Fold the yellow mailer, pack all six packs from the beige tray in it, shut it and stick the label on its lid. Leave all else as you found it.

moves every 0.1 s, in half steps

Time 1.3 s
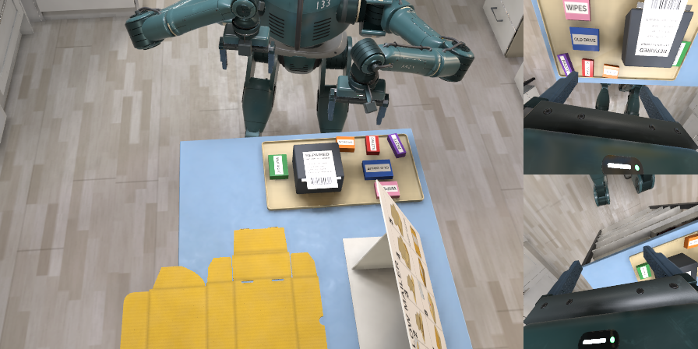C556 R489771519500600499599500488110e423751533 L557778481500600500401500511110e618756510

hold
B500499501
B500496505
B501491509
B502486514
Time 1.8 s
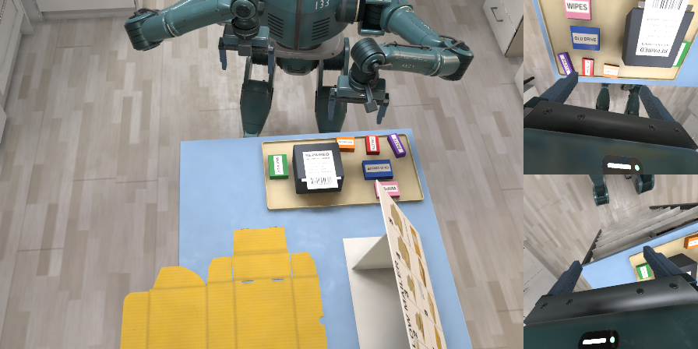C556 R488771519500600499599500490110e422751532 L557778481500600500400500510110e617756511

B502482518
B502479522
B502475526
B503472530
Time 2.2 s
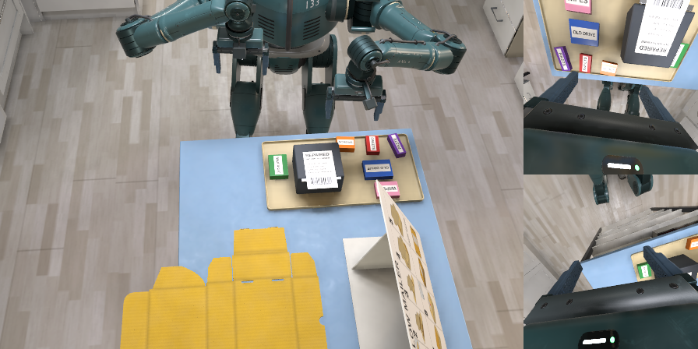C556 R484771517500600499600500496110e417751525 L555778484500600500400500503110e613756518

B504469532
B504467534
B504465537
B504464538
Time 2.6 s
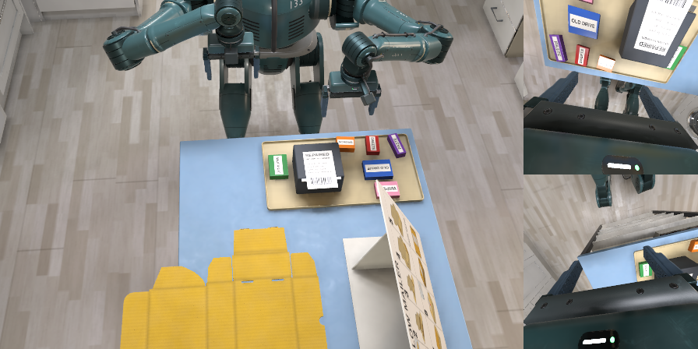C556 R478771512500600499600500507110e411751513 L552778487500600500400500492110e607756527

B504464538
B505463539
B505464539
B504465537
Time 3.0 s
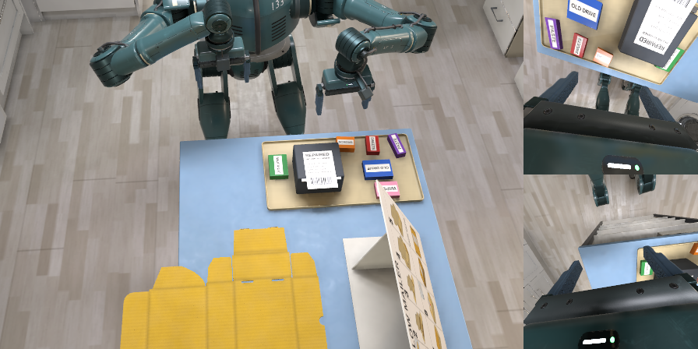C556 R473771506500600499598500519110e406751499 L549778490500600500402500481110e598756536

B504466535
B504468534
B503470532
B503473528
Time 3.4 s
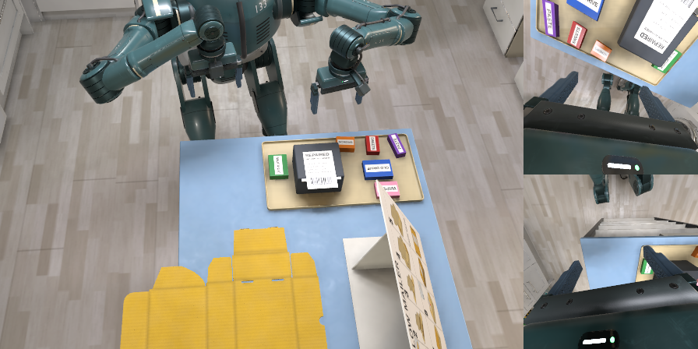C556 R468771500500600499596500529110e402751487 L546779493500600500405500470110e590756544

B502476525
B502480521
B502484517
B501488513
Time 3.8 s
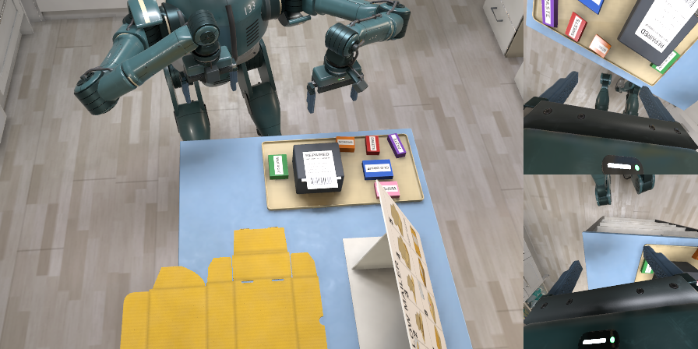C556 R466771497500600499593500536110e401751478 L544778494500600500407500464110e584756548

B500492508
B500497503
B500498502
B499496505
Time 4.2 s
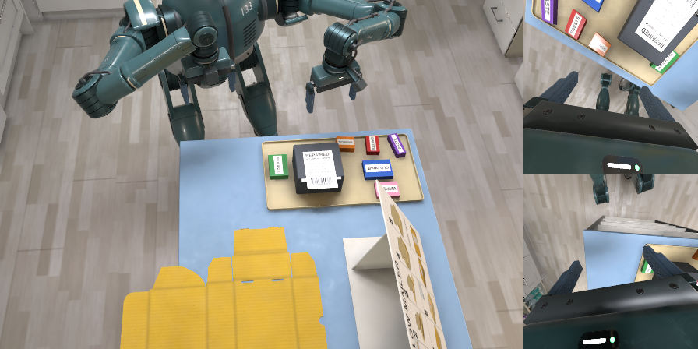C556 R465771496500600499593500537110e400751477 L543779494500600500407500462110e583756549

B497491509
B496487513
B495483516
B494479519
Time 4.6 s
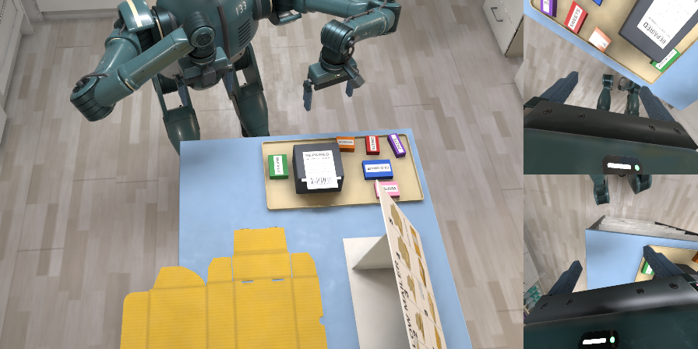C556 R463771496500600499591500541110e399751474 L541778497500600500409500459110e578756553

B493476523
B493473526
B492471528
B491469531
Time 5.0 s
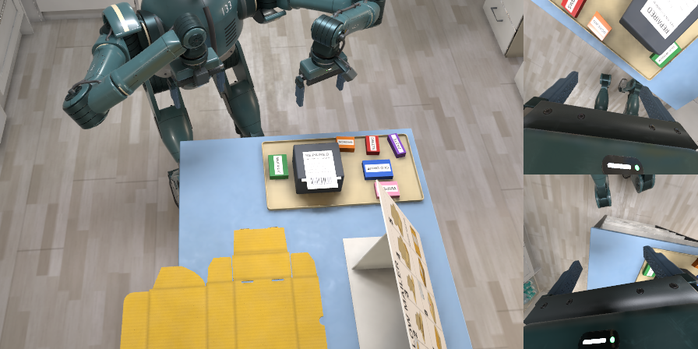C556 R458771494500600499588500548110e396751468 L535779502500600500412500452110e568756561

B491467533
B491464535
B490463536
B490463536
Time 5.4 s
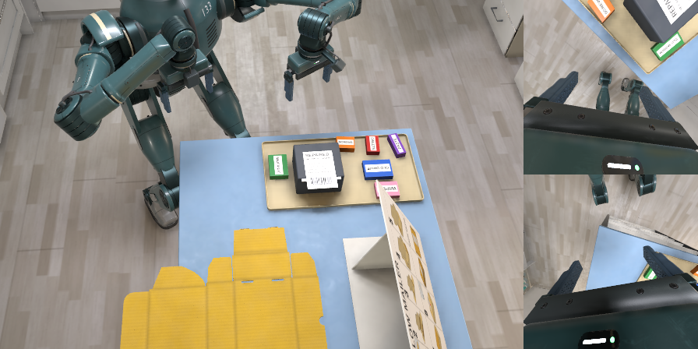C556 R451771492501600499582500557110e392751459 L528779508500600500418500443110e554756570

B490463536
B490462537
B490463536
B490464535
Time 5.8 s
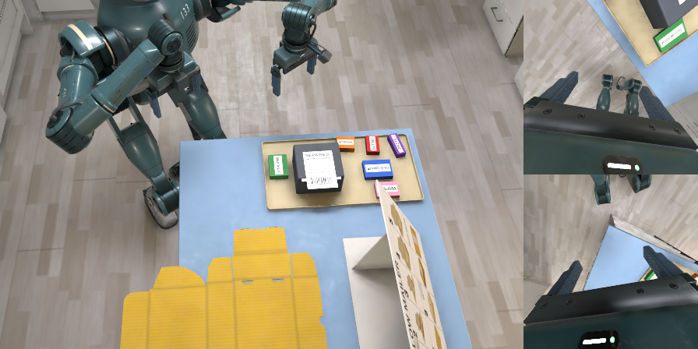C556 R444771489501600499575500566110e390751450 L519778514500600500425500434110e538756578

B490465534
B491467533
B491469530
B492472528
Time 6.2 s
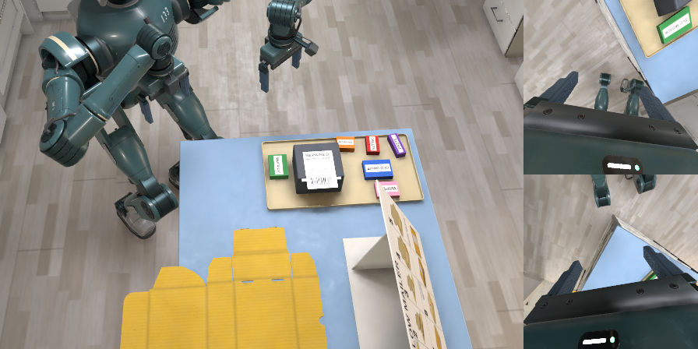C556 R439771486501600499568500573110e388751441 L510778518500600500432500427110e522756584

B493475525
B494477522
B494481518
B495484516
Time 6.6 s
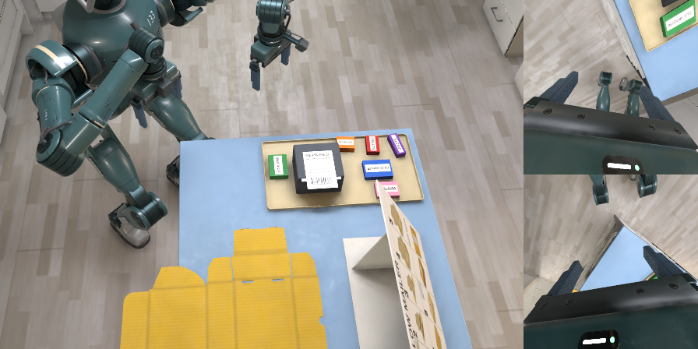C556 R435771483501600500563500578110e388751435 L504778520500600500437500422110e512756587

B497488512
B498492508
hold
hold
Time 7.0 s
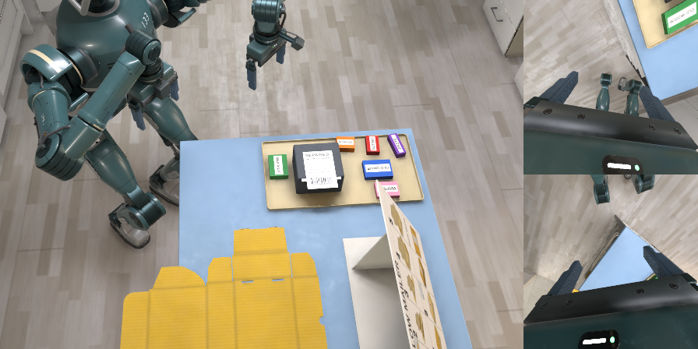C556 R434771482501600500561500579110e388751433 L502778521500600500440500420110e508756588

hold
hold
hold
hold
R501502502502500499500
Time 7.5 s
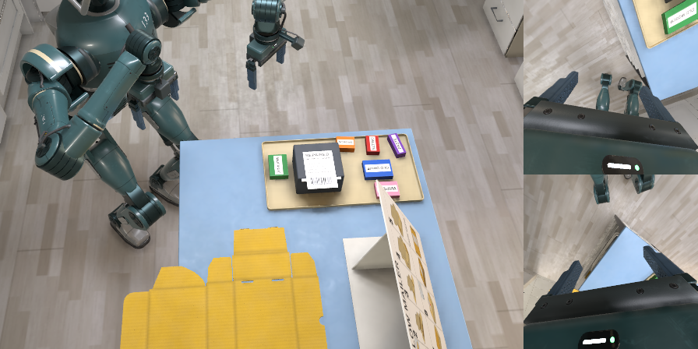C556 R434771482501600500561500579110e388751433 L502778521500600500439500420110e508756588

R504504505504502499500
R506506511508504498500
R510510518514506498500
R512512524518508496500
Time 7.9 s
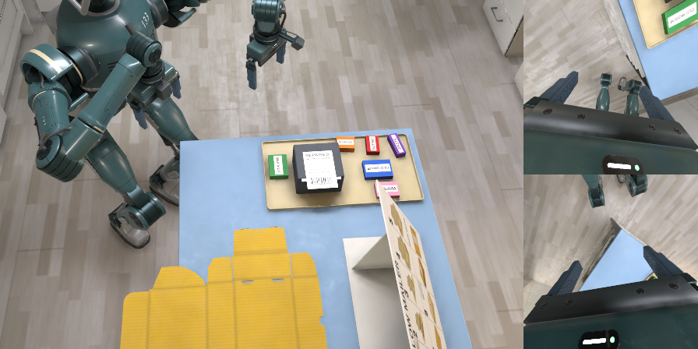C556 R435773485502600506563494577110e388753432 L502778521500600500439500420110e508756588

R515512527522510495500e492512494
R519514532527512493500
R520514538532516494500
R524510543534518495500
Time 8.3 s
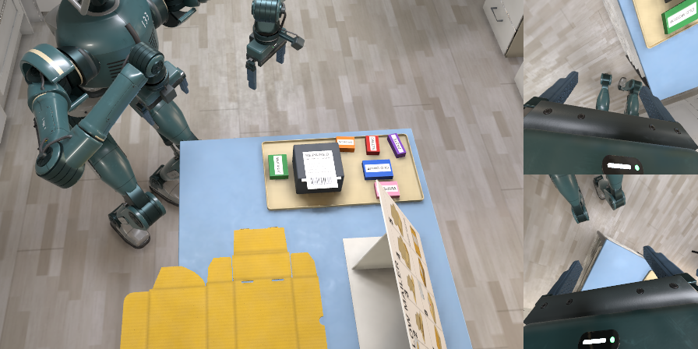C556 R439776492508596525570477568110e387758431 L502778521500600500439500420110e508756588

R525506546539520496500e489526493
R528504548543524497500e482528491
R529498545547526497500e482538491
R533490544550528499500e483536493
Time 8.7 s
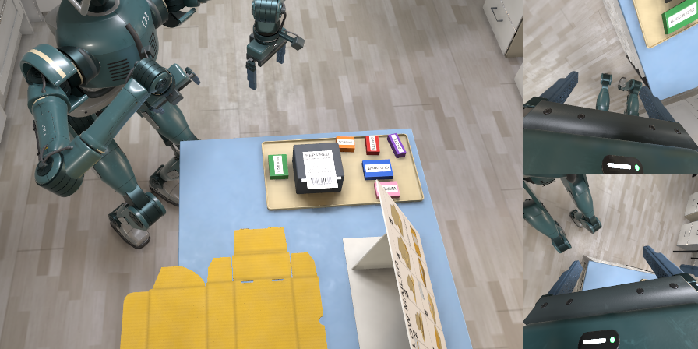C556 R445777502517583553579456544110e384765429 L502778521500600500439500420110e508756588

R537484543552530500500e483536493
R541480535555534501500e479542494
R543472528562536503500e475544495
R545466517564536504500e473546496
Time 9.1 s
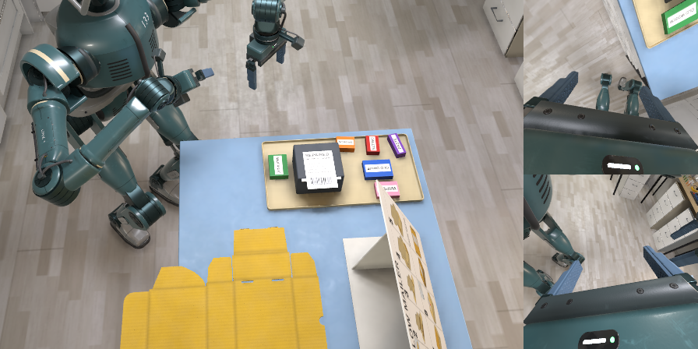C556 R454772510533555577585448502110e380773428 L502778521500600500439500420110e508756588

R547462504566538508500e474544498
R547462489566540510500e470540499
R549462476568540510500
R550464459571540511500
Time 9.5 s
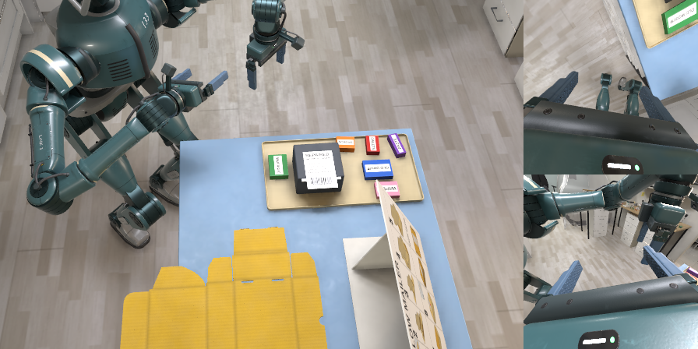C556 R465763509555516582581466453110e374783428 L502778521500600500439500420110e508757588

R547468443571542511500
R543476425573544512500
R537486412573542510500
R531498400572542508500
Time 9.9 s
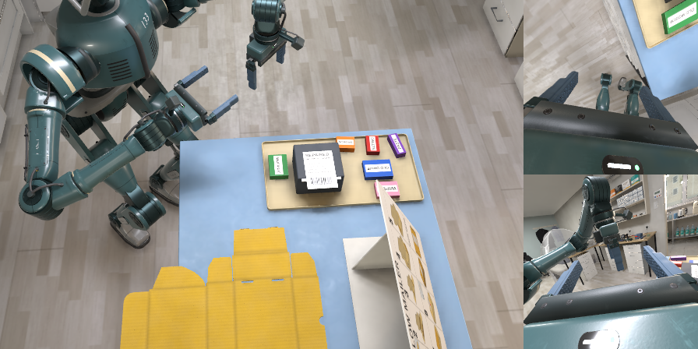C556 R474758493578481560562510422110e366791429 L502778521500600500439500420110e508757588

R522510392570542509500
R513520382569544507500e461524508
R501532380567544506500
R489544380563544505500
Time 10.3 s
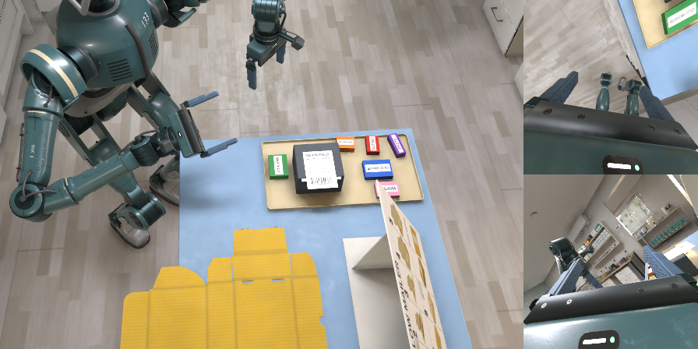C556 R477762467592465517535555424110e358797431 L502778521500600500439500420110e508756588

R478554379560546504500e463518510
R466558387557546501500e467512508
R455564393552546498500e468512510
R447566401546544498500e468512510
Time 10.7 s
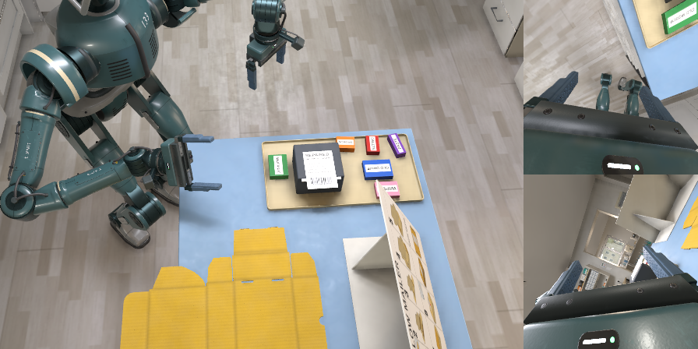C556 R470775442590469470511585448110e349800433 L502778521500600500439500420110e508756588

R438568411541544497500e470510510
R433568421539544496500e473508509
R430564432535542497500e476506510
R427560444528540497500e478506509
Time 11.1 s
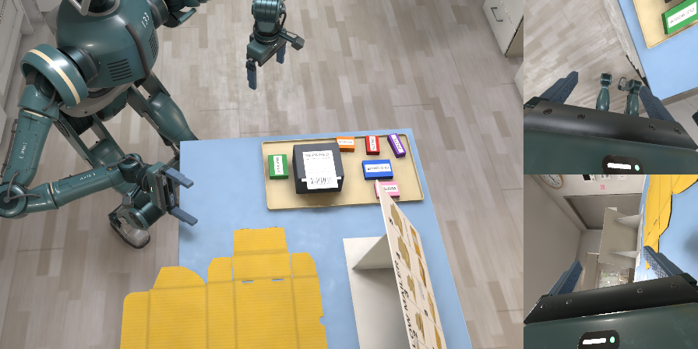C556 R455791424574482436501597474110e343802436 L502778521500600500439500420110e508756588

R428556452524538496500e479504507
R430550459522534497500
R435542468518530496500
R440536475514528498500
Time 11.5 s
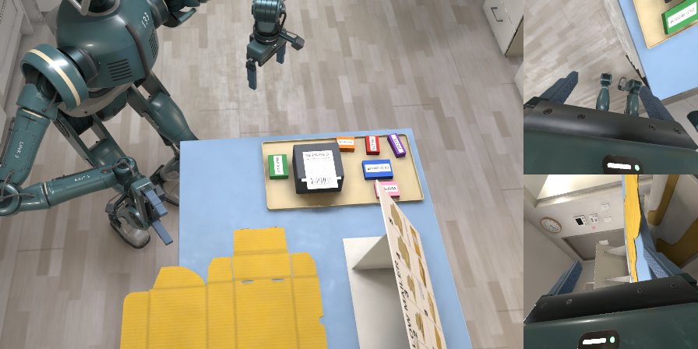C556 R440802415555493417499600491110e338802437 L502778521500600500439500420110e508756588

R447530479510526499500
R455524485508522498500
R463520491506516498500e494496500
R471514495504512499500
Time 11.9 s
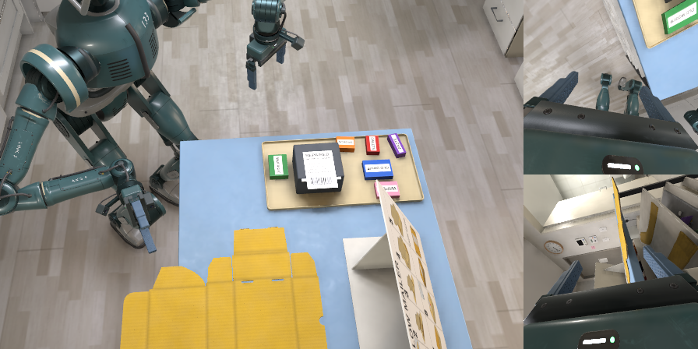C556 R429808411540498409500600498110e335802438 L502778521500600500439500420110e508756588

R480510496504508501500
hold
R497500499500502500500
hold
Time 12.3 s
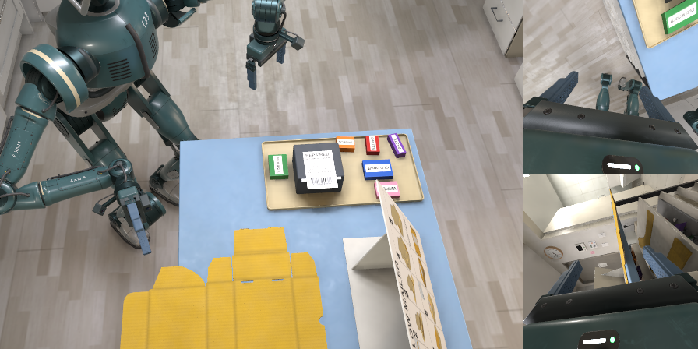C556 R427809411537500407500600500110e335802438 L502778521500600500439500420110e508756588

hold
R519514475500500500460
R539528452500500500460
R546530445500500500460
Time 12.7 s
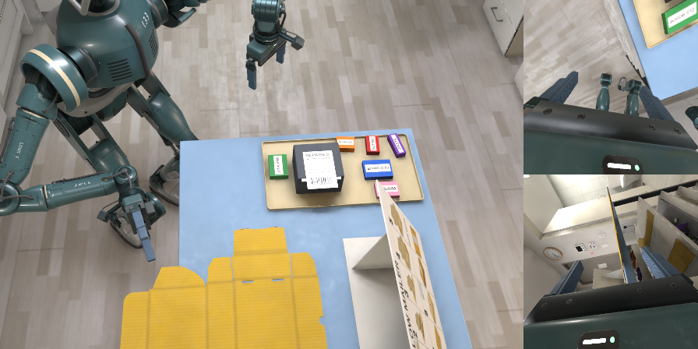C556 R431812405536500407500600500100e338804438 L502778521500600500439500420110e508756588

R546526445500500500460
R537518450500500500460
R526510458500498500460
R516504472500498500463
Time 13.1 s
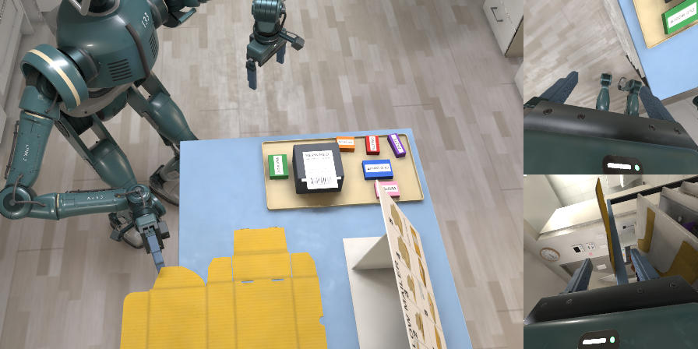C556 R439816394536500407500600500064e344808438 L502778521500600500439500420110e508756588

R509502482
R505502490
hold
hold
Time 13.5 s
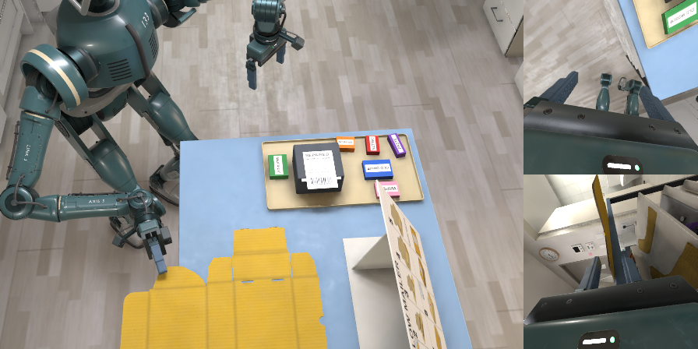C556 R440817392537500407500600500036e345808438 L502778521500600500439500420110e508756588

R500500500500500500464
hold
hold
hold
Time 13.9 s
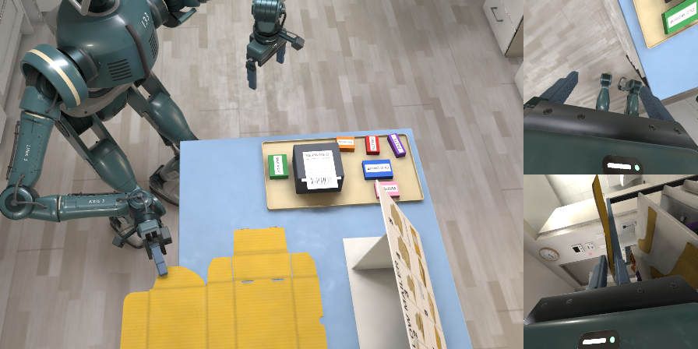C556 R440817391537500407500600500010e345808438 L502778521500600500439500420110e508756588

hold
hold
hold
hold
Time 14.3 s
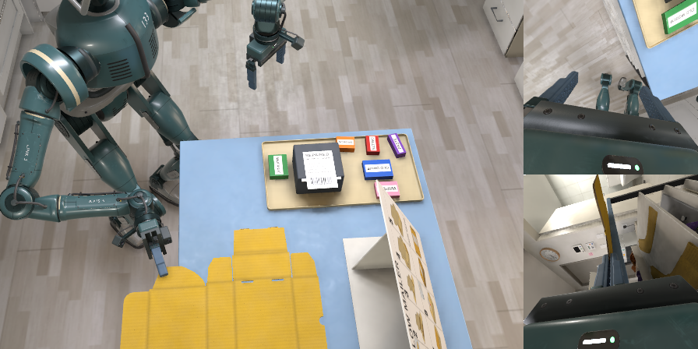C556 R440816391537499407501600500002e345808438 L502778521500600500439500420110e508756588

R486502494501498502500
R466502486501494502500
R438502471501488502500
R421502462501486502500
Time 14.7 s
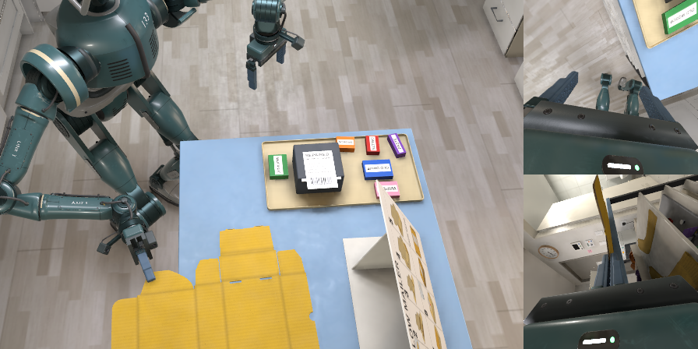C556 R431816387544499410500600500002e336801438 L502778521500600500439500420110e508756588

R415502458500484500500
R418500459501486502500
R437500468501490502500
R460500479501494502500
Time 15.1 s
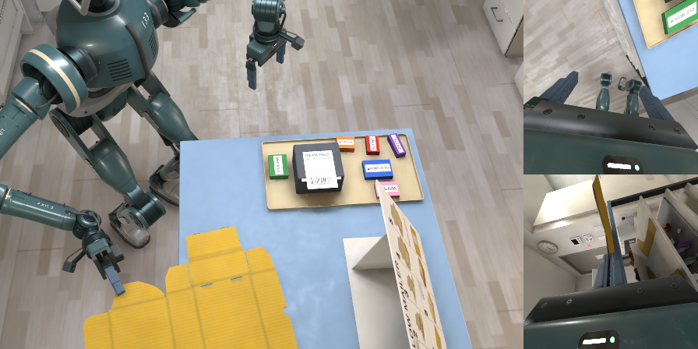C556 R415816380553499415501600500002e321782439 L502778521500600500439500420110e508756588

R480502490
R494502496501500502524
hold
hold
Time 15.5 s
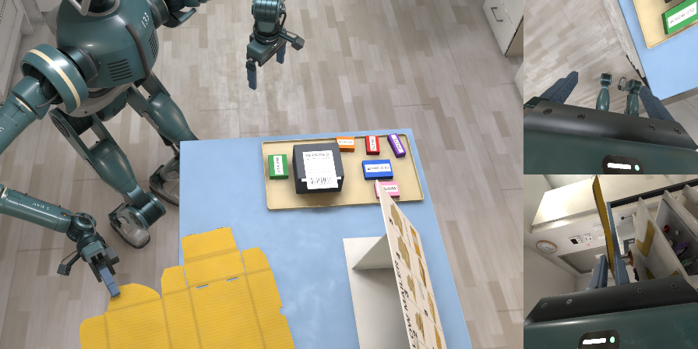C556 R414817379554500416500600500017e320780439 L502778521500600500439500420110e508756588

hold
hold
hold
R505500503
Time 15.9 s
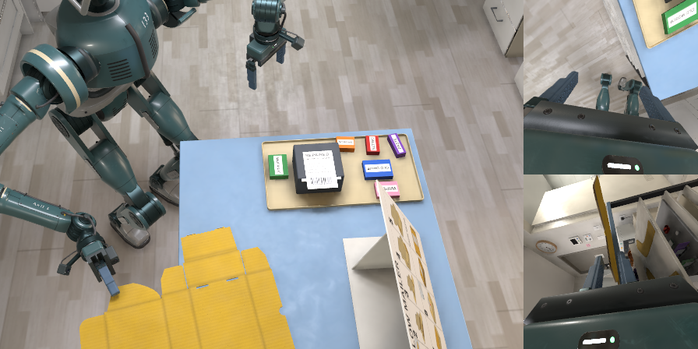C556 R414817379554500416500600500026e320780439 L502778521500600500439500420110e508756588

R531500505
R560500504
R583502496e551564488
R593500489
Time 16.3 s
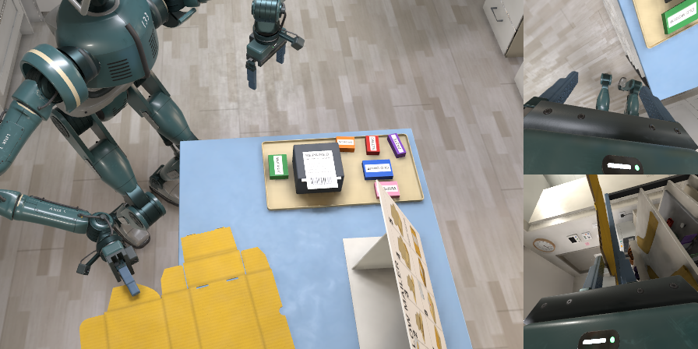C556 R428817378553500415500600500026e326790437 L502778521500600500439500420110e508756588

R589500482
R570502477
R543500484
R520500491
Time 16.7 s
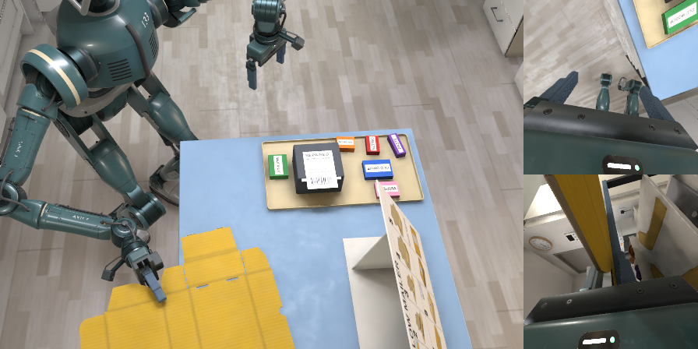C556 R442817375553500416500600500026e339800436 L502778521500600500439500420110e508756588

hold
hold
R500500500500500500474
hold
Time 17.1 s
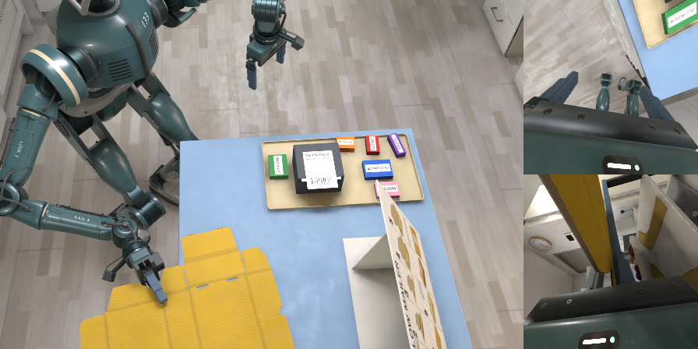C556 R442817374554500416500600500019e340801436 L502778521500600500439500420110e508756588

hold
hold
hold
hold
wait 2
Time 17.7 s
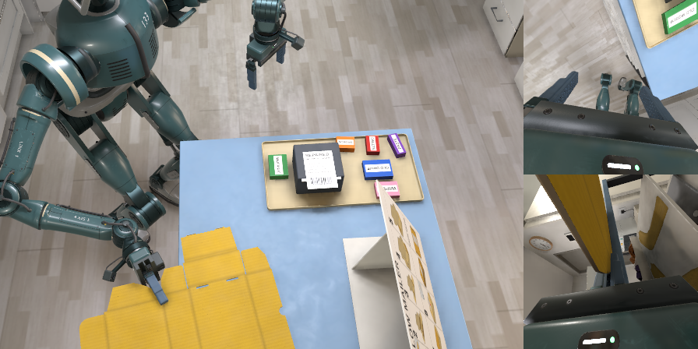C556 R442816374553500416500600500003e340801436 L502778521500600500439500420110e508756588

R504466505501500497500
R504428511503500495500
R487408511502500493500
R466410511499498492500
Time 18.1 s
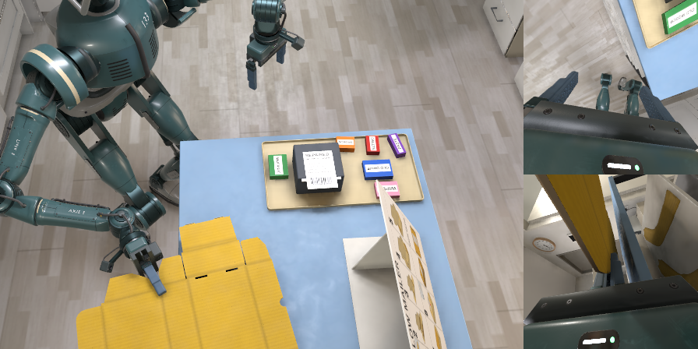C556 R441804376553500415503600502003e337795434 L502779521500600500439500420110e508756588

R439410513499496492500
R419406517501496491500
R411406522502496493500
R414414521500494494500
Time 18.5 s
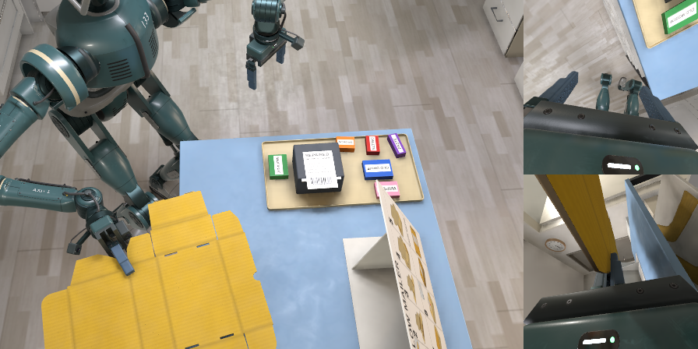C556 R425784380556498417508600503003e320774438 L502778521500600500439500420110e508756588

R432430516499494496500
R452452509499496498500e460428540
R476476504
R494492500
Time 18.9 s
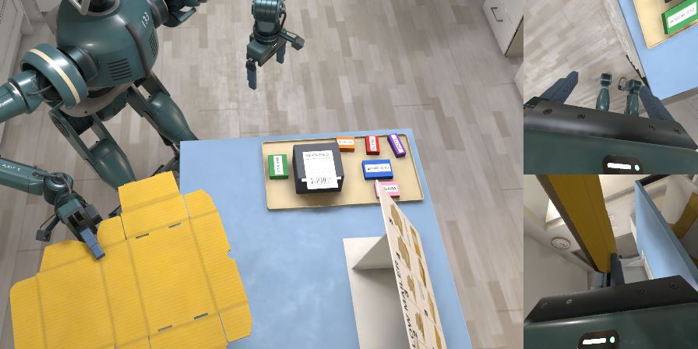C556 R414773383559497419510599503003e311756446 L502778521500600500439500420110e508756588

R499500498500500500500
hold
hold
hold
L502500499
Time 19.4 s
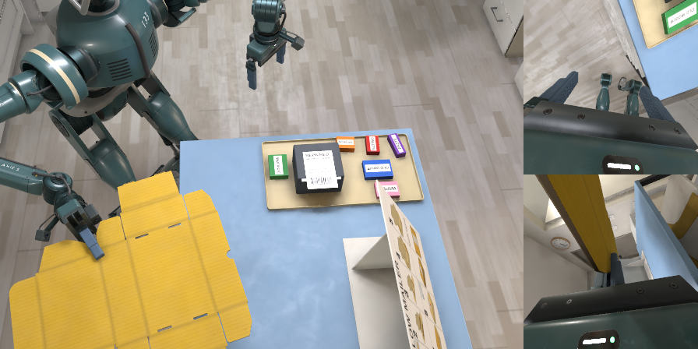C556 R413773383559497419510599503003e310756446 L502778521500600500439500420110e508756588

L503500497497504499500
L506500492494508496500
L509500489491512492500e499496504
L514500485489516491500e499492511
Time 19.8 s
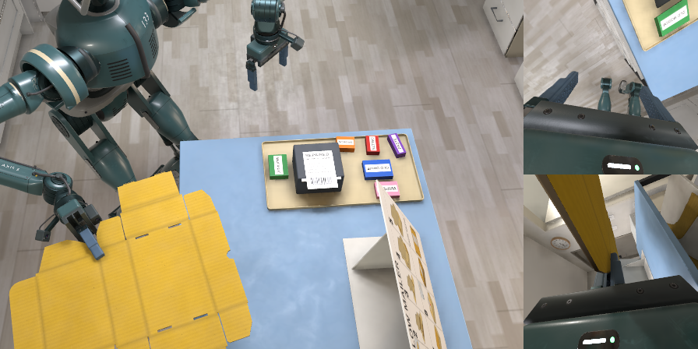C556 R413773383559497419510599504003e310756446 L503779519504600495434499425110e508756589

L517498482487520487500e499492511
L522498478484524484500e499492511
L526496475484528482500e499492517
L527492472484532478500e499490515
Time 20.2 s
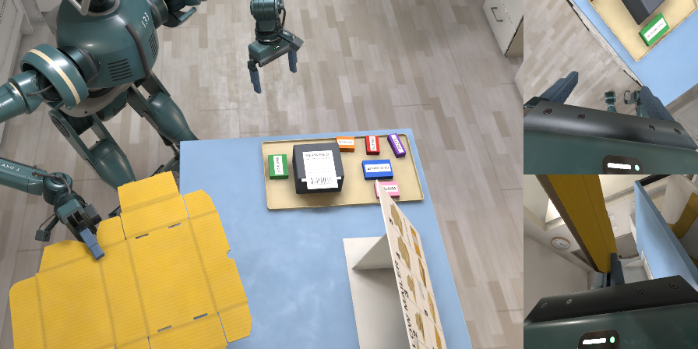C556 R413773383559497419510599503003e310756446 L509778514515597482420501440110e508754592

L530488469483536472500e498490520
L534484468481542468500e498490526
L536478467483546461500e498490526
L538472467486550456500e497488524
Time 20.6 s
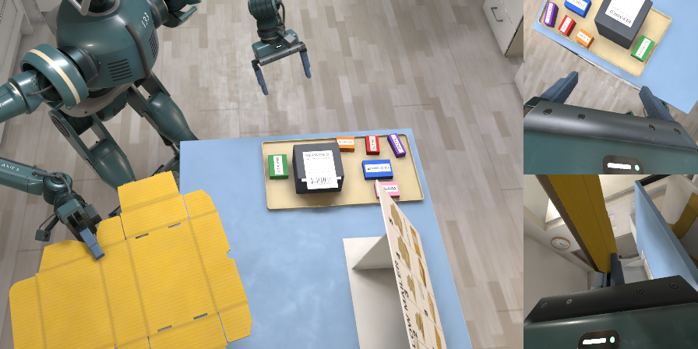C556 R413773383559497419510599503003e310756446 L516774506530588463407519469110e507752596

L535470466487552452500e496490527
L533462466489554445500e495490531
L529456467492556437500e495490529
L524450471495556432500e495490529
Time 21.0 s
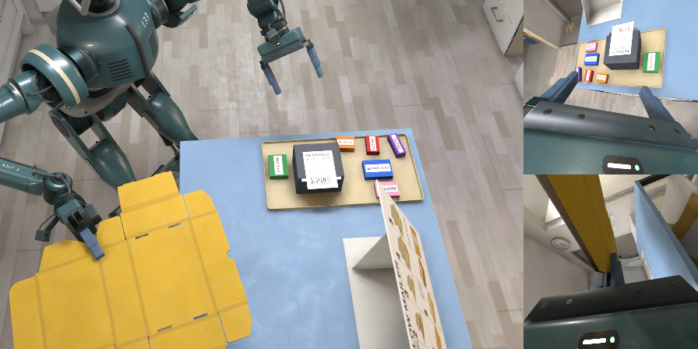C556 R413773383559497419510599503003e310756446 L523765499545567441419558505110e506749602

L519448473498556427500e494492533
L514446477500556422500e492492534
L508442480501554418500e491492537
L505444484502552413500e491496537
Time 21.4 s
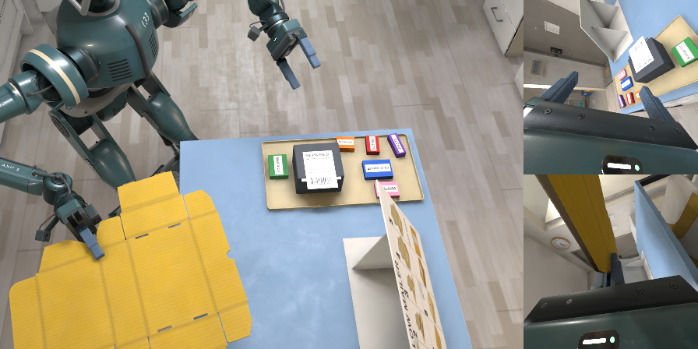C556 R413773383559497419510599503003e310756446 L526752494548538421475592529110e504747609

L500446487504550408500e491500538
L494450496503546405500e491502537
L484458501502544403500e489502539
L475470508504542400500e489506537
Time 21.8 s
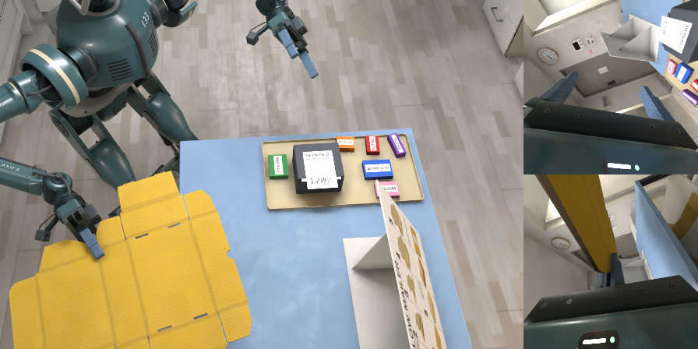C556 R413773383559497419510599503003e310756446 L524742493535509407554579528110e502747618

L466480513504540400500e487504538
L458490520502538403500e486504536
L449502525501538405500
L445514530499538406500
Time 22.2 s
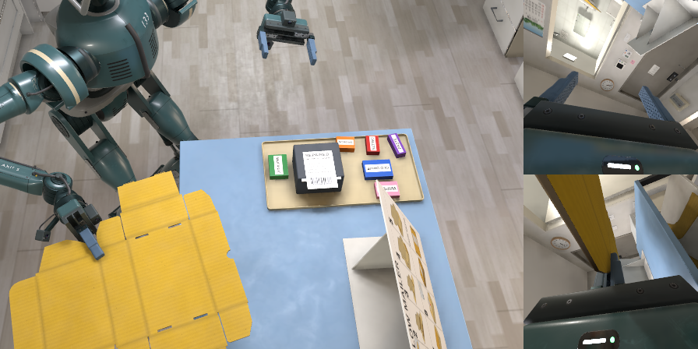C556 R413773383559497419510599503003e310756446 L514741498506495400598518505110e499748626

L444524535497536413500e489514531
L441534540496536417500e486508530
L440538542494536422500e488508527
L443544546492534429500e489514525
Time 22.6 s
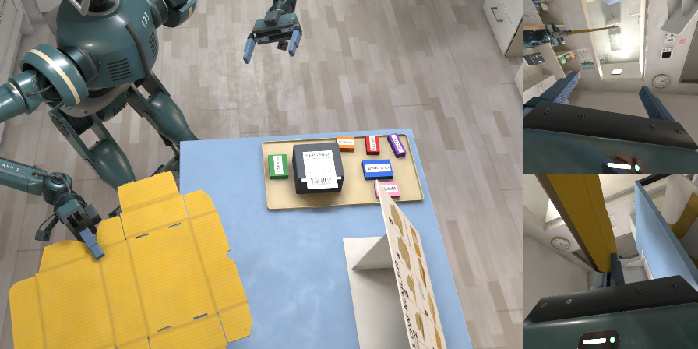C556 R413773383559497419510599503003e310756446 L501749507477497403588456480110e497751633

L448546546491534438500e488508523
L450546548490534442500e490510520
L454544546490532449500e491510518
L460544546492530456500e492506513
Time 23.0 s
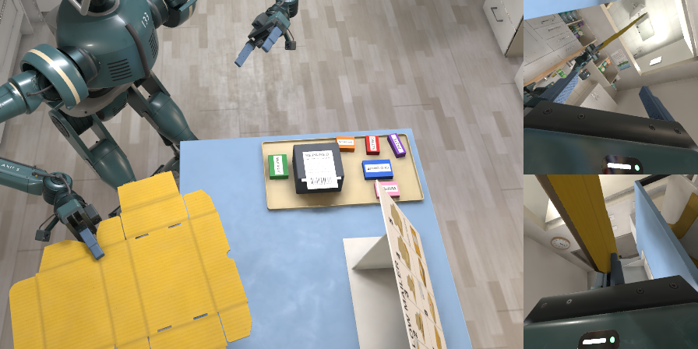C556 R413773383559497419510599503003e310756446 L490760518454505411555423467110e494754638

L465538543492528463500e493504511
L472534538492524469500e495510510
L477528533492520475500e496510508
L481522527494518481500e496504508
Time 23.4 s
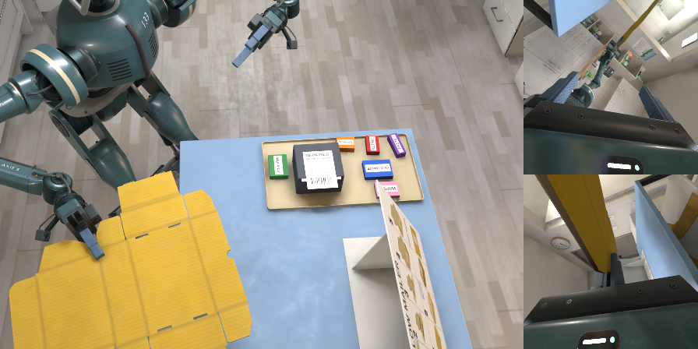C556 R413773383559497419510599503003e310756446 L484767526441512420530411465110e492756640

L486516521496514487500e497498503
L492512513497508490500e498498501
L494506506e500504500
Le500502500
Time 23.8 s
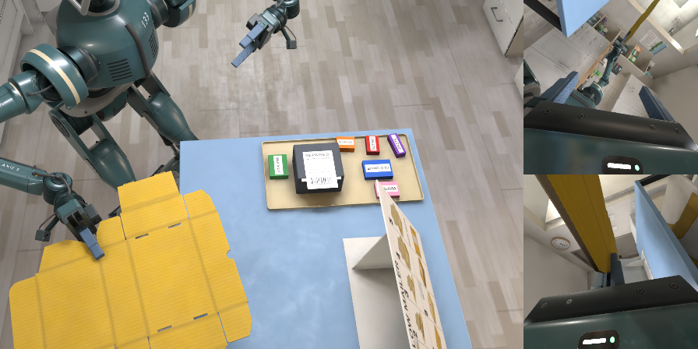C556 R413773383559497419510599503003e310756446 L482769528438514423523409465110e492756641

hold
L500500500500502500500
hold
R511500507499496498500
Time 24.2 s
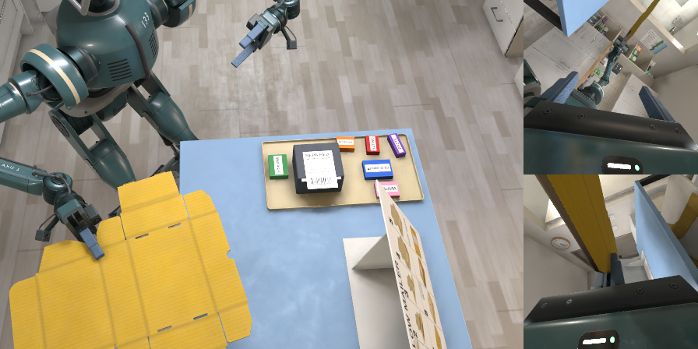C556 R414773383559497420510599503003e310756446 L482769528437514424522409465110e492756641

R536504520501484497500
R557506532506472498500
R565506540506468498500
R570506549506464498500
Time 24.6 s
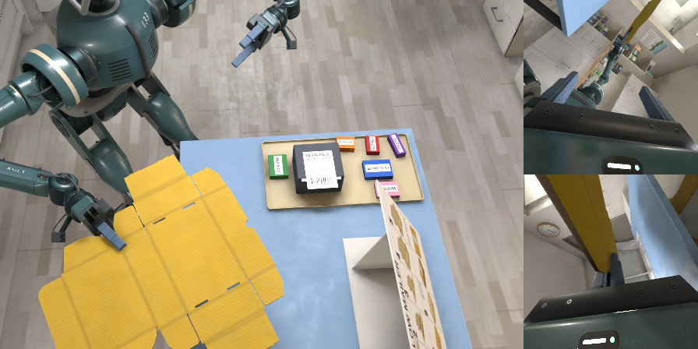C556 R426774391575499434510599509003e312760444 L482769528437514424522409465110e492756641

R576504560506458498500
R576500568503456497500
R578496578503452497500
R577494589503446497500
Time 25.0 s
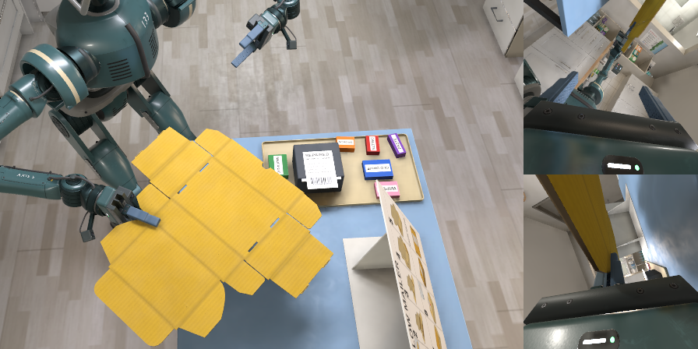C556 R444774407594499465506599515003e317768440 L482769528437514424522409465110e492756641

R571490591501442496500
R565488591498442494500
R555488585496442495500
R543488574494444496500
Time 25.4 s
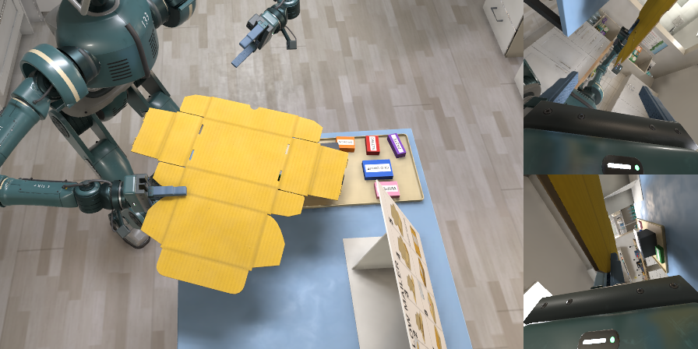C556 R457772426599496510502599515003e326779435 L482769528437514424522409465110e492756641

R532492561495446497500e555532480
R521498546495450497500
R514500531497456497500
R508506518497462499500
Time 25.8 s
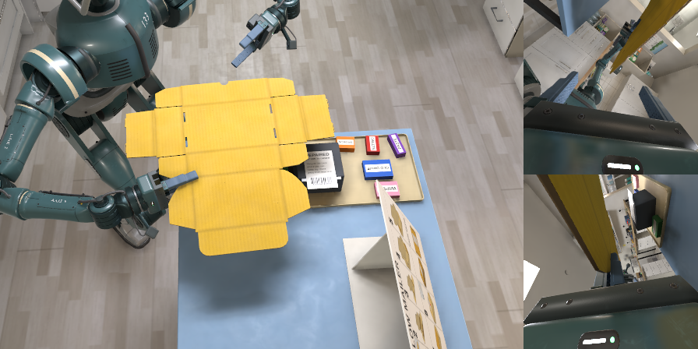C556 R461772435589496546499599511003e339786431 L482769528437514424522409465110e492756641

R503510510497464499500
R501512502499468498500
R499514498500474500500
R497514497500478500500
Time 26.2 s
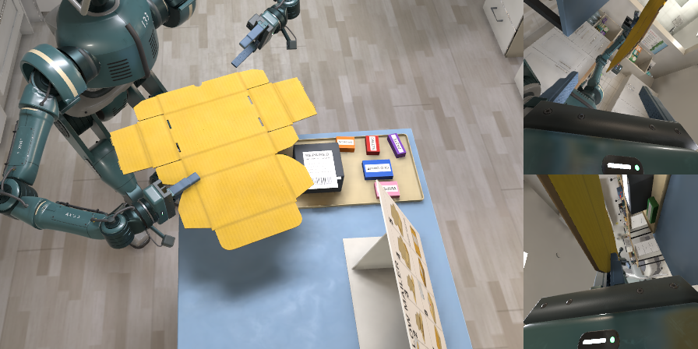C556 R461774436576497565497600509003e350790429 L482769528437514424522409465110e492756641

R495512497500480500500
R495514497503482501500
R495512497503482501500
R496510499502486499500
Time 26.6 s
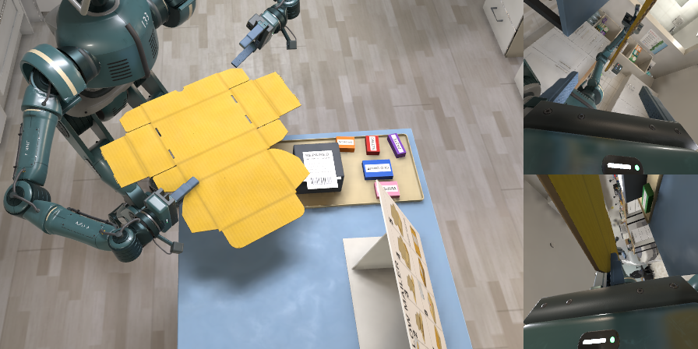C556 R460777435565497576495599509003e357791429 L482769528437514424522409465110e492756641

R498504501500494500500
L500500500
hold
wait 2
B500499501
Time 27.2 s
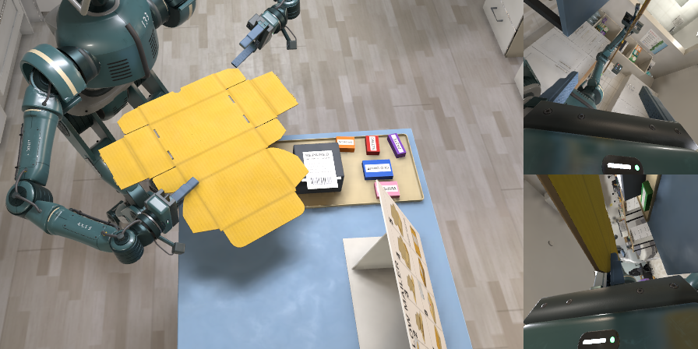C556 R460778435564497577494599509003e359791429 L482769528437514424522409465110e492756641

B500496504
B499493506
B499491508
B499489510
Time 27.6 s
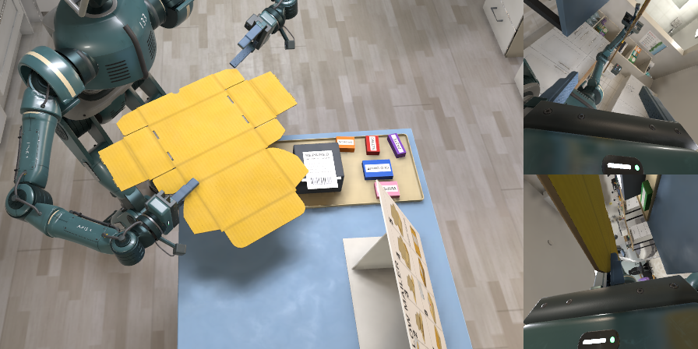C556 R460778435563497578494599508003e359791427 L481769528438514423523409466110e489756641

B499487512
B499484514
B499482516
B499480517
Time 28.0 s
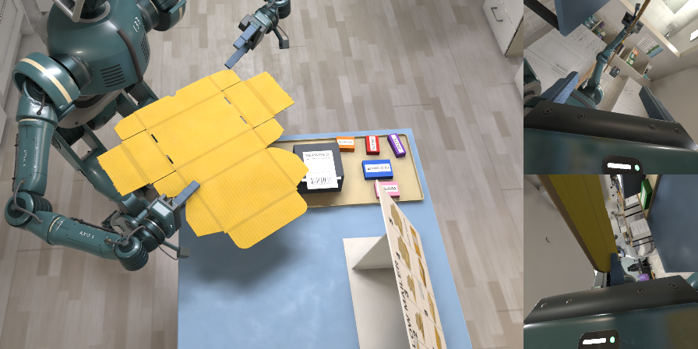C556 R460778433560497580494599508003e360791420 L478769527442514420524409467110e481756640

B498478519
B498476521
B498475523
B498473525
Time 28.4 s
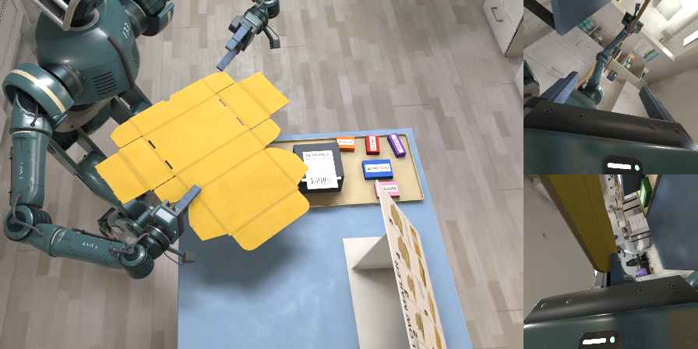C556 R461778430554497584493599508003e362791411 L472769525447514416526409468110e468756638

B498471526
B498469527
B498467529
B498466530
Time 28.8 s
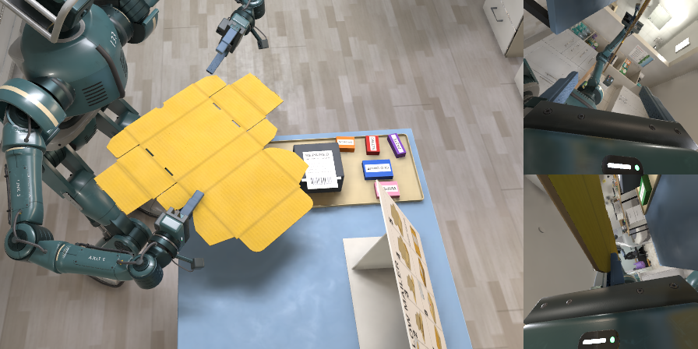C556 R463778426547497588493599507003e366791399 L466769522454514412529409471110e452756634

B498466530
R500500500 B498465532
B498463533
B498462534
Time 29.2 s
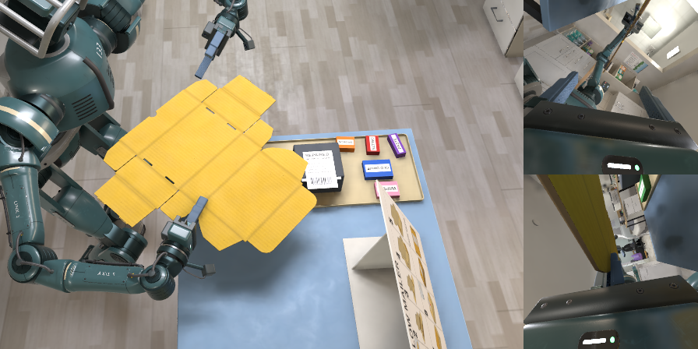C556 R465778422538497592492599506003e371791386 L459769518463514408532409474110e434756628

B498462534
B498462534
B498461534
B498461535
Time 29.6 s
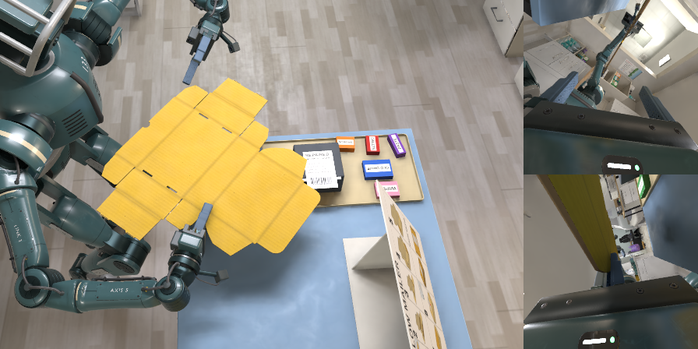C556 R468778418528497596491599506003e378791372 L451769513473514405534409477110e415756619

B498461535
B498461535
B497461535
B497461535
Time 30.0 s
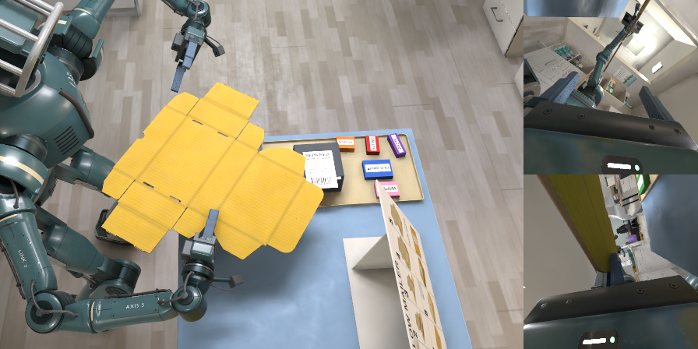C556 R472778414517497598491599505003e387791358 L445769506484514402537409481110e397756608

B498462534
B498462534
B498462533
B498463532
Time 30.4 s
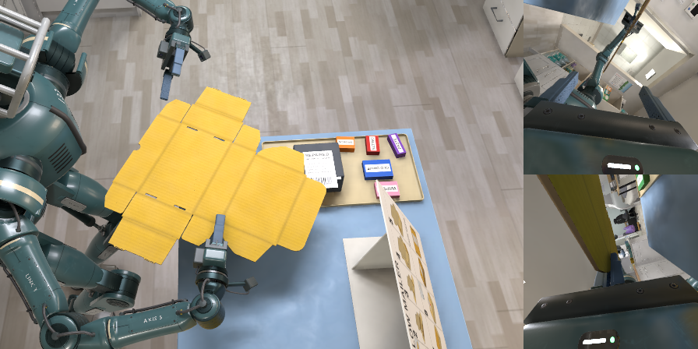C556 R475778411507497600490599504003e397791346 L439769500494514401539409485110e380756596

B498466531
B498467530
B498467529
B498468528
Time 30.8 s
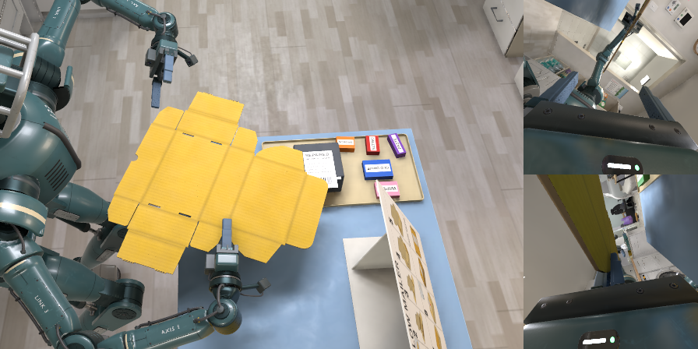C556 R479778408497497600490599503003e407791337 L434769493504514401540409489110e367756584

B498471526
B498472525
B498474524
B498475522
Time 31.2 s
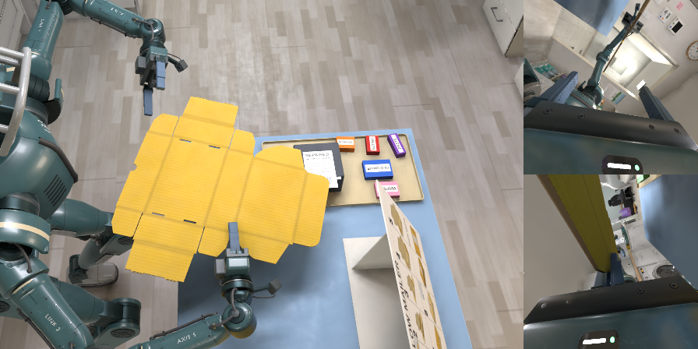C556 R482778406489497599490599502003e416791329 L431769487511514402541409492110e356756572

B499477520
B499479518
B499482517
B498484515
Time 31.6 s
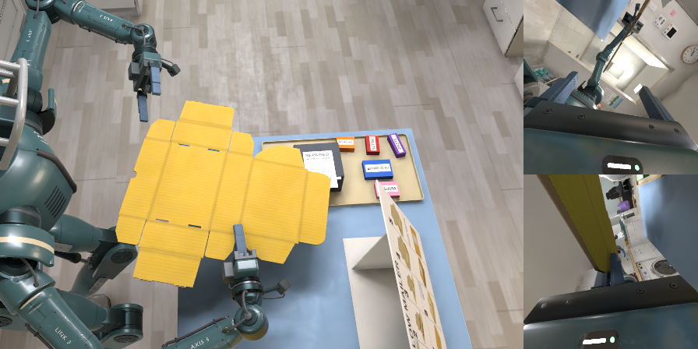C556 R485778405484497599490599501003e424791324 L429769483517514402541409494110e349756563

B498486513
B499488511
B500490509
B500492506
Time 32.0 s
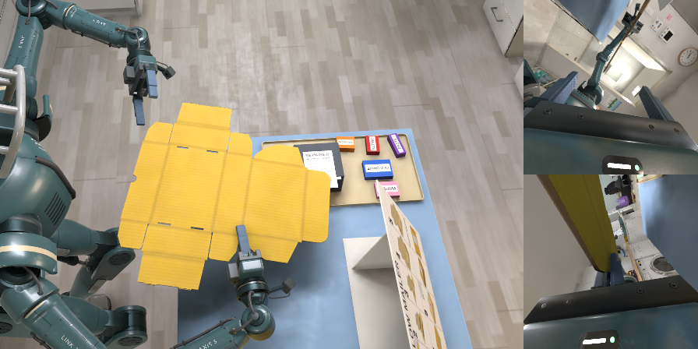C556 R486778404480497598490599501003e428791322 L427769480521514403541409496110e345756558

B499495504
B499497503
hold
hold
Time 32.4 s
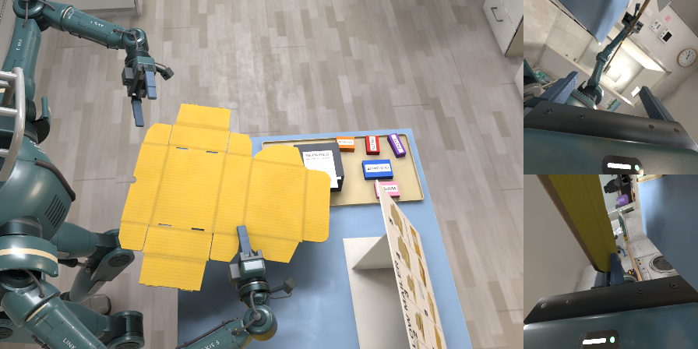C556 R486778404479497598490599501003e429791321 L427769480521514403541409496110e344756556

hold
hold
L507516458500500500460e525502500
L517530415500500500460e556500497
L519526403500500500461e569504493
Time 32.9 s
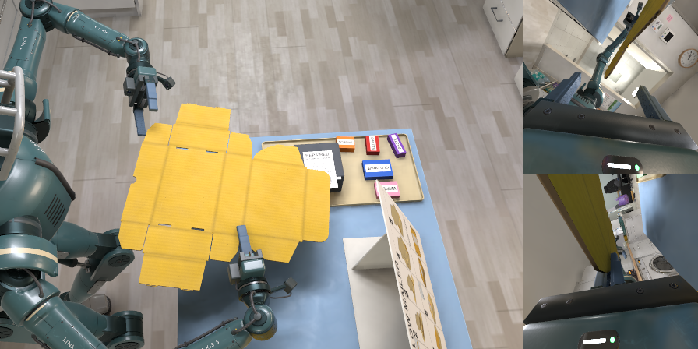C556 R486778404479497598490599501003e429791321 L429772470521514403541409496096e350756556

L519516408e567514493
L513510435e552510492
L507506462e530506495
L503502482e514508498
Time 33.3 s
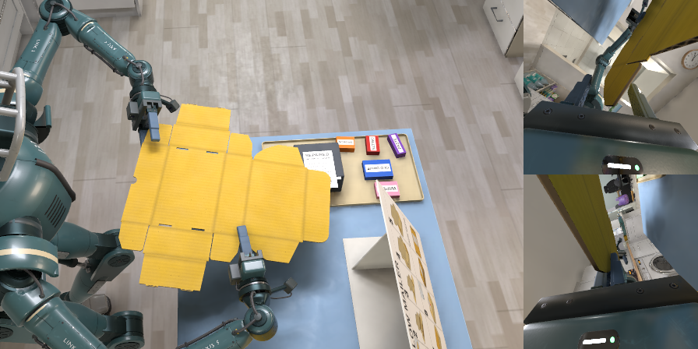C556 R486778404479497598490599501003e429791321 L432775456521514403541409496066e361758555

L501500491e506508500
hold
hold
hold
L500500500500500500460
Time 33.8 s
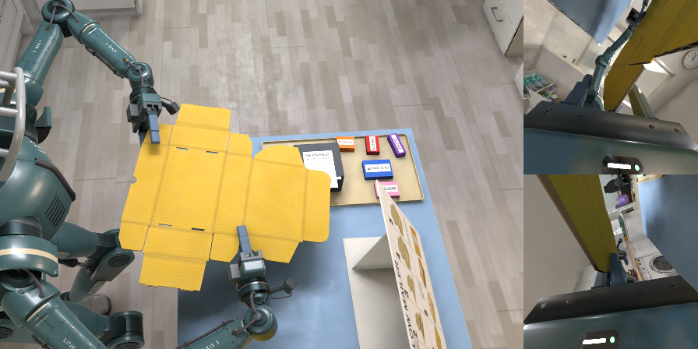C556 R486778404479497598490599501003e429791321 L432775455521514403541409496066e362759554

L500500500500500500460
L500500500500500500460
L500500500500500500460
L500500500500500500460
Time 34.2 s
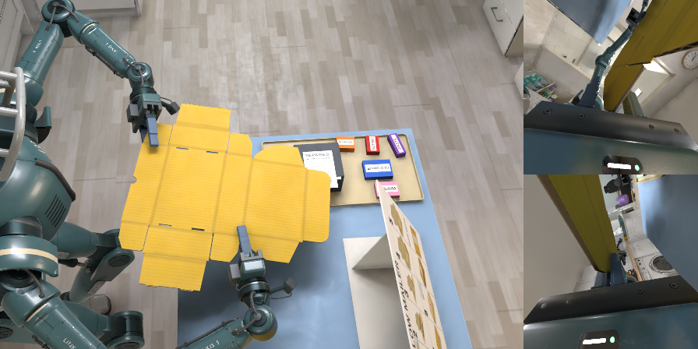C556 R486778404479497598490599501003e429791321 L432775455521514403541409496034e362759554

L500500500500500500461
hold
hold
hold
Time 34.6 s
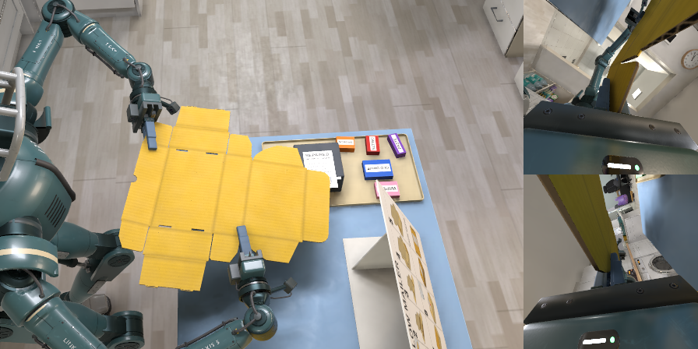C556 R486778404479498598490600500003e429791321 L432775455522514403541409496003e362759554

L498502501
hold
hold
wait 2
R509508503500498481500 L504518501504500518500
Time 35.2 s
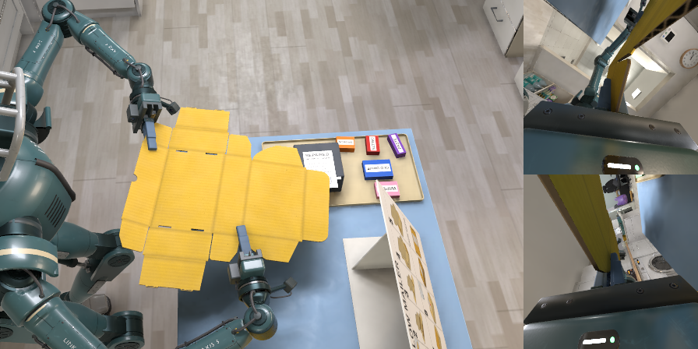C556 R486778404479498598490600500003e429791321 L432775455522513403540408497003e362759555

R517518507500496460500 L511532503505498534500
R518522511500496454500 L516538503507498540500
R516522510497496453500 L516536503505496541500
R512522511497496451500 L515536501504496539500
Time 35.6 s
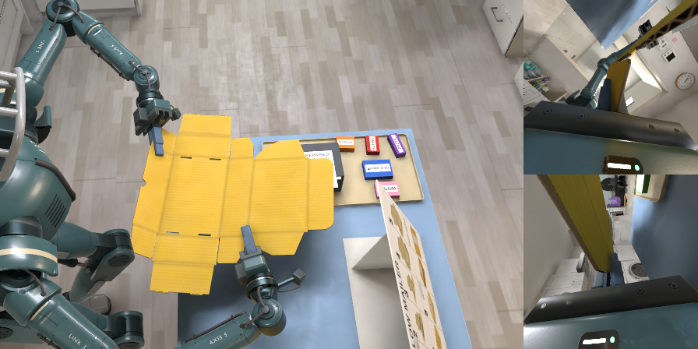C556 R489783407476507597523597498003e433792326 L436782455521521404563422497002e366757553

R510522511499496450500 L518536503504496539500
R508524512499496450500 L518534503502496539500
R506524511497496451500 L518534503502496539500e531480484
R504526511498494448500 L520534502502496539500e532482483
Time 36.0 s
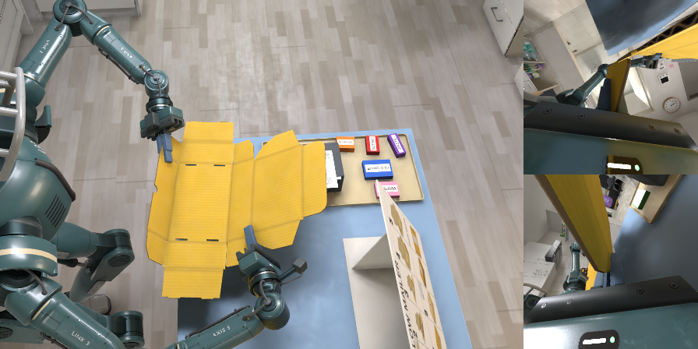C556 R491788409477517596556583499003e434792329 L440790456517528406582443498002e372754550

R502528512498494448500 L521534501502496539500e534488483
R499526511499494450500 L521536501500494538500e536490480
R497526511499494450500 L521534501500494538500e534492481
R495528512499494450500 L522532503501496537500
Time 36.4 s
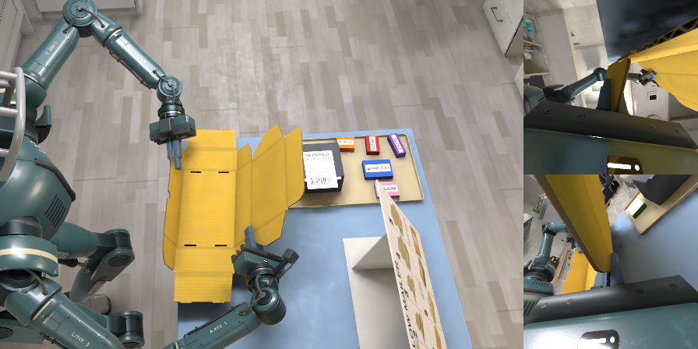C556 R491794412482526595583555501003e434794329 L444797456512532406595469501002e380752546

R494530513501494451500 L522534503501496537500
R493530511501494451500 L521532501500494538500e532516483
R492530509501494451500 L523528501499494536500
R492530509501494451500 L524526503499494536500
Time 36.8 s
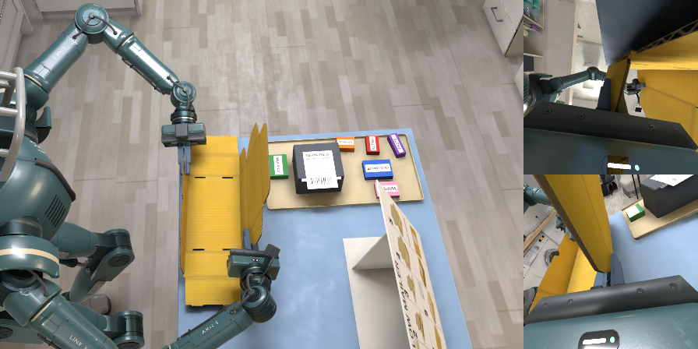C556 R490801414489530595598521505003e430798327 L449805457505534406600497505002e387755542

R492526509502494455500 L521524501498494534500e525518486
R494526506500496473500 L515514501499496521500e515520493
R499526504497498490500
hold
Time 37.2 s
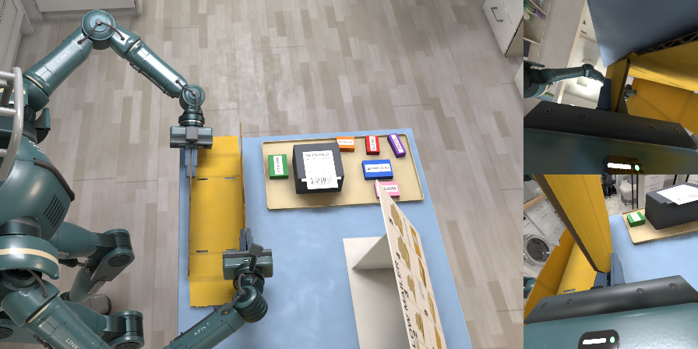C556 R488801415494530595600499507003e428800325 L452808458502534406599514507002e391757540

hold
R500524506 L516494503514502485515
R497522505 L528488508529506474526
R493518504 L535492504525504479500
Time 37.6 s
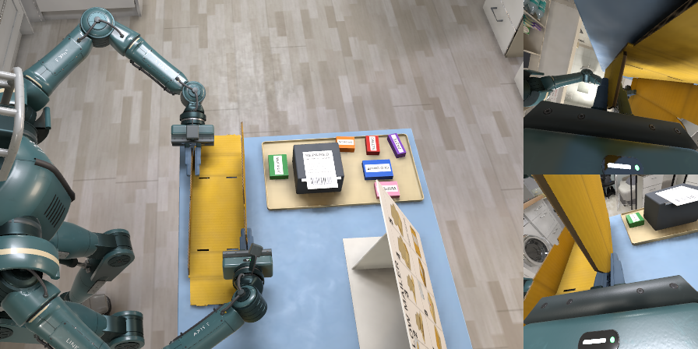C556 R489801415495530595600499506003e428800325 L454807459503543410600504505016e392753539

R492516502 L541502504510500491526
L545510502
L544510500499498498510
L539508498
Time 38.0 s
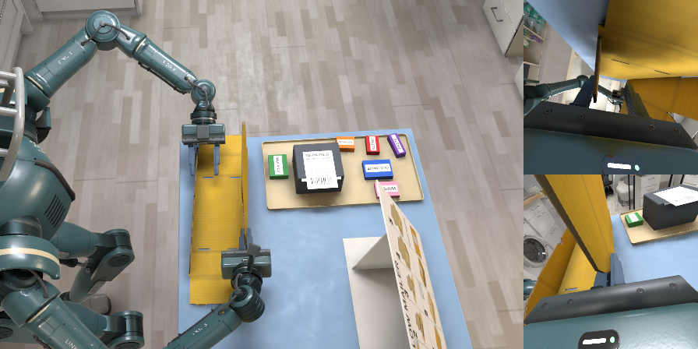C556 R489801415497530595600498504003e427800324 L462808459503547412600501504051e396754535

L533508498
L525506498
L511502503
L482500523494496496500e474498525
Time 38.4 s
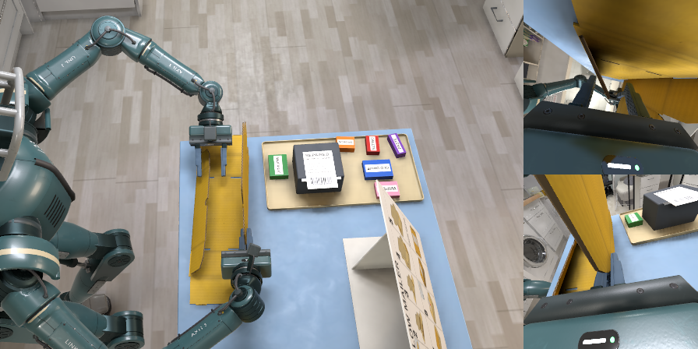C556 R489801415497530595600498504003e427800324 L465809459503547412600501504051e399756533

L457500550491496497500
L451504568487498498500
L461506569486500496505
L498506553
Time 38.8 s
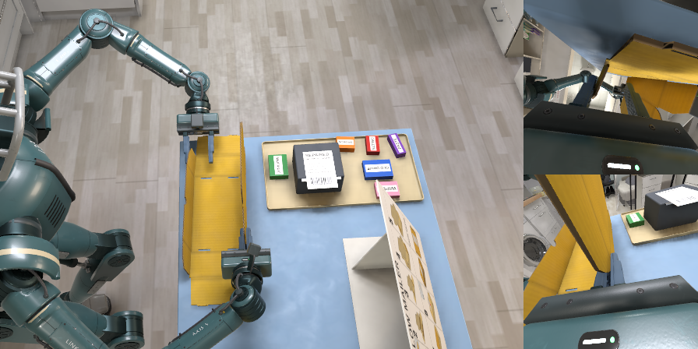C556 R488801415495530595600498506003e428800324 L456809472505538408600500506053e387759543

L538504528497502499507e526512483
L561502499e549508463
L565502479e555508455
L551502456500498500500
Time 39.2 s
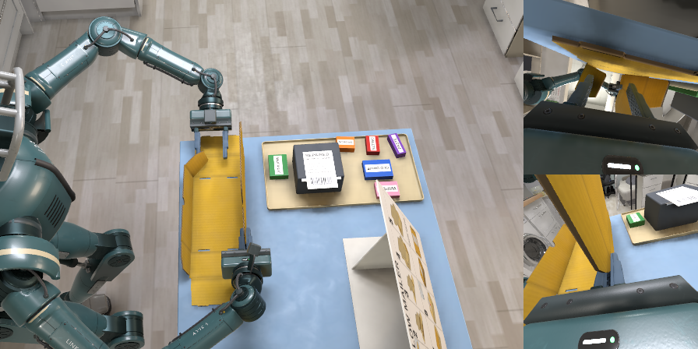C556 R488801415495530595600498506003e428800324 L466810473504537407600500505060e396761537

L531502452500498500510
L514500512
L506500578500500500517
L510502589
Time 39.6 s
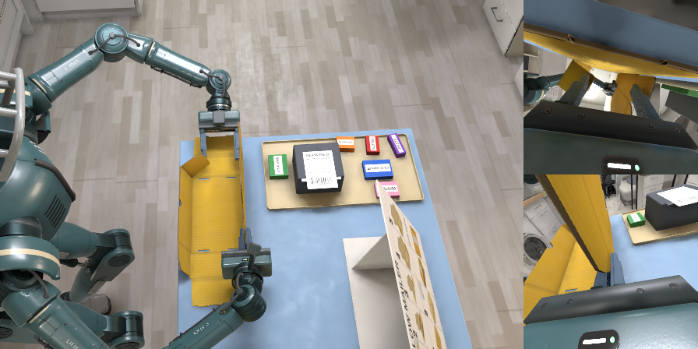C556 R488801415495530595600498506003e428800325 L471810476505537407600500505079e398763535

L518502562500500500521
L523500520
L518502490500502500500
L493502479500518500500
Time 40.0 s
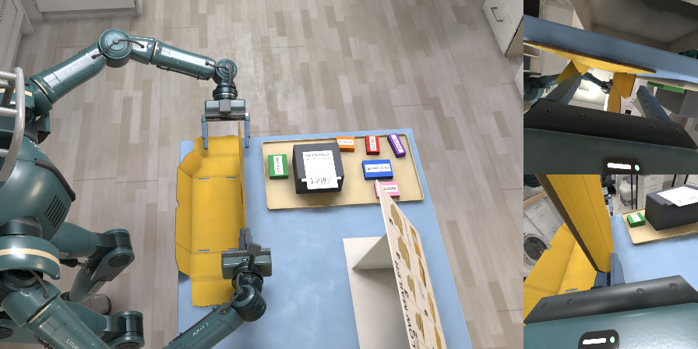C556 R488801415495530595600498506003e428800325 L474810482504537407600500504100e401766532

L465500482500534500500e522498472
L448500483500530500500
L443500480500514500500
L448502468500498500500
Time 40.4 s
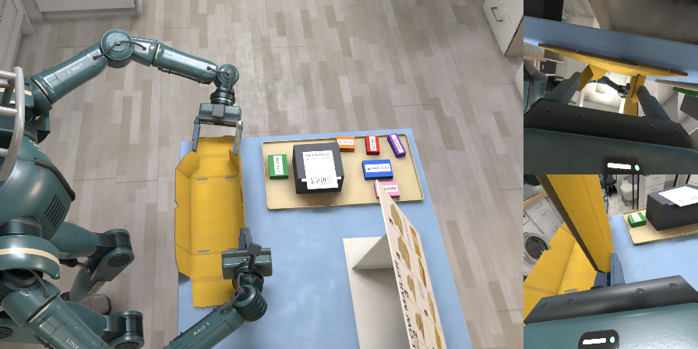C556 R488801415494530595600498508003e428800325 L464810478487537408599500486100e401764532

L462500453500486500492
L495500451501480502500
L528500455500476500486
L541500451500482500500e514496485
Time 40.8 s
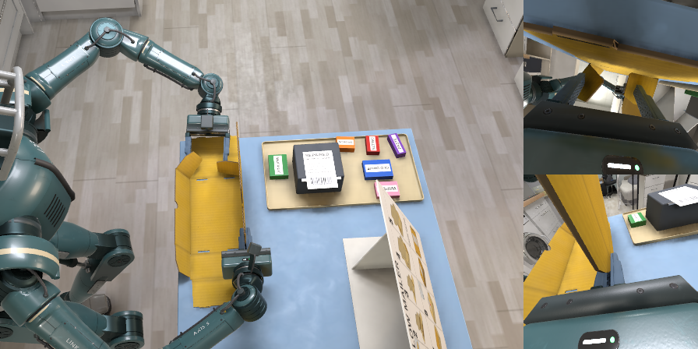C556 R488801415494530595600498507003e428800325 L463810468500537407600500500084e396761537

L537502446500488500500e529494472
L528504436
L514504432500498500504
L504502446
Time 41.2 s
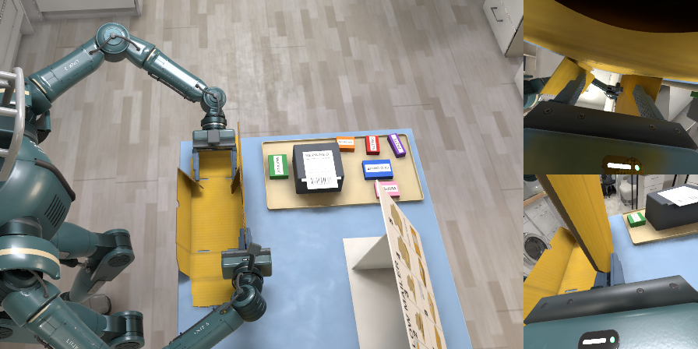C556 R488801415494530595600498507003e428800325 L468810455505537407600500505084e401761531

L503502470500500500519
L504502486
L504500494
hold
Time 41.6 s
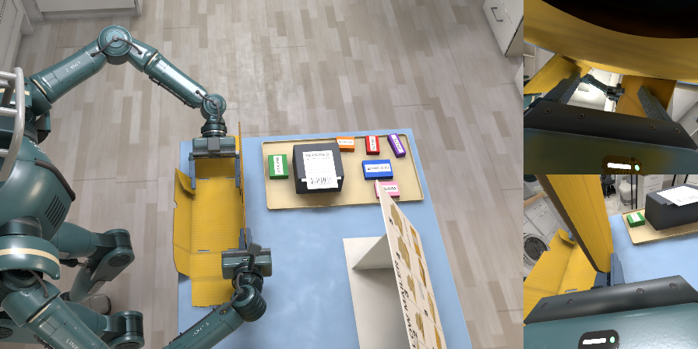C556 R488801415495530595600498506003e428800325 L468810451505537407600500506103e403761530

L503500503500500500490
L500498532500500500490
L496496566502500499490
L491496604509500501483e468482531
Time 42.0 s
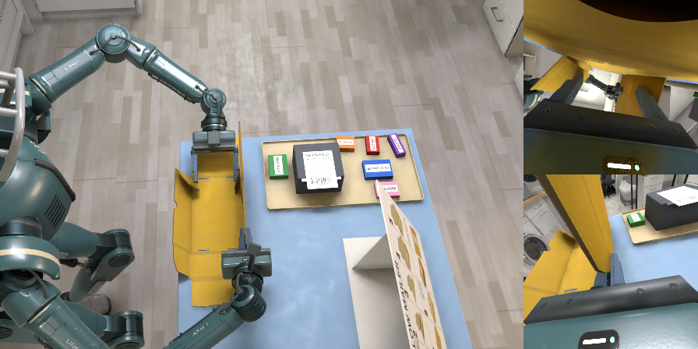C556 R488801415495530595600498506003e428800324 L468810458505538408600500506091e400761533

L484496619517500501500e459476536
L465496601523500501500e445474543
L446500574524502503500e437482545
L436500563524502503500e432486545
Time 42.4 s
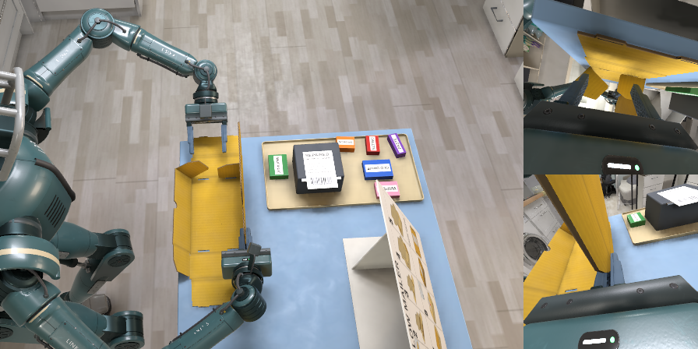C556 R488801415495530595600498506003e428800325 L460809480505552414600500506076e389756542

L439500558521500501500e433490540
L465500534513500500500e459498524
L490500509
hold
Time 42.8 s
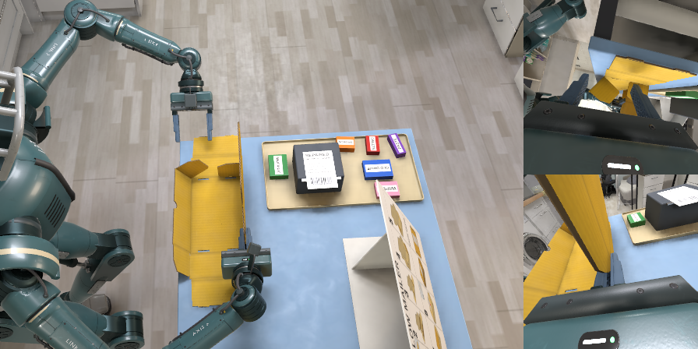C556 R488801415494530595600498506003e428800325 L452809488505560420600499506076e379755547

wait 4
L502502499
hold
hold
hold
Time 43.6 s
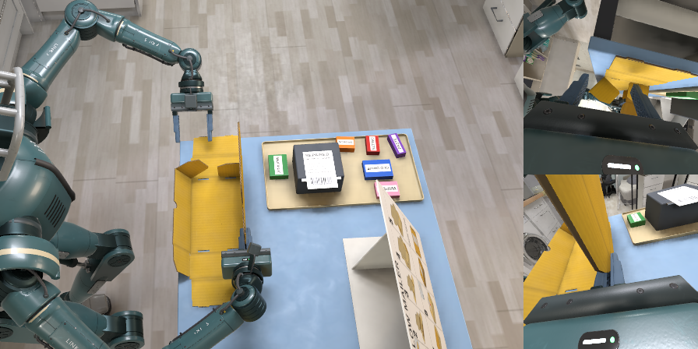C556 R488801415494530595600498507003e428800325 L452809488505560420600500506076e379755547

R497502499506498504500 L499508551521500501500
R498490494512498505500 L496514594540500502500e485484505
R499486492516498503500 L496516573530500501500
R499490492515500501500 L497518524
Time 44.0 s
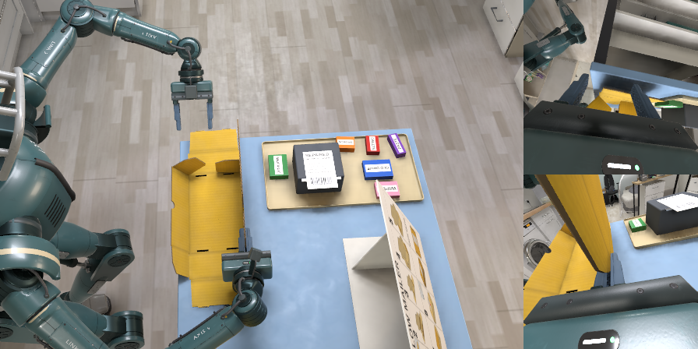C556 R488799414493522597600499508003e427801325 L451812501504574433600500506076e377753548

L501514483
L504502459
R501500502497500499500 L502486466
R499502504494500500500 L500474481500500500504
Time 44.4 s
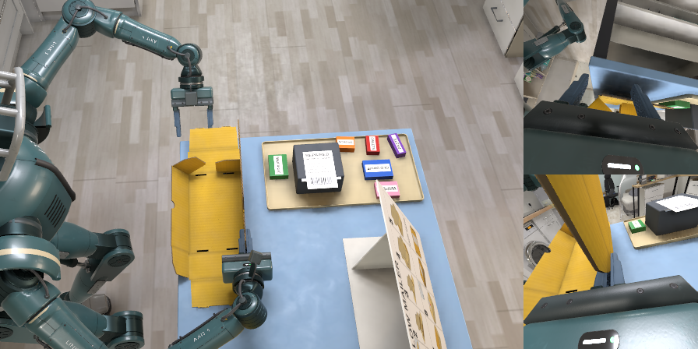C556 R488799414493522597600499507003e426802324 L452811495504574433600500506076e379753547

R498508507491500499500 L496464480500496494500
R499514509489498499500 L492458467503492484506
R500514506489500499500 L488460456507488475500e457470510
R499514504489500497500 L487466447512486467500e454468508
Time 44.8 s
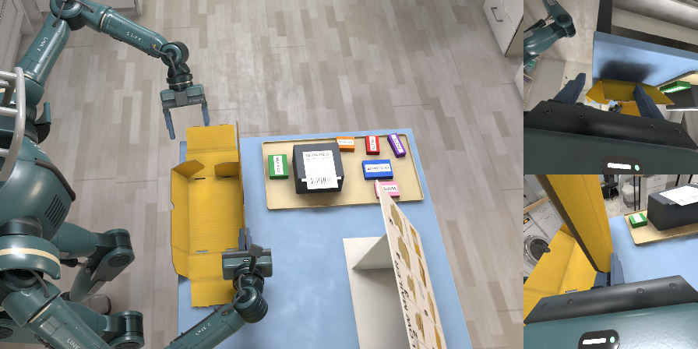C556 R488801415492529596600500508003e428801325 L450803487520575437598485513086e372748549

R501512502 L491478440519484456500e460474507
L498490435524482450508e477458493
R502512499 L499496446519484462500e498436473
L501498458516486478500
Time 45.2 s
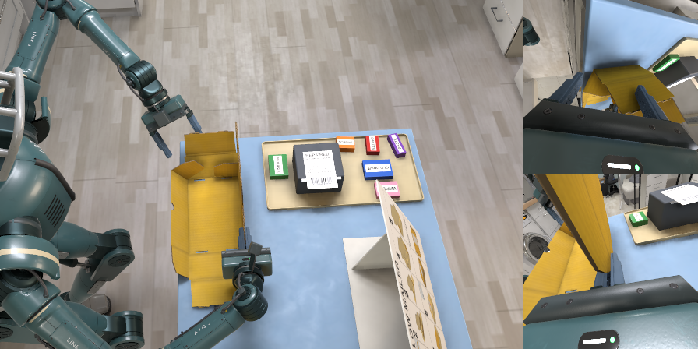C556 R488801415492530595600499509003e428800325 L449800475550573454587454519094e367737547

L503502470517486486500e522418445
L503504470517486488500e527436445
L506506467516480491500e540468456
L509504468515478493500e545494471
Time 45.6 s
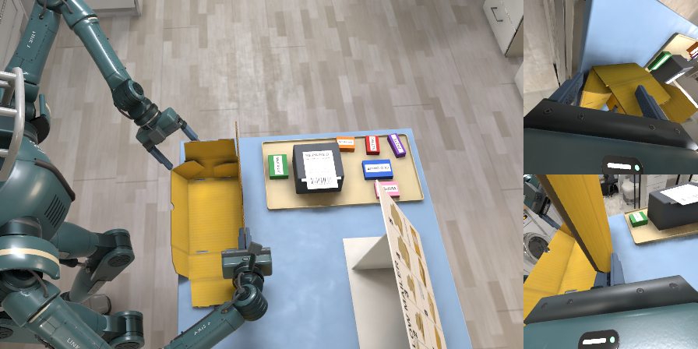C556 R488801415492530595600499508003e428800325 L450801467561574471580444523094e374724535

L509500482507486496500e529504486
hold
L502500499
L502500499
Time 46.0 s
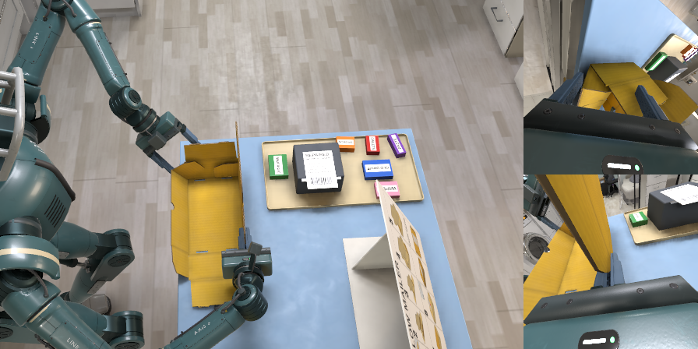C556 R488801415492530595600499508003e428800325 L450801466563574475578443526094e378724533

L503498495500498500492
L504492486498490501500e515504493
L508488479499486503481e523510493
L512490486502490499500e520512496
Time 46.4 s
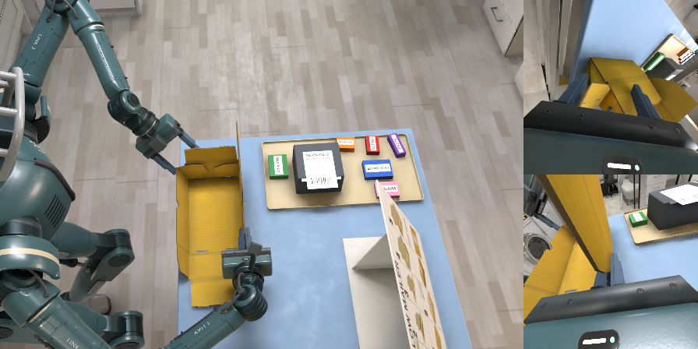C556 R488801415492530595600499508003e428800325 L451799463564574479576443531073e380725532

L518496496504496492483e516512499
L523500501510496484500e523510493
L525500500514496479500e527508485
L518500496509500482500
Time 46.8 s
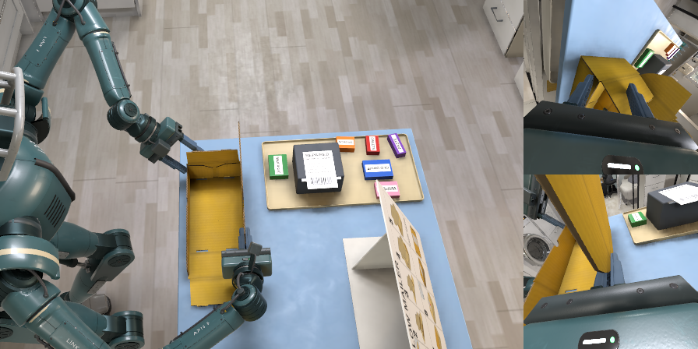C556 R488801415494530595600499507003e428800325 L455798463573567486568432529060e385727530

L511500496505504490500
hold
hold
L513502494508532498500e488516523
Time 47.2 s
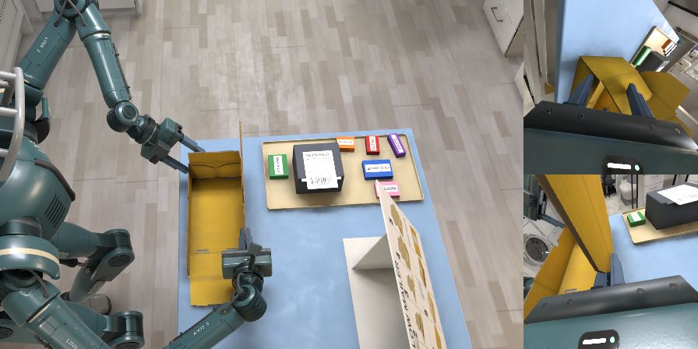C556 R488801415494530595600499506003e428800325 L456798463574566485567430523060e386728530

L518502492516560499500e478512528
L515504495516556503500e480486504
L508504493514540506500e489462478
L504504494513534506500e494452462
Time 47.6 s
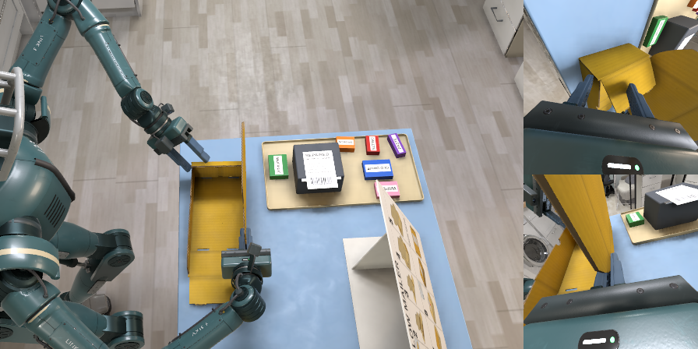C556 R488801415496530595600499505003e428800324 L458799461562571466572432489060e382725531

L507502496513532506500e497462465
L510502497518530509500e511500490
L509506495526532515500e528536510
L506508494528532522500e542544506
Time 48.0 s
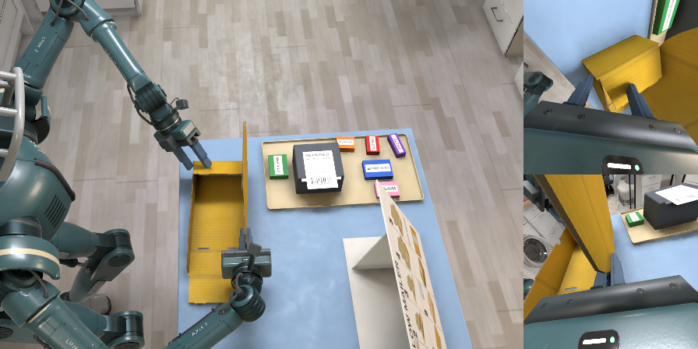C556 R488801415496530595600499505003e427800324 L459800460546582466573443463060e385724528

L506510492531530526500
L506514492538526532500
L504516492538522534500
L501516491530524528500
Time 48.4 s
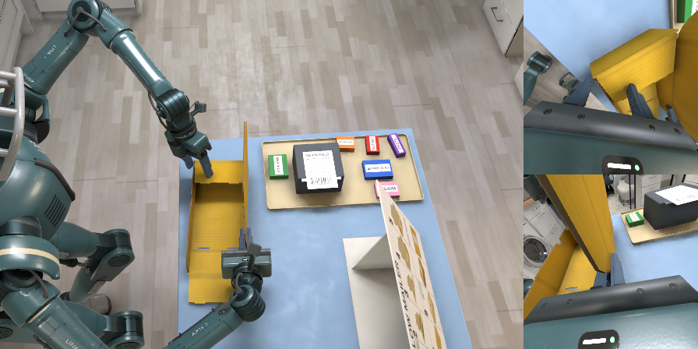C556 R488801415496530595600499505003e427800324 L459802459519597484575476438061e396728519

L499514492521526520496
L499516496516524516500
L497518499515522514492
L496520501515524514500
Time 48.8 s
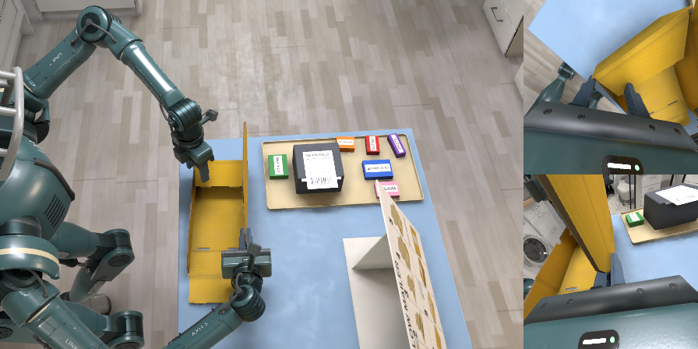C556 R488801415496530595600498505003e427800324 L457804459504600497565495424051e403730511

L497522503512526511488
L496522508509528508500
L498522507503536503483e504508501
L501522510499546496500e495506516
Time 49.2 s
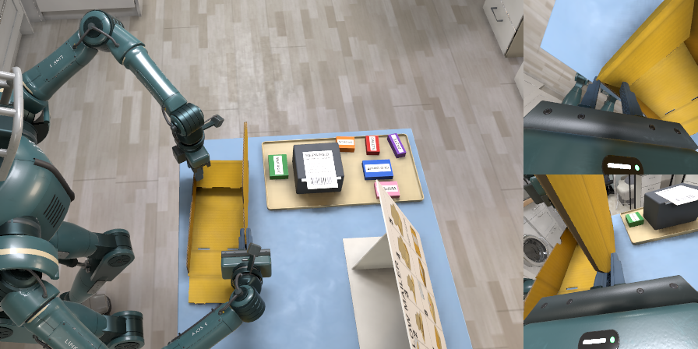C556 R488801415496530595600499505003e427800324 L456805460500600503547502412036e405731509

L501522510498556492465
L496522508504566494500
L495522504513564500500
L494522500520546504500
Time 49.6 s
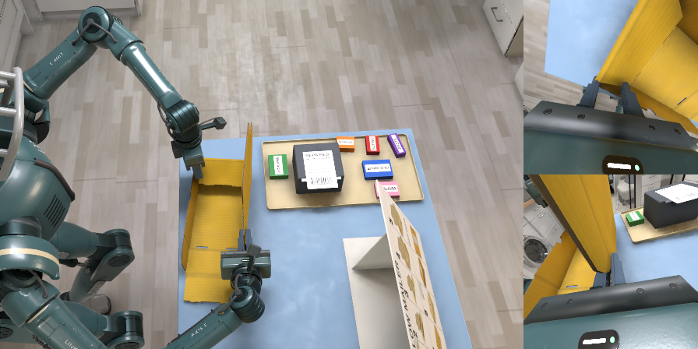C556 R488801414496530595600500504005e427800324 L457805462507600502524501403038e403731513

L492520501525538507500
hold
hold
L490522501514532506500
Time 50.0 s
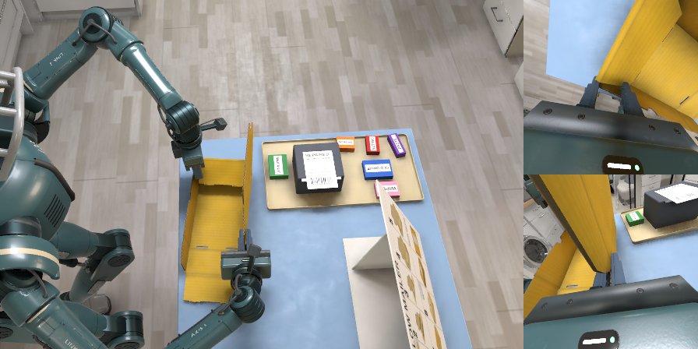C556 R488801414496530595600500504005e427800324 L457805462507600503522502402038e403731512

L492522501506532504500
L492522501501532504500
L491522499496530506500
hold
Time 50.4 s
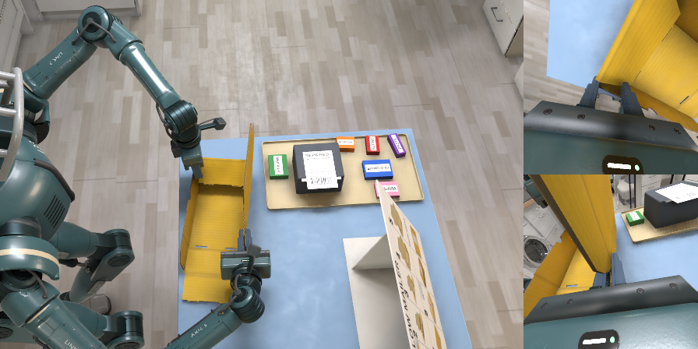C556 R488801414496530595600500504005e427800324 L457805462509600503520501402038e403731514

hold
hold
L491522497505526509500
L491522497511526509500
L491522497518526511500e515498468
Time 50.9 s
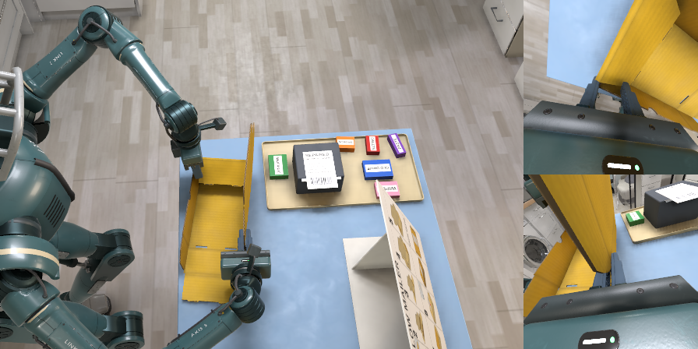C556 R488801414496530595600500504005e427800324 L457805462508600503520501402038e403732514

L491522497522526510500
L491522497524526509500
L491522499521526508500
L491522497513526508500
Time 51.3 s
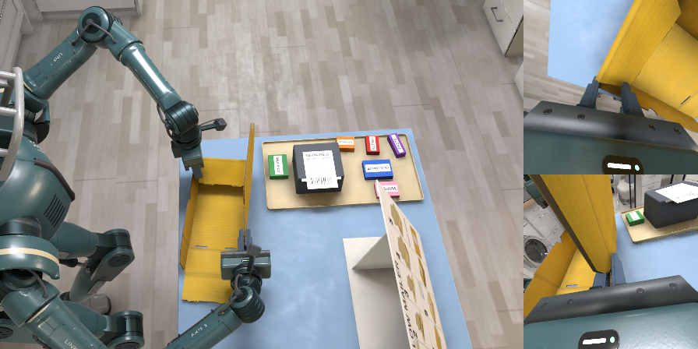C556 R488801414496530595600500504005e427800324 L457805462507600504520502402038e403731512

L491520497506526506500
L491520497500526506500
L491520497496526506500
L491520497494526506500
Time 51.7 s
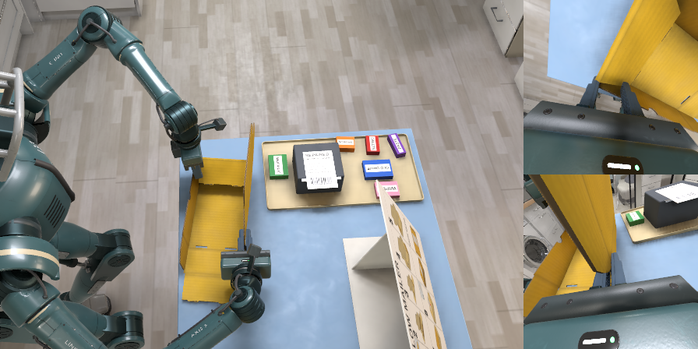C556 R488801414496530595600500504005e427800324 L457805462508600504520502402038e403731513

hold
hold
hold
hold
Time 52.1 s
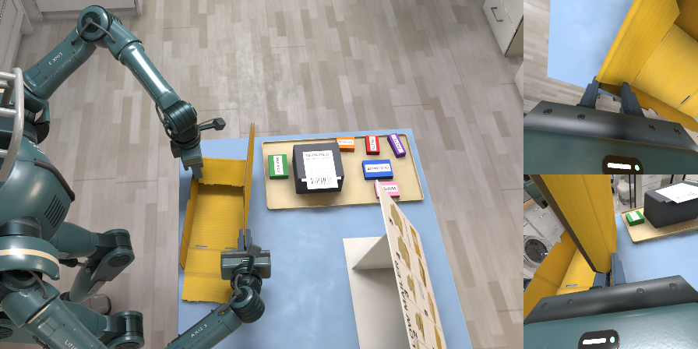C556 R488801414496530595600500504005e427800324 L457805462509600503519502402038e402731513

hold
hold
hold
hold
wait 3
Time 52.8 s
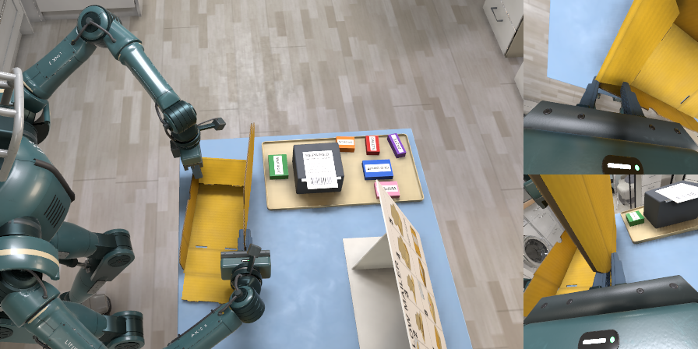C556 R488801414496530595600500504005e427800324 L457805462509600503519501402038e402731513

hold
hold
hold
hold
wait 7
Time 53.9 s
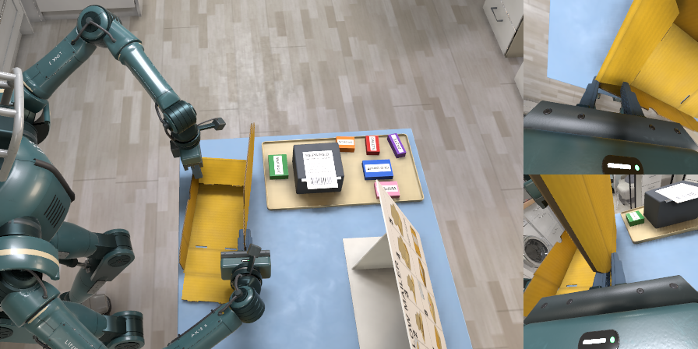C556 R488801414496530595600500505005e427800324 L457805462509600503519501402038e402731514

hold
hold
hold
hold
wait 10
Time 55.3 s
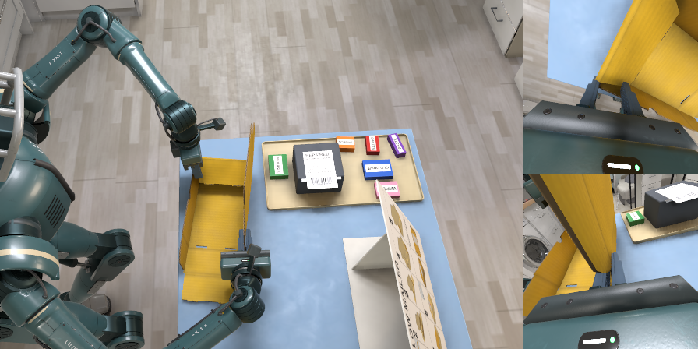C556 R488801414496530595600500505005e427800324 L457805463509600503519501402038e402731514

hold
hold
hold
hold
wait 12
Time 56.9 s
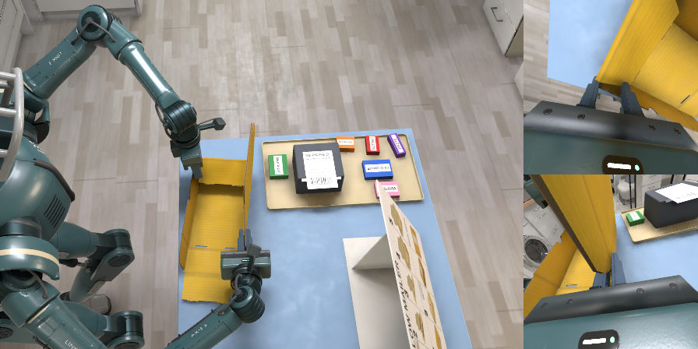C556 R488801414496530595600500505005e427800324 L457805463509600503518501402038e402731514

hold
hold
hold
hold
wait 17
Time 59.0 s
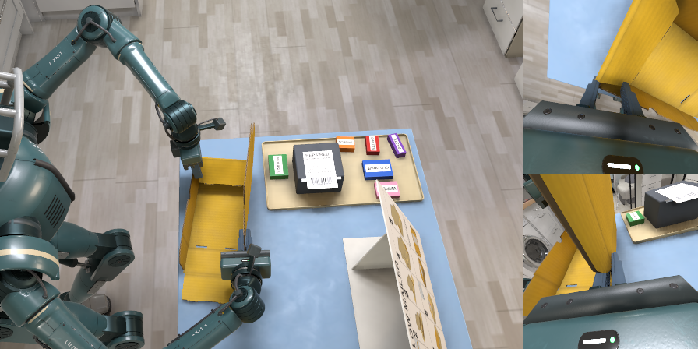C556 R488801414496530595600500505005e427800324 L456805463509600503518501402038e402731514

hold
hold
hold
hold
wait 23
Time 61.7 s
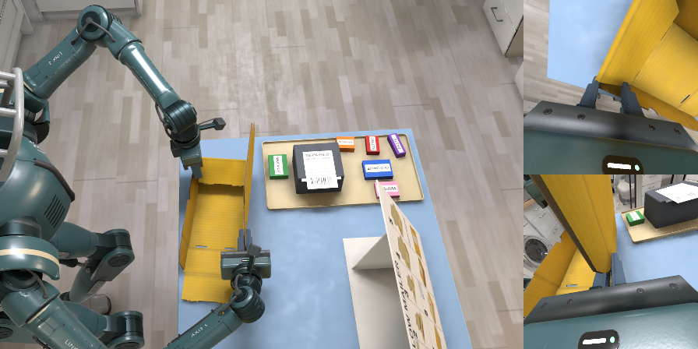C556 R488801414496530595600500505005e427800324 L456805463509600503518501402038e402731514

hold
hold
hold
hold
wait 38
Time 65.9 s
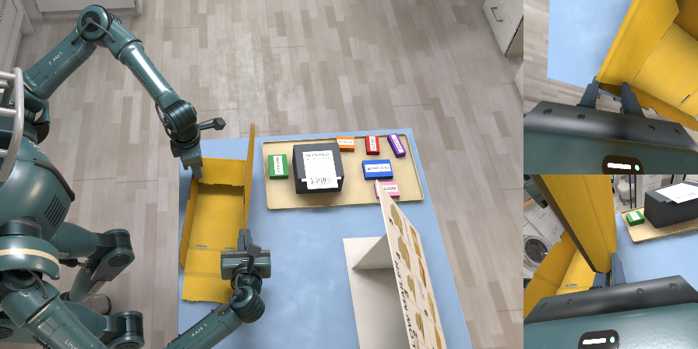C556 R488801414496530595600500505005e427800324 L456805463509600503518501402038e402731514

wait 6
L494516496497522509514
L498514494497522509508
L500512494
L501514497
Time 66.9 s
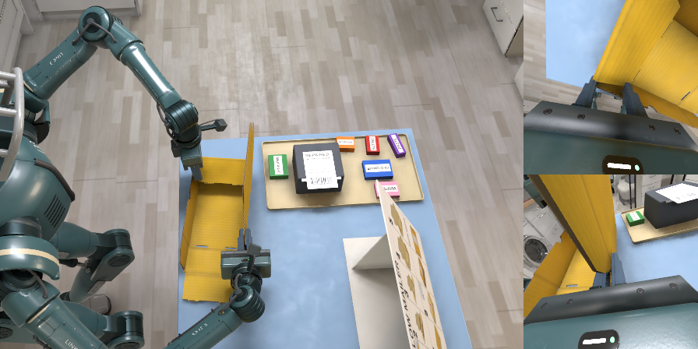C556 R488801415496530595600500505005e427800324 L456805462507600502516501401046e403732513

L505514496497520505500
L508514498497524503500
L507514496
L506514494
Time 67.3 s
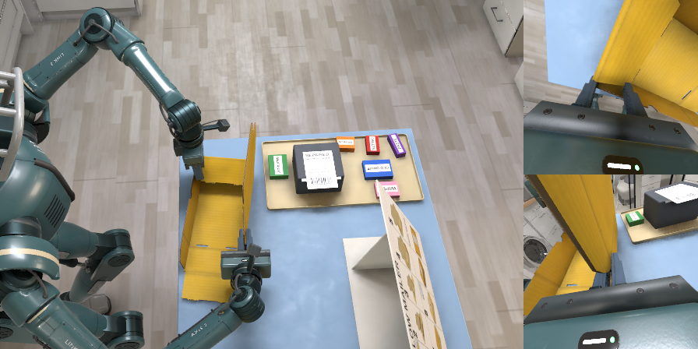C556 R488801415496530595600500504005e427800324 L458805462507600502512501401046e404733513

hold
hold
hold
L501512497497520503511
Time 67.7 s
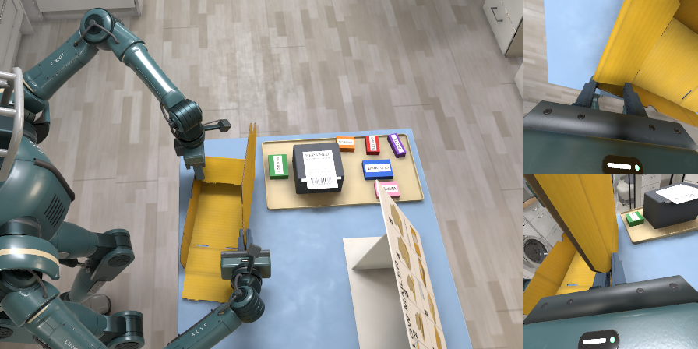C556 R488801415496530595600499504005e427800324 L458805462507600502512501401046e404733513

L501510502497524503500
L499510503499524503500
L500510506499520503500
L504510505501520504500
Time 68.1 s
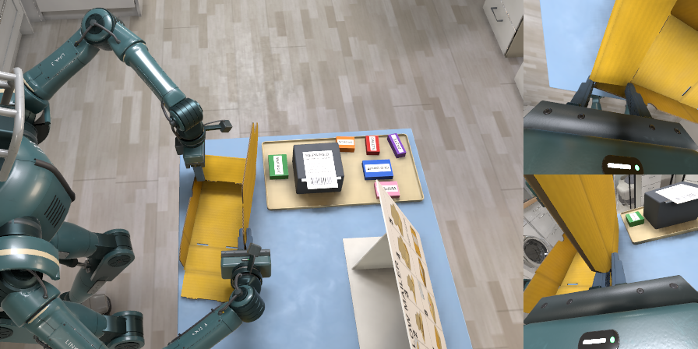C556 R488801415496530595600500504006e427800324 L459805463507600500506500400054e404734514

L509510503
L513510500501516502500
L512512498501516502503
L507512496501514502497
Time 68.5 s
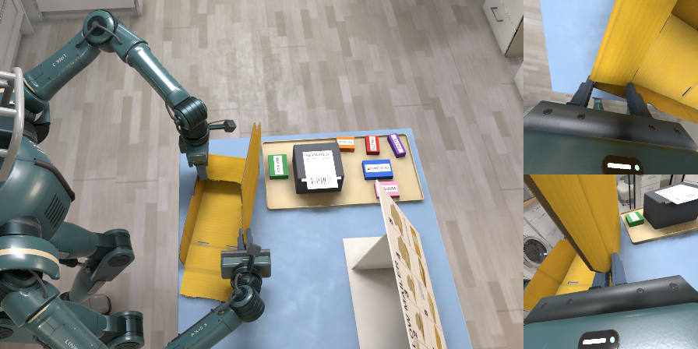C556 R488801415496530595600499504006e427800324 L461805463506600500503500400055e405735513

L504514494
L504514494
L504514494500512500507
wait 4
L496510493500510500500
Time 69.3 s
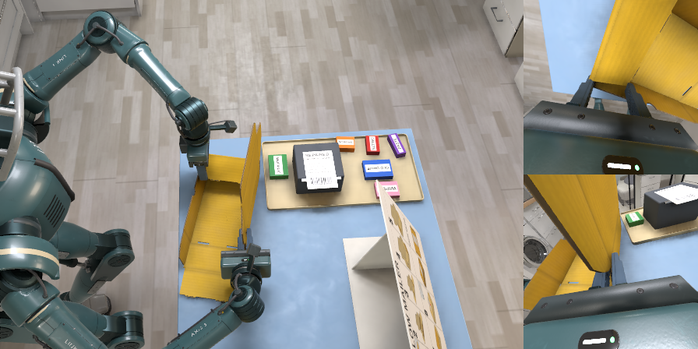C556 R488801415496530595600499504007e427800324 L461805463505600501503500400055e405735513

R497514505 L487508492500506500500
L477506486499504503500e494488500
L471506482499504503500
R497514503 L470504478499506503500
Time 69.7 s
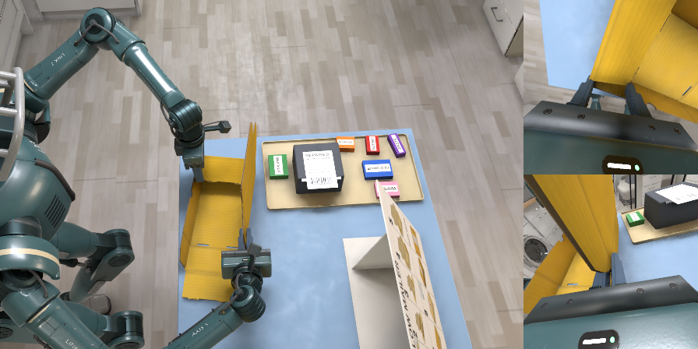C556 R488801415495530595600500505005e428800324 L457805461507600501509500400055e403732513

L472504478499508504500
L477504480499512504500
L482502483
L488498489
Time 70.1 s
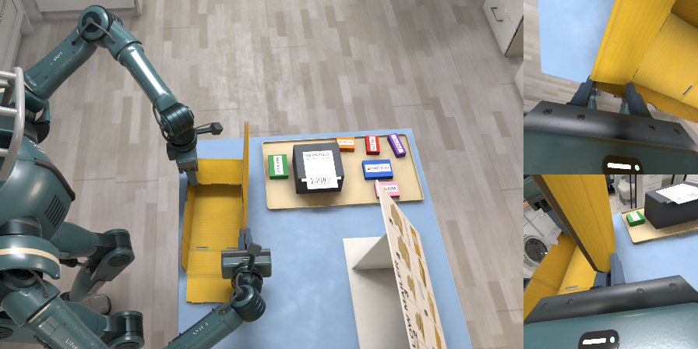C556 R488801415495530595600500505004e428800324 L454805459507600501515500401055e403731513

L492494494
L494494502
R497514503497494499500 L496494508499524503500
L504498505499524503500
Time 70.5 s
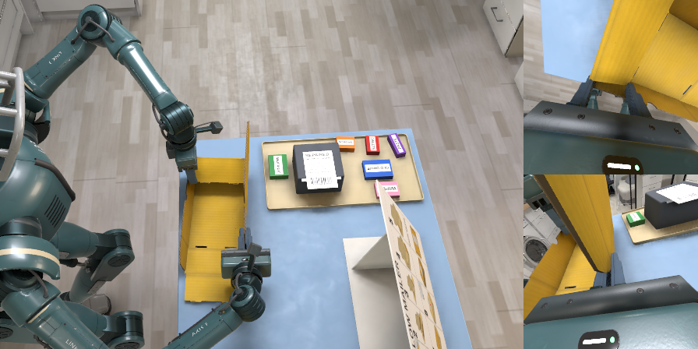C556 R488801415495530595600500505004e427800324 L454804460507600502513501401055e402730513

L511500501
L514500498497520503500
L517502493
L513504489
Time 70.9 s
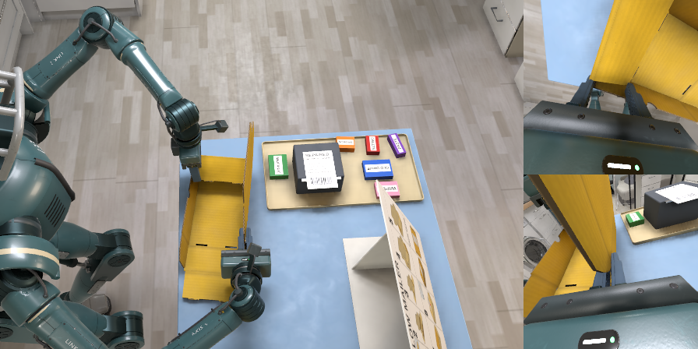C556 R488801415496530595600500504005e427800324 L457804461506600501509500400055e403732513

L507506489
hold
hold
hold
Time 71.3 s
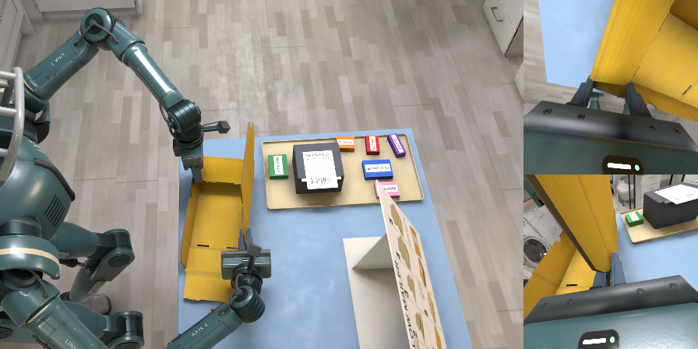C556 R488801415496530595600499504005e427800324 L457804461506600501508500400055e404733513

L497502490501498502514
L494504487501484502505
L493504492500476500500e497488490
L490502489498472501500e496484489
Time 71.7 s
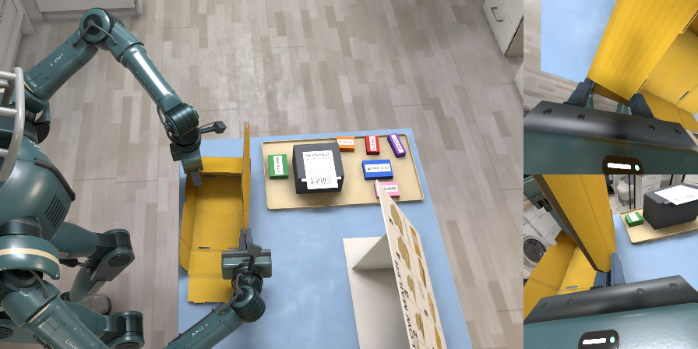C556 R489801415496530595600499504003e427800324 L455805459505600502524500403060e404731511

L491502484498472501500
L493502485499474498500
L499502492499482498500
L504500499497490499500
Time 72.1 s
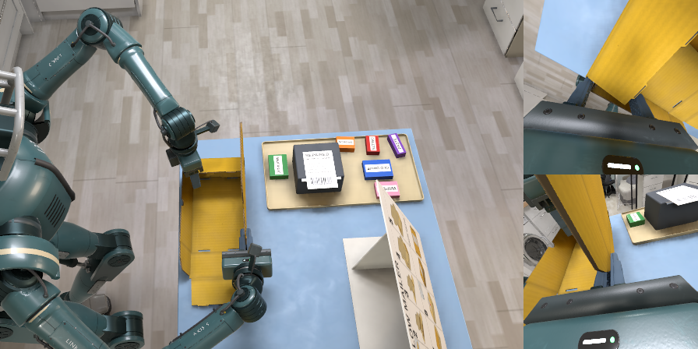C556 R488801415495530595600498506003e428800325 L453805457504600503541501409060e403729509

L506500504497496499500
L504500507
L502500508
L502500508
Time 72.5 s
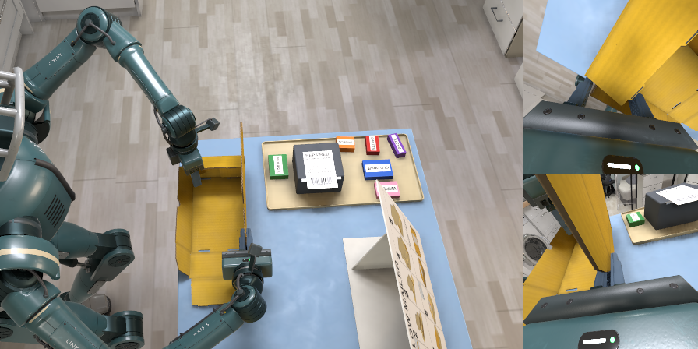C556 R488801415495530595600498506003e428800325 L454805459505600502542500409060e403729510

hold
hold
hold
hold
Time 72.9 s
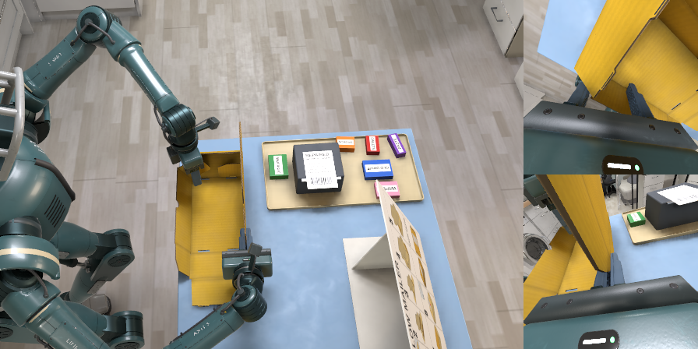C556 R488801415494530595600499507003e428800325 L454805459505600502541500409060e403729511

L501480504500492500504
L501456510498484501510
L499434517493472504500
L496424527487458506508e465474522
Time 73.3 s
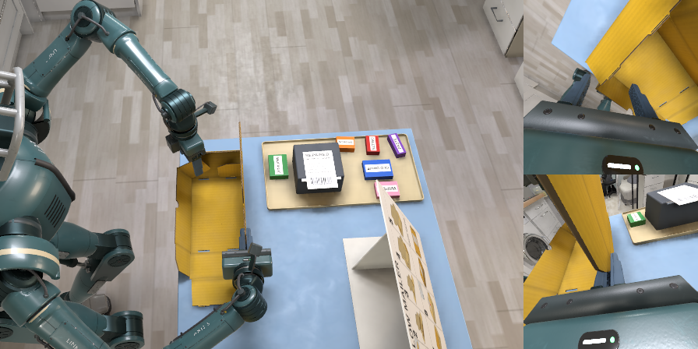C556 R488801415494530595600499507003e428800325 L453794462503600499556497417074e400726513

L497426537475438508500e456480539
L498436547465422509500e449494558
L496466545467426502500e445500564
L494492540472436492500e439504564
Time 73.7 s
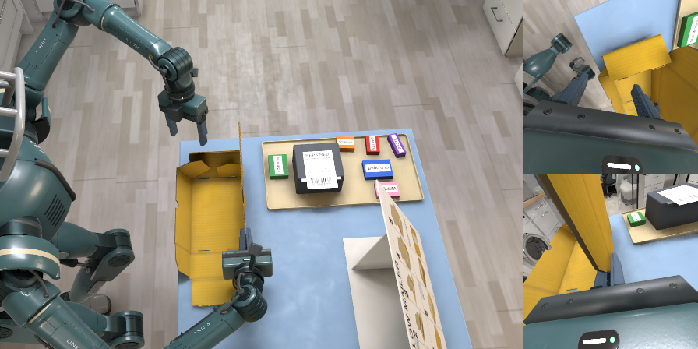C556 R488801415494530595600499507003e428800325 L452783471507597477591484461078e388723524

L493502538475442487500e434506561
L494508540475442487510e431510560
L492530540467446481500e426540576
L492556534460456473500e426582589
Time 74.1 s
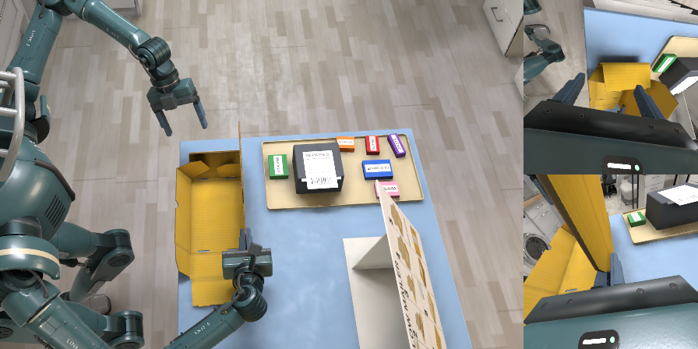C556 R488801415494530595600499507003e428800325 L450788480533587463594467507088e373728539

L495570512465474476500e451592570
L500570485477490480505e483570539
L502552460497490484500e518522503
L501532445513484487500e545484475
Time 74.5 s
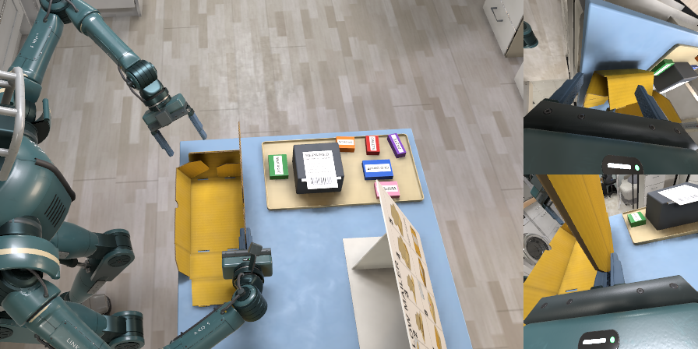C556 R488801415494530595600499507003e428800325 L450801475550576459587455522093e368742548

L507518443517478494500e561468460
L513510454515476500485e564466452
L516502470e543476463
L517496482503498501472
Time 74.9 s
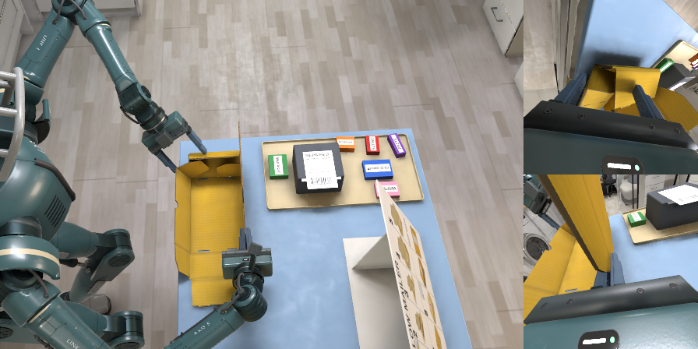C556 R488801415494530595600499507003e428800325 L452802466555579472583452528080e380735539

L517494493503506501500
L519494494503510497480
L520498496504516494500
L519500494506522494500
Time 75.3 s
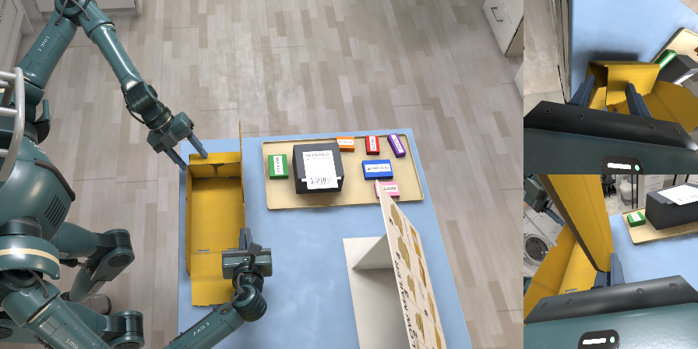C556 R488801415494530595600499507003e428800325 L456801465554579469584449518055e382735538

L515500495506522494500
L511500494506518494500
L508500498503510497500
L504502499
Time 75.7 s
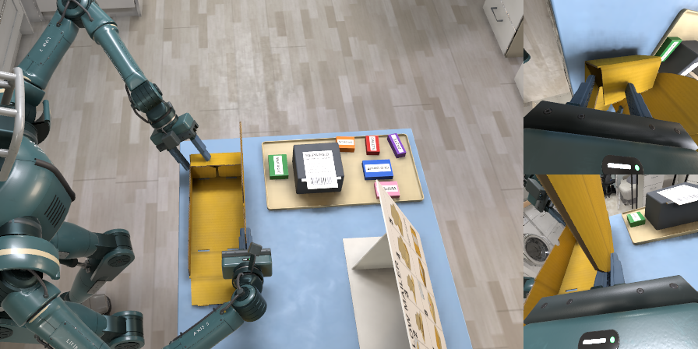C556 R488801415494530595600499506003e428800325 L458801464552578466584447507055e383736538

hold
hold
L502502506499468504519e511508496
L502502514499436509500e525512488
L502502518492426515526
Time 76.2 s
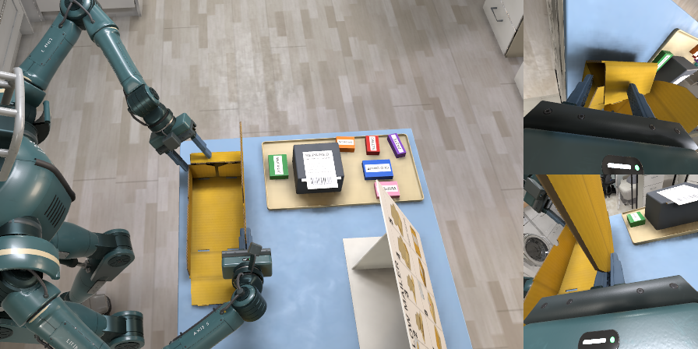C556 R488801415494530595600499506003e428800325 L457801465556580478582450526067e386738537

L501504523481428525500
L502510520469440533500
L503516516459460536500
L503518510459480534500
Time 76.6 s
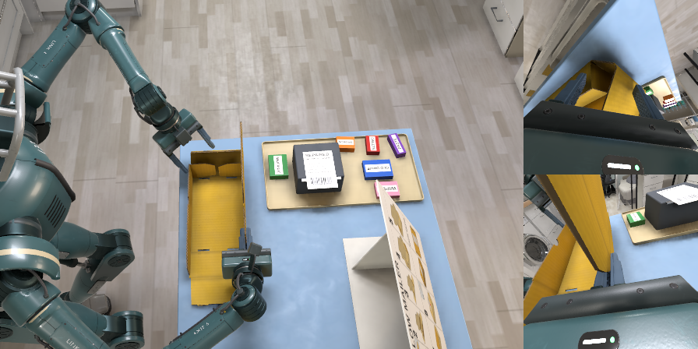C556 R488801415495530595600499506003e428800325 L457803470543588482570479568084e388741537

L503516501462498527500
L502510493473514515483
L502504487490532503500
L502504480503544495478
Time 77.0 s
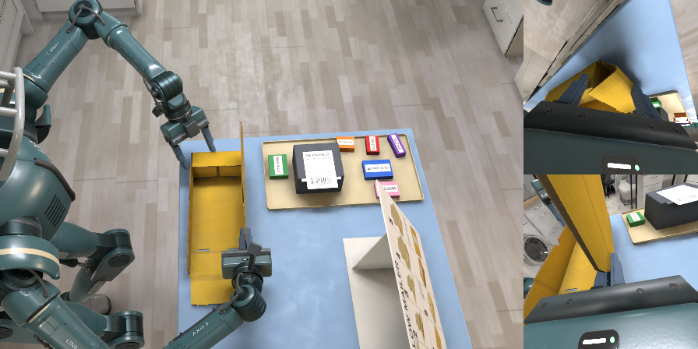C556 R488801415495530595600499506003e428800325 L458804470530588464577500563072e387748541

L500508475506548492500
L501512477504546492489
L500516479502538493500e515512493
L501520483503526491500
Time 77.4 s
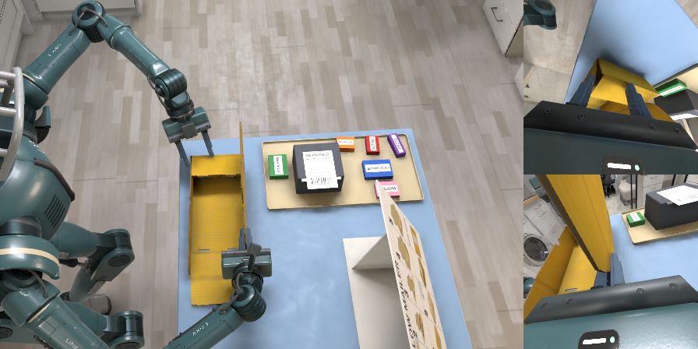C556 R488801415495530595600498506003e428800325 L458802467527588460593488536055e389750540

L501520489505516484500
L501518491509514482500
L501514491513520487500
L503510491518520496500
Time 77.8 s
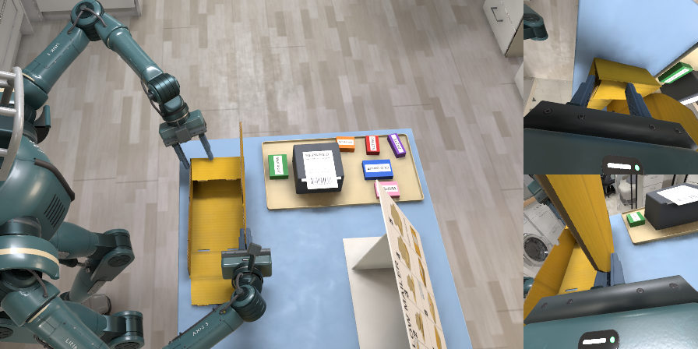C556 R488801415495530595600498506003e428800325 L458802465534586463593473523055e388749540

L502510493524516503500
L503510495525510505500
L503510497517504507500
L502510499508502506500
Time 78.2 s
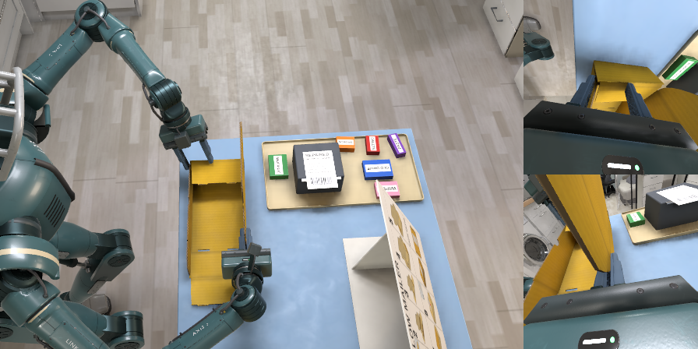C556 R488801415495530595600498506003e428800325 L458802464530592474595472511055e393745535

hold
L503510501
hold
hold
L503510501506504504500
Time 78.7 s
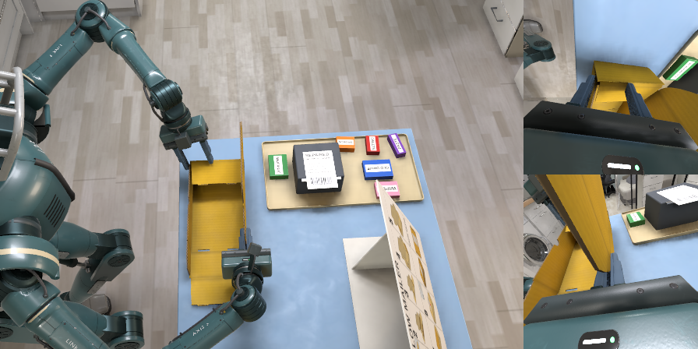C556 R488801415495530595600498506003e428800325 L458802464529592475596473510055e393745534

L502510499509508508505
L499510498507510508500
L498510501505512509500
L498510507502524508500
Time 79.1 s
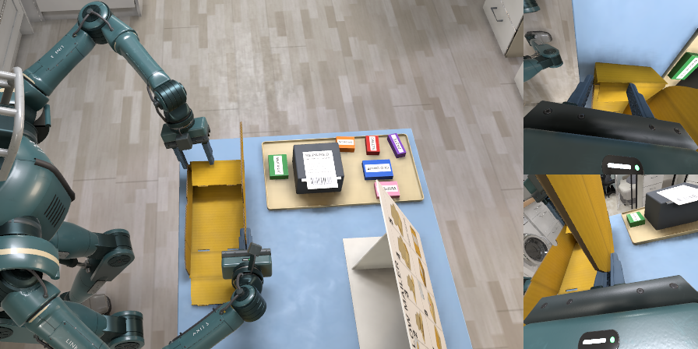C556 R488801415495530595600499506003e428800325 L458802464523595477597477501061e395744532

L499510511501536504500
L500512513501538502500
L502512512501534502490
L507512508499530498500e503510501
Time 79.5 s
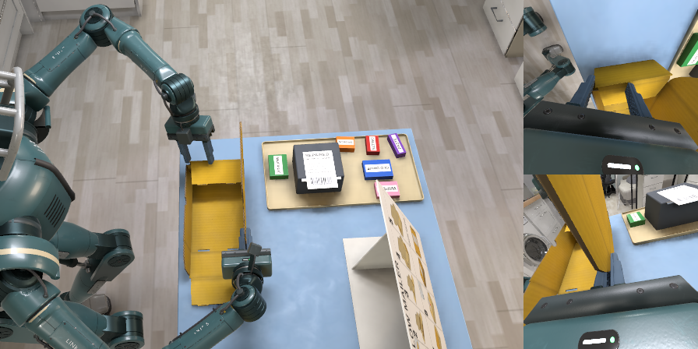C556 R488801415495530595600499506003e428800325 L458802466517594472594476476053e395748534

L508512504501526496487
L511512503500520494500
L510514499498514492492
L513514500496512489500
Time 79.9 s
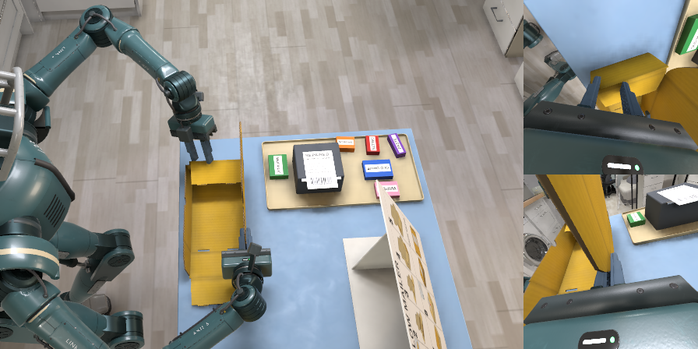C556 R488801415494530595600498506003e428800325 L460802467520592467588469463035e395749535

L510514499498512486493
L512514498496508482500
L510514497493504483500
L508514499494500489500
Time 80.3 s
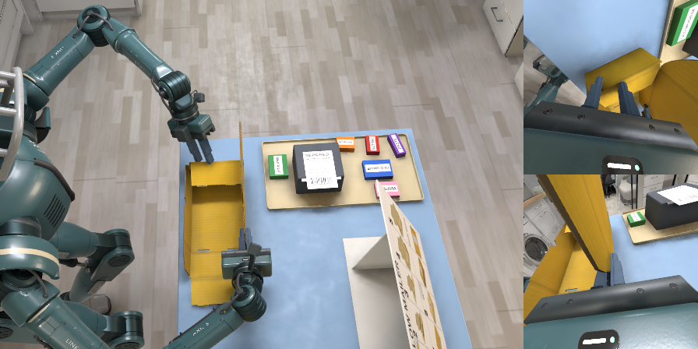C556 R488801415494530595600498506003e428800325 L461802466529588462581456461029e392752538

L504514499499496496500
hold
L504512499503498501500
hold
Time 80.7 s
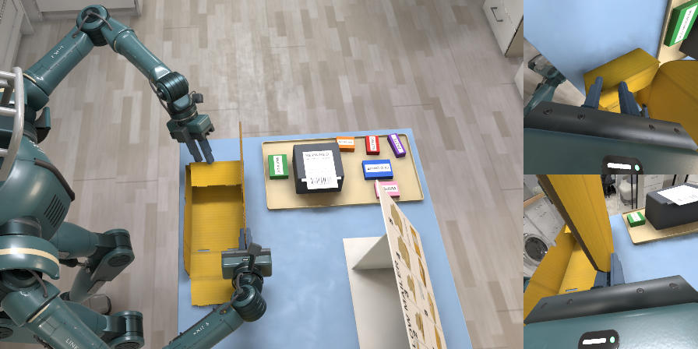C556 R488801415494530595600498506003e428800325 L462802466531587462581455463029e391752539

L503512501
L503512501503502501500
L503510497506516498500
L504510492512532498500
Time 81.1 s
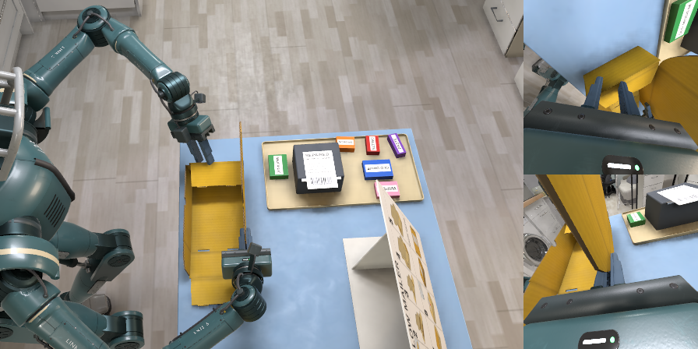C556 R488801415494530595600499506003e428800325 L462802466529588462577455455029e392753539

L503510489523544505500
L501514485533552512507
L500520481542556518500
L497526478547554521500
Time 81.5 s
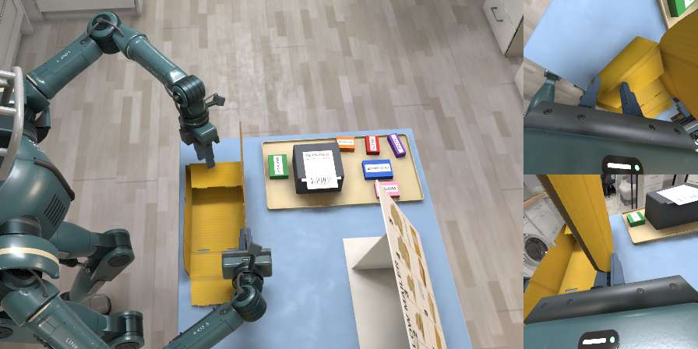C556 R488801415494530595600499506003e428800325 L463801465510597479557477421035e401750529

L497534478543548518500e553480416
L493542477536546514496
L490550482527544512500
L489554493521540512486
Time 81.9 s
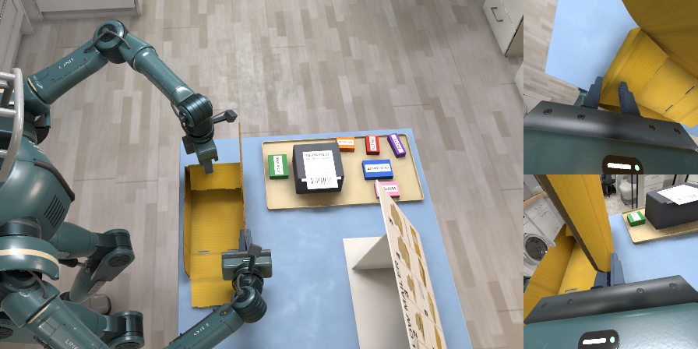C556 R488801414494530595600498507003e428800325 L463801462504600502531500405026e408744515

L485556500516536510500
L480560509514530506477
L480562515508524506500
L481564519502518506500
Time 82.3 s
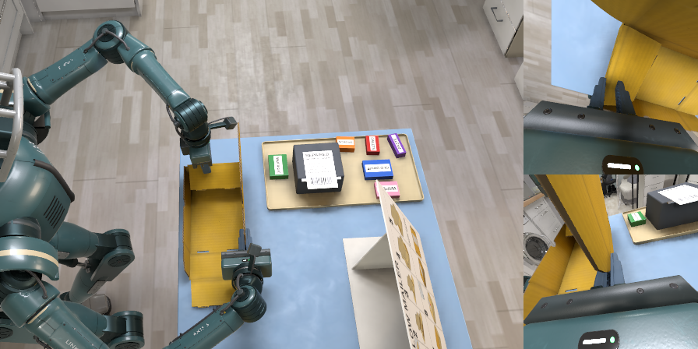C556 R488801415494530595600498507003e428800325 L463801461509600504513503401018e409744514

L481566521509512510500
R499514504 L481566521521506512500
R503504503498500501500 L503504503500500500500
hold
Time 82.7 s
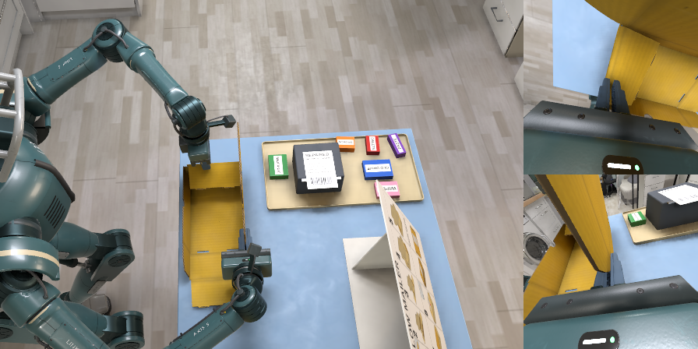C556 R488801415494530595600499507003e428800325 L463799462511599502512501401002e408744515

L503514503498502501511
hold
hold
hold
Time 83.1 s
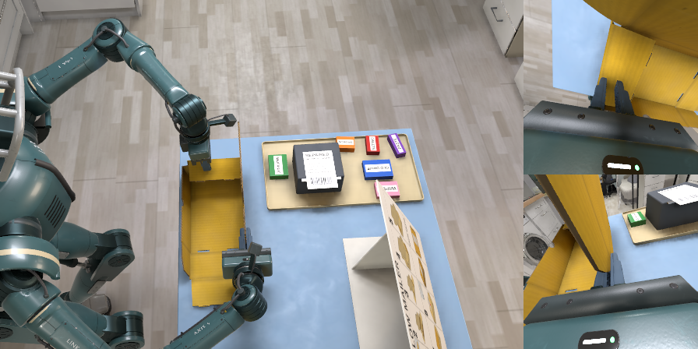C556 R488801415494530595600499507003e428800325 L463799462510599503511502401016e407744516

R502508499 L496500501498490513500
R502510499 L493486504495476523512
R502512499499500498500 L487468513488448521500
L481462519482426516516
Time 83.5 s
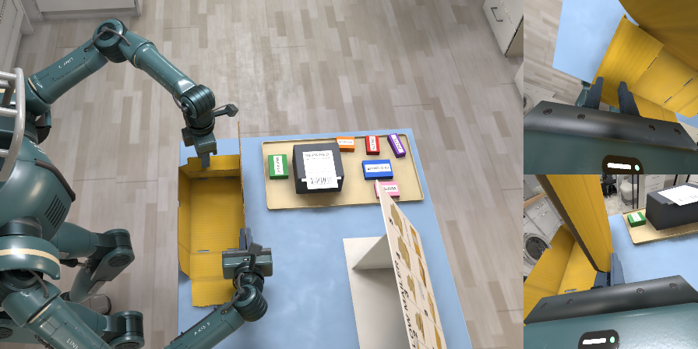C556 R488801415494530595600498507003e428800325 L461794464497600496540498408032e408744515

L481472521483430512500
L486488515486444509519e475492533
L487494513485450507500
L487496513485450505519
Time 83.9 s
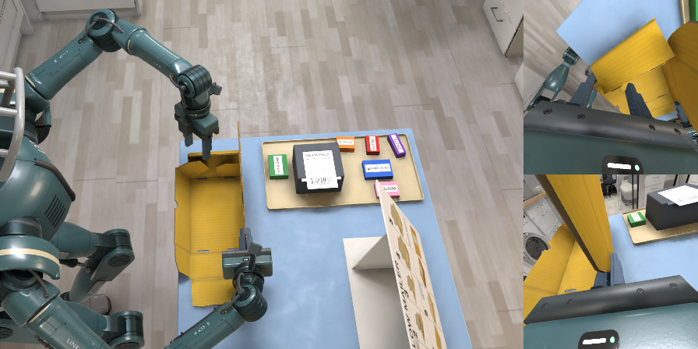C556 R488801415494530595600498507003e428800325 L457791467495598482575492435060e402742523

L489500510486452502500
L487504506485454500519
L487508506485452500500
L487510506487450498520
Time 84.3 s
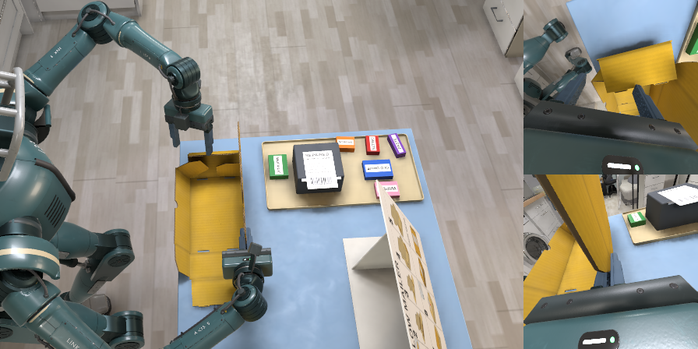C556 R488801415494530595600498507003e428800325 L454792469504596471594486468088e396744532

L490514501487442494500
L491518499488434489513e455488531
L491522497490430489500
L491524497490430489500
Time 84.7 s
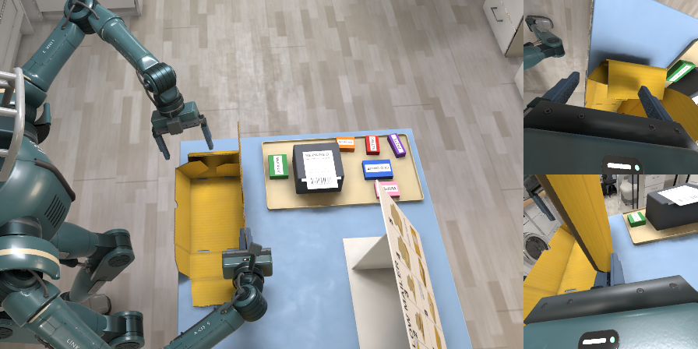C556 R488801415494530595600498507003e428800325 L452796468527592471596477519106e386742539

L492536502489432491500
L497548509487436494500
L502548508486456502500
L507540502484474509487
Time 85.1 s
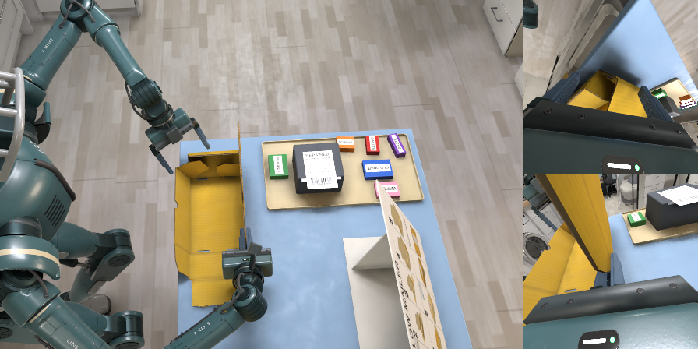C556 R488801415494530595600498507003e428800325 L451805470540588476580480556106e384742541

L515526500480486517500
L518512498478492522471
L518502492483500518500
L518502484491510511474
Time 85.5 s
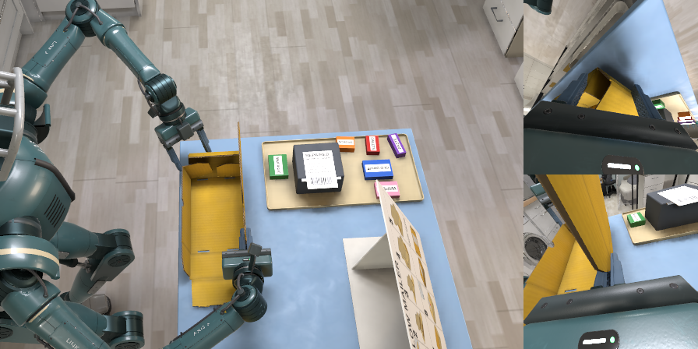C556 R488801415494530595600498507003e428800325 L455806470531589466578497562075e385746541

L516506478499522503500
L513510475502530499483e526506483
L506514473503536497500
L498520473503538497489
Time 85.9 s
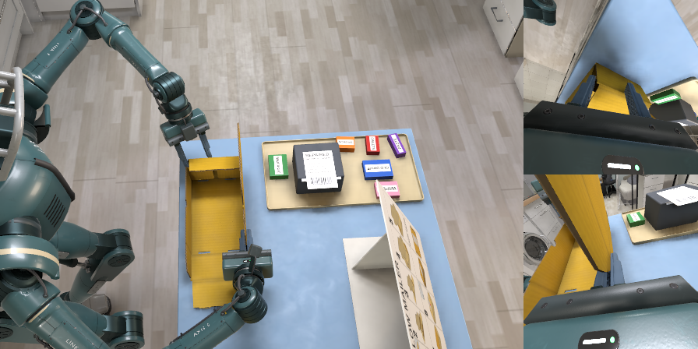C556 R489801414494530595600497507003e428800325 L456805467526589462589493544051e388747539

L495516478505526490500
L495512485507510483489
L494510487510498474500
L498506488516494465500
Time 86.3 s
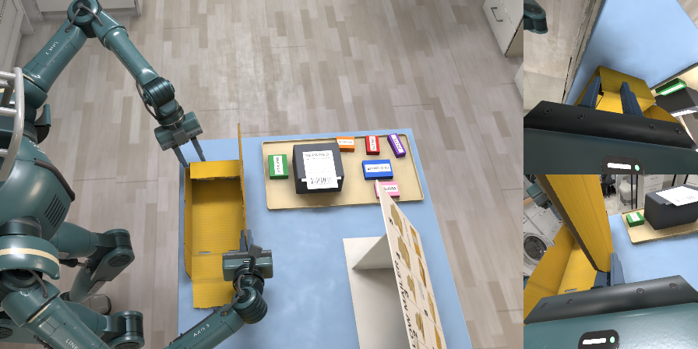C556 R489801414495530595600497507003e428800325 L455805466538587467589476539036e387746540

L498504486520508464500
L500504485525526467495
L502504487531534478500e512476479
L506504487532536488500
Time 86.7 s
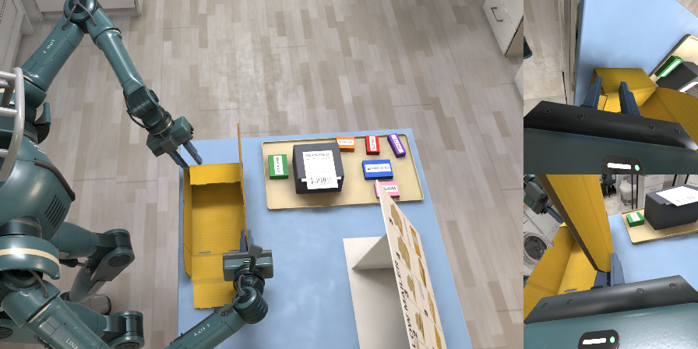C556 R489801414494530595600497507003e428800325 L454805465549584477587453515031e386741538

L505504490519524494500
hold
hold
L503498491499504498500
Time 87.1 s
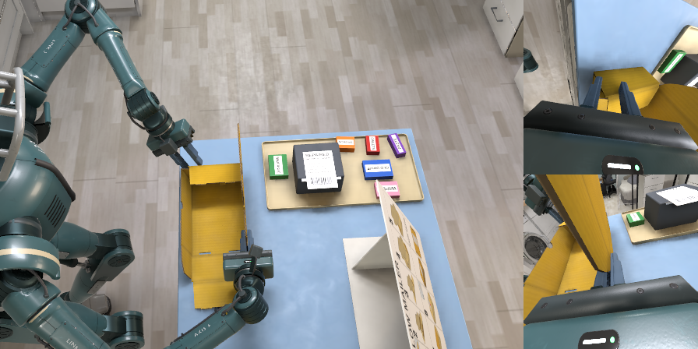C556 R489801414494530595600497507003e428800325 L454805465549585478587452507031e387740537

hold
L503498491499504498505
L503502497
L500508506497502499518
L495512516493502519500e497528516
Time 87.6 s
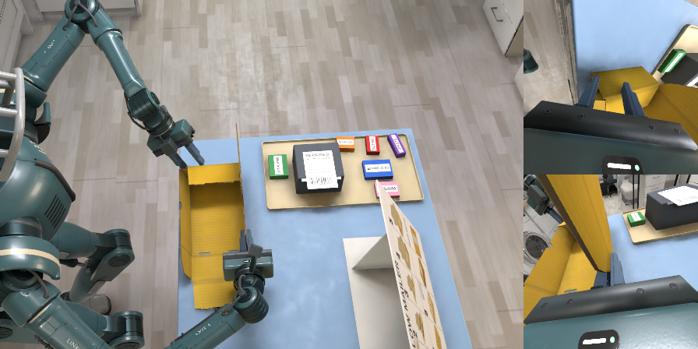C556 R489801414493530595600497508003e428800325 L454806465549584478587451507045e387741538

L492508520486502549500e508540512
L487502513482504554514e512532505
R499512504 L484500503484504535500
L485502499488500516519
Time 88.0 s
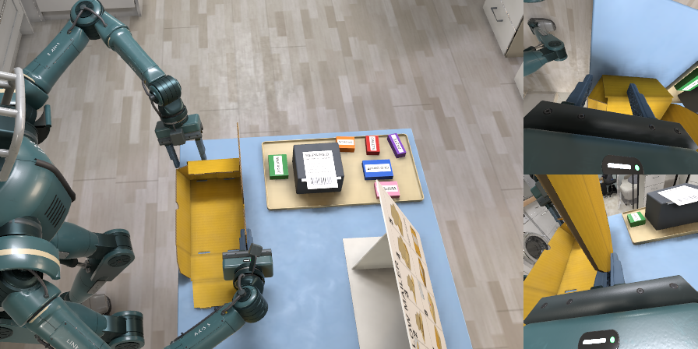C556 R488801415494530595600498507003e428800325 L451807468520592467598482509064e388747539

L487504498492496507500
L491506497494490500500
L498506492495482491500
L503504491497476490500
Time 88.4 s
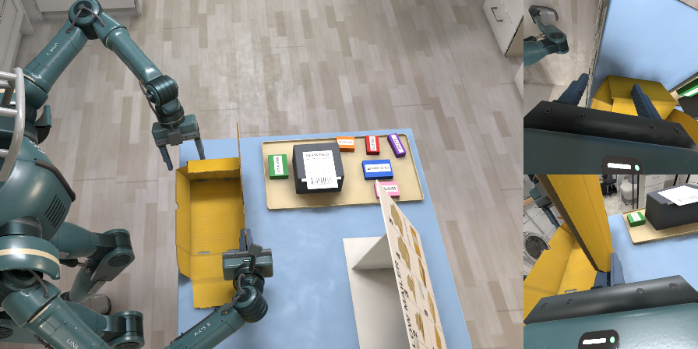C556 R488801415494530595600498507003e428800325 L449808467523590463597483518078e386748541

L503502491499474496500
L508500491499476503488
L511498496498482507500
L515496500497484509482
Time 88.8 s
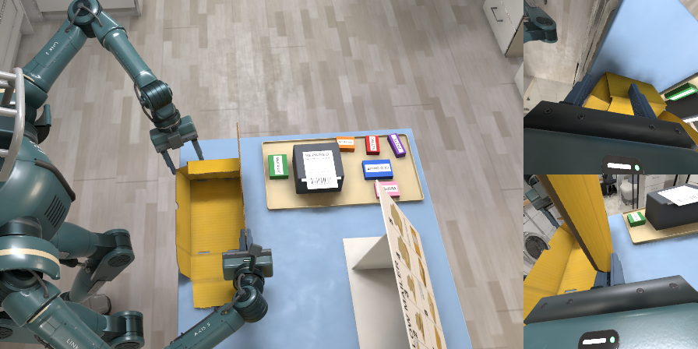C556 R488801415494530595600498507003e428800325 L451807465528590467592484535066e387746540

L513496500497482509500
L512496498498478507485
L510496497500476500500
L506498500501478496493
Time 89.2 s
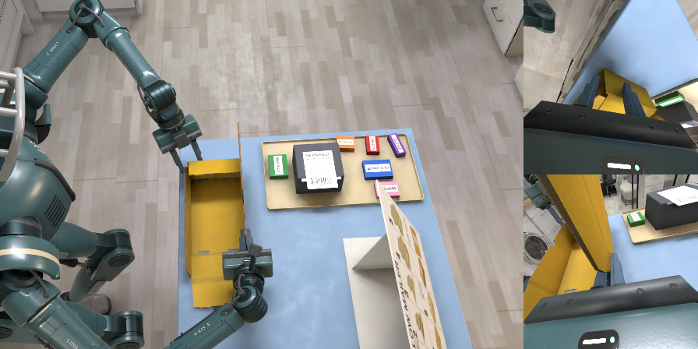C556 R488801415494530595600498507003e428800325 L453807465529591471586488550042e389744538

L504498501501484496500e496482495
L504500499501492497500
hold
hold
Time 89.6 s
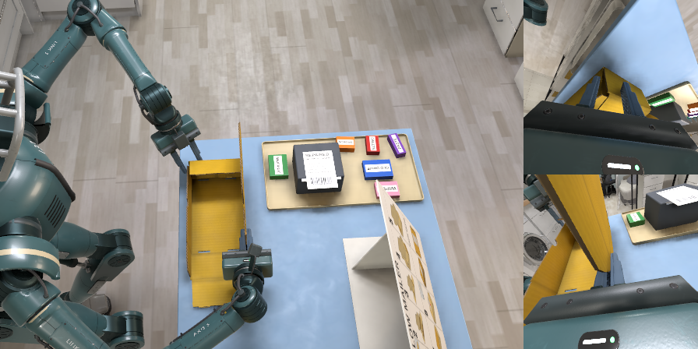C556 R489801415494530595600498507003e428800325 L453806465533591474582486556038e389742537

hold
L501496496503504491500
L502490493509508482500
L502488493510506480500
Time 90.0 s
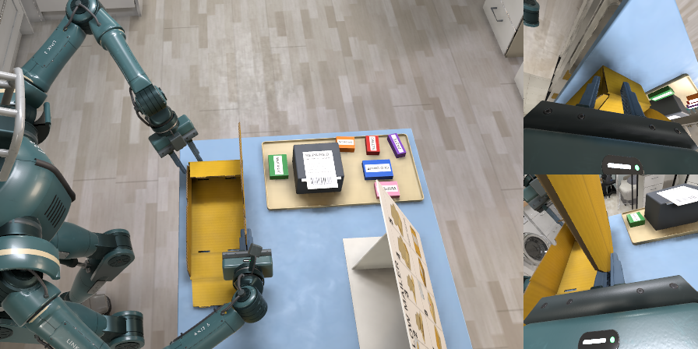C556 R489801415494530595600498507003e428800325 L453805465540589477582477552038e388740536

L503488495512502479500
L503492495519508479500
L503492495523520480494
L503496495523528486500
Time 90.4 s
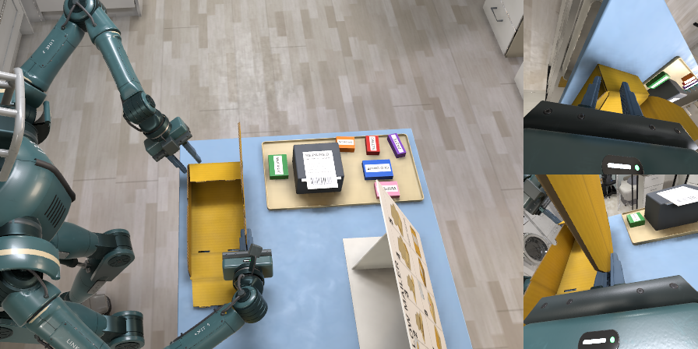C556 R489801415494530595600498507003e428800325 L453803464551585485582458540034e388736534

L502498493518534492500
L505498490515540489500e496498501
L506498487510542486500e492502509
L506498486505530490500
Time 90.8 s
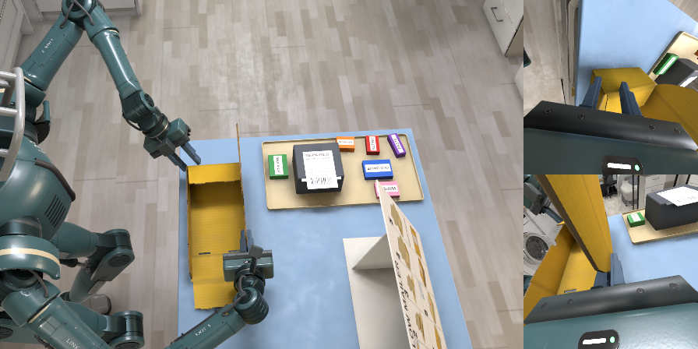C556 R489801414493530595600497508003e428800325 L453803464552583481585450513033e387736535

L505500488501514496500
hold
hold
hold
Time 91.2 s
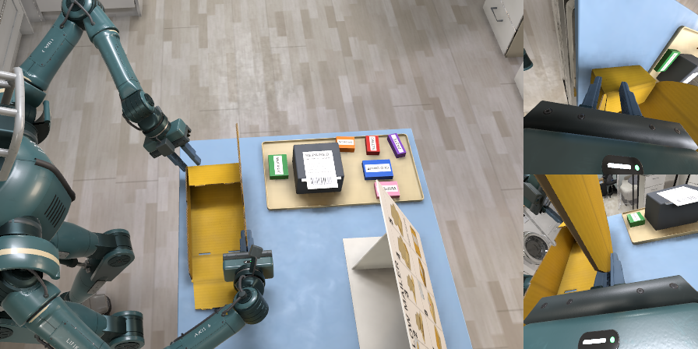C556 R489801414494530595600497508003e428800325 L453803464552583481585449511033e387736535

L506500492497526505500
L506498494496548508494
L510498493495542497500
L507502496498524488496
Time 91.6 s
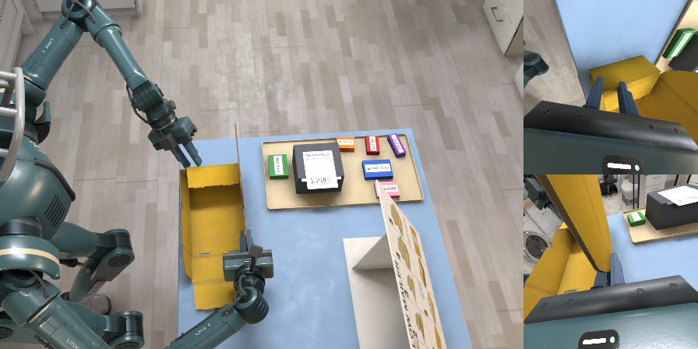C556 R489801414493530595600497508003e428800325 L455802463546583467585449490023e385740539

L507502496499514484500
L505504496500504485500
L501506496501476491500e511506494
L499506496501450496500
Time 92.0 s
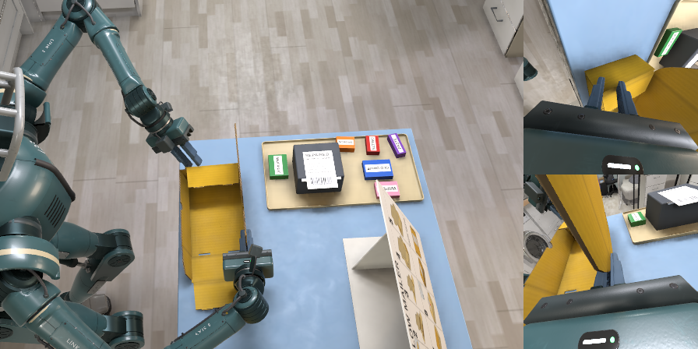C556 R488801414493530595600497508003e428800325 L455802464556579474581441497023e385741540

L498504494497444499500
L499500496497450499511
L501496496503478482500
L506492494508508466500
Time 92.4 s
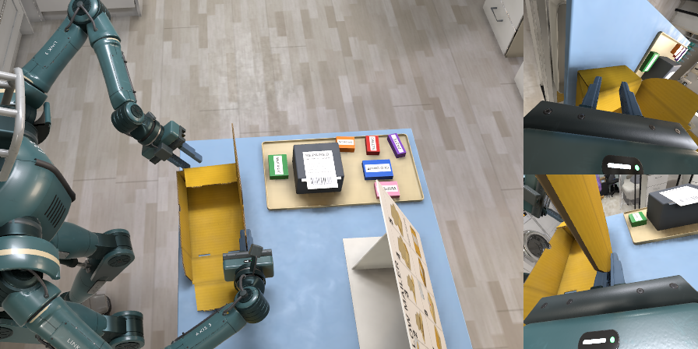C556 R488801414492530595600497509003e428800325 L455801464568572491573433516034e390739534

L505496490505536475500
L507500489504556494505e460504534
L507500489504560505500e463490522
L506498487502556508500e475478506
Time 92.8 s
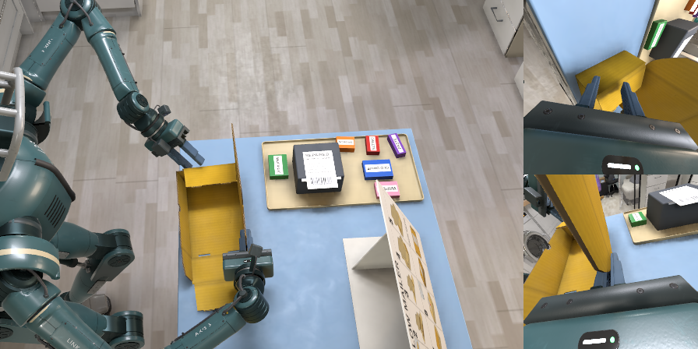C556 R488801414492530595600497509003e428800325 L456801462563570468570430486039e384740540

L505498490502552508500e486472494
L507498489507546508500e503488491
L508500487513542513500e522522497
L506502486516542516500e534546500
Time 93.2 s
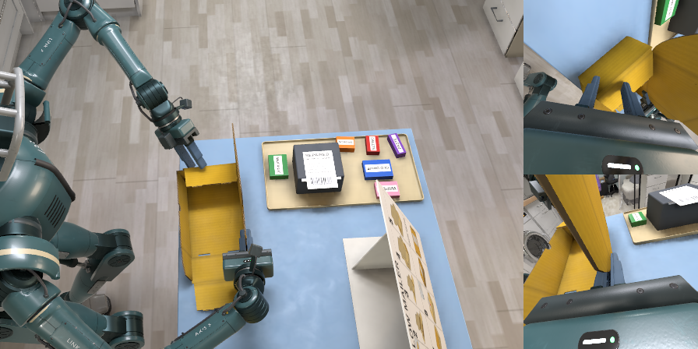C556 R488801414492530595600497509003e428800325 L457801461544579456566439456039e384738539

L503502484523544518505e545536483
L502504480532546521500e559506456
L500506481538540521500e561482436
L500508485542528518500
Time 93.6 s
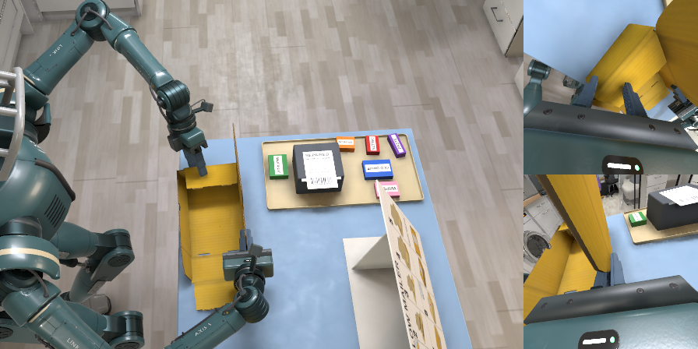C556 R488801414492530595600497509003e428800325 L458801458519594470556465425045e395740530

L498508488531516513500
L499508492515506508500
hold
hold
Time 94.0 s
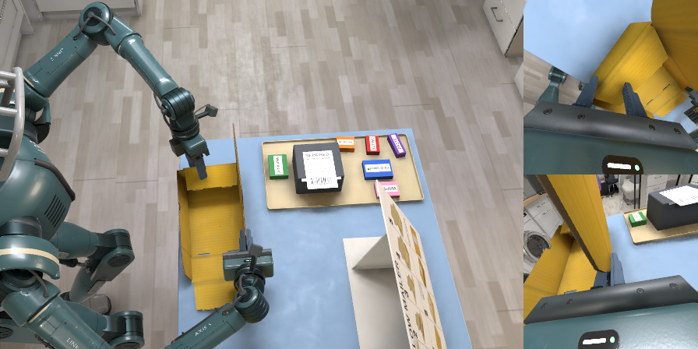C556 R488801414492530595600497509003e428800325 L458801458514597481554476419045e400737523

L501504502479496492500
L501502508460490479492
L501502516450480476500
L502500518445474478486
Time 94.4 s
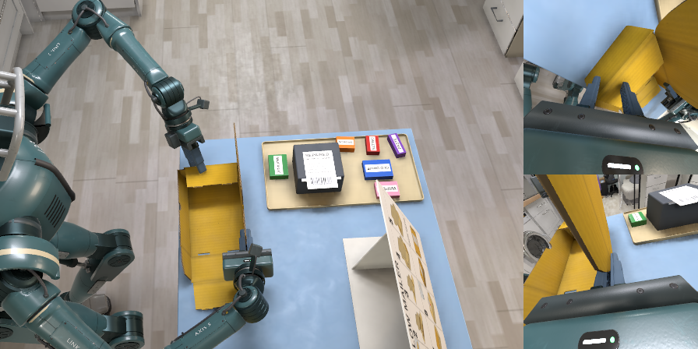C556 R488801414493530595600498509003e428800325 L458801461531584456556447436034e391743536

L502500514446480477500e433554568
L502500512452490475494
L497502511459494476500
L496502508467494477500
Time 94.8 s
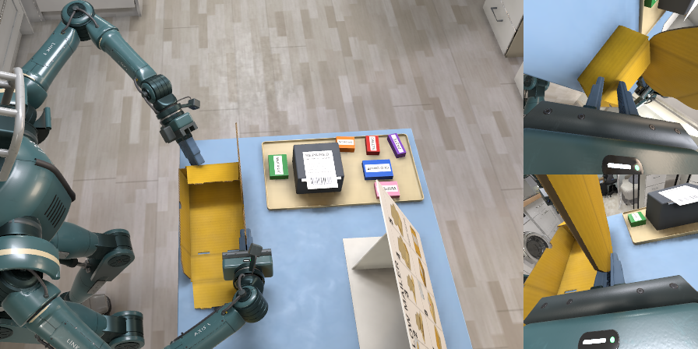C556 R488801415493530595600498508003e428800325 L457801463549558435547419464025e378756549

L497502503482496485500
hold
L500502500
hold
L502502499498504501500
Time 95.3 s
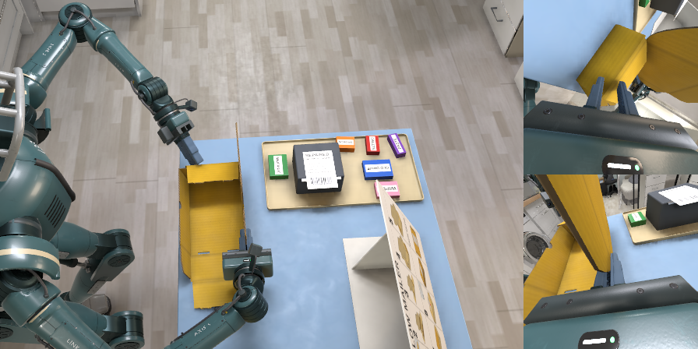C556 R488801415493530595600498508003e428800325 L457801464552552433543416468025e374760551

L503504497497518499500
L501504497495534497495
L501504496492546496500
L500502494491550492500
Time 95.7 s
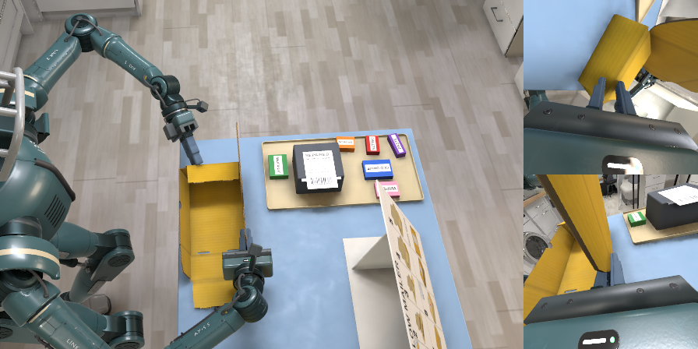C556 R488801415493530595600498508003e428800325 L457802463536549421534414462020e376770550

L501502496499538496500
L501506497510518505500
L499508498526506515500
L498508501539506523505
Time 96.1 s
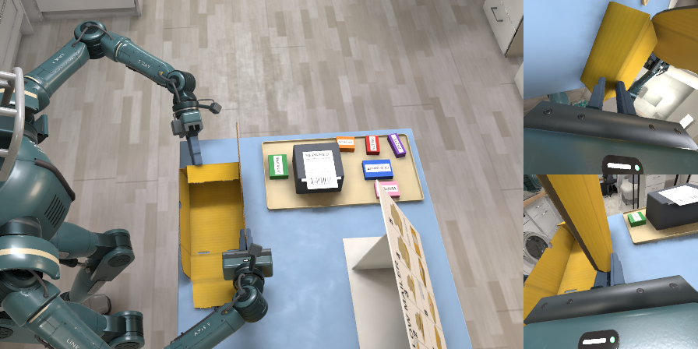C556 R488801415493530595600498508003e428800325 L457802463520555419529418451021e383771547

L496508501540494527500
L496508499533472525506
L496508499528458522500
L495506497528456521509
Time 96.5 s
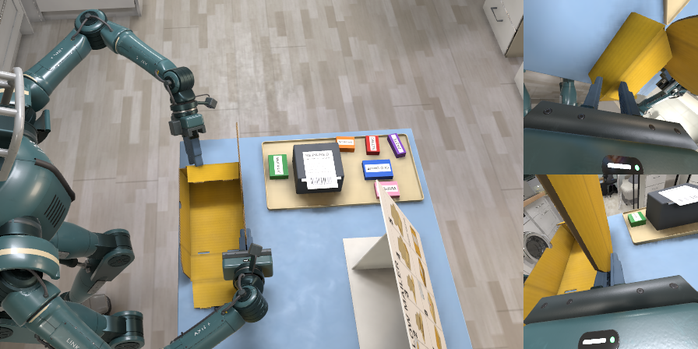C556 R488801415493530595600498508003e428800325 L456802464519577439552439440030e387758544

L491508499526454521500
L491508499520450523510
L488510502516452522500
L490510501512460519511e508458479
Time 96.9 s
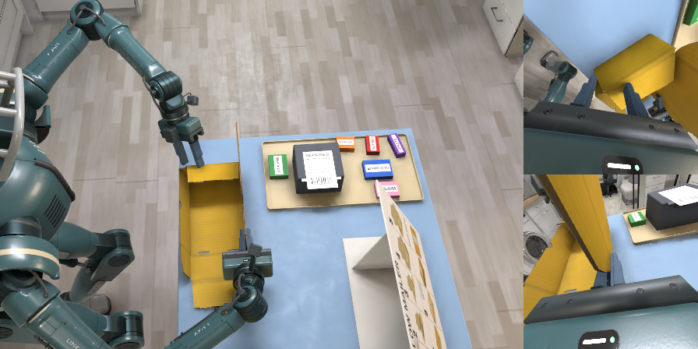C556 R488801415493530595600498508003e428800325 L454802463524588458579457456049e388747540

L488512502509470516500
L490510501506472513509
L487512500503472510500
L491512497502470506500
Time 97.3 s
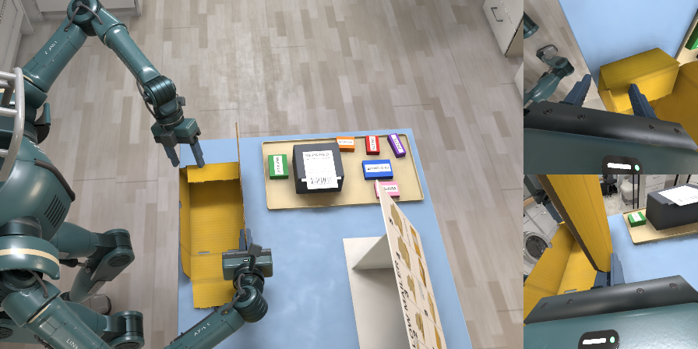C556 R488801415493530595600498508003e428800325 L451802463526591467590465474067e388742537

L490512495504468505500
L489512493504464505500
L493514492501466504500
L496514493501470504491
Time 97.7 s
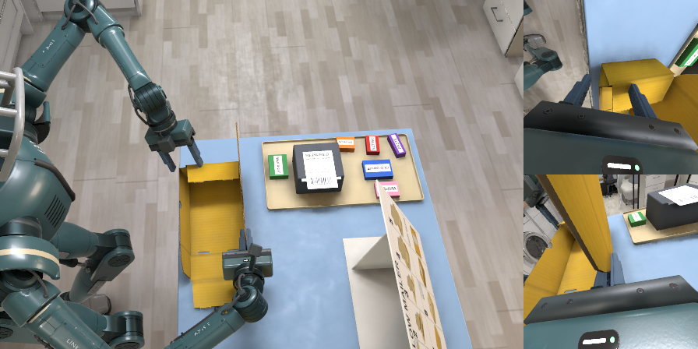C556 R488801415493530595600498508003e428800325 L450802461533591475594465498068e389737534

L499512496501478504500
L502512499501488502484e505488488
L504512501501494502500
L503514501501498502491
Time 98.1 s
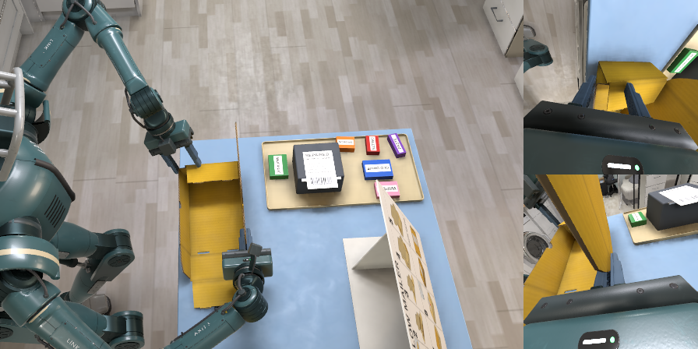C556 R488801415493530595600498508003e428800325 L451802461537590479593464508052e389734532

L507514502503498501500
L507512502503498501495
L509512503500498500500
hold
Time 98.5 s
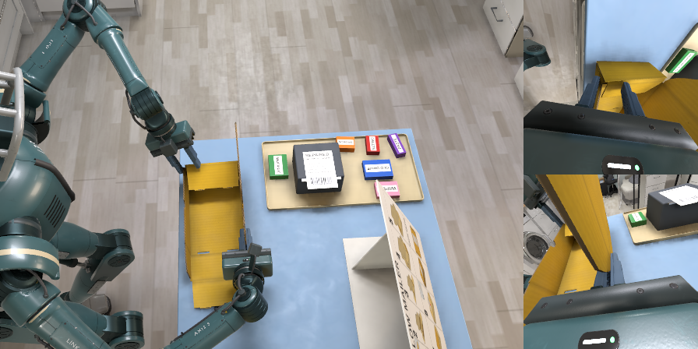C556 R488801415493530595600498508003e428800325 L452802461539590479592462509040e390734531

L508510504
hold
hold
L504510501504498501494
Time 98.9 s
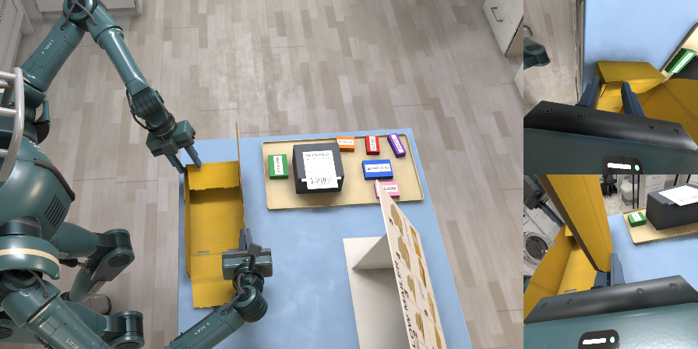C556 R488801415493530595600498508003e428800325 L453802461539590479592462509040e390734531

L505510503516496499500
L505508503527492500500
L503506501535490497500
L503504501535490497500
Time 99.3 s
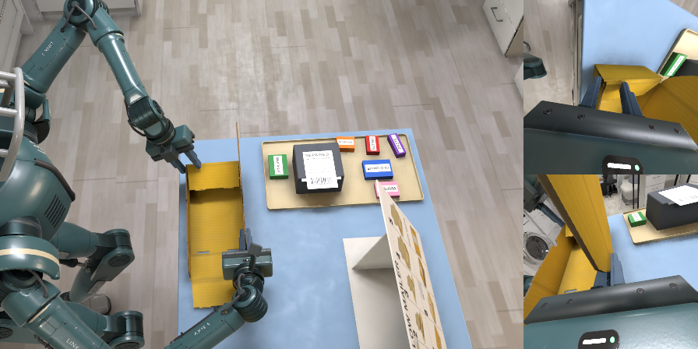C556 R488801415493530595600498508003e428800325 L453802461541591498591459506035e394728522

L503504503522494497500
hold
hold
hold
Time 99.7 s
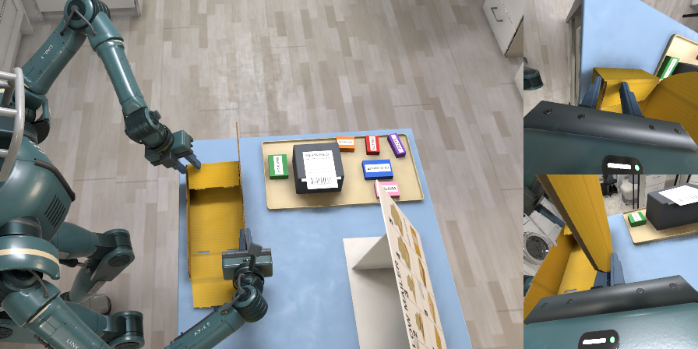C556 R488801415493530595600498508003e428800325 L453802461542590508590457504034e395725517

L504504499500524500500
L503504495500550500500e486516536
L503506495499562503500
L504506492501566508500
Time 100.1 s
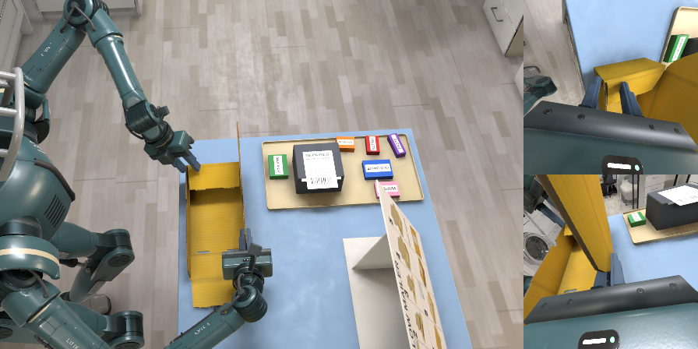C556 R488801415494530595600498507003e428800325 L453802460542591495588458477034e393728523

L504508494507564517500
L506510494514562523505
L508512491519552527500
L506516494524540528500
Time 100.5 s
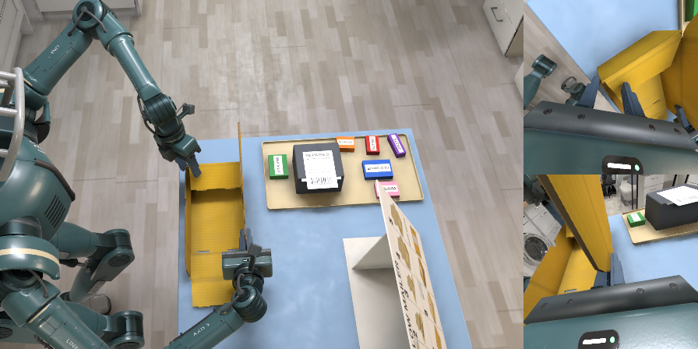C556 R488801415494530595600498507003e428800325 L453803459521597490574478436040e398734523

L506516494525532526500
L506516494521522520500
L507514496512512511500
hold
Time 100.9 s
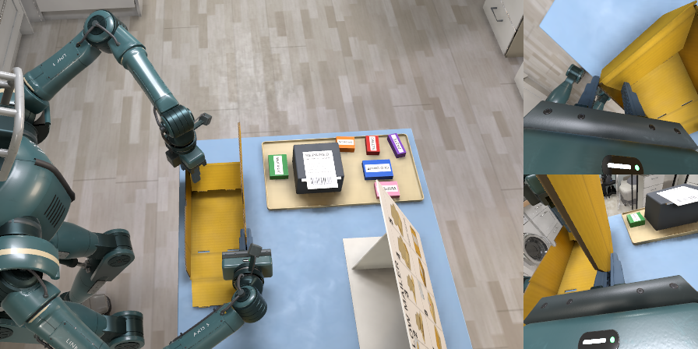C556 R488801415494530595600498507003e428800325 L452805458503600503563500423041e405736514

hold
hold
L506512498501504502500
L504518501502508506489e507504489
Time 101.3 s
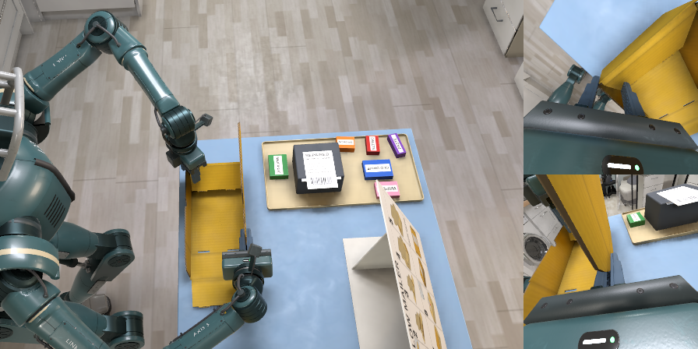C556 R488801415494530595600498507003e428800325 L452805459502600504562502422040e405736513

L503518501501510504500
L503516501499512503487
L503516501499514503500
L506518500498512501500
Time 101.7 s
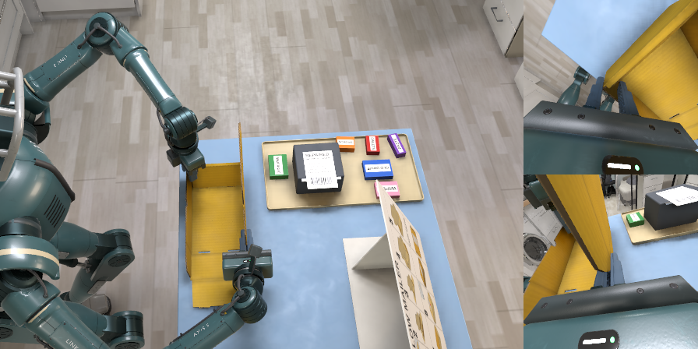C556 R489801414495530595600497506003e428800325 L451807460499600505555504416026e406737513

hold
L506514500500502500497
hold
hold
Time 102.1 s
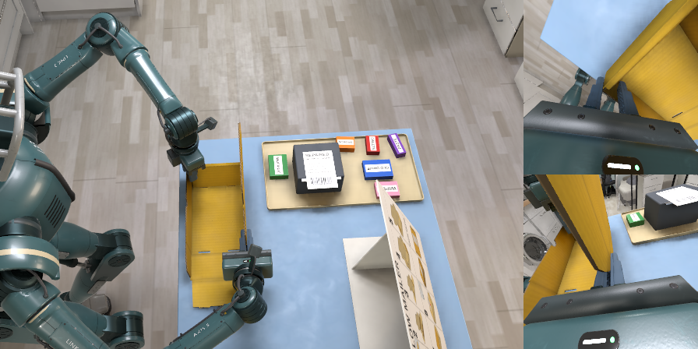C556 R489801414495530595600497506003e428800325 L452807460499600504553504415026e406737514

L504510501496518495500
L505508503496536493493
L508508504498544494500
L509510503501546496500
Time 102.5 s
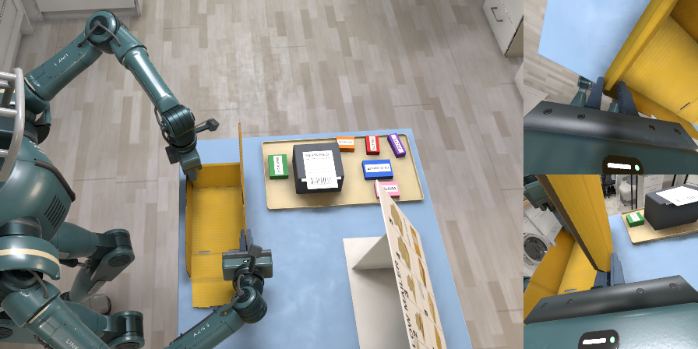C556 R489801414495530595600498506003e428800325 L452807460504600502534500406025e405738517

L511510503499540498500
L513512500500532500500
L510510499500520500500
L508506498
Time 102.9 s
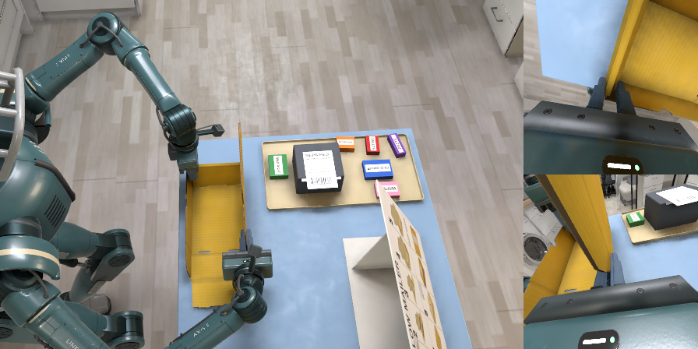C556 R489801414495530595600497506003e428800325 L453808461504600501512501401020e405741518

hold
R502502499500500500500 L502502499500500500500
L502502499500500500503
hold
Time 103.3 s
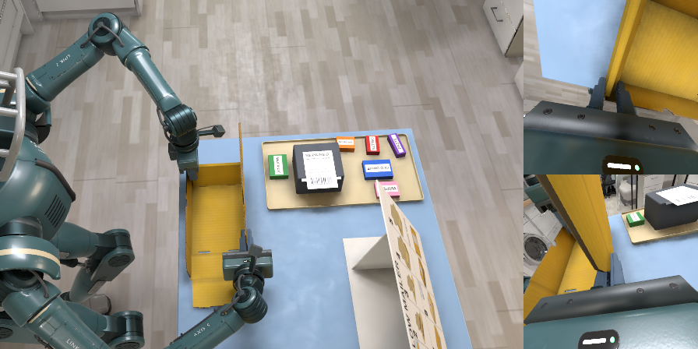C556 R489801414494530595600498506003e428800325 L454808461504600501511500401023e405741518

R500502500499500498500 L501500502502498499497
hold
L503502501502500499490
R502504499 L506504504506500498490
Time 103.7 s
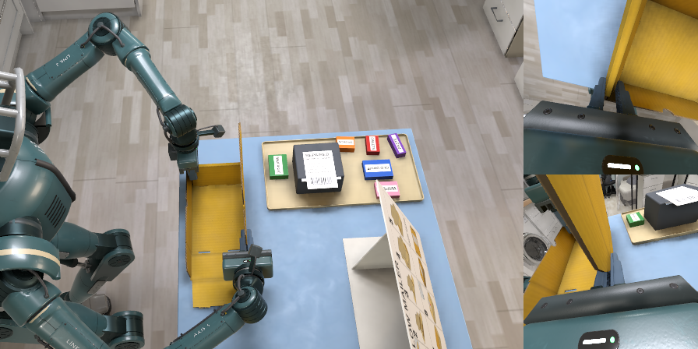C556 R489801414495530595600497506003e428800325 L454808461504600502511501401018e405741518

R501506502 L506506506512500498491
L506506506519498500492
L504506507521496500492
L504506505517496501500
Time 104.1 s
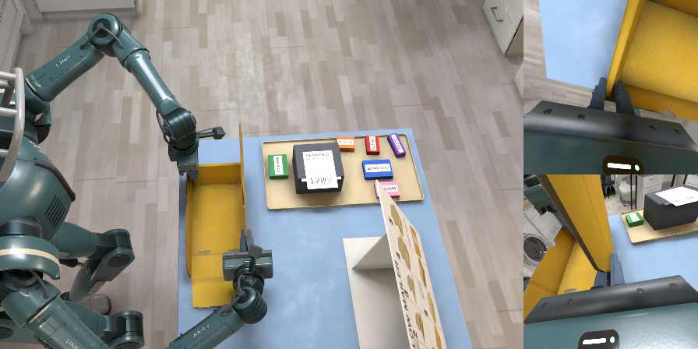C556 R489801414495530595600497506003e428800325 L454808461505600507509507401018e406739515

L504506505511496501500
L504506505503496501500
L504506505496496501500
R499506503 L503506503494496500492
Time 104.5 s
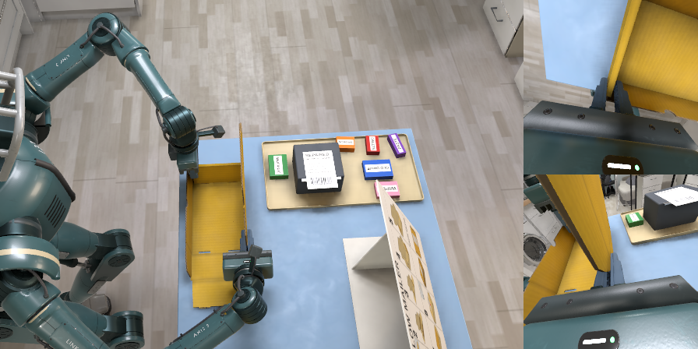C556 R489801414495530595600497506003e428800324 L454808462506600503509503400013e405740517

L503506503496496501493
L503508501501496502495
hold
L502508499500496500500
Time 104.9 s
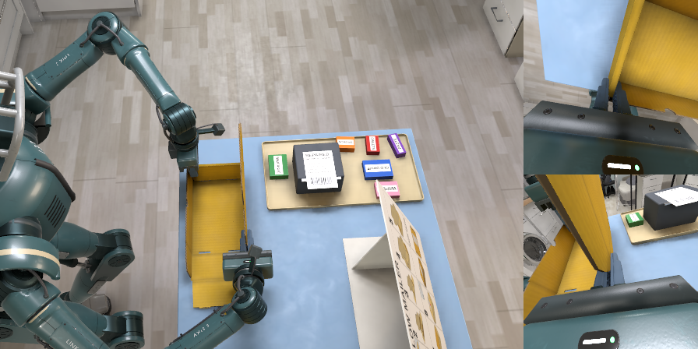C556 R489801414495530595600497506003e428800324 L454808462506600501509501400009e405741519

hold
hold
R499506503501500502514 L502510499
R499508498 L502512499
R502508472
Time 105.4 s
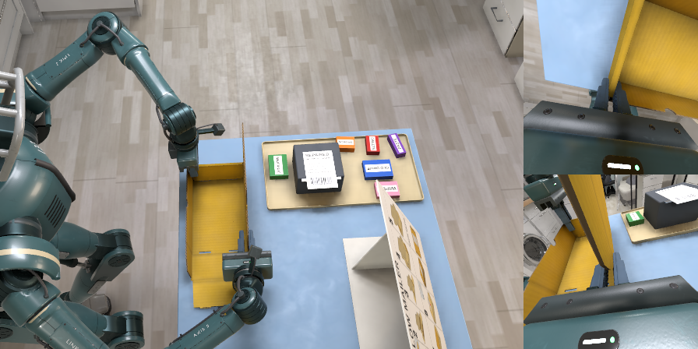C556 R489802414495530595600498506015e427801324 L454808462506600501509500400009e404741519

R502510441502504499515
R496516423494504500500
R488518422485502499520
R465512444487500500500
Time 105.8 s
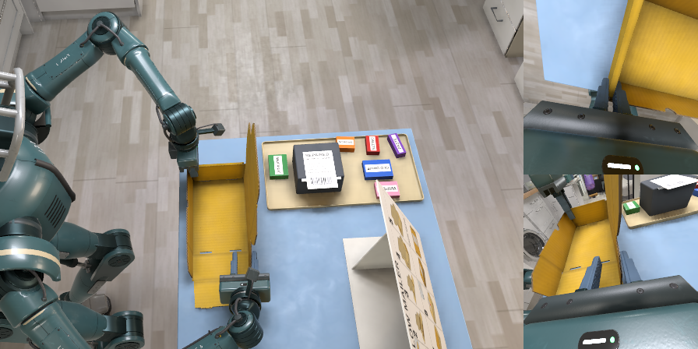C556 R487805399497534594600497504039e421798316 L454808462506600501510500400009e404741519

R445508472496498501521
R433506501
R431504522500500500500
R449502544
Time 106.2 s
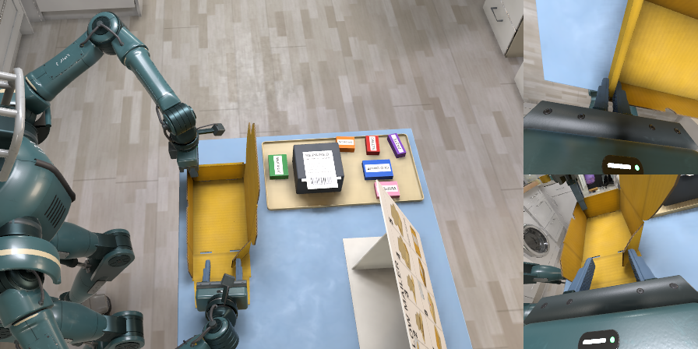C556 R474807398497536593600497504060e411794307 L454808462506600501510500400009e405741519

R471500547500498500510
R490500489
R498502423500500500517 L501512502501498502500
R495502411
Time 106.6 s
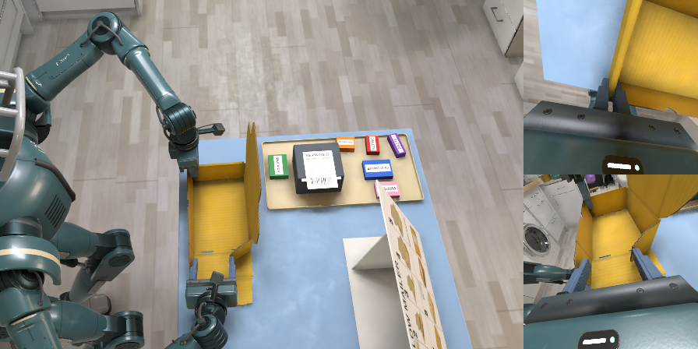C556 R470807395497536593600497504079e408792304 L454808462506600501510500401009e405741519

R485500440501500502521
R478502478
R480502511500502500500
R509500520500518500500
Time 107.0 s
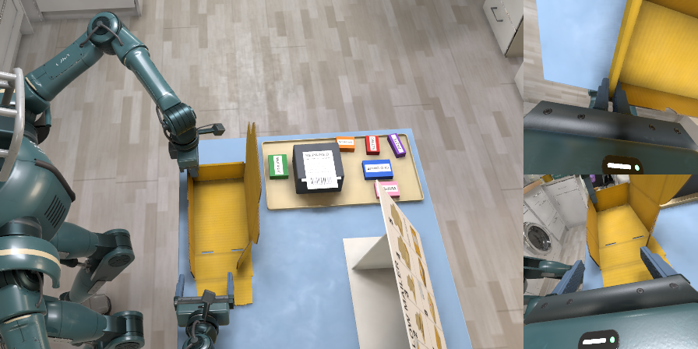C556 R465807389498536593600497503100e402785299 L454808462506600501510500401009e405741519

R541500516500534500500
R557500515500528500500
R561500518500514500500
R555500533500498500500
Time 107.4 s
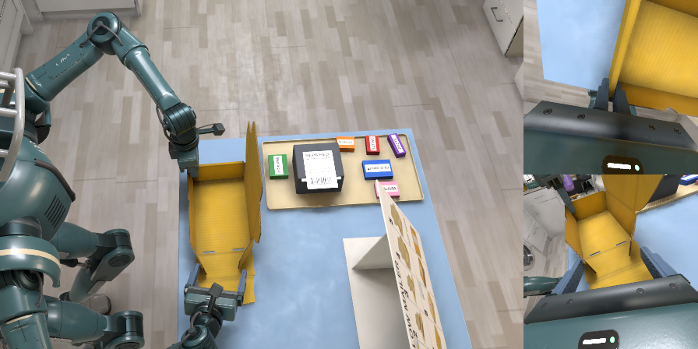C556 R476806393515536592599498485100e405789301 L454808462506600501511500401009e405741519

R540500546500488500492
R508500550500480500500
R475502546498476501487 L501512502
R463504548498482501500
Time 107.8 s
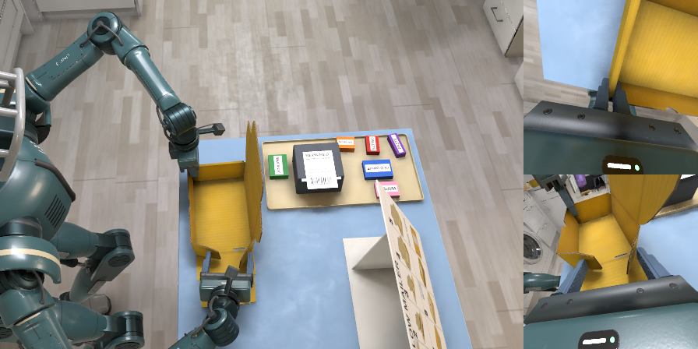C556 R478806403502537593600498499084e415797310 L454808462506600501511500401009e405741519

R463504556500490500500e513506513
R475504565500494500500e519508519
R488504567500498500504
R496500554
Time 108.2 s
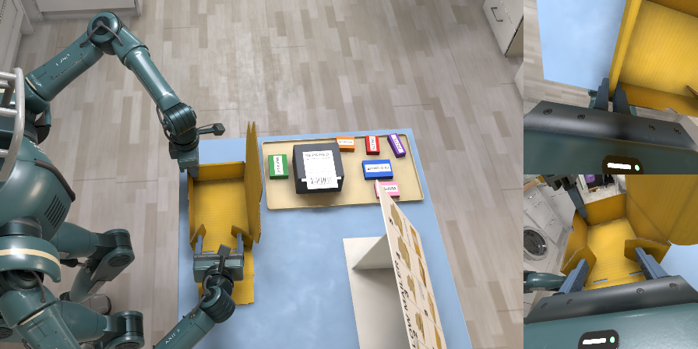C556 R473807416497537593600498504084e419799315 L454808462506600501511500401009e405741519

R500500532500500500517
R500502515
R502502506
hold
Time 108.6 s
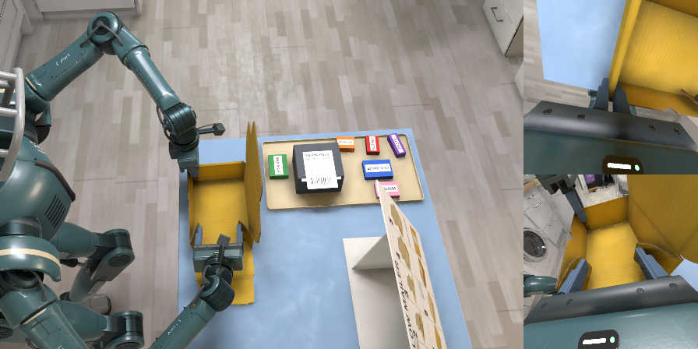C556 R472807420497537593600497504086e421800317 L454808462506600501511500401009e405741519

hold
hold
hold
hold
R500500494500500500490
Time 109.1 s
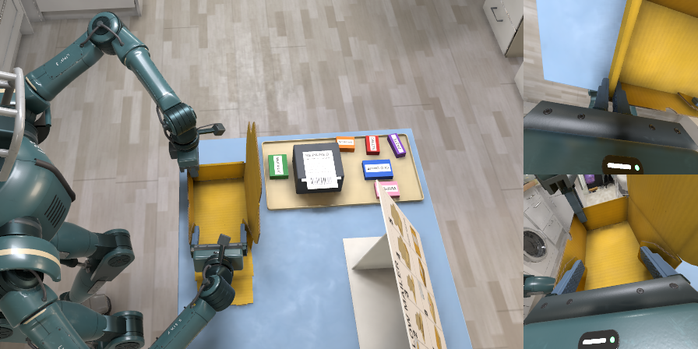C556 R473807420497537593600497504101e421800317 L454808462506600501510500401009e405741519

R502498468500500500490
R502498434498500501490
R502498396492500501500
R498498375481500500500
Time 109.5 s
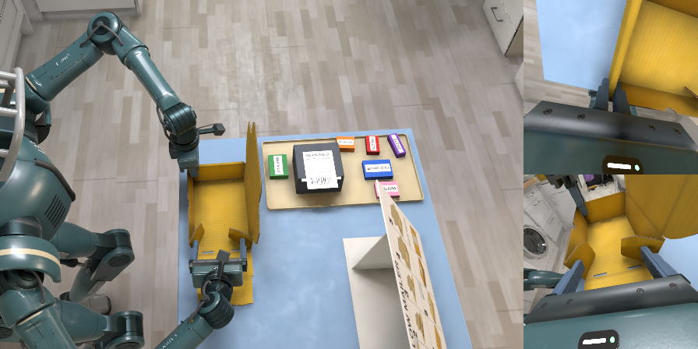C556 R473806406498539592600497504098e415796310 L454808462506600501510500401009e405741519

R483498369468500500460
R470498381462498500467
R479500427475500500500
R493502477490500501500
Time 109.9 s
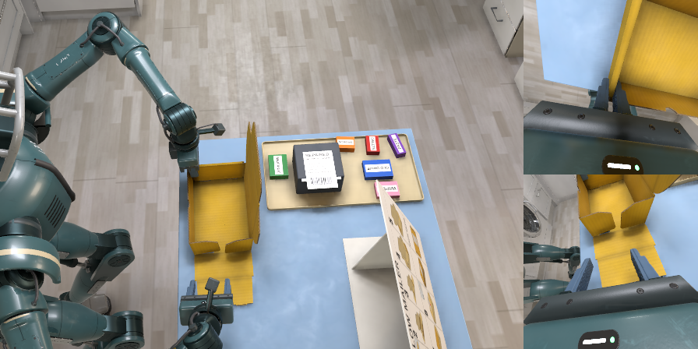C556 R468805382499558581600497504064e405781299 L454808462506600501510500401009e405741519

hold
hold
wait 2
R502502499
hold
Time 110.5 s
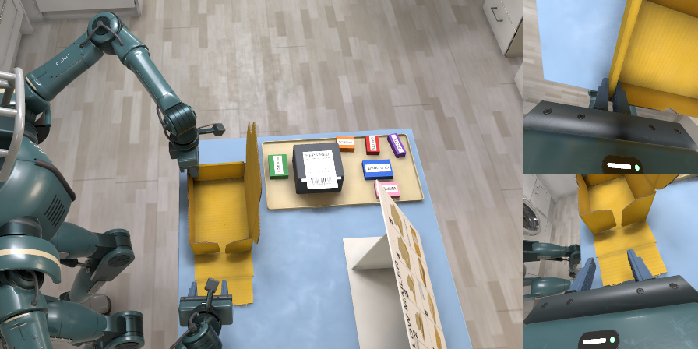C556 R468806382498559581600498504058e405781300 L454808462506600501510500401009e405741519

hold
R515518455477494501500 L501512504492498501500
R525532414458490501500 L500512506485498499500
R520530437471494501500 L500512506483500499500
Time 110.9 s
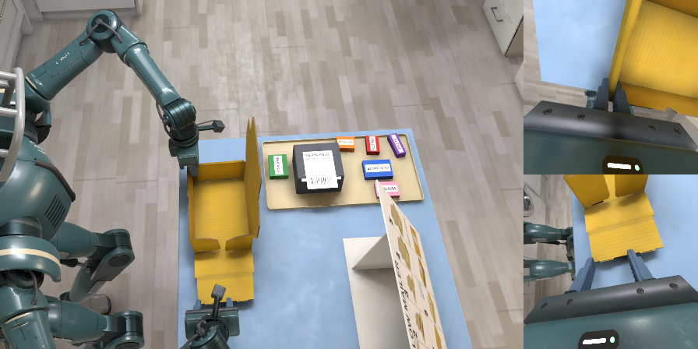C556 R472810371495573569600499508058e407782301 L454808462507600493511493401009e403742522

R509524474 L500512506487500500500
R502516493496498501500 L501512504494498500500
hold
hold
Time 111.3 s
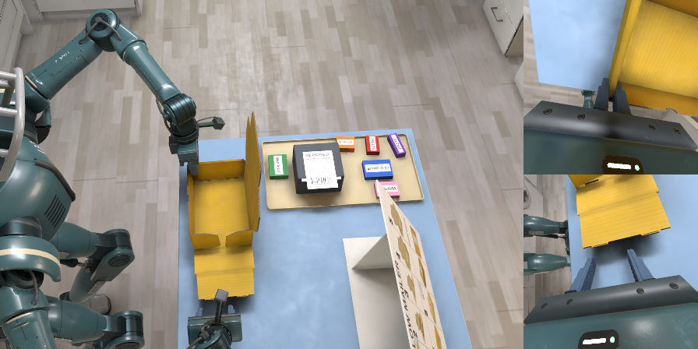C556 R472812369494574566600500509058e408783301 L454808463507599489511488401009e402744525

R500502525
R500500546499500498500
R501492535500496494500 L500512500504500501500
R498480513502488487500 L501512497511500501500
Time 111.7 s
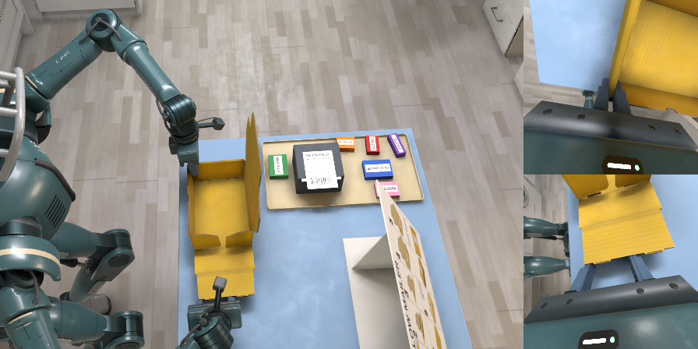C556 R472811376495575566599496512058e410784303 L454808463507599491511491401009e402744524

R499472509502474472500 L501514497513500502500
R498468513502462460500 L501514497511500503500
R502464525502454453500 L501514497511500503500
R507462535502452449500
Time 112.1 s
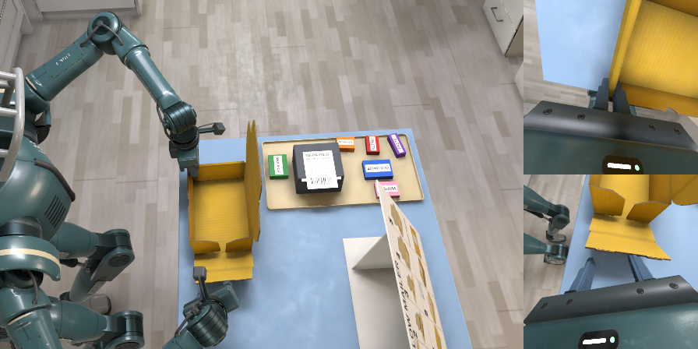C556 R472803380499575566585466540057e411784304 L454808462506600500510499401009e404742520

R512464544502452447500 L500514500504498501500
R515466552502450447500e533510525
R515472558502450447500
R514480563502450447500
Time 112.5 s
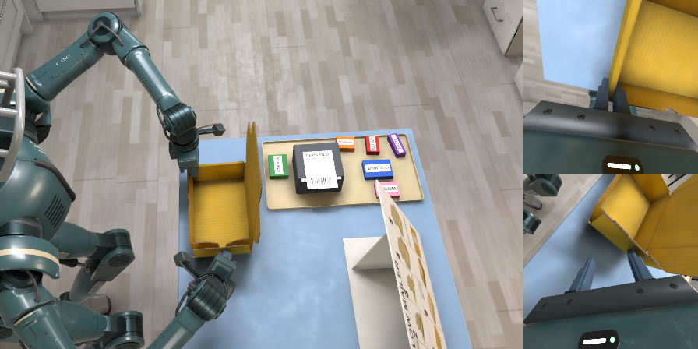C556 R474796392505573568544438565058e418787309 L454808462506600501510500401009e405741519

R511490568502452449500
R509498568502456453500
R505508561502462460500
R503512554501470470500
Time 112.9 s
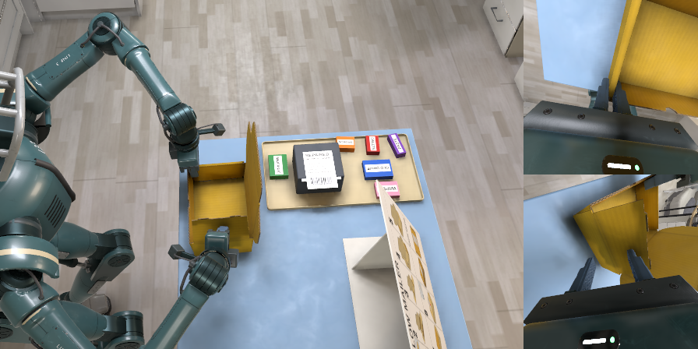C556 R476796406507571570500429571057e426792317 L454808462506600501510500401009e405741519

R491516545501484485500
R485518538498496494500
R488518527482502495500
R497518516463506491490
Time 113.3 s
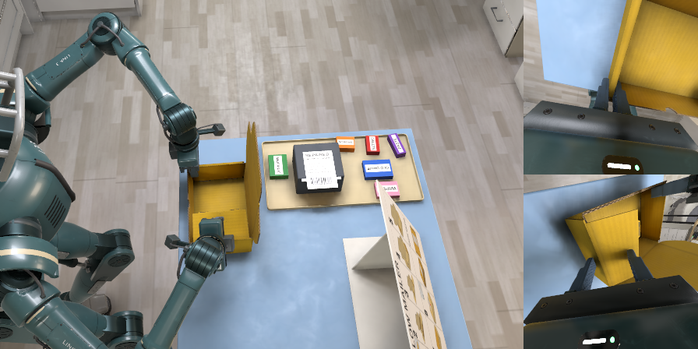C556 R474799413511576564492437577058e429793322 L454808462506600501510500401009e405741519

R504520507451508484500
R508524504445510478485
R510524505447512471500
R514524504451512465490
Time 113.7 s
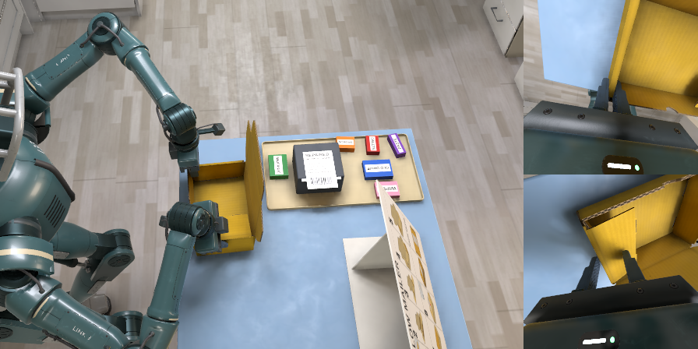C556 R475802413532591528490474596040e438786331 L454808462506600501512501401009e405741519

R520528498457508463500
R527528498465506463489
R530524495476504466500
R530516495485500467494
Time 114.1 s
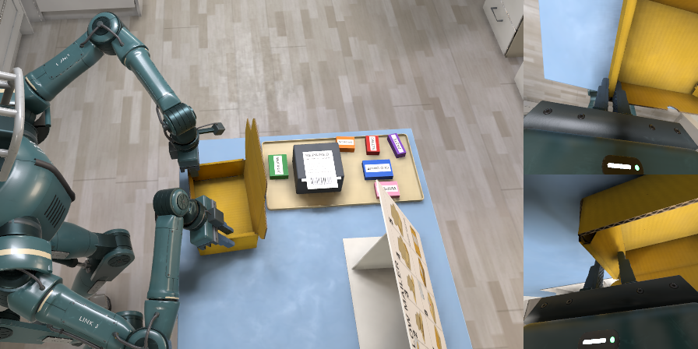C556 R480805412557582505490501599022e442784338 L454808462506600501513501401009e405741519

R529512491491500471500
R524510488495502477490
R515508489493502485500
R511510490490502495493
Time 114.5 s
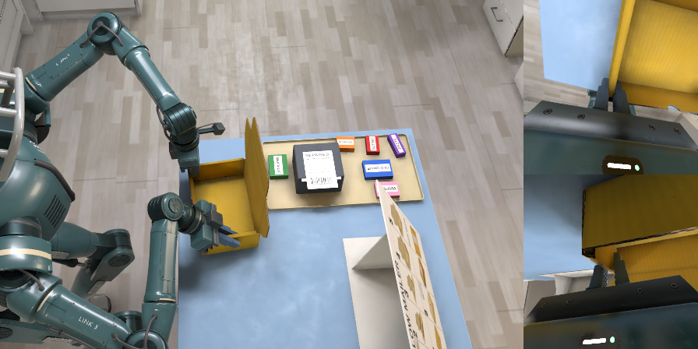C556 R483806411569573502489508599012e441785336 L454808462506600501513501401009e405741519

R510510493491504499494
R510512491496506501494
R510512491503506501494
R509512489505508503500
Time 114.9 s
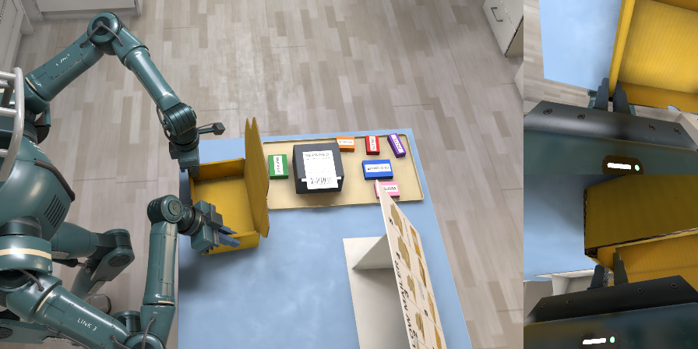C556 R483806411569572506486505599010e440785335 L454808462506600501513501401009e405741519

R509512489507510502500
R508512487507510502500
hold
hold
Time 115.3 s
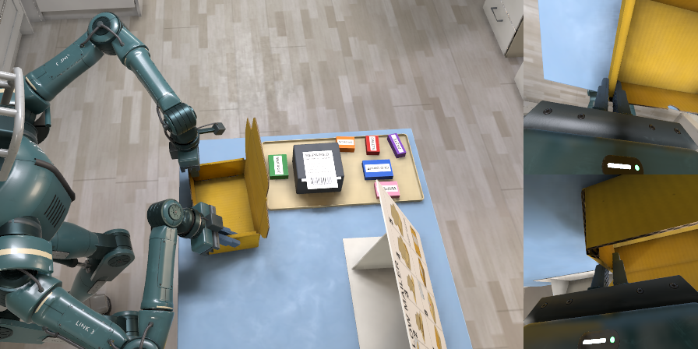C556 R483806411568573510486500599009e439785333 L455808462506600501512500401009e405741519

R506502494499512503515
R502496499498510501513
R504502505499500498500
R506514506501490497500
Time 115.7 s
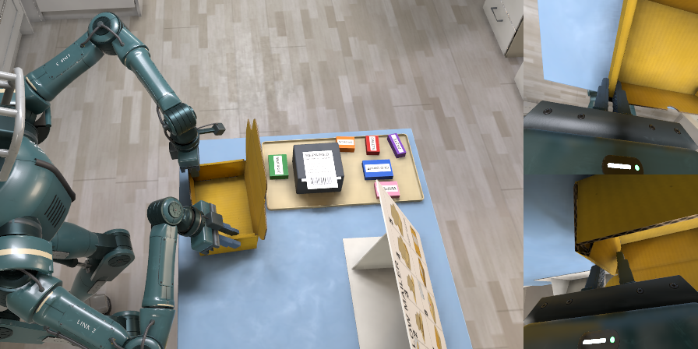C556 R484806412569572510486500599022e439785334 L455808462506600501512500401009e405741519

R514516504499492498500
R520510504
R527504504
R527502504
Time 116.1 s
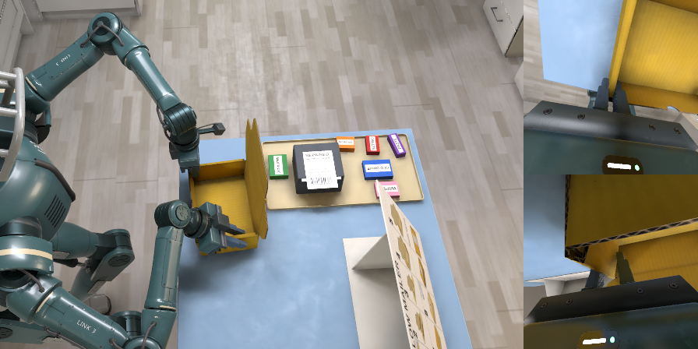C556 R488807412569572511483500599022e439786333 L455808462507600501512500401009e405741519

R513504502
R502504499500500500490
R498506494500500500490
R499506492500500500484
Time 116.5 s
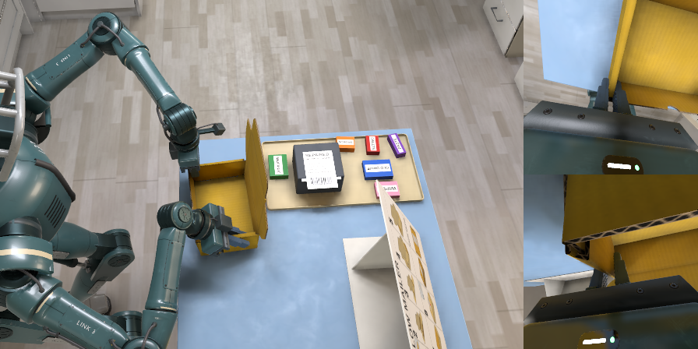C556 R489807411569571511484500599010e439786333 L455808462507600501512500401009e405741519

hold
hold
R500506500
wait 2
R500514500502500493508 L499512503
R501522502502500487500 L501512502
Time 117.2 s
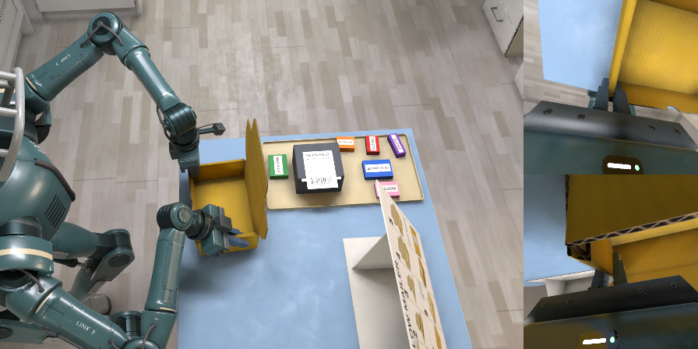C556 R489807411570570511485500599009e439786332 L455808462507600501512500401009e405741519

R501532502
R498540501 L503510501499502503513
R498544501 L509504501498498501500
R498554501 L520496502499494496500
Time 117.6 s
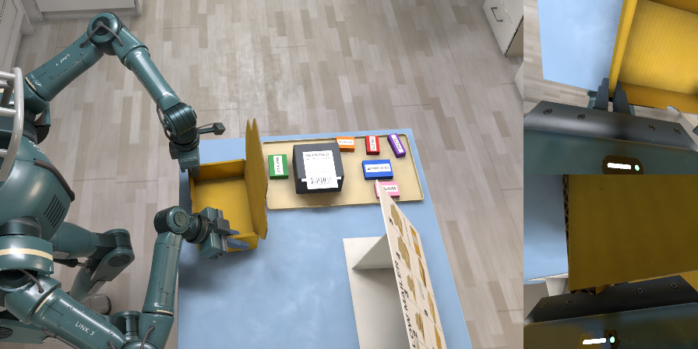C556 R489810411574567511485500599010e438788332 L455808462506600501513500401009e405741519

R498554501 L530494503501494483500e493484498
L541494504506496467500
L548500506509498457500
L559502508509500451500
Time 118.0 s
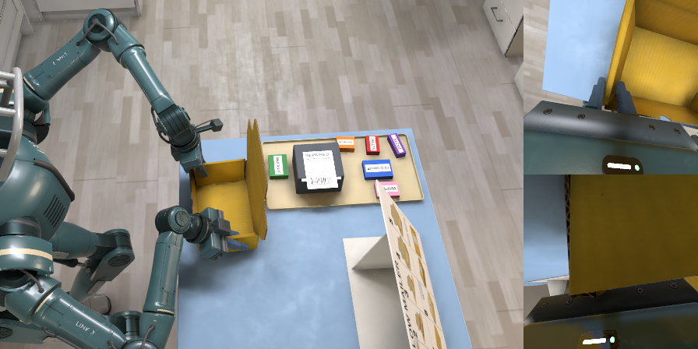C556 R489810411572568510486500599010e438788332 L462807463528596505516501401022e404738518

L566502510507500449500
L569500512506500452500
L567502512507500456500
L556504509507500462500
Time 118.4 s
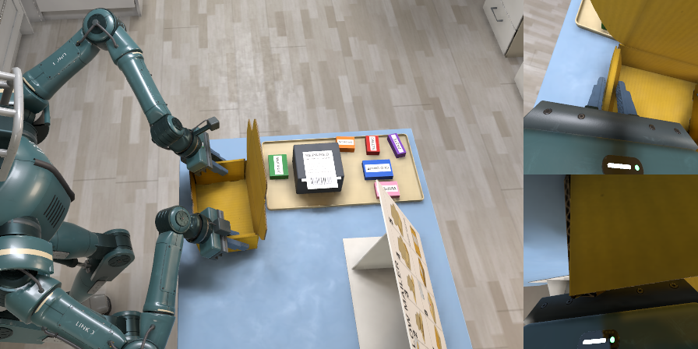C556 R489811411572569510486500599010e438788332 L475807465560579510516500401022e404737517

L535506505505500475500
R501546502500496494500 L516506503501500491478
L506506504501500497500
L504506507
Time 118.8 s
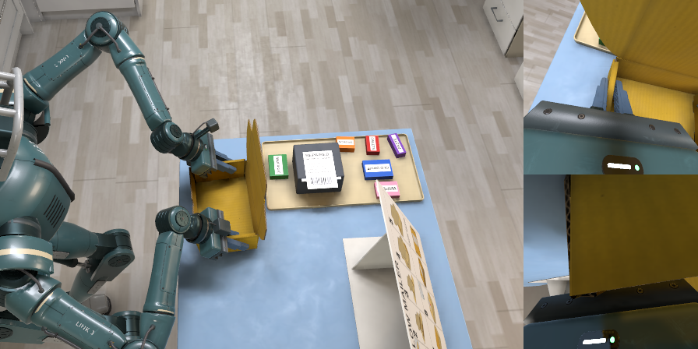C556 R489811411572569510486500599010e438788332 L480807466569571511516500401009e405739517

L504506505
hold
hold
L504516505502498493508
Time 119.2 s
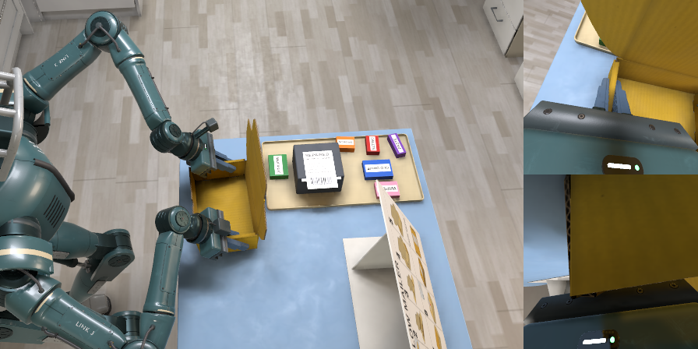C556 R489811411572569510486500599010e438788332 L479807466570571511515500401008e404739517

L501522504502498487500
L501534504
L499544504502498499500
L501550504
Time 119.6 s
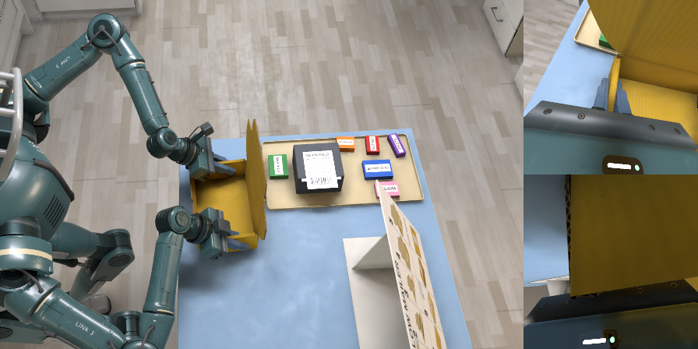C556 R489811411572569510486500599010e438788332 L479810466575565511515500401010e405741518

L501552504
L501548504
hold
L504542505
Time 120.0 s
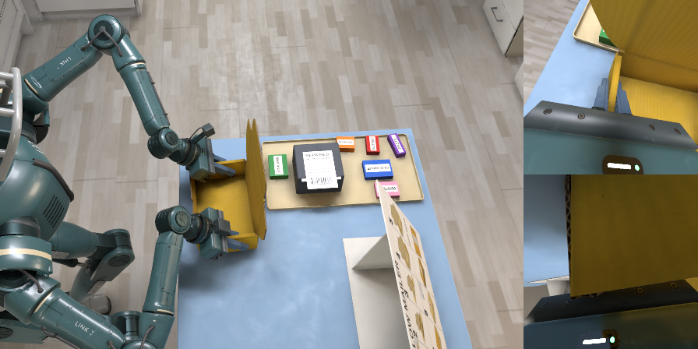C556 R489811411572569510486500599010e438788332 L479811466573567511515500401009e406742518

hold
hold
R506506500501500502500
hold
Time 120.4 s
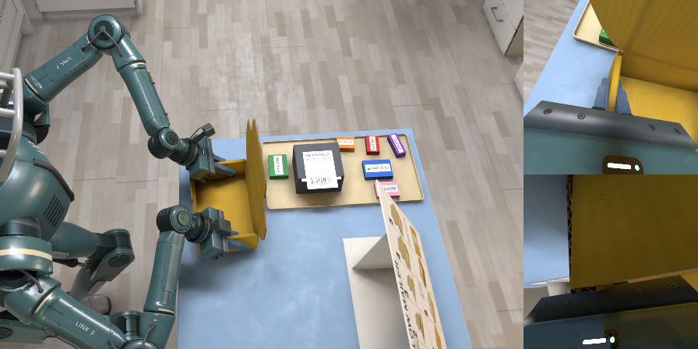C556 R488811411570571510486500599010e438787333 L479811466573567511515500401009e406742518

R509504501501500496500
hold
R504504501500500500500
hold
R504504501500500500500
hold
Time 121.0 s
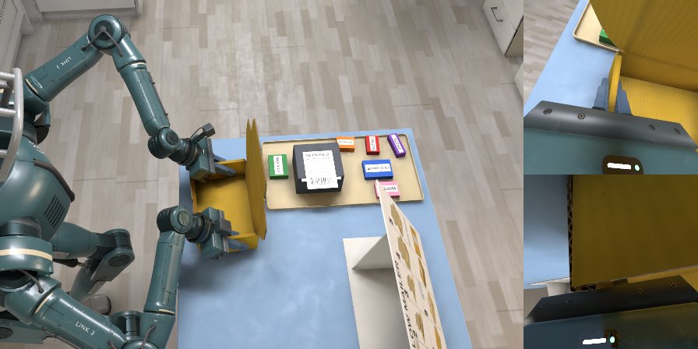C556 R489811411570571511485499599010e438787332 L479811466573568511516500401009e406742518

hold
R504504501500500500514 L503522503
R504504501500500500511 L503506503
R504504501 L503502503
hold
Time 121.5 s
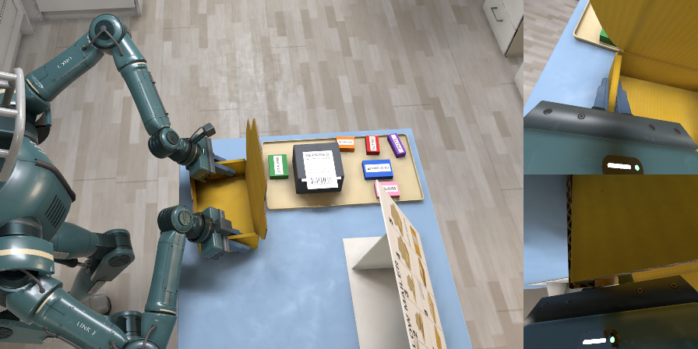C556 R489811411569571511485499599021e438787332 L479811466572568512516500401009e405741518

R502506499499500498500
hold
hold
L503504501501500497500
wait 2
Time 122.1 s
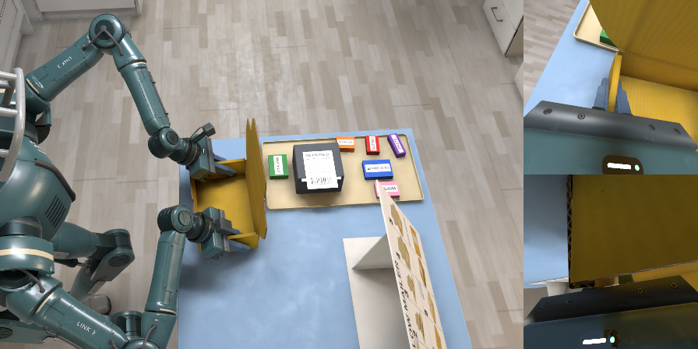C556 R489810411570571511485500599021e438787332 L479811466573568512516500401009e405741518

R500512500500500500504 L503504501501500496490
R498508501
R498472501 L503504501501500497500
R496430499
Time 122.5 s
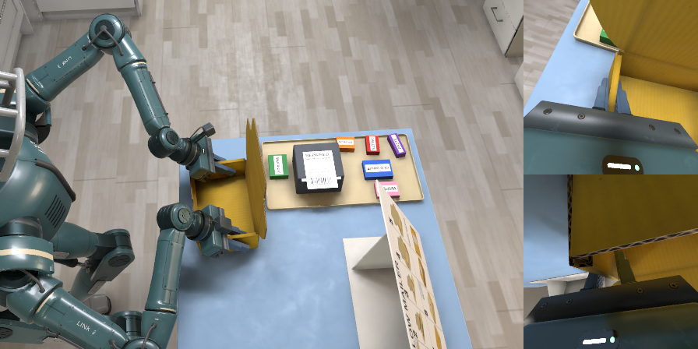C556 R489806411570571510486500599025e439786333 L479811466573568511516500401009e405741518

R477416488
R456432474499500503536
R444458457497498516500 L501496502
R437478447493496532500 L501488502
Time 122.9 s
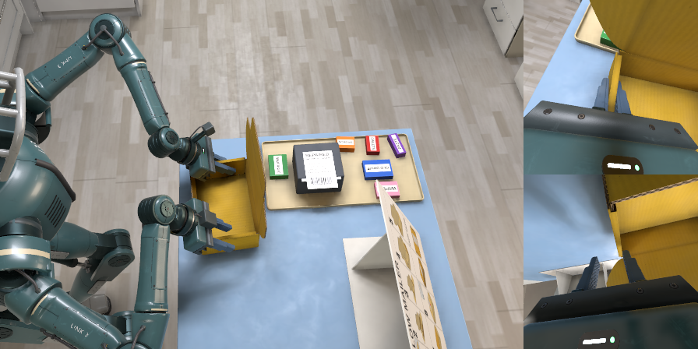C556 R478793404564577510484500599047e438779329 L479810466573567512516500401009e405741518

R432490438491496538500 L500472500
R430494432492496540500e468466452 L499460498
R428496433492494540500e462458447 L499462498
R428496433493494542500e461462452 L499472498
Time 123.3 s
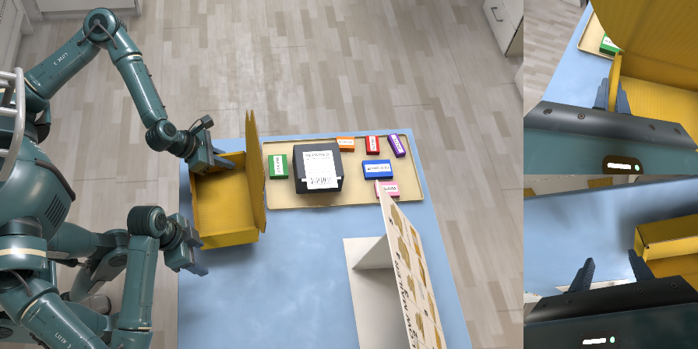C556 R463791390538592507480501598061e431771319 L479802466573567512516501401009e403737518

R428494433491496543500e458466455 L500486500e494494502
R428492433491496543500e457474459 Le497496499
R425492432491496543500
R431492436491496538500
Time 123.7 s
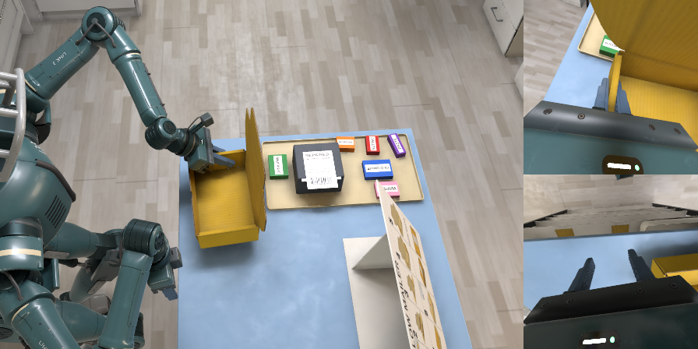C556 R447789375508600501476500597061e422766310 L479801466573567512516500401009e402736518

R458496461495496525500
hold
R499502498
hold
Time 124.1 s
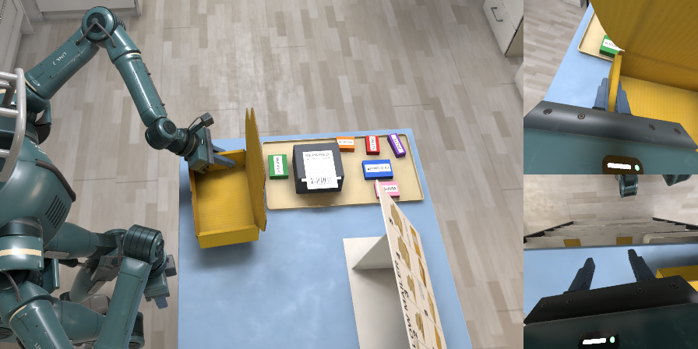C556 R443789371501600500475500597061e419766307 L479801466573567512516500401009e402736518

hold
R500500500
hold
R498500501 L498500501
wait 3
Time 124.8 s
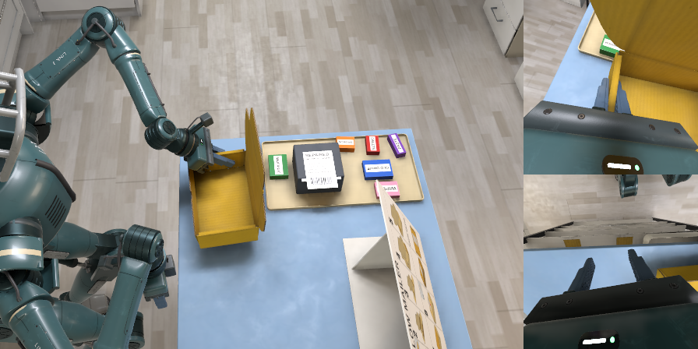C556 R443789372500600500475500597061e419766307 L479801466573567512516501401009e402736518

R500496500 L500496500
R500488500e500488500 L500488500e500488500
R500478500e499474498 L500476500e502476499
R500468500e497464499 L500466500e502466499
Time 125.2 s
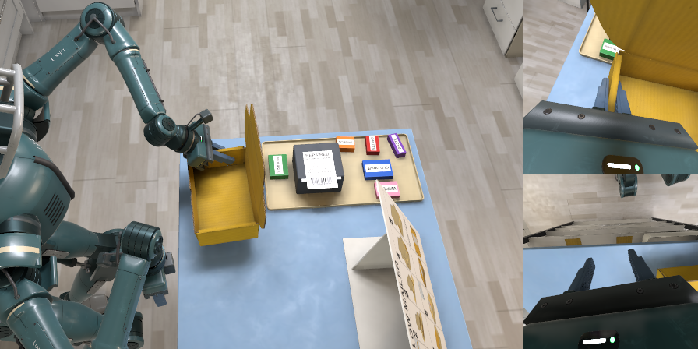C556 R443785371500600500475500597061e419763307 L479797466573567512516501401009e402733518

R500458500e500458500 L500458500e500460500
R500446500e503454503 L500448500e496454501
R500452500e503458503 L500452500e498458501
R500458500e503460501 L500456500e500460500
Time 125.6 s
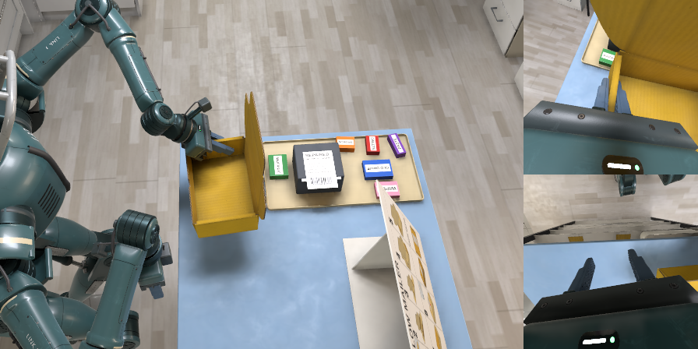C556 R443774371500600500475500597061e420754308 L479787466573567512516501401009e402724518

R500458500e500458500 L500458500e500458500
R497460499e500458500 L500460500e500460500
R500460500e500460500 L499460498e500460500
R500462500e500460500 L499462498e500462500
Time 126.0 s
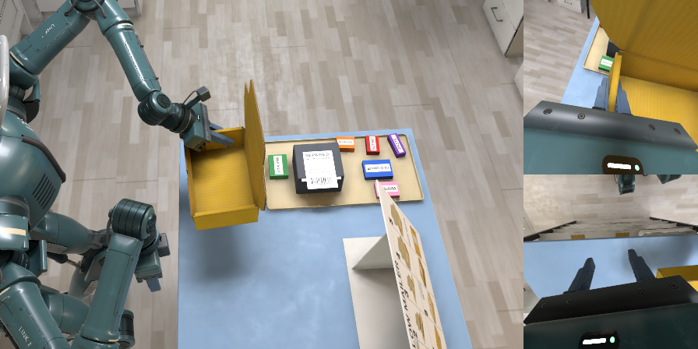C556 R443765371500600500475500597061e420745308 L479777466573567512516500401009e402714518

R500464500e500462500 L500462500e500462500
R500462500e500462500 L500460500e500460500
R500460500e500460500 L500460500e500460500
R500462500e500460500 L500462500e501462502
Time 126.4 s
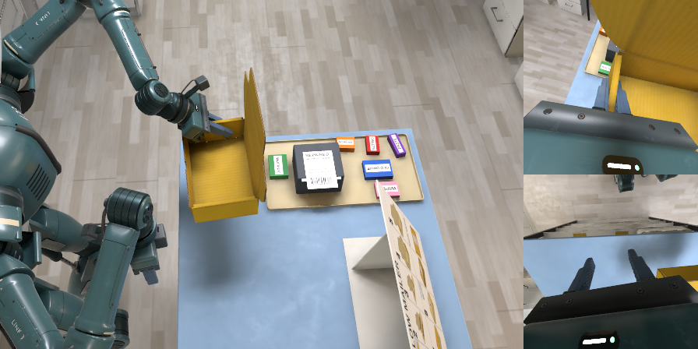C556 R443756371500600500475500597061e420736308 L479768466573567512516501401009e402705518

R500460500e500460500 L500460500e501460502
R500458500e500456500 L500458500e500458500
R500462500e497458499 L500462500e500460500
R500472500e497464497 L500472500e504466499
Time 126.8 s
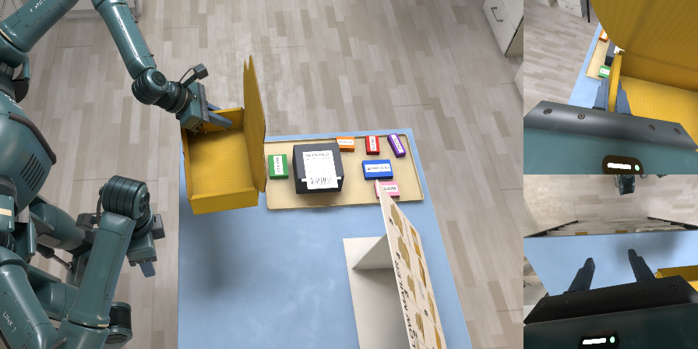C556 R443748371500600500475500597061e420727308 L479760466573567512516500401009e402696518

R500484500e497478497 L500484500e504480499
R500496500
hold
hold
hold
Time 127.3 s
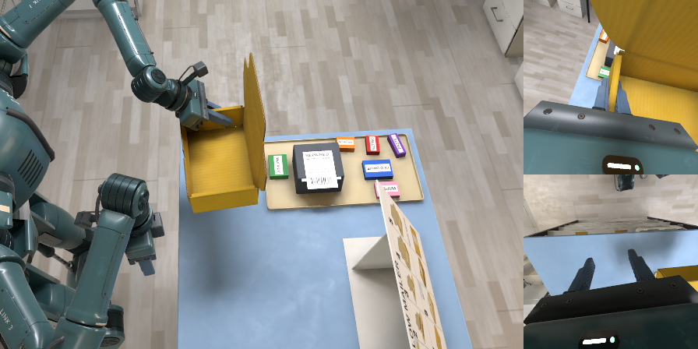C556 R443747371500600500475500597061e419724307 L479759466573567512516501401009e402694518

hold
B500501500
B502503502
B505507504
B507511506
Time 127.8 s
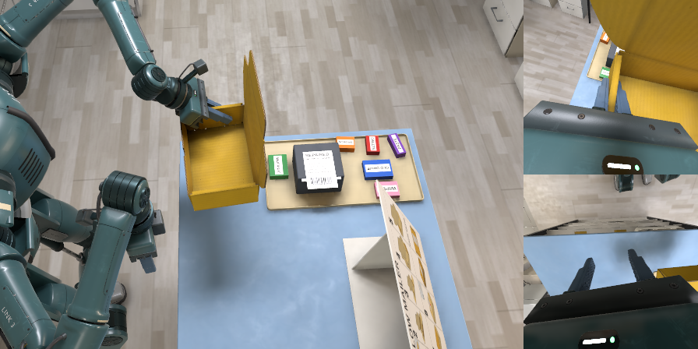C556 R444747373501600500474500597061e420724309 L479759468573567513516501401009e402694520

B510515508
B512518510
B514521512
B516524514
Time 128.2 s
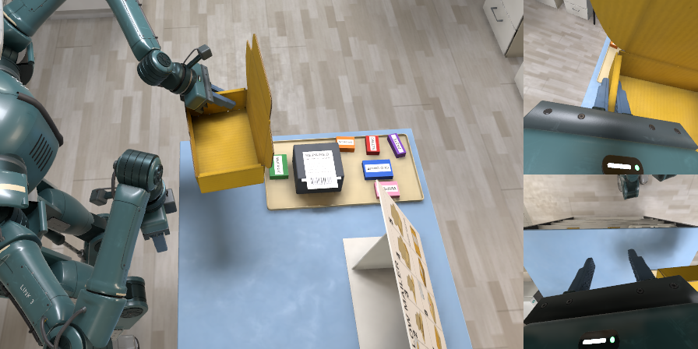C556 R448747385500600500471500596061e427724320 L481759481573567515519501402009e402694531

B518527515
B520531517
B522533518
B522534519
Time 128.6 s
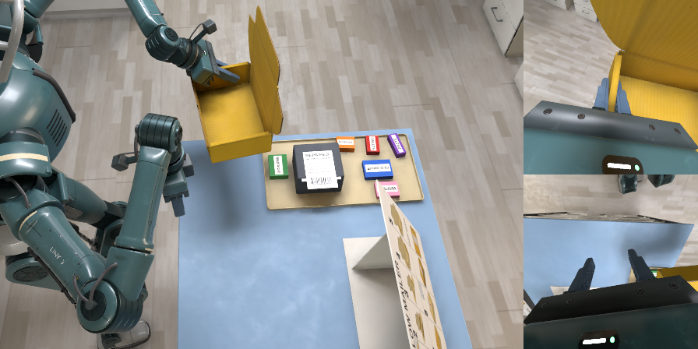C556 R455747406500600500466500594061e437724340 L483759504572567518524500403009e401694549

B523535519
B524537520
B525538521
B525538522
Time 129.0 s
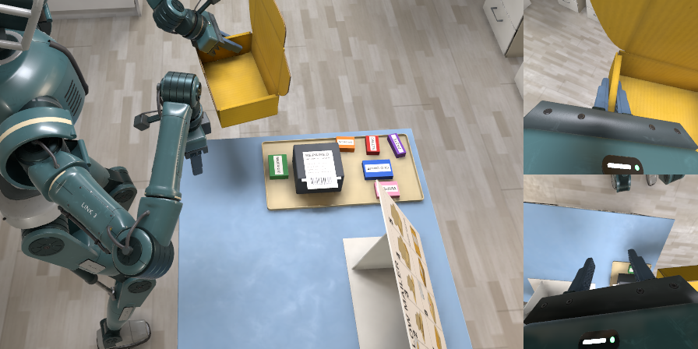C556 R462747432500600500461500592061e448724364 L483759531571567523530500405009e399694571

B524538521
B524537520
B524536520
B523535520
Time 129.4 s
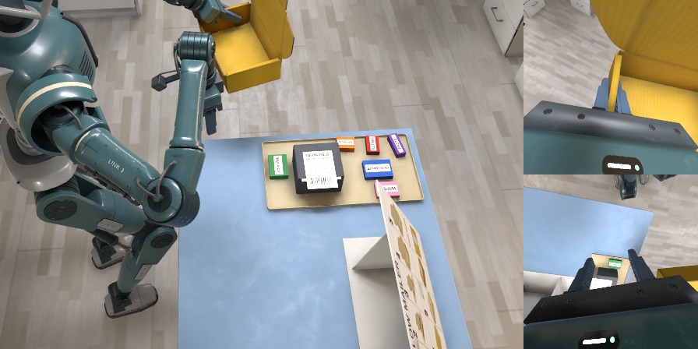C556 R467747458500600500455500589061e458724390 L482759558569567527536500407009e396694593

B522533519
B521532518
B519530517
B517527515
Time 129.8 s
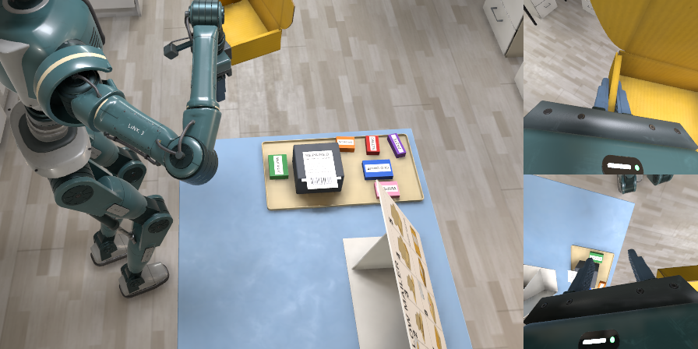C556 R470747481500600500450500586061e465724413 L480759582567567531542500409009e391694612

B516524513
B514521511
B512517510
B509513508
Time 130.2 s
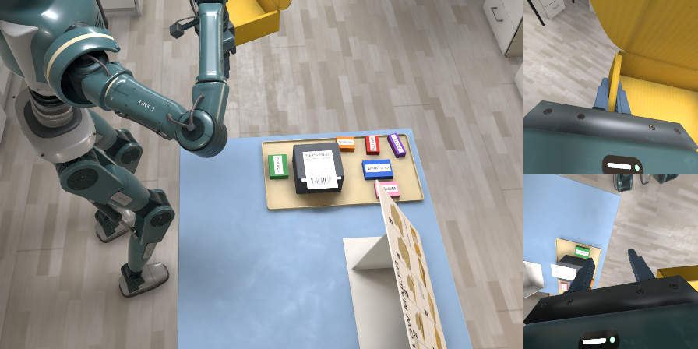C556 R472747497500600500447500584061e468724428 L477759598566567534545500411009e388694624

B507510506
B504506503
B502503501
L499500498 B501502497
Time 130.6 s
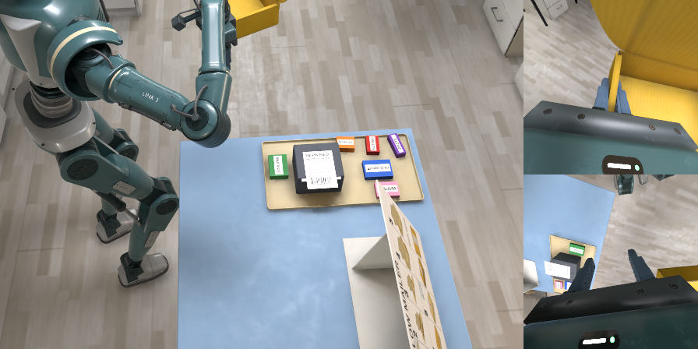C556 R472747502500600500446500584061e470724433 L476759603566567534546500411009e387694628

B503503491
B505505484
B507508478
B509510471
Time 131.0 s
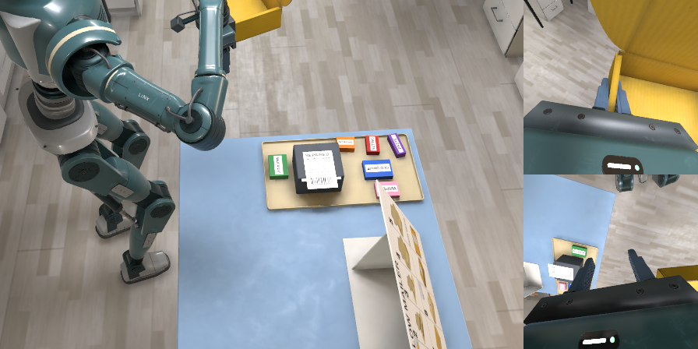C556 R472747499500600500449500586061e466724431 L481759600567567532542501409009e392694630

B511512464
B513514458
B515516453
B517517448
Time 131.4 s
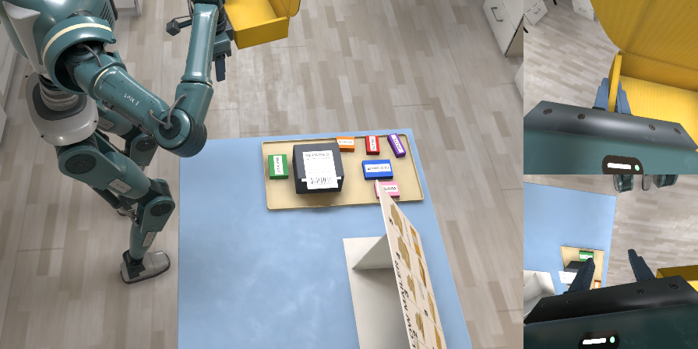C556 R470747494500600500461500592061e456724427 L492759593571567523530501405009e408694633

B519519442
B520520438
B522522434
B523523430
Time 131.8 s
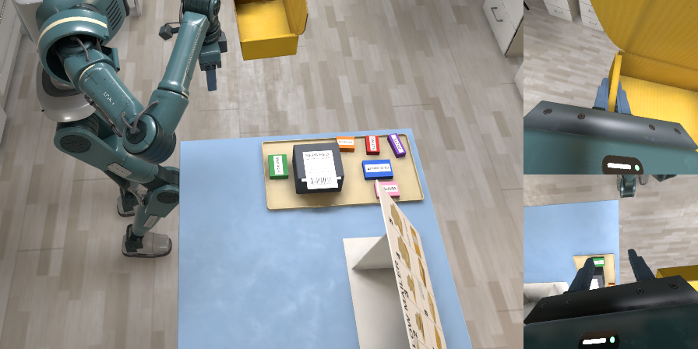C556 R467747486501600500479500598061e440724423 L507759579574567509511501401009e433694635

B524523426
B525524422
B525525421
B526526421
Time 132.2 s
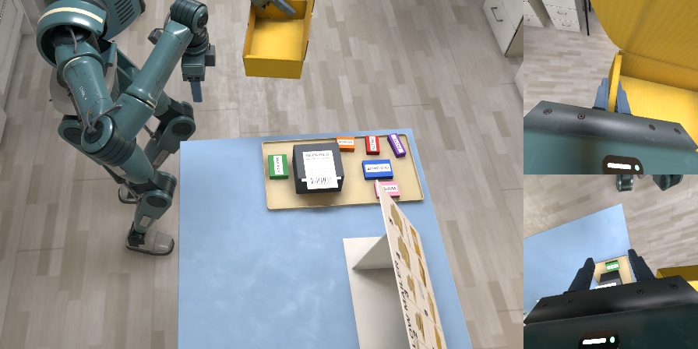C556 R461747478501600500503500600061e419724423 L522759559574567491488501401009e462694630

B527526419
B527526417
B527526417
B527526418
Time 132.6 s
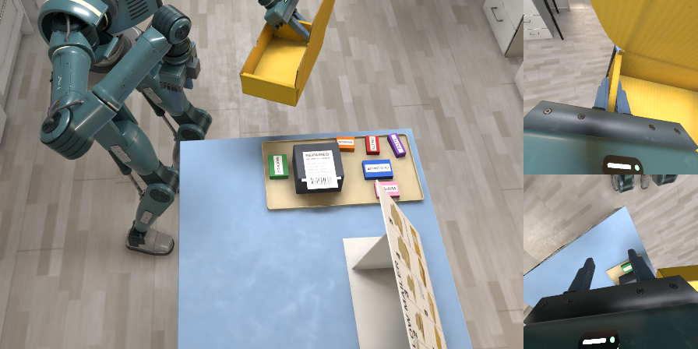C556 R452747471501600500528500596061e398724428 L532759534569567473463501407009e492694618

B526526420
B525525422
B525525423
B524524426
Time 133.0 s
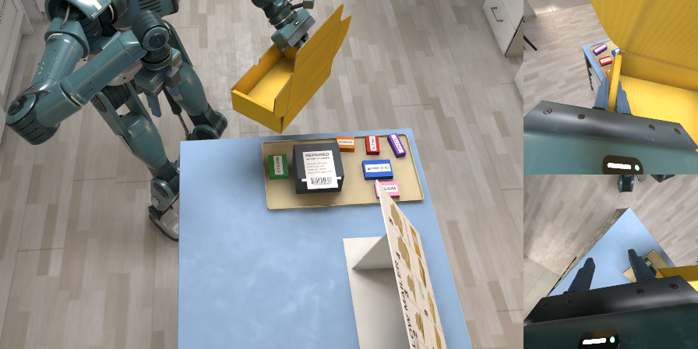C556 R442747466501600500551500586061e380724438 L535759508560567457441501419009e517694599

B523522431
B521521435
B519520439
B518519442
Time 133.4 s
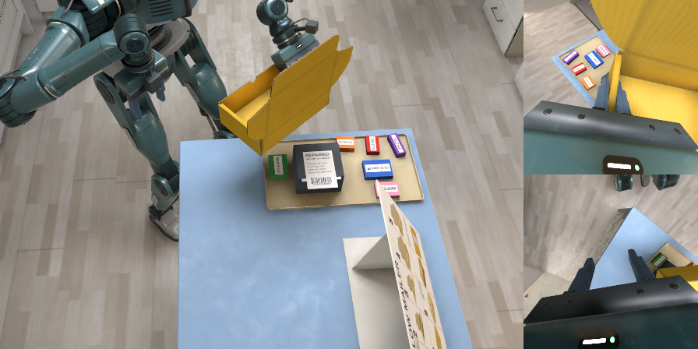C556 R433747464501600500567500574061e366724450 L532759486550567445426501433009e534694579

L500498500498500501500 B517517448
B515515454
B513513460
B510511466
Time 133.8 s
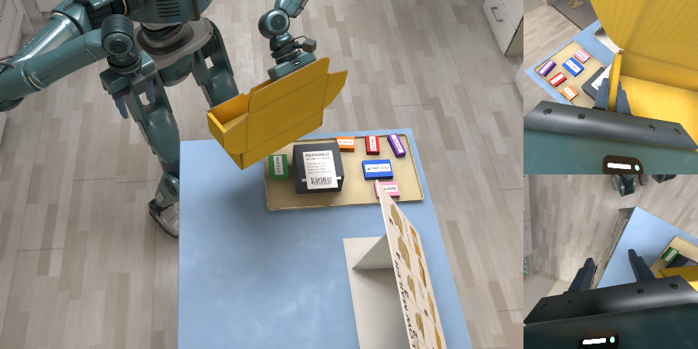C556 R427747464500600500577500563061e358724459 L528759471541567438417500444009e543694563

B508509472
B507508478
B505505485
B502503492
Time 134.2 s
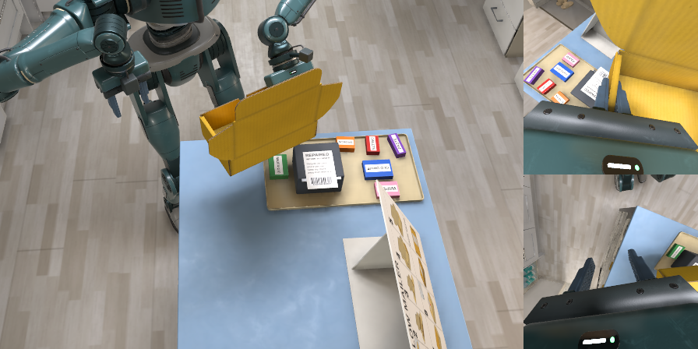C556 R424747464500600500582500558061e355724464 L525759464537567435413500451009e547694554

B501502495
B501504488
B502509475
B504514461
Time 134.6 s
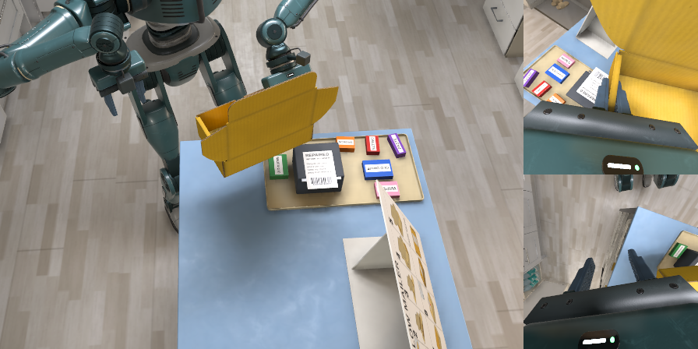C556 R421747466500600500584500554061e353724469 L522759461534567434411500454009e548694550

L501500502 B506518449
B506521440
B507524433
B508525430
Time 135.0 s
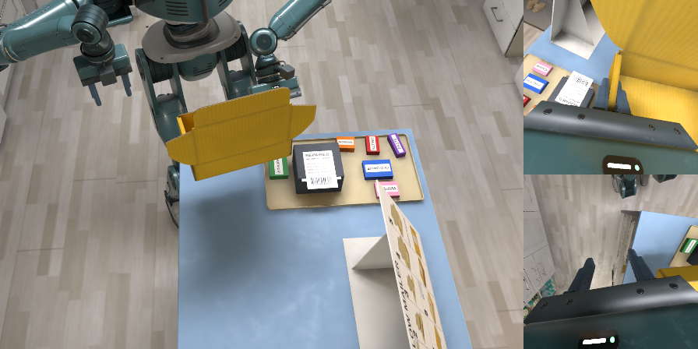C556 R411747473500600500592500538061e344724488 L510759450522567429404500471009e551694533

B508525429
B507524432
B507522437
B506520444
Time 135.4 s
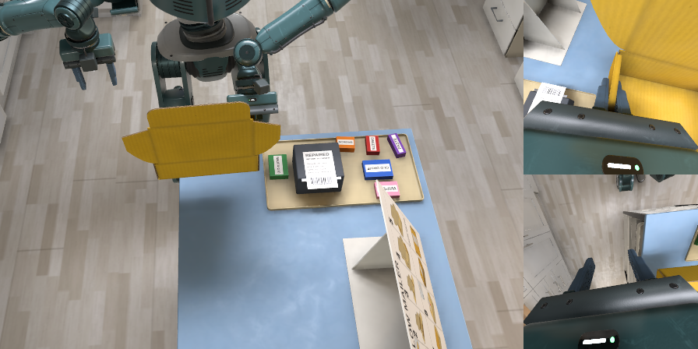C556 R402747483500600499598500518061e339724512 L493759440506567426400500492009e551694513

B505516455
B504511466
B502507480
B500502493
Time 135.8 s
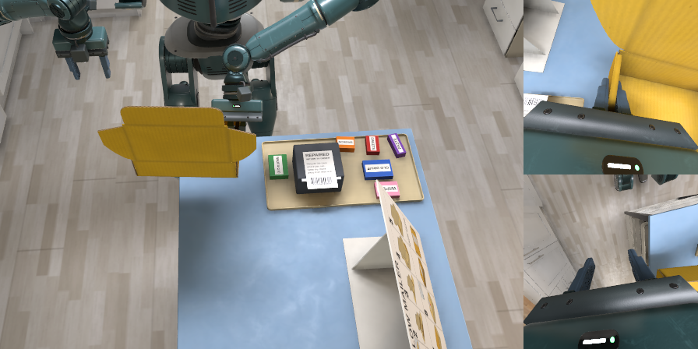C556 R398747489500600499600500507061e339724525 L484759436498567425400500503009e550694502

hold
hold
hold
hold
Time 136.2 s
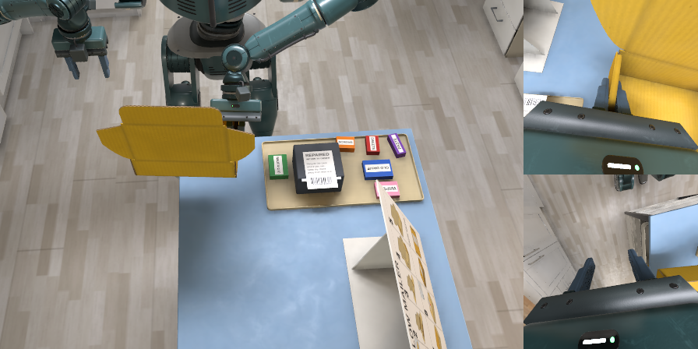C556 R397747489500600500600500507061e339724525 L484759436498567425400500503009e549694502

hold
hold
L509540510500494500500
L521580520500486500500
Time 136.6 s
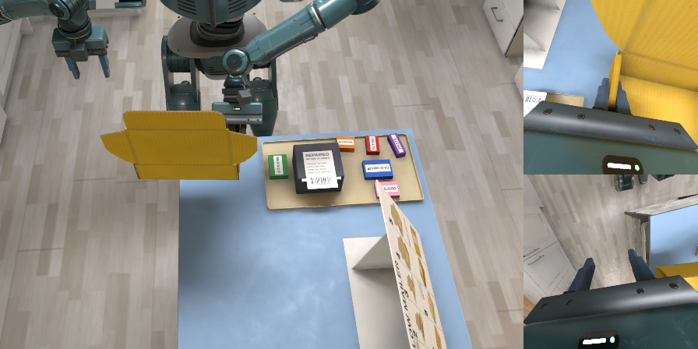C556 R397747489500600499600500507061e339724525 L486765438501567425400500499009e549695501

L524592524501484502500
L523590524503486501500
L523592524502486499500
L523594524502484499500
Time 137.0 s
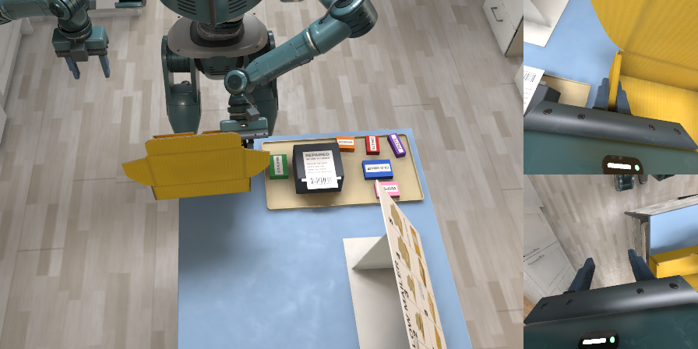C556 R397747489500600499600500507061e339724525 L491786443509567427401500487009e548707496

L521592525501484502500
L517586522501486502500e482554485
L513582515
L506570506500498500500
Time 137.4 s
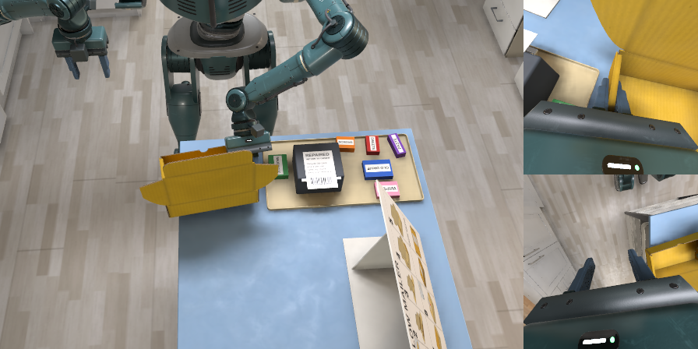C556 R397747489500600500600500507061e339724525 L494804447515568428402500479009e544719493

L503550503
L501528502
L498512501
L500506500500500500517
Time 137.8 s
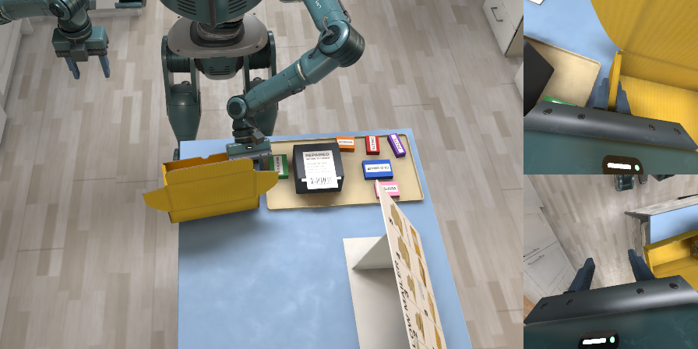C556 R397747489500600499600500507061e339724525 L494810447515568428402500479009e543725492

L500504500
hold
hold
hold
L500500500
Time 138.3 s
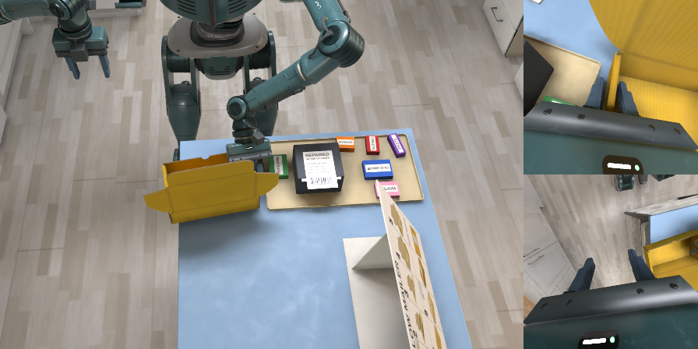C556 R397747489500600500600500507061e339724525 L494811447515568428402500479026e543725492

L500492500
L500468500
L500442500
L499430498
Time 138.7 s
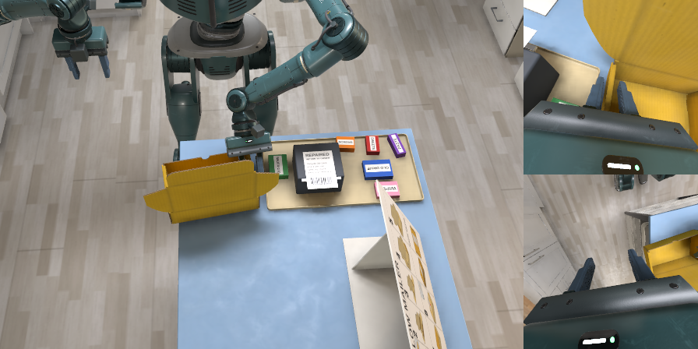C556 R397747489500600500600500507061e339724525 L494802447515568428402500479026e544720493

L508434499
L536456507504500499500
L570478515508500499540
L589490522513502502540e596484549
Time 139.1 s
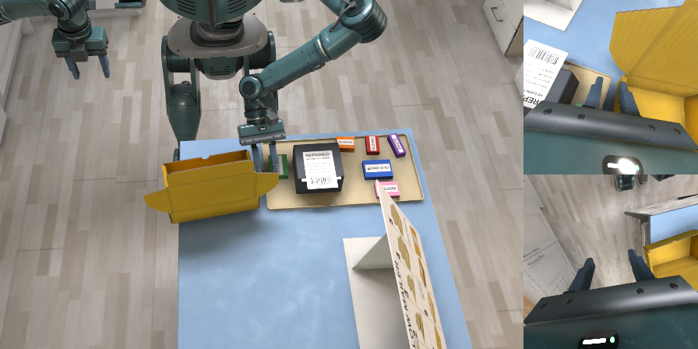C556 R397747489500600500600500507061e339724525 L505793450515571431402501480033e554712498

L591492523518504505540e611506565
L593494523525504505540e609516576
L595498522528504503540e598518582
L595500522530506503540e578510580
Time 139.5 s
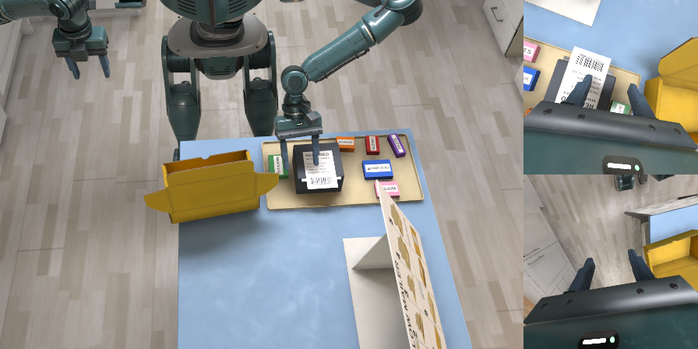C556 R398747489500600499600500507061e339724525 L526792455510583446401501483069e578714514

L595502522530506503539e567516579
L595500522530504503500e552514571
L596500524530504503500
L598500523530506503500
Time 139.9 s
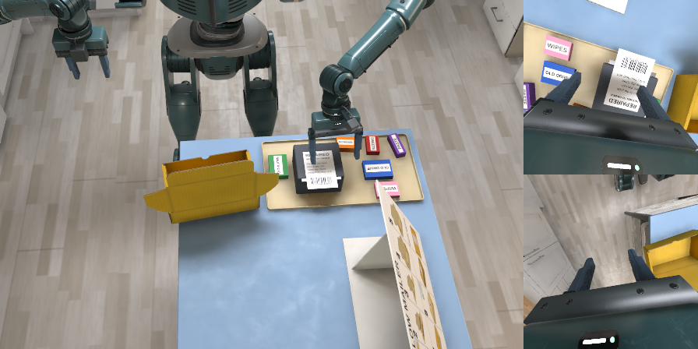C556 R397747489500600500600500507061e339724525 L547792460506594466401501487103e590716531

L596504524530506503500
L593512523530506503500
L589522522530506503500
L578532519528504503500e502518499
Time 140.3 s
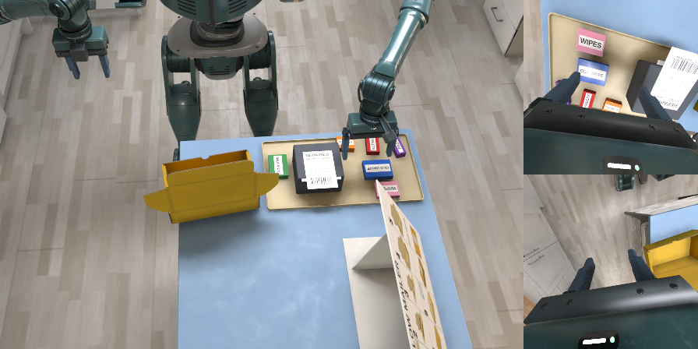C556 R397747489500600499600500507061e339724525 L568796465501599488400500491103e594719538

L566534517526504502500e499522492
L545526511517504501500e497512490
L525516505509502501500
L509506501
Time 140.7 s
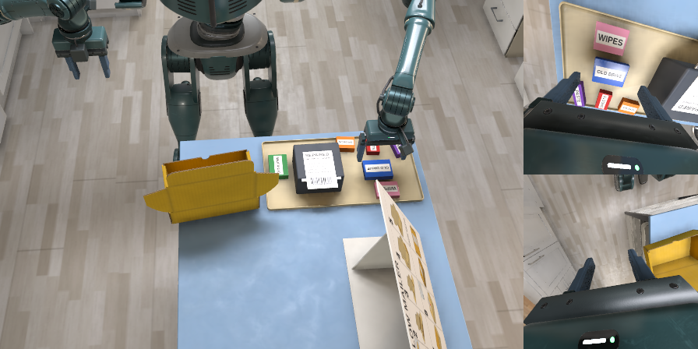C556 R397747489500600500600500507061e339724525 L576801467499600500400499493103e594722536

hold
hold
L506524506499502498492
L509550510
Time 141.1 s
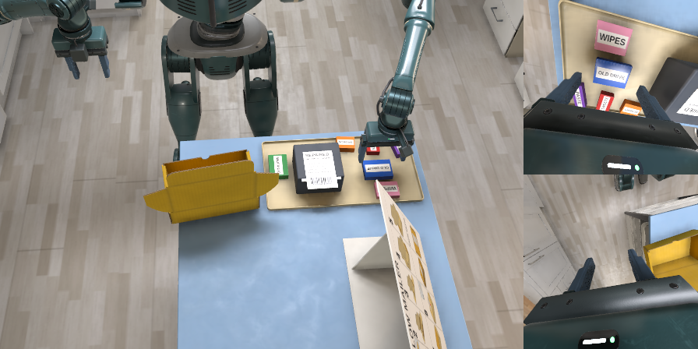C556 R397747489500600499600500507061e339724525 L577805468500600500400500494096e594722536

L507564508
L501562504
L501542502
L500518500
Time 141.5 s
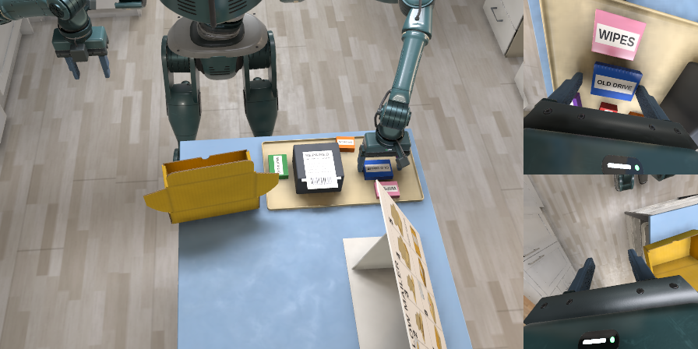C556 R397747489500600500600500507061e339724525 L578815469500600500400500494095e593726534

hold
L500502500
L499500498500500500471
hold
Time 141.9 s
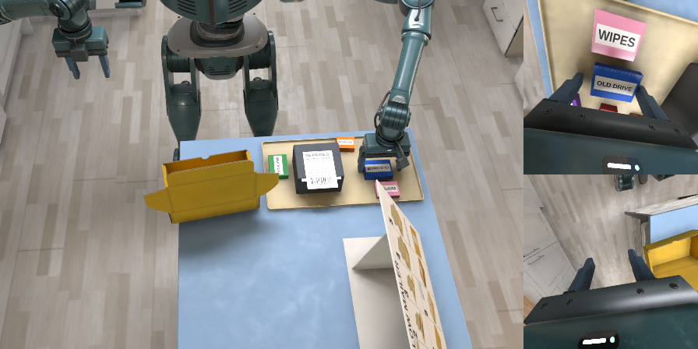C556 R397747489500600500600500507061e339724525 L578816469500600500400500494089e593726534

L500500500
hold
hold
hold
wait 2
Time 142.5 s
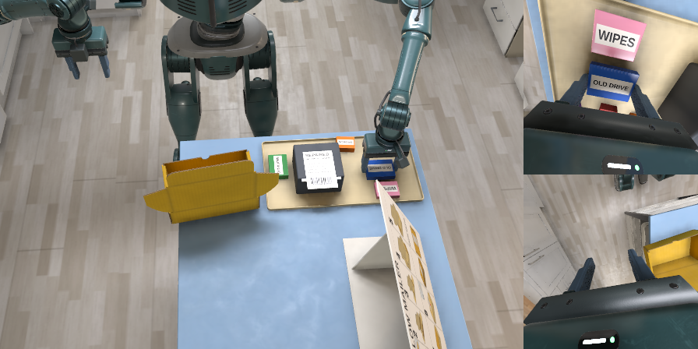C556 R397747489500600500600500507061e339724525 L578816469500600500400500494074e593726534

L496460499500500500490
L487420500500496500500
L465410496500476500500e504470511
L446422494502456499500e494466494
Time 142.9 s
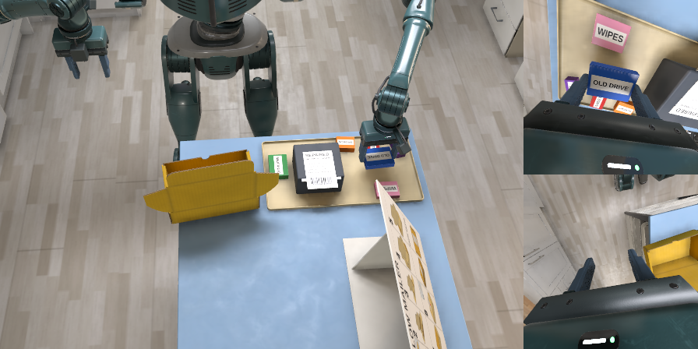C556 R398747489500600499600500507061e339724525 L572800469500600499402500482074e594722537

L428440492502446499500
L417456491501444502500
L406474490501444502500
L401494492500446500500
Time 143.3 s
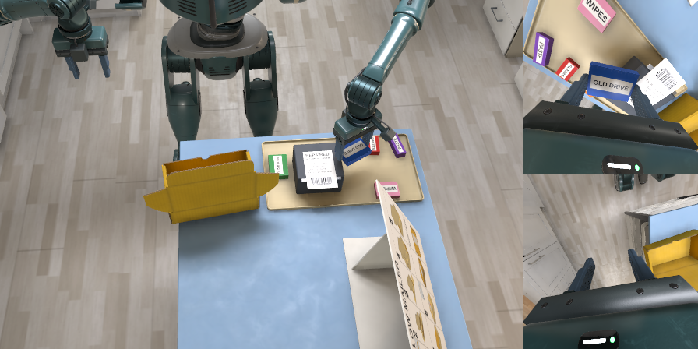C556 R398747489500600499600500507061e339724524 L553792467500600500418500443074e590717530

L398500491500446500500
L398500491500444500500
L400500490500444500500e454486441
L396500491501444502500e444484438
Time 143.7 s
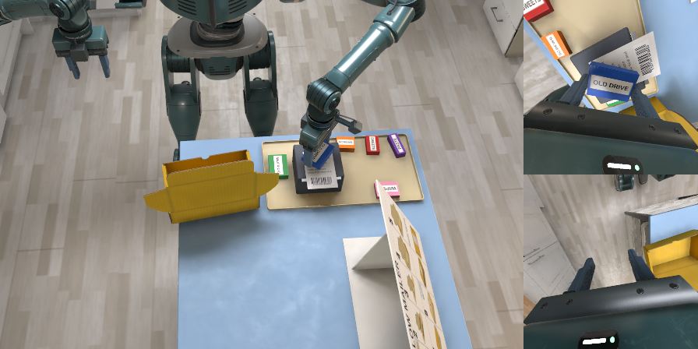C556 R398747489500600499600500507061e339724525 L530792464501600500449501414074e581715517

L398502491499444503500
L400502490498444501500
L400502490500444500500
L398506489500444500500
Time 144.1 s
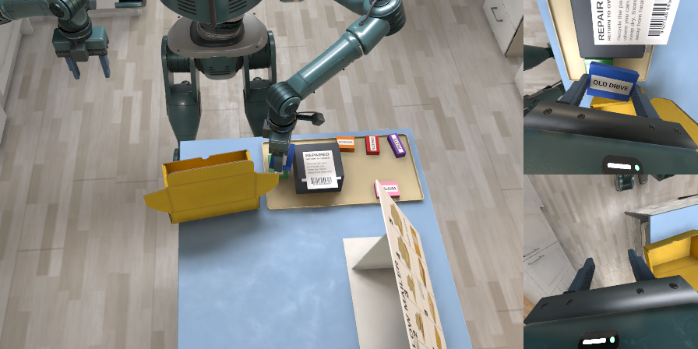C556 R398747489500600500600500507061e339724525 L508793462500600500490501401074e567713505

L400510484500448500500e422498454
L403510479498452501500
L407512477498468501500
L413518478501486502500
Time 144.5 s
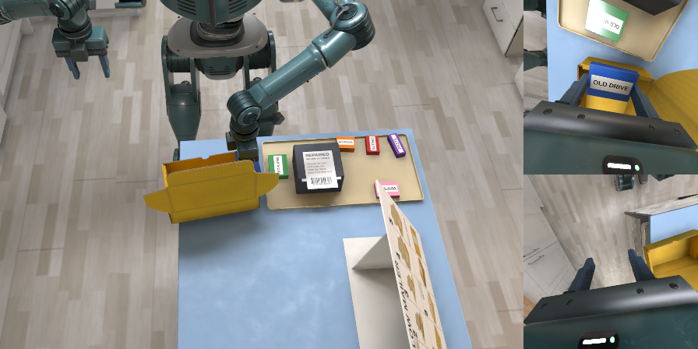C556 R397747489500600500600500507061e339724525 L486796457500600500519500402074e548714495

L440538484
L472560492
L493576498
L500578500
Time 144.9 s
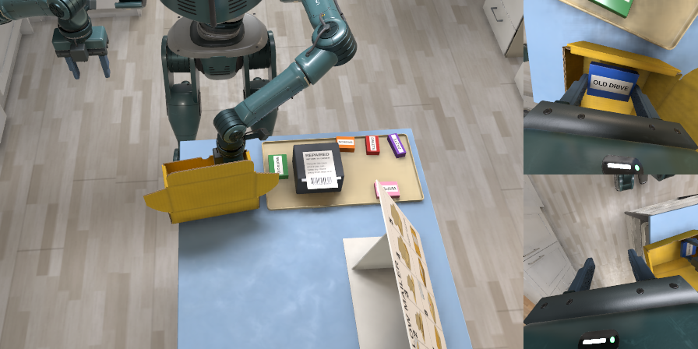C556 R398747489500600499600500507061e339724525 L480810456500600501520501402074e539723491

L500554500
L500528500
L500510500
L501504502500500500514
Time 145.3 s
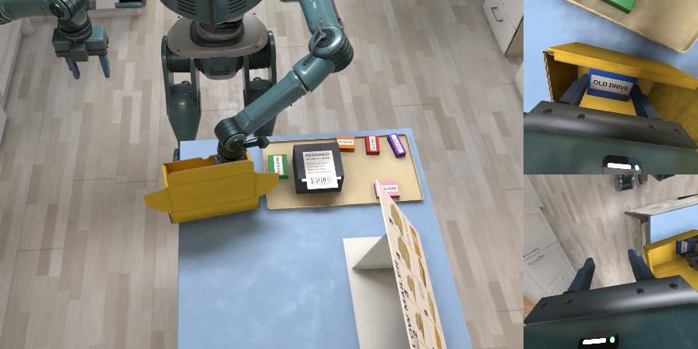C556 R397747489500600499600500507061e339724525 L480816456500600500520500402075e537728491

L500502500500500500513
hold
hold
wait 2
L500458500
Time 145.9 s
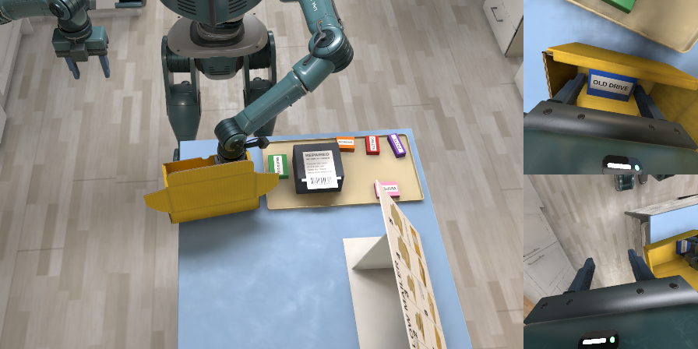C556 R397747489500600500600500507061e339724525 L480816456500600500520500402087e537728491

L503418501e514442506
L509410503e520440508
L520424510499502498512
L545450521500506500500
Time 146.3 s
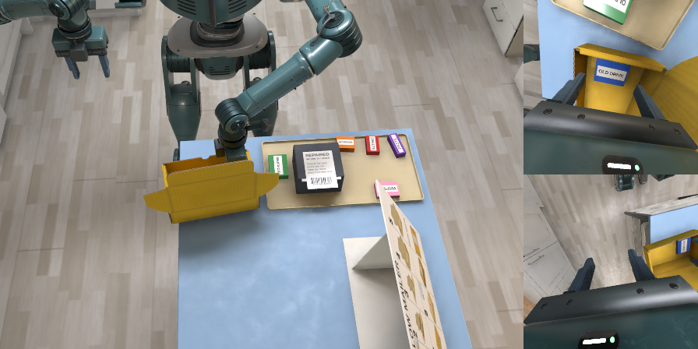C556 R397747489500600499600500507061e339724525 L482798457500600500519500402092e542716493

L570476534500508500500
L582490541502510499500
L586494544502512499500
L578496540500512500500
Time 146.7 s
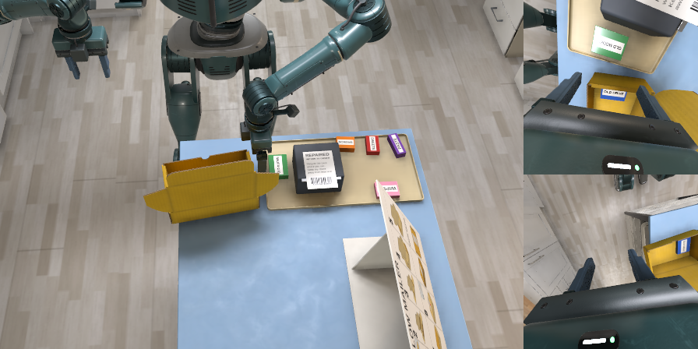C556 R398747489500600500600500507061e339724525 L499794465500600500512500401099e560712500

L568496535500510500500
L547496523502508499500
L527498512e518492515
L510500505
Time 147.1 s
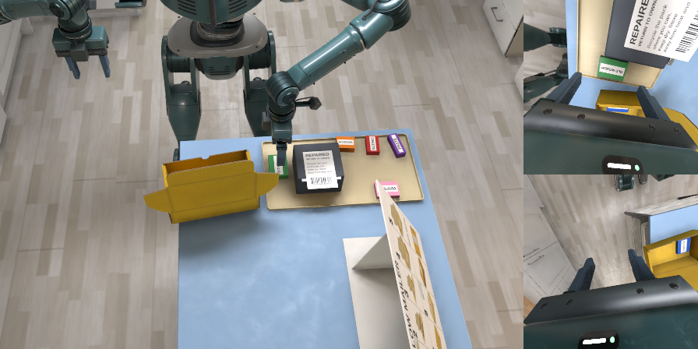C556 R398747489500600500600500507061e339724525 L510794471500600500506500400099e570711507

hold
hold
hold
L499540496500500500492
L498580494500498500500
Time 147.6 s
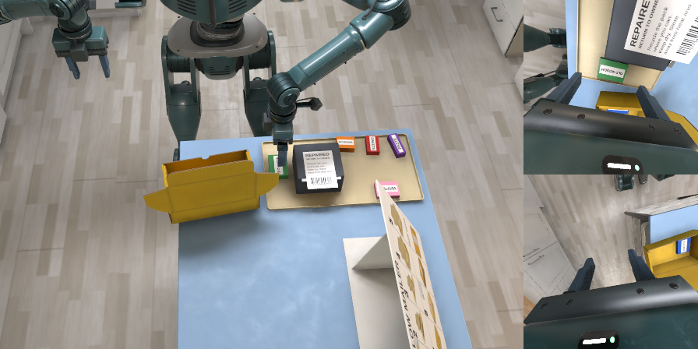C556 R397747490500600499600500507061e339724525 L510797471500600500506500400097e569713507

L499596496
L499590498
L500560500
L500524500
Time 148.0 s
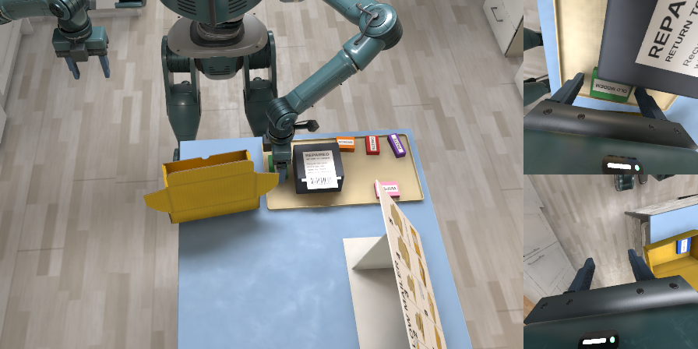C556 R397747489500600500600500507061e339724525 L510815470500600501507501400091e566723503

hold
L500500500
L500500500500500500471
hold
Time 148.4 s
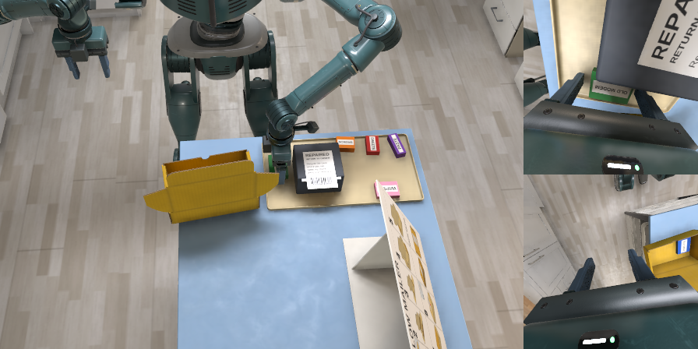C556 R397747489500600500600500507061e339724525 L510816470500600500507500400087e566723503

hold
L500502500
hold
hold
hold
L500502500500500500490
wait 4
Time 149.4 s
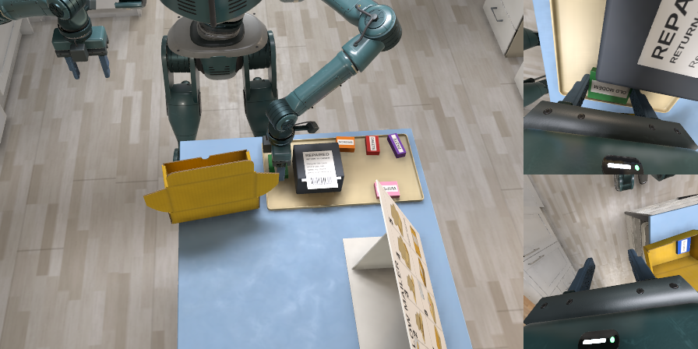C556 R397747489500600500600500507061e339724525 L510816470500600500507500400069e566723503

L500458500e504470505
L500414500
L495400497
L486412496
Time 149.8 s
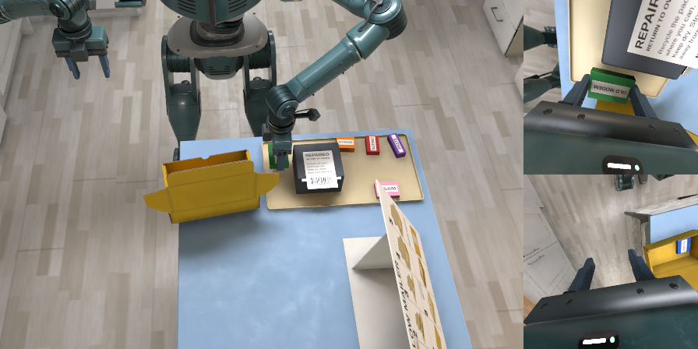C556 R397747489500600499600500507061e339724525 L510801470500600500507500400069e568715505

L457444484500496500500
L426478473500492500500
L409498466500490500500
L404504464500490500500e410506455
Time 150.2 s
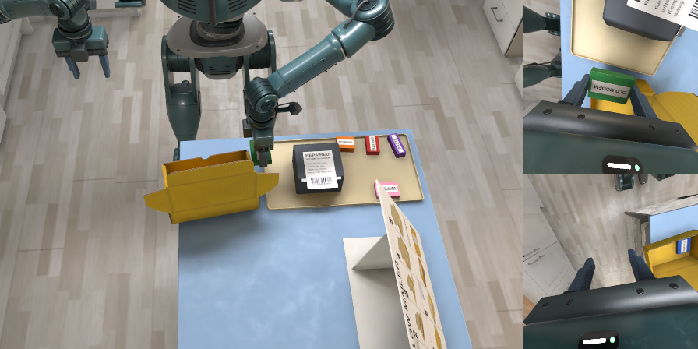C556 R397747489500600500600500507061e339724525 L496794465500600500512500401069e557712499

L404506464500492500500
L402506464498492501500
L402508464498492501500
L409514466498494501500
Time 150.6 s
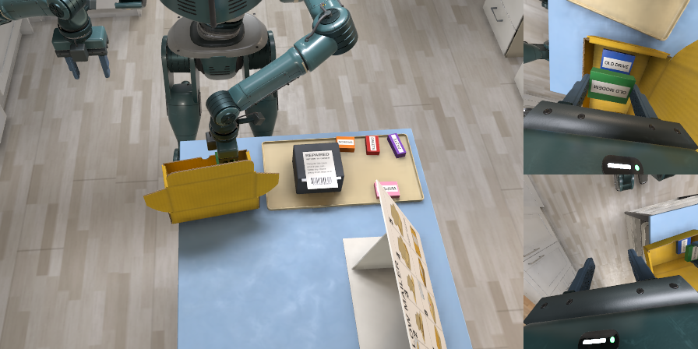C556 R397747489500600499600500507061e339724525 L474795457500600501518501402069e536716491

L440538477
L469562489
L490576495
L499578498
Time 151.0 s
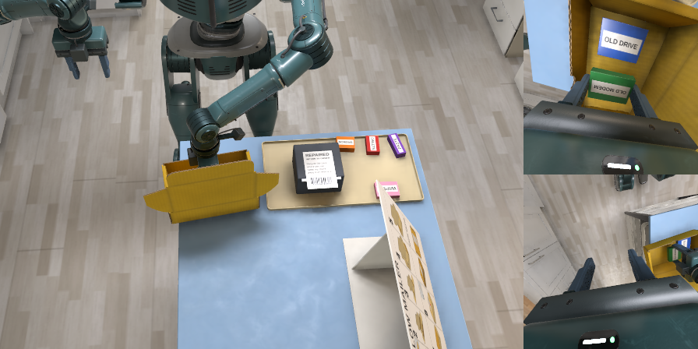C556 R398747489500600499600500507061e339724525 L465807453500600500519500402069e525725489

L502556499
L502528499
L500512500500498500500
L500504500500498500514
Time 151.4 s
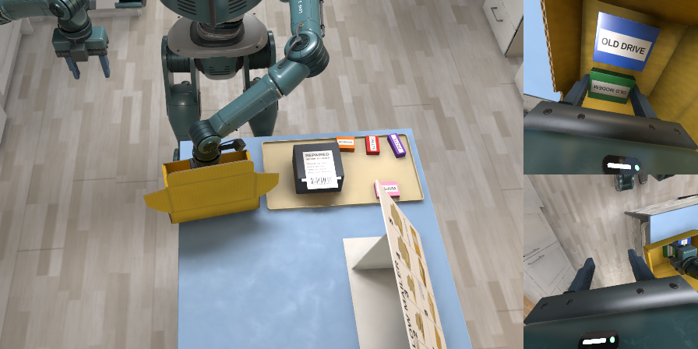C556 R397747489500600499600500507061e339724525 L466816453500600500520500402069e524730489

L500502500500500500513
hold
L500500500
hold
hold
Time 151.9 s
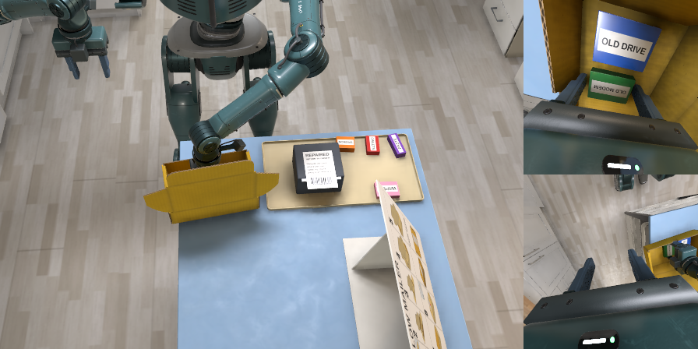C556 R397747489500600500600500507061e339724525 L466816453500600500520500402082e524730489

L500456500
L502414499e515440501
L513408502
L527424506500500500507
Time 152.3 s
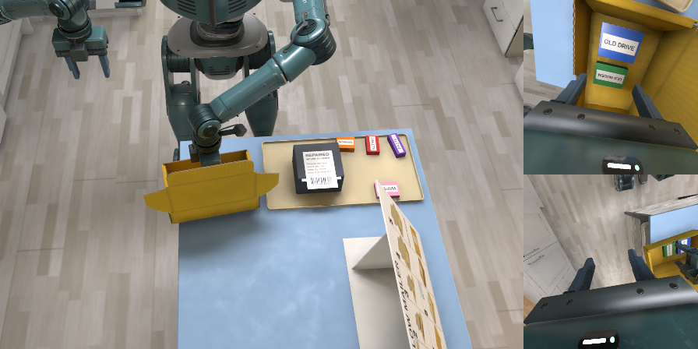C556 R397747489500600499600500507061e339724525 L467799454500600500520500402082e527721490

L558452511500498500500
L586480519502494499500
L600492523502482499500
L601492520500468500500
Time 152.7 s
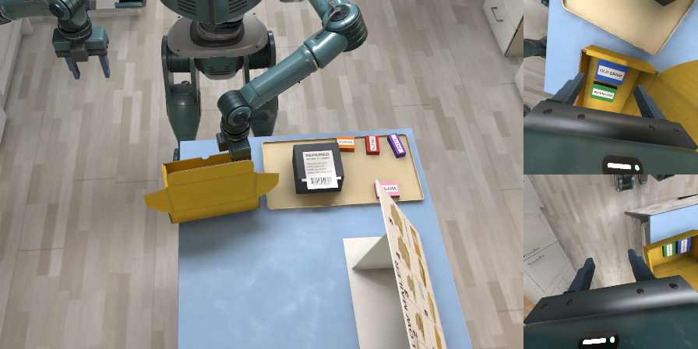C556 R398747489500600500600500507061e339724525 L486794458500600500530500405089e544714493

L601494520500462500500
L600494516502460499500
L601494506502460499500e570486541
L604494496502458499500
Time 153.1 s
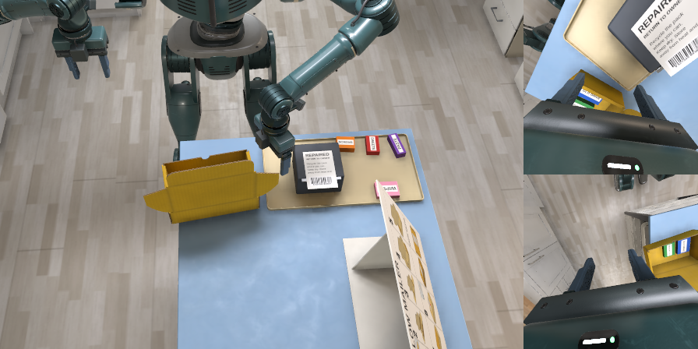C556 R397747489500600500600500507061e339724525 L509793460500600500558500418089e562711502

L602496490502458499500
L601498487499460498500
L603500486499460498500
L603500486502458499500
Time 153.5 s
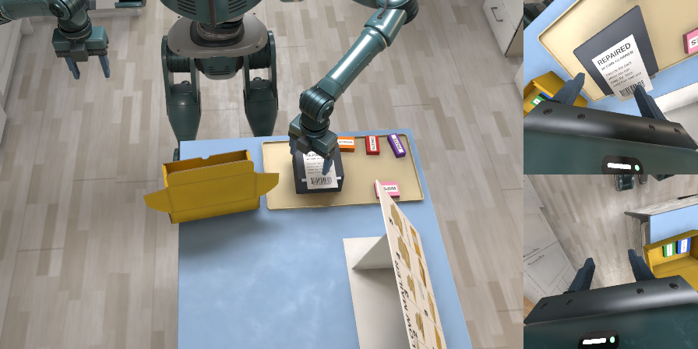C556 R397747489500600500600500507061e339724525 L532792458500600500581500441089e575712511

L603500488502458499500e538502538
L601500487499460498500e529500533
L600504485499460498500e529512533
L599512487500460500500e528528527
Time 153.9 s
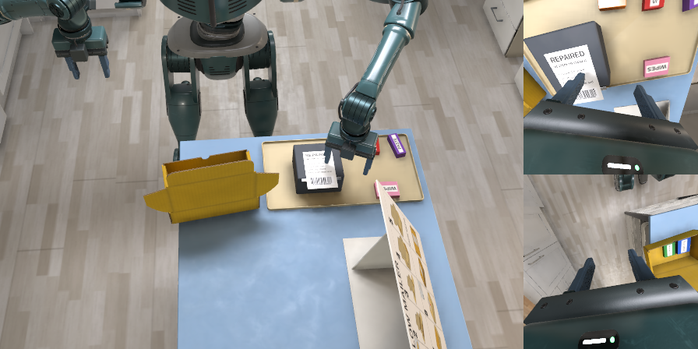C556 R397747489500600500600500507061e339724525 L554793455500600500595500469089e582713519

L599522487500460500500e521528520
L599528487499460498500e516526516
L587528489499462498500e509522508
L577526490500466500500e503516501
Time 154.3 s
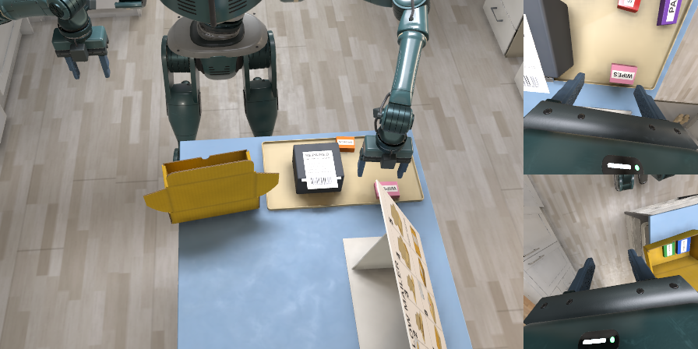C556 R398747489500600499600500507061e339724525 L575799453500600500600500499089e586719522

L553518494500478500500
L528510497499490498500
L510502499499496498500
L502500499
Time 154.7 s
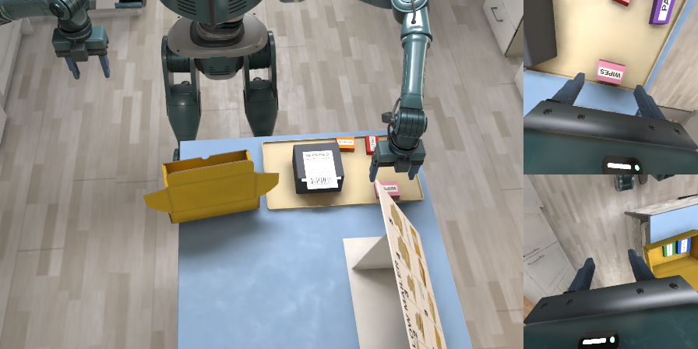C556 R397747489500600499600500507061e339724525 L581801452500600500600500507089e586721522

hold
hold
L499526498500500500492
L499552498
L501564497
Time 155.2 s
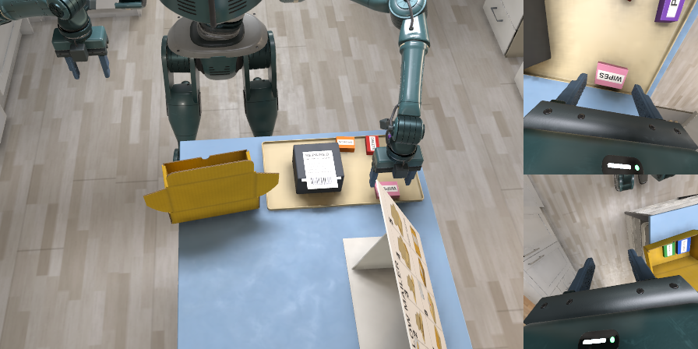C556 R397747489500600500600500507061e339724525 L581808452500600500600500507081e585724521

L500560500
L500540500
L500520500
hold
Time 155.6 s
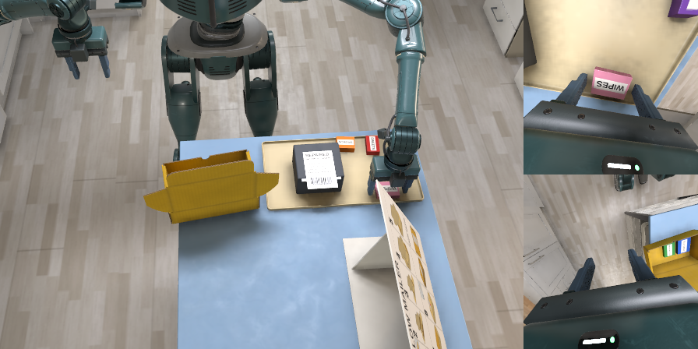C556 R397747489500600500600500507061e339724525 L581816451500600500600500507081e583728519

hold
L500500500500500500471
hold
hold
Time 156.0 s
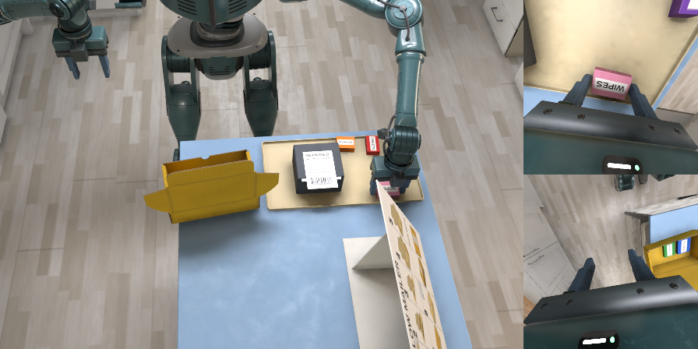C556 R397747489500600500600500507061e339724525 L581816451500600500600500507064e583728519

hold
hold
hold
hold
L500500500500500500492
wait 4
L494460502500502500500
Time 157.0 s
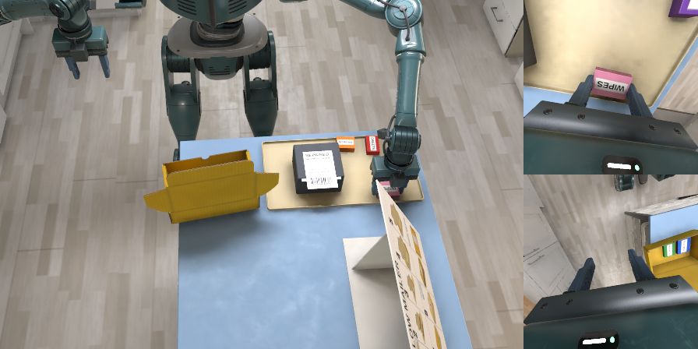C556 R397747489500600500600500507061e339724525 L581816451500600500600500507058e583728519

L484420503500504500500
L456420506500516500500
L425440509500532500500e501466504
L411452510500538500500e495468497
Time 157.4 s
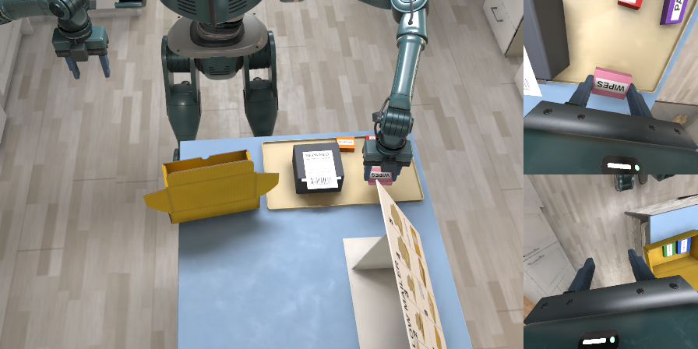C556 R398747489500600500600500507061e339724525 L571800453500600500600500494058e585720522

L405456512501538502500e488470489
L402466515503538501500e485478486
L401478513502536499500
L397488512500538500500
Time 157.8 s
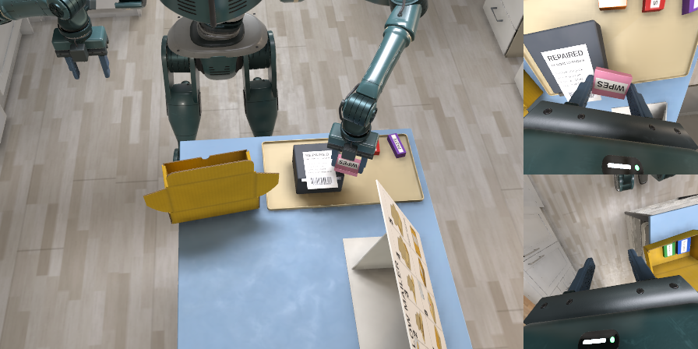C556 R397747489500600500600500507061e339724525 L550793455501600500594499465058e582715519

L395496513501538502500
L394500515501538502500
L395500515500536500500e458490461
L395502513500536500500e448490456
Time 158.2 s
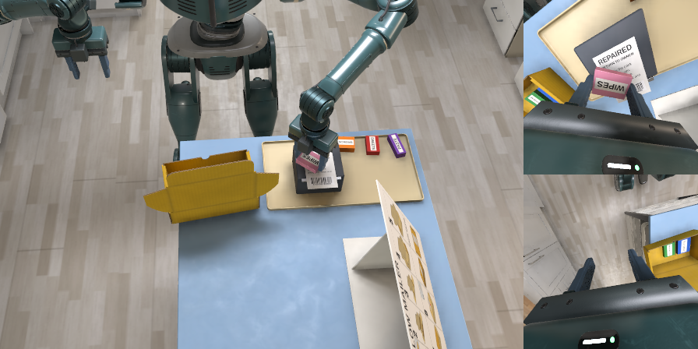C556 R398747489500600500600500507061e339724525 L526792458501600500580500440058e574713510

L395502513501538502500e447494458
L394504511501538502500
L395504506501536502500
L394506496500538500500
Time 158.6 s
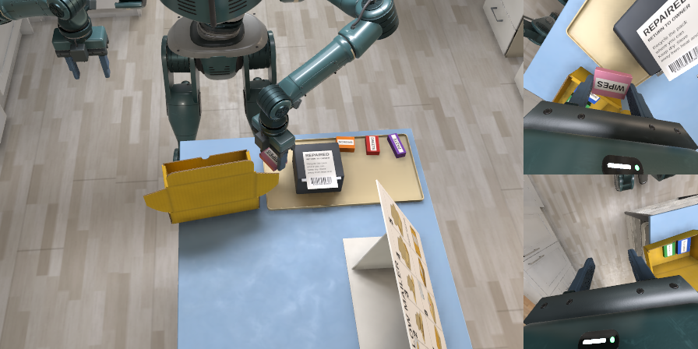C556 R398747489500600500600500507061e339724525 L502793460500600501559500419058e560713501

L395506486498538501500
L395506481499538503500
L397504481501536502500
L397504481500532500500
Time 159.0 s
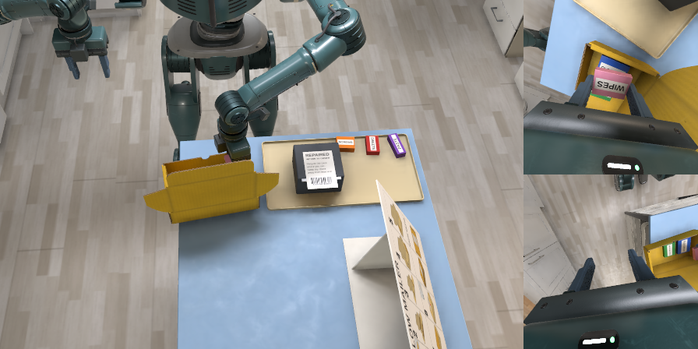C556 R398747489500600500600500507061e339724525 L479794457500600501533501406058e541717492

L397506479498528501500
L397506479498518501500
L406512482
L435536487
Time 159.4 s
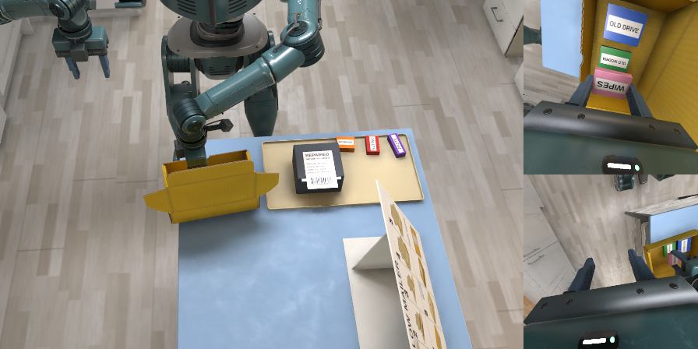C556 R397747489500600499600500507061e339724525 L456796452501600501520501402058e518723489

L468560491
L490578495499500503500
L499580498e484538503
L500558500e489526504
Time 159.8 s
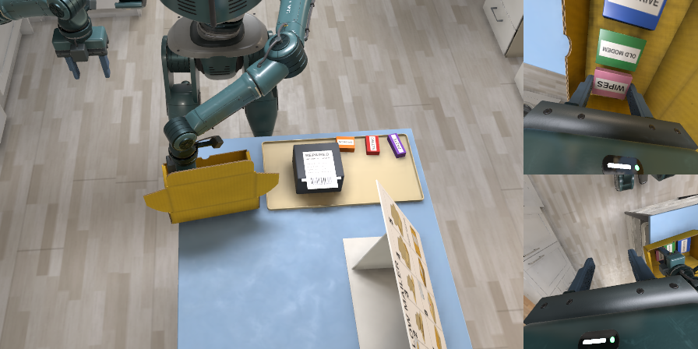C556 R398747489500600500600500507061e339724525 L452812451500600501519501402058e511732490

L500528500
L500510500
L500504500500500500514
L500502500
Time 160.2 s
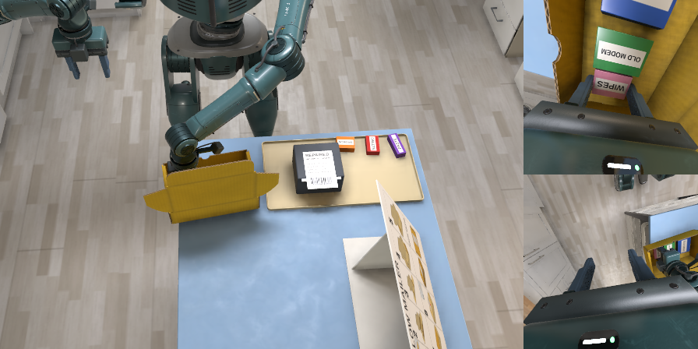C556 R398747489500600500600500507061e339724525 L452816451500600500519500402062e510734491

hold
hold
hold
hold
L502454499
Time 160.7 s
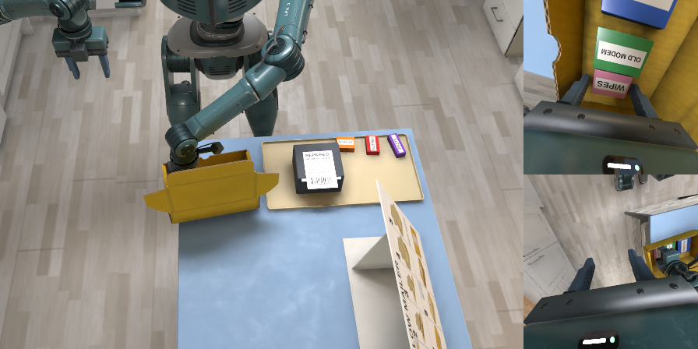C556 R397747489500600500600500507061e339724525 L452815451500600500519501402072e510735491

L504412501
L514406504
L530424509500500500507
L559454521500504500500
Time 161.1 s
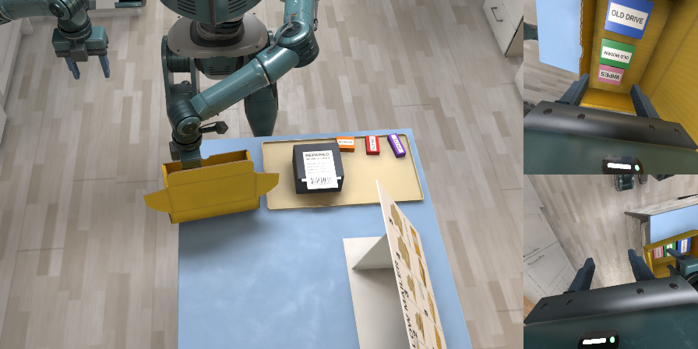C556 R397747489500600500600500507061e339724525 L457796453499600499519500402078e518723489

L588480531502512499500
L601492535502530499500
L600494535500548500500
L600496537500556500500
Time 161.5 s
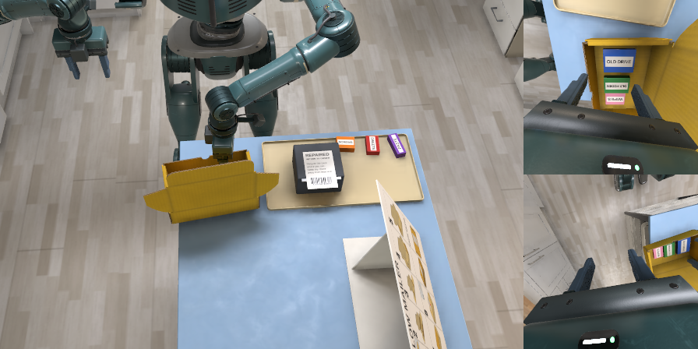C556 R397747489500600500600500507061e339724525 L478794461499600499492499400079e540717492

L602496537501558497500
L604496536501558497500e593484541
L601494535500556500500
L601496535502558499500
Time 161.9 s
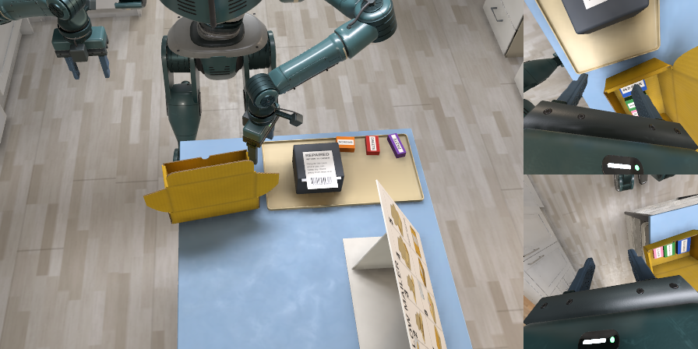C556 R397747489500600500600500507061e339724525 L501792469499600499450499413079e562714501

L601498535502558499500
L601500535502558499500
L602500537500556500500
L600500535499556498500e567504577
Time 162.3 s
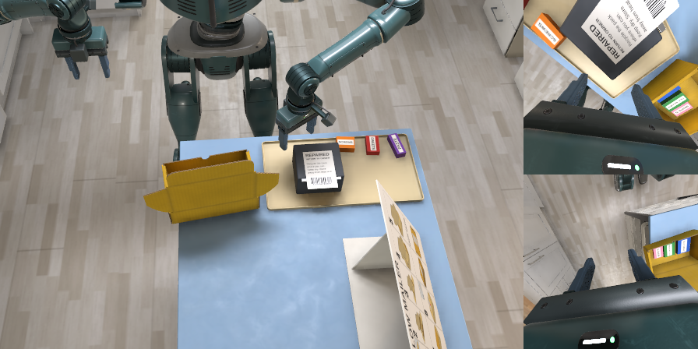C556 R397747489500600500600500507061e339724525 L524792477499600500418499443079e581716517

L600500535499556498500e560506582
L601502535502558499500e558512590
L601502535502556499500
L592504531499552498500
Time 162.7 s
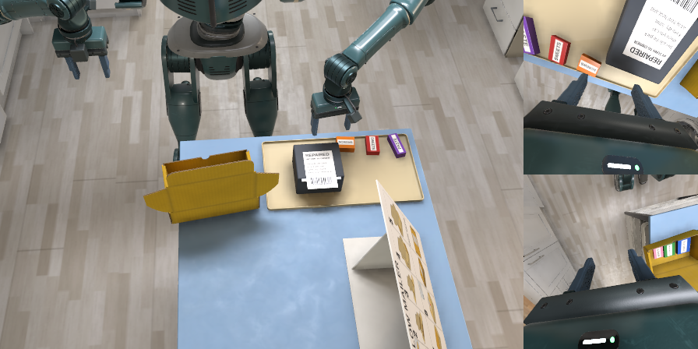C556 R398747489500600500600500507061e339724525 L546793485499600500402499482079e593719537

L578506527499546498500
L555506520502532499500
L530502509502518499500
L511500503
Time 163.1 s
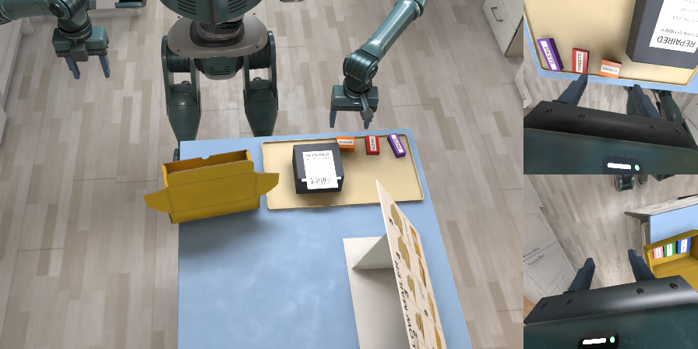C556 R397747489500600500600500507061e339724525 L556794489499600500400499503079e598722549

L503500501499502498500
hold
hold
L501540502500500500492
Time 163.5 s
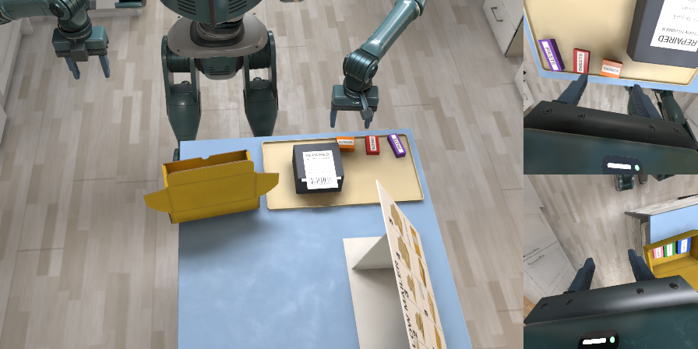C556 R397747489500600499600500507061e339724525 L556794489500600500400500504079e598722549

L501580502500502500500
L501596502
L501592502
L500560500
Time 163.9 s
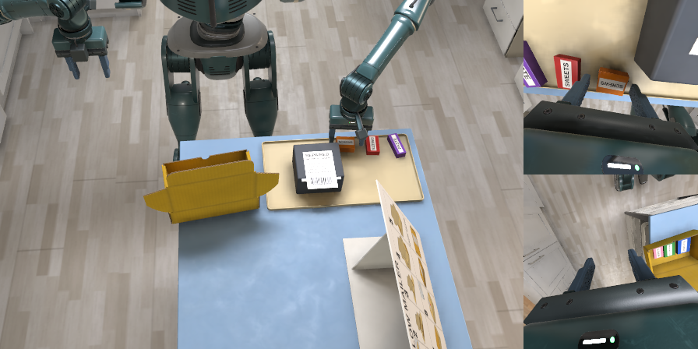C556 R397747489500600500600500507061e339724525 L557815489500600501400500505071e597726544

L500522500
L500504500
hold
hold
L500500500500500500471
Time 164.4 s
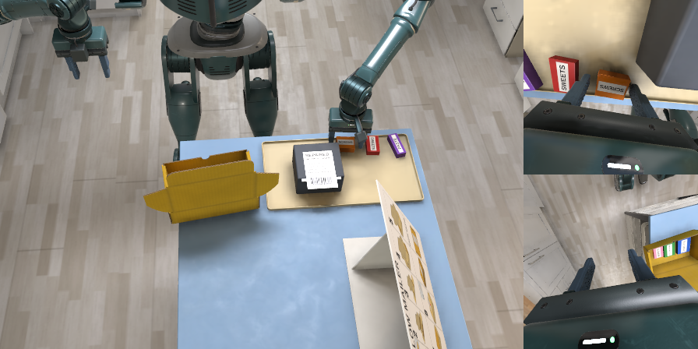C556 R397747489500600500600500507061e339724525 L557816489500600500400500505071e596727543

hold
hold
hold
hold
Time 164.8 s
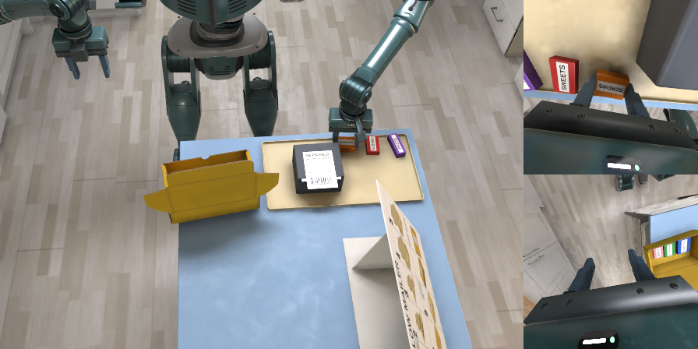C556 R397747489500600500600500507061e339724525 L557816489500600500400500505049e596727543

hold
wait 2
L500458500500500500490
L500416500
L496402499
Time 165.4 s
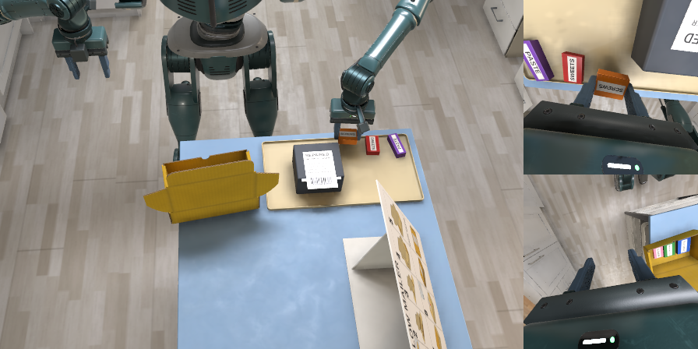C556 R397747489500600500600500507061e339724525 L556804489500600499400500505049e597726546

L488410495
L461440483502498499500
L433470473502494499500
L416488466500492500500
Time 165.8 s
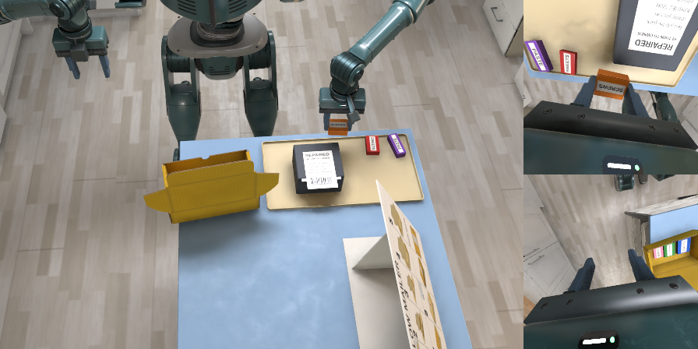C556 R397747489500600500600500507061e339724525 L546792485501600500400501502049e595722541

L406496463501492502500e459480410
L404500462501492502500e450480409
L404500464498492501500e446486417
L404500464498492501500e436492418
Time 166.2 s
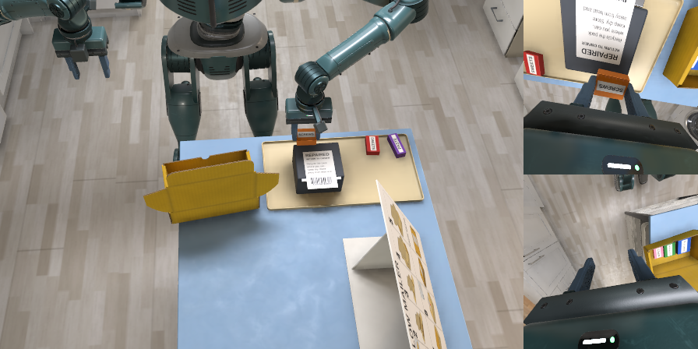C556 R397747489500600500600500507061e339724525 L524792476500600500400500495049e584718521

L405500465500490500500
L407500465501490502500
L404502464499492503500
L404504464498492501500
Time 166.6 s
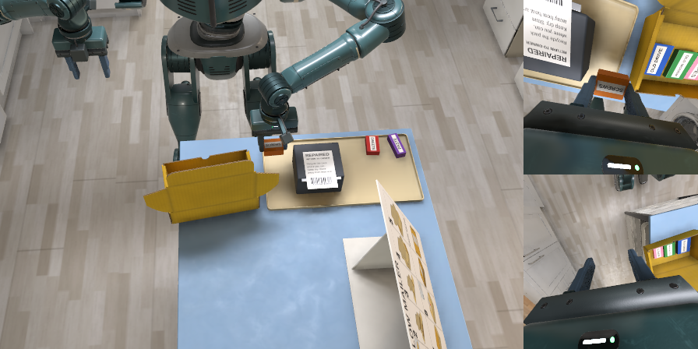C556 R397747489500600499600500507061e339724525 L503793468500600500401500488049e568718505

L406506463500492500500
L406508461500492500500e411504453
L406508463498492501500
L404508464498494501500
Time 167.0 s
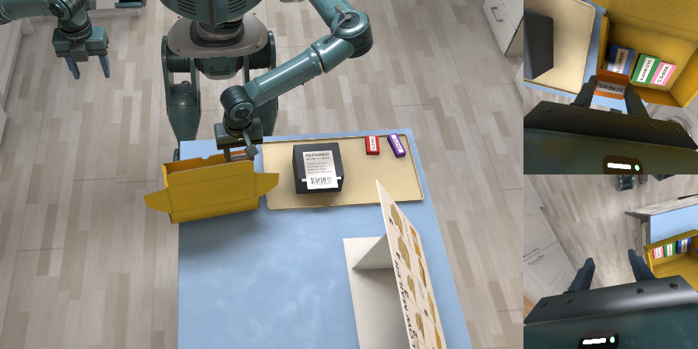C556 R397747489500600499600500507061e339724525 L482794460500600501402500482049e548720494

L407510465498496501500
L423522470
L442538477
L472558486
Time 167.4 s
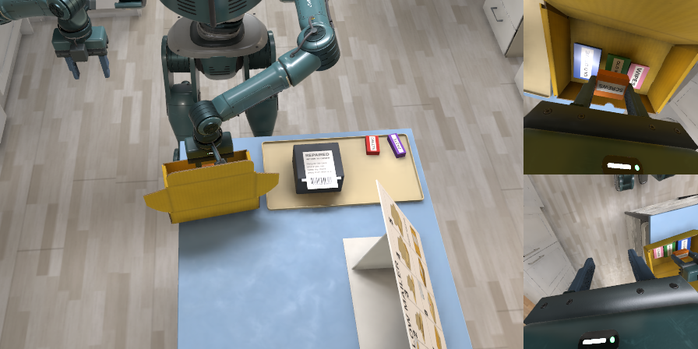C556 R397747489500600499600500507061e339724525 L466801454500600500402500481049e530725490

L492570496
L502554499
L502528499
L500512500
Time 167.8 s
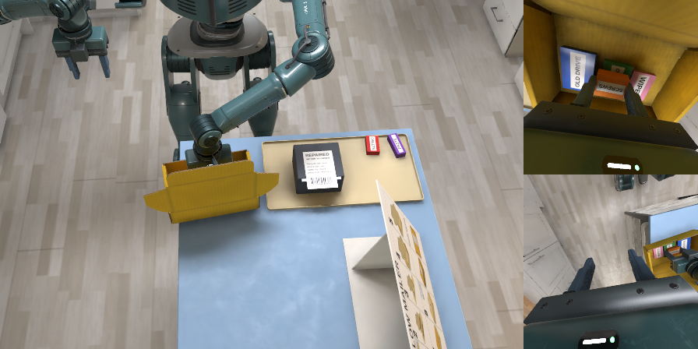C556 R397747489500600499600500507061e339724525 L466811454500600500402500481049e528732490

L500504500500498500514
L502500499500498500513
L502500499
hold
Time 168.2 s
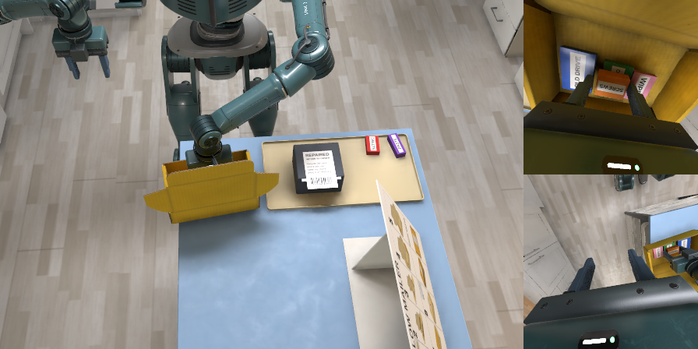C556 R397747489500600500600500507061e339724525 L467811454500600500402500480062e528732490

hold
hold
L500456500
L505414503
L531420511
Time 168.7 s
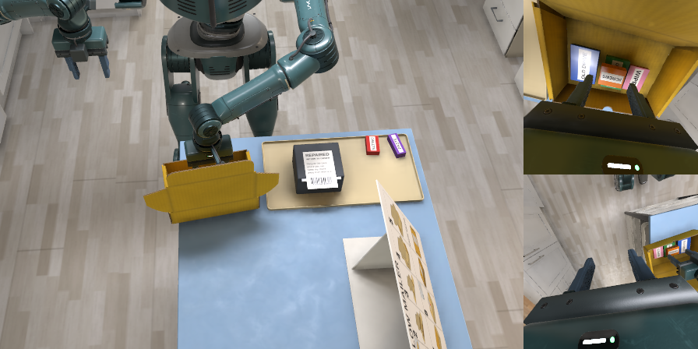C556 R397747489500600500600500507061e339724525 L468800454500600499402500480062e530727490

L561452518502502499505
L585474523e584470519
L598486530500502500500e595474528
L601490533500504500497e598484536
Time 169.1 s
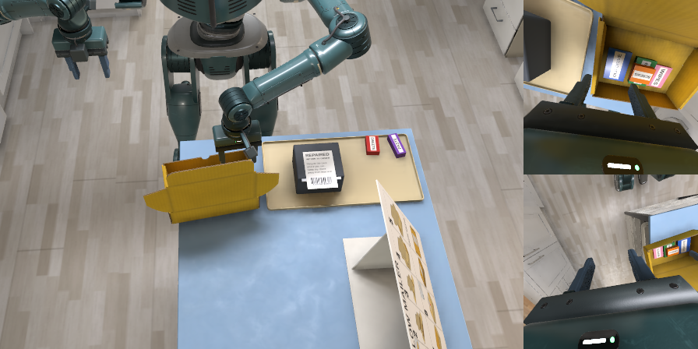C556 R397747489500600500600500507061e339724525 L487794460500600499402500482067e547720494

L603492532502506499500e596490543
L605494531502508499500e592490550
L603494532502506499500e585494555
L605496531502506499500e583494564
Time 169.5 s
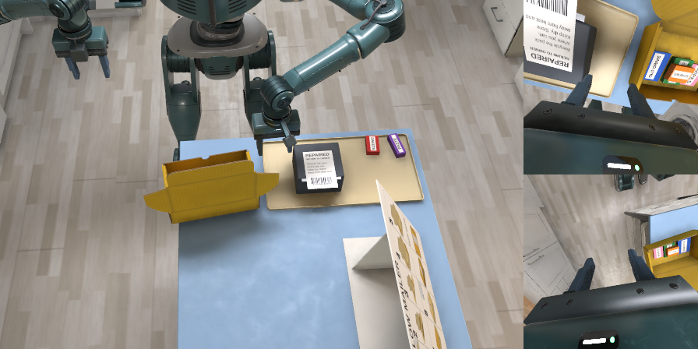C556 R397747489500600500600500507061e339724525 L510792467500600500401500486064e568718505

L603500532500506500500
L603500532500506500500
L603500532501506497500
L602500530501506497500
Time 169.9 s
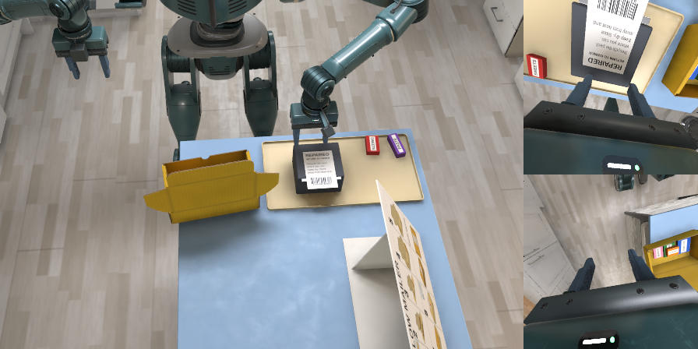C556 R398747489500600499600500507061e339724525 L533792475500600500400500491064e585719521

L602500530500506500500
L603500532500506500500
L602502530501508497500
L600510531501508497500e530512579
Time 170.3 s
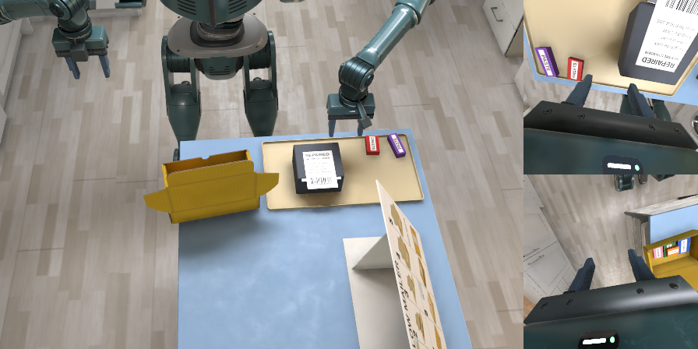C556 R398747489500600500600500507061e339724525 L556793482500600500400500497064e595722541

L593520529500506500500e520510569
L586530525500504500500
L572536521500504500500
L549528514
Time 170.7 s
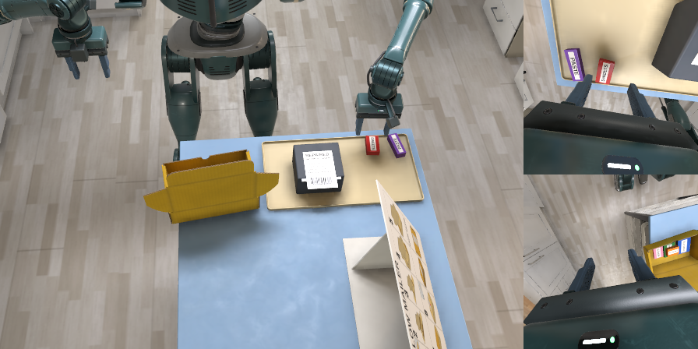C556 R398747489500600500600500507061e339724525 L573800487499600500400499501064e599725554

L526516509501502497500
L509506503
hold
hold
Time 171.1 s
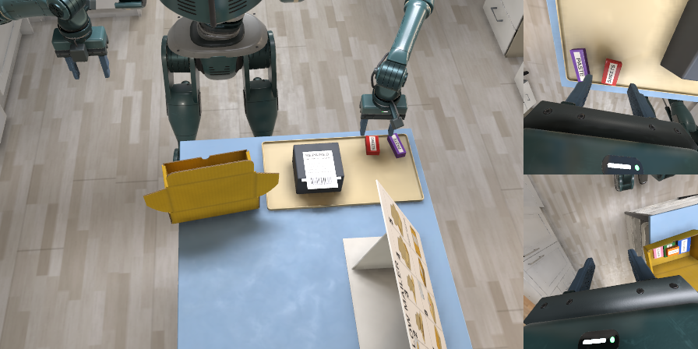C556 R397747489500600500600500507061e339724525 L575801488500600500400500501064e599726556

L507526502500502500486
L512552505
L509564503500502500500
L502558499
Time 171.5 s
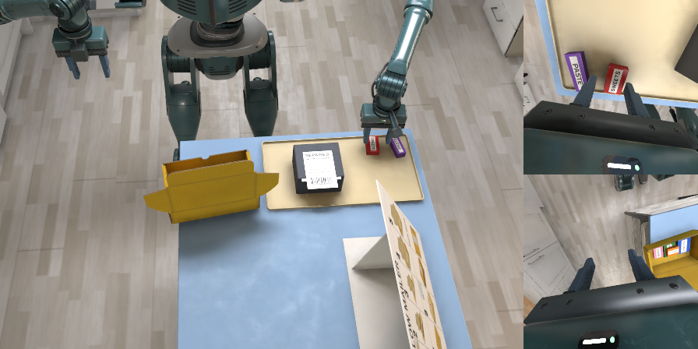C556 R398747489500600499600500507061e339724525 L577812489500600501400500503050e599727554

L500540500
L503526501
L507526502499500498476
hold
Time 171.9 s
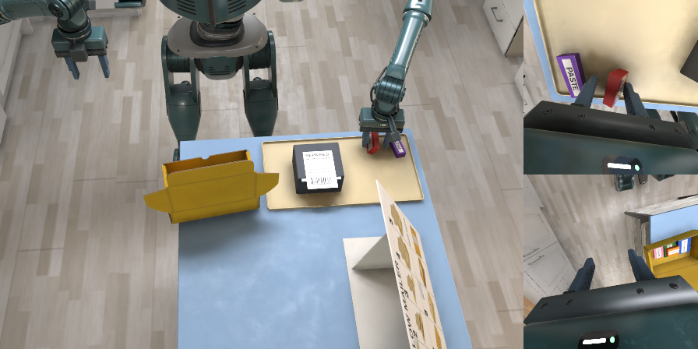C556 R397747489500600500600500507061e339724525 L577816489499600500400499503043e599728553

hold
L497496499
hold
hold
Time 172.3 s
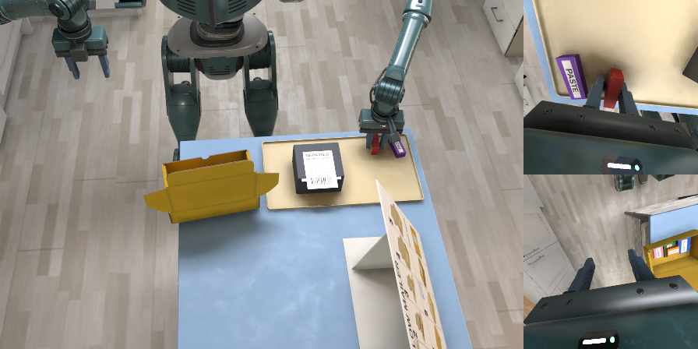C556 R397747489500600500600500507061e339724525 L577816488500600500400500503026e599728552

hold
hold
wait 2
L500500500501498502483
hold
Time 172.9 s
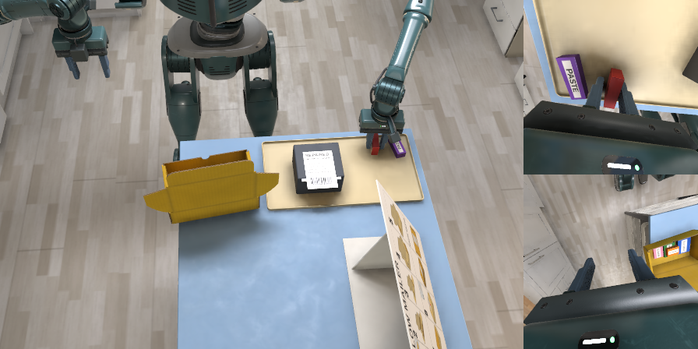C556 R397747489500600500600500507061e339724525 L577816488500600500400500503023e599728552

L500500500500500500500
hold
hold
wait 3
L496458499
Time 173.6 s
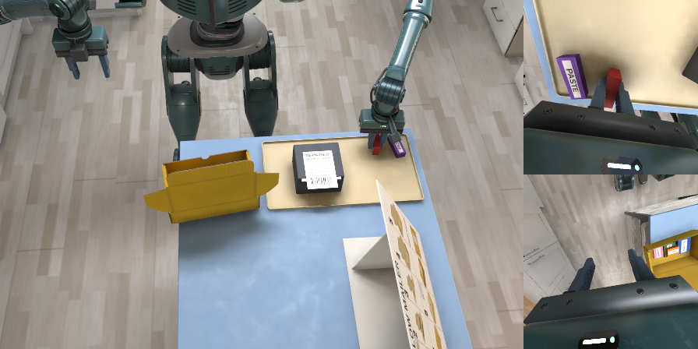C556 R397747489500600500600500507061e339724525 L577816488500600500400500503017e599728552

L489418497500496500500
L465412490502480499500
L442426483502462499500
L426442478502456499500e490478457
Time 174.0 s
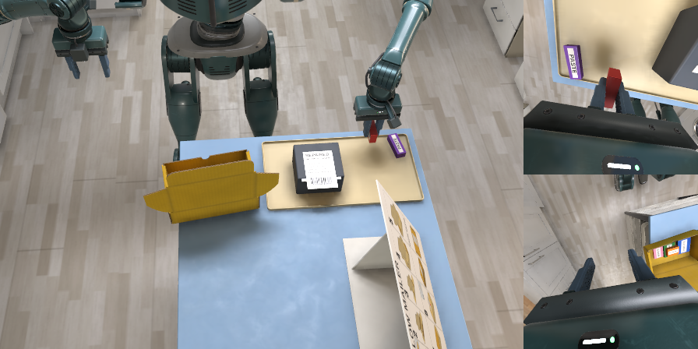C556 R397747489500600500600500507061e339724525 L569798486500600500401500487017e599726553

L417458476500456500500e486476444
L407476473500454500500e477476428
L402494470501454502500
L402498470501454502500
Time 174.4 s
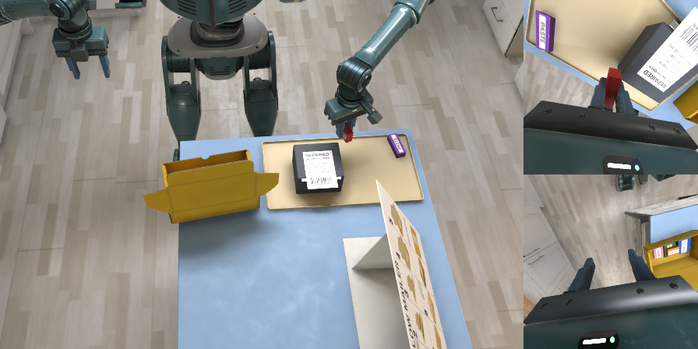C556 R397747489500600500600500507061e339724525 L549792480500600500411500454017e594721537

L400498471500454500500
L398500472500454500500
L398500470498454501500
L400502471499454503500e438490425
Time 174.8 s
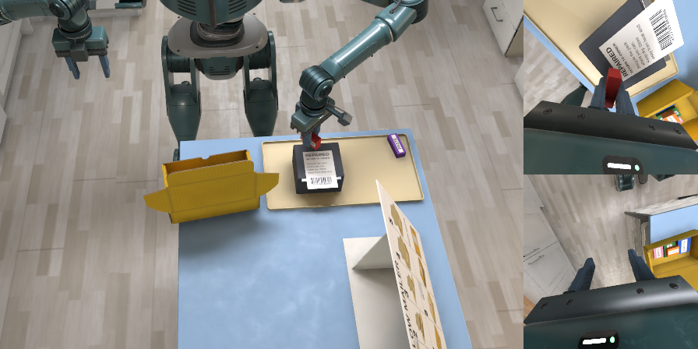C556 R397747489500600499600500507061e339724525 L527792473501600500433501426017e583719519

L400500471501454502500
L402500470500454500500
L400502471498454501500
L402504470498454501500
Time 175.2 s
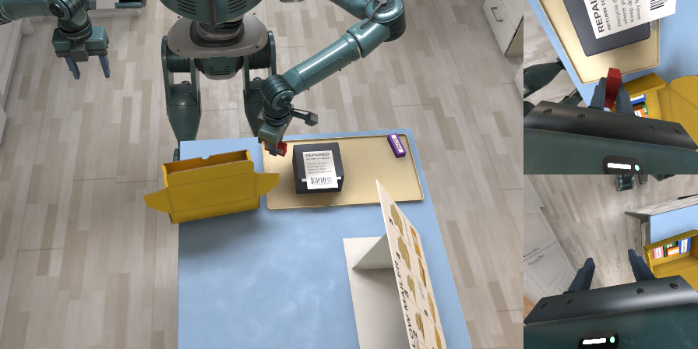C556 R397747489500600500600500507061e339724525 L504793467500600500463500407017e566718504

L402506470500454500500
L398506470500454500500e408504454
L400506469498454501500e406500463
L400506471498456501500
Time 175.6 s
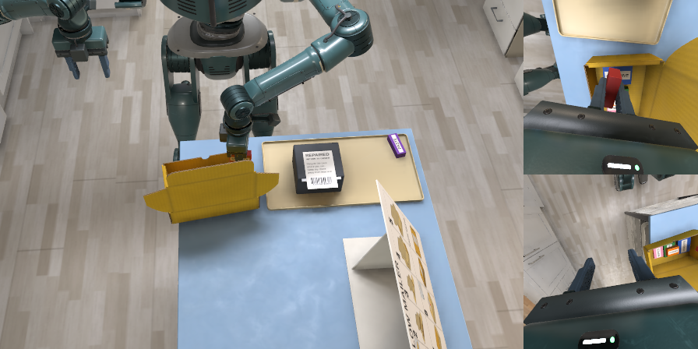C556 R397747489500600500600500507061e339724525 L482794460500600501497501400017e546719493

L400506471498462501500
L400506471498474501500
L407510471500484500500
L425522476
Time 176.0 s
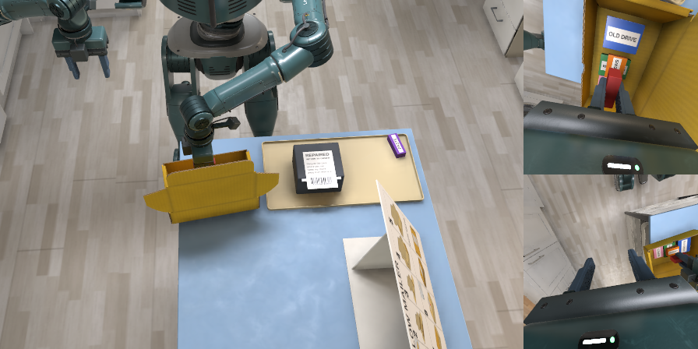C556 R397747489500600499600500507061e339724525 L460796454501600501519501402017e523723489

L444540482
L472562490
L492574496
L504556499
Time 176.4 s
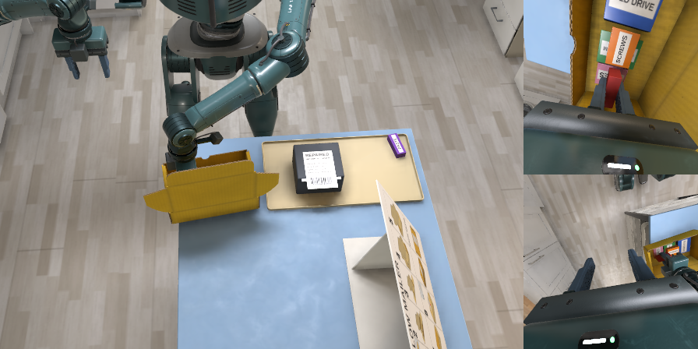C556 R397747489500600499600500507061e339724525 L452808451501600501520501402017e512732490

L502528499
L502512499498500501500
L502506499498500501515
L502506499501500502512
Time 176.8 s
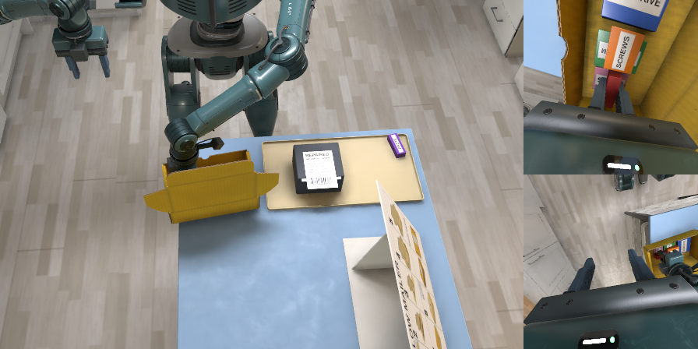C556 R397747490500600499600500507061e339724525 L453812451500600499520499402017e512734490

hold
hold
hold
hold
hold
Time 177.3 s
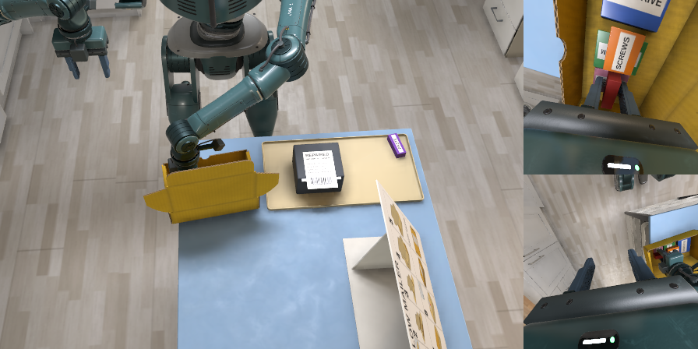C556 R397747489500600500600500507061e339724525 L453812451500600500520500402029e513734490

L500456500
L505416503
L525418507
L548444512501500497540
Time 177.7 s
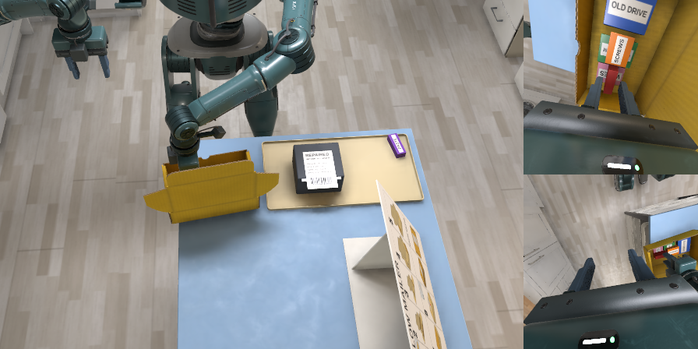C556 R397747489500600499600500507061e339724525 L455799452500600500520500402029e518726489

L573468519502500499540
L593486523500500500540
L600494524500500500540
L601496526502498499540e595478522
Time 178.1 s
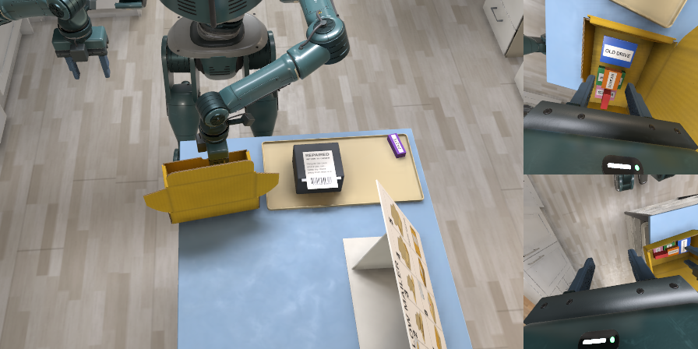C556 R398747489500600500600500507061e339724525 L474794457500600499520499402060e538721491

L601496526502498499539
L603494526
L600496524500498500500
L600496524
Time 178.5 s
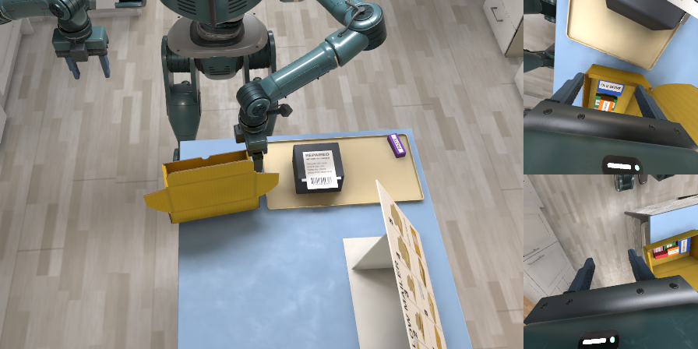C556 R398747489500600500600500507061e339724525 L496793462499600499521500402096e559717499

L601496526501498497500
L599496527
L601498526502498499500e573496563
L601500526e568500567
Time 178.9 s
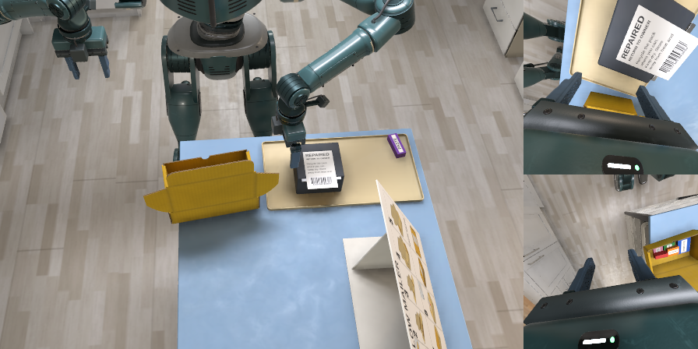C556 R397747489500600500600500507061e339724525 L519792468500600500523500403099e576717512

L598500525e562504570
L600502524500498500500e554506571
L600500524
L601500526501498497500
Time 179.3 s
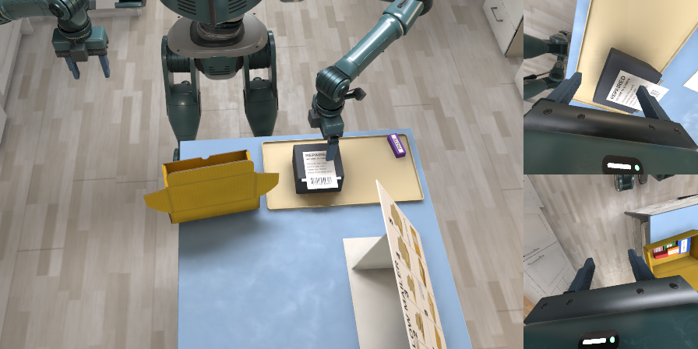C556 R397747489500600500600500507061e339724525 L541792474499600500523500403099e589718529

L601500526501498497500
L600502524
L600508524500498500500
L596514524
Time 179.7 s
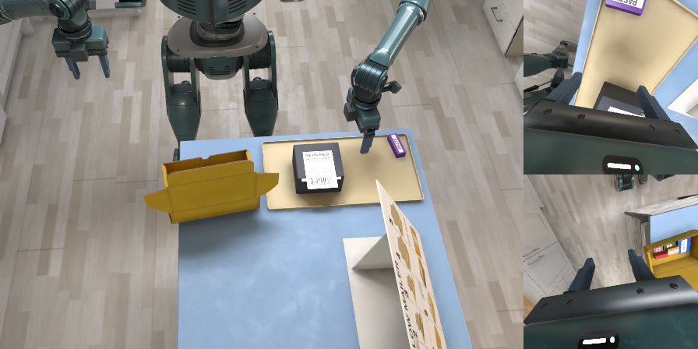C556 R397747489500600500600500507061e339724525 L563793480499600500525500403099e597722545

L598522523499498498500
L596526524
L587526522500498500500
L576524520
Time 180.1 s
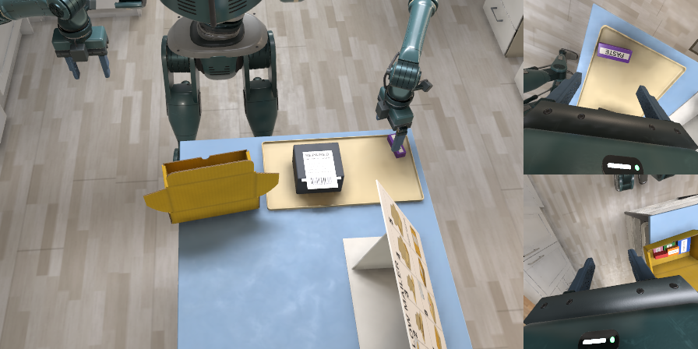C556 R397747489500600500600500507061e339724525 L584798486500600500526500403099e599726557

L552516513
L528508508
L511502503
hold
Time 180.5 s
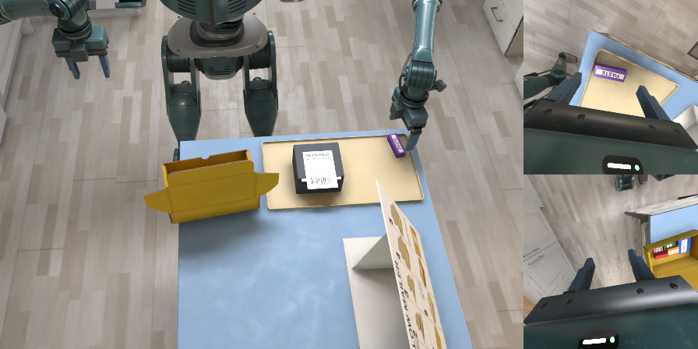C556 R397747489500600500600500507061e339724525 L592801488499600500526500403099e600727560

hold
hold
hold
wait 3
L496522501500500500492
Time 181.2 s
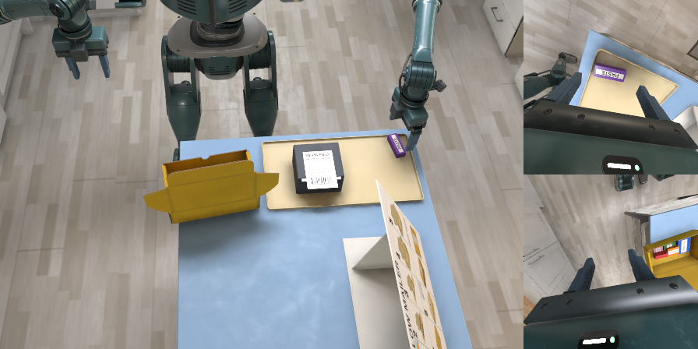C556 R397747489500600500600500507061e339724525 L592801487500600500526500403099e600727560

L494546502
L498558501
L500554500
L498536501
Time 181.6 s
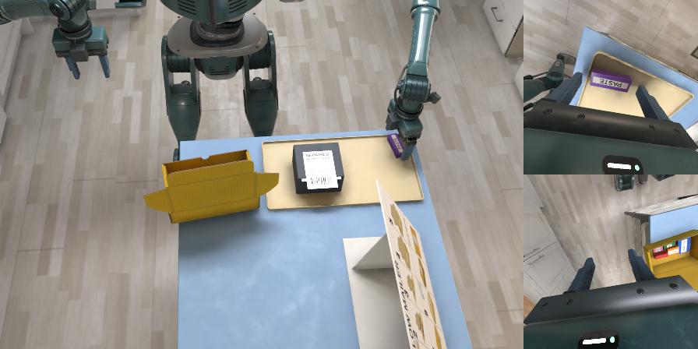C556 R398747489500600500600500507061e339724525 L591813488500600500526500403092e599728556

L500518500
L500506500
hold
L498500501500500500471
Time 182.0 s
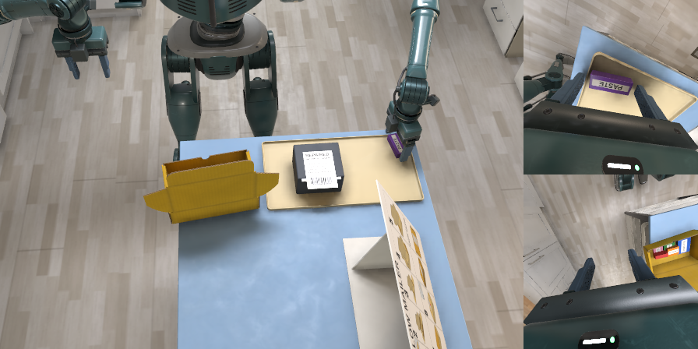C556 R397747489500600500600500507061e339724525 L591814488500600500526500403086e599728556

hold
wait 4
L500502500500500500492
hold
hold
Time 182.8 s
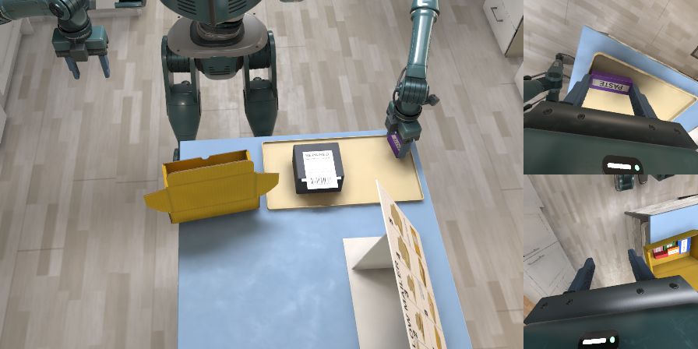C556 R397747489500600499600500507061e339724525 L591814488500600500526500403068e599728556

hold
hold
L493462498
L479426494
L451426484500502500500
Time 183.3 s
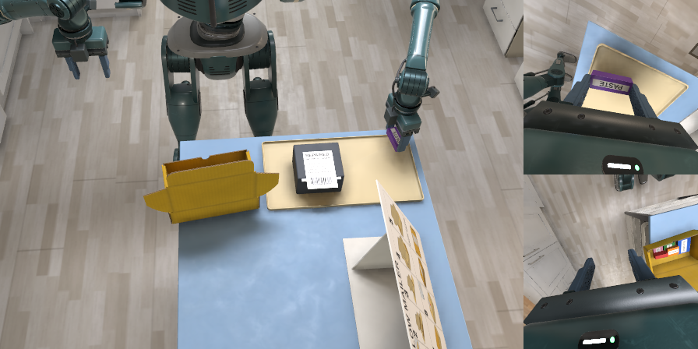C556 R398747489500600500600500507061e339724525 L588804487500600499526499403068e599728558

L423446476e495482470
L409454472502502499500e492478456
L405460474e488478449
L405468474500502500500
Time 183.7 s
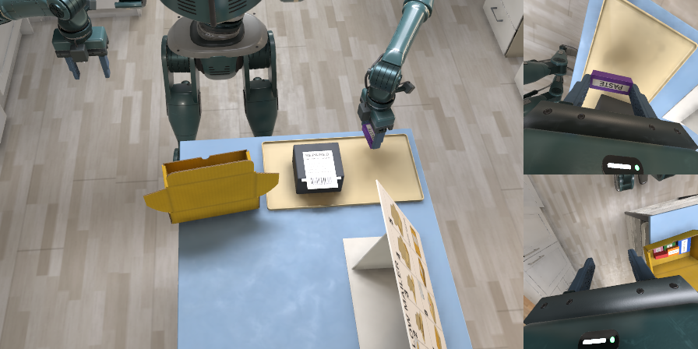C556 R397747489500600500600500507061e339724525 L567795481500600500525500403068e598723549

L403476472
L401490473501502502500
L398498472
L396500470501502502500
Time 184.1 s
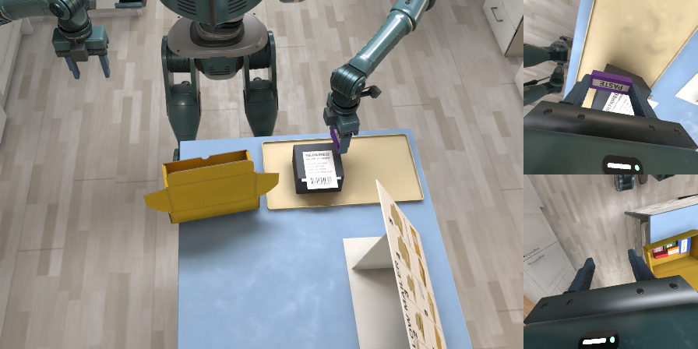C556 R397747489500600499600500507061e339724525 L545792474500600500523500403068e592720533

L398500472500504500500e454488422
L400500471e446486423
L398500470e438488423
L398500472499502503500e436494430
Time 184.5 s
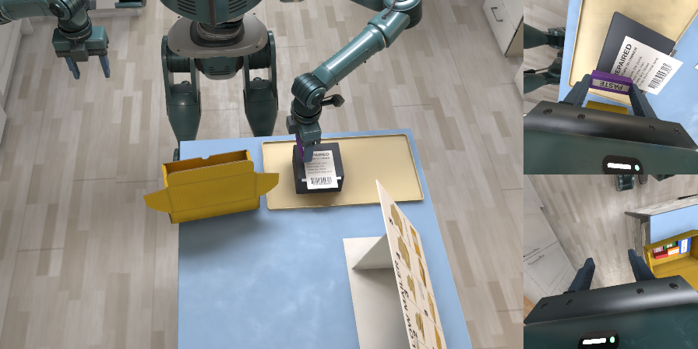C556 R397747489500600500600500507061e339724525 L522792468501600501522500402068e579717515

L398500472
L398504472500502500500
L398508470500502500500
L398510470
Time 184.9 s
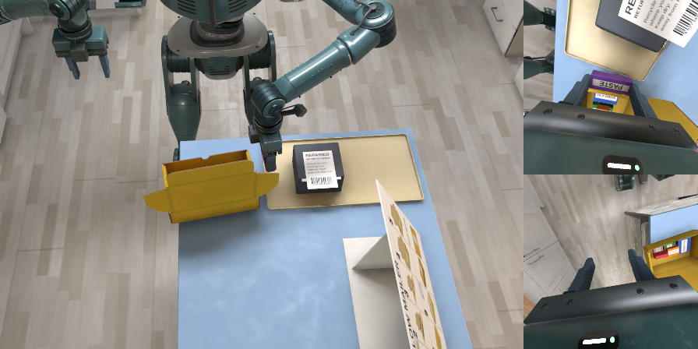C556 R397747489500600500600500507061e339724525 L499793461500600501520501402068e562718501

L403514472
L412522476
L426534480498502501500
L458554488e455524485
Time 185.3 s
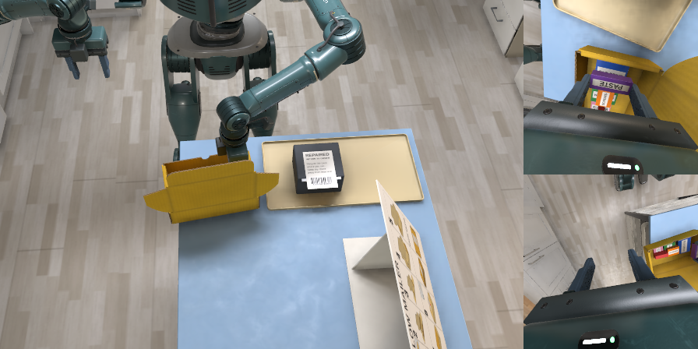C556 R397747489500600500600500507061e339724525 L481800456500600500520500402068e545723493

L488570495
L502556499
L502530499
L500510500
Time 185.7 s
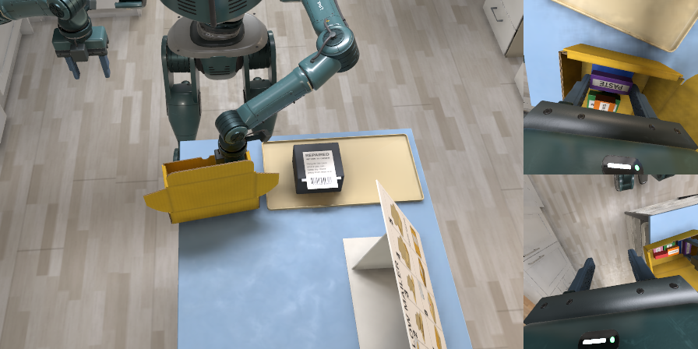C556 R398747489500600500600500507061e339724525 L481810456500600500520500402068e541728492

L500504500500500500514
hold
hold
hold
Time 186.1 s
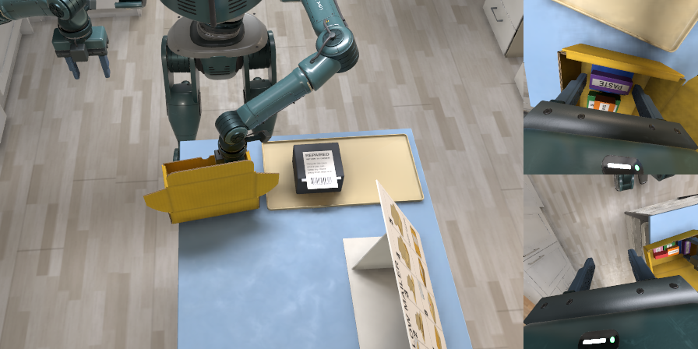C556 R397747489500600500600500507061e339724525 L481810456500600500520500402082e541729492

hold
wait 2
L500470500
R504502494500504500472 L500438500
R524510465503522501500e519488467 L500426500
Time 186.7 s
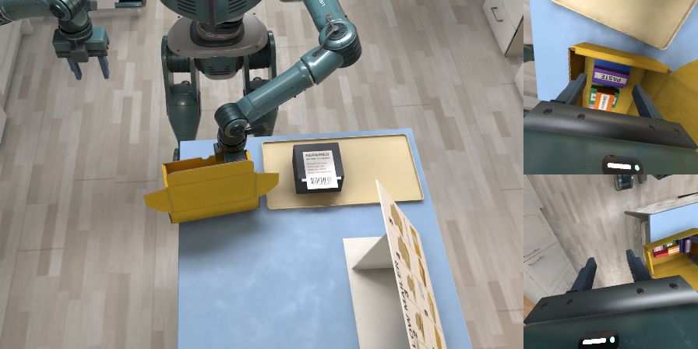C556 R398747488500600500600500503050e339724524 L481801456500600500520500402082e542725492

R546520433507542502500e534472443 L505426503500500500460
R555524417507552502500e544466435 L527422504503500503460
R555524417505554503500e554478432 L549420509504500505460
R556524419505554503500e558490433 L557416513504500507460
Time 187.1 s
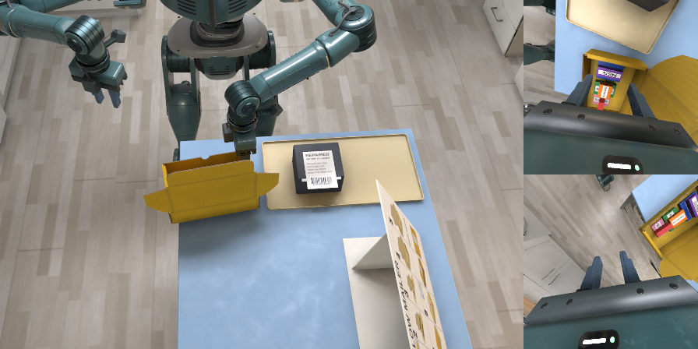C556 R410752470499600506594503465033e349718510 L488784457497600501520501402058e550716495

R555524417504554501500 L557416515504500507500
R555524415504554501500 L556418511504500505500
R555526415505552503500 L554426504504500505500
R554526413504554501500 L547438489504500507500
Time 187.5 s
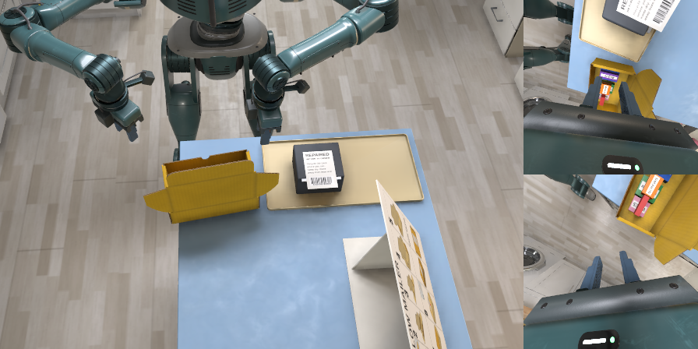C556 R423757452501599511572506431033e364718496 L500766459492600503520505402032e563709503

R550526413504554501500 L537460471504500507500
R545528410506554498500 L523482446504498507500
R542530409505554496500 L512502427504498505500
R537526412503550497500 L505516418504500505500
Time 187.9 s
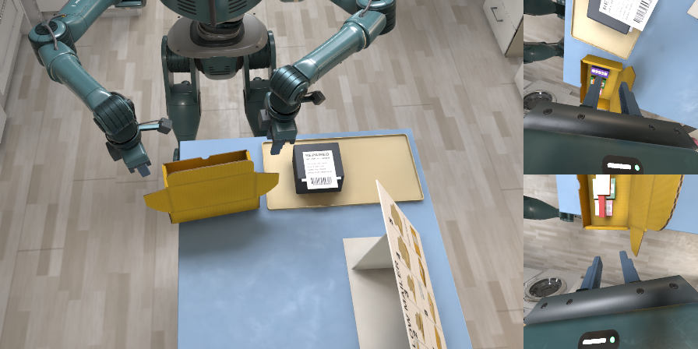C556 R432763432508599514539510408033e382720487 L505763446487599507520509402032e561710502

R533524418501546497500 L502522420502500506500
R523518442502534499500 L499518439
R510510474500516500500 L499508471
L500502494500500500500
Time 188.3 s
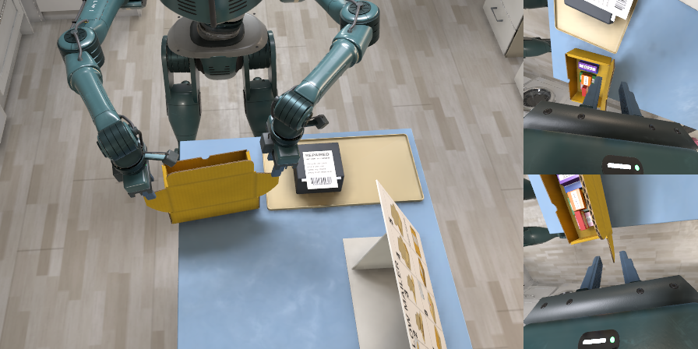C556 R436766422511598513520511403033e399721483 L505766436484598508520511403032e552714496

hold
hold
R504534499 L493534492
R506564498 L485564486
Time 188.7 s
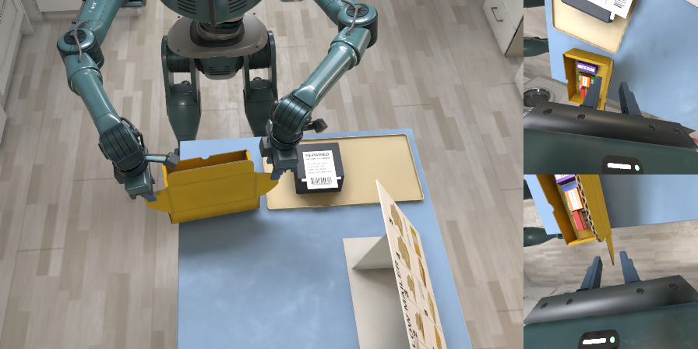C556 R437771422511599513520511403033e398723483 L505771435484598508520511403032e551716496

R504562501 L484560490
R505538503500500500468 L491538499498502501468e497510497
R503514503 L499516503
R501504502
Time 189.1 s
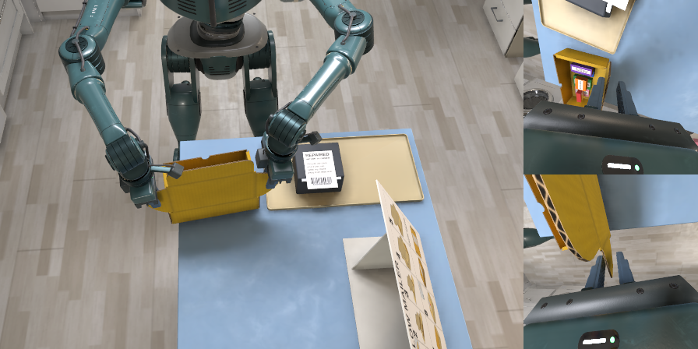C556 R438778423511599513520510402017e398727483 L503778434484598507519510402019e550719495

hold
hold
hold
hold
hold
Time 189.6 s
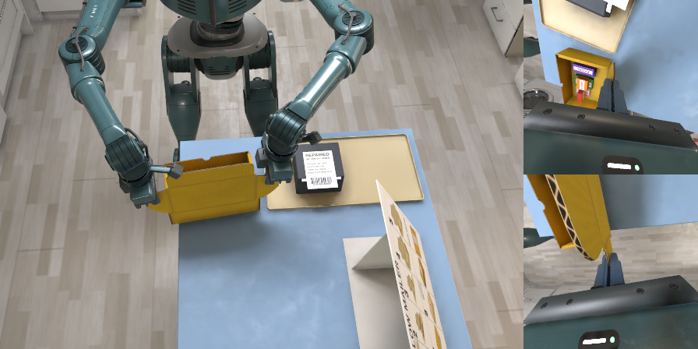C556 R437778422511599513520511403002e398727483 L503778434484598507519510402002e550719495

R500500500500502500500 L500502500500498500500
R501500502500506500500 L500502500502492499500
R499500504500514500500 L499502503501486497500
R501500508496528501500 L499500509499472496500
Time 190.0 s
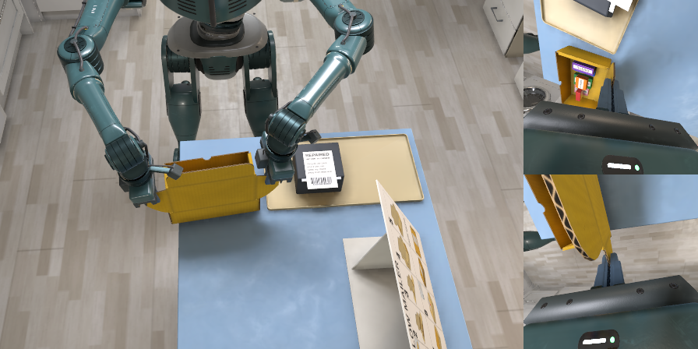C556 R437778423511599513514511402002e396727483 L503778435484599507524511404002e550719495

R500500515495544504500 L496500514496456495500
R502500520495562504500 L492500520498438492500
R504500524495574504500 L488500521498424492500
R509500527493584504500e454486515 L484502522498416494500
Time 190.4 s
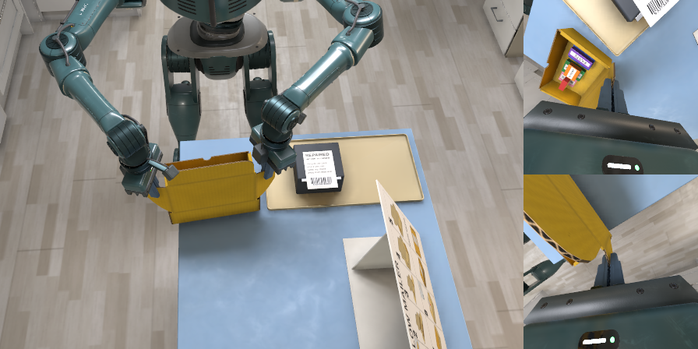C556 R437778427512599502470506405002e385727486 L501778439488599497564505423002e555715497

R511500528492586502500 L480502521496414495500
R514502525492586501500 L478504517494414496500
R517502522492586501500 L476504516495414497500e478470497
R521504520491586499500 L475504512493414498500
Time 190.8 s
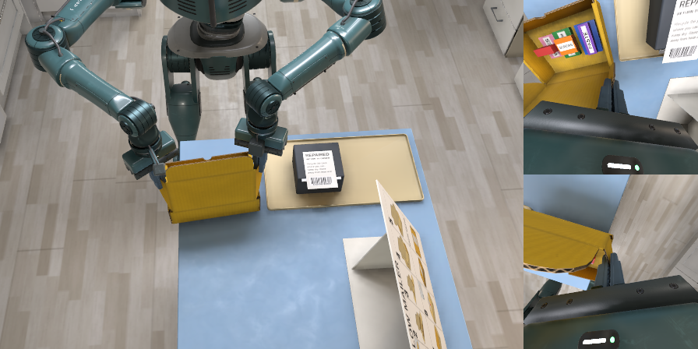C556 R440778433508599489418500443002e378724488 L496778443497599486598500479002e554709498

R521504519488580495500 L475506512489420499500
R517508520482566491500 L477510514482434502500
R511510522478548490500 L480512517477452501500
R504516526467526490500 L485518524468474498500
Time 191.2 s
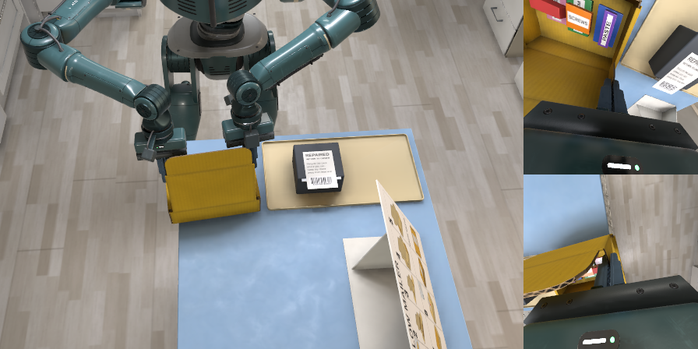C556 R443779437504596472400501491002e375724490 L492779446507596472596501529002e549704498

R497524530457506491500 L491526530458492493500
R495530535453496490500 L493532536453502490500
R493532532451492493500 L494534533454508487500
R493530525460486498500 L498532526463514483500
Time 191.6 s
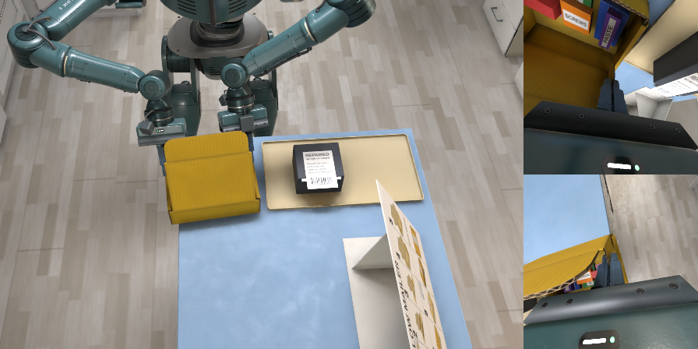C556 R442785444509578438401504490002e364729495 L491784453513578439596506529002e545701497

R495526518469482502500 L499526517473516481500
R497518511482486504500 L501518508485512486500
R500510506494492502516 L499510503496506493500
R501506504500494500500e495498504
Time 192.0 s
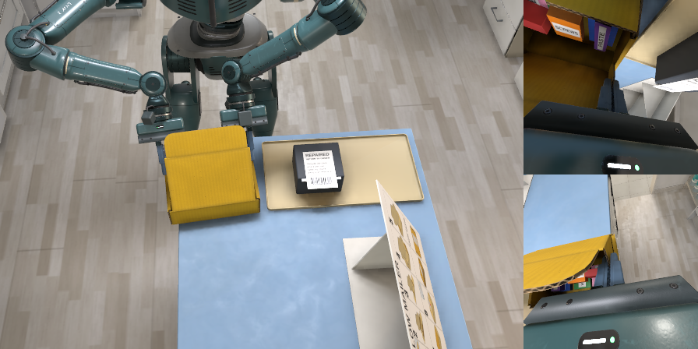C556 R441788446513566426402500482004e361734498 L491788456514566426598502520002e541704495

Re498492501 L499504498503500497500
L499504498e491496499
R500498500 L499504498
R495482516
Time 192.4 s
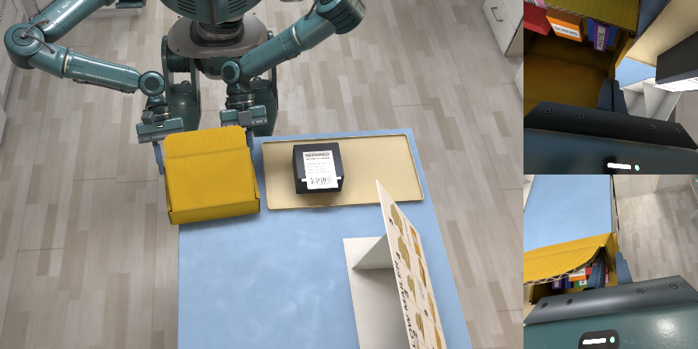C556 R441788447515567427402500480018e361732498 L491788456514566426598501519002e540703495

R485470532500500500512
R452472522499498503500
R425482503504496501500
R446490496526496483500
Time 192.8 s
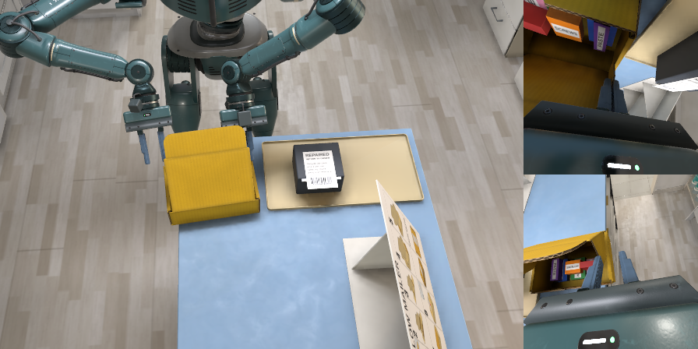C556 R431783451515568428402500479030e351729507 L491788456514566426598501519002e540703495

R484488497547500462500
R503484497554504451500
R505484496556504451500
R506484498556502451500e490524516
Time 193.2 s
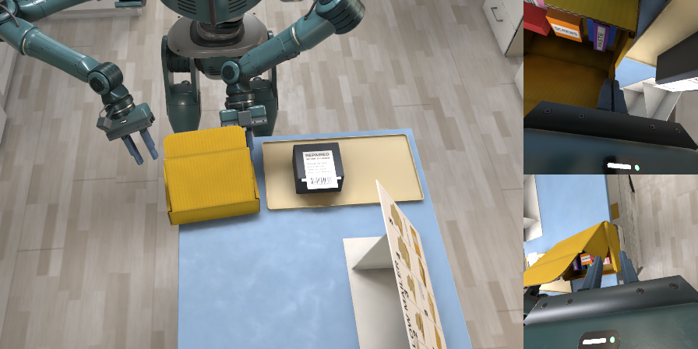C556 R430780451540581457408538487030e345726515 L490788456514566426598501519002e540703495

R508482498559504448500e498560507
R506484500568504443500e506564498
R507484502570502438500
R509480501570502438500
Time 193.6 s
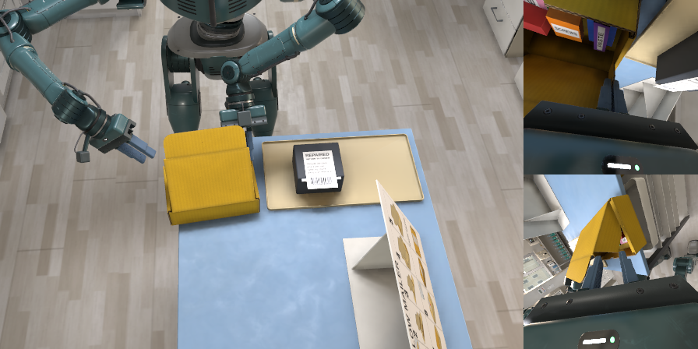C556 R431776451573568494434573517030e346738515 L490788456514566426598501519002e540703495

R510478499570502438500
R508480499570504438500
R508480499572504437500
R510480499570504438500
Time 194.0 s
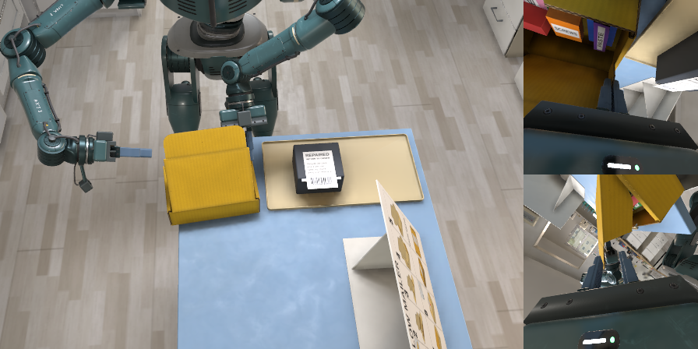C556 R432771451596522518471574560030e352749510 L490788456514566426598501519002e540703495

R529488505547502458500
R554496510
R554498510
R534502508500500500470
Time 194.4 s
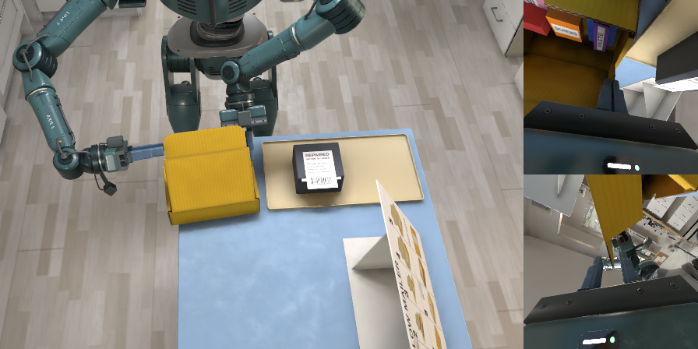C556 R441769452598500520485564575030e356755509 L490788456514566426598501519002e540703495

R516502503
hold
hold
hold
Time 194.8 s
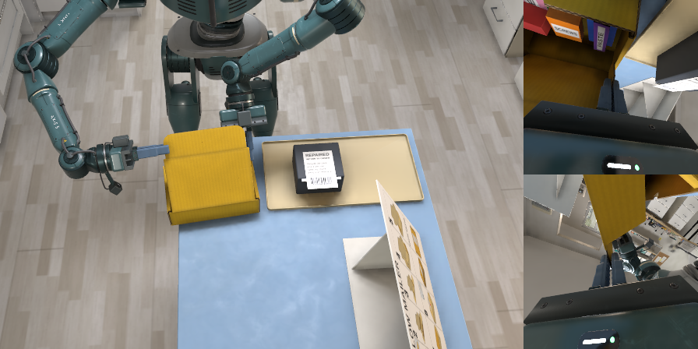C556 R443769452598500519486565575003e357756509 L490788456514566426598501519002e540703495

hold
hold
hold
L500500500500500500500
hold
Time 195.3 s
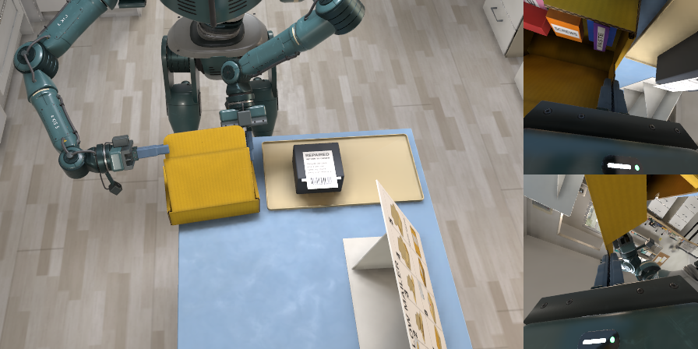C556 R443769452598499519486565575002e357756509 L490788456514566426598501519002e540703495

hold
hold
L499500498500500500516
R499502503498500501500 L499498503502500499500
R499502503496500501500 L496482520504498499500
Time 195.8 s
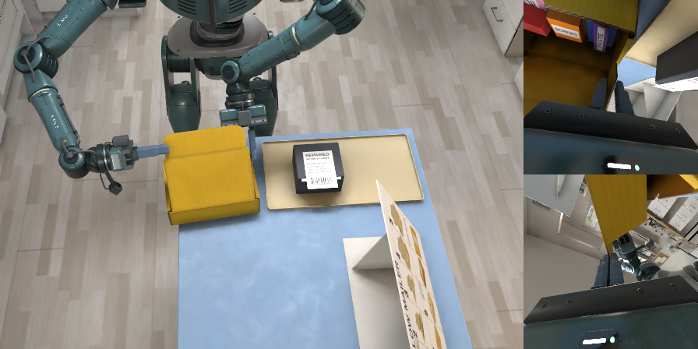C556 R443770453598499519486565574002e357756509 L490787457514567427598500519018e540703495

R500502500494498500500 L499468536
R500502500 L529470539501502497500e525472519
R500502500496500501500 L559480525506506498492e561468533
R501502502494500500500 L549480482526508510500e601486547
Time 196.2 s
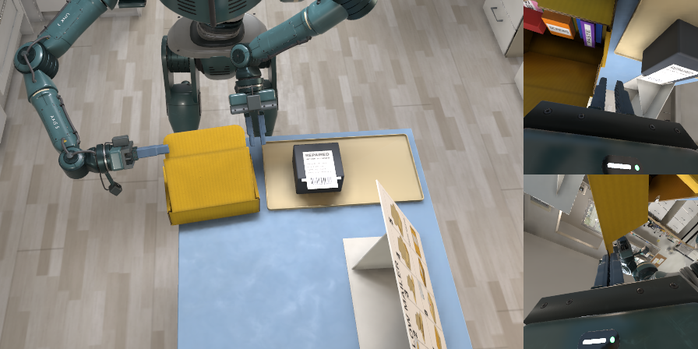C556 R443770453598499520486568572002e357756509 L498782463512571430599499516012e547697500

R501502502492500501500 L521476441550508526484e607500552
R501502502492500501500 L507470424557510534500e580516539
R500502500491500499500 L501468424553510533500e552550513
R500502500489500499500 L487486433544510532500e520572485
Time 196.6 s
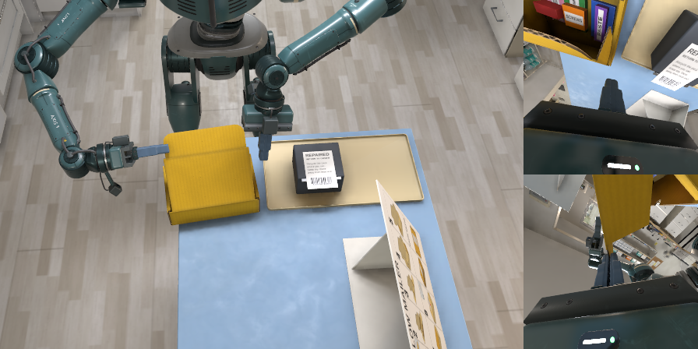C556 R443770453598499519487573567002e357757509 L499775446488592463597518514000e565702507

R500504500489500499500 L458522446531510530500
R499504503485500499500 L437546461520506523500
R498508507480500498500 L432552478513502513500
R499510509473500496500 L445546492506502506500
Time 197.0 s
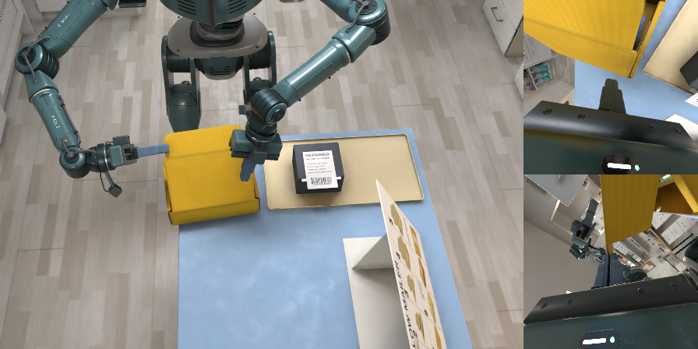C556 R443771454598500520489581558002e356758510 L486784439473594478594530514000e558715499

R499510509467500496500 L465534503
R497516511453500492500 L481522506
R497526516432500486500 L489512510
R497534518415500483500 L495508510
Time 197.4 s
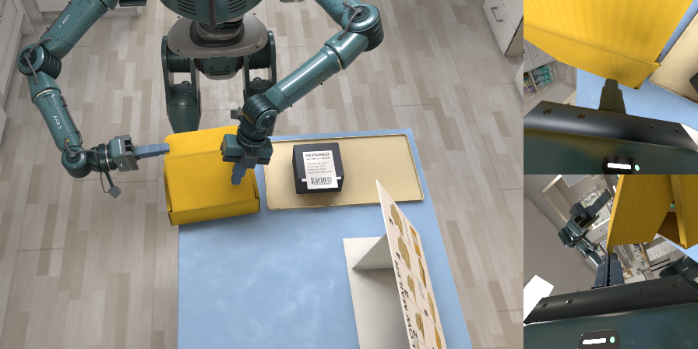C556 R442776457598500519497598519002e356761513 L482788441473594478594531513000e554718497

R499540515402500481500 L498506507
R499540509393500480500 L498506507
R499540504390500479500 L498506507
R500538500395500479500e521530506 L498506507
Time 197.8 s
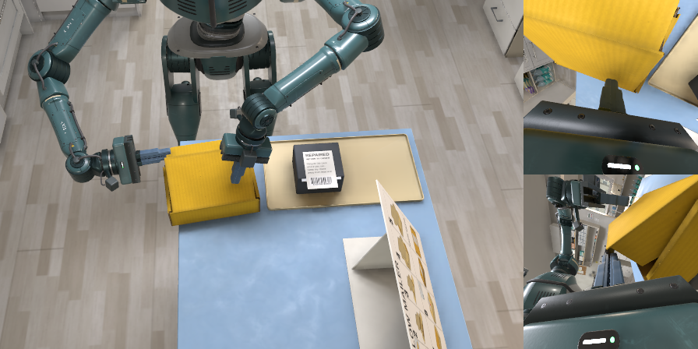C556 R442785459598500520512581443002e359769517 L482790442473594478594531513000e555718497

R503536495397500479500e524528503 L500508506
R502532493405500480500 L500508506
R502528493421500483500 L500508506
R501522496444502489500 L496506508499500498500
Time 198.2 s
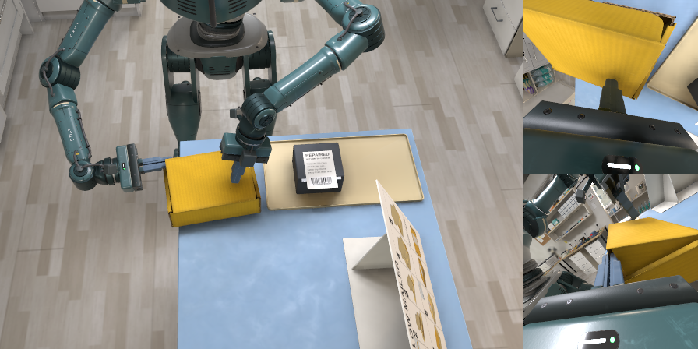C556 R442791458598501520519528406002e364775517 L482792443473594478594530513000e555718497

R500516500463500491500 L492504509
R501514504482500495500 L485502513500498494500
R499512504495500497500 L480502517503498489500
R500512506506500500500 L473500526504498486500
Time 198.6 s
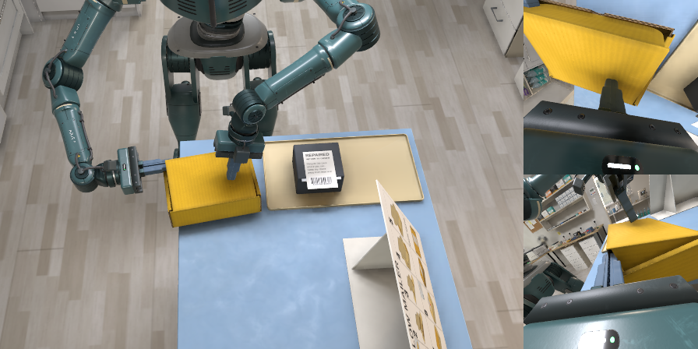C556 R442794458598501520520517403002e365777518 L479792446479595478596524515000e552716496

R499512511517500501500 L464498533505496482500
R499514511522500503500 L459494534505496477500
R499512509520500504500 L460490532505496475500
R499510509514500504500 L472490524504496480500
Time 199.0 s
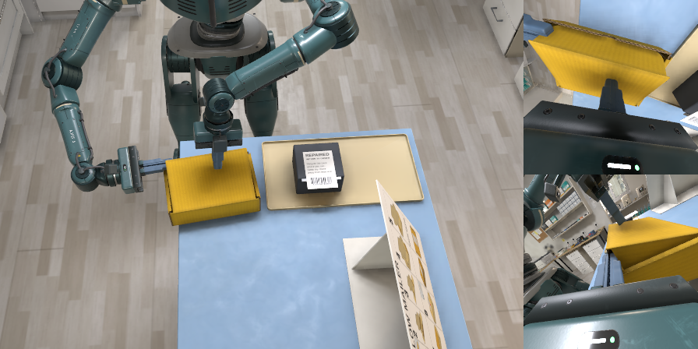C556 R442795460598499519518529406002e365777519 L470790454496598481598508518000e538711493

hold
R499508504
hold
L498500501
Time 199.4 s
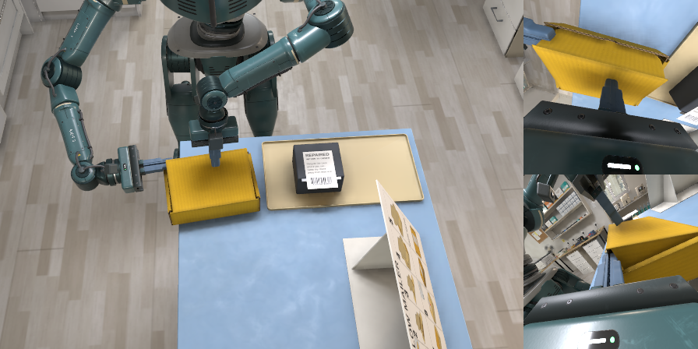C556 R442795460598500519518529406002e364777519 L470790454498598482598505519000e535710492

R499508504507498502514 L495500504501500496500
R498506507509498503508 L489500510501500491500
R494506506509498501500 L487502511501498491500
R487502500506500500500 L494502506
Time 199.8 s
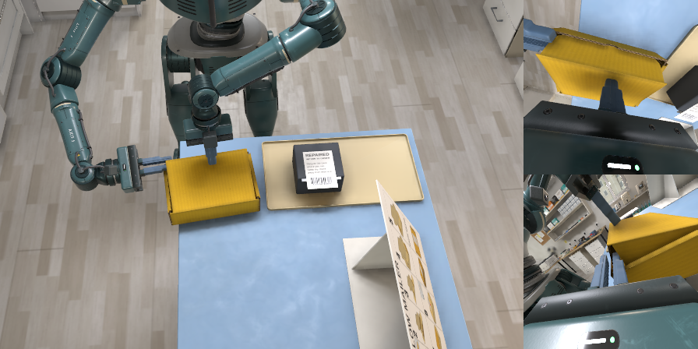C556 R441796461598500520519534408010e364777519 L467790456503598483598500520000e531710492

R477500495 L499502503
R466498492 L501502502
R460500492 L499504503
R458500493 L499508503
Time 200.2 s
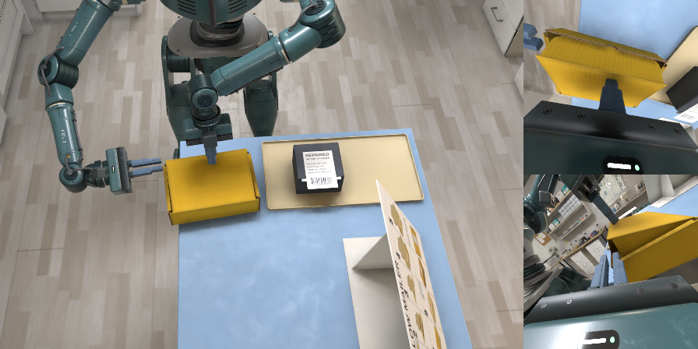C556 R433796459598500520518535408010e363775519 L467790456503598483598500520000e531710492

R456494487509504503523 L499518504
R451488478525512511500 L499532509e493506498
R447484465539518517500 L499538509e491510497
R446482448548522520500 L498540507
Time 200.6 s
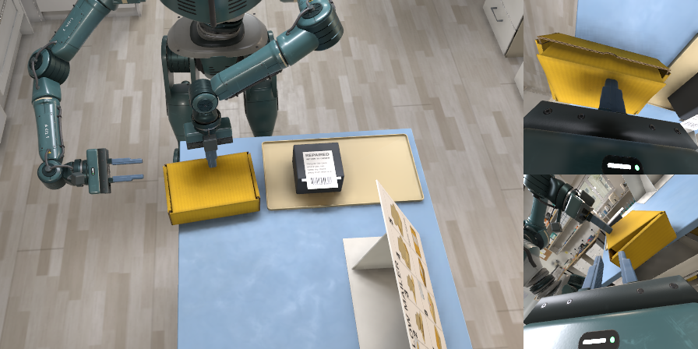C556 R422793453599506510505555417032e358771520 L467796458503598482598500520000e530711491

R451484432552526519500 L499536504
R459486417556530518500 L501526502
R464488407559534515500 L500500500
R469492403561538512500 L500466500
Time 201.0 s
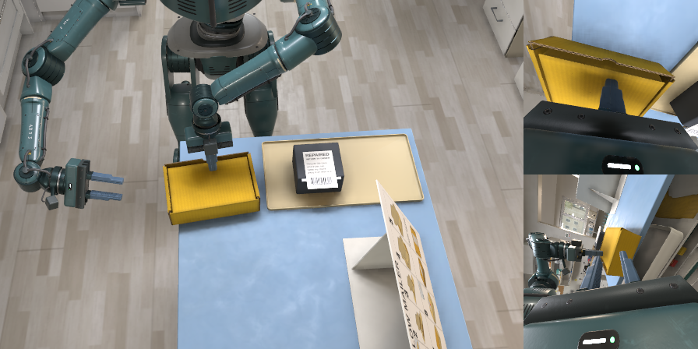C556 R413790434598518492481585451033e358764513 L467799458503598483598500520000e529714491

R470492407559540508500 L496454499502512499500
R473492416552538504500 L490472501503534497500
R476494419547538502500 L484488503505548496500
R479496429540534500500 L482492504505554496500
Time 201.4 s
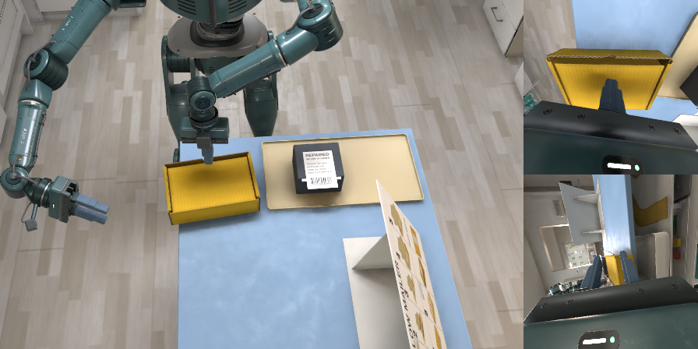C556 R407788415593527474471595494033e363758504 L465793459501599485600498493000e530712491

R484496450527524498500 L480492504503560497500
R493498477512512498500 L478492505503564497500
L477492505503568497500
L475490506501572497500
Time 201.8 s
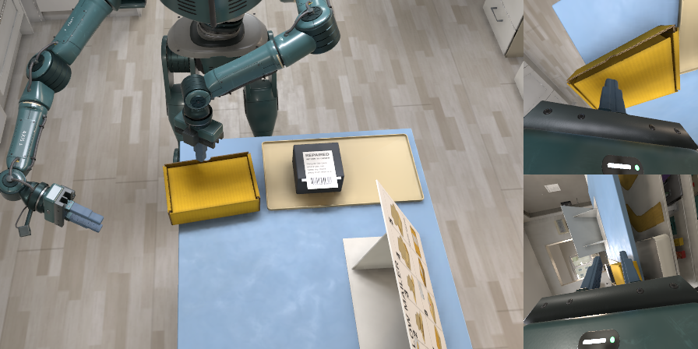C556 R406788411591528469472596505033e366756501 L460791460497599488583496445000e528713491

L475490506501576497500
L475488506501580497500
L473488507500584500500
L473488507500582500500
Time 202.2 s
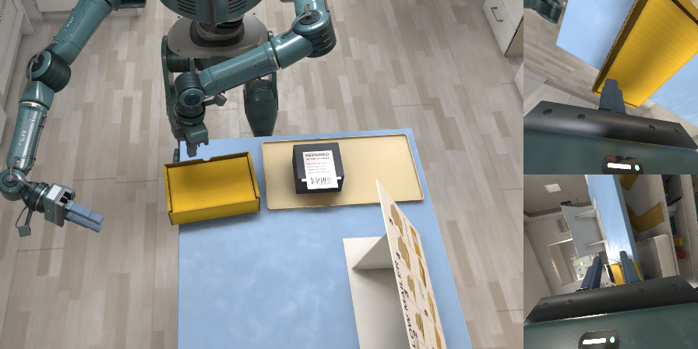C556 R406788411591528469471596504033e366756501 L454788461492599492536495407000e527716490

L473490507498582501500
L475490506497580503500
L477490505497574503500
L477490505497570503500e489506499
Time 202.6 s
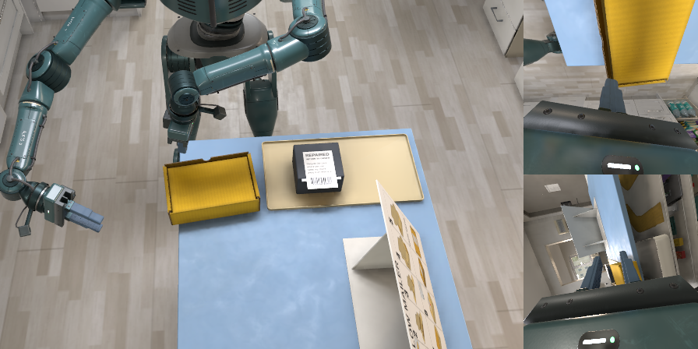C556 R406788411591528469471596504033e366756501 L448786463487599496477494403000e525718490

L477492505497566503500e487502500
L480492504495560504500
L483492506495556504500
L483492506495554504500
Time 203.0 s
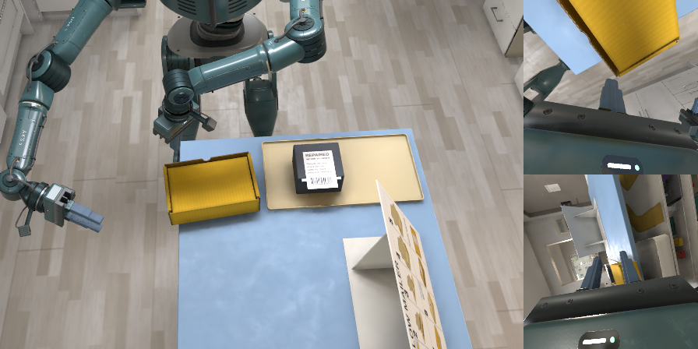C556 R406788411591528469471596504033e366756501 L444784464484599500437489423000e522719490

L488494502497540503500
L494498500499518503500
hold
hold
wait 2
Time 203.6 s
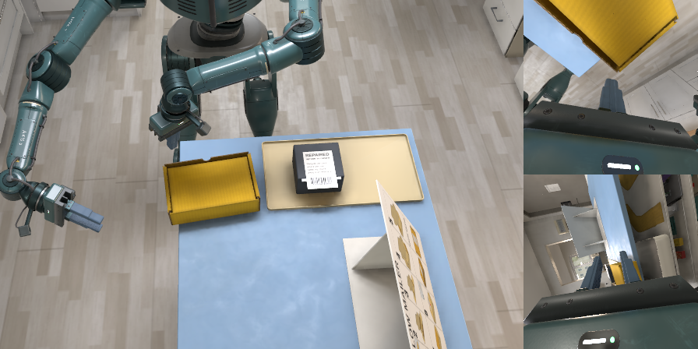C556 R406788411591528469471596504033e366756501 L442784464483598501427488432000e522720490

hold
L502500499
hold
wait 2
B500499502
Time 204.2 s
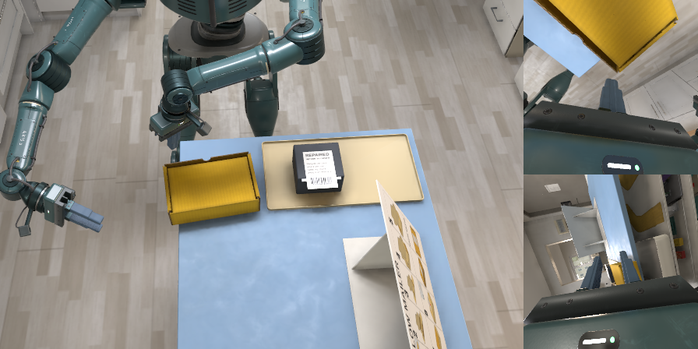C556 R406788411591528469471596504033e366756501 L443784464483598501428488432000e522720490

B499495507
B498489514
B497482521
B496477528
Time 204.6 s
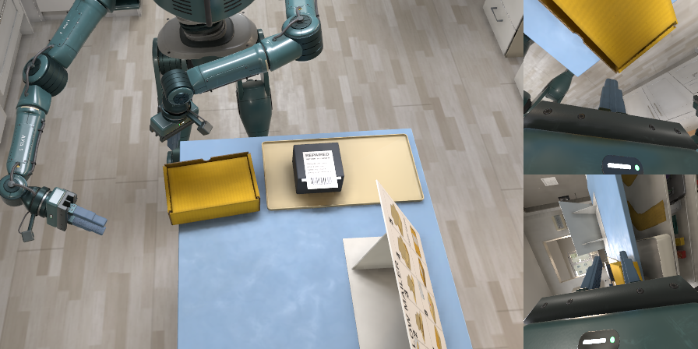C556 R408788409592529473471596503033e364756498 L443784464482598500431488429000e521720492

B495473534
B494470538
B494468541
B495466543
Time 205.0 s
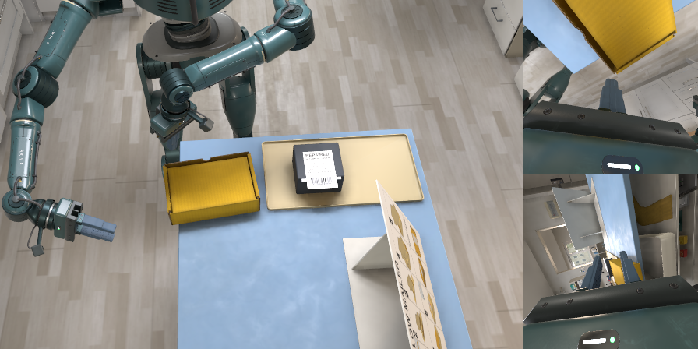C556 R415788404595528485471596499033e361756488 L442784463483598498440488421000e517720501

B495465544
L500502500 B494466544
B494467542
B495469539
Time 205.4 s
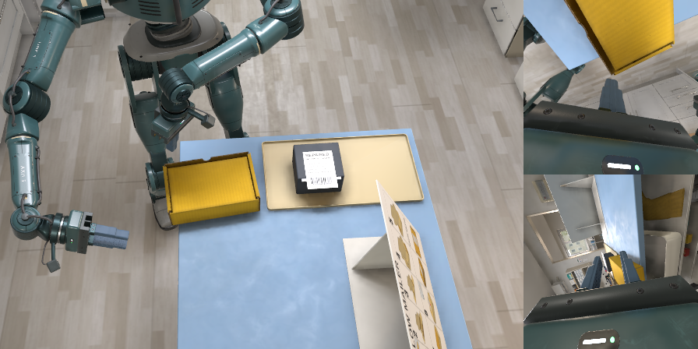C556 R423787401596528498471596495033e358756476 L442784462483598495451488413000e511720510

B496473534
B496477529
B496482524
B497488516
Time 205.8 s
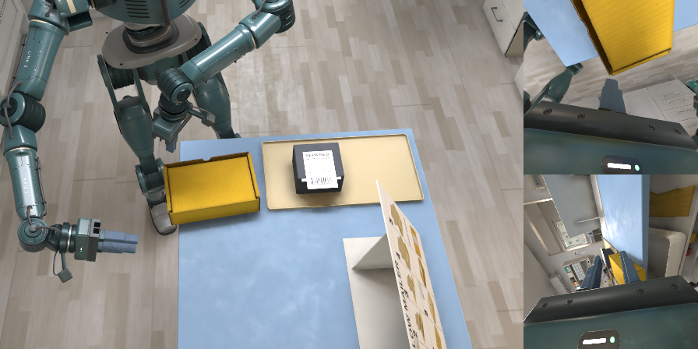C556 R428788399596528506472596493033e357756467 L442784462484598494459488410000e506720515

B499493509
B500497504
B500497504
B499494508
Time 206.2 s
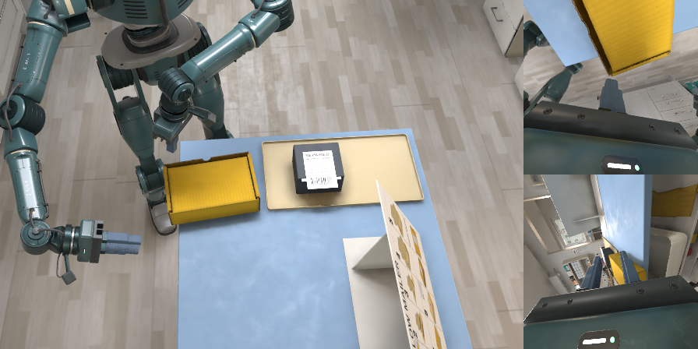C556 R430788398596529507472596493033e357756465 L443784462484598494461488409000e505720516

B499490514
B499486520
B499482524
B499478529
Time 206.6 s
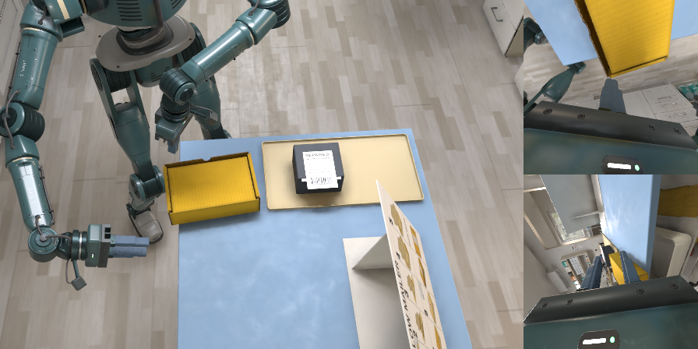C556 R435788396595529513473596491033e358756460 L444784461484598493467488407000e503720519

B499475533
B499473536
B499471539
B499469543
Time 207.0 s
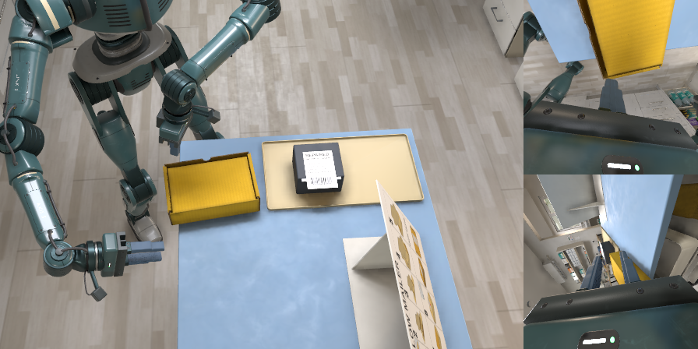C556 R444788394593529525474596488033e360756448 L445784459485598491478488403000e498720524

B499467546
B499465548
B499464549
B499463550
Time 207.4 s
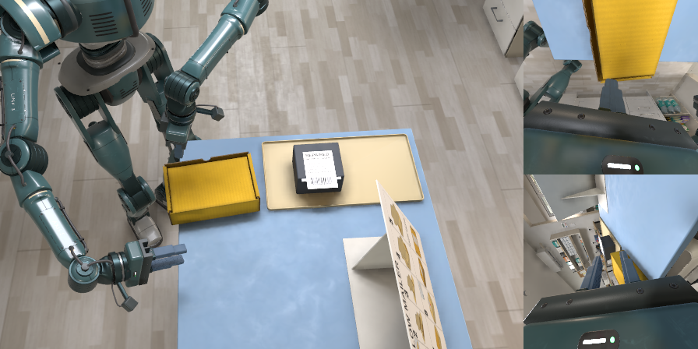C556 R457788393588528538476596484033e366756434 L448784457487598489492488401000e490720529

B499462551
B499462552
B499462551
B499463550
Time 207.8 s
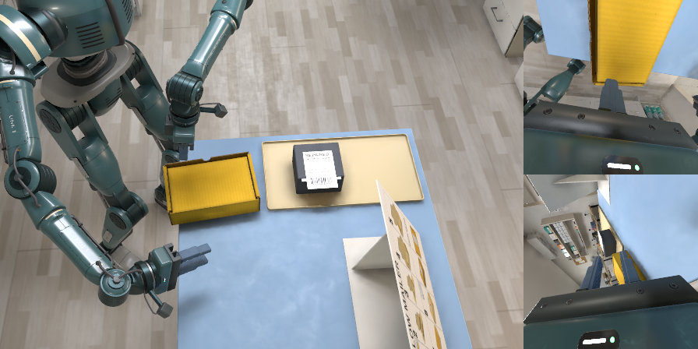C556 R470788393581528552479596480033e373756420 L451784455489598487508488401000e481720533

B499465548
B499466546
B499467544
B499470542
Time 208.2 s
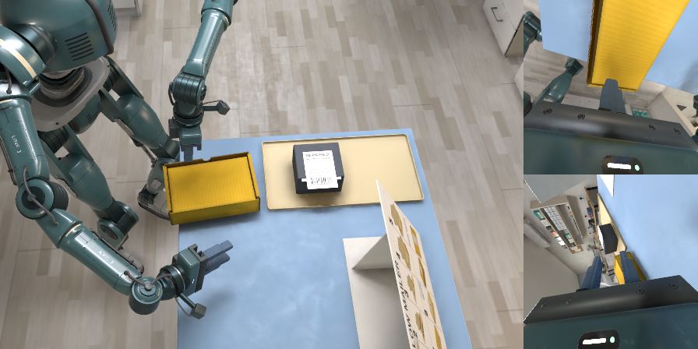C556 R481788396573528563482596478033e382756408 L454784454491598485522488403000e473720536

B499472538
B499474535
B499478530
B499481526
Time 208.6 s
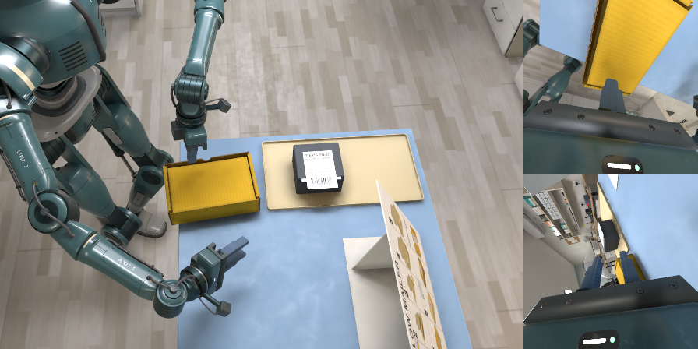C556 R490788398566528570484596476033e390756400 L456784454492598484532488406000e466720537

B499484522
B499487518
B499491512
B500495507
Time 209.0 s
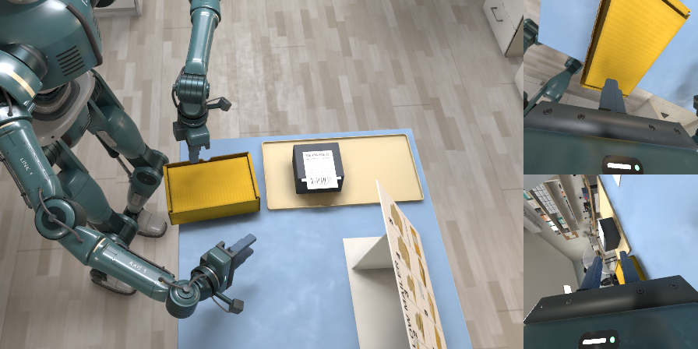C556 R493788400562528573486596475033e394756396 L457784454493598484537488408000e462720537

hold
B500498503
B500494508
B500489513
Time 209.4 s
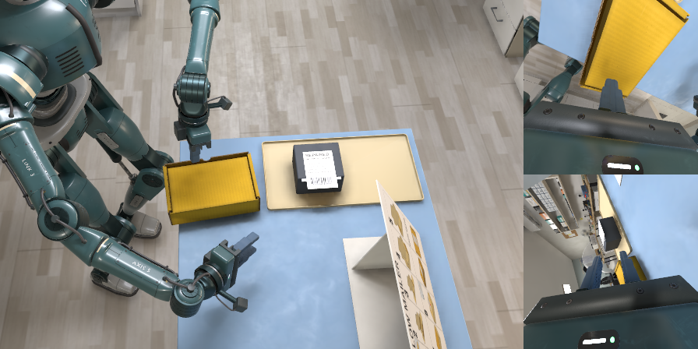C556 R495787401561528574486596475033e396756395 L458784454493598484538488409000e462720537

B501484518
B501480522
B501477527
B501475531
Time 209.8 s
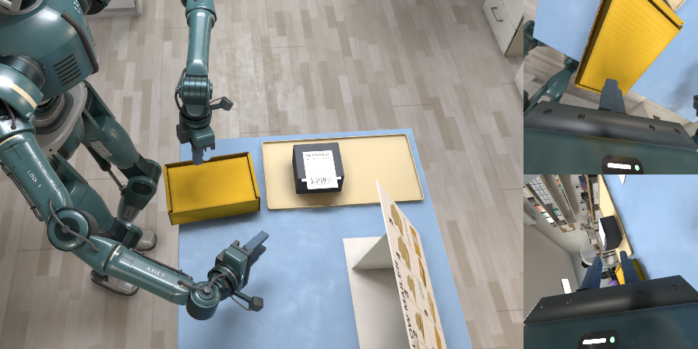C556 R501788402555528578488596474033e402756390 L460784452494598483545488412000e458720536

B502472534
B502469537
B502467539
B502466541
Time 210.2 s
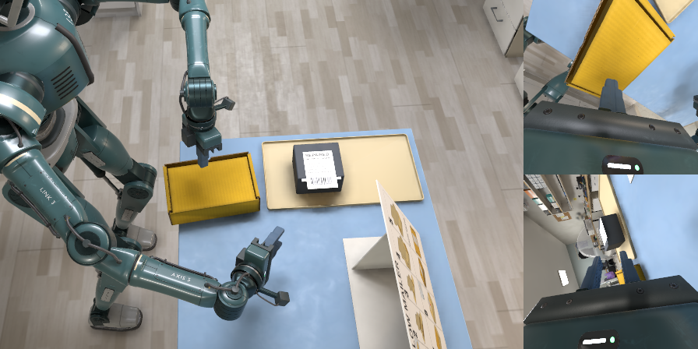C556 R510788406546528584491596473033e413756382 L463784451496598483555488418000e452720533

B503464543
B503463544
B503463545
B503464544
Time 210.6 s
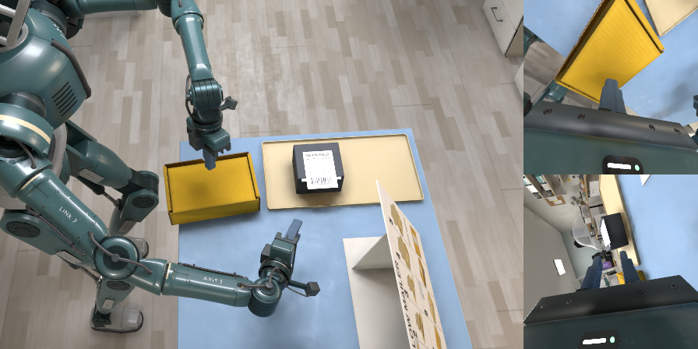C556 R520788411534528590495596472033e427756374 L468784449499598483566488426000e445720530

B502464544
B502465542
B502466540
B502468538
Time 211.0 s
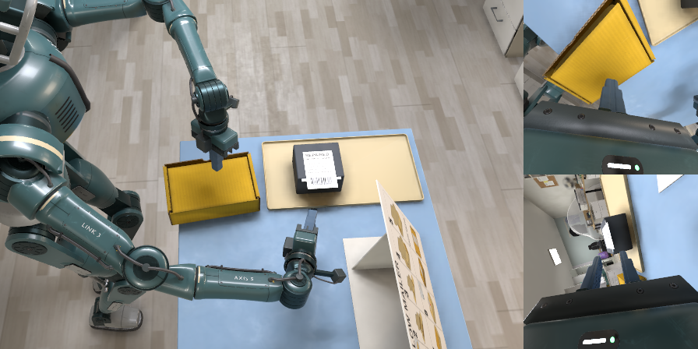C556 R529788417522528593499596471033e442756369 L472784448501598483575488435000e439720525

B502471535
B502474532
B502477528
B501481523
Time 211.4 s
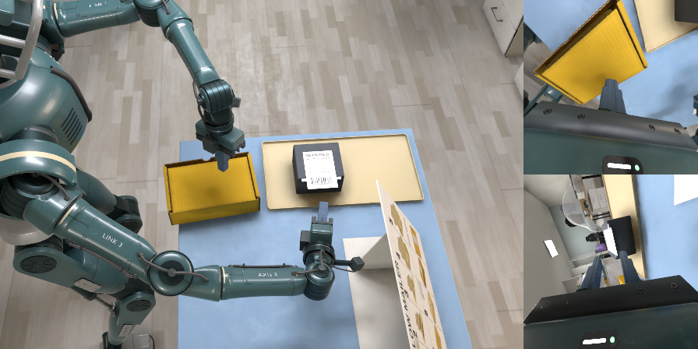C556 R535788423513528595501596471033e453756366 L476784448503598483581488442000e435720521

B500484518
B500488514
B501492510
hold
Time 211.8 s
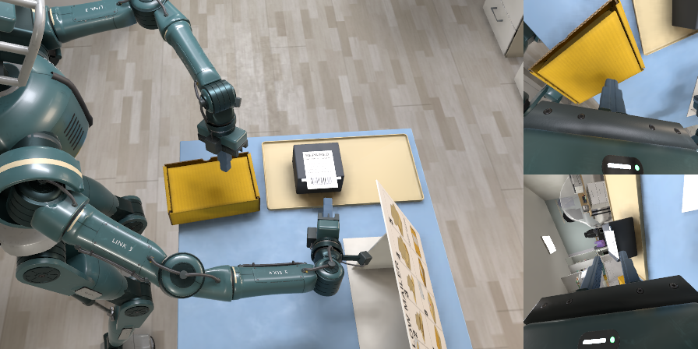C556 R537788425509528595502596471033e459756365 L477784448503598483583488446000e433720519

hold
hold
hold
hold
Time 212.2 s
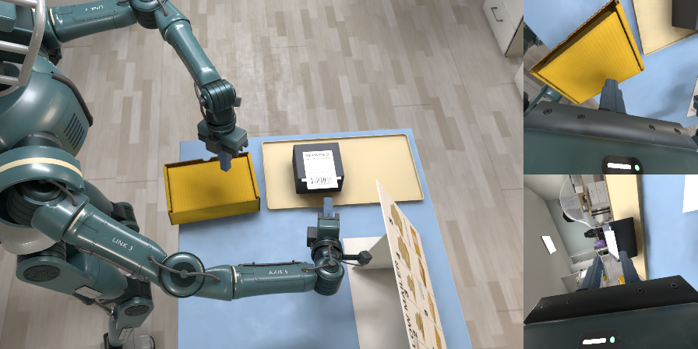C556 R537788425509528595502596471033e459756365 L477784448503598483583488445000e433720519

R504534526
R505560549
R502544539
hold
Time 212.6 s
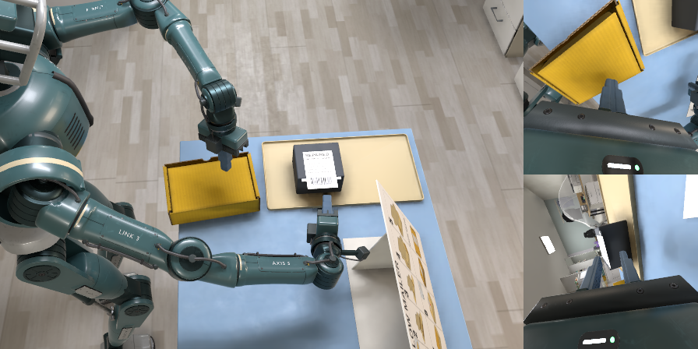C556 R538796432509528596502596471033e461759375 L477784449503598483583488445000e433720519

hold
hold
R498504540
R495506575
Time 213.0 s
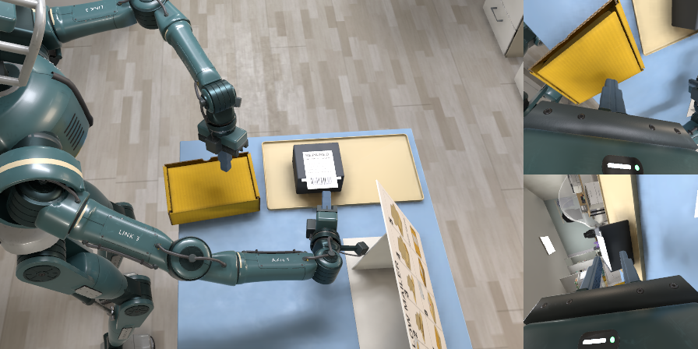C556 R537796438509528595502596471033e461759375 L477784448503598483583488445000e433720519

R493506569
R496504545
R499502521
R499500511
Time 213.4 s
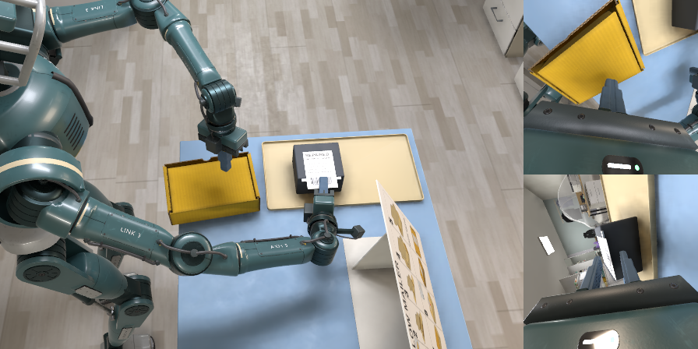C556 R537797446509529595502596471033e461761379 L477784448503598483583488445000e433720519

hold
hold
R500500500500500500468
hold
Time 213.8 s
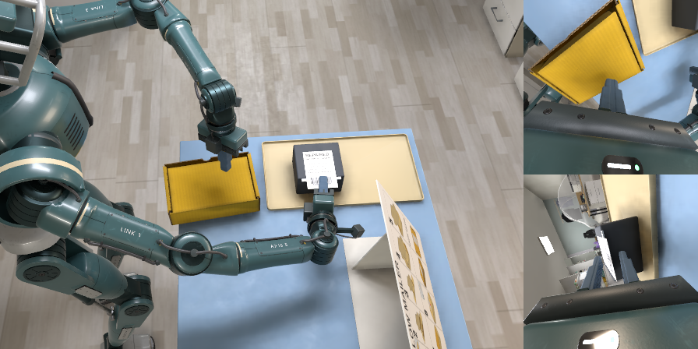C556 R537797447509529595502596471026e461761379 L477784448503598483583488445000e433720519

hold
hold
hold
hold
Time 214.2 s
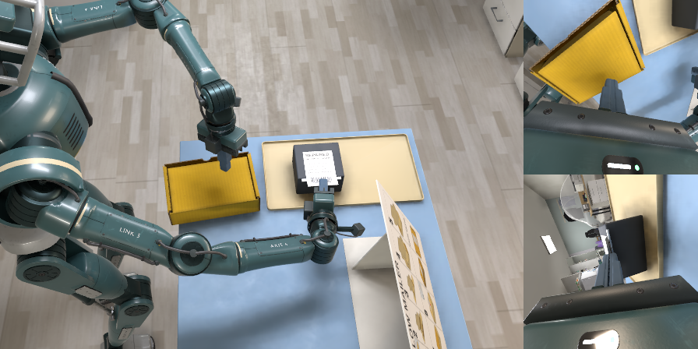C556 R537795447509527596503596473000e461760378 L476784448503598483583488445000e433720519

hold
hold
hold
hold
R501512497
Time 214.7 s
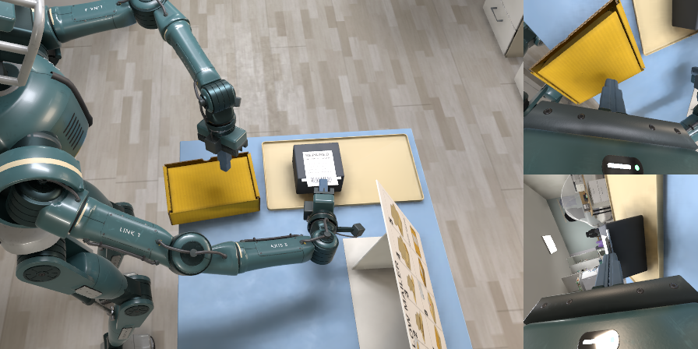C556 R537795447509526596503596474000e461761379 L477784448503598483583488445000e433720519

R500502500
R501490502
R501466508
R499444515
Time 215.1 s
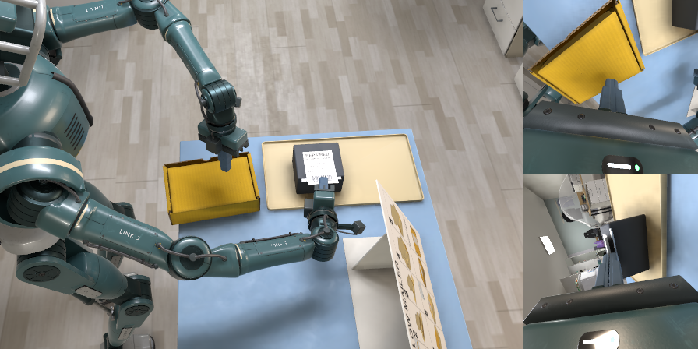C556 R537791447509528596502596472000e461759375 L477784448503598483583488445000e433720519

R499438521
R500440519
R499462511
R499486504
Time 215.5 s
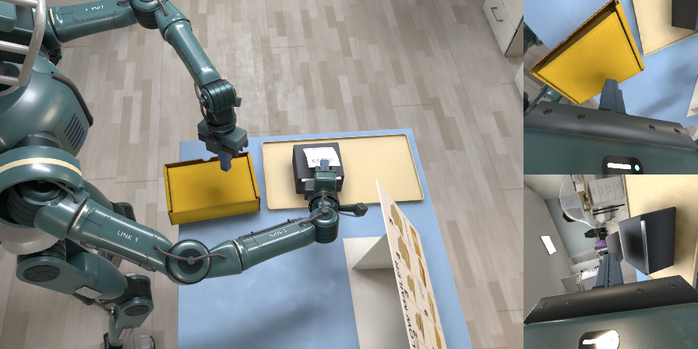C556 R536780451509529595502596471000e461755371 L477784448503598483583488445000e433720519

hold
hold
B499500500
B491500500
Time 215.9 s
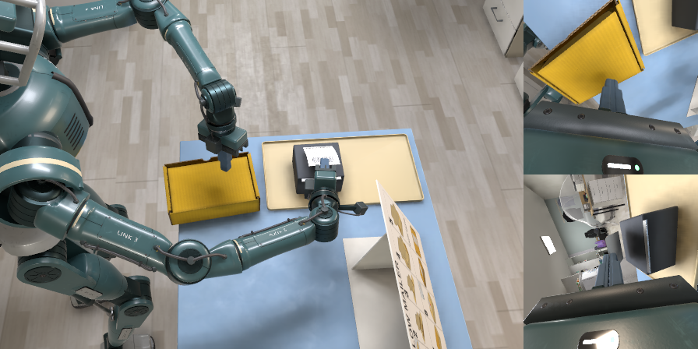C556 R536780451509529595502596471000e461755371 L477784448503598483583488445000e433720519

B477500500
B462500500
B451500500
B447500500
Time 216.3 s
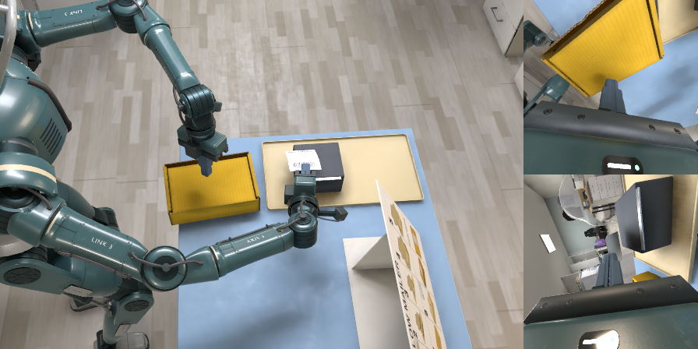C556 R522780447509529595502596471000e447755367 L462784444503598483583488445000e419720515

B451500500
R502502499 B460500500
B474500500
B489500500
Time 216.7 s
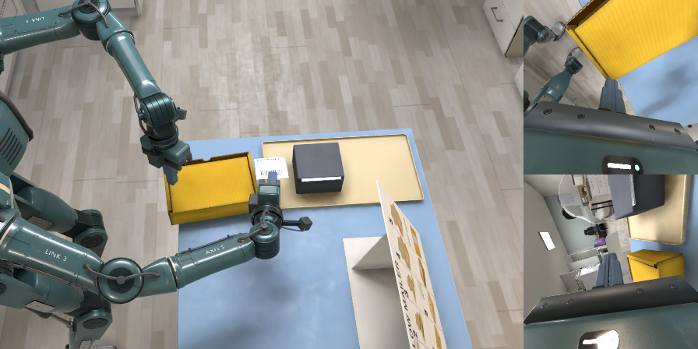C556 R504779441509528595503596471000e429755362 L444784438504598483583488445000e401720509

hold
hold
hold
hold
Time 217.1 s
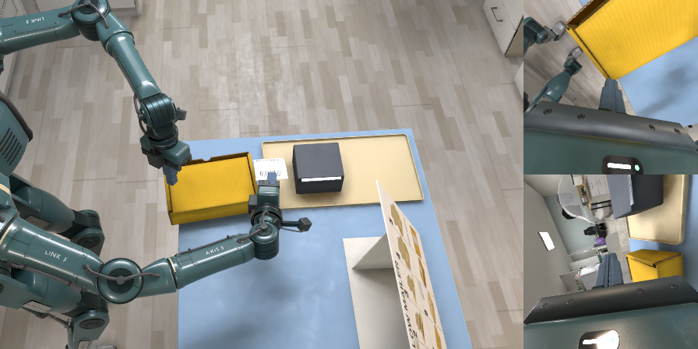C556 R504780441509529595502596471000e429755362 L445784439503598483583488445000e401720509

hold
hold
R487502498500514500500 L506490511
R472500497500528500500 L511480520497500499500
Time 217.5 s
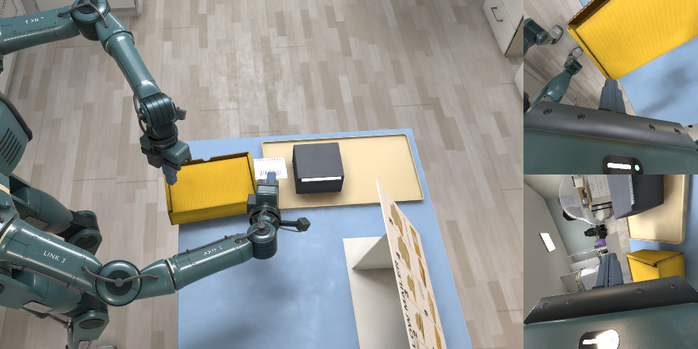C556 R503780441513529595501596471000e428756358 L445783439503598483583488445000e401720510

R460500492498536501500 L515472527497500497500
R454502494498542501500 L519468532497500497500
R455502496500540500500 L518470530
R467498496502528499500 L511480522499500498500
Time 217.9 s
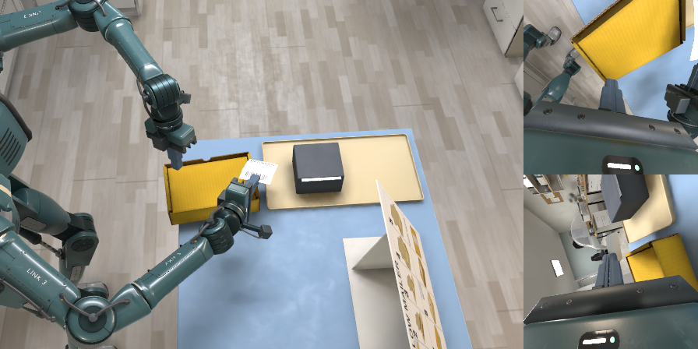C556 R494780440540530586492595471000e419753339 L449777446505598481583485446000e399718515

R479496500502518499500 L509488514
R483498506502514499500 L507490510
R484498501502512499500 L507490510
R481498500502512499500 L508490512497500499500
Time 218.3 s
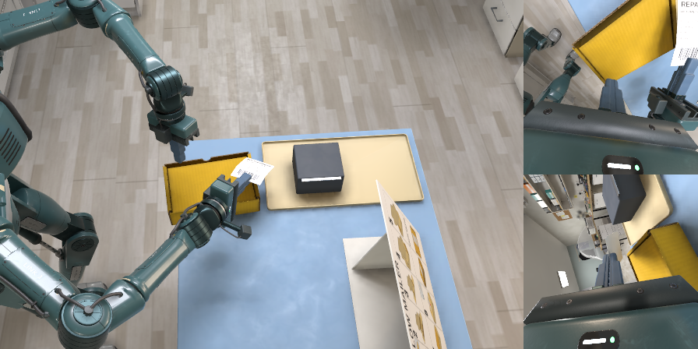C556 R490780440551528581489596473000e421741336 L450774448506598481583484446000e399717516

R484502495501514502500e521418514 L508490512
R487504494498516501500e518434517 L507490510
R487502494498516501500 L507490510
R472504497498528501500 L521488514499500498500
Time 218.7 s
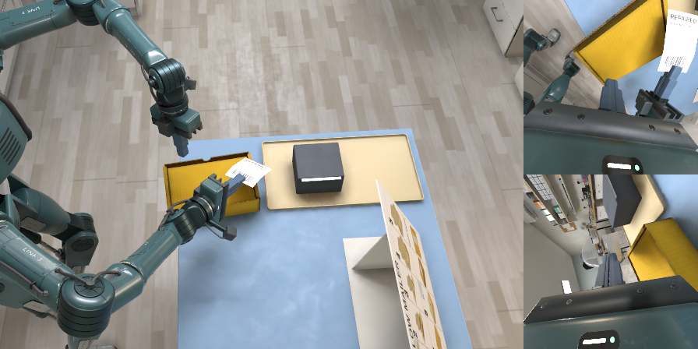C556 R486780439560528575486596475000e424727339 L452772451506598479582483446000e398716518

R452502501500546500500e522476535 L542484520497500497500e497500499
R440506503498558501500e526516542 L555486520496500495500
R438512509496562501500e533554565 L562494510497500497500
R440512517496562501500e538574591 L566504498497500497500
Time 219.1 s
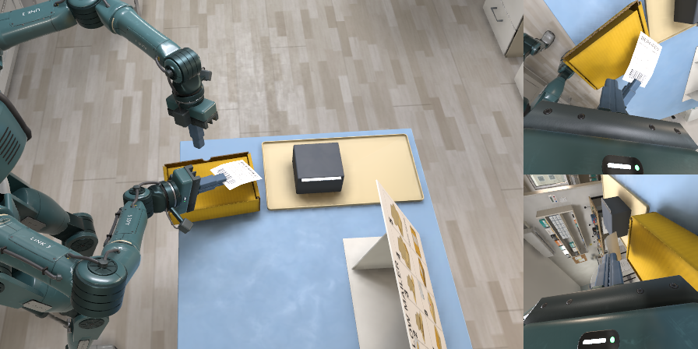C556 R474780440585528545477596482000e430729349 L463769455509597477582480446000e400717513

R447512525498556501500e534574611 L561512489497500497500
R453510532499552498500e525566624 L553512483496498495500
R459508530499548498500e514554622 L546512481
R464512526500538500500 L537518484499500496500
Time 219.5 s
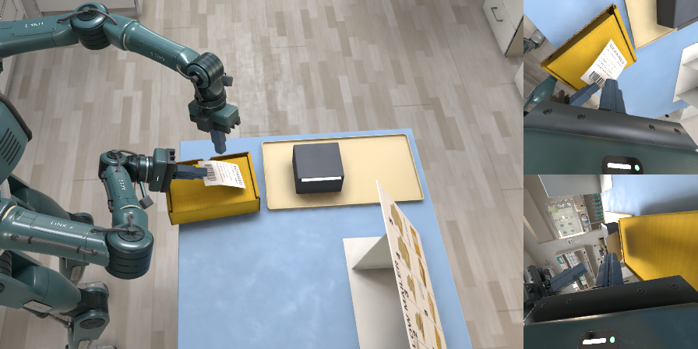C556 R464783446595529509472596491000e436742374 L475772452511596475582477447000e403721500

R477528514502520499500 L518530490
R486542502 L505544496499500498500
R484548497500500500500 L500556500
R479546499 L500564500
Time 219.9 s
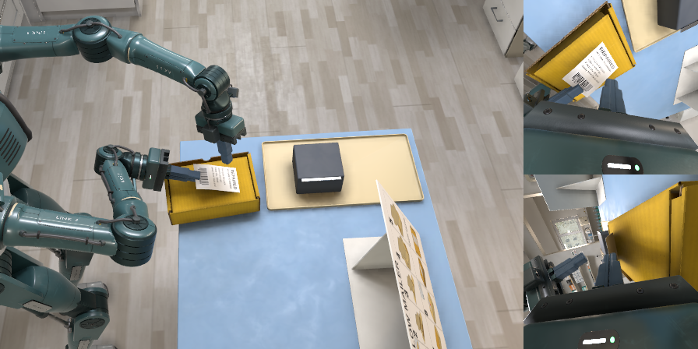C556 R460791447596529500471596495000e434750381 L478781450512596474581476447000e403726497

R478542497 L500568500
R484532497 L499564498
R491518499 L499550498
R496510499 L500536500
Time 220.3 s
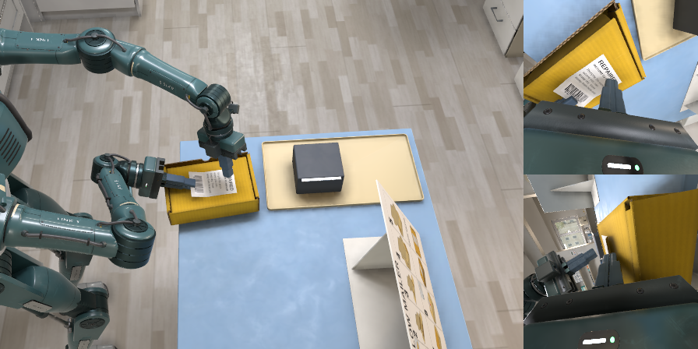C556 R457798446596528500472596495000e432755382 L478795450512596474581476447000e403733495

R496508499 L500522500
L500514500
hold
hold
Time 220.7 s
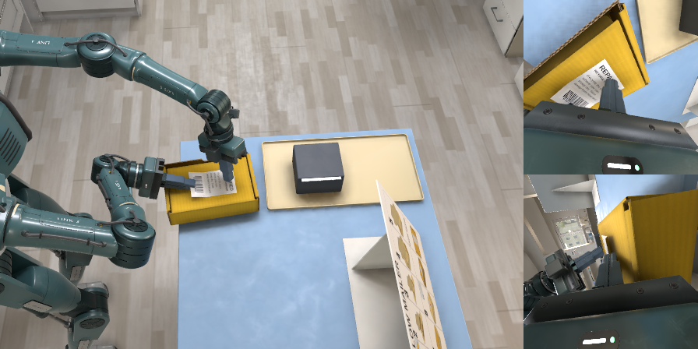C556 R456798446596527500473596495000e432755382 L478798450512596474581476447000e403735495

hold
L502500499
hold
R496506499 L500508500
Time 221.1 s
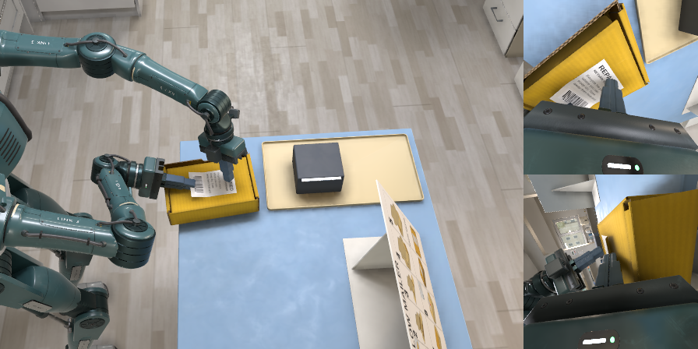C556 R456798446596527500473596494000e432755382 L478798450512596474581476447000e403735494

R496504499501500504514 L500520500
R496502499501500504509 L500522500
R497502499 L500516500
R496504499 L500514500
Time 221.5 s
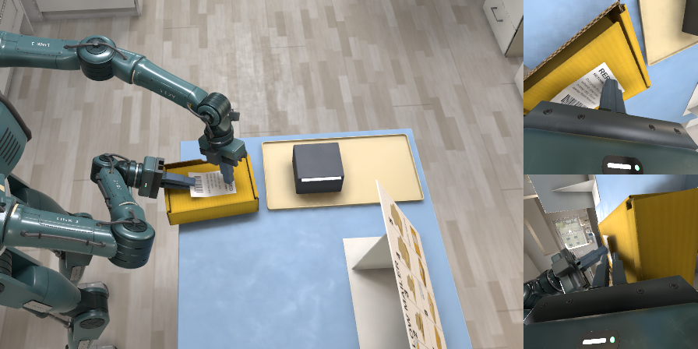C556 R456797446596527500473596495008e432755382 L478801450512596474581475447000e403737493

R494504500
R480502496e502496506
R458498493e498504507
R448496496499498504500e475558481
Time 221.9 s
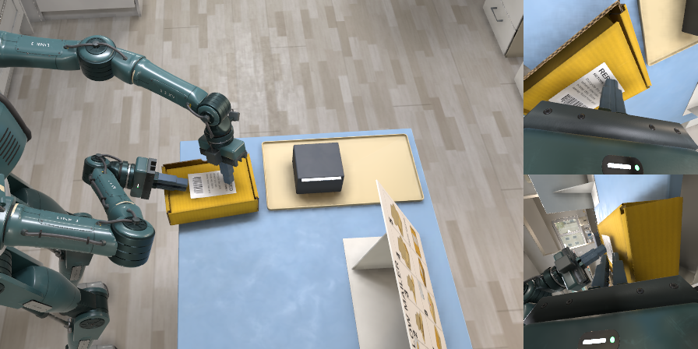C556 R450797446596529501471596495008e432755383 L478801450512596474581475447000e403737493

R453492496e442612451
R459488490e425616450
R462486487499502498500e428594466
R458482482e430576472 L500508500
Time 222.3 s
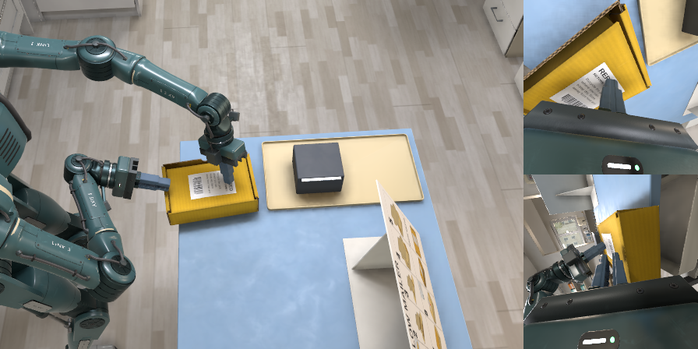C556 R440794443595530500470595495008e418778374 L478801450512596474581475447000e403737493

R455472466e426566461 L500496500
R460462448499500498532e433546448 L489488499
R471458436e451522440 L464488493
R485458433e460508435 L444494491
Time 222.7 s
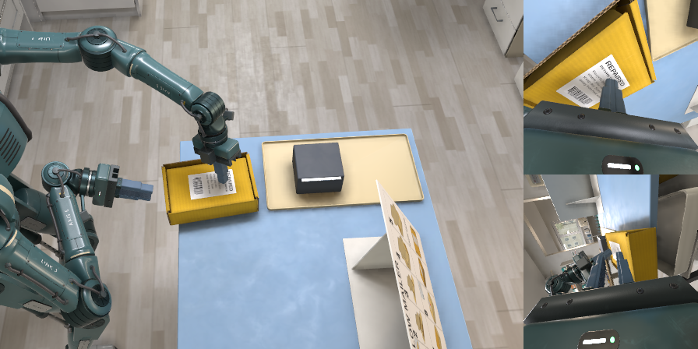C556 R432786431595530500470595495025e405788364 L473799449512596475581476447000e403735499

R495464432e458504429 L454510494
R500474435e456498430 L478522497
R501486458e471496455 L493520498
R501494485
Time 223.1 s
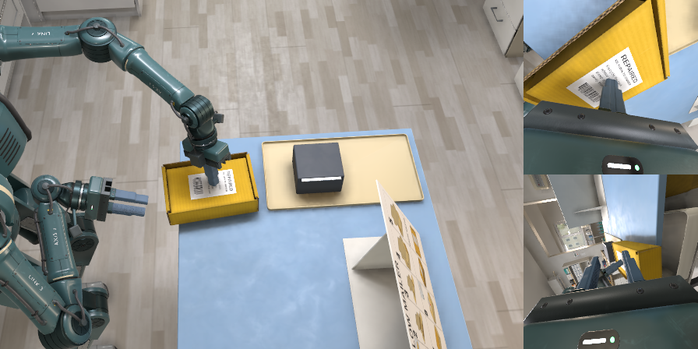C556 R432781420596529500471596495040e397788350 L468801449513596474581475447000e402735506

L496502499
L493488498
L468486493
L442492489
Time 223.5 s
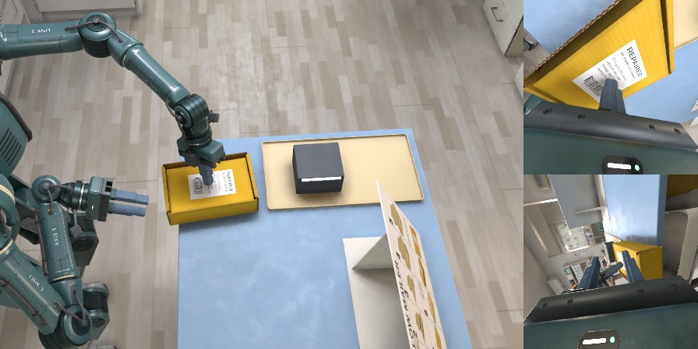C556 R432781420596529500471596495040e396788350 L463799448512596474581476447000e401733509

L451508493
L478522497
L493522498
hold
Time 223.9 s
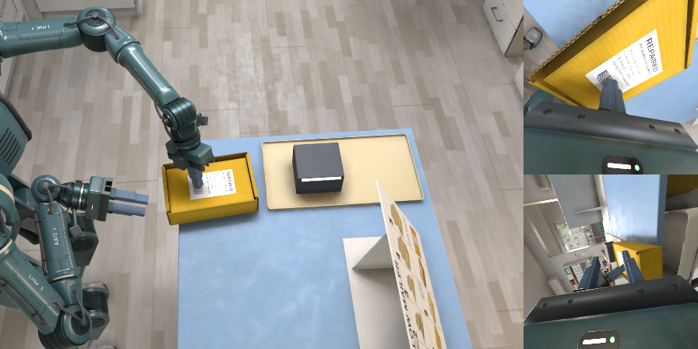C556 R432781420596529500471596495040e396788350 L459801447513596474581475447000e400733513

L497496499
L497480499
L500478500
hold
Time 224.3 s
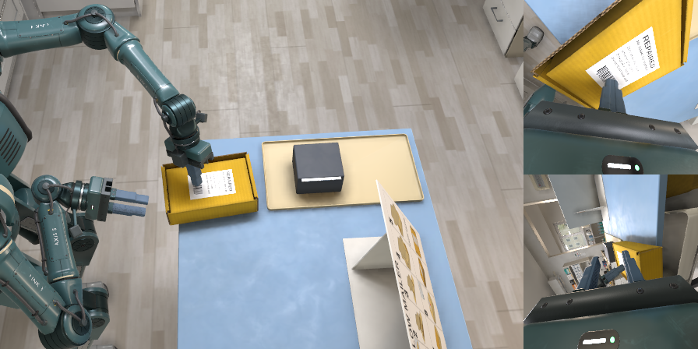C556 R432781420596529500471596495040e396788350 L458798447512596474581476447000e400731514

hold
hold
hold
L499468504
L500436515500500500530
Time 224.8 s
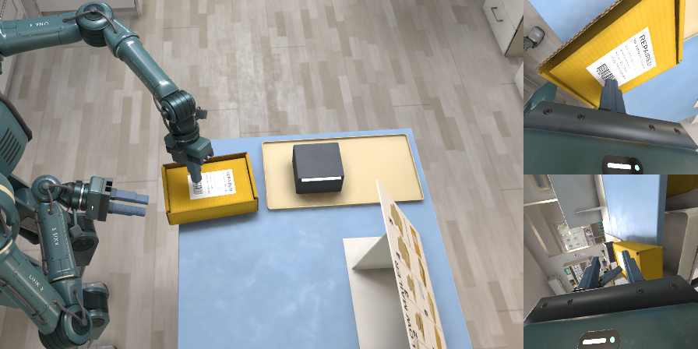C556 R432781420596529500471596495040e396788350 L458793448512596474581476447000e400730514

L497422530
L491424549500500500540
L483434566500500500540
L480448576
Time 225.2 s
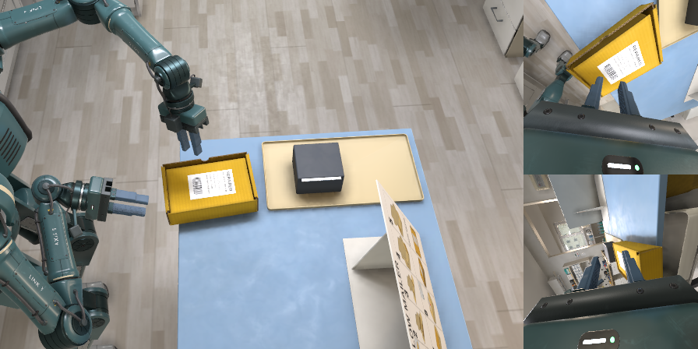C556 R432781420596529500471596495040e396788350 L456777460513596474581475447033e396721524

L486472549
hold
hold
hold
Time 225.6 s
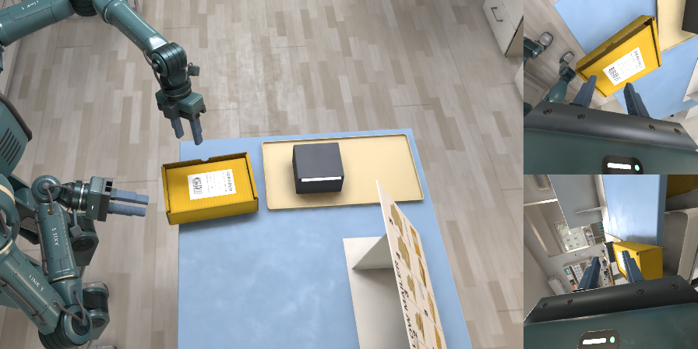C556 R432781420596529500471596495040e396788350 L454775464512596474581475447050e393719529

hold
hold
hold
hold
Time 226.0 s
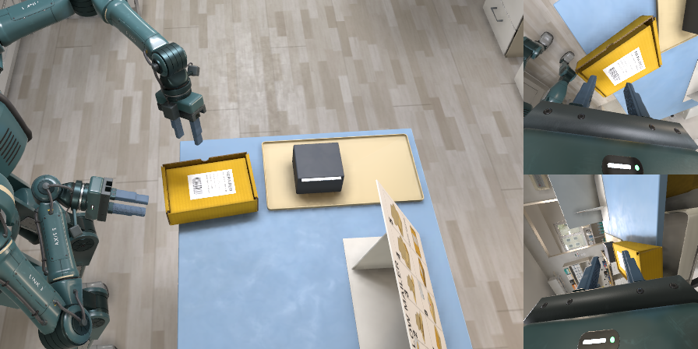C556 R432781420596529500471596495040e396788350 L454775464512596474581476447050e393720529

hold
hold
hold
hold
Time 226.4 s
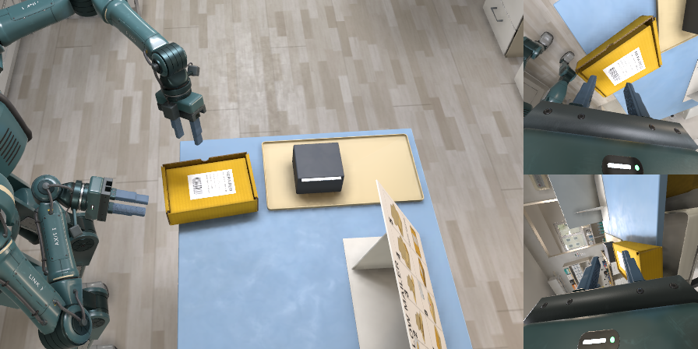C556 R432781420596529500471596495040e396788350 L454775464512596474581476447050e393720529

done
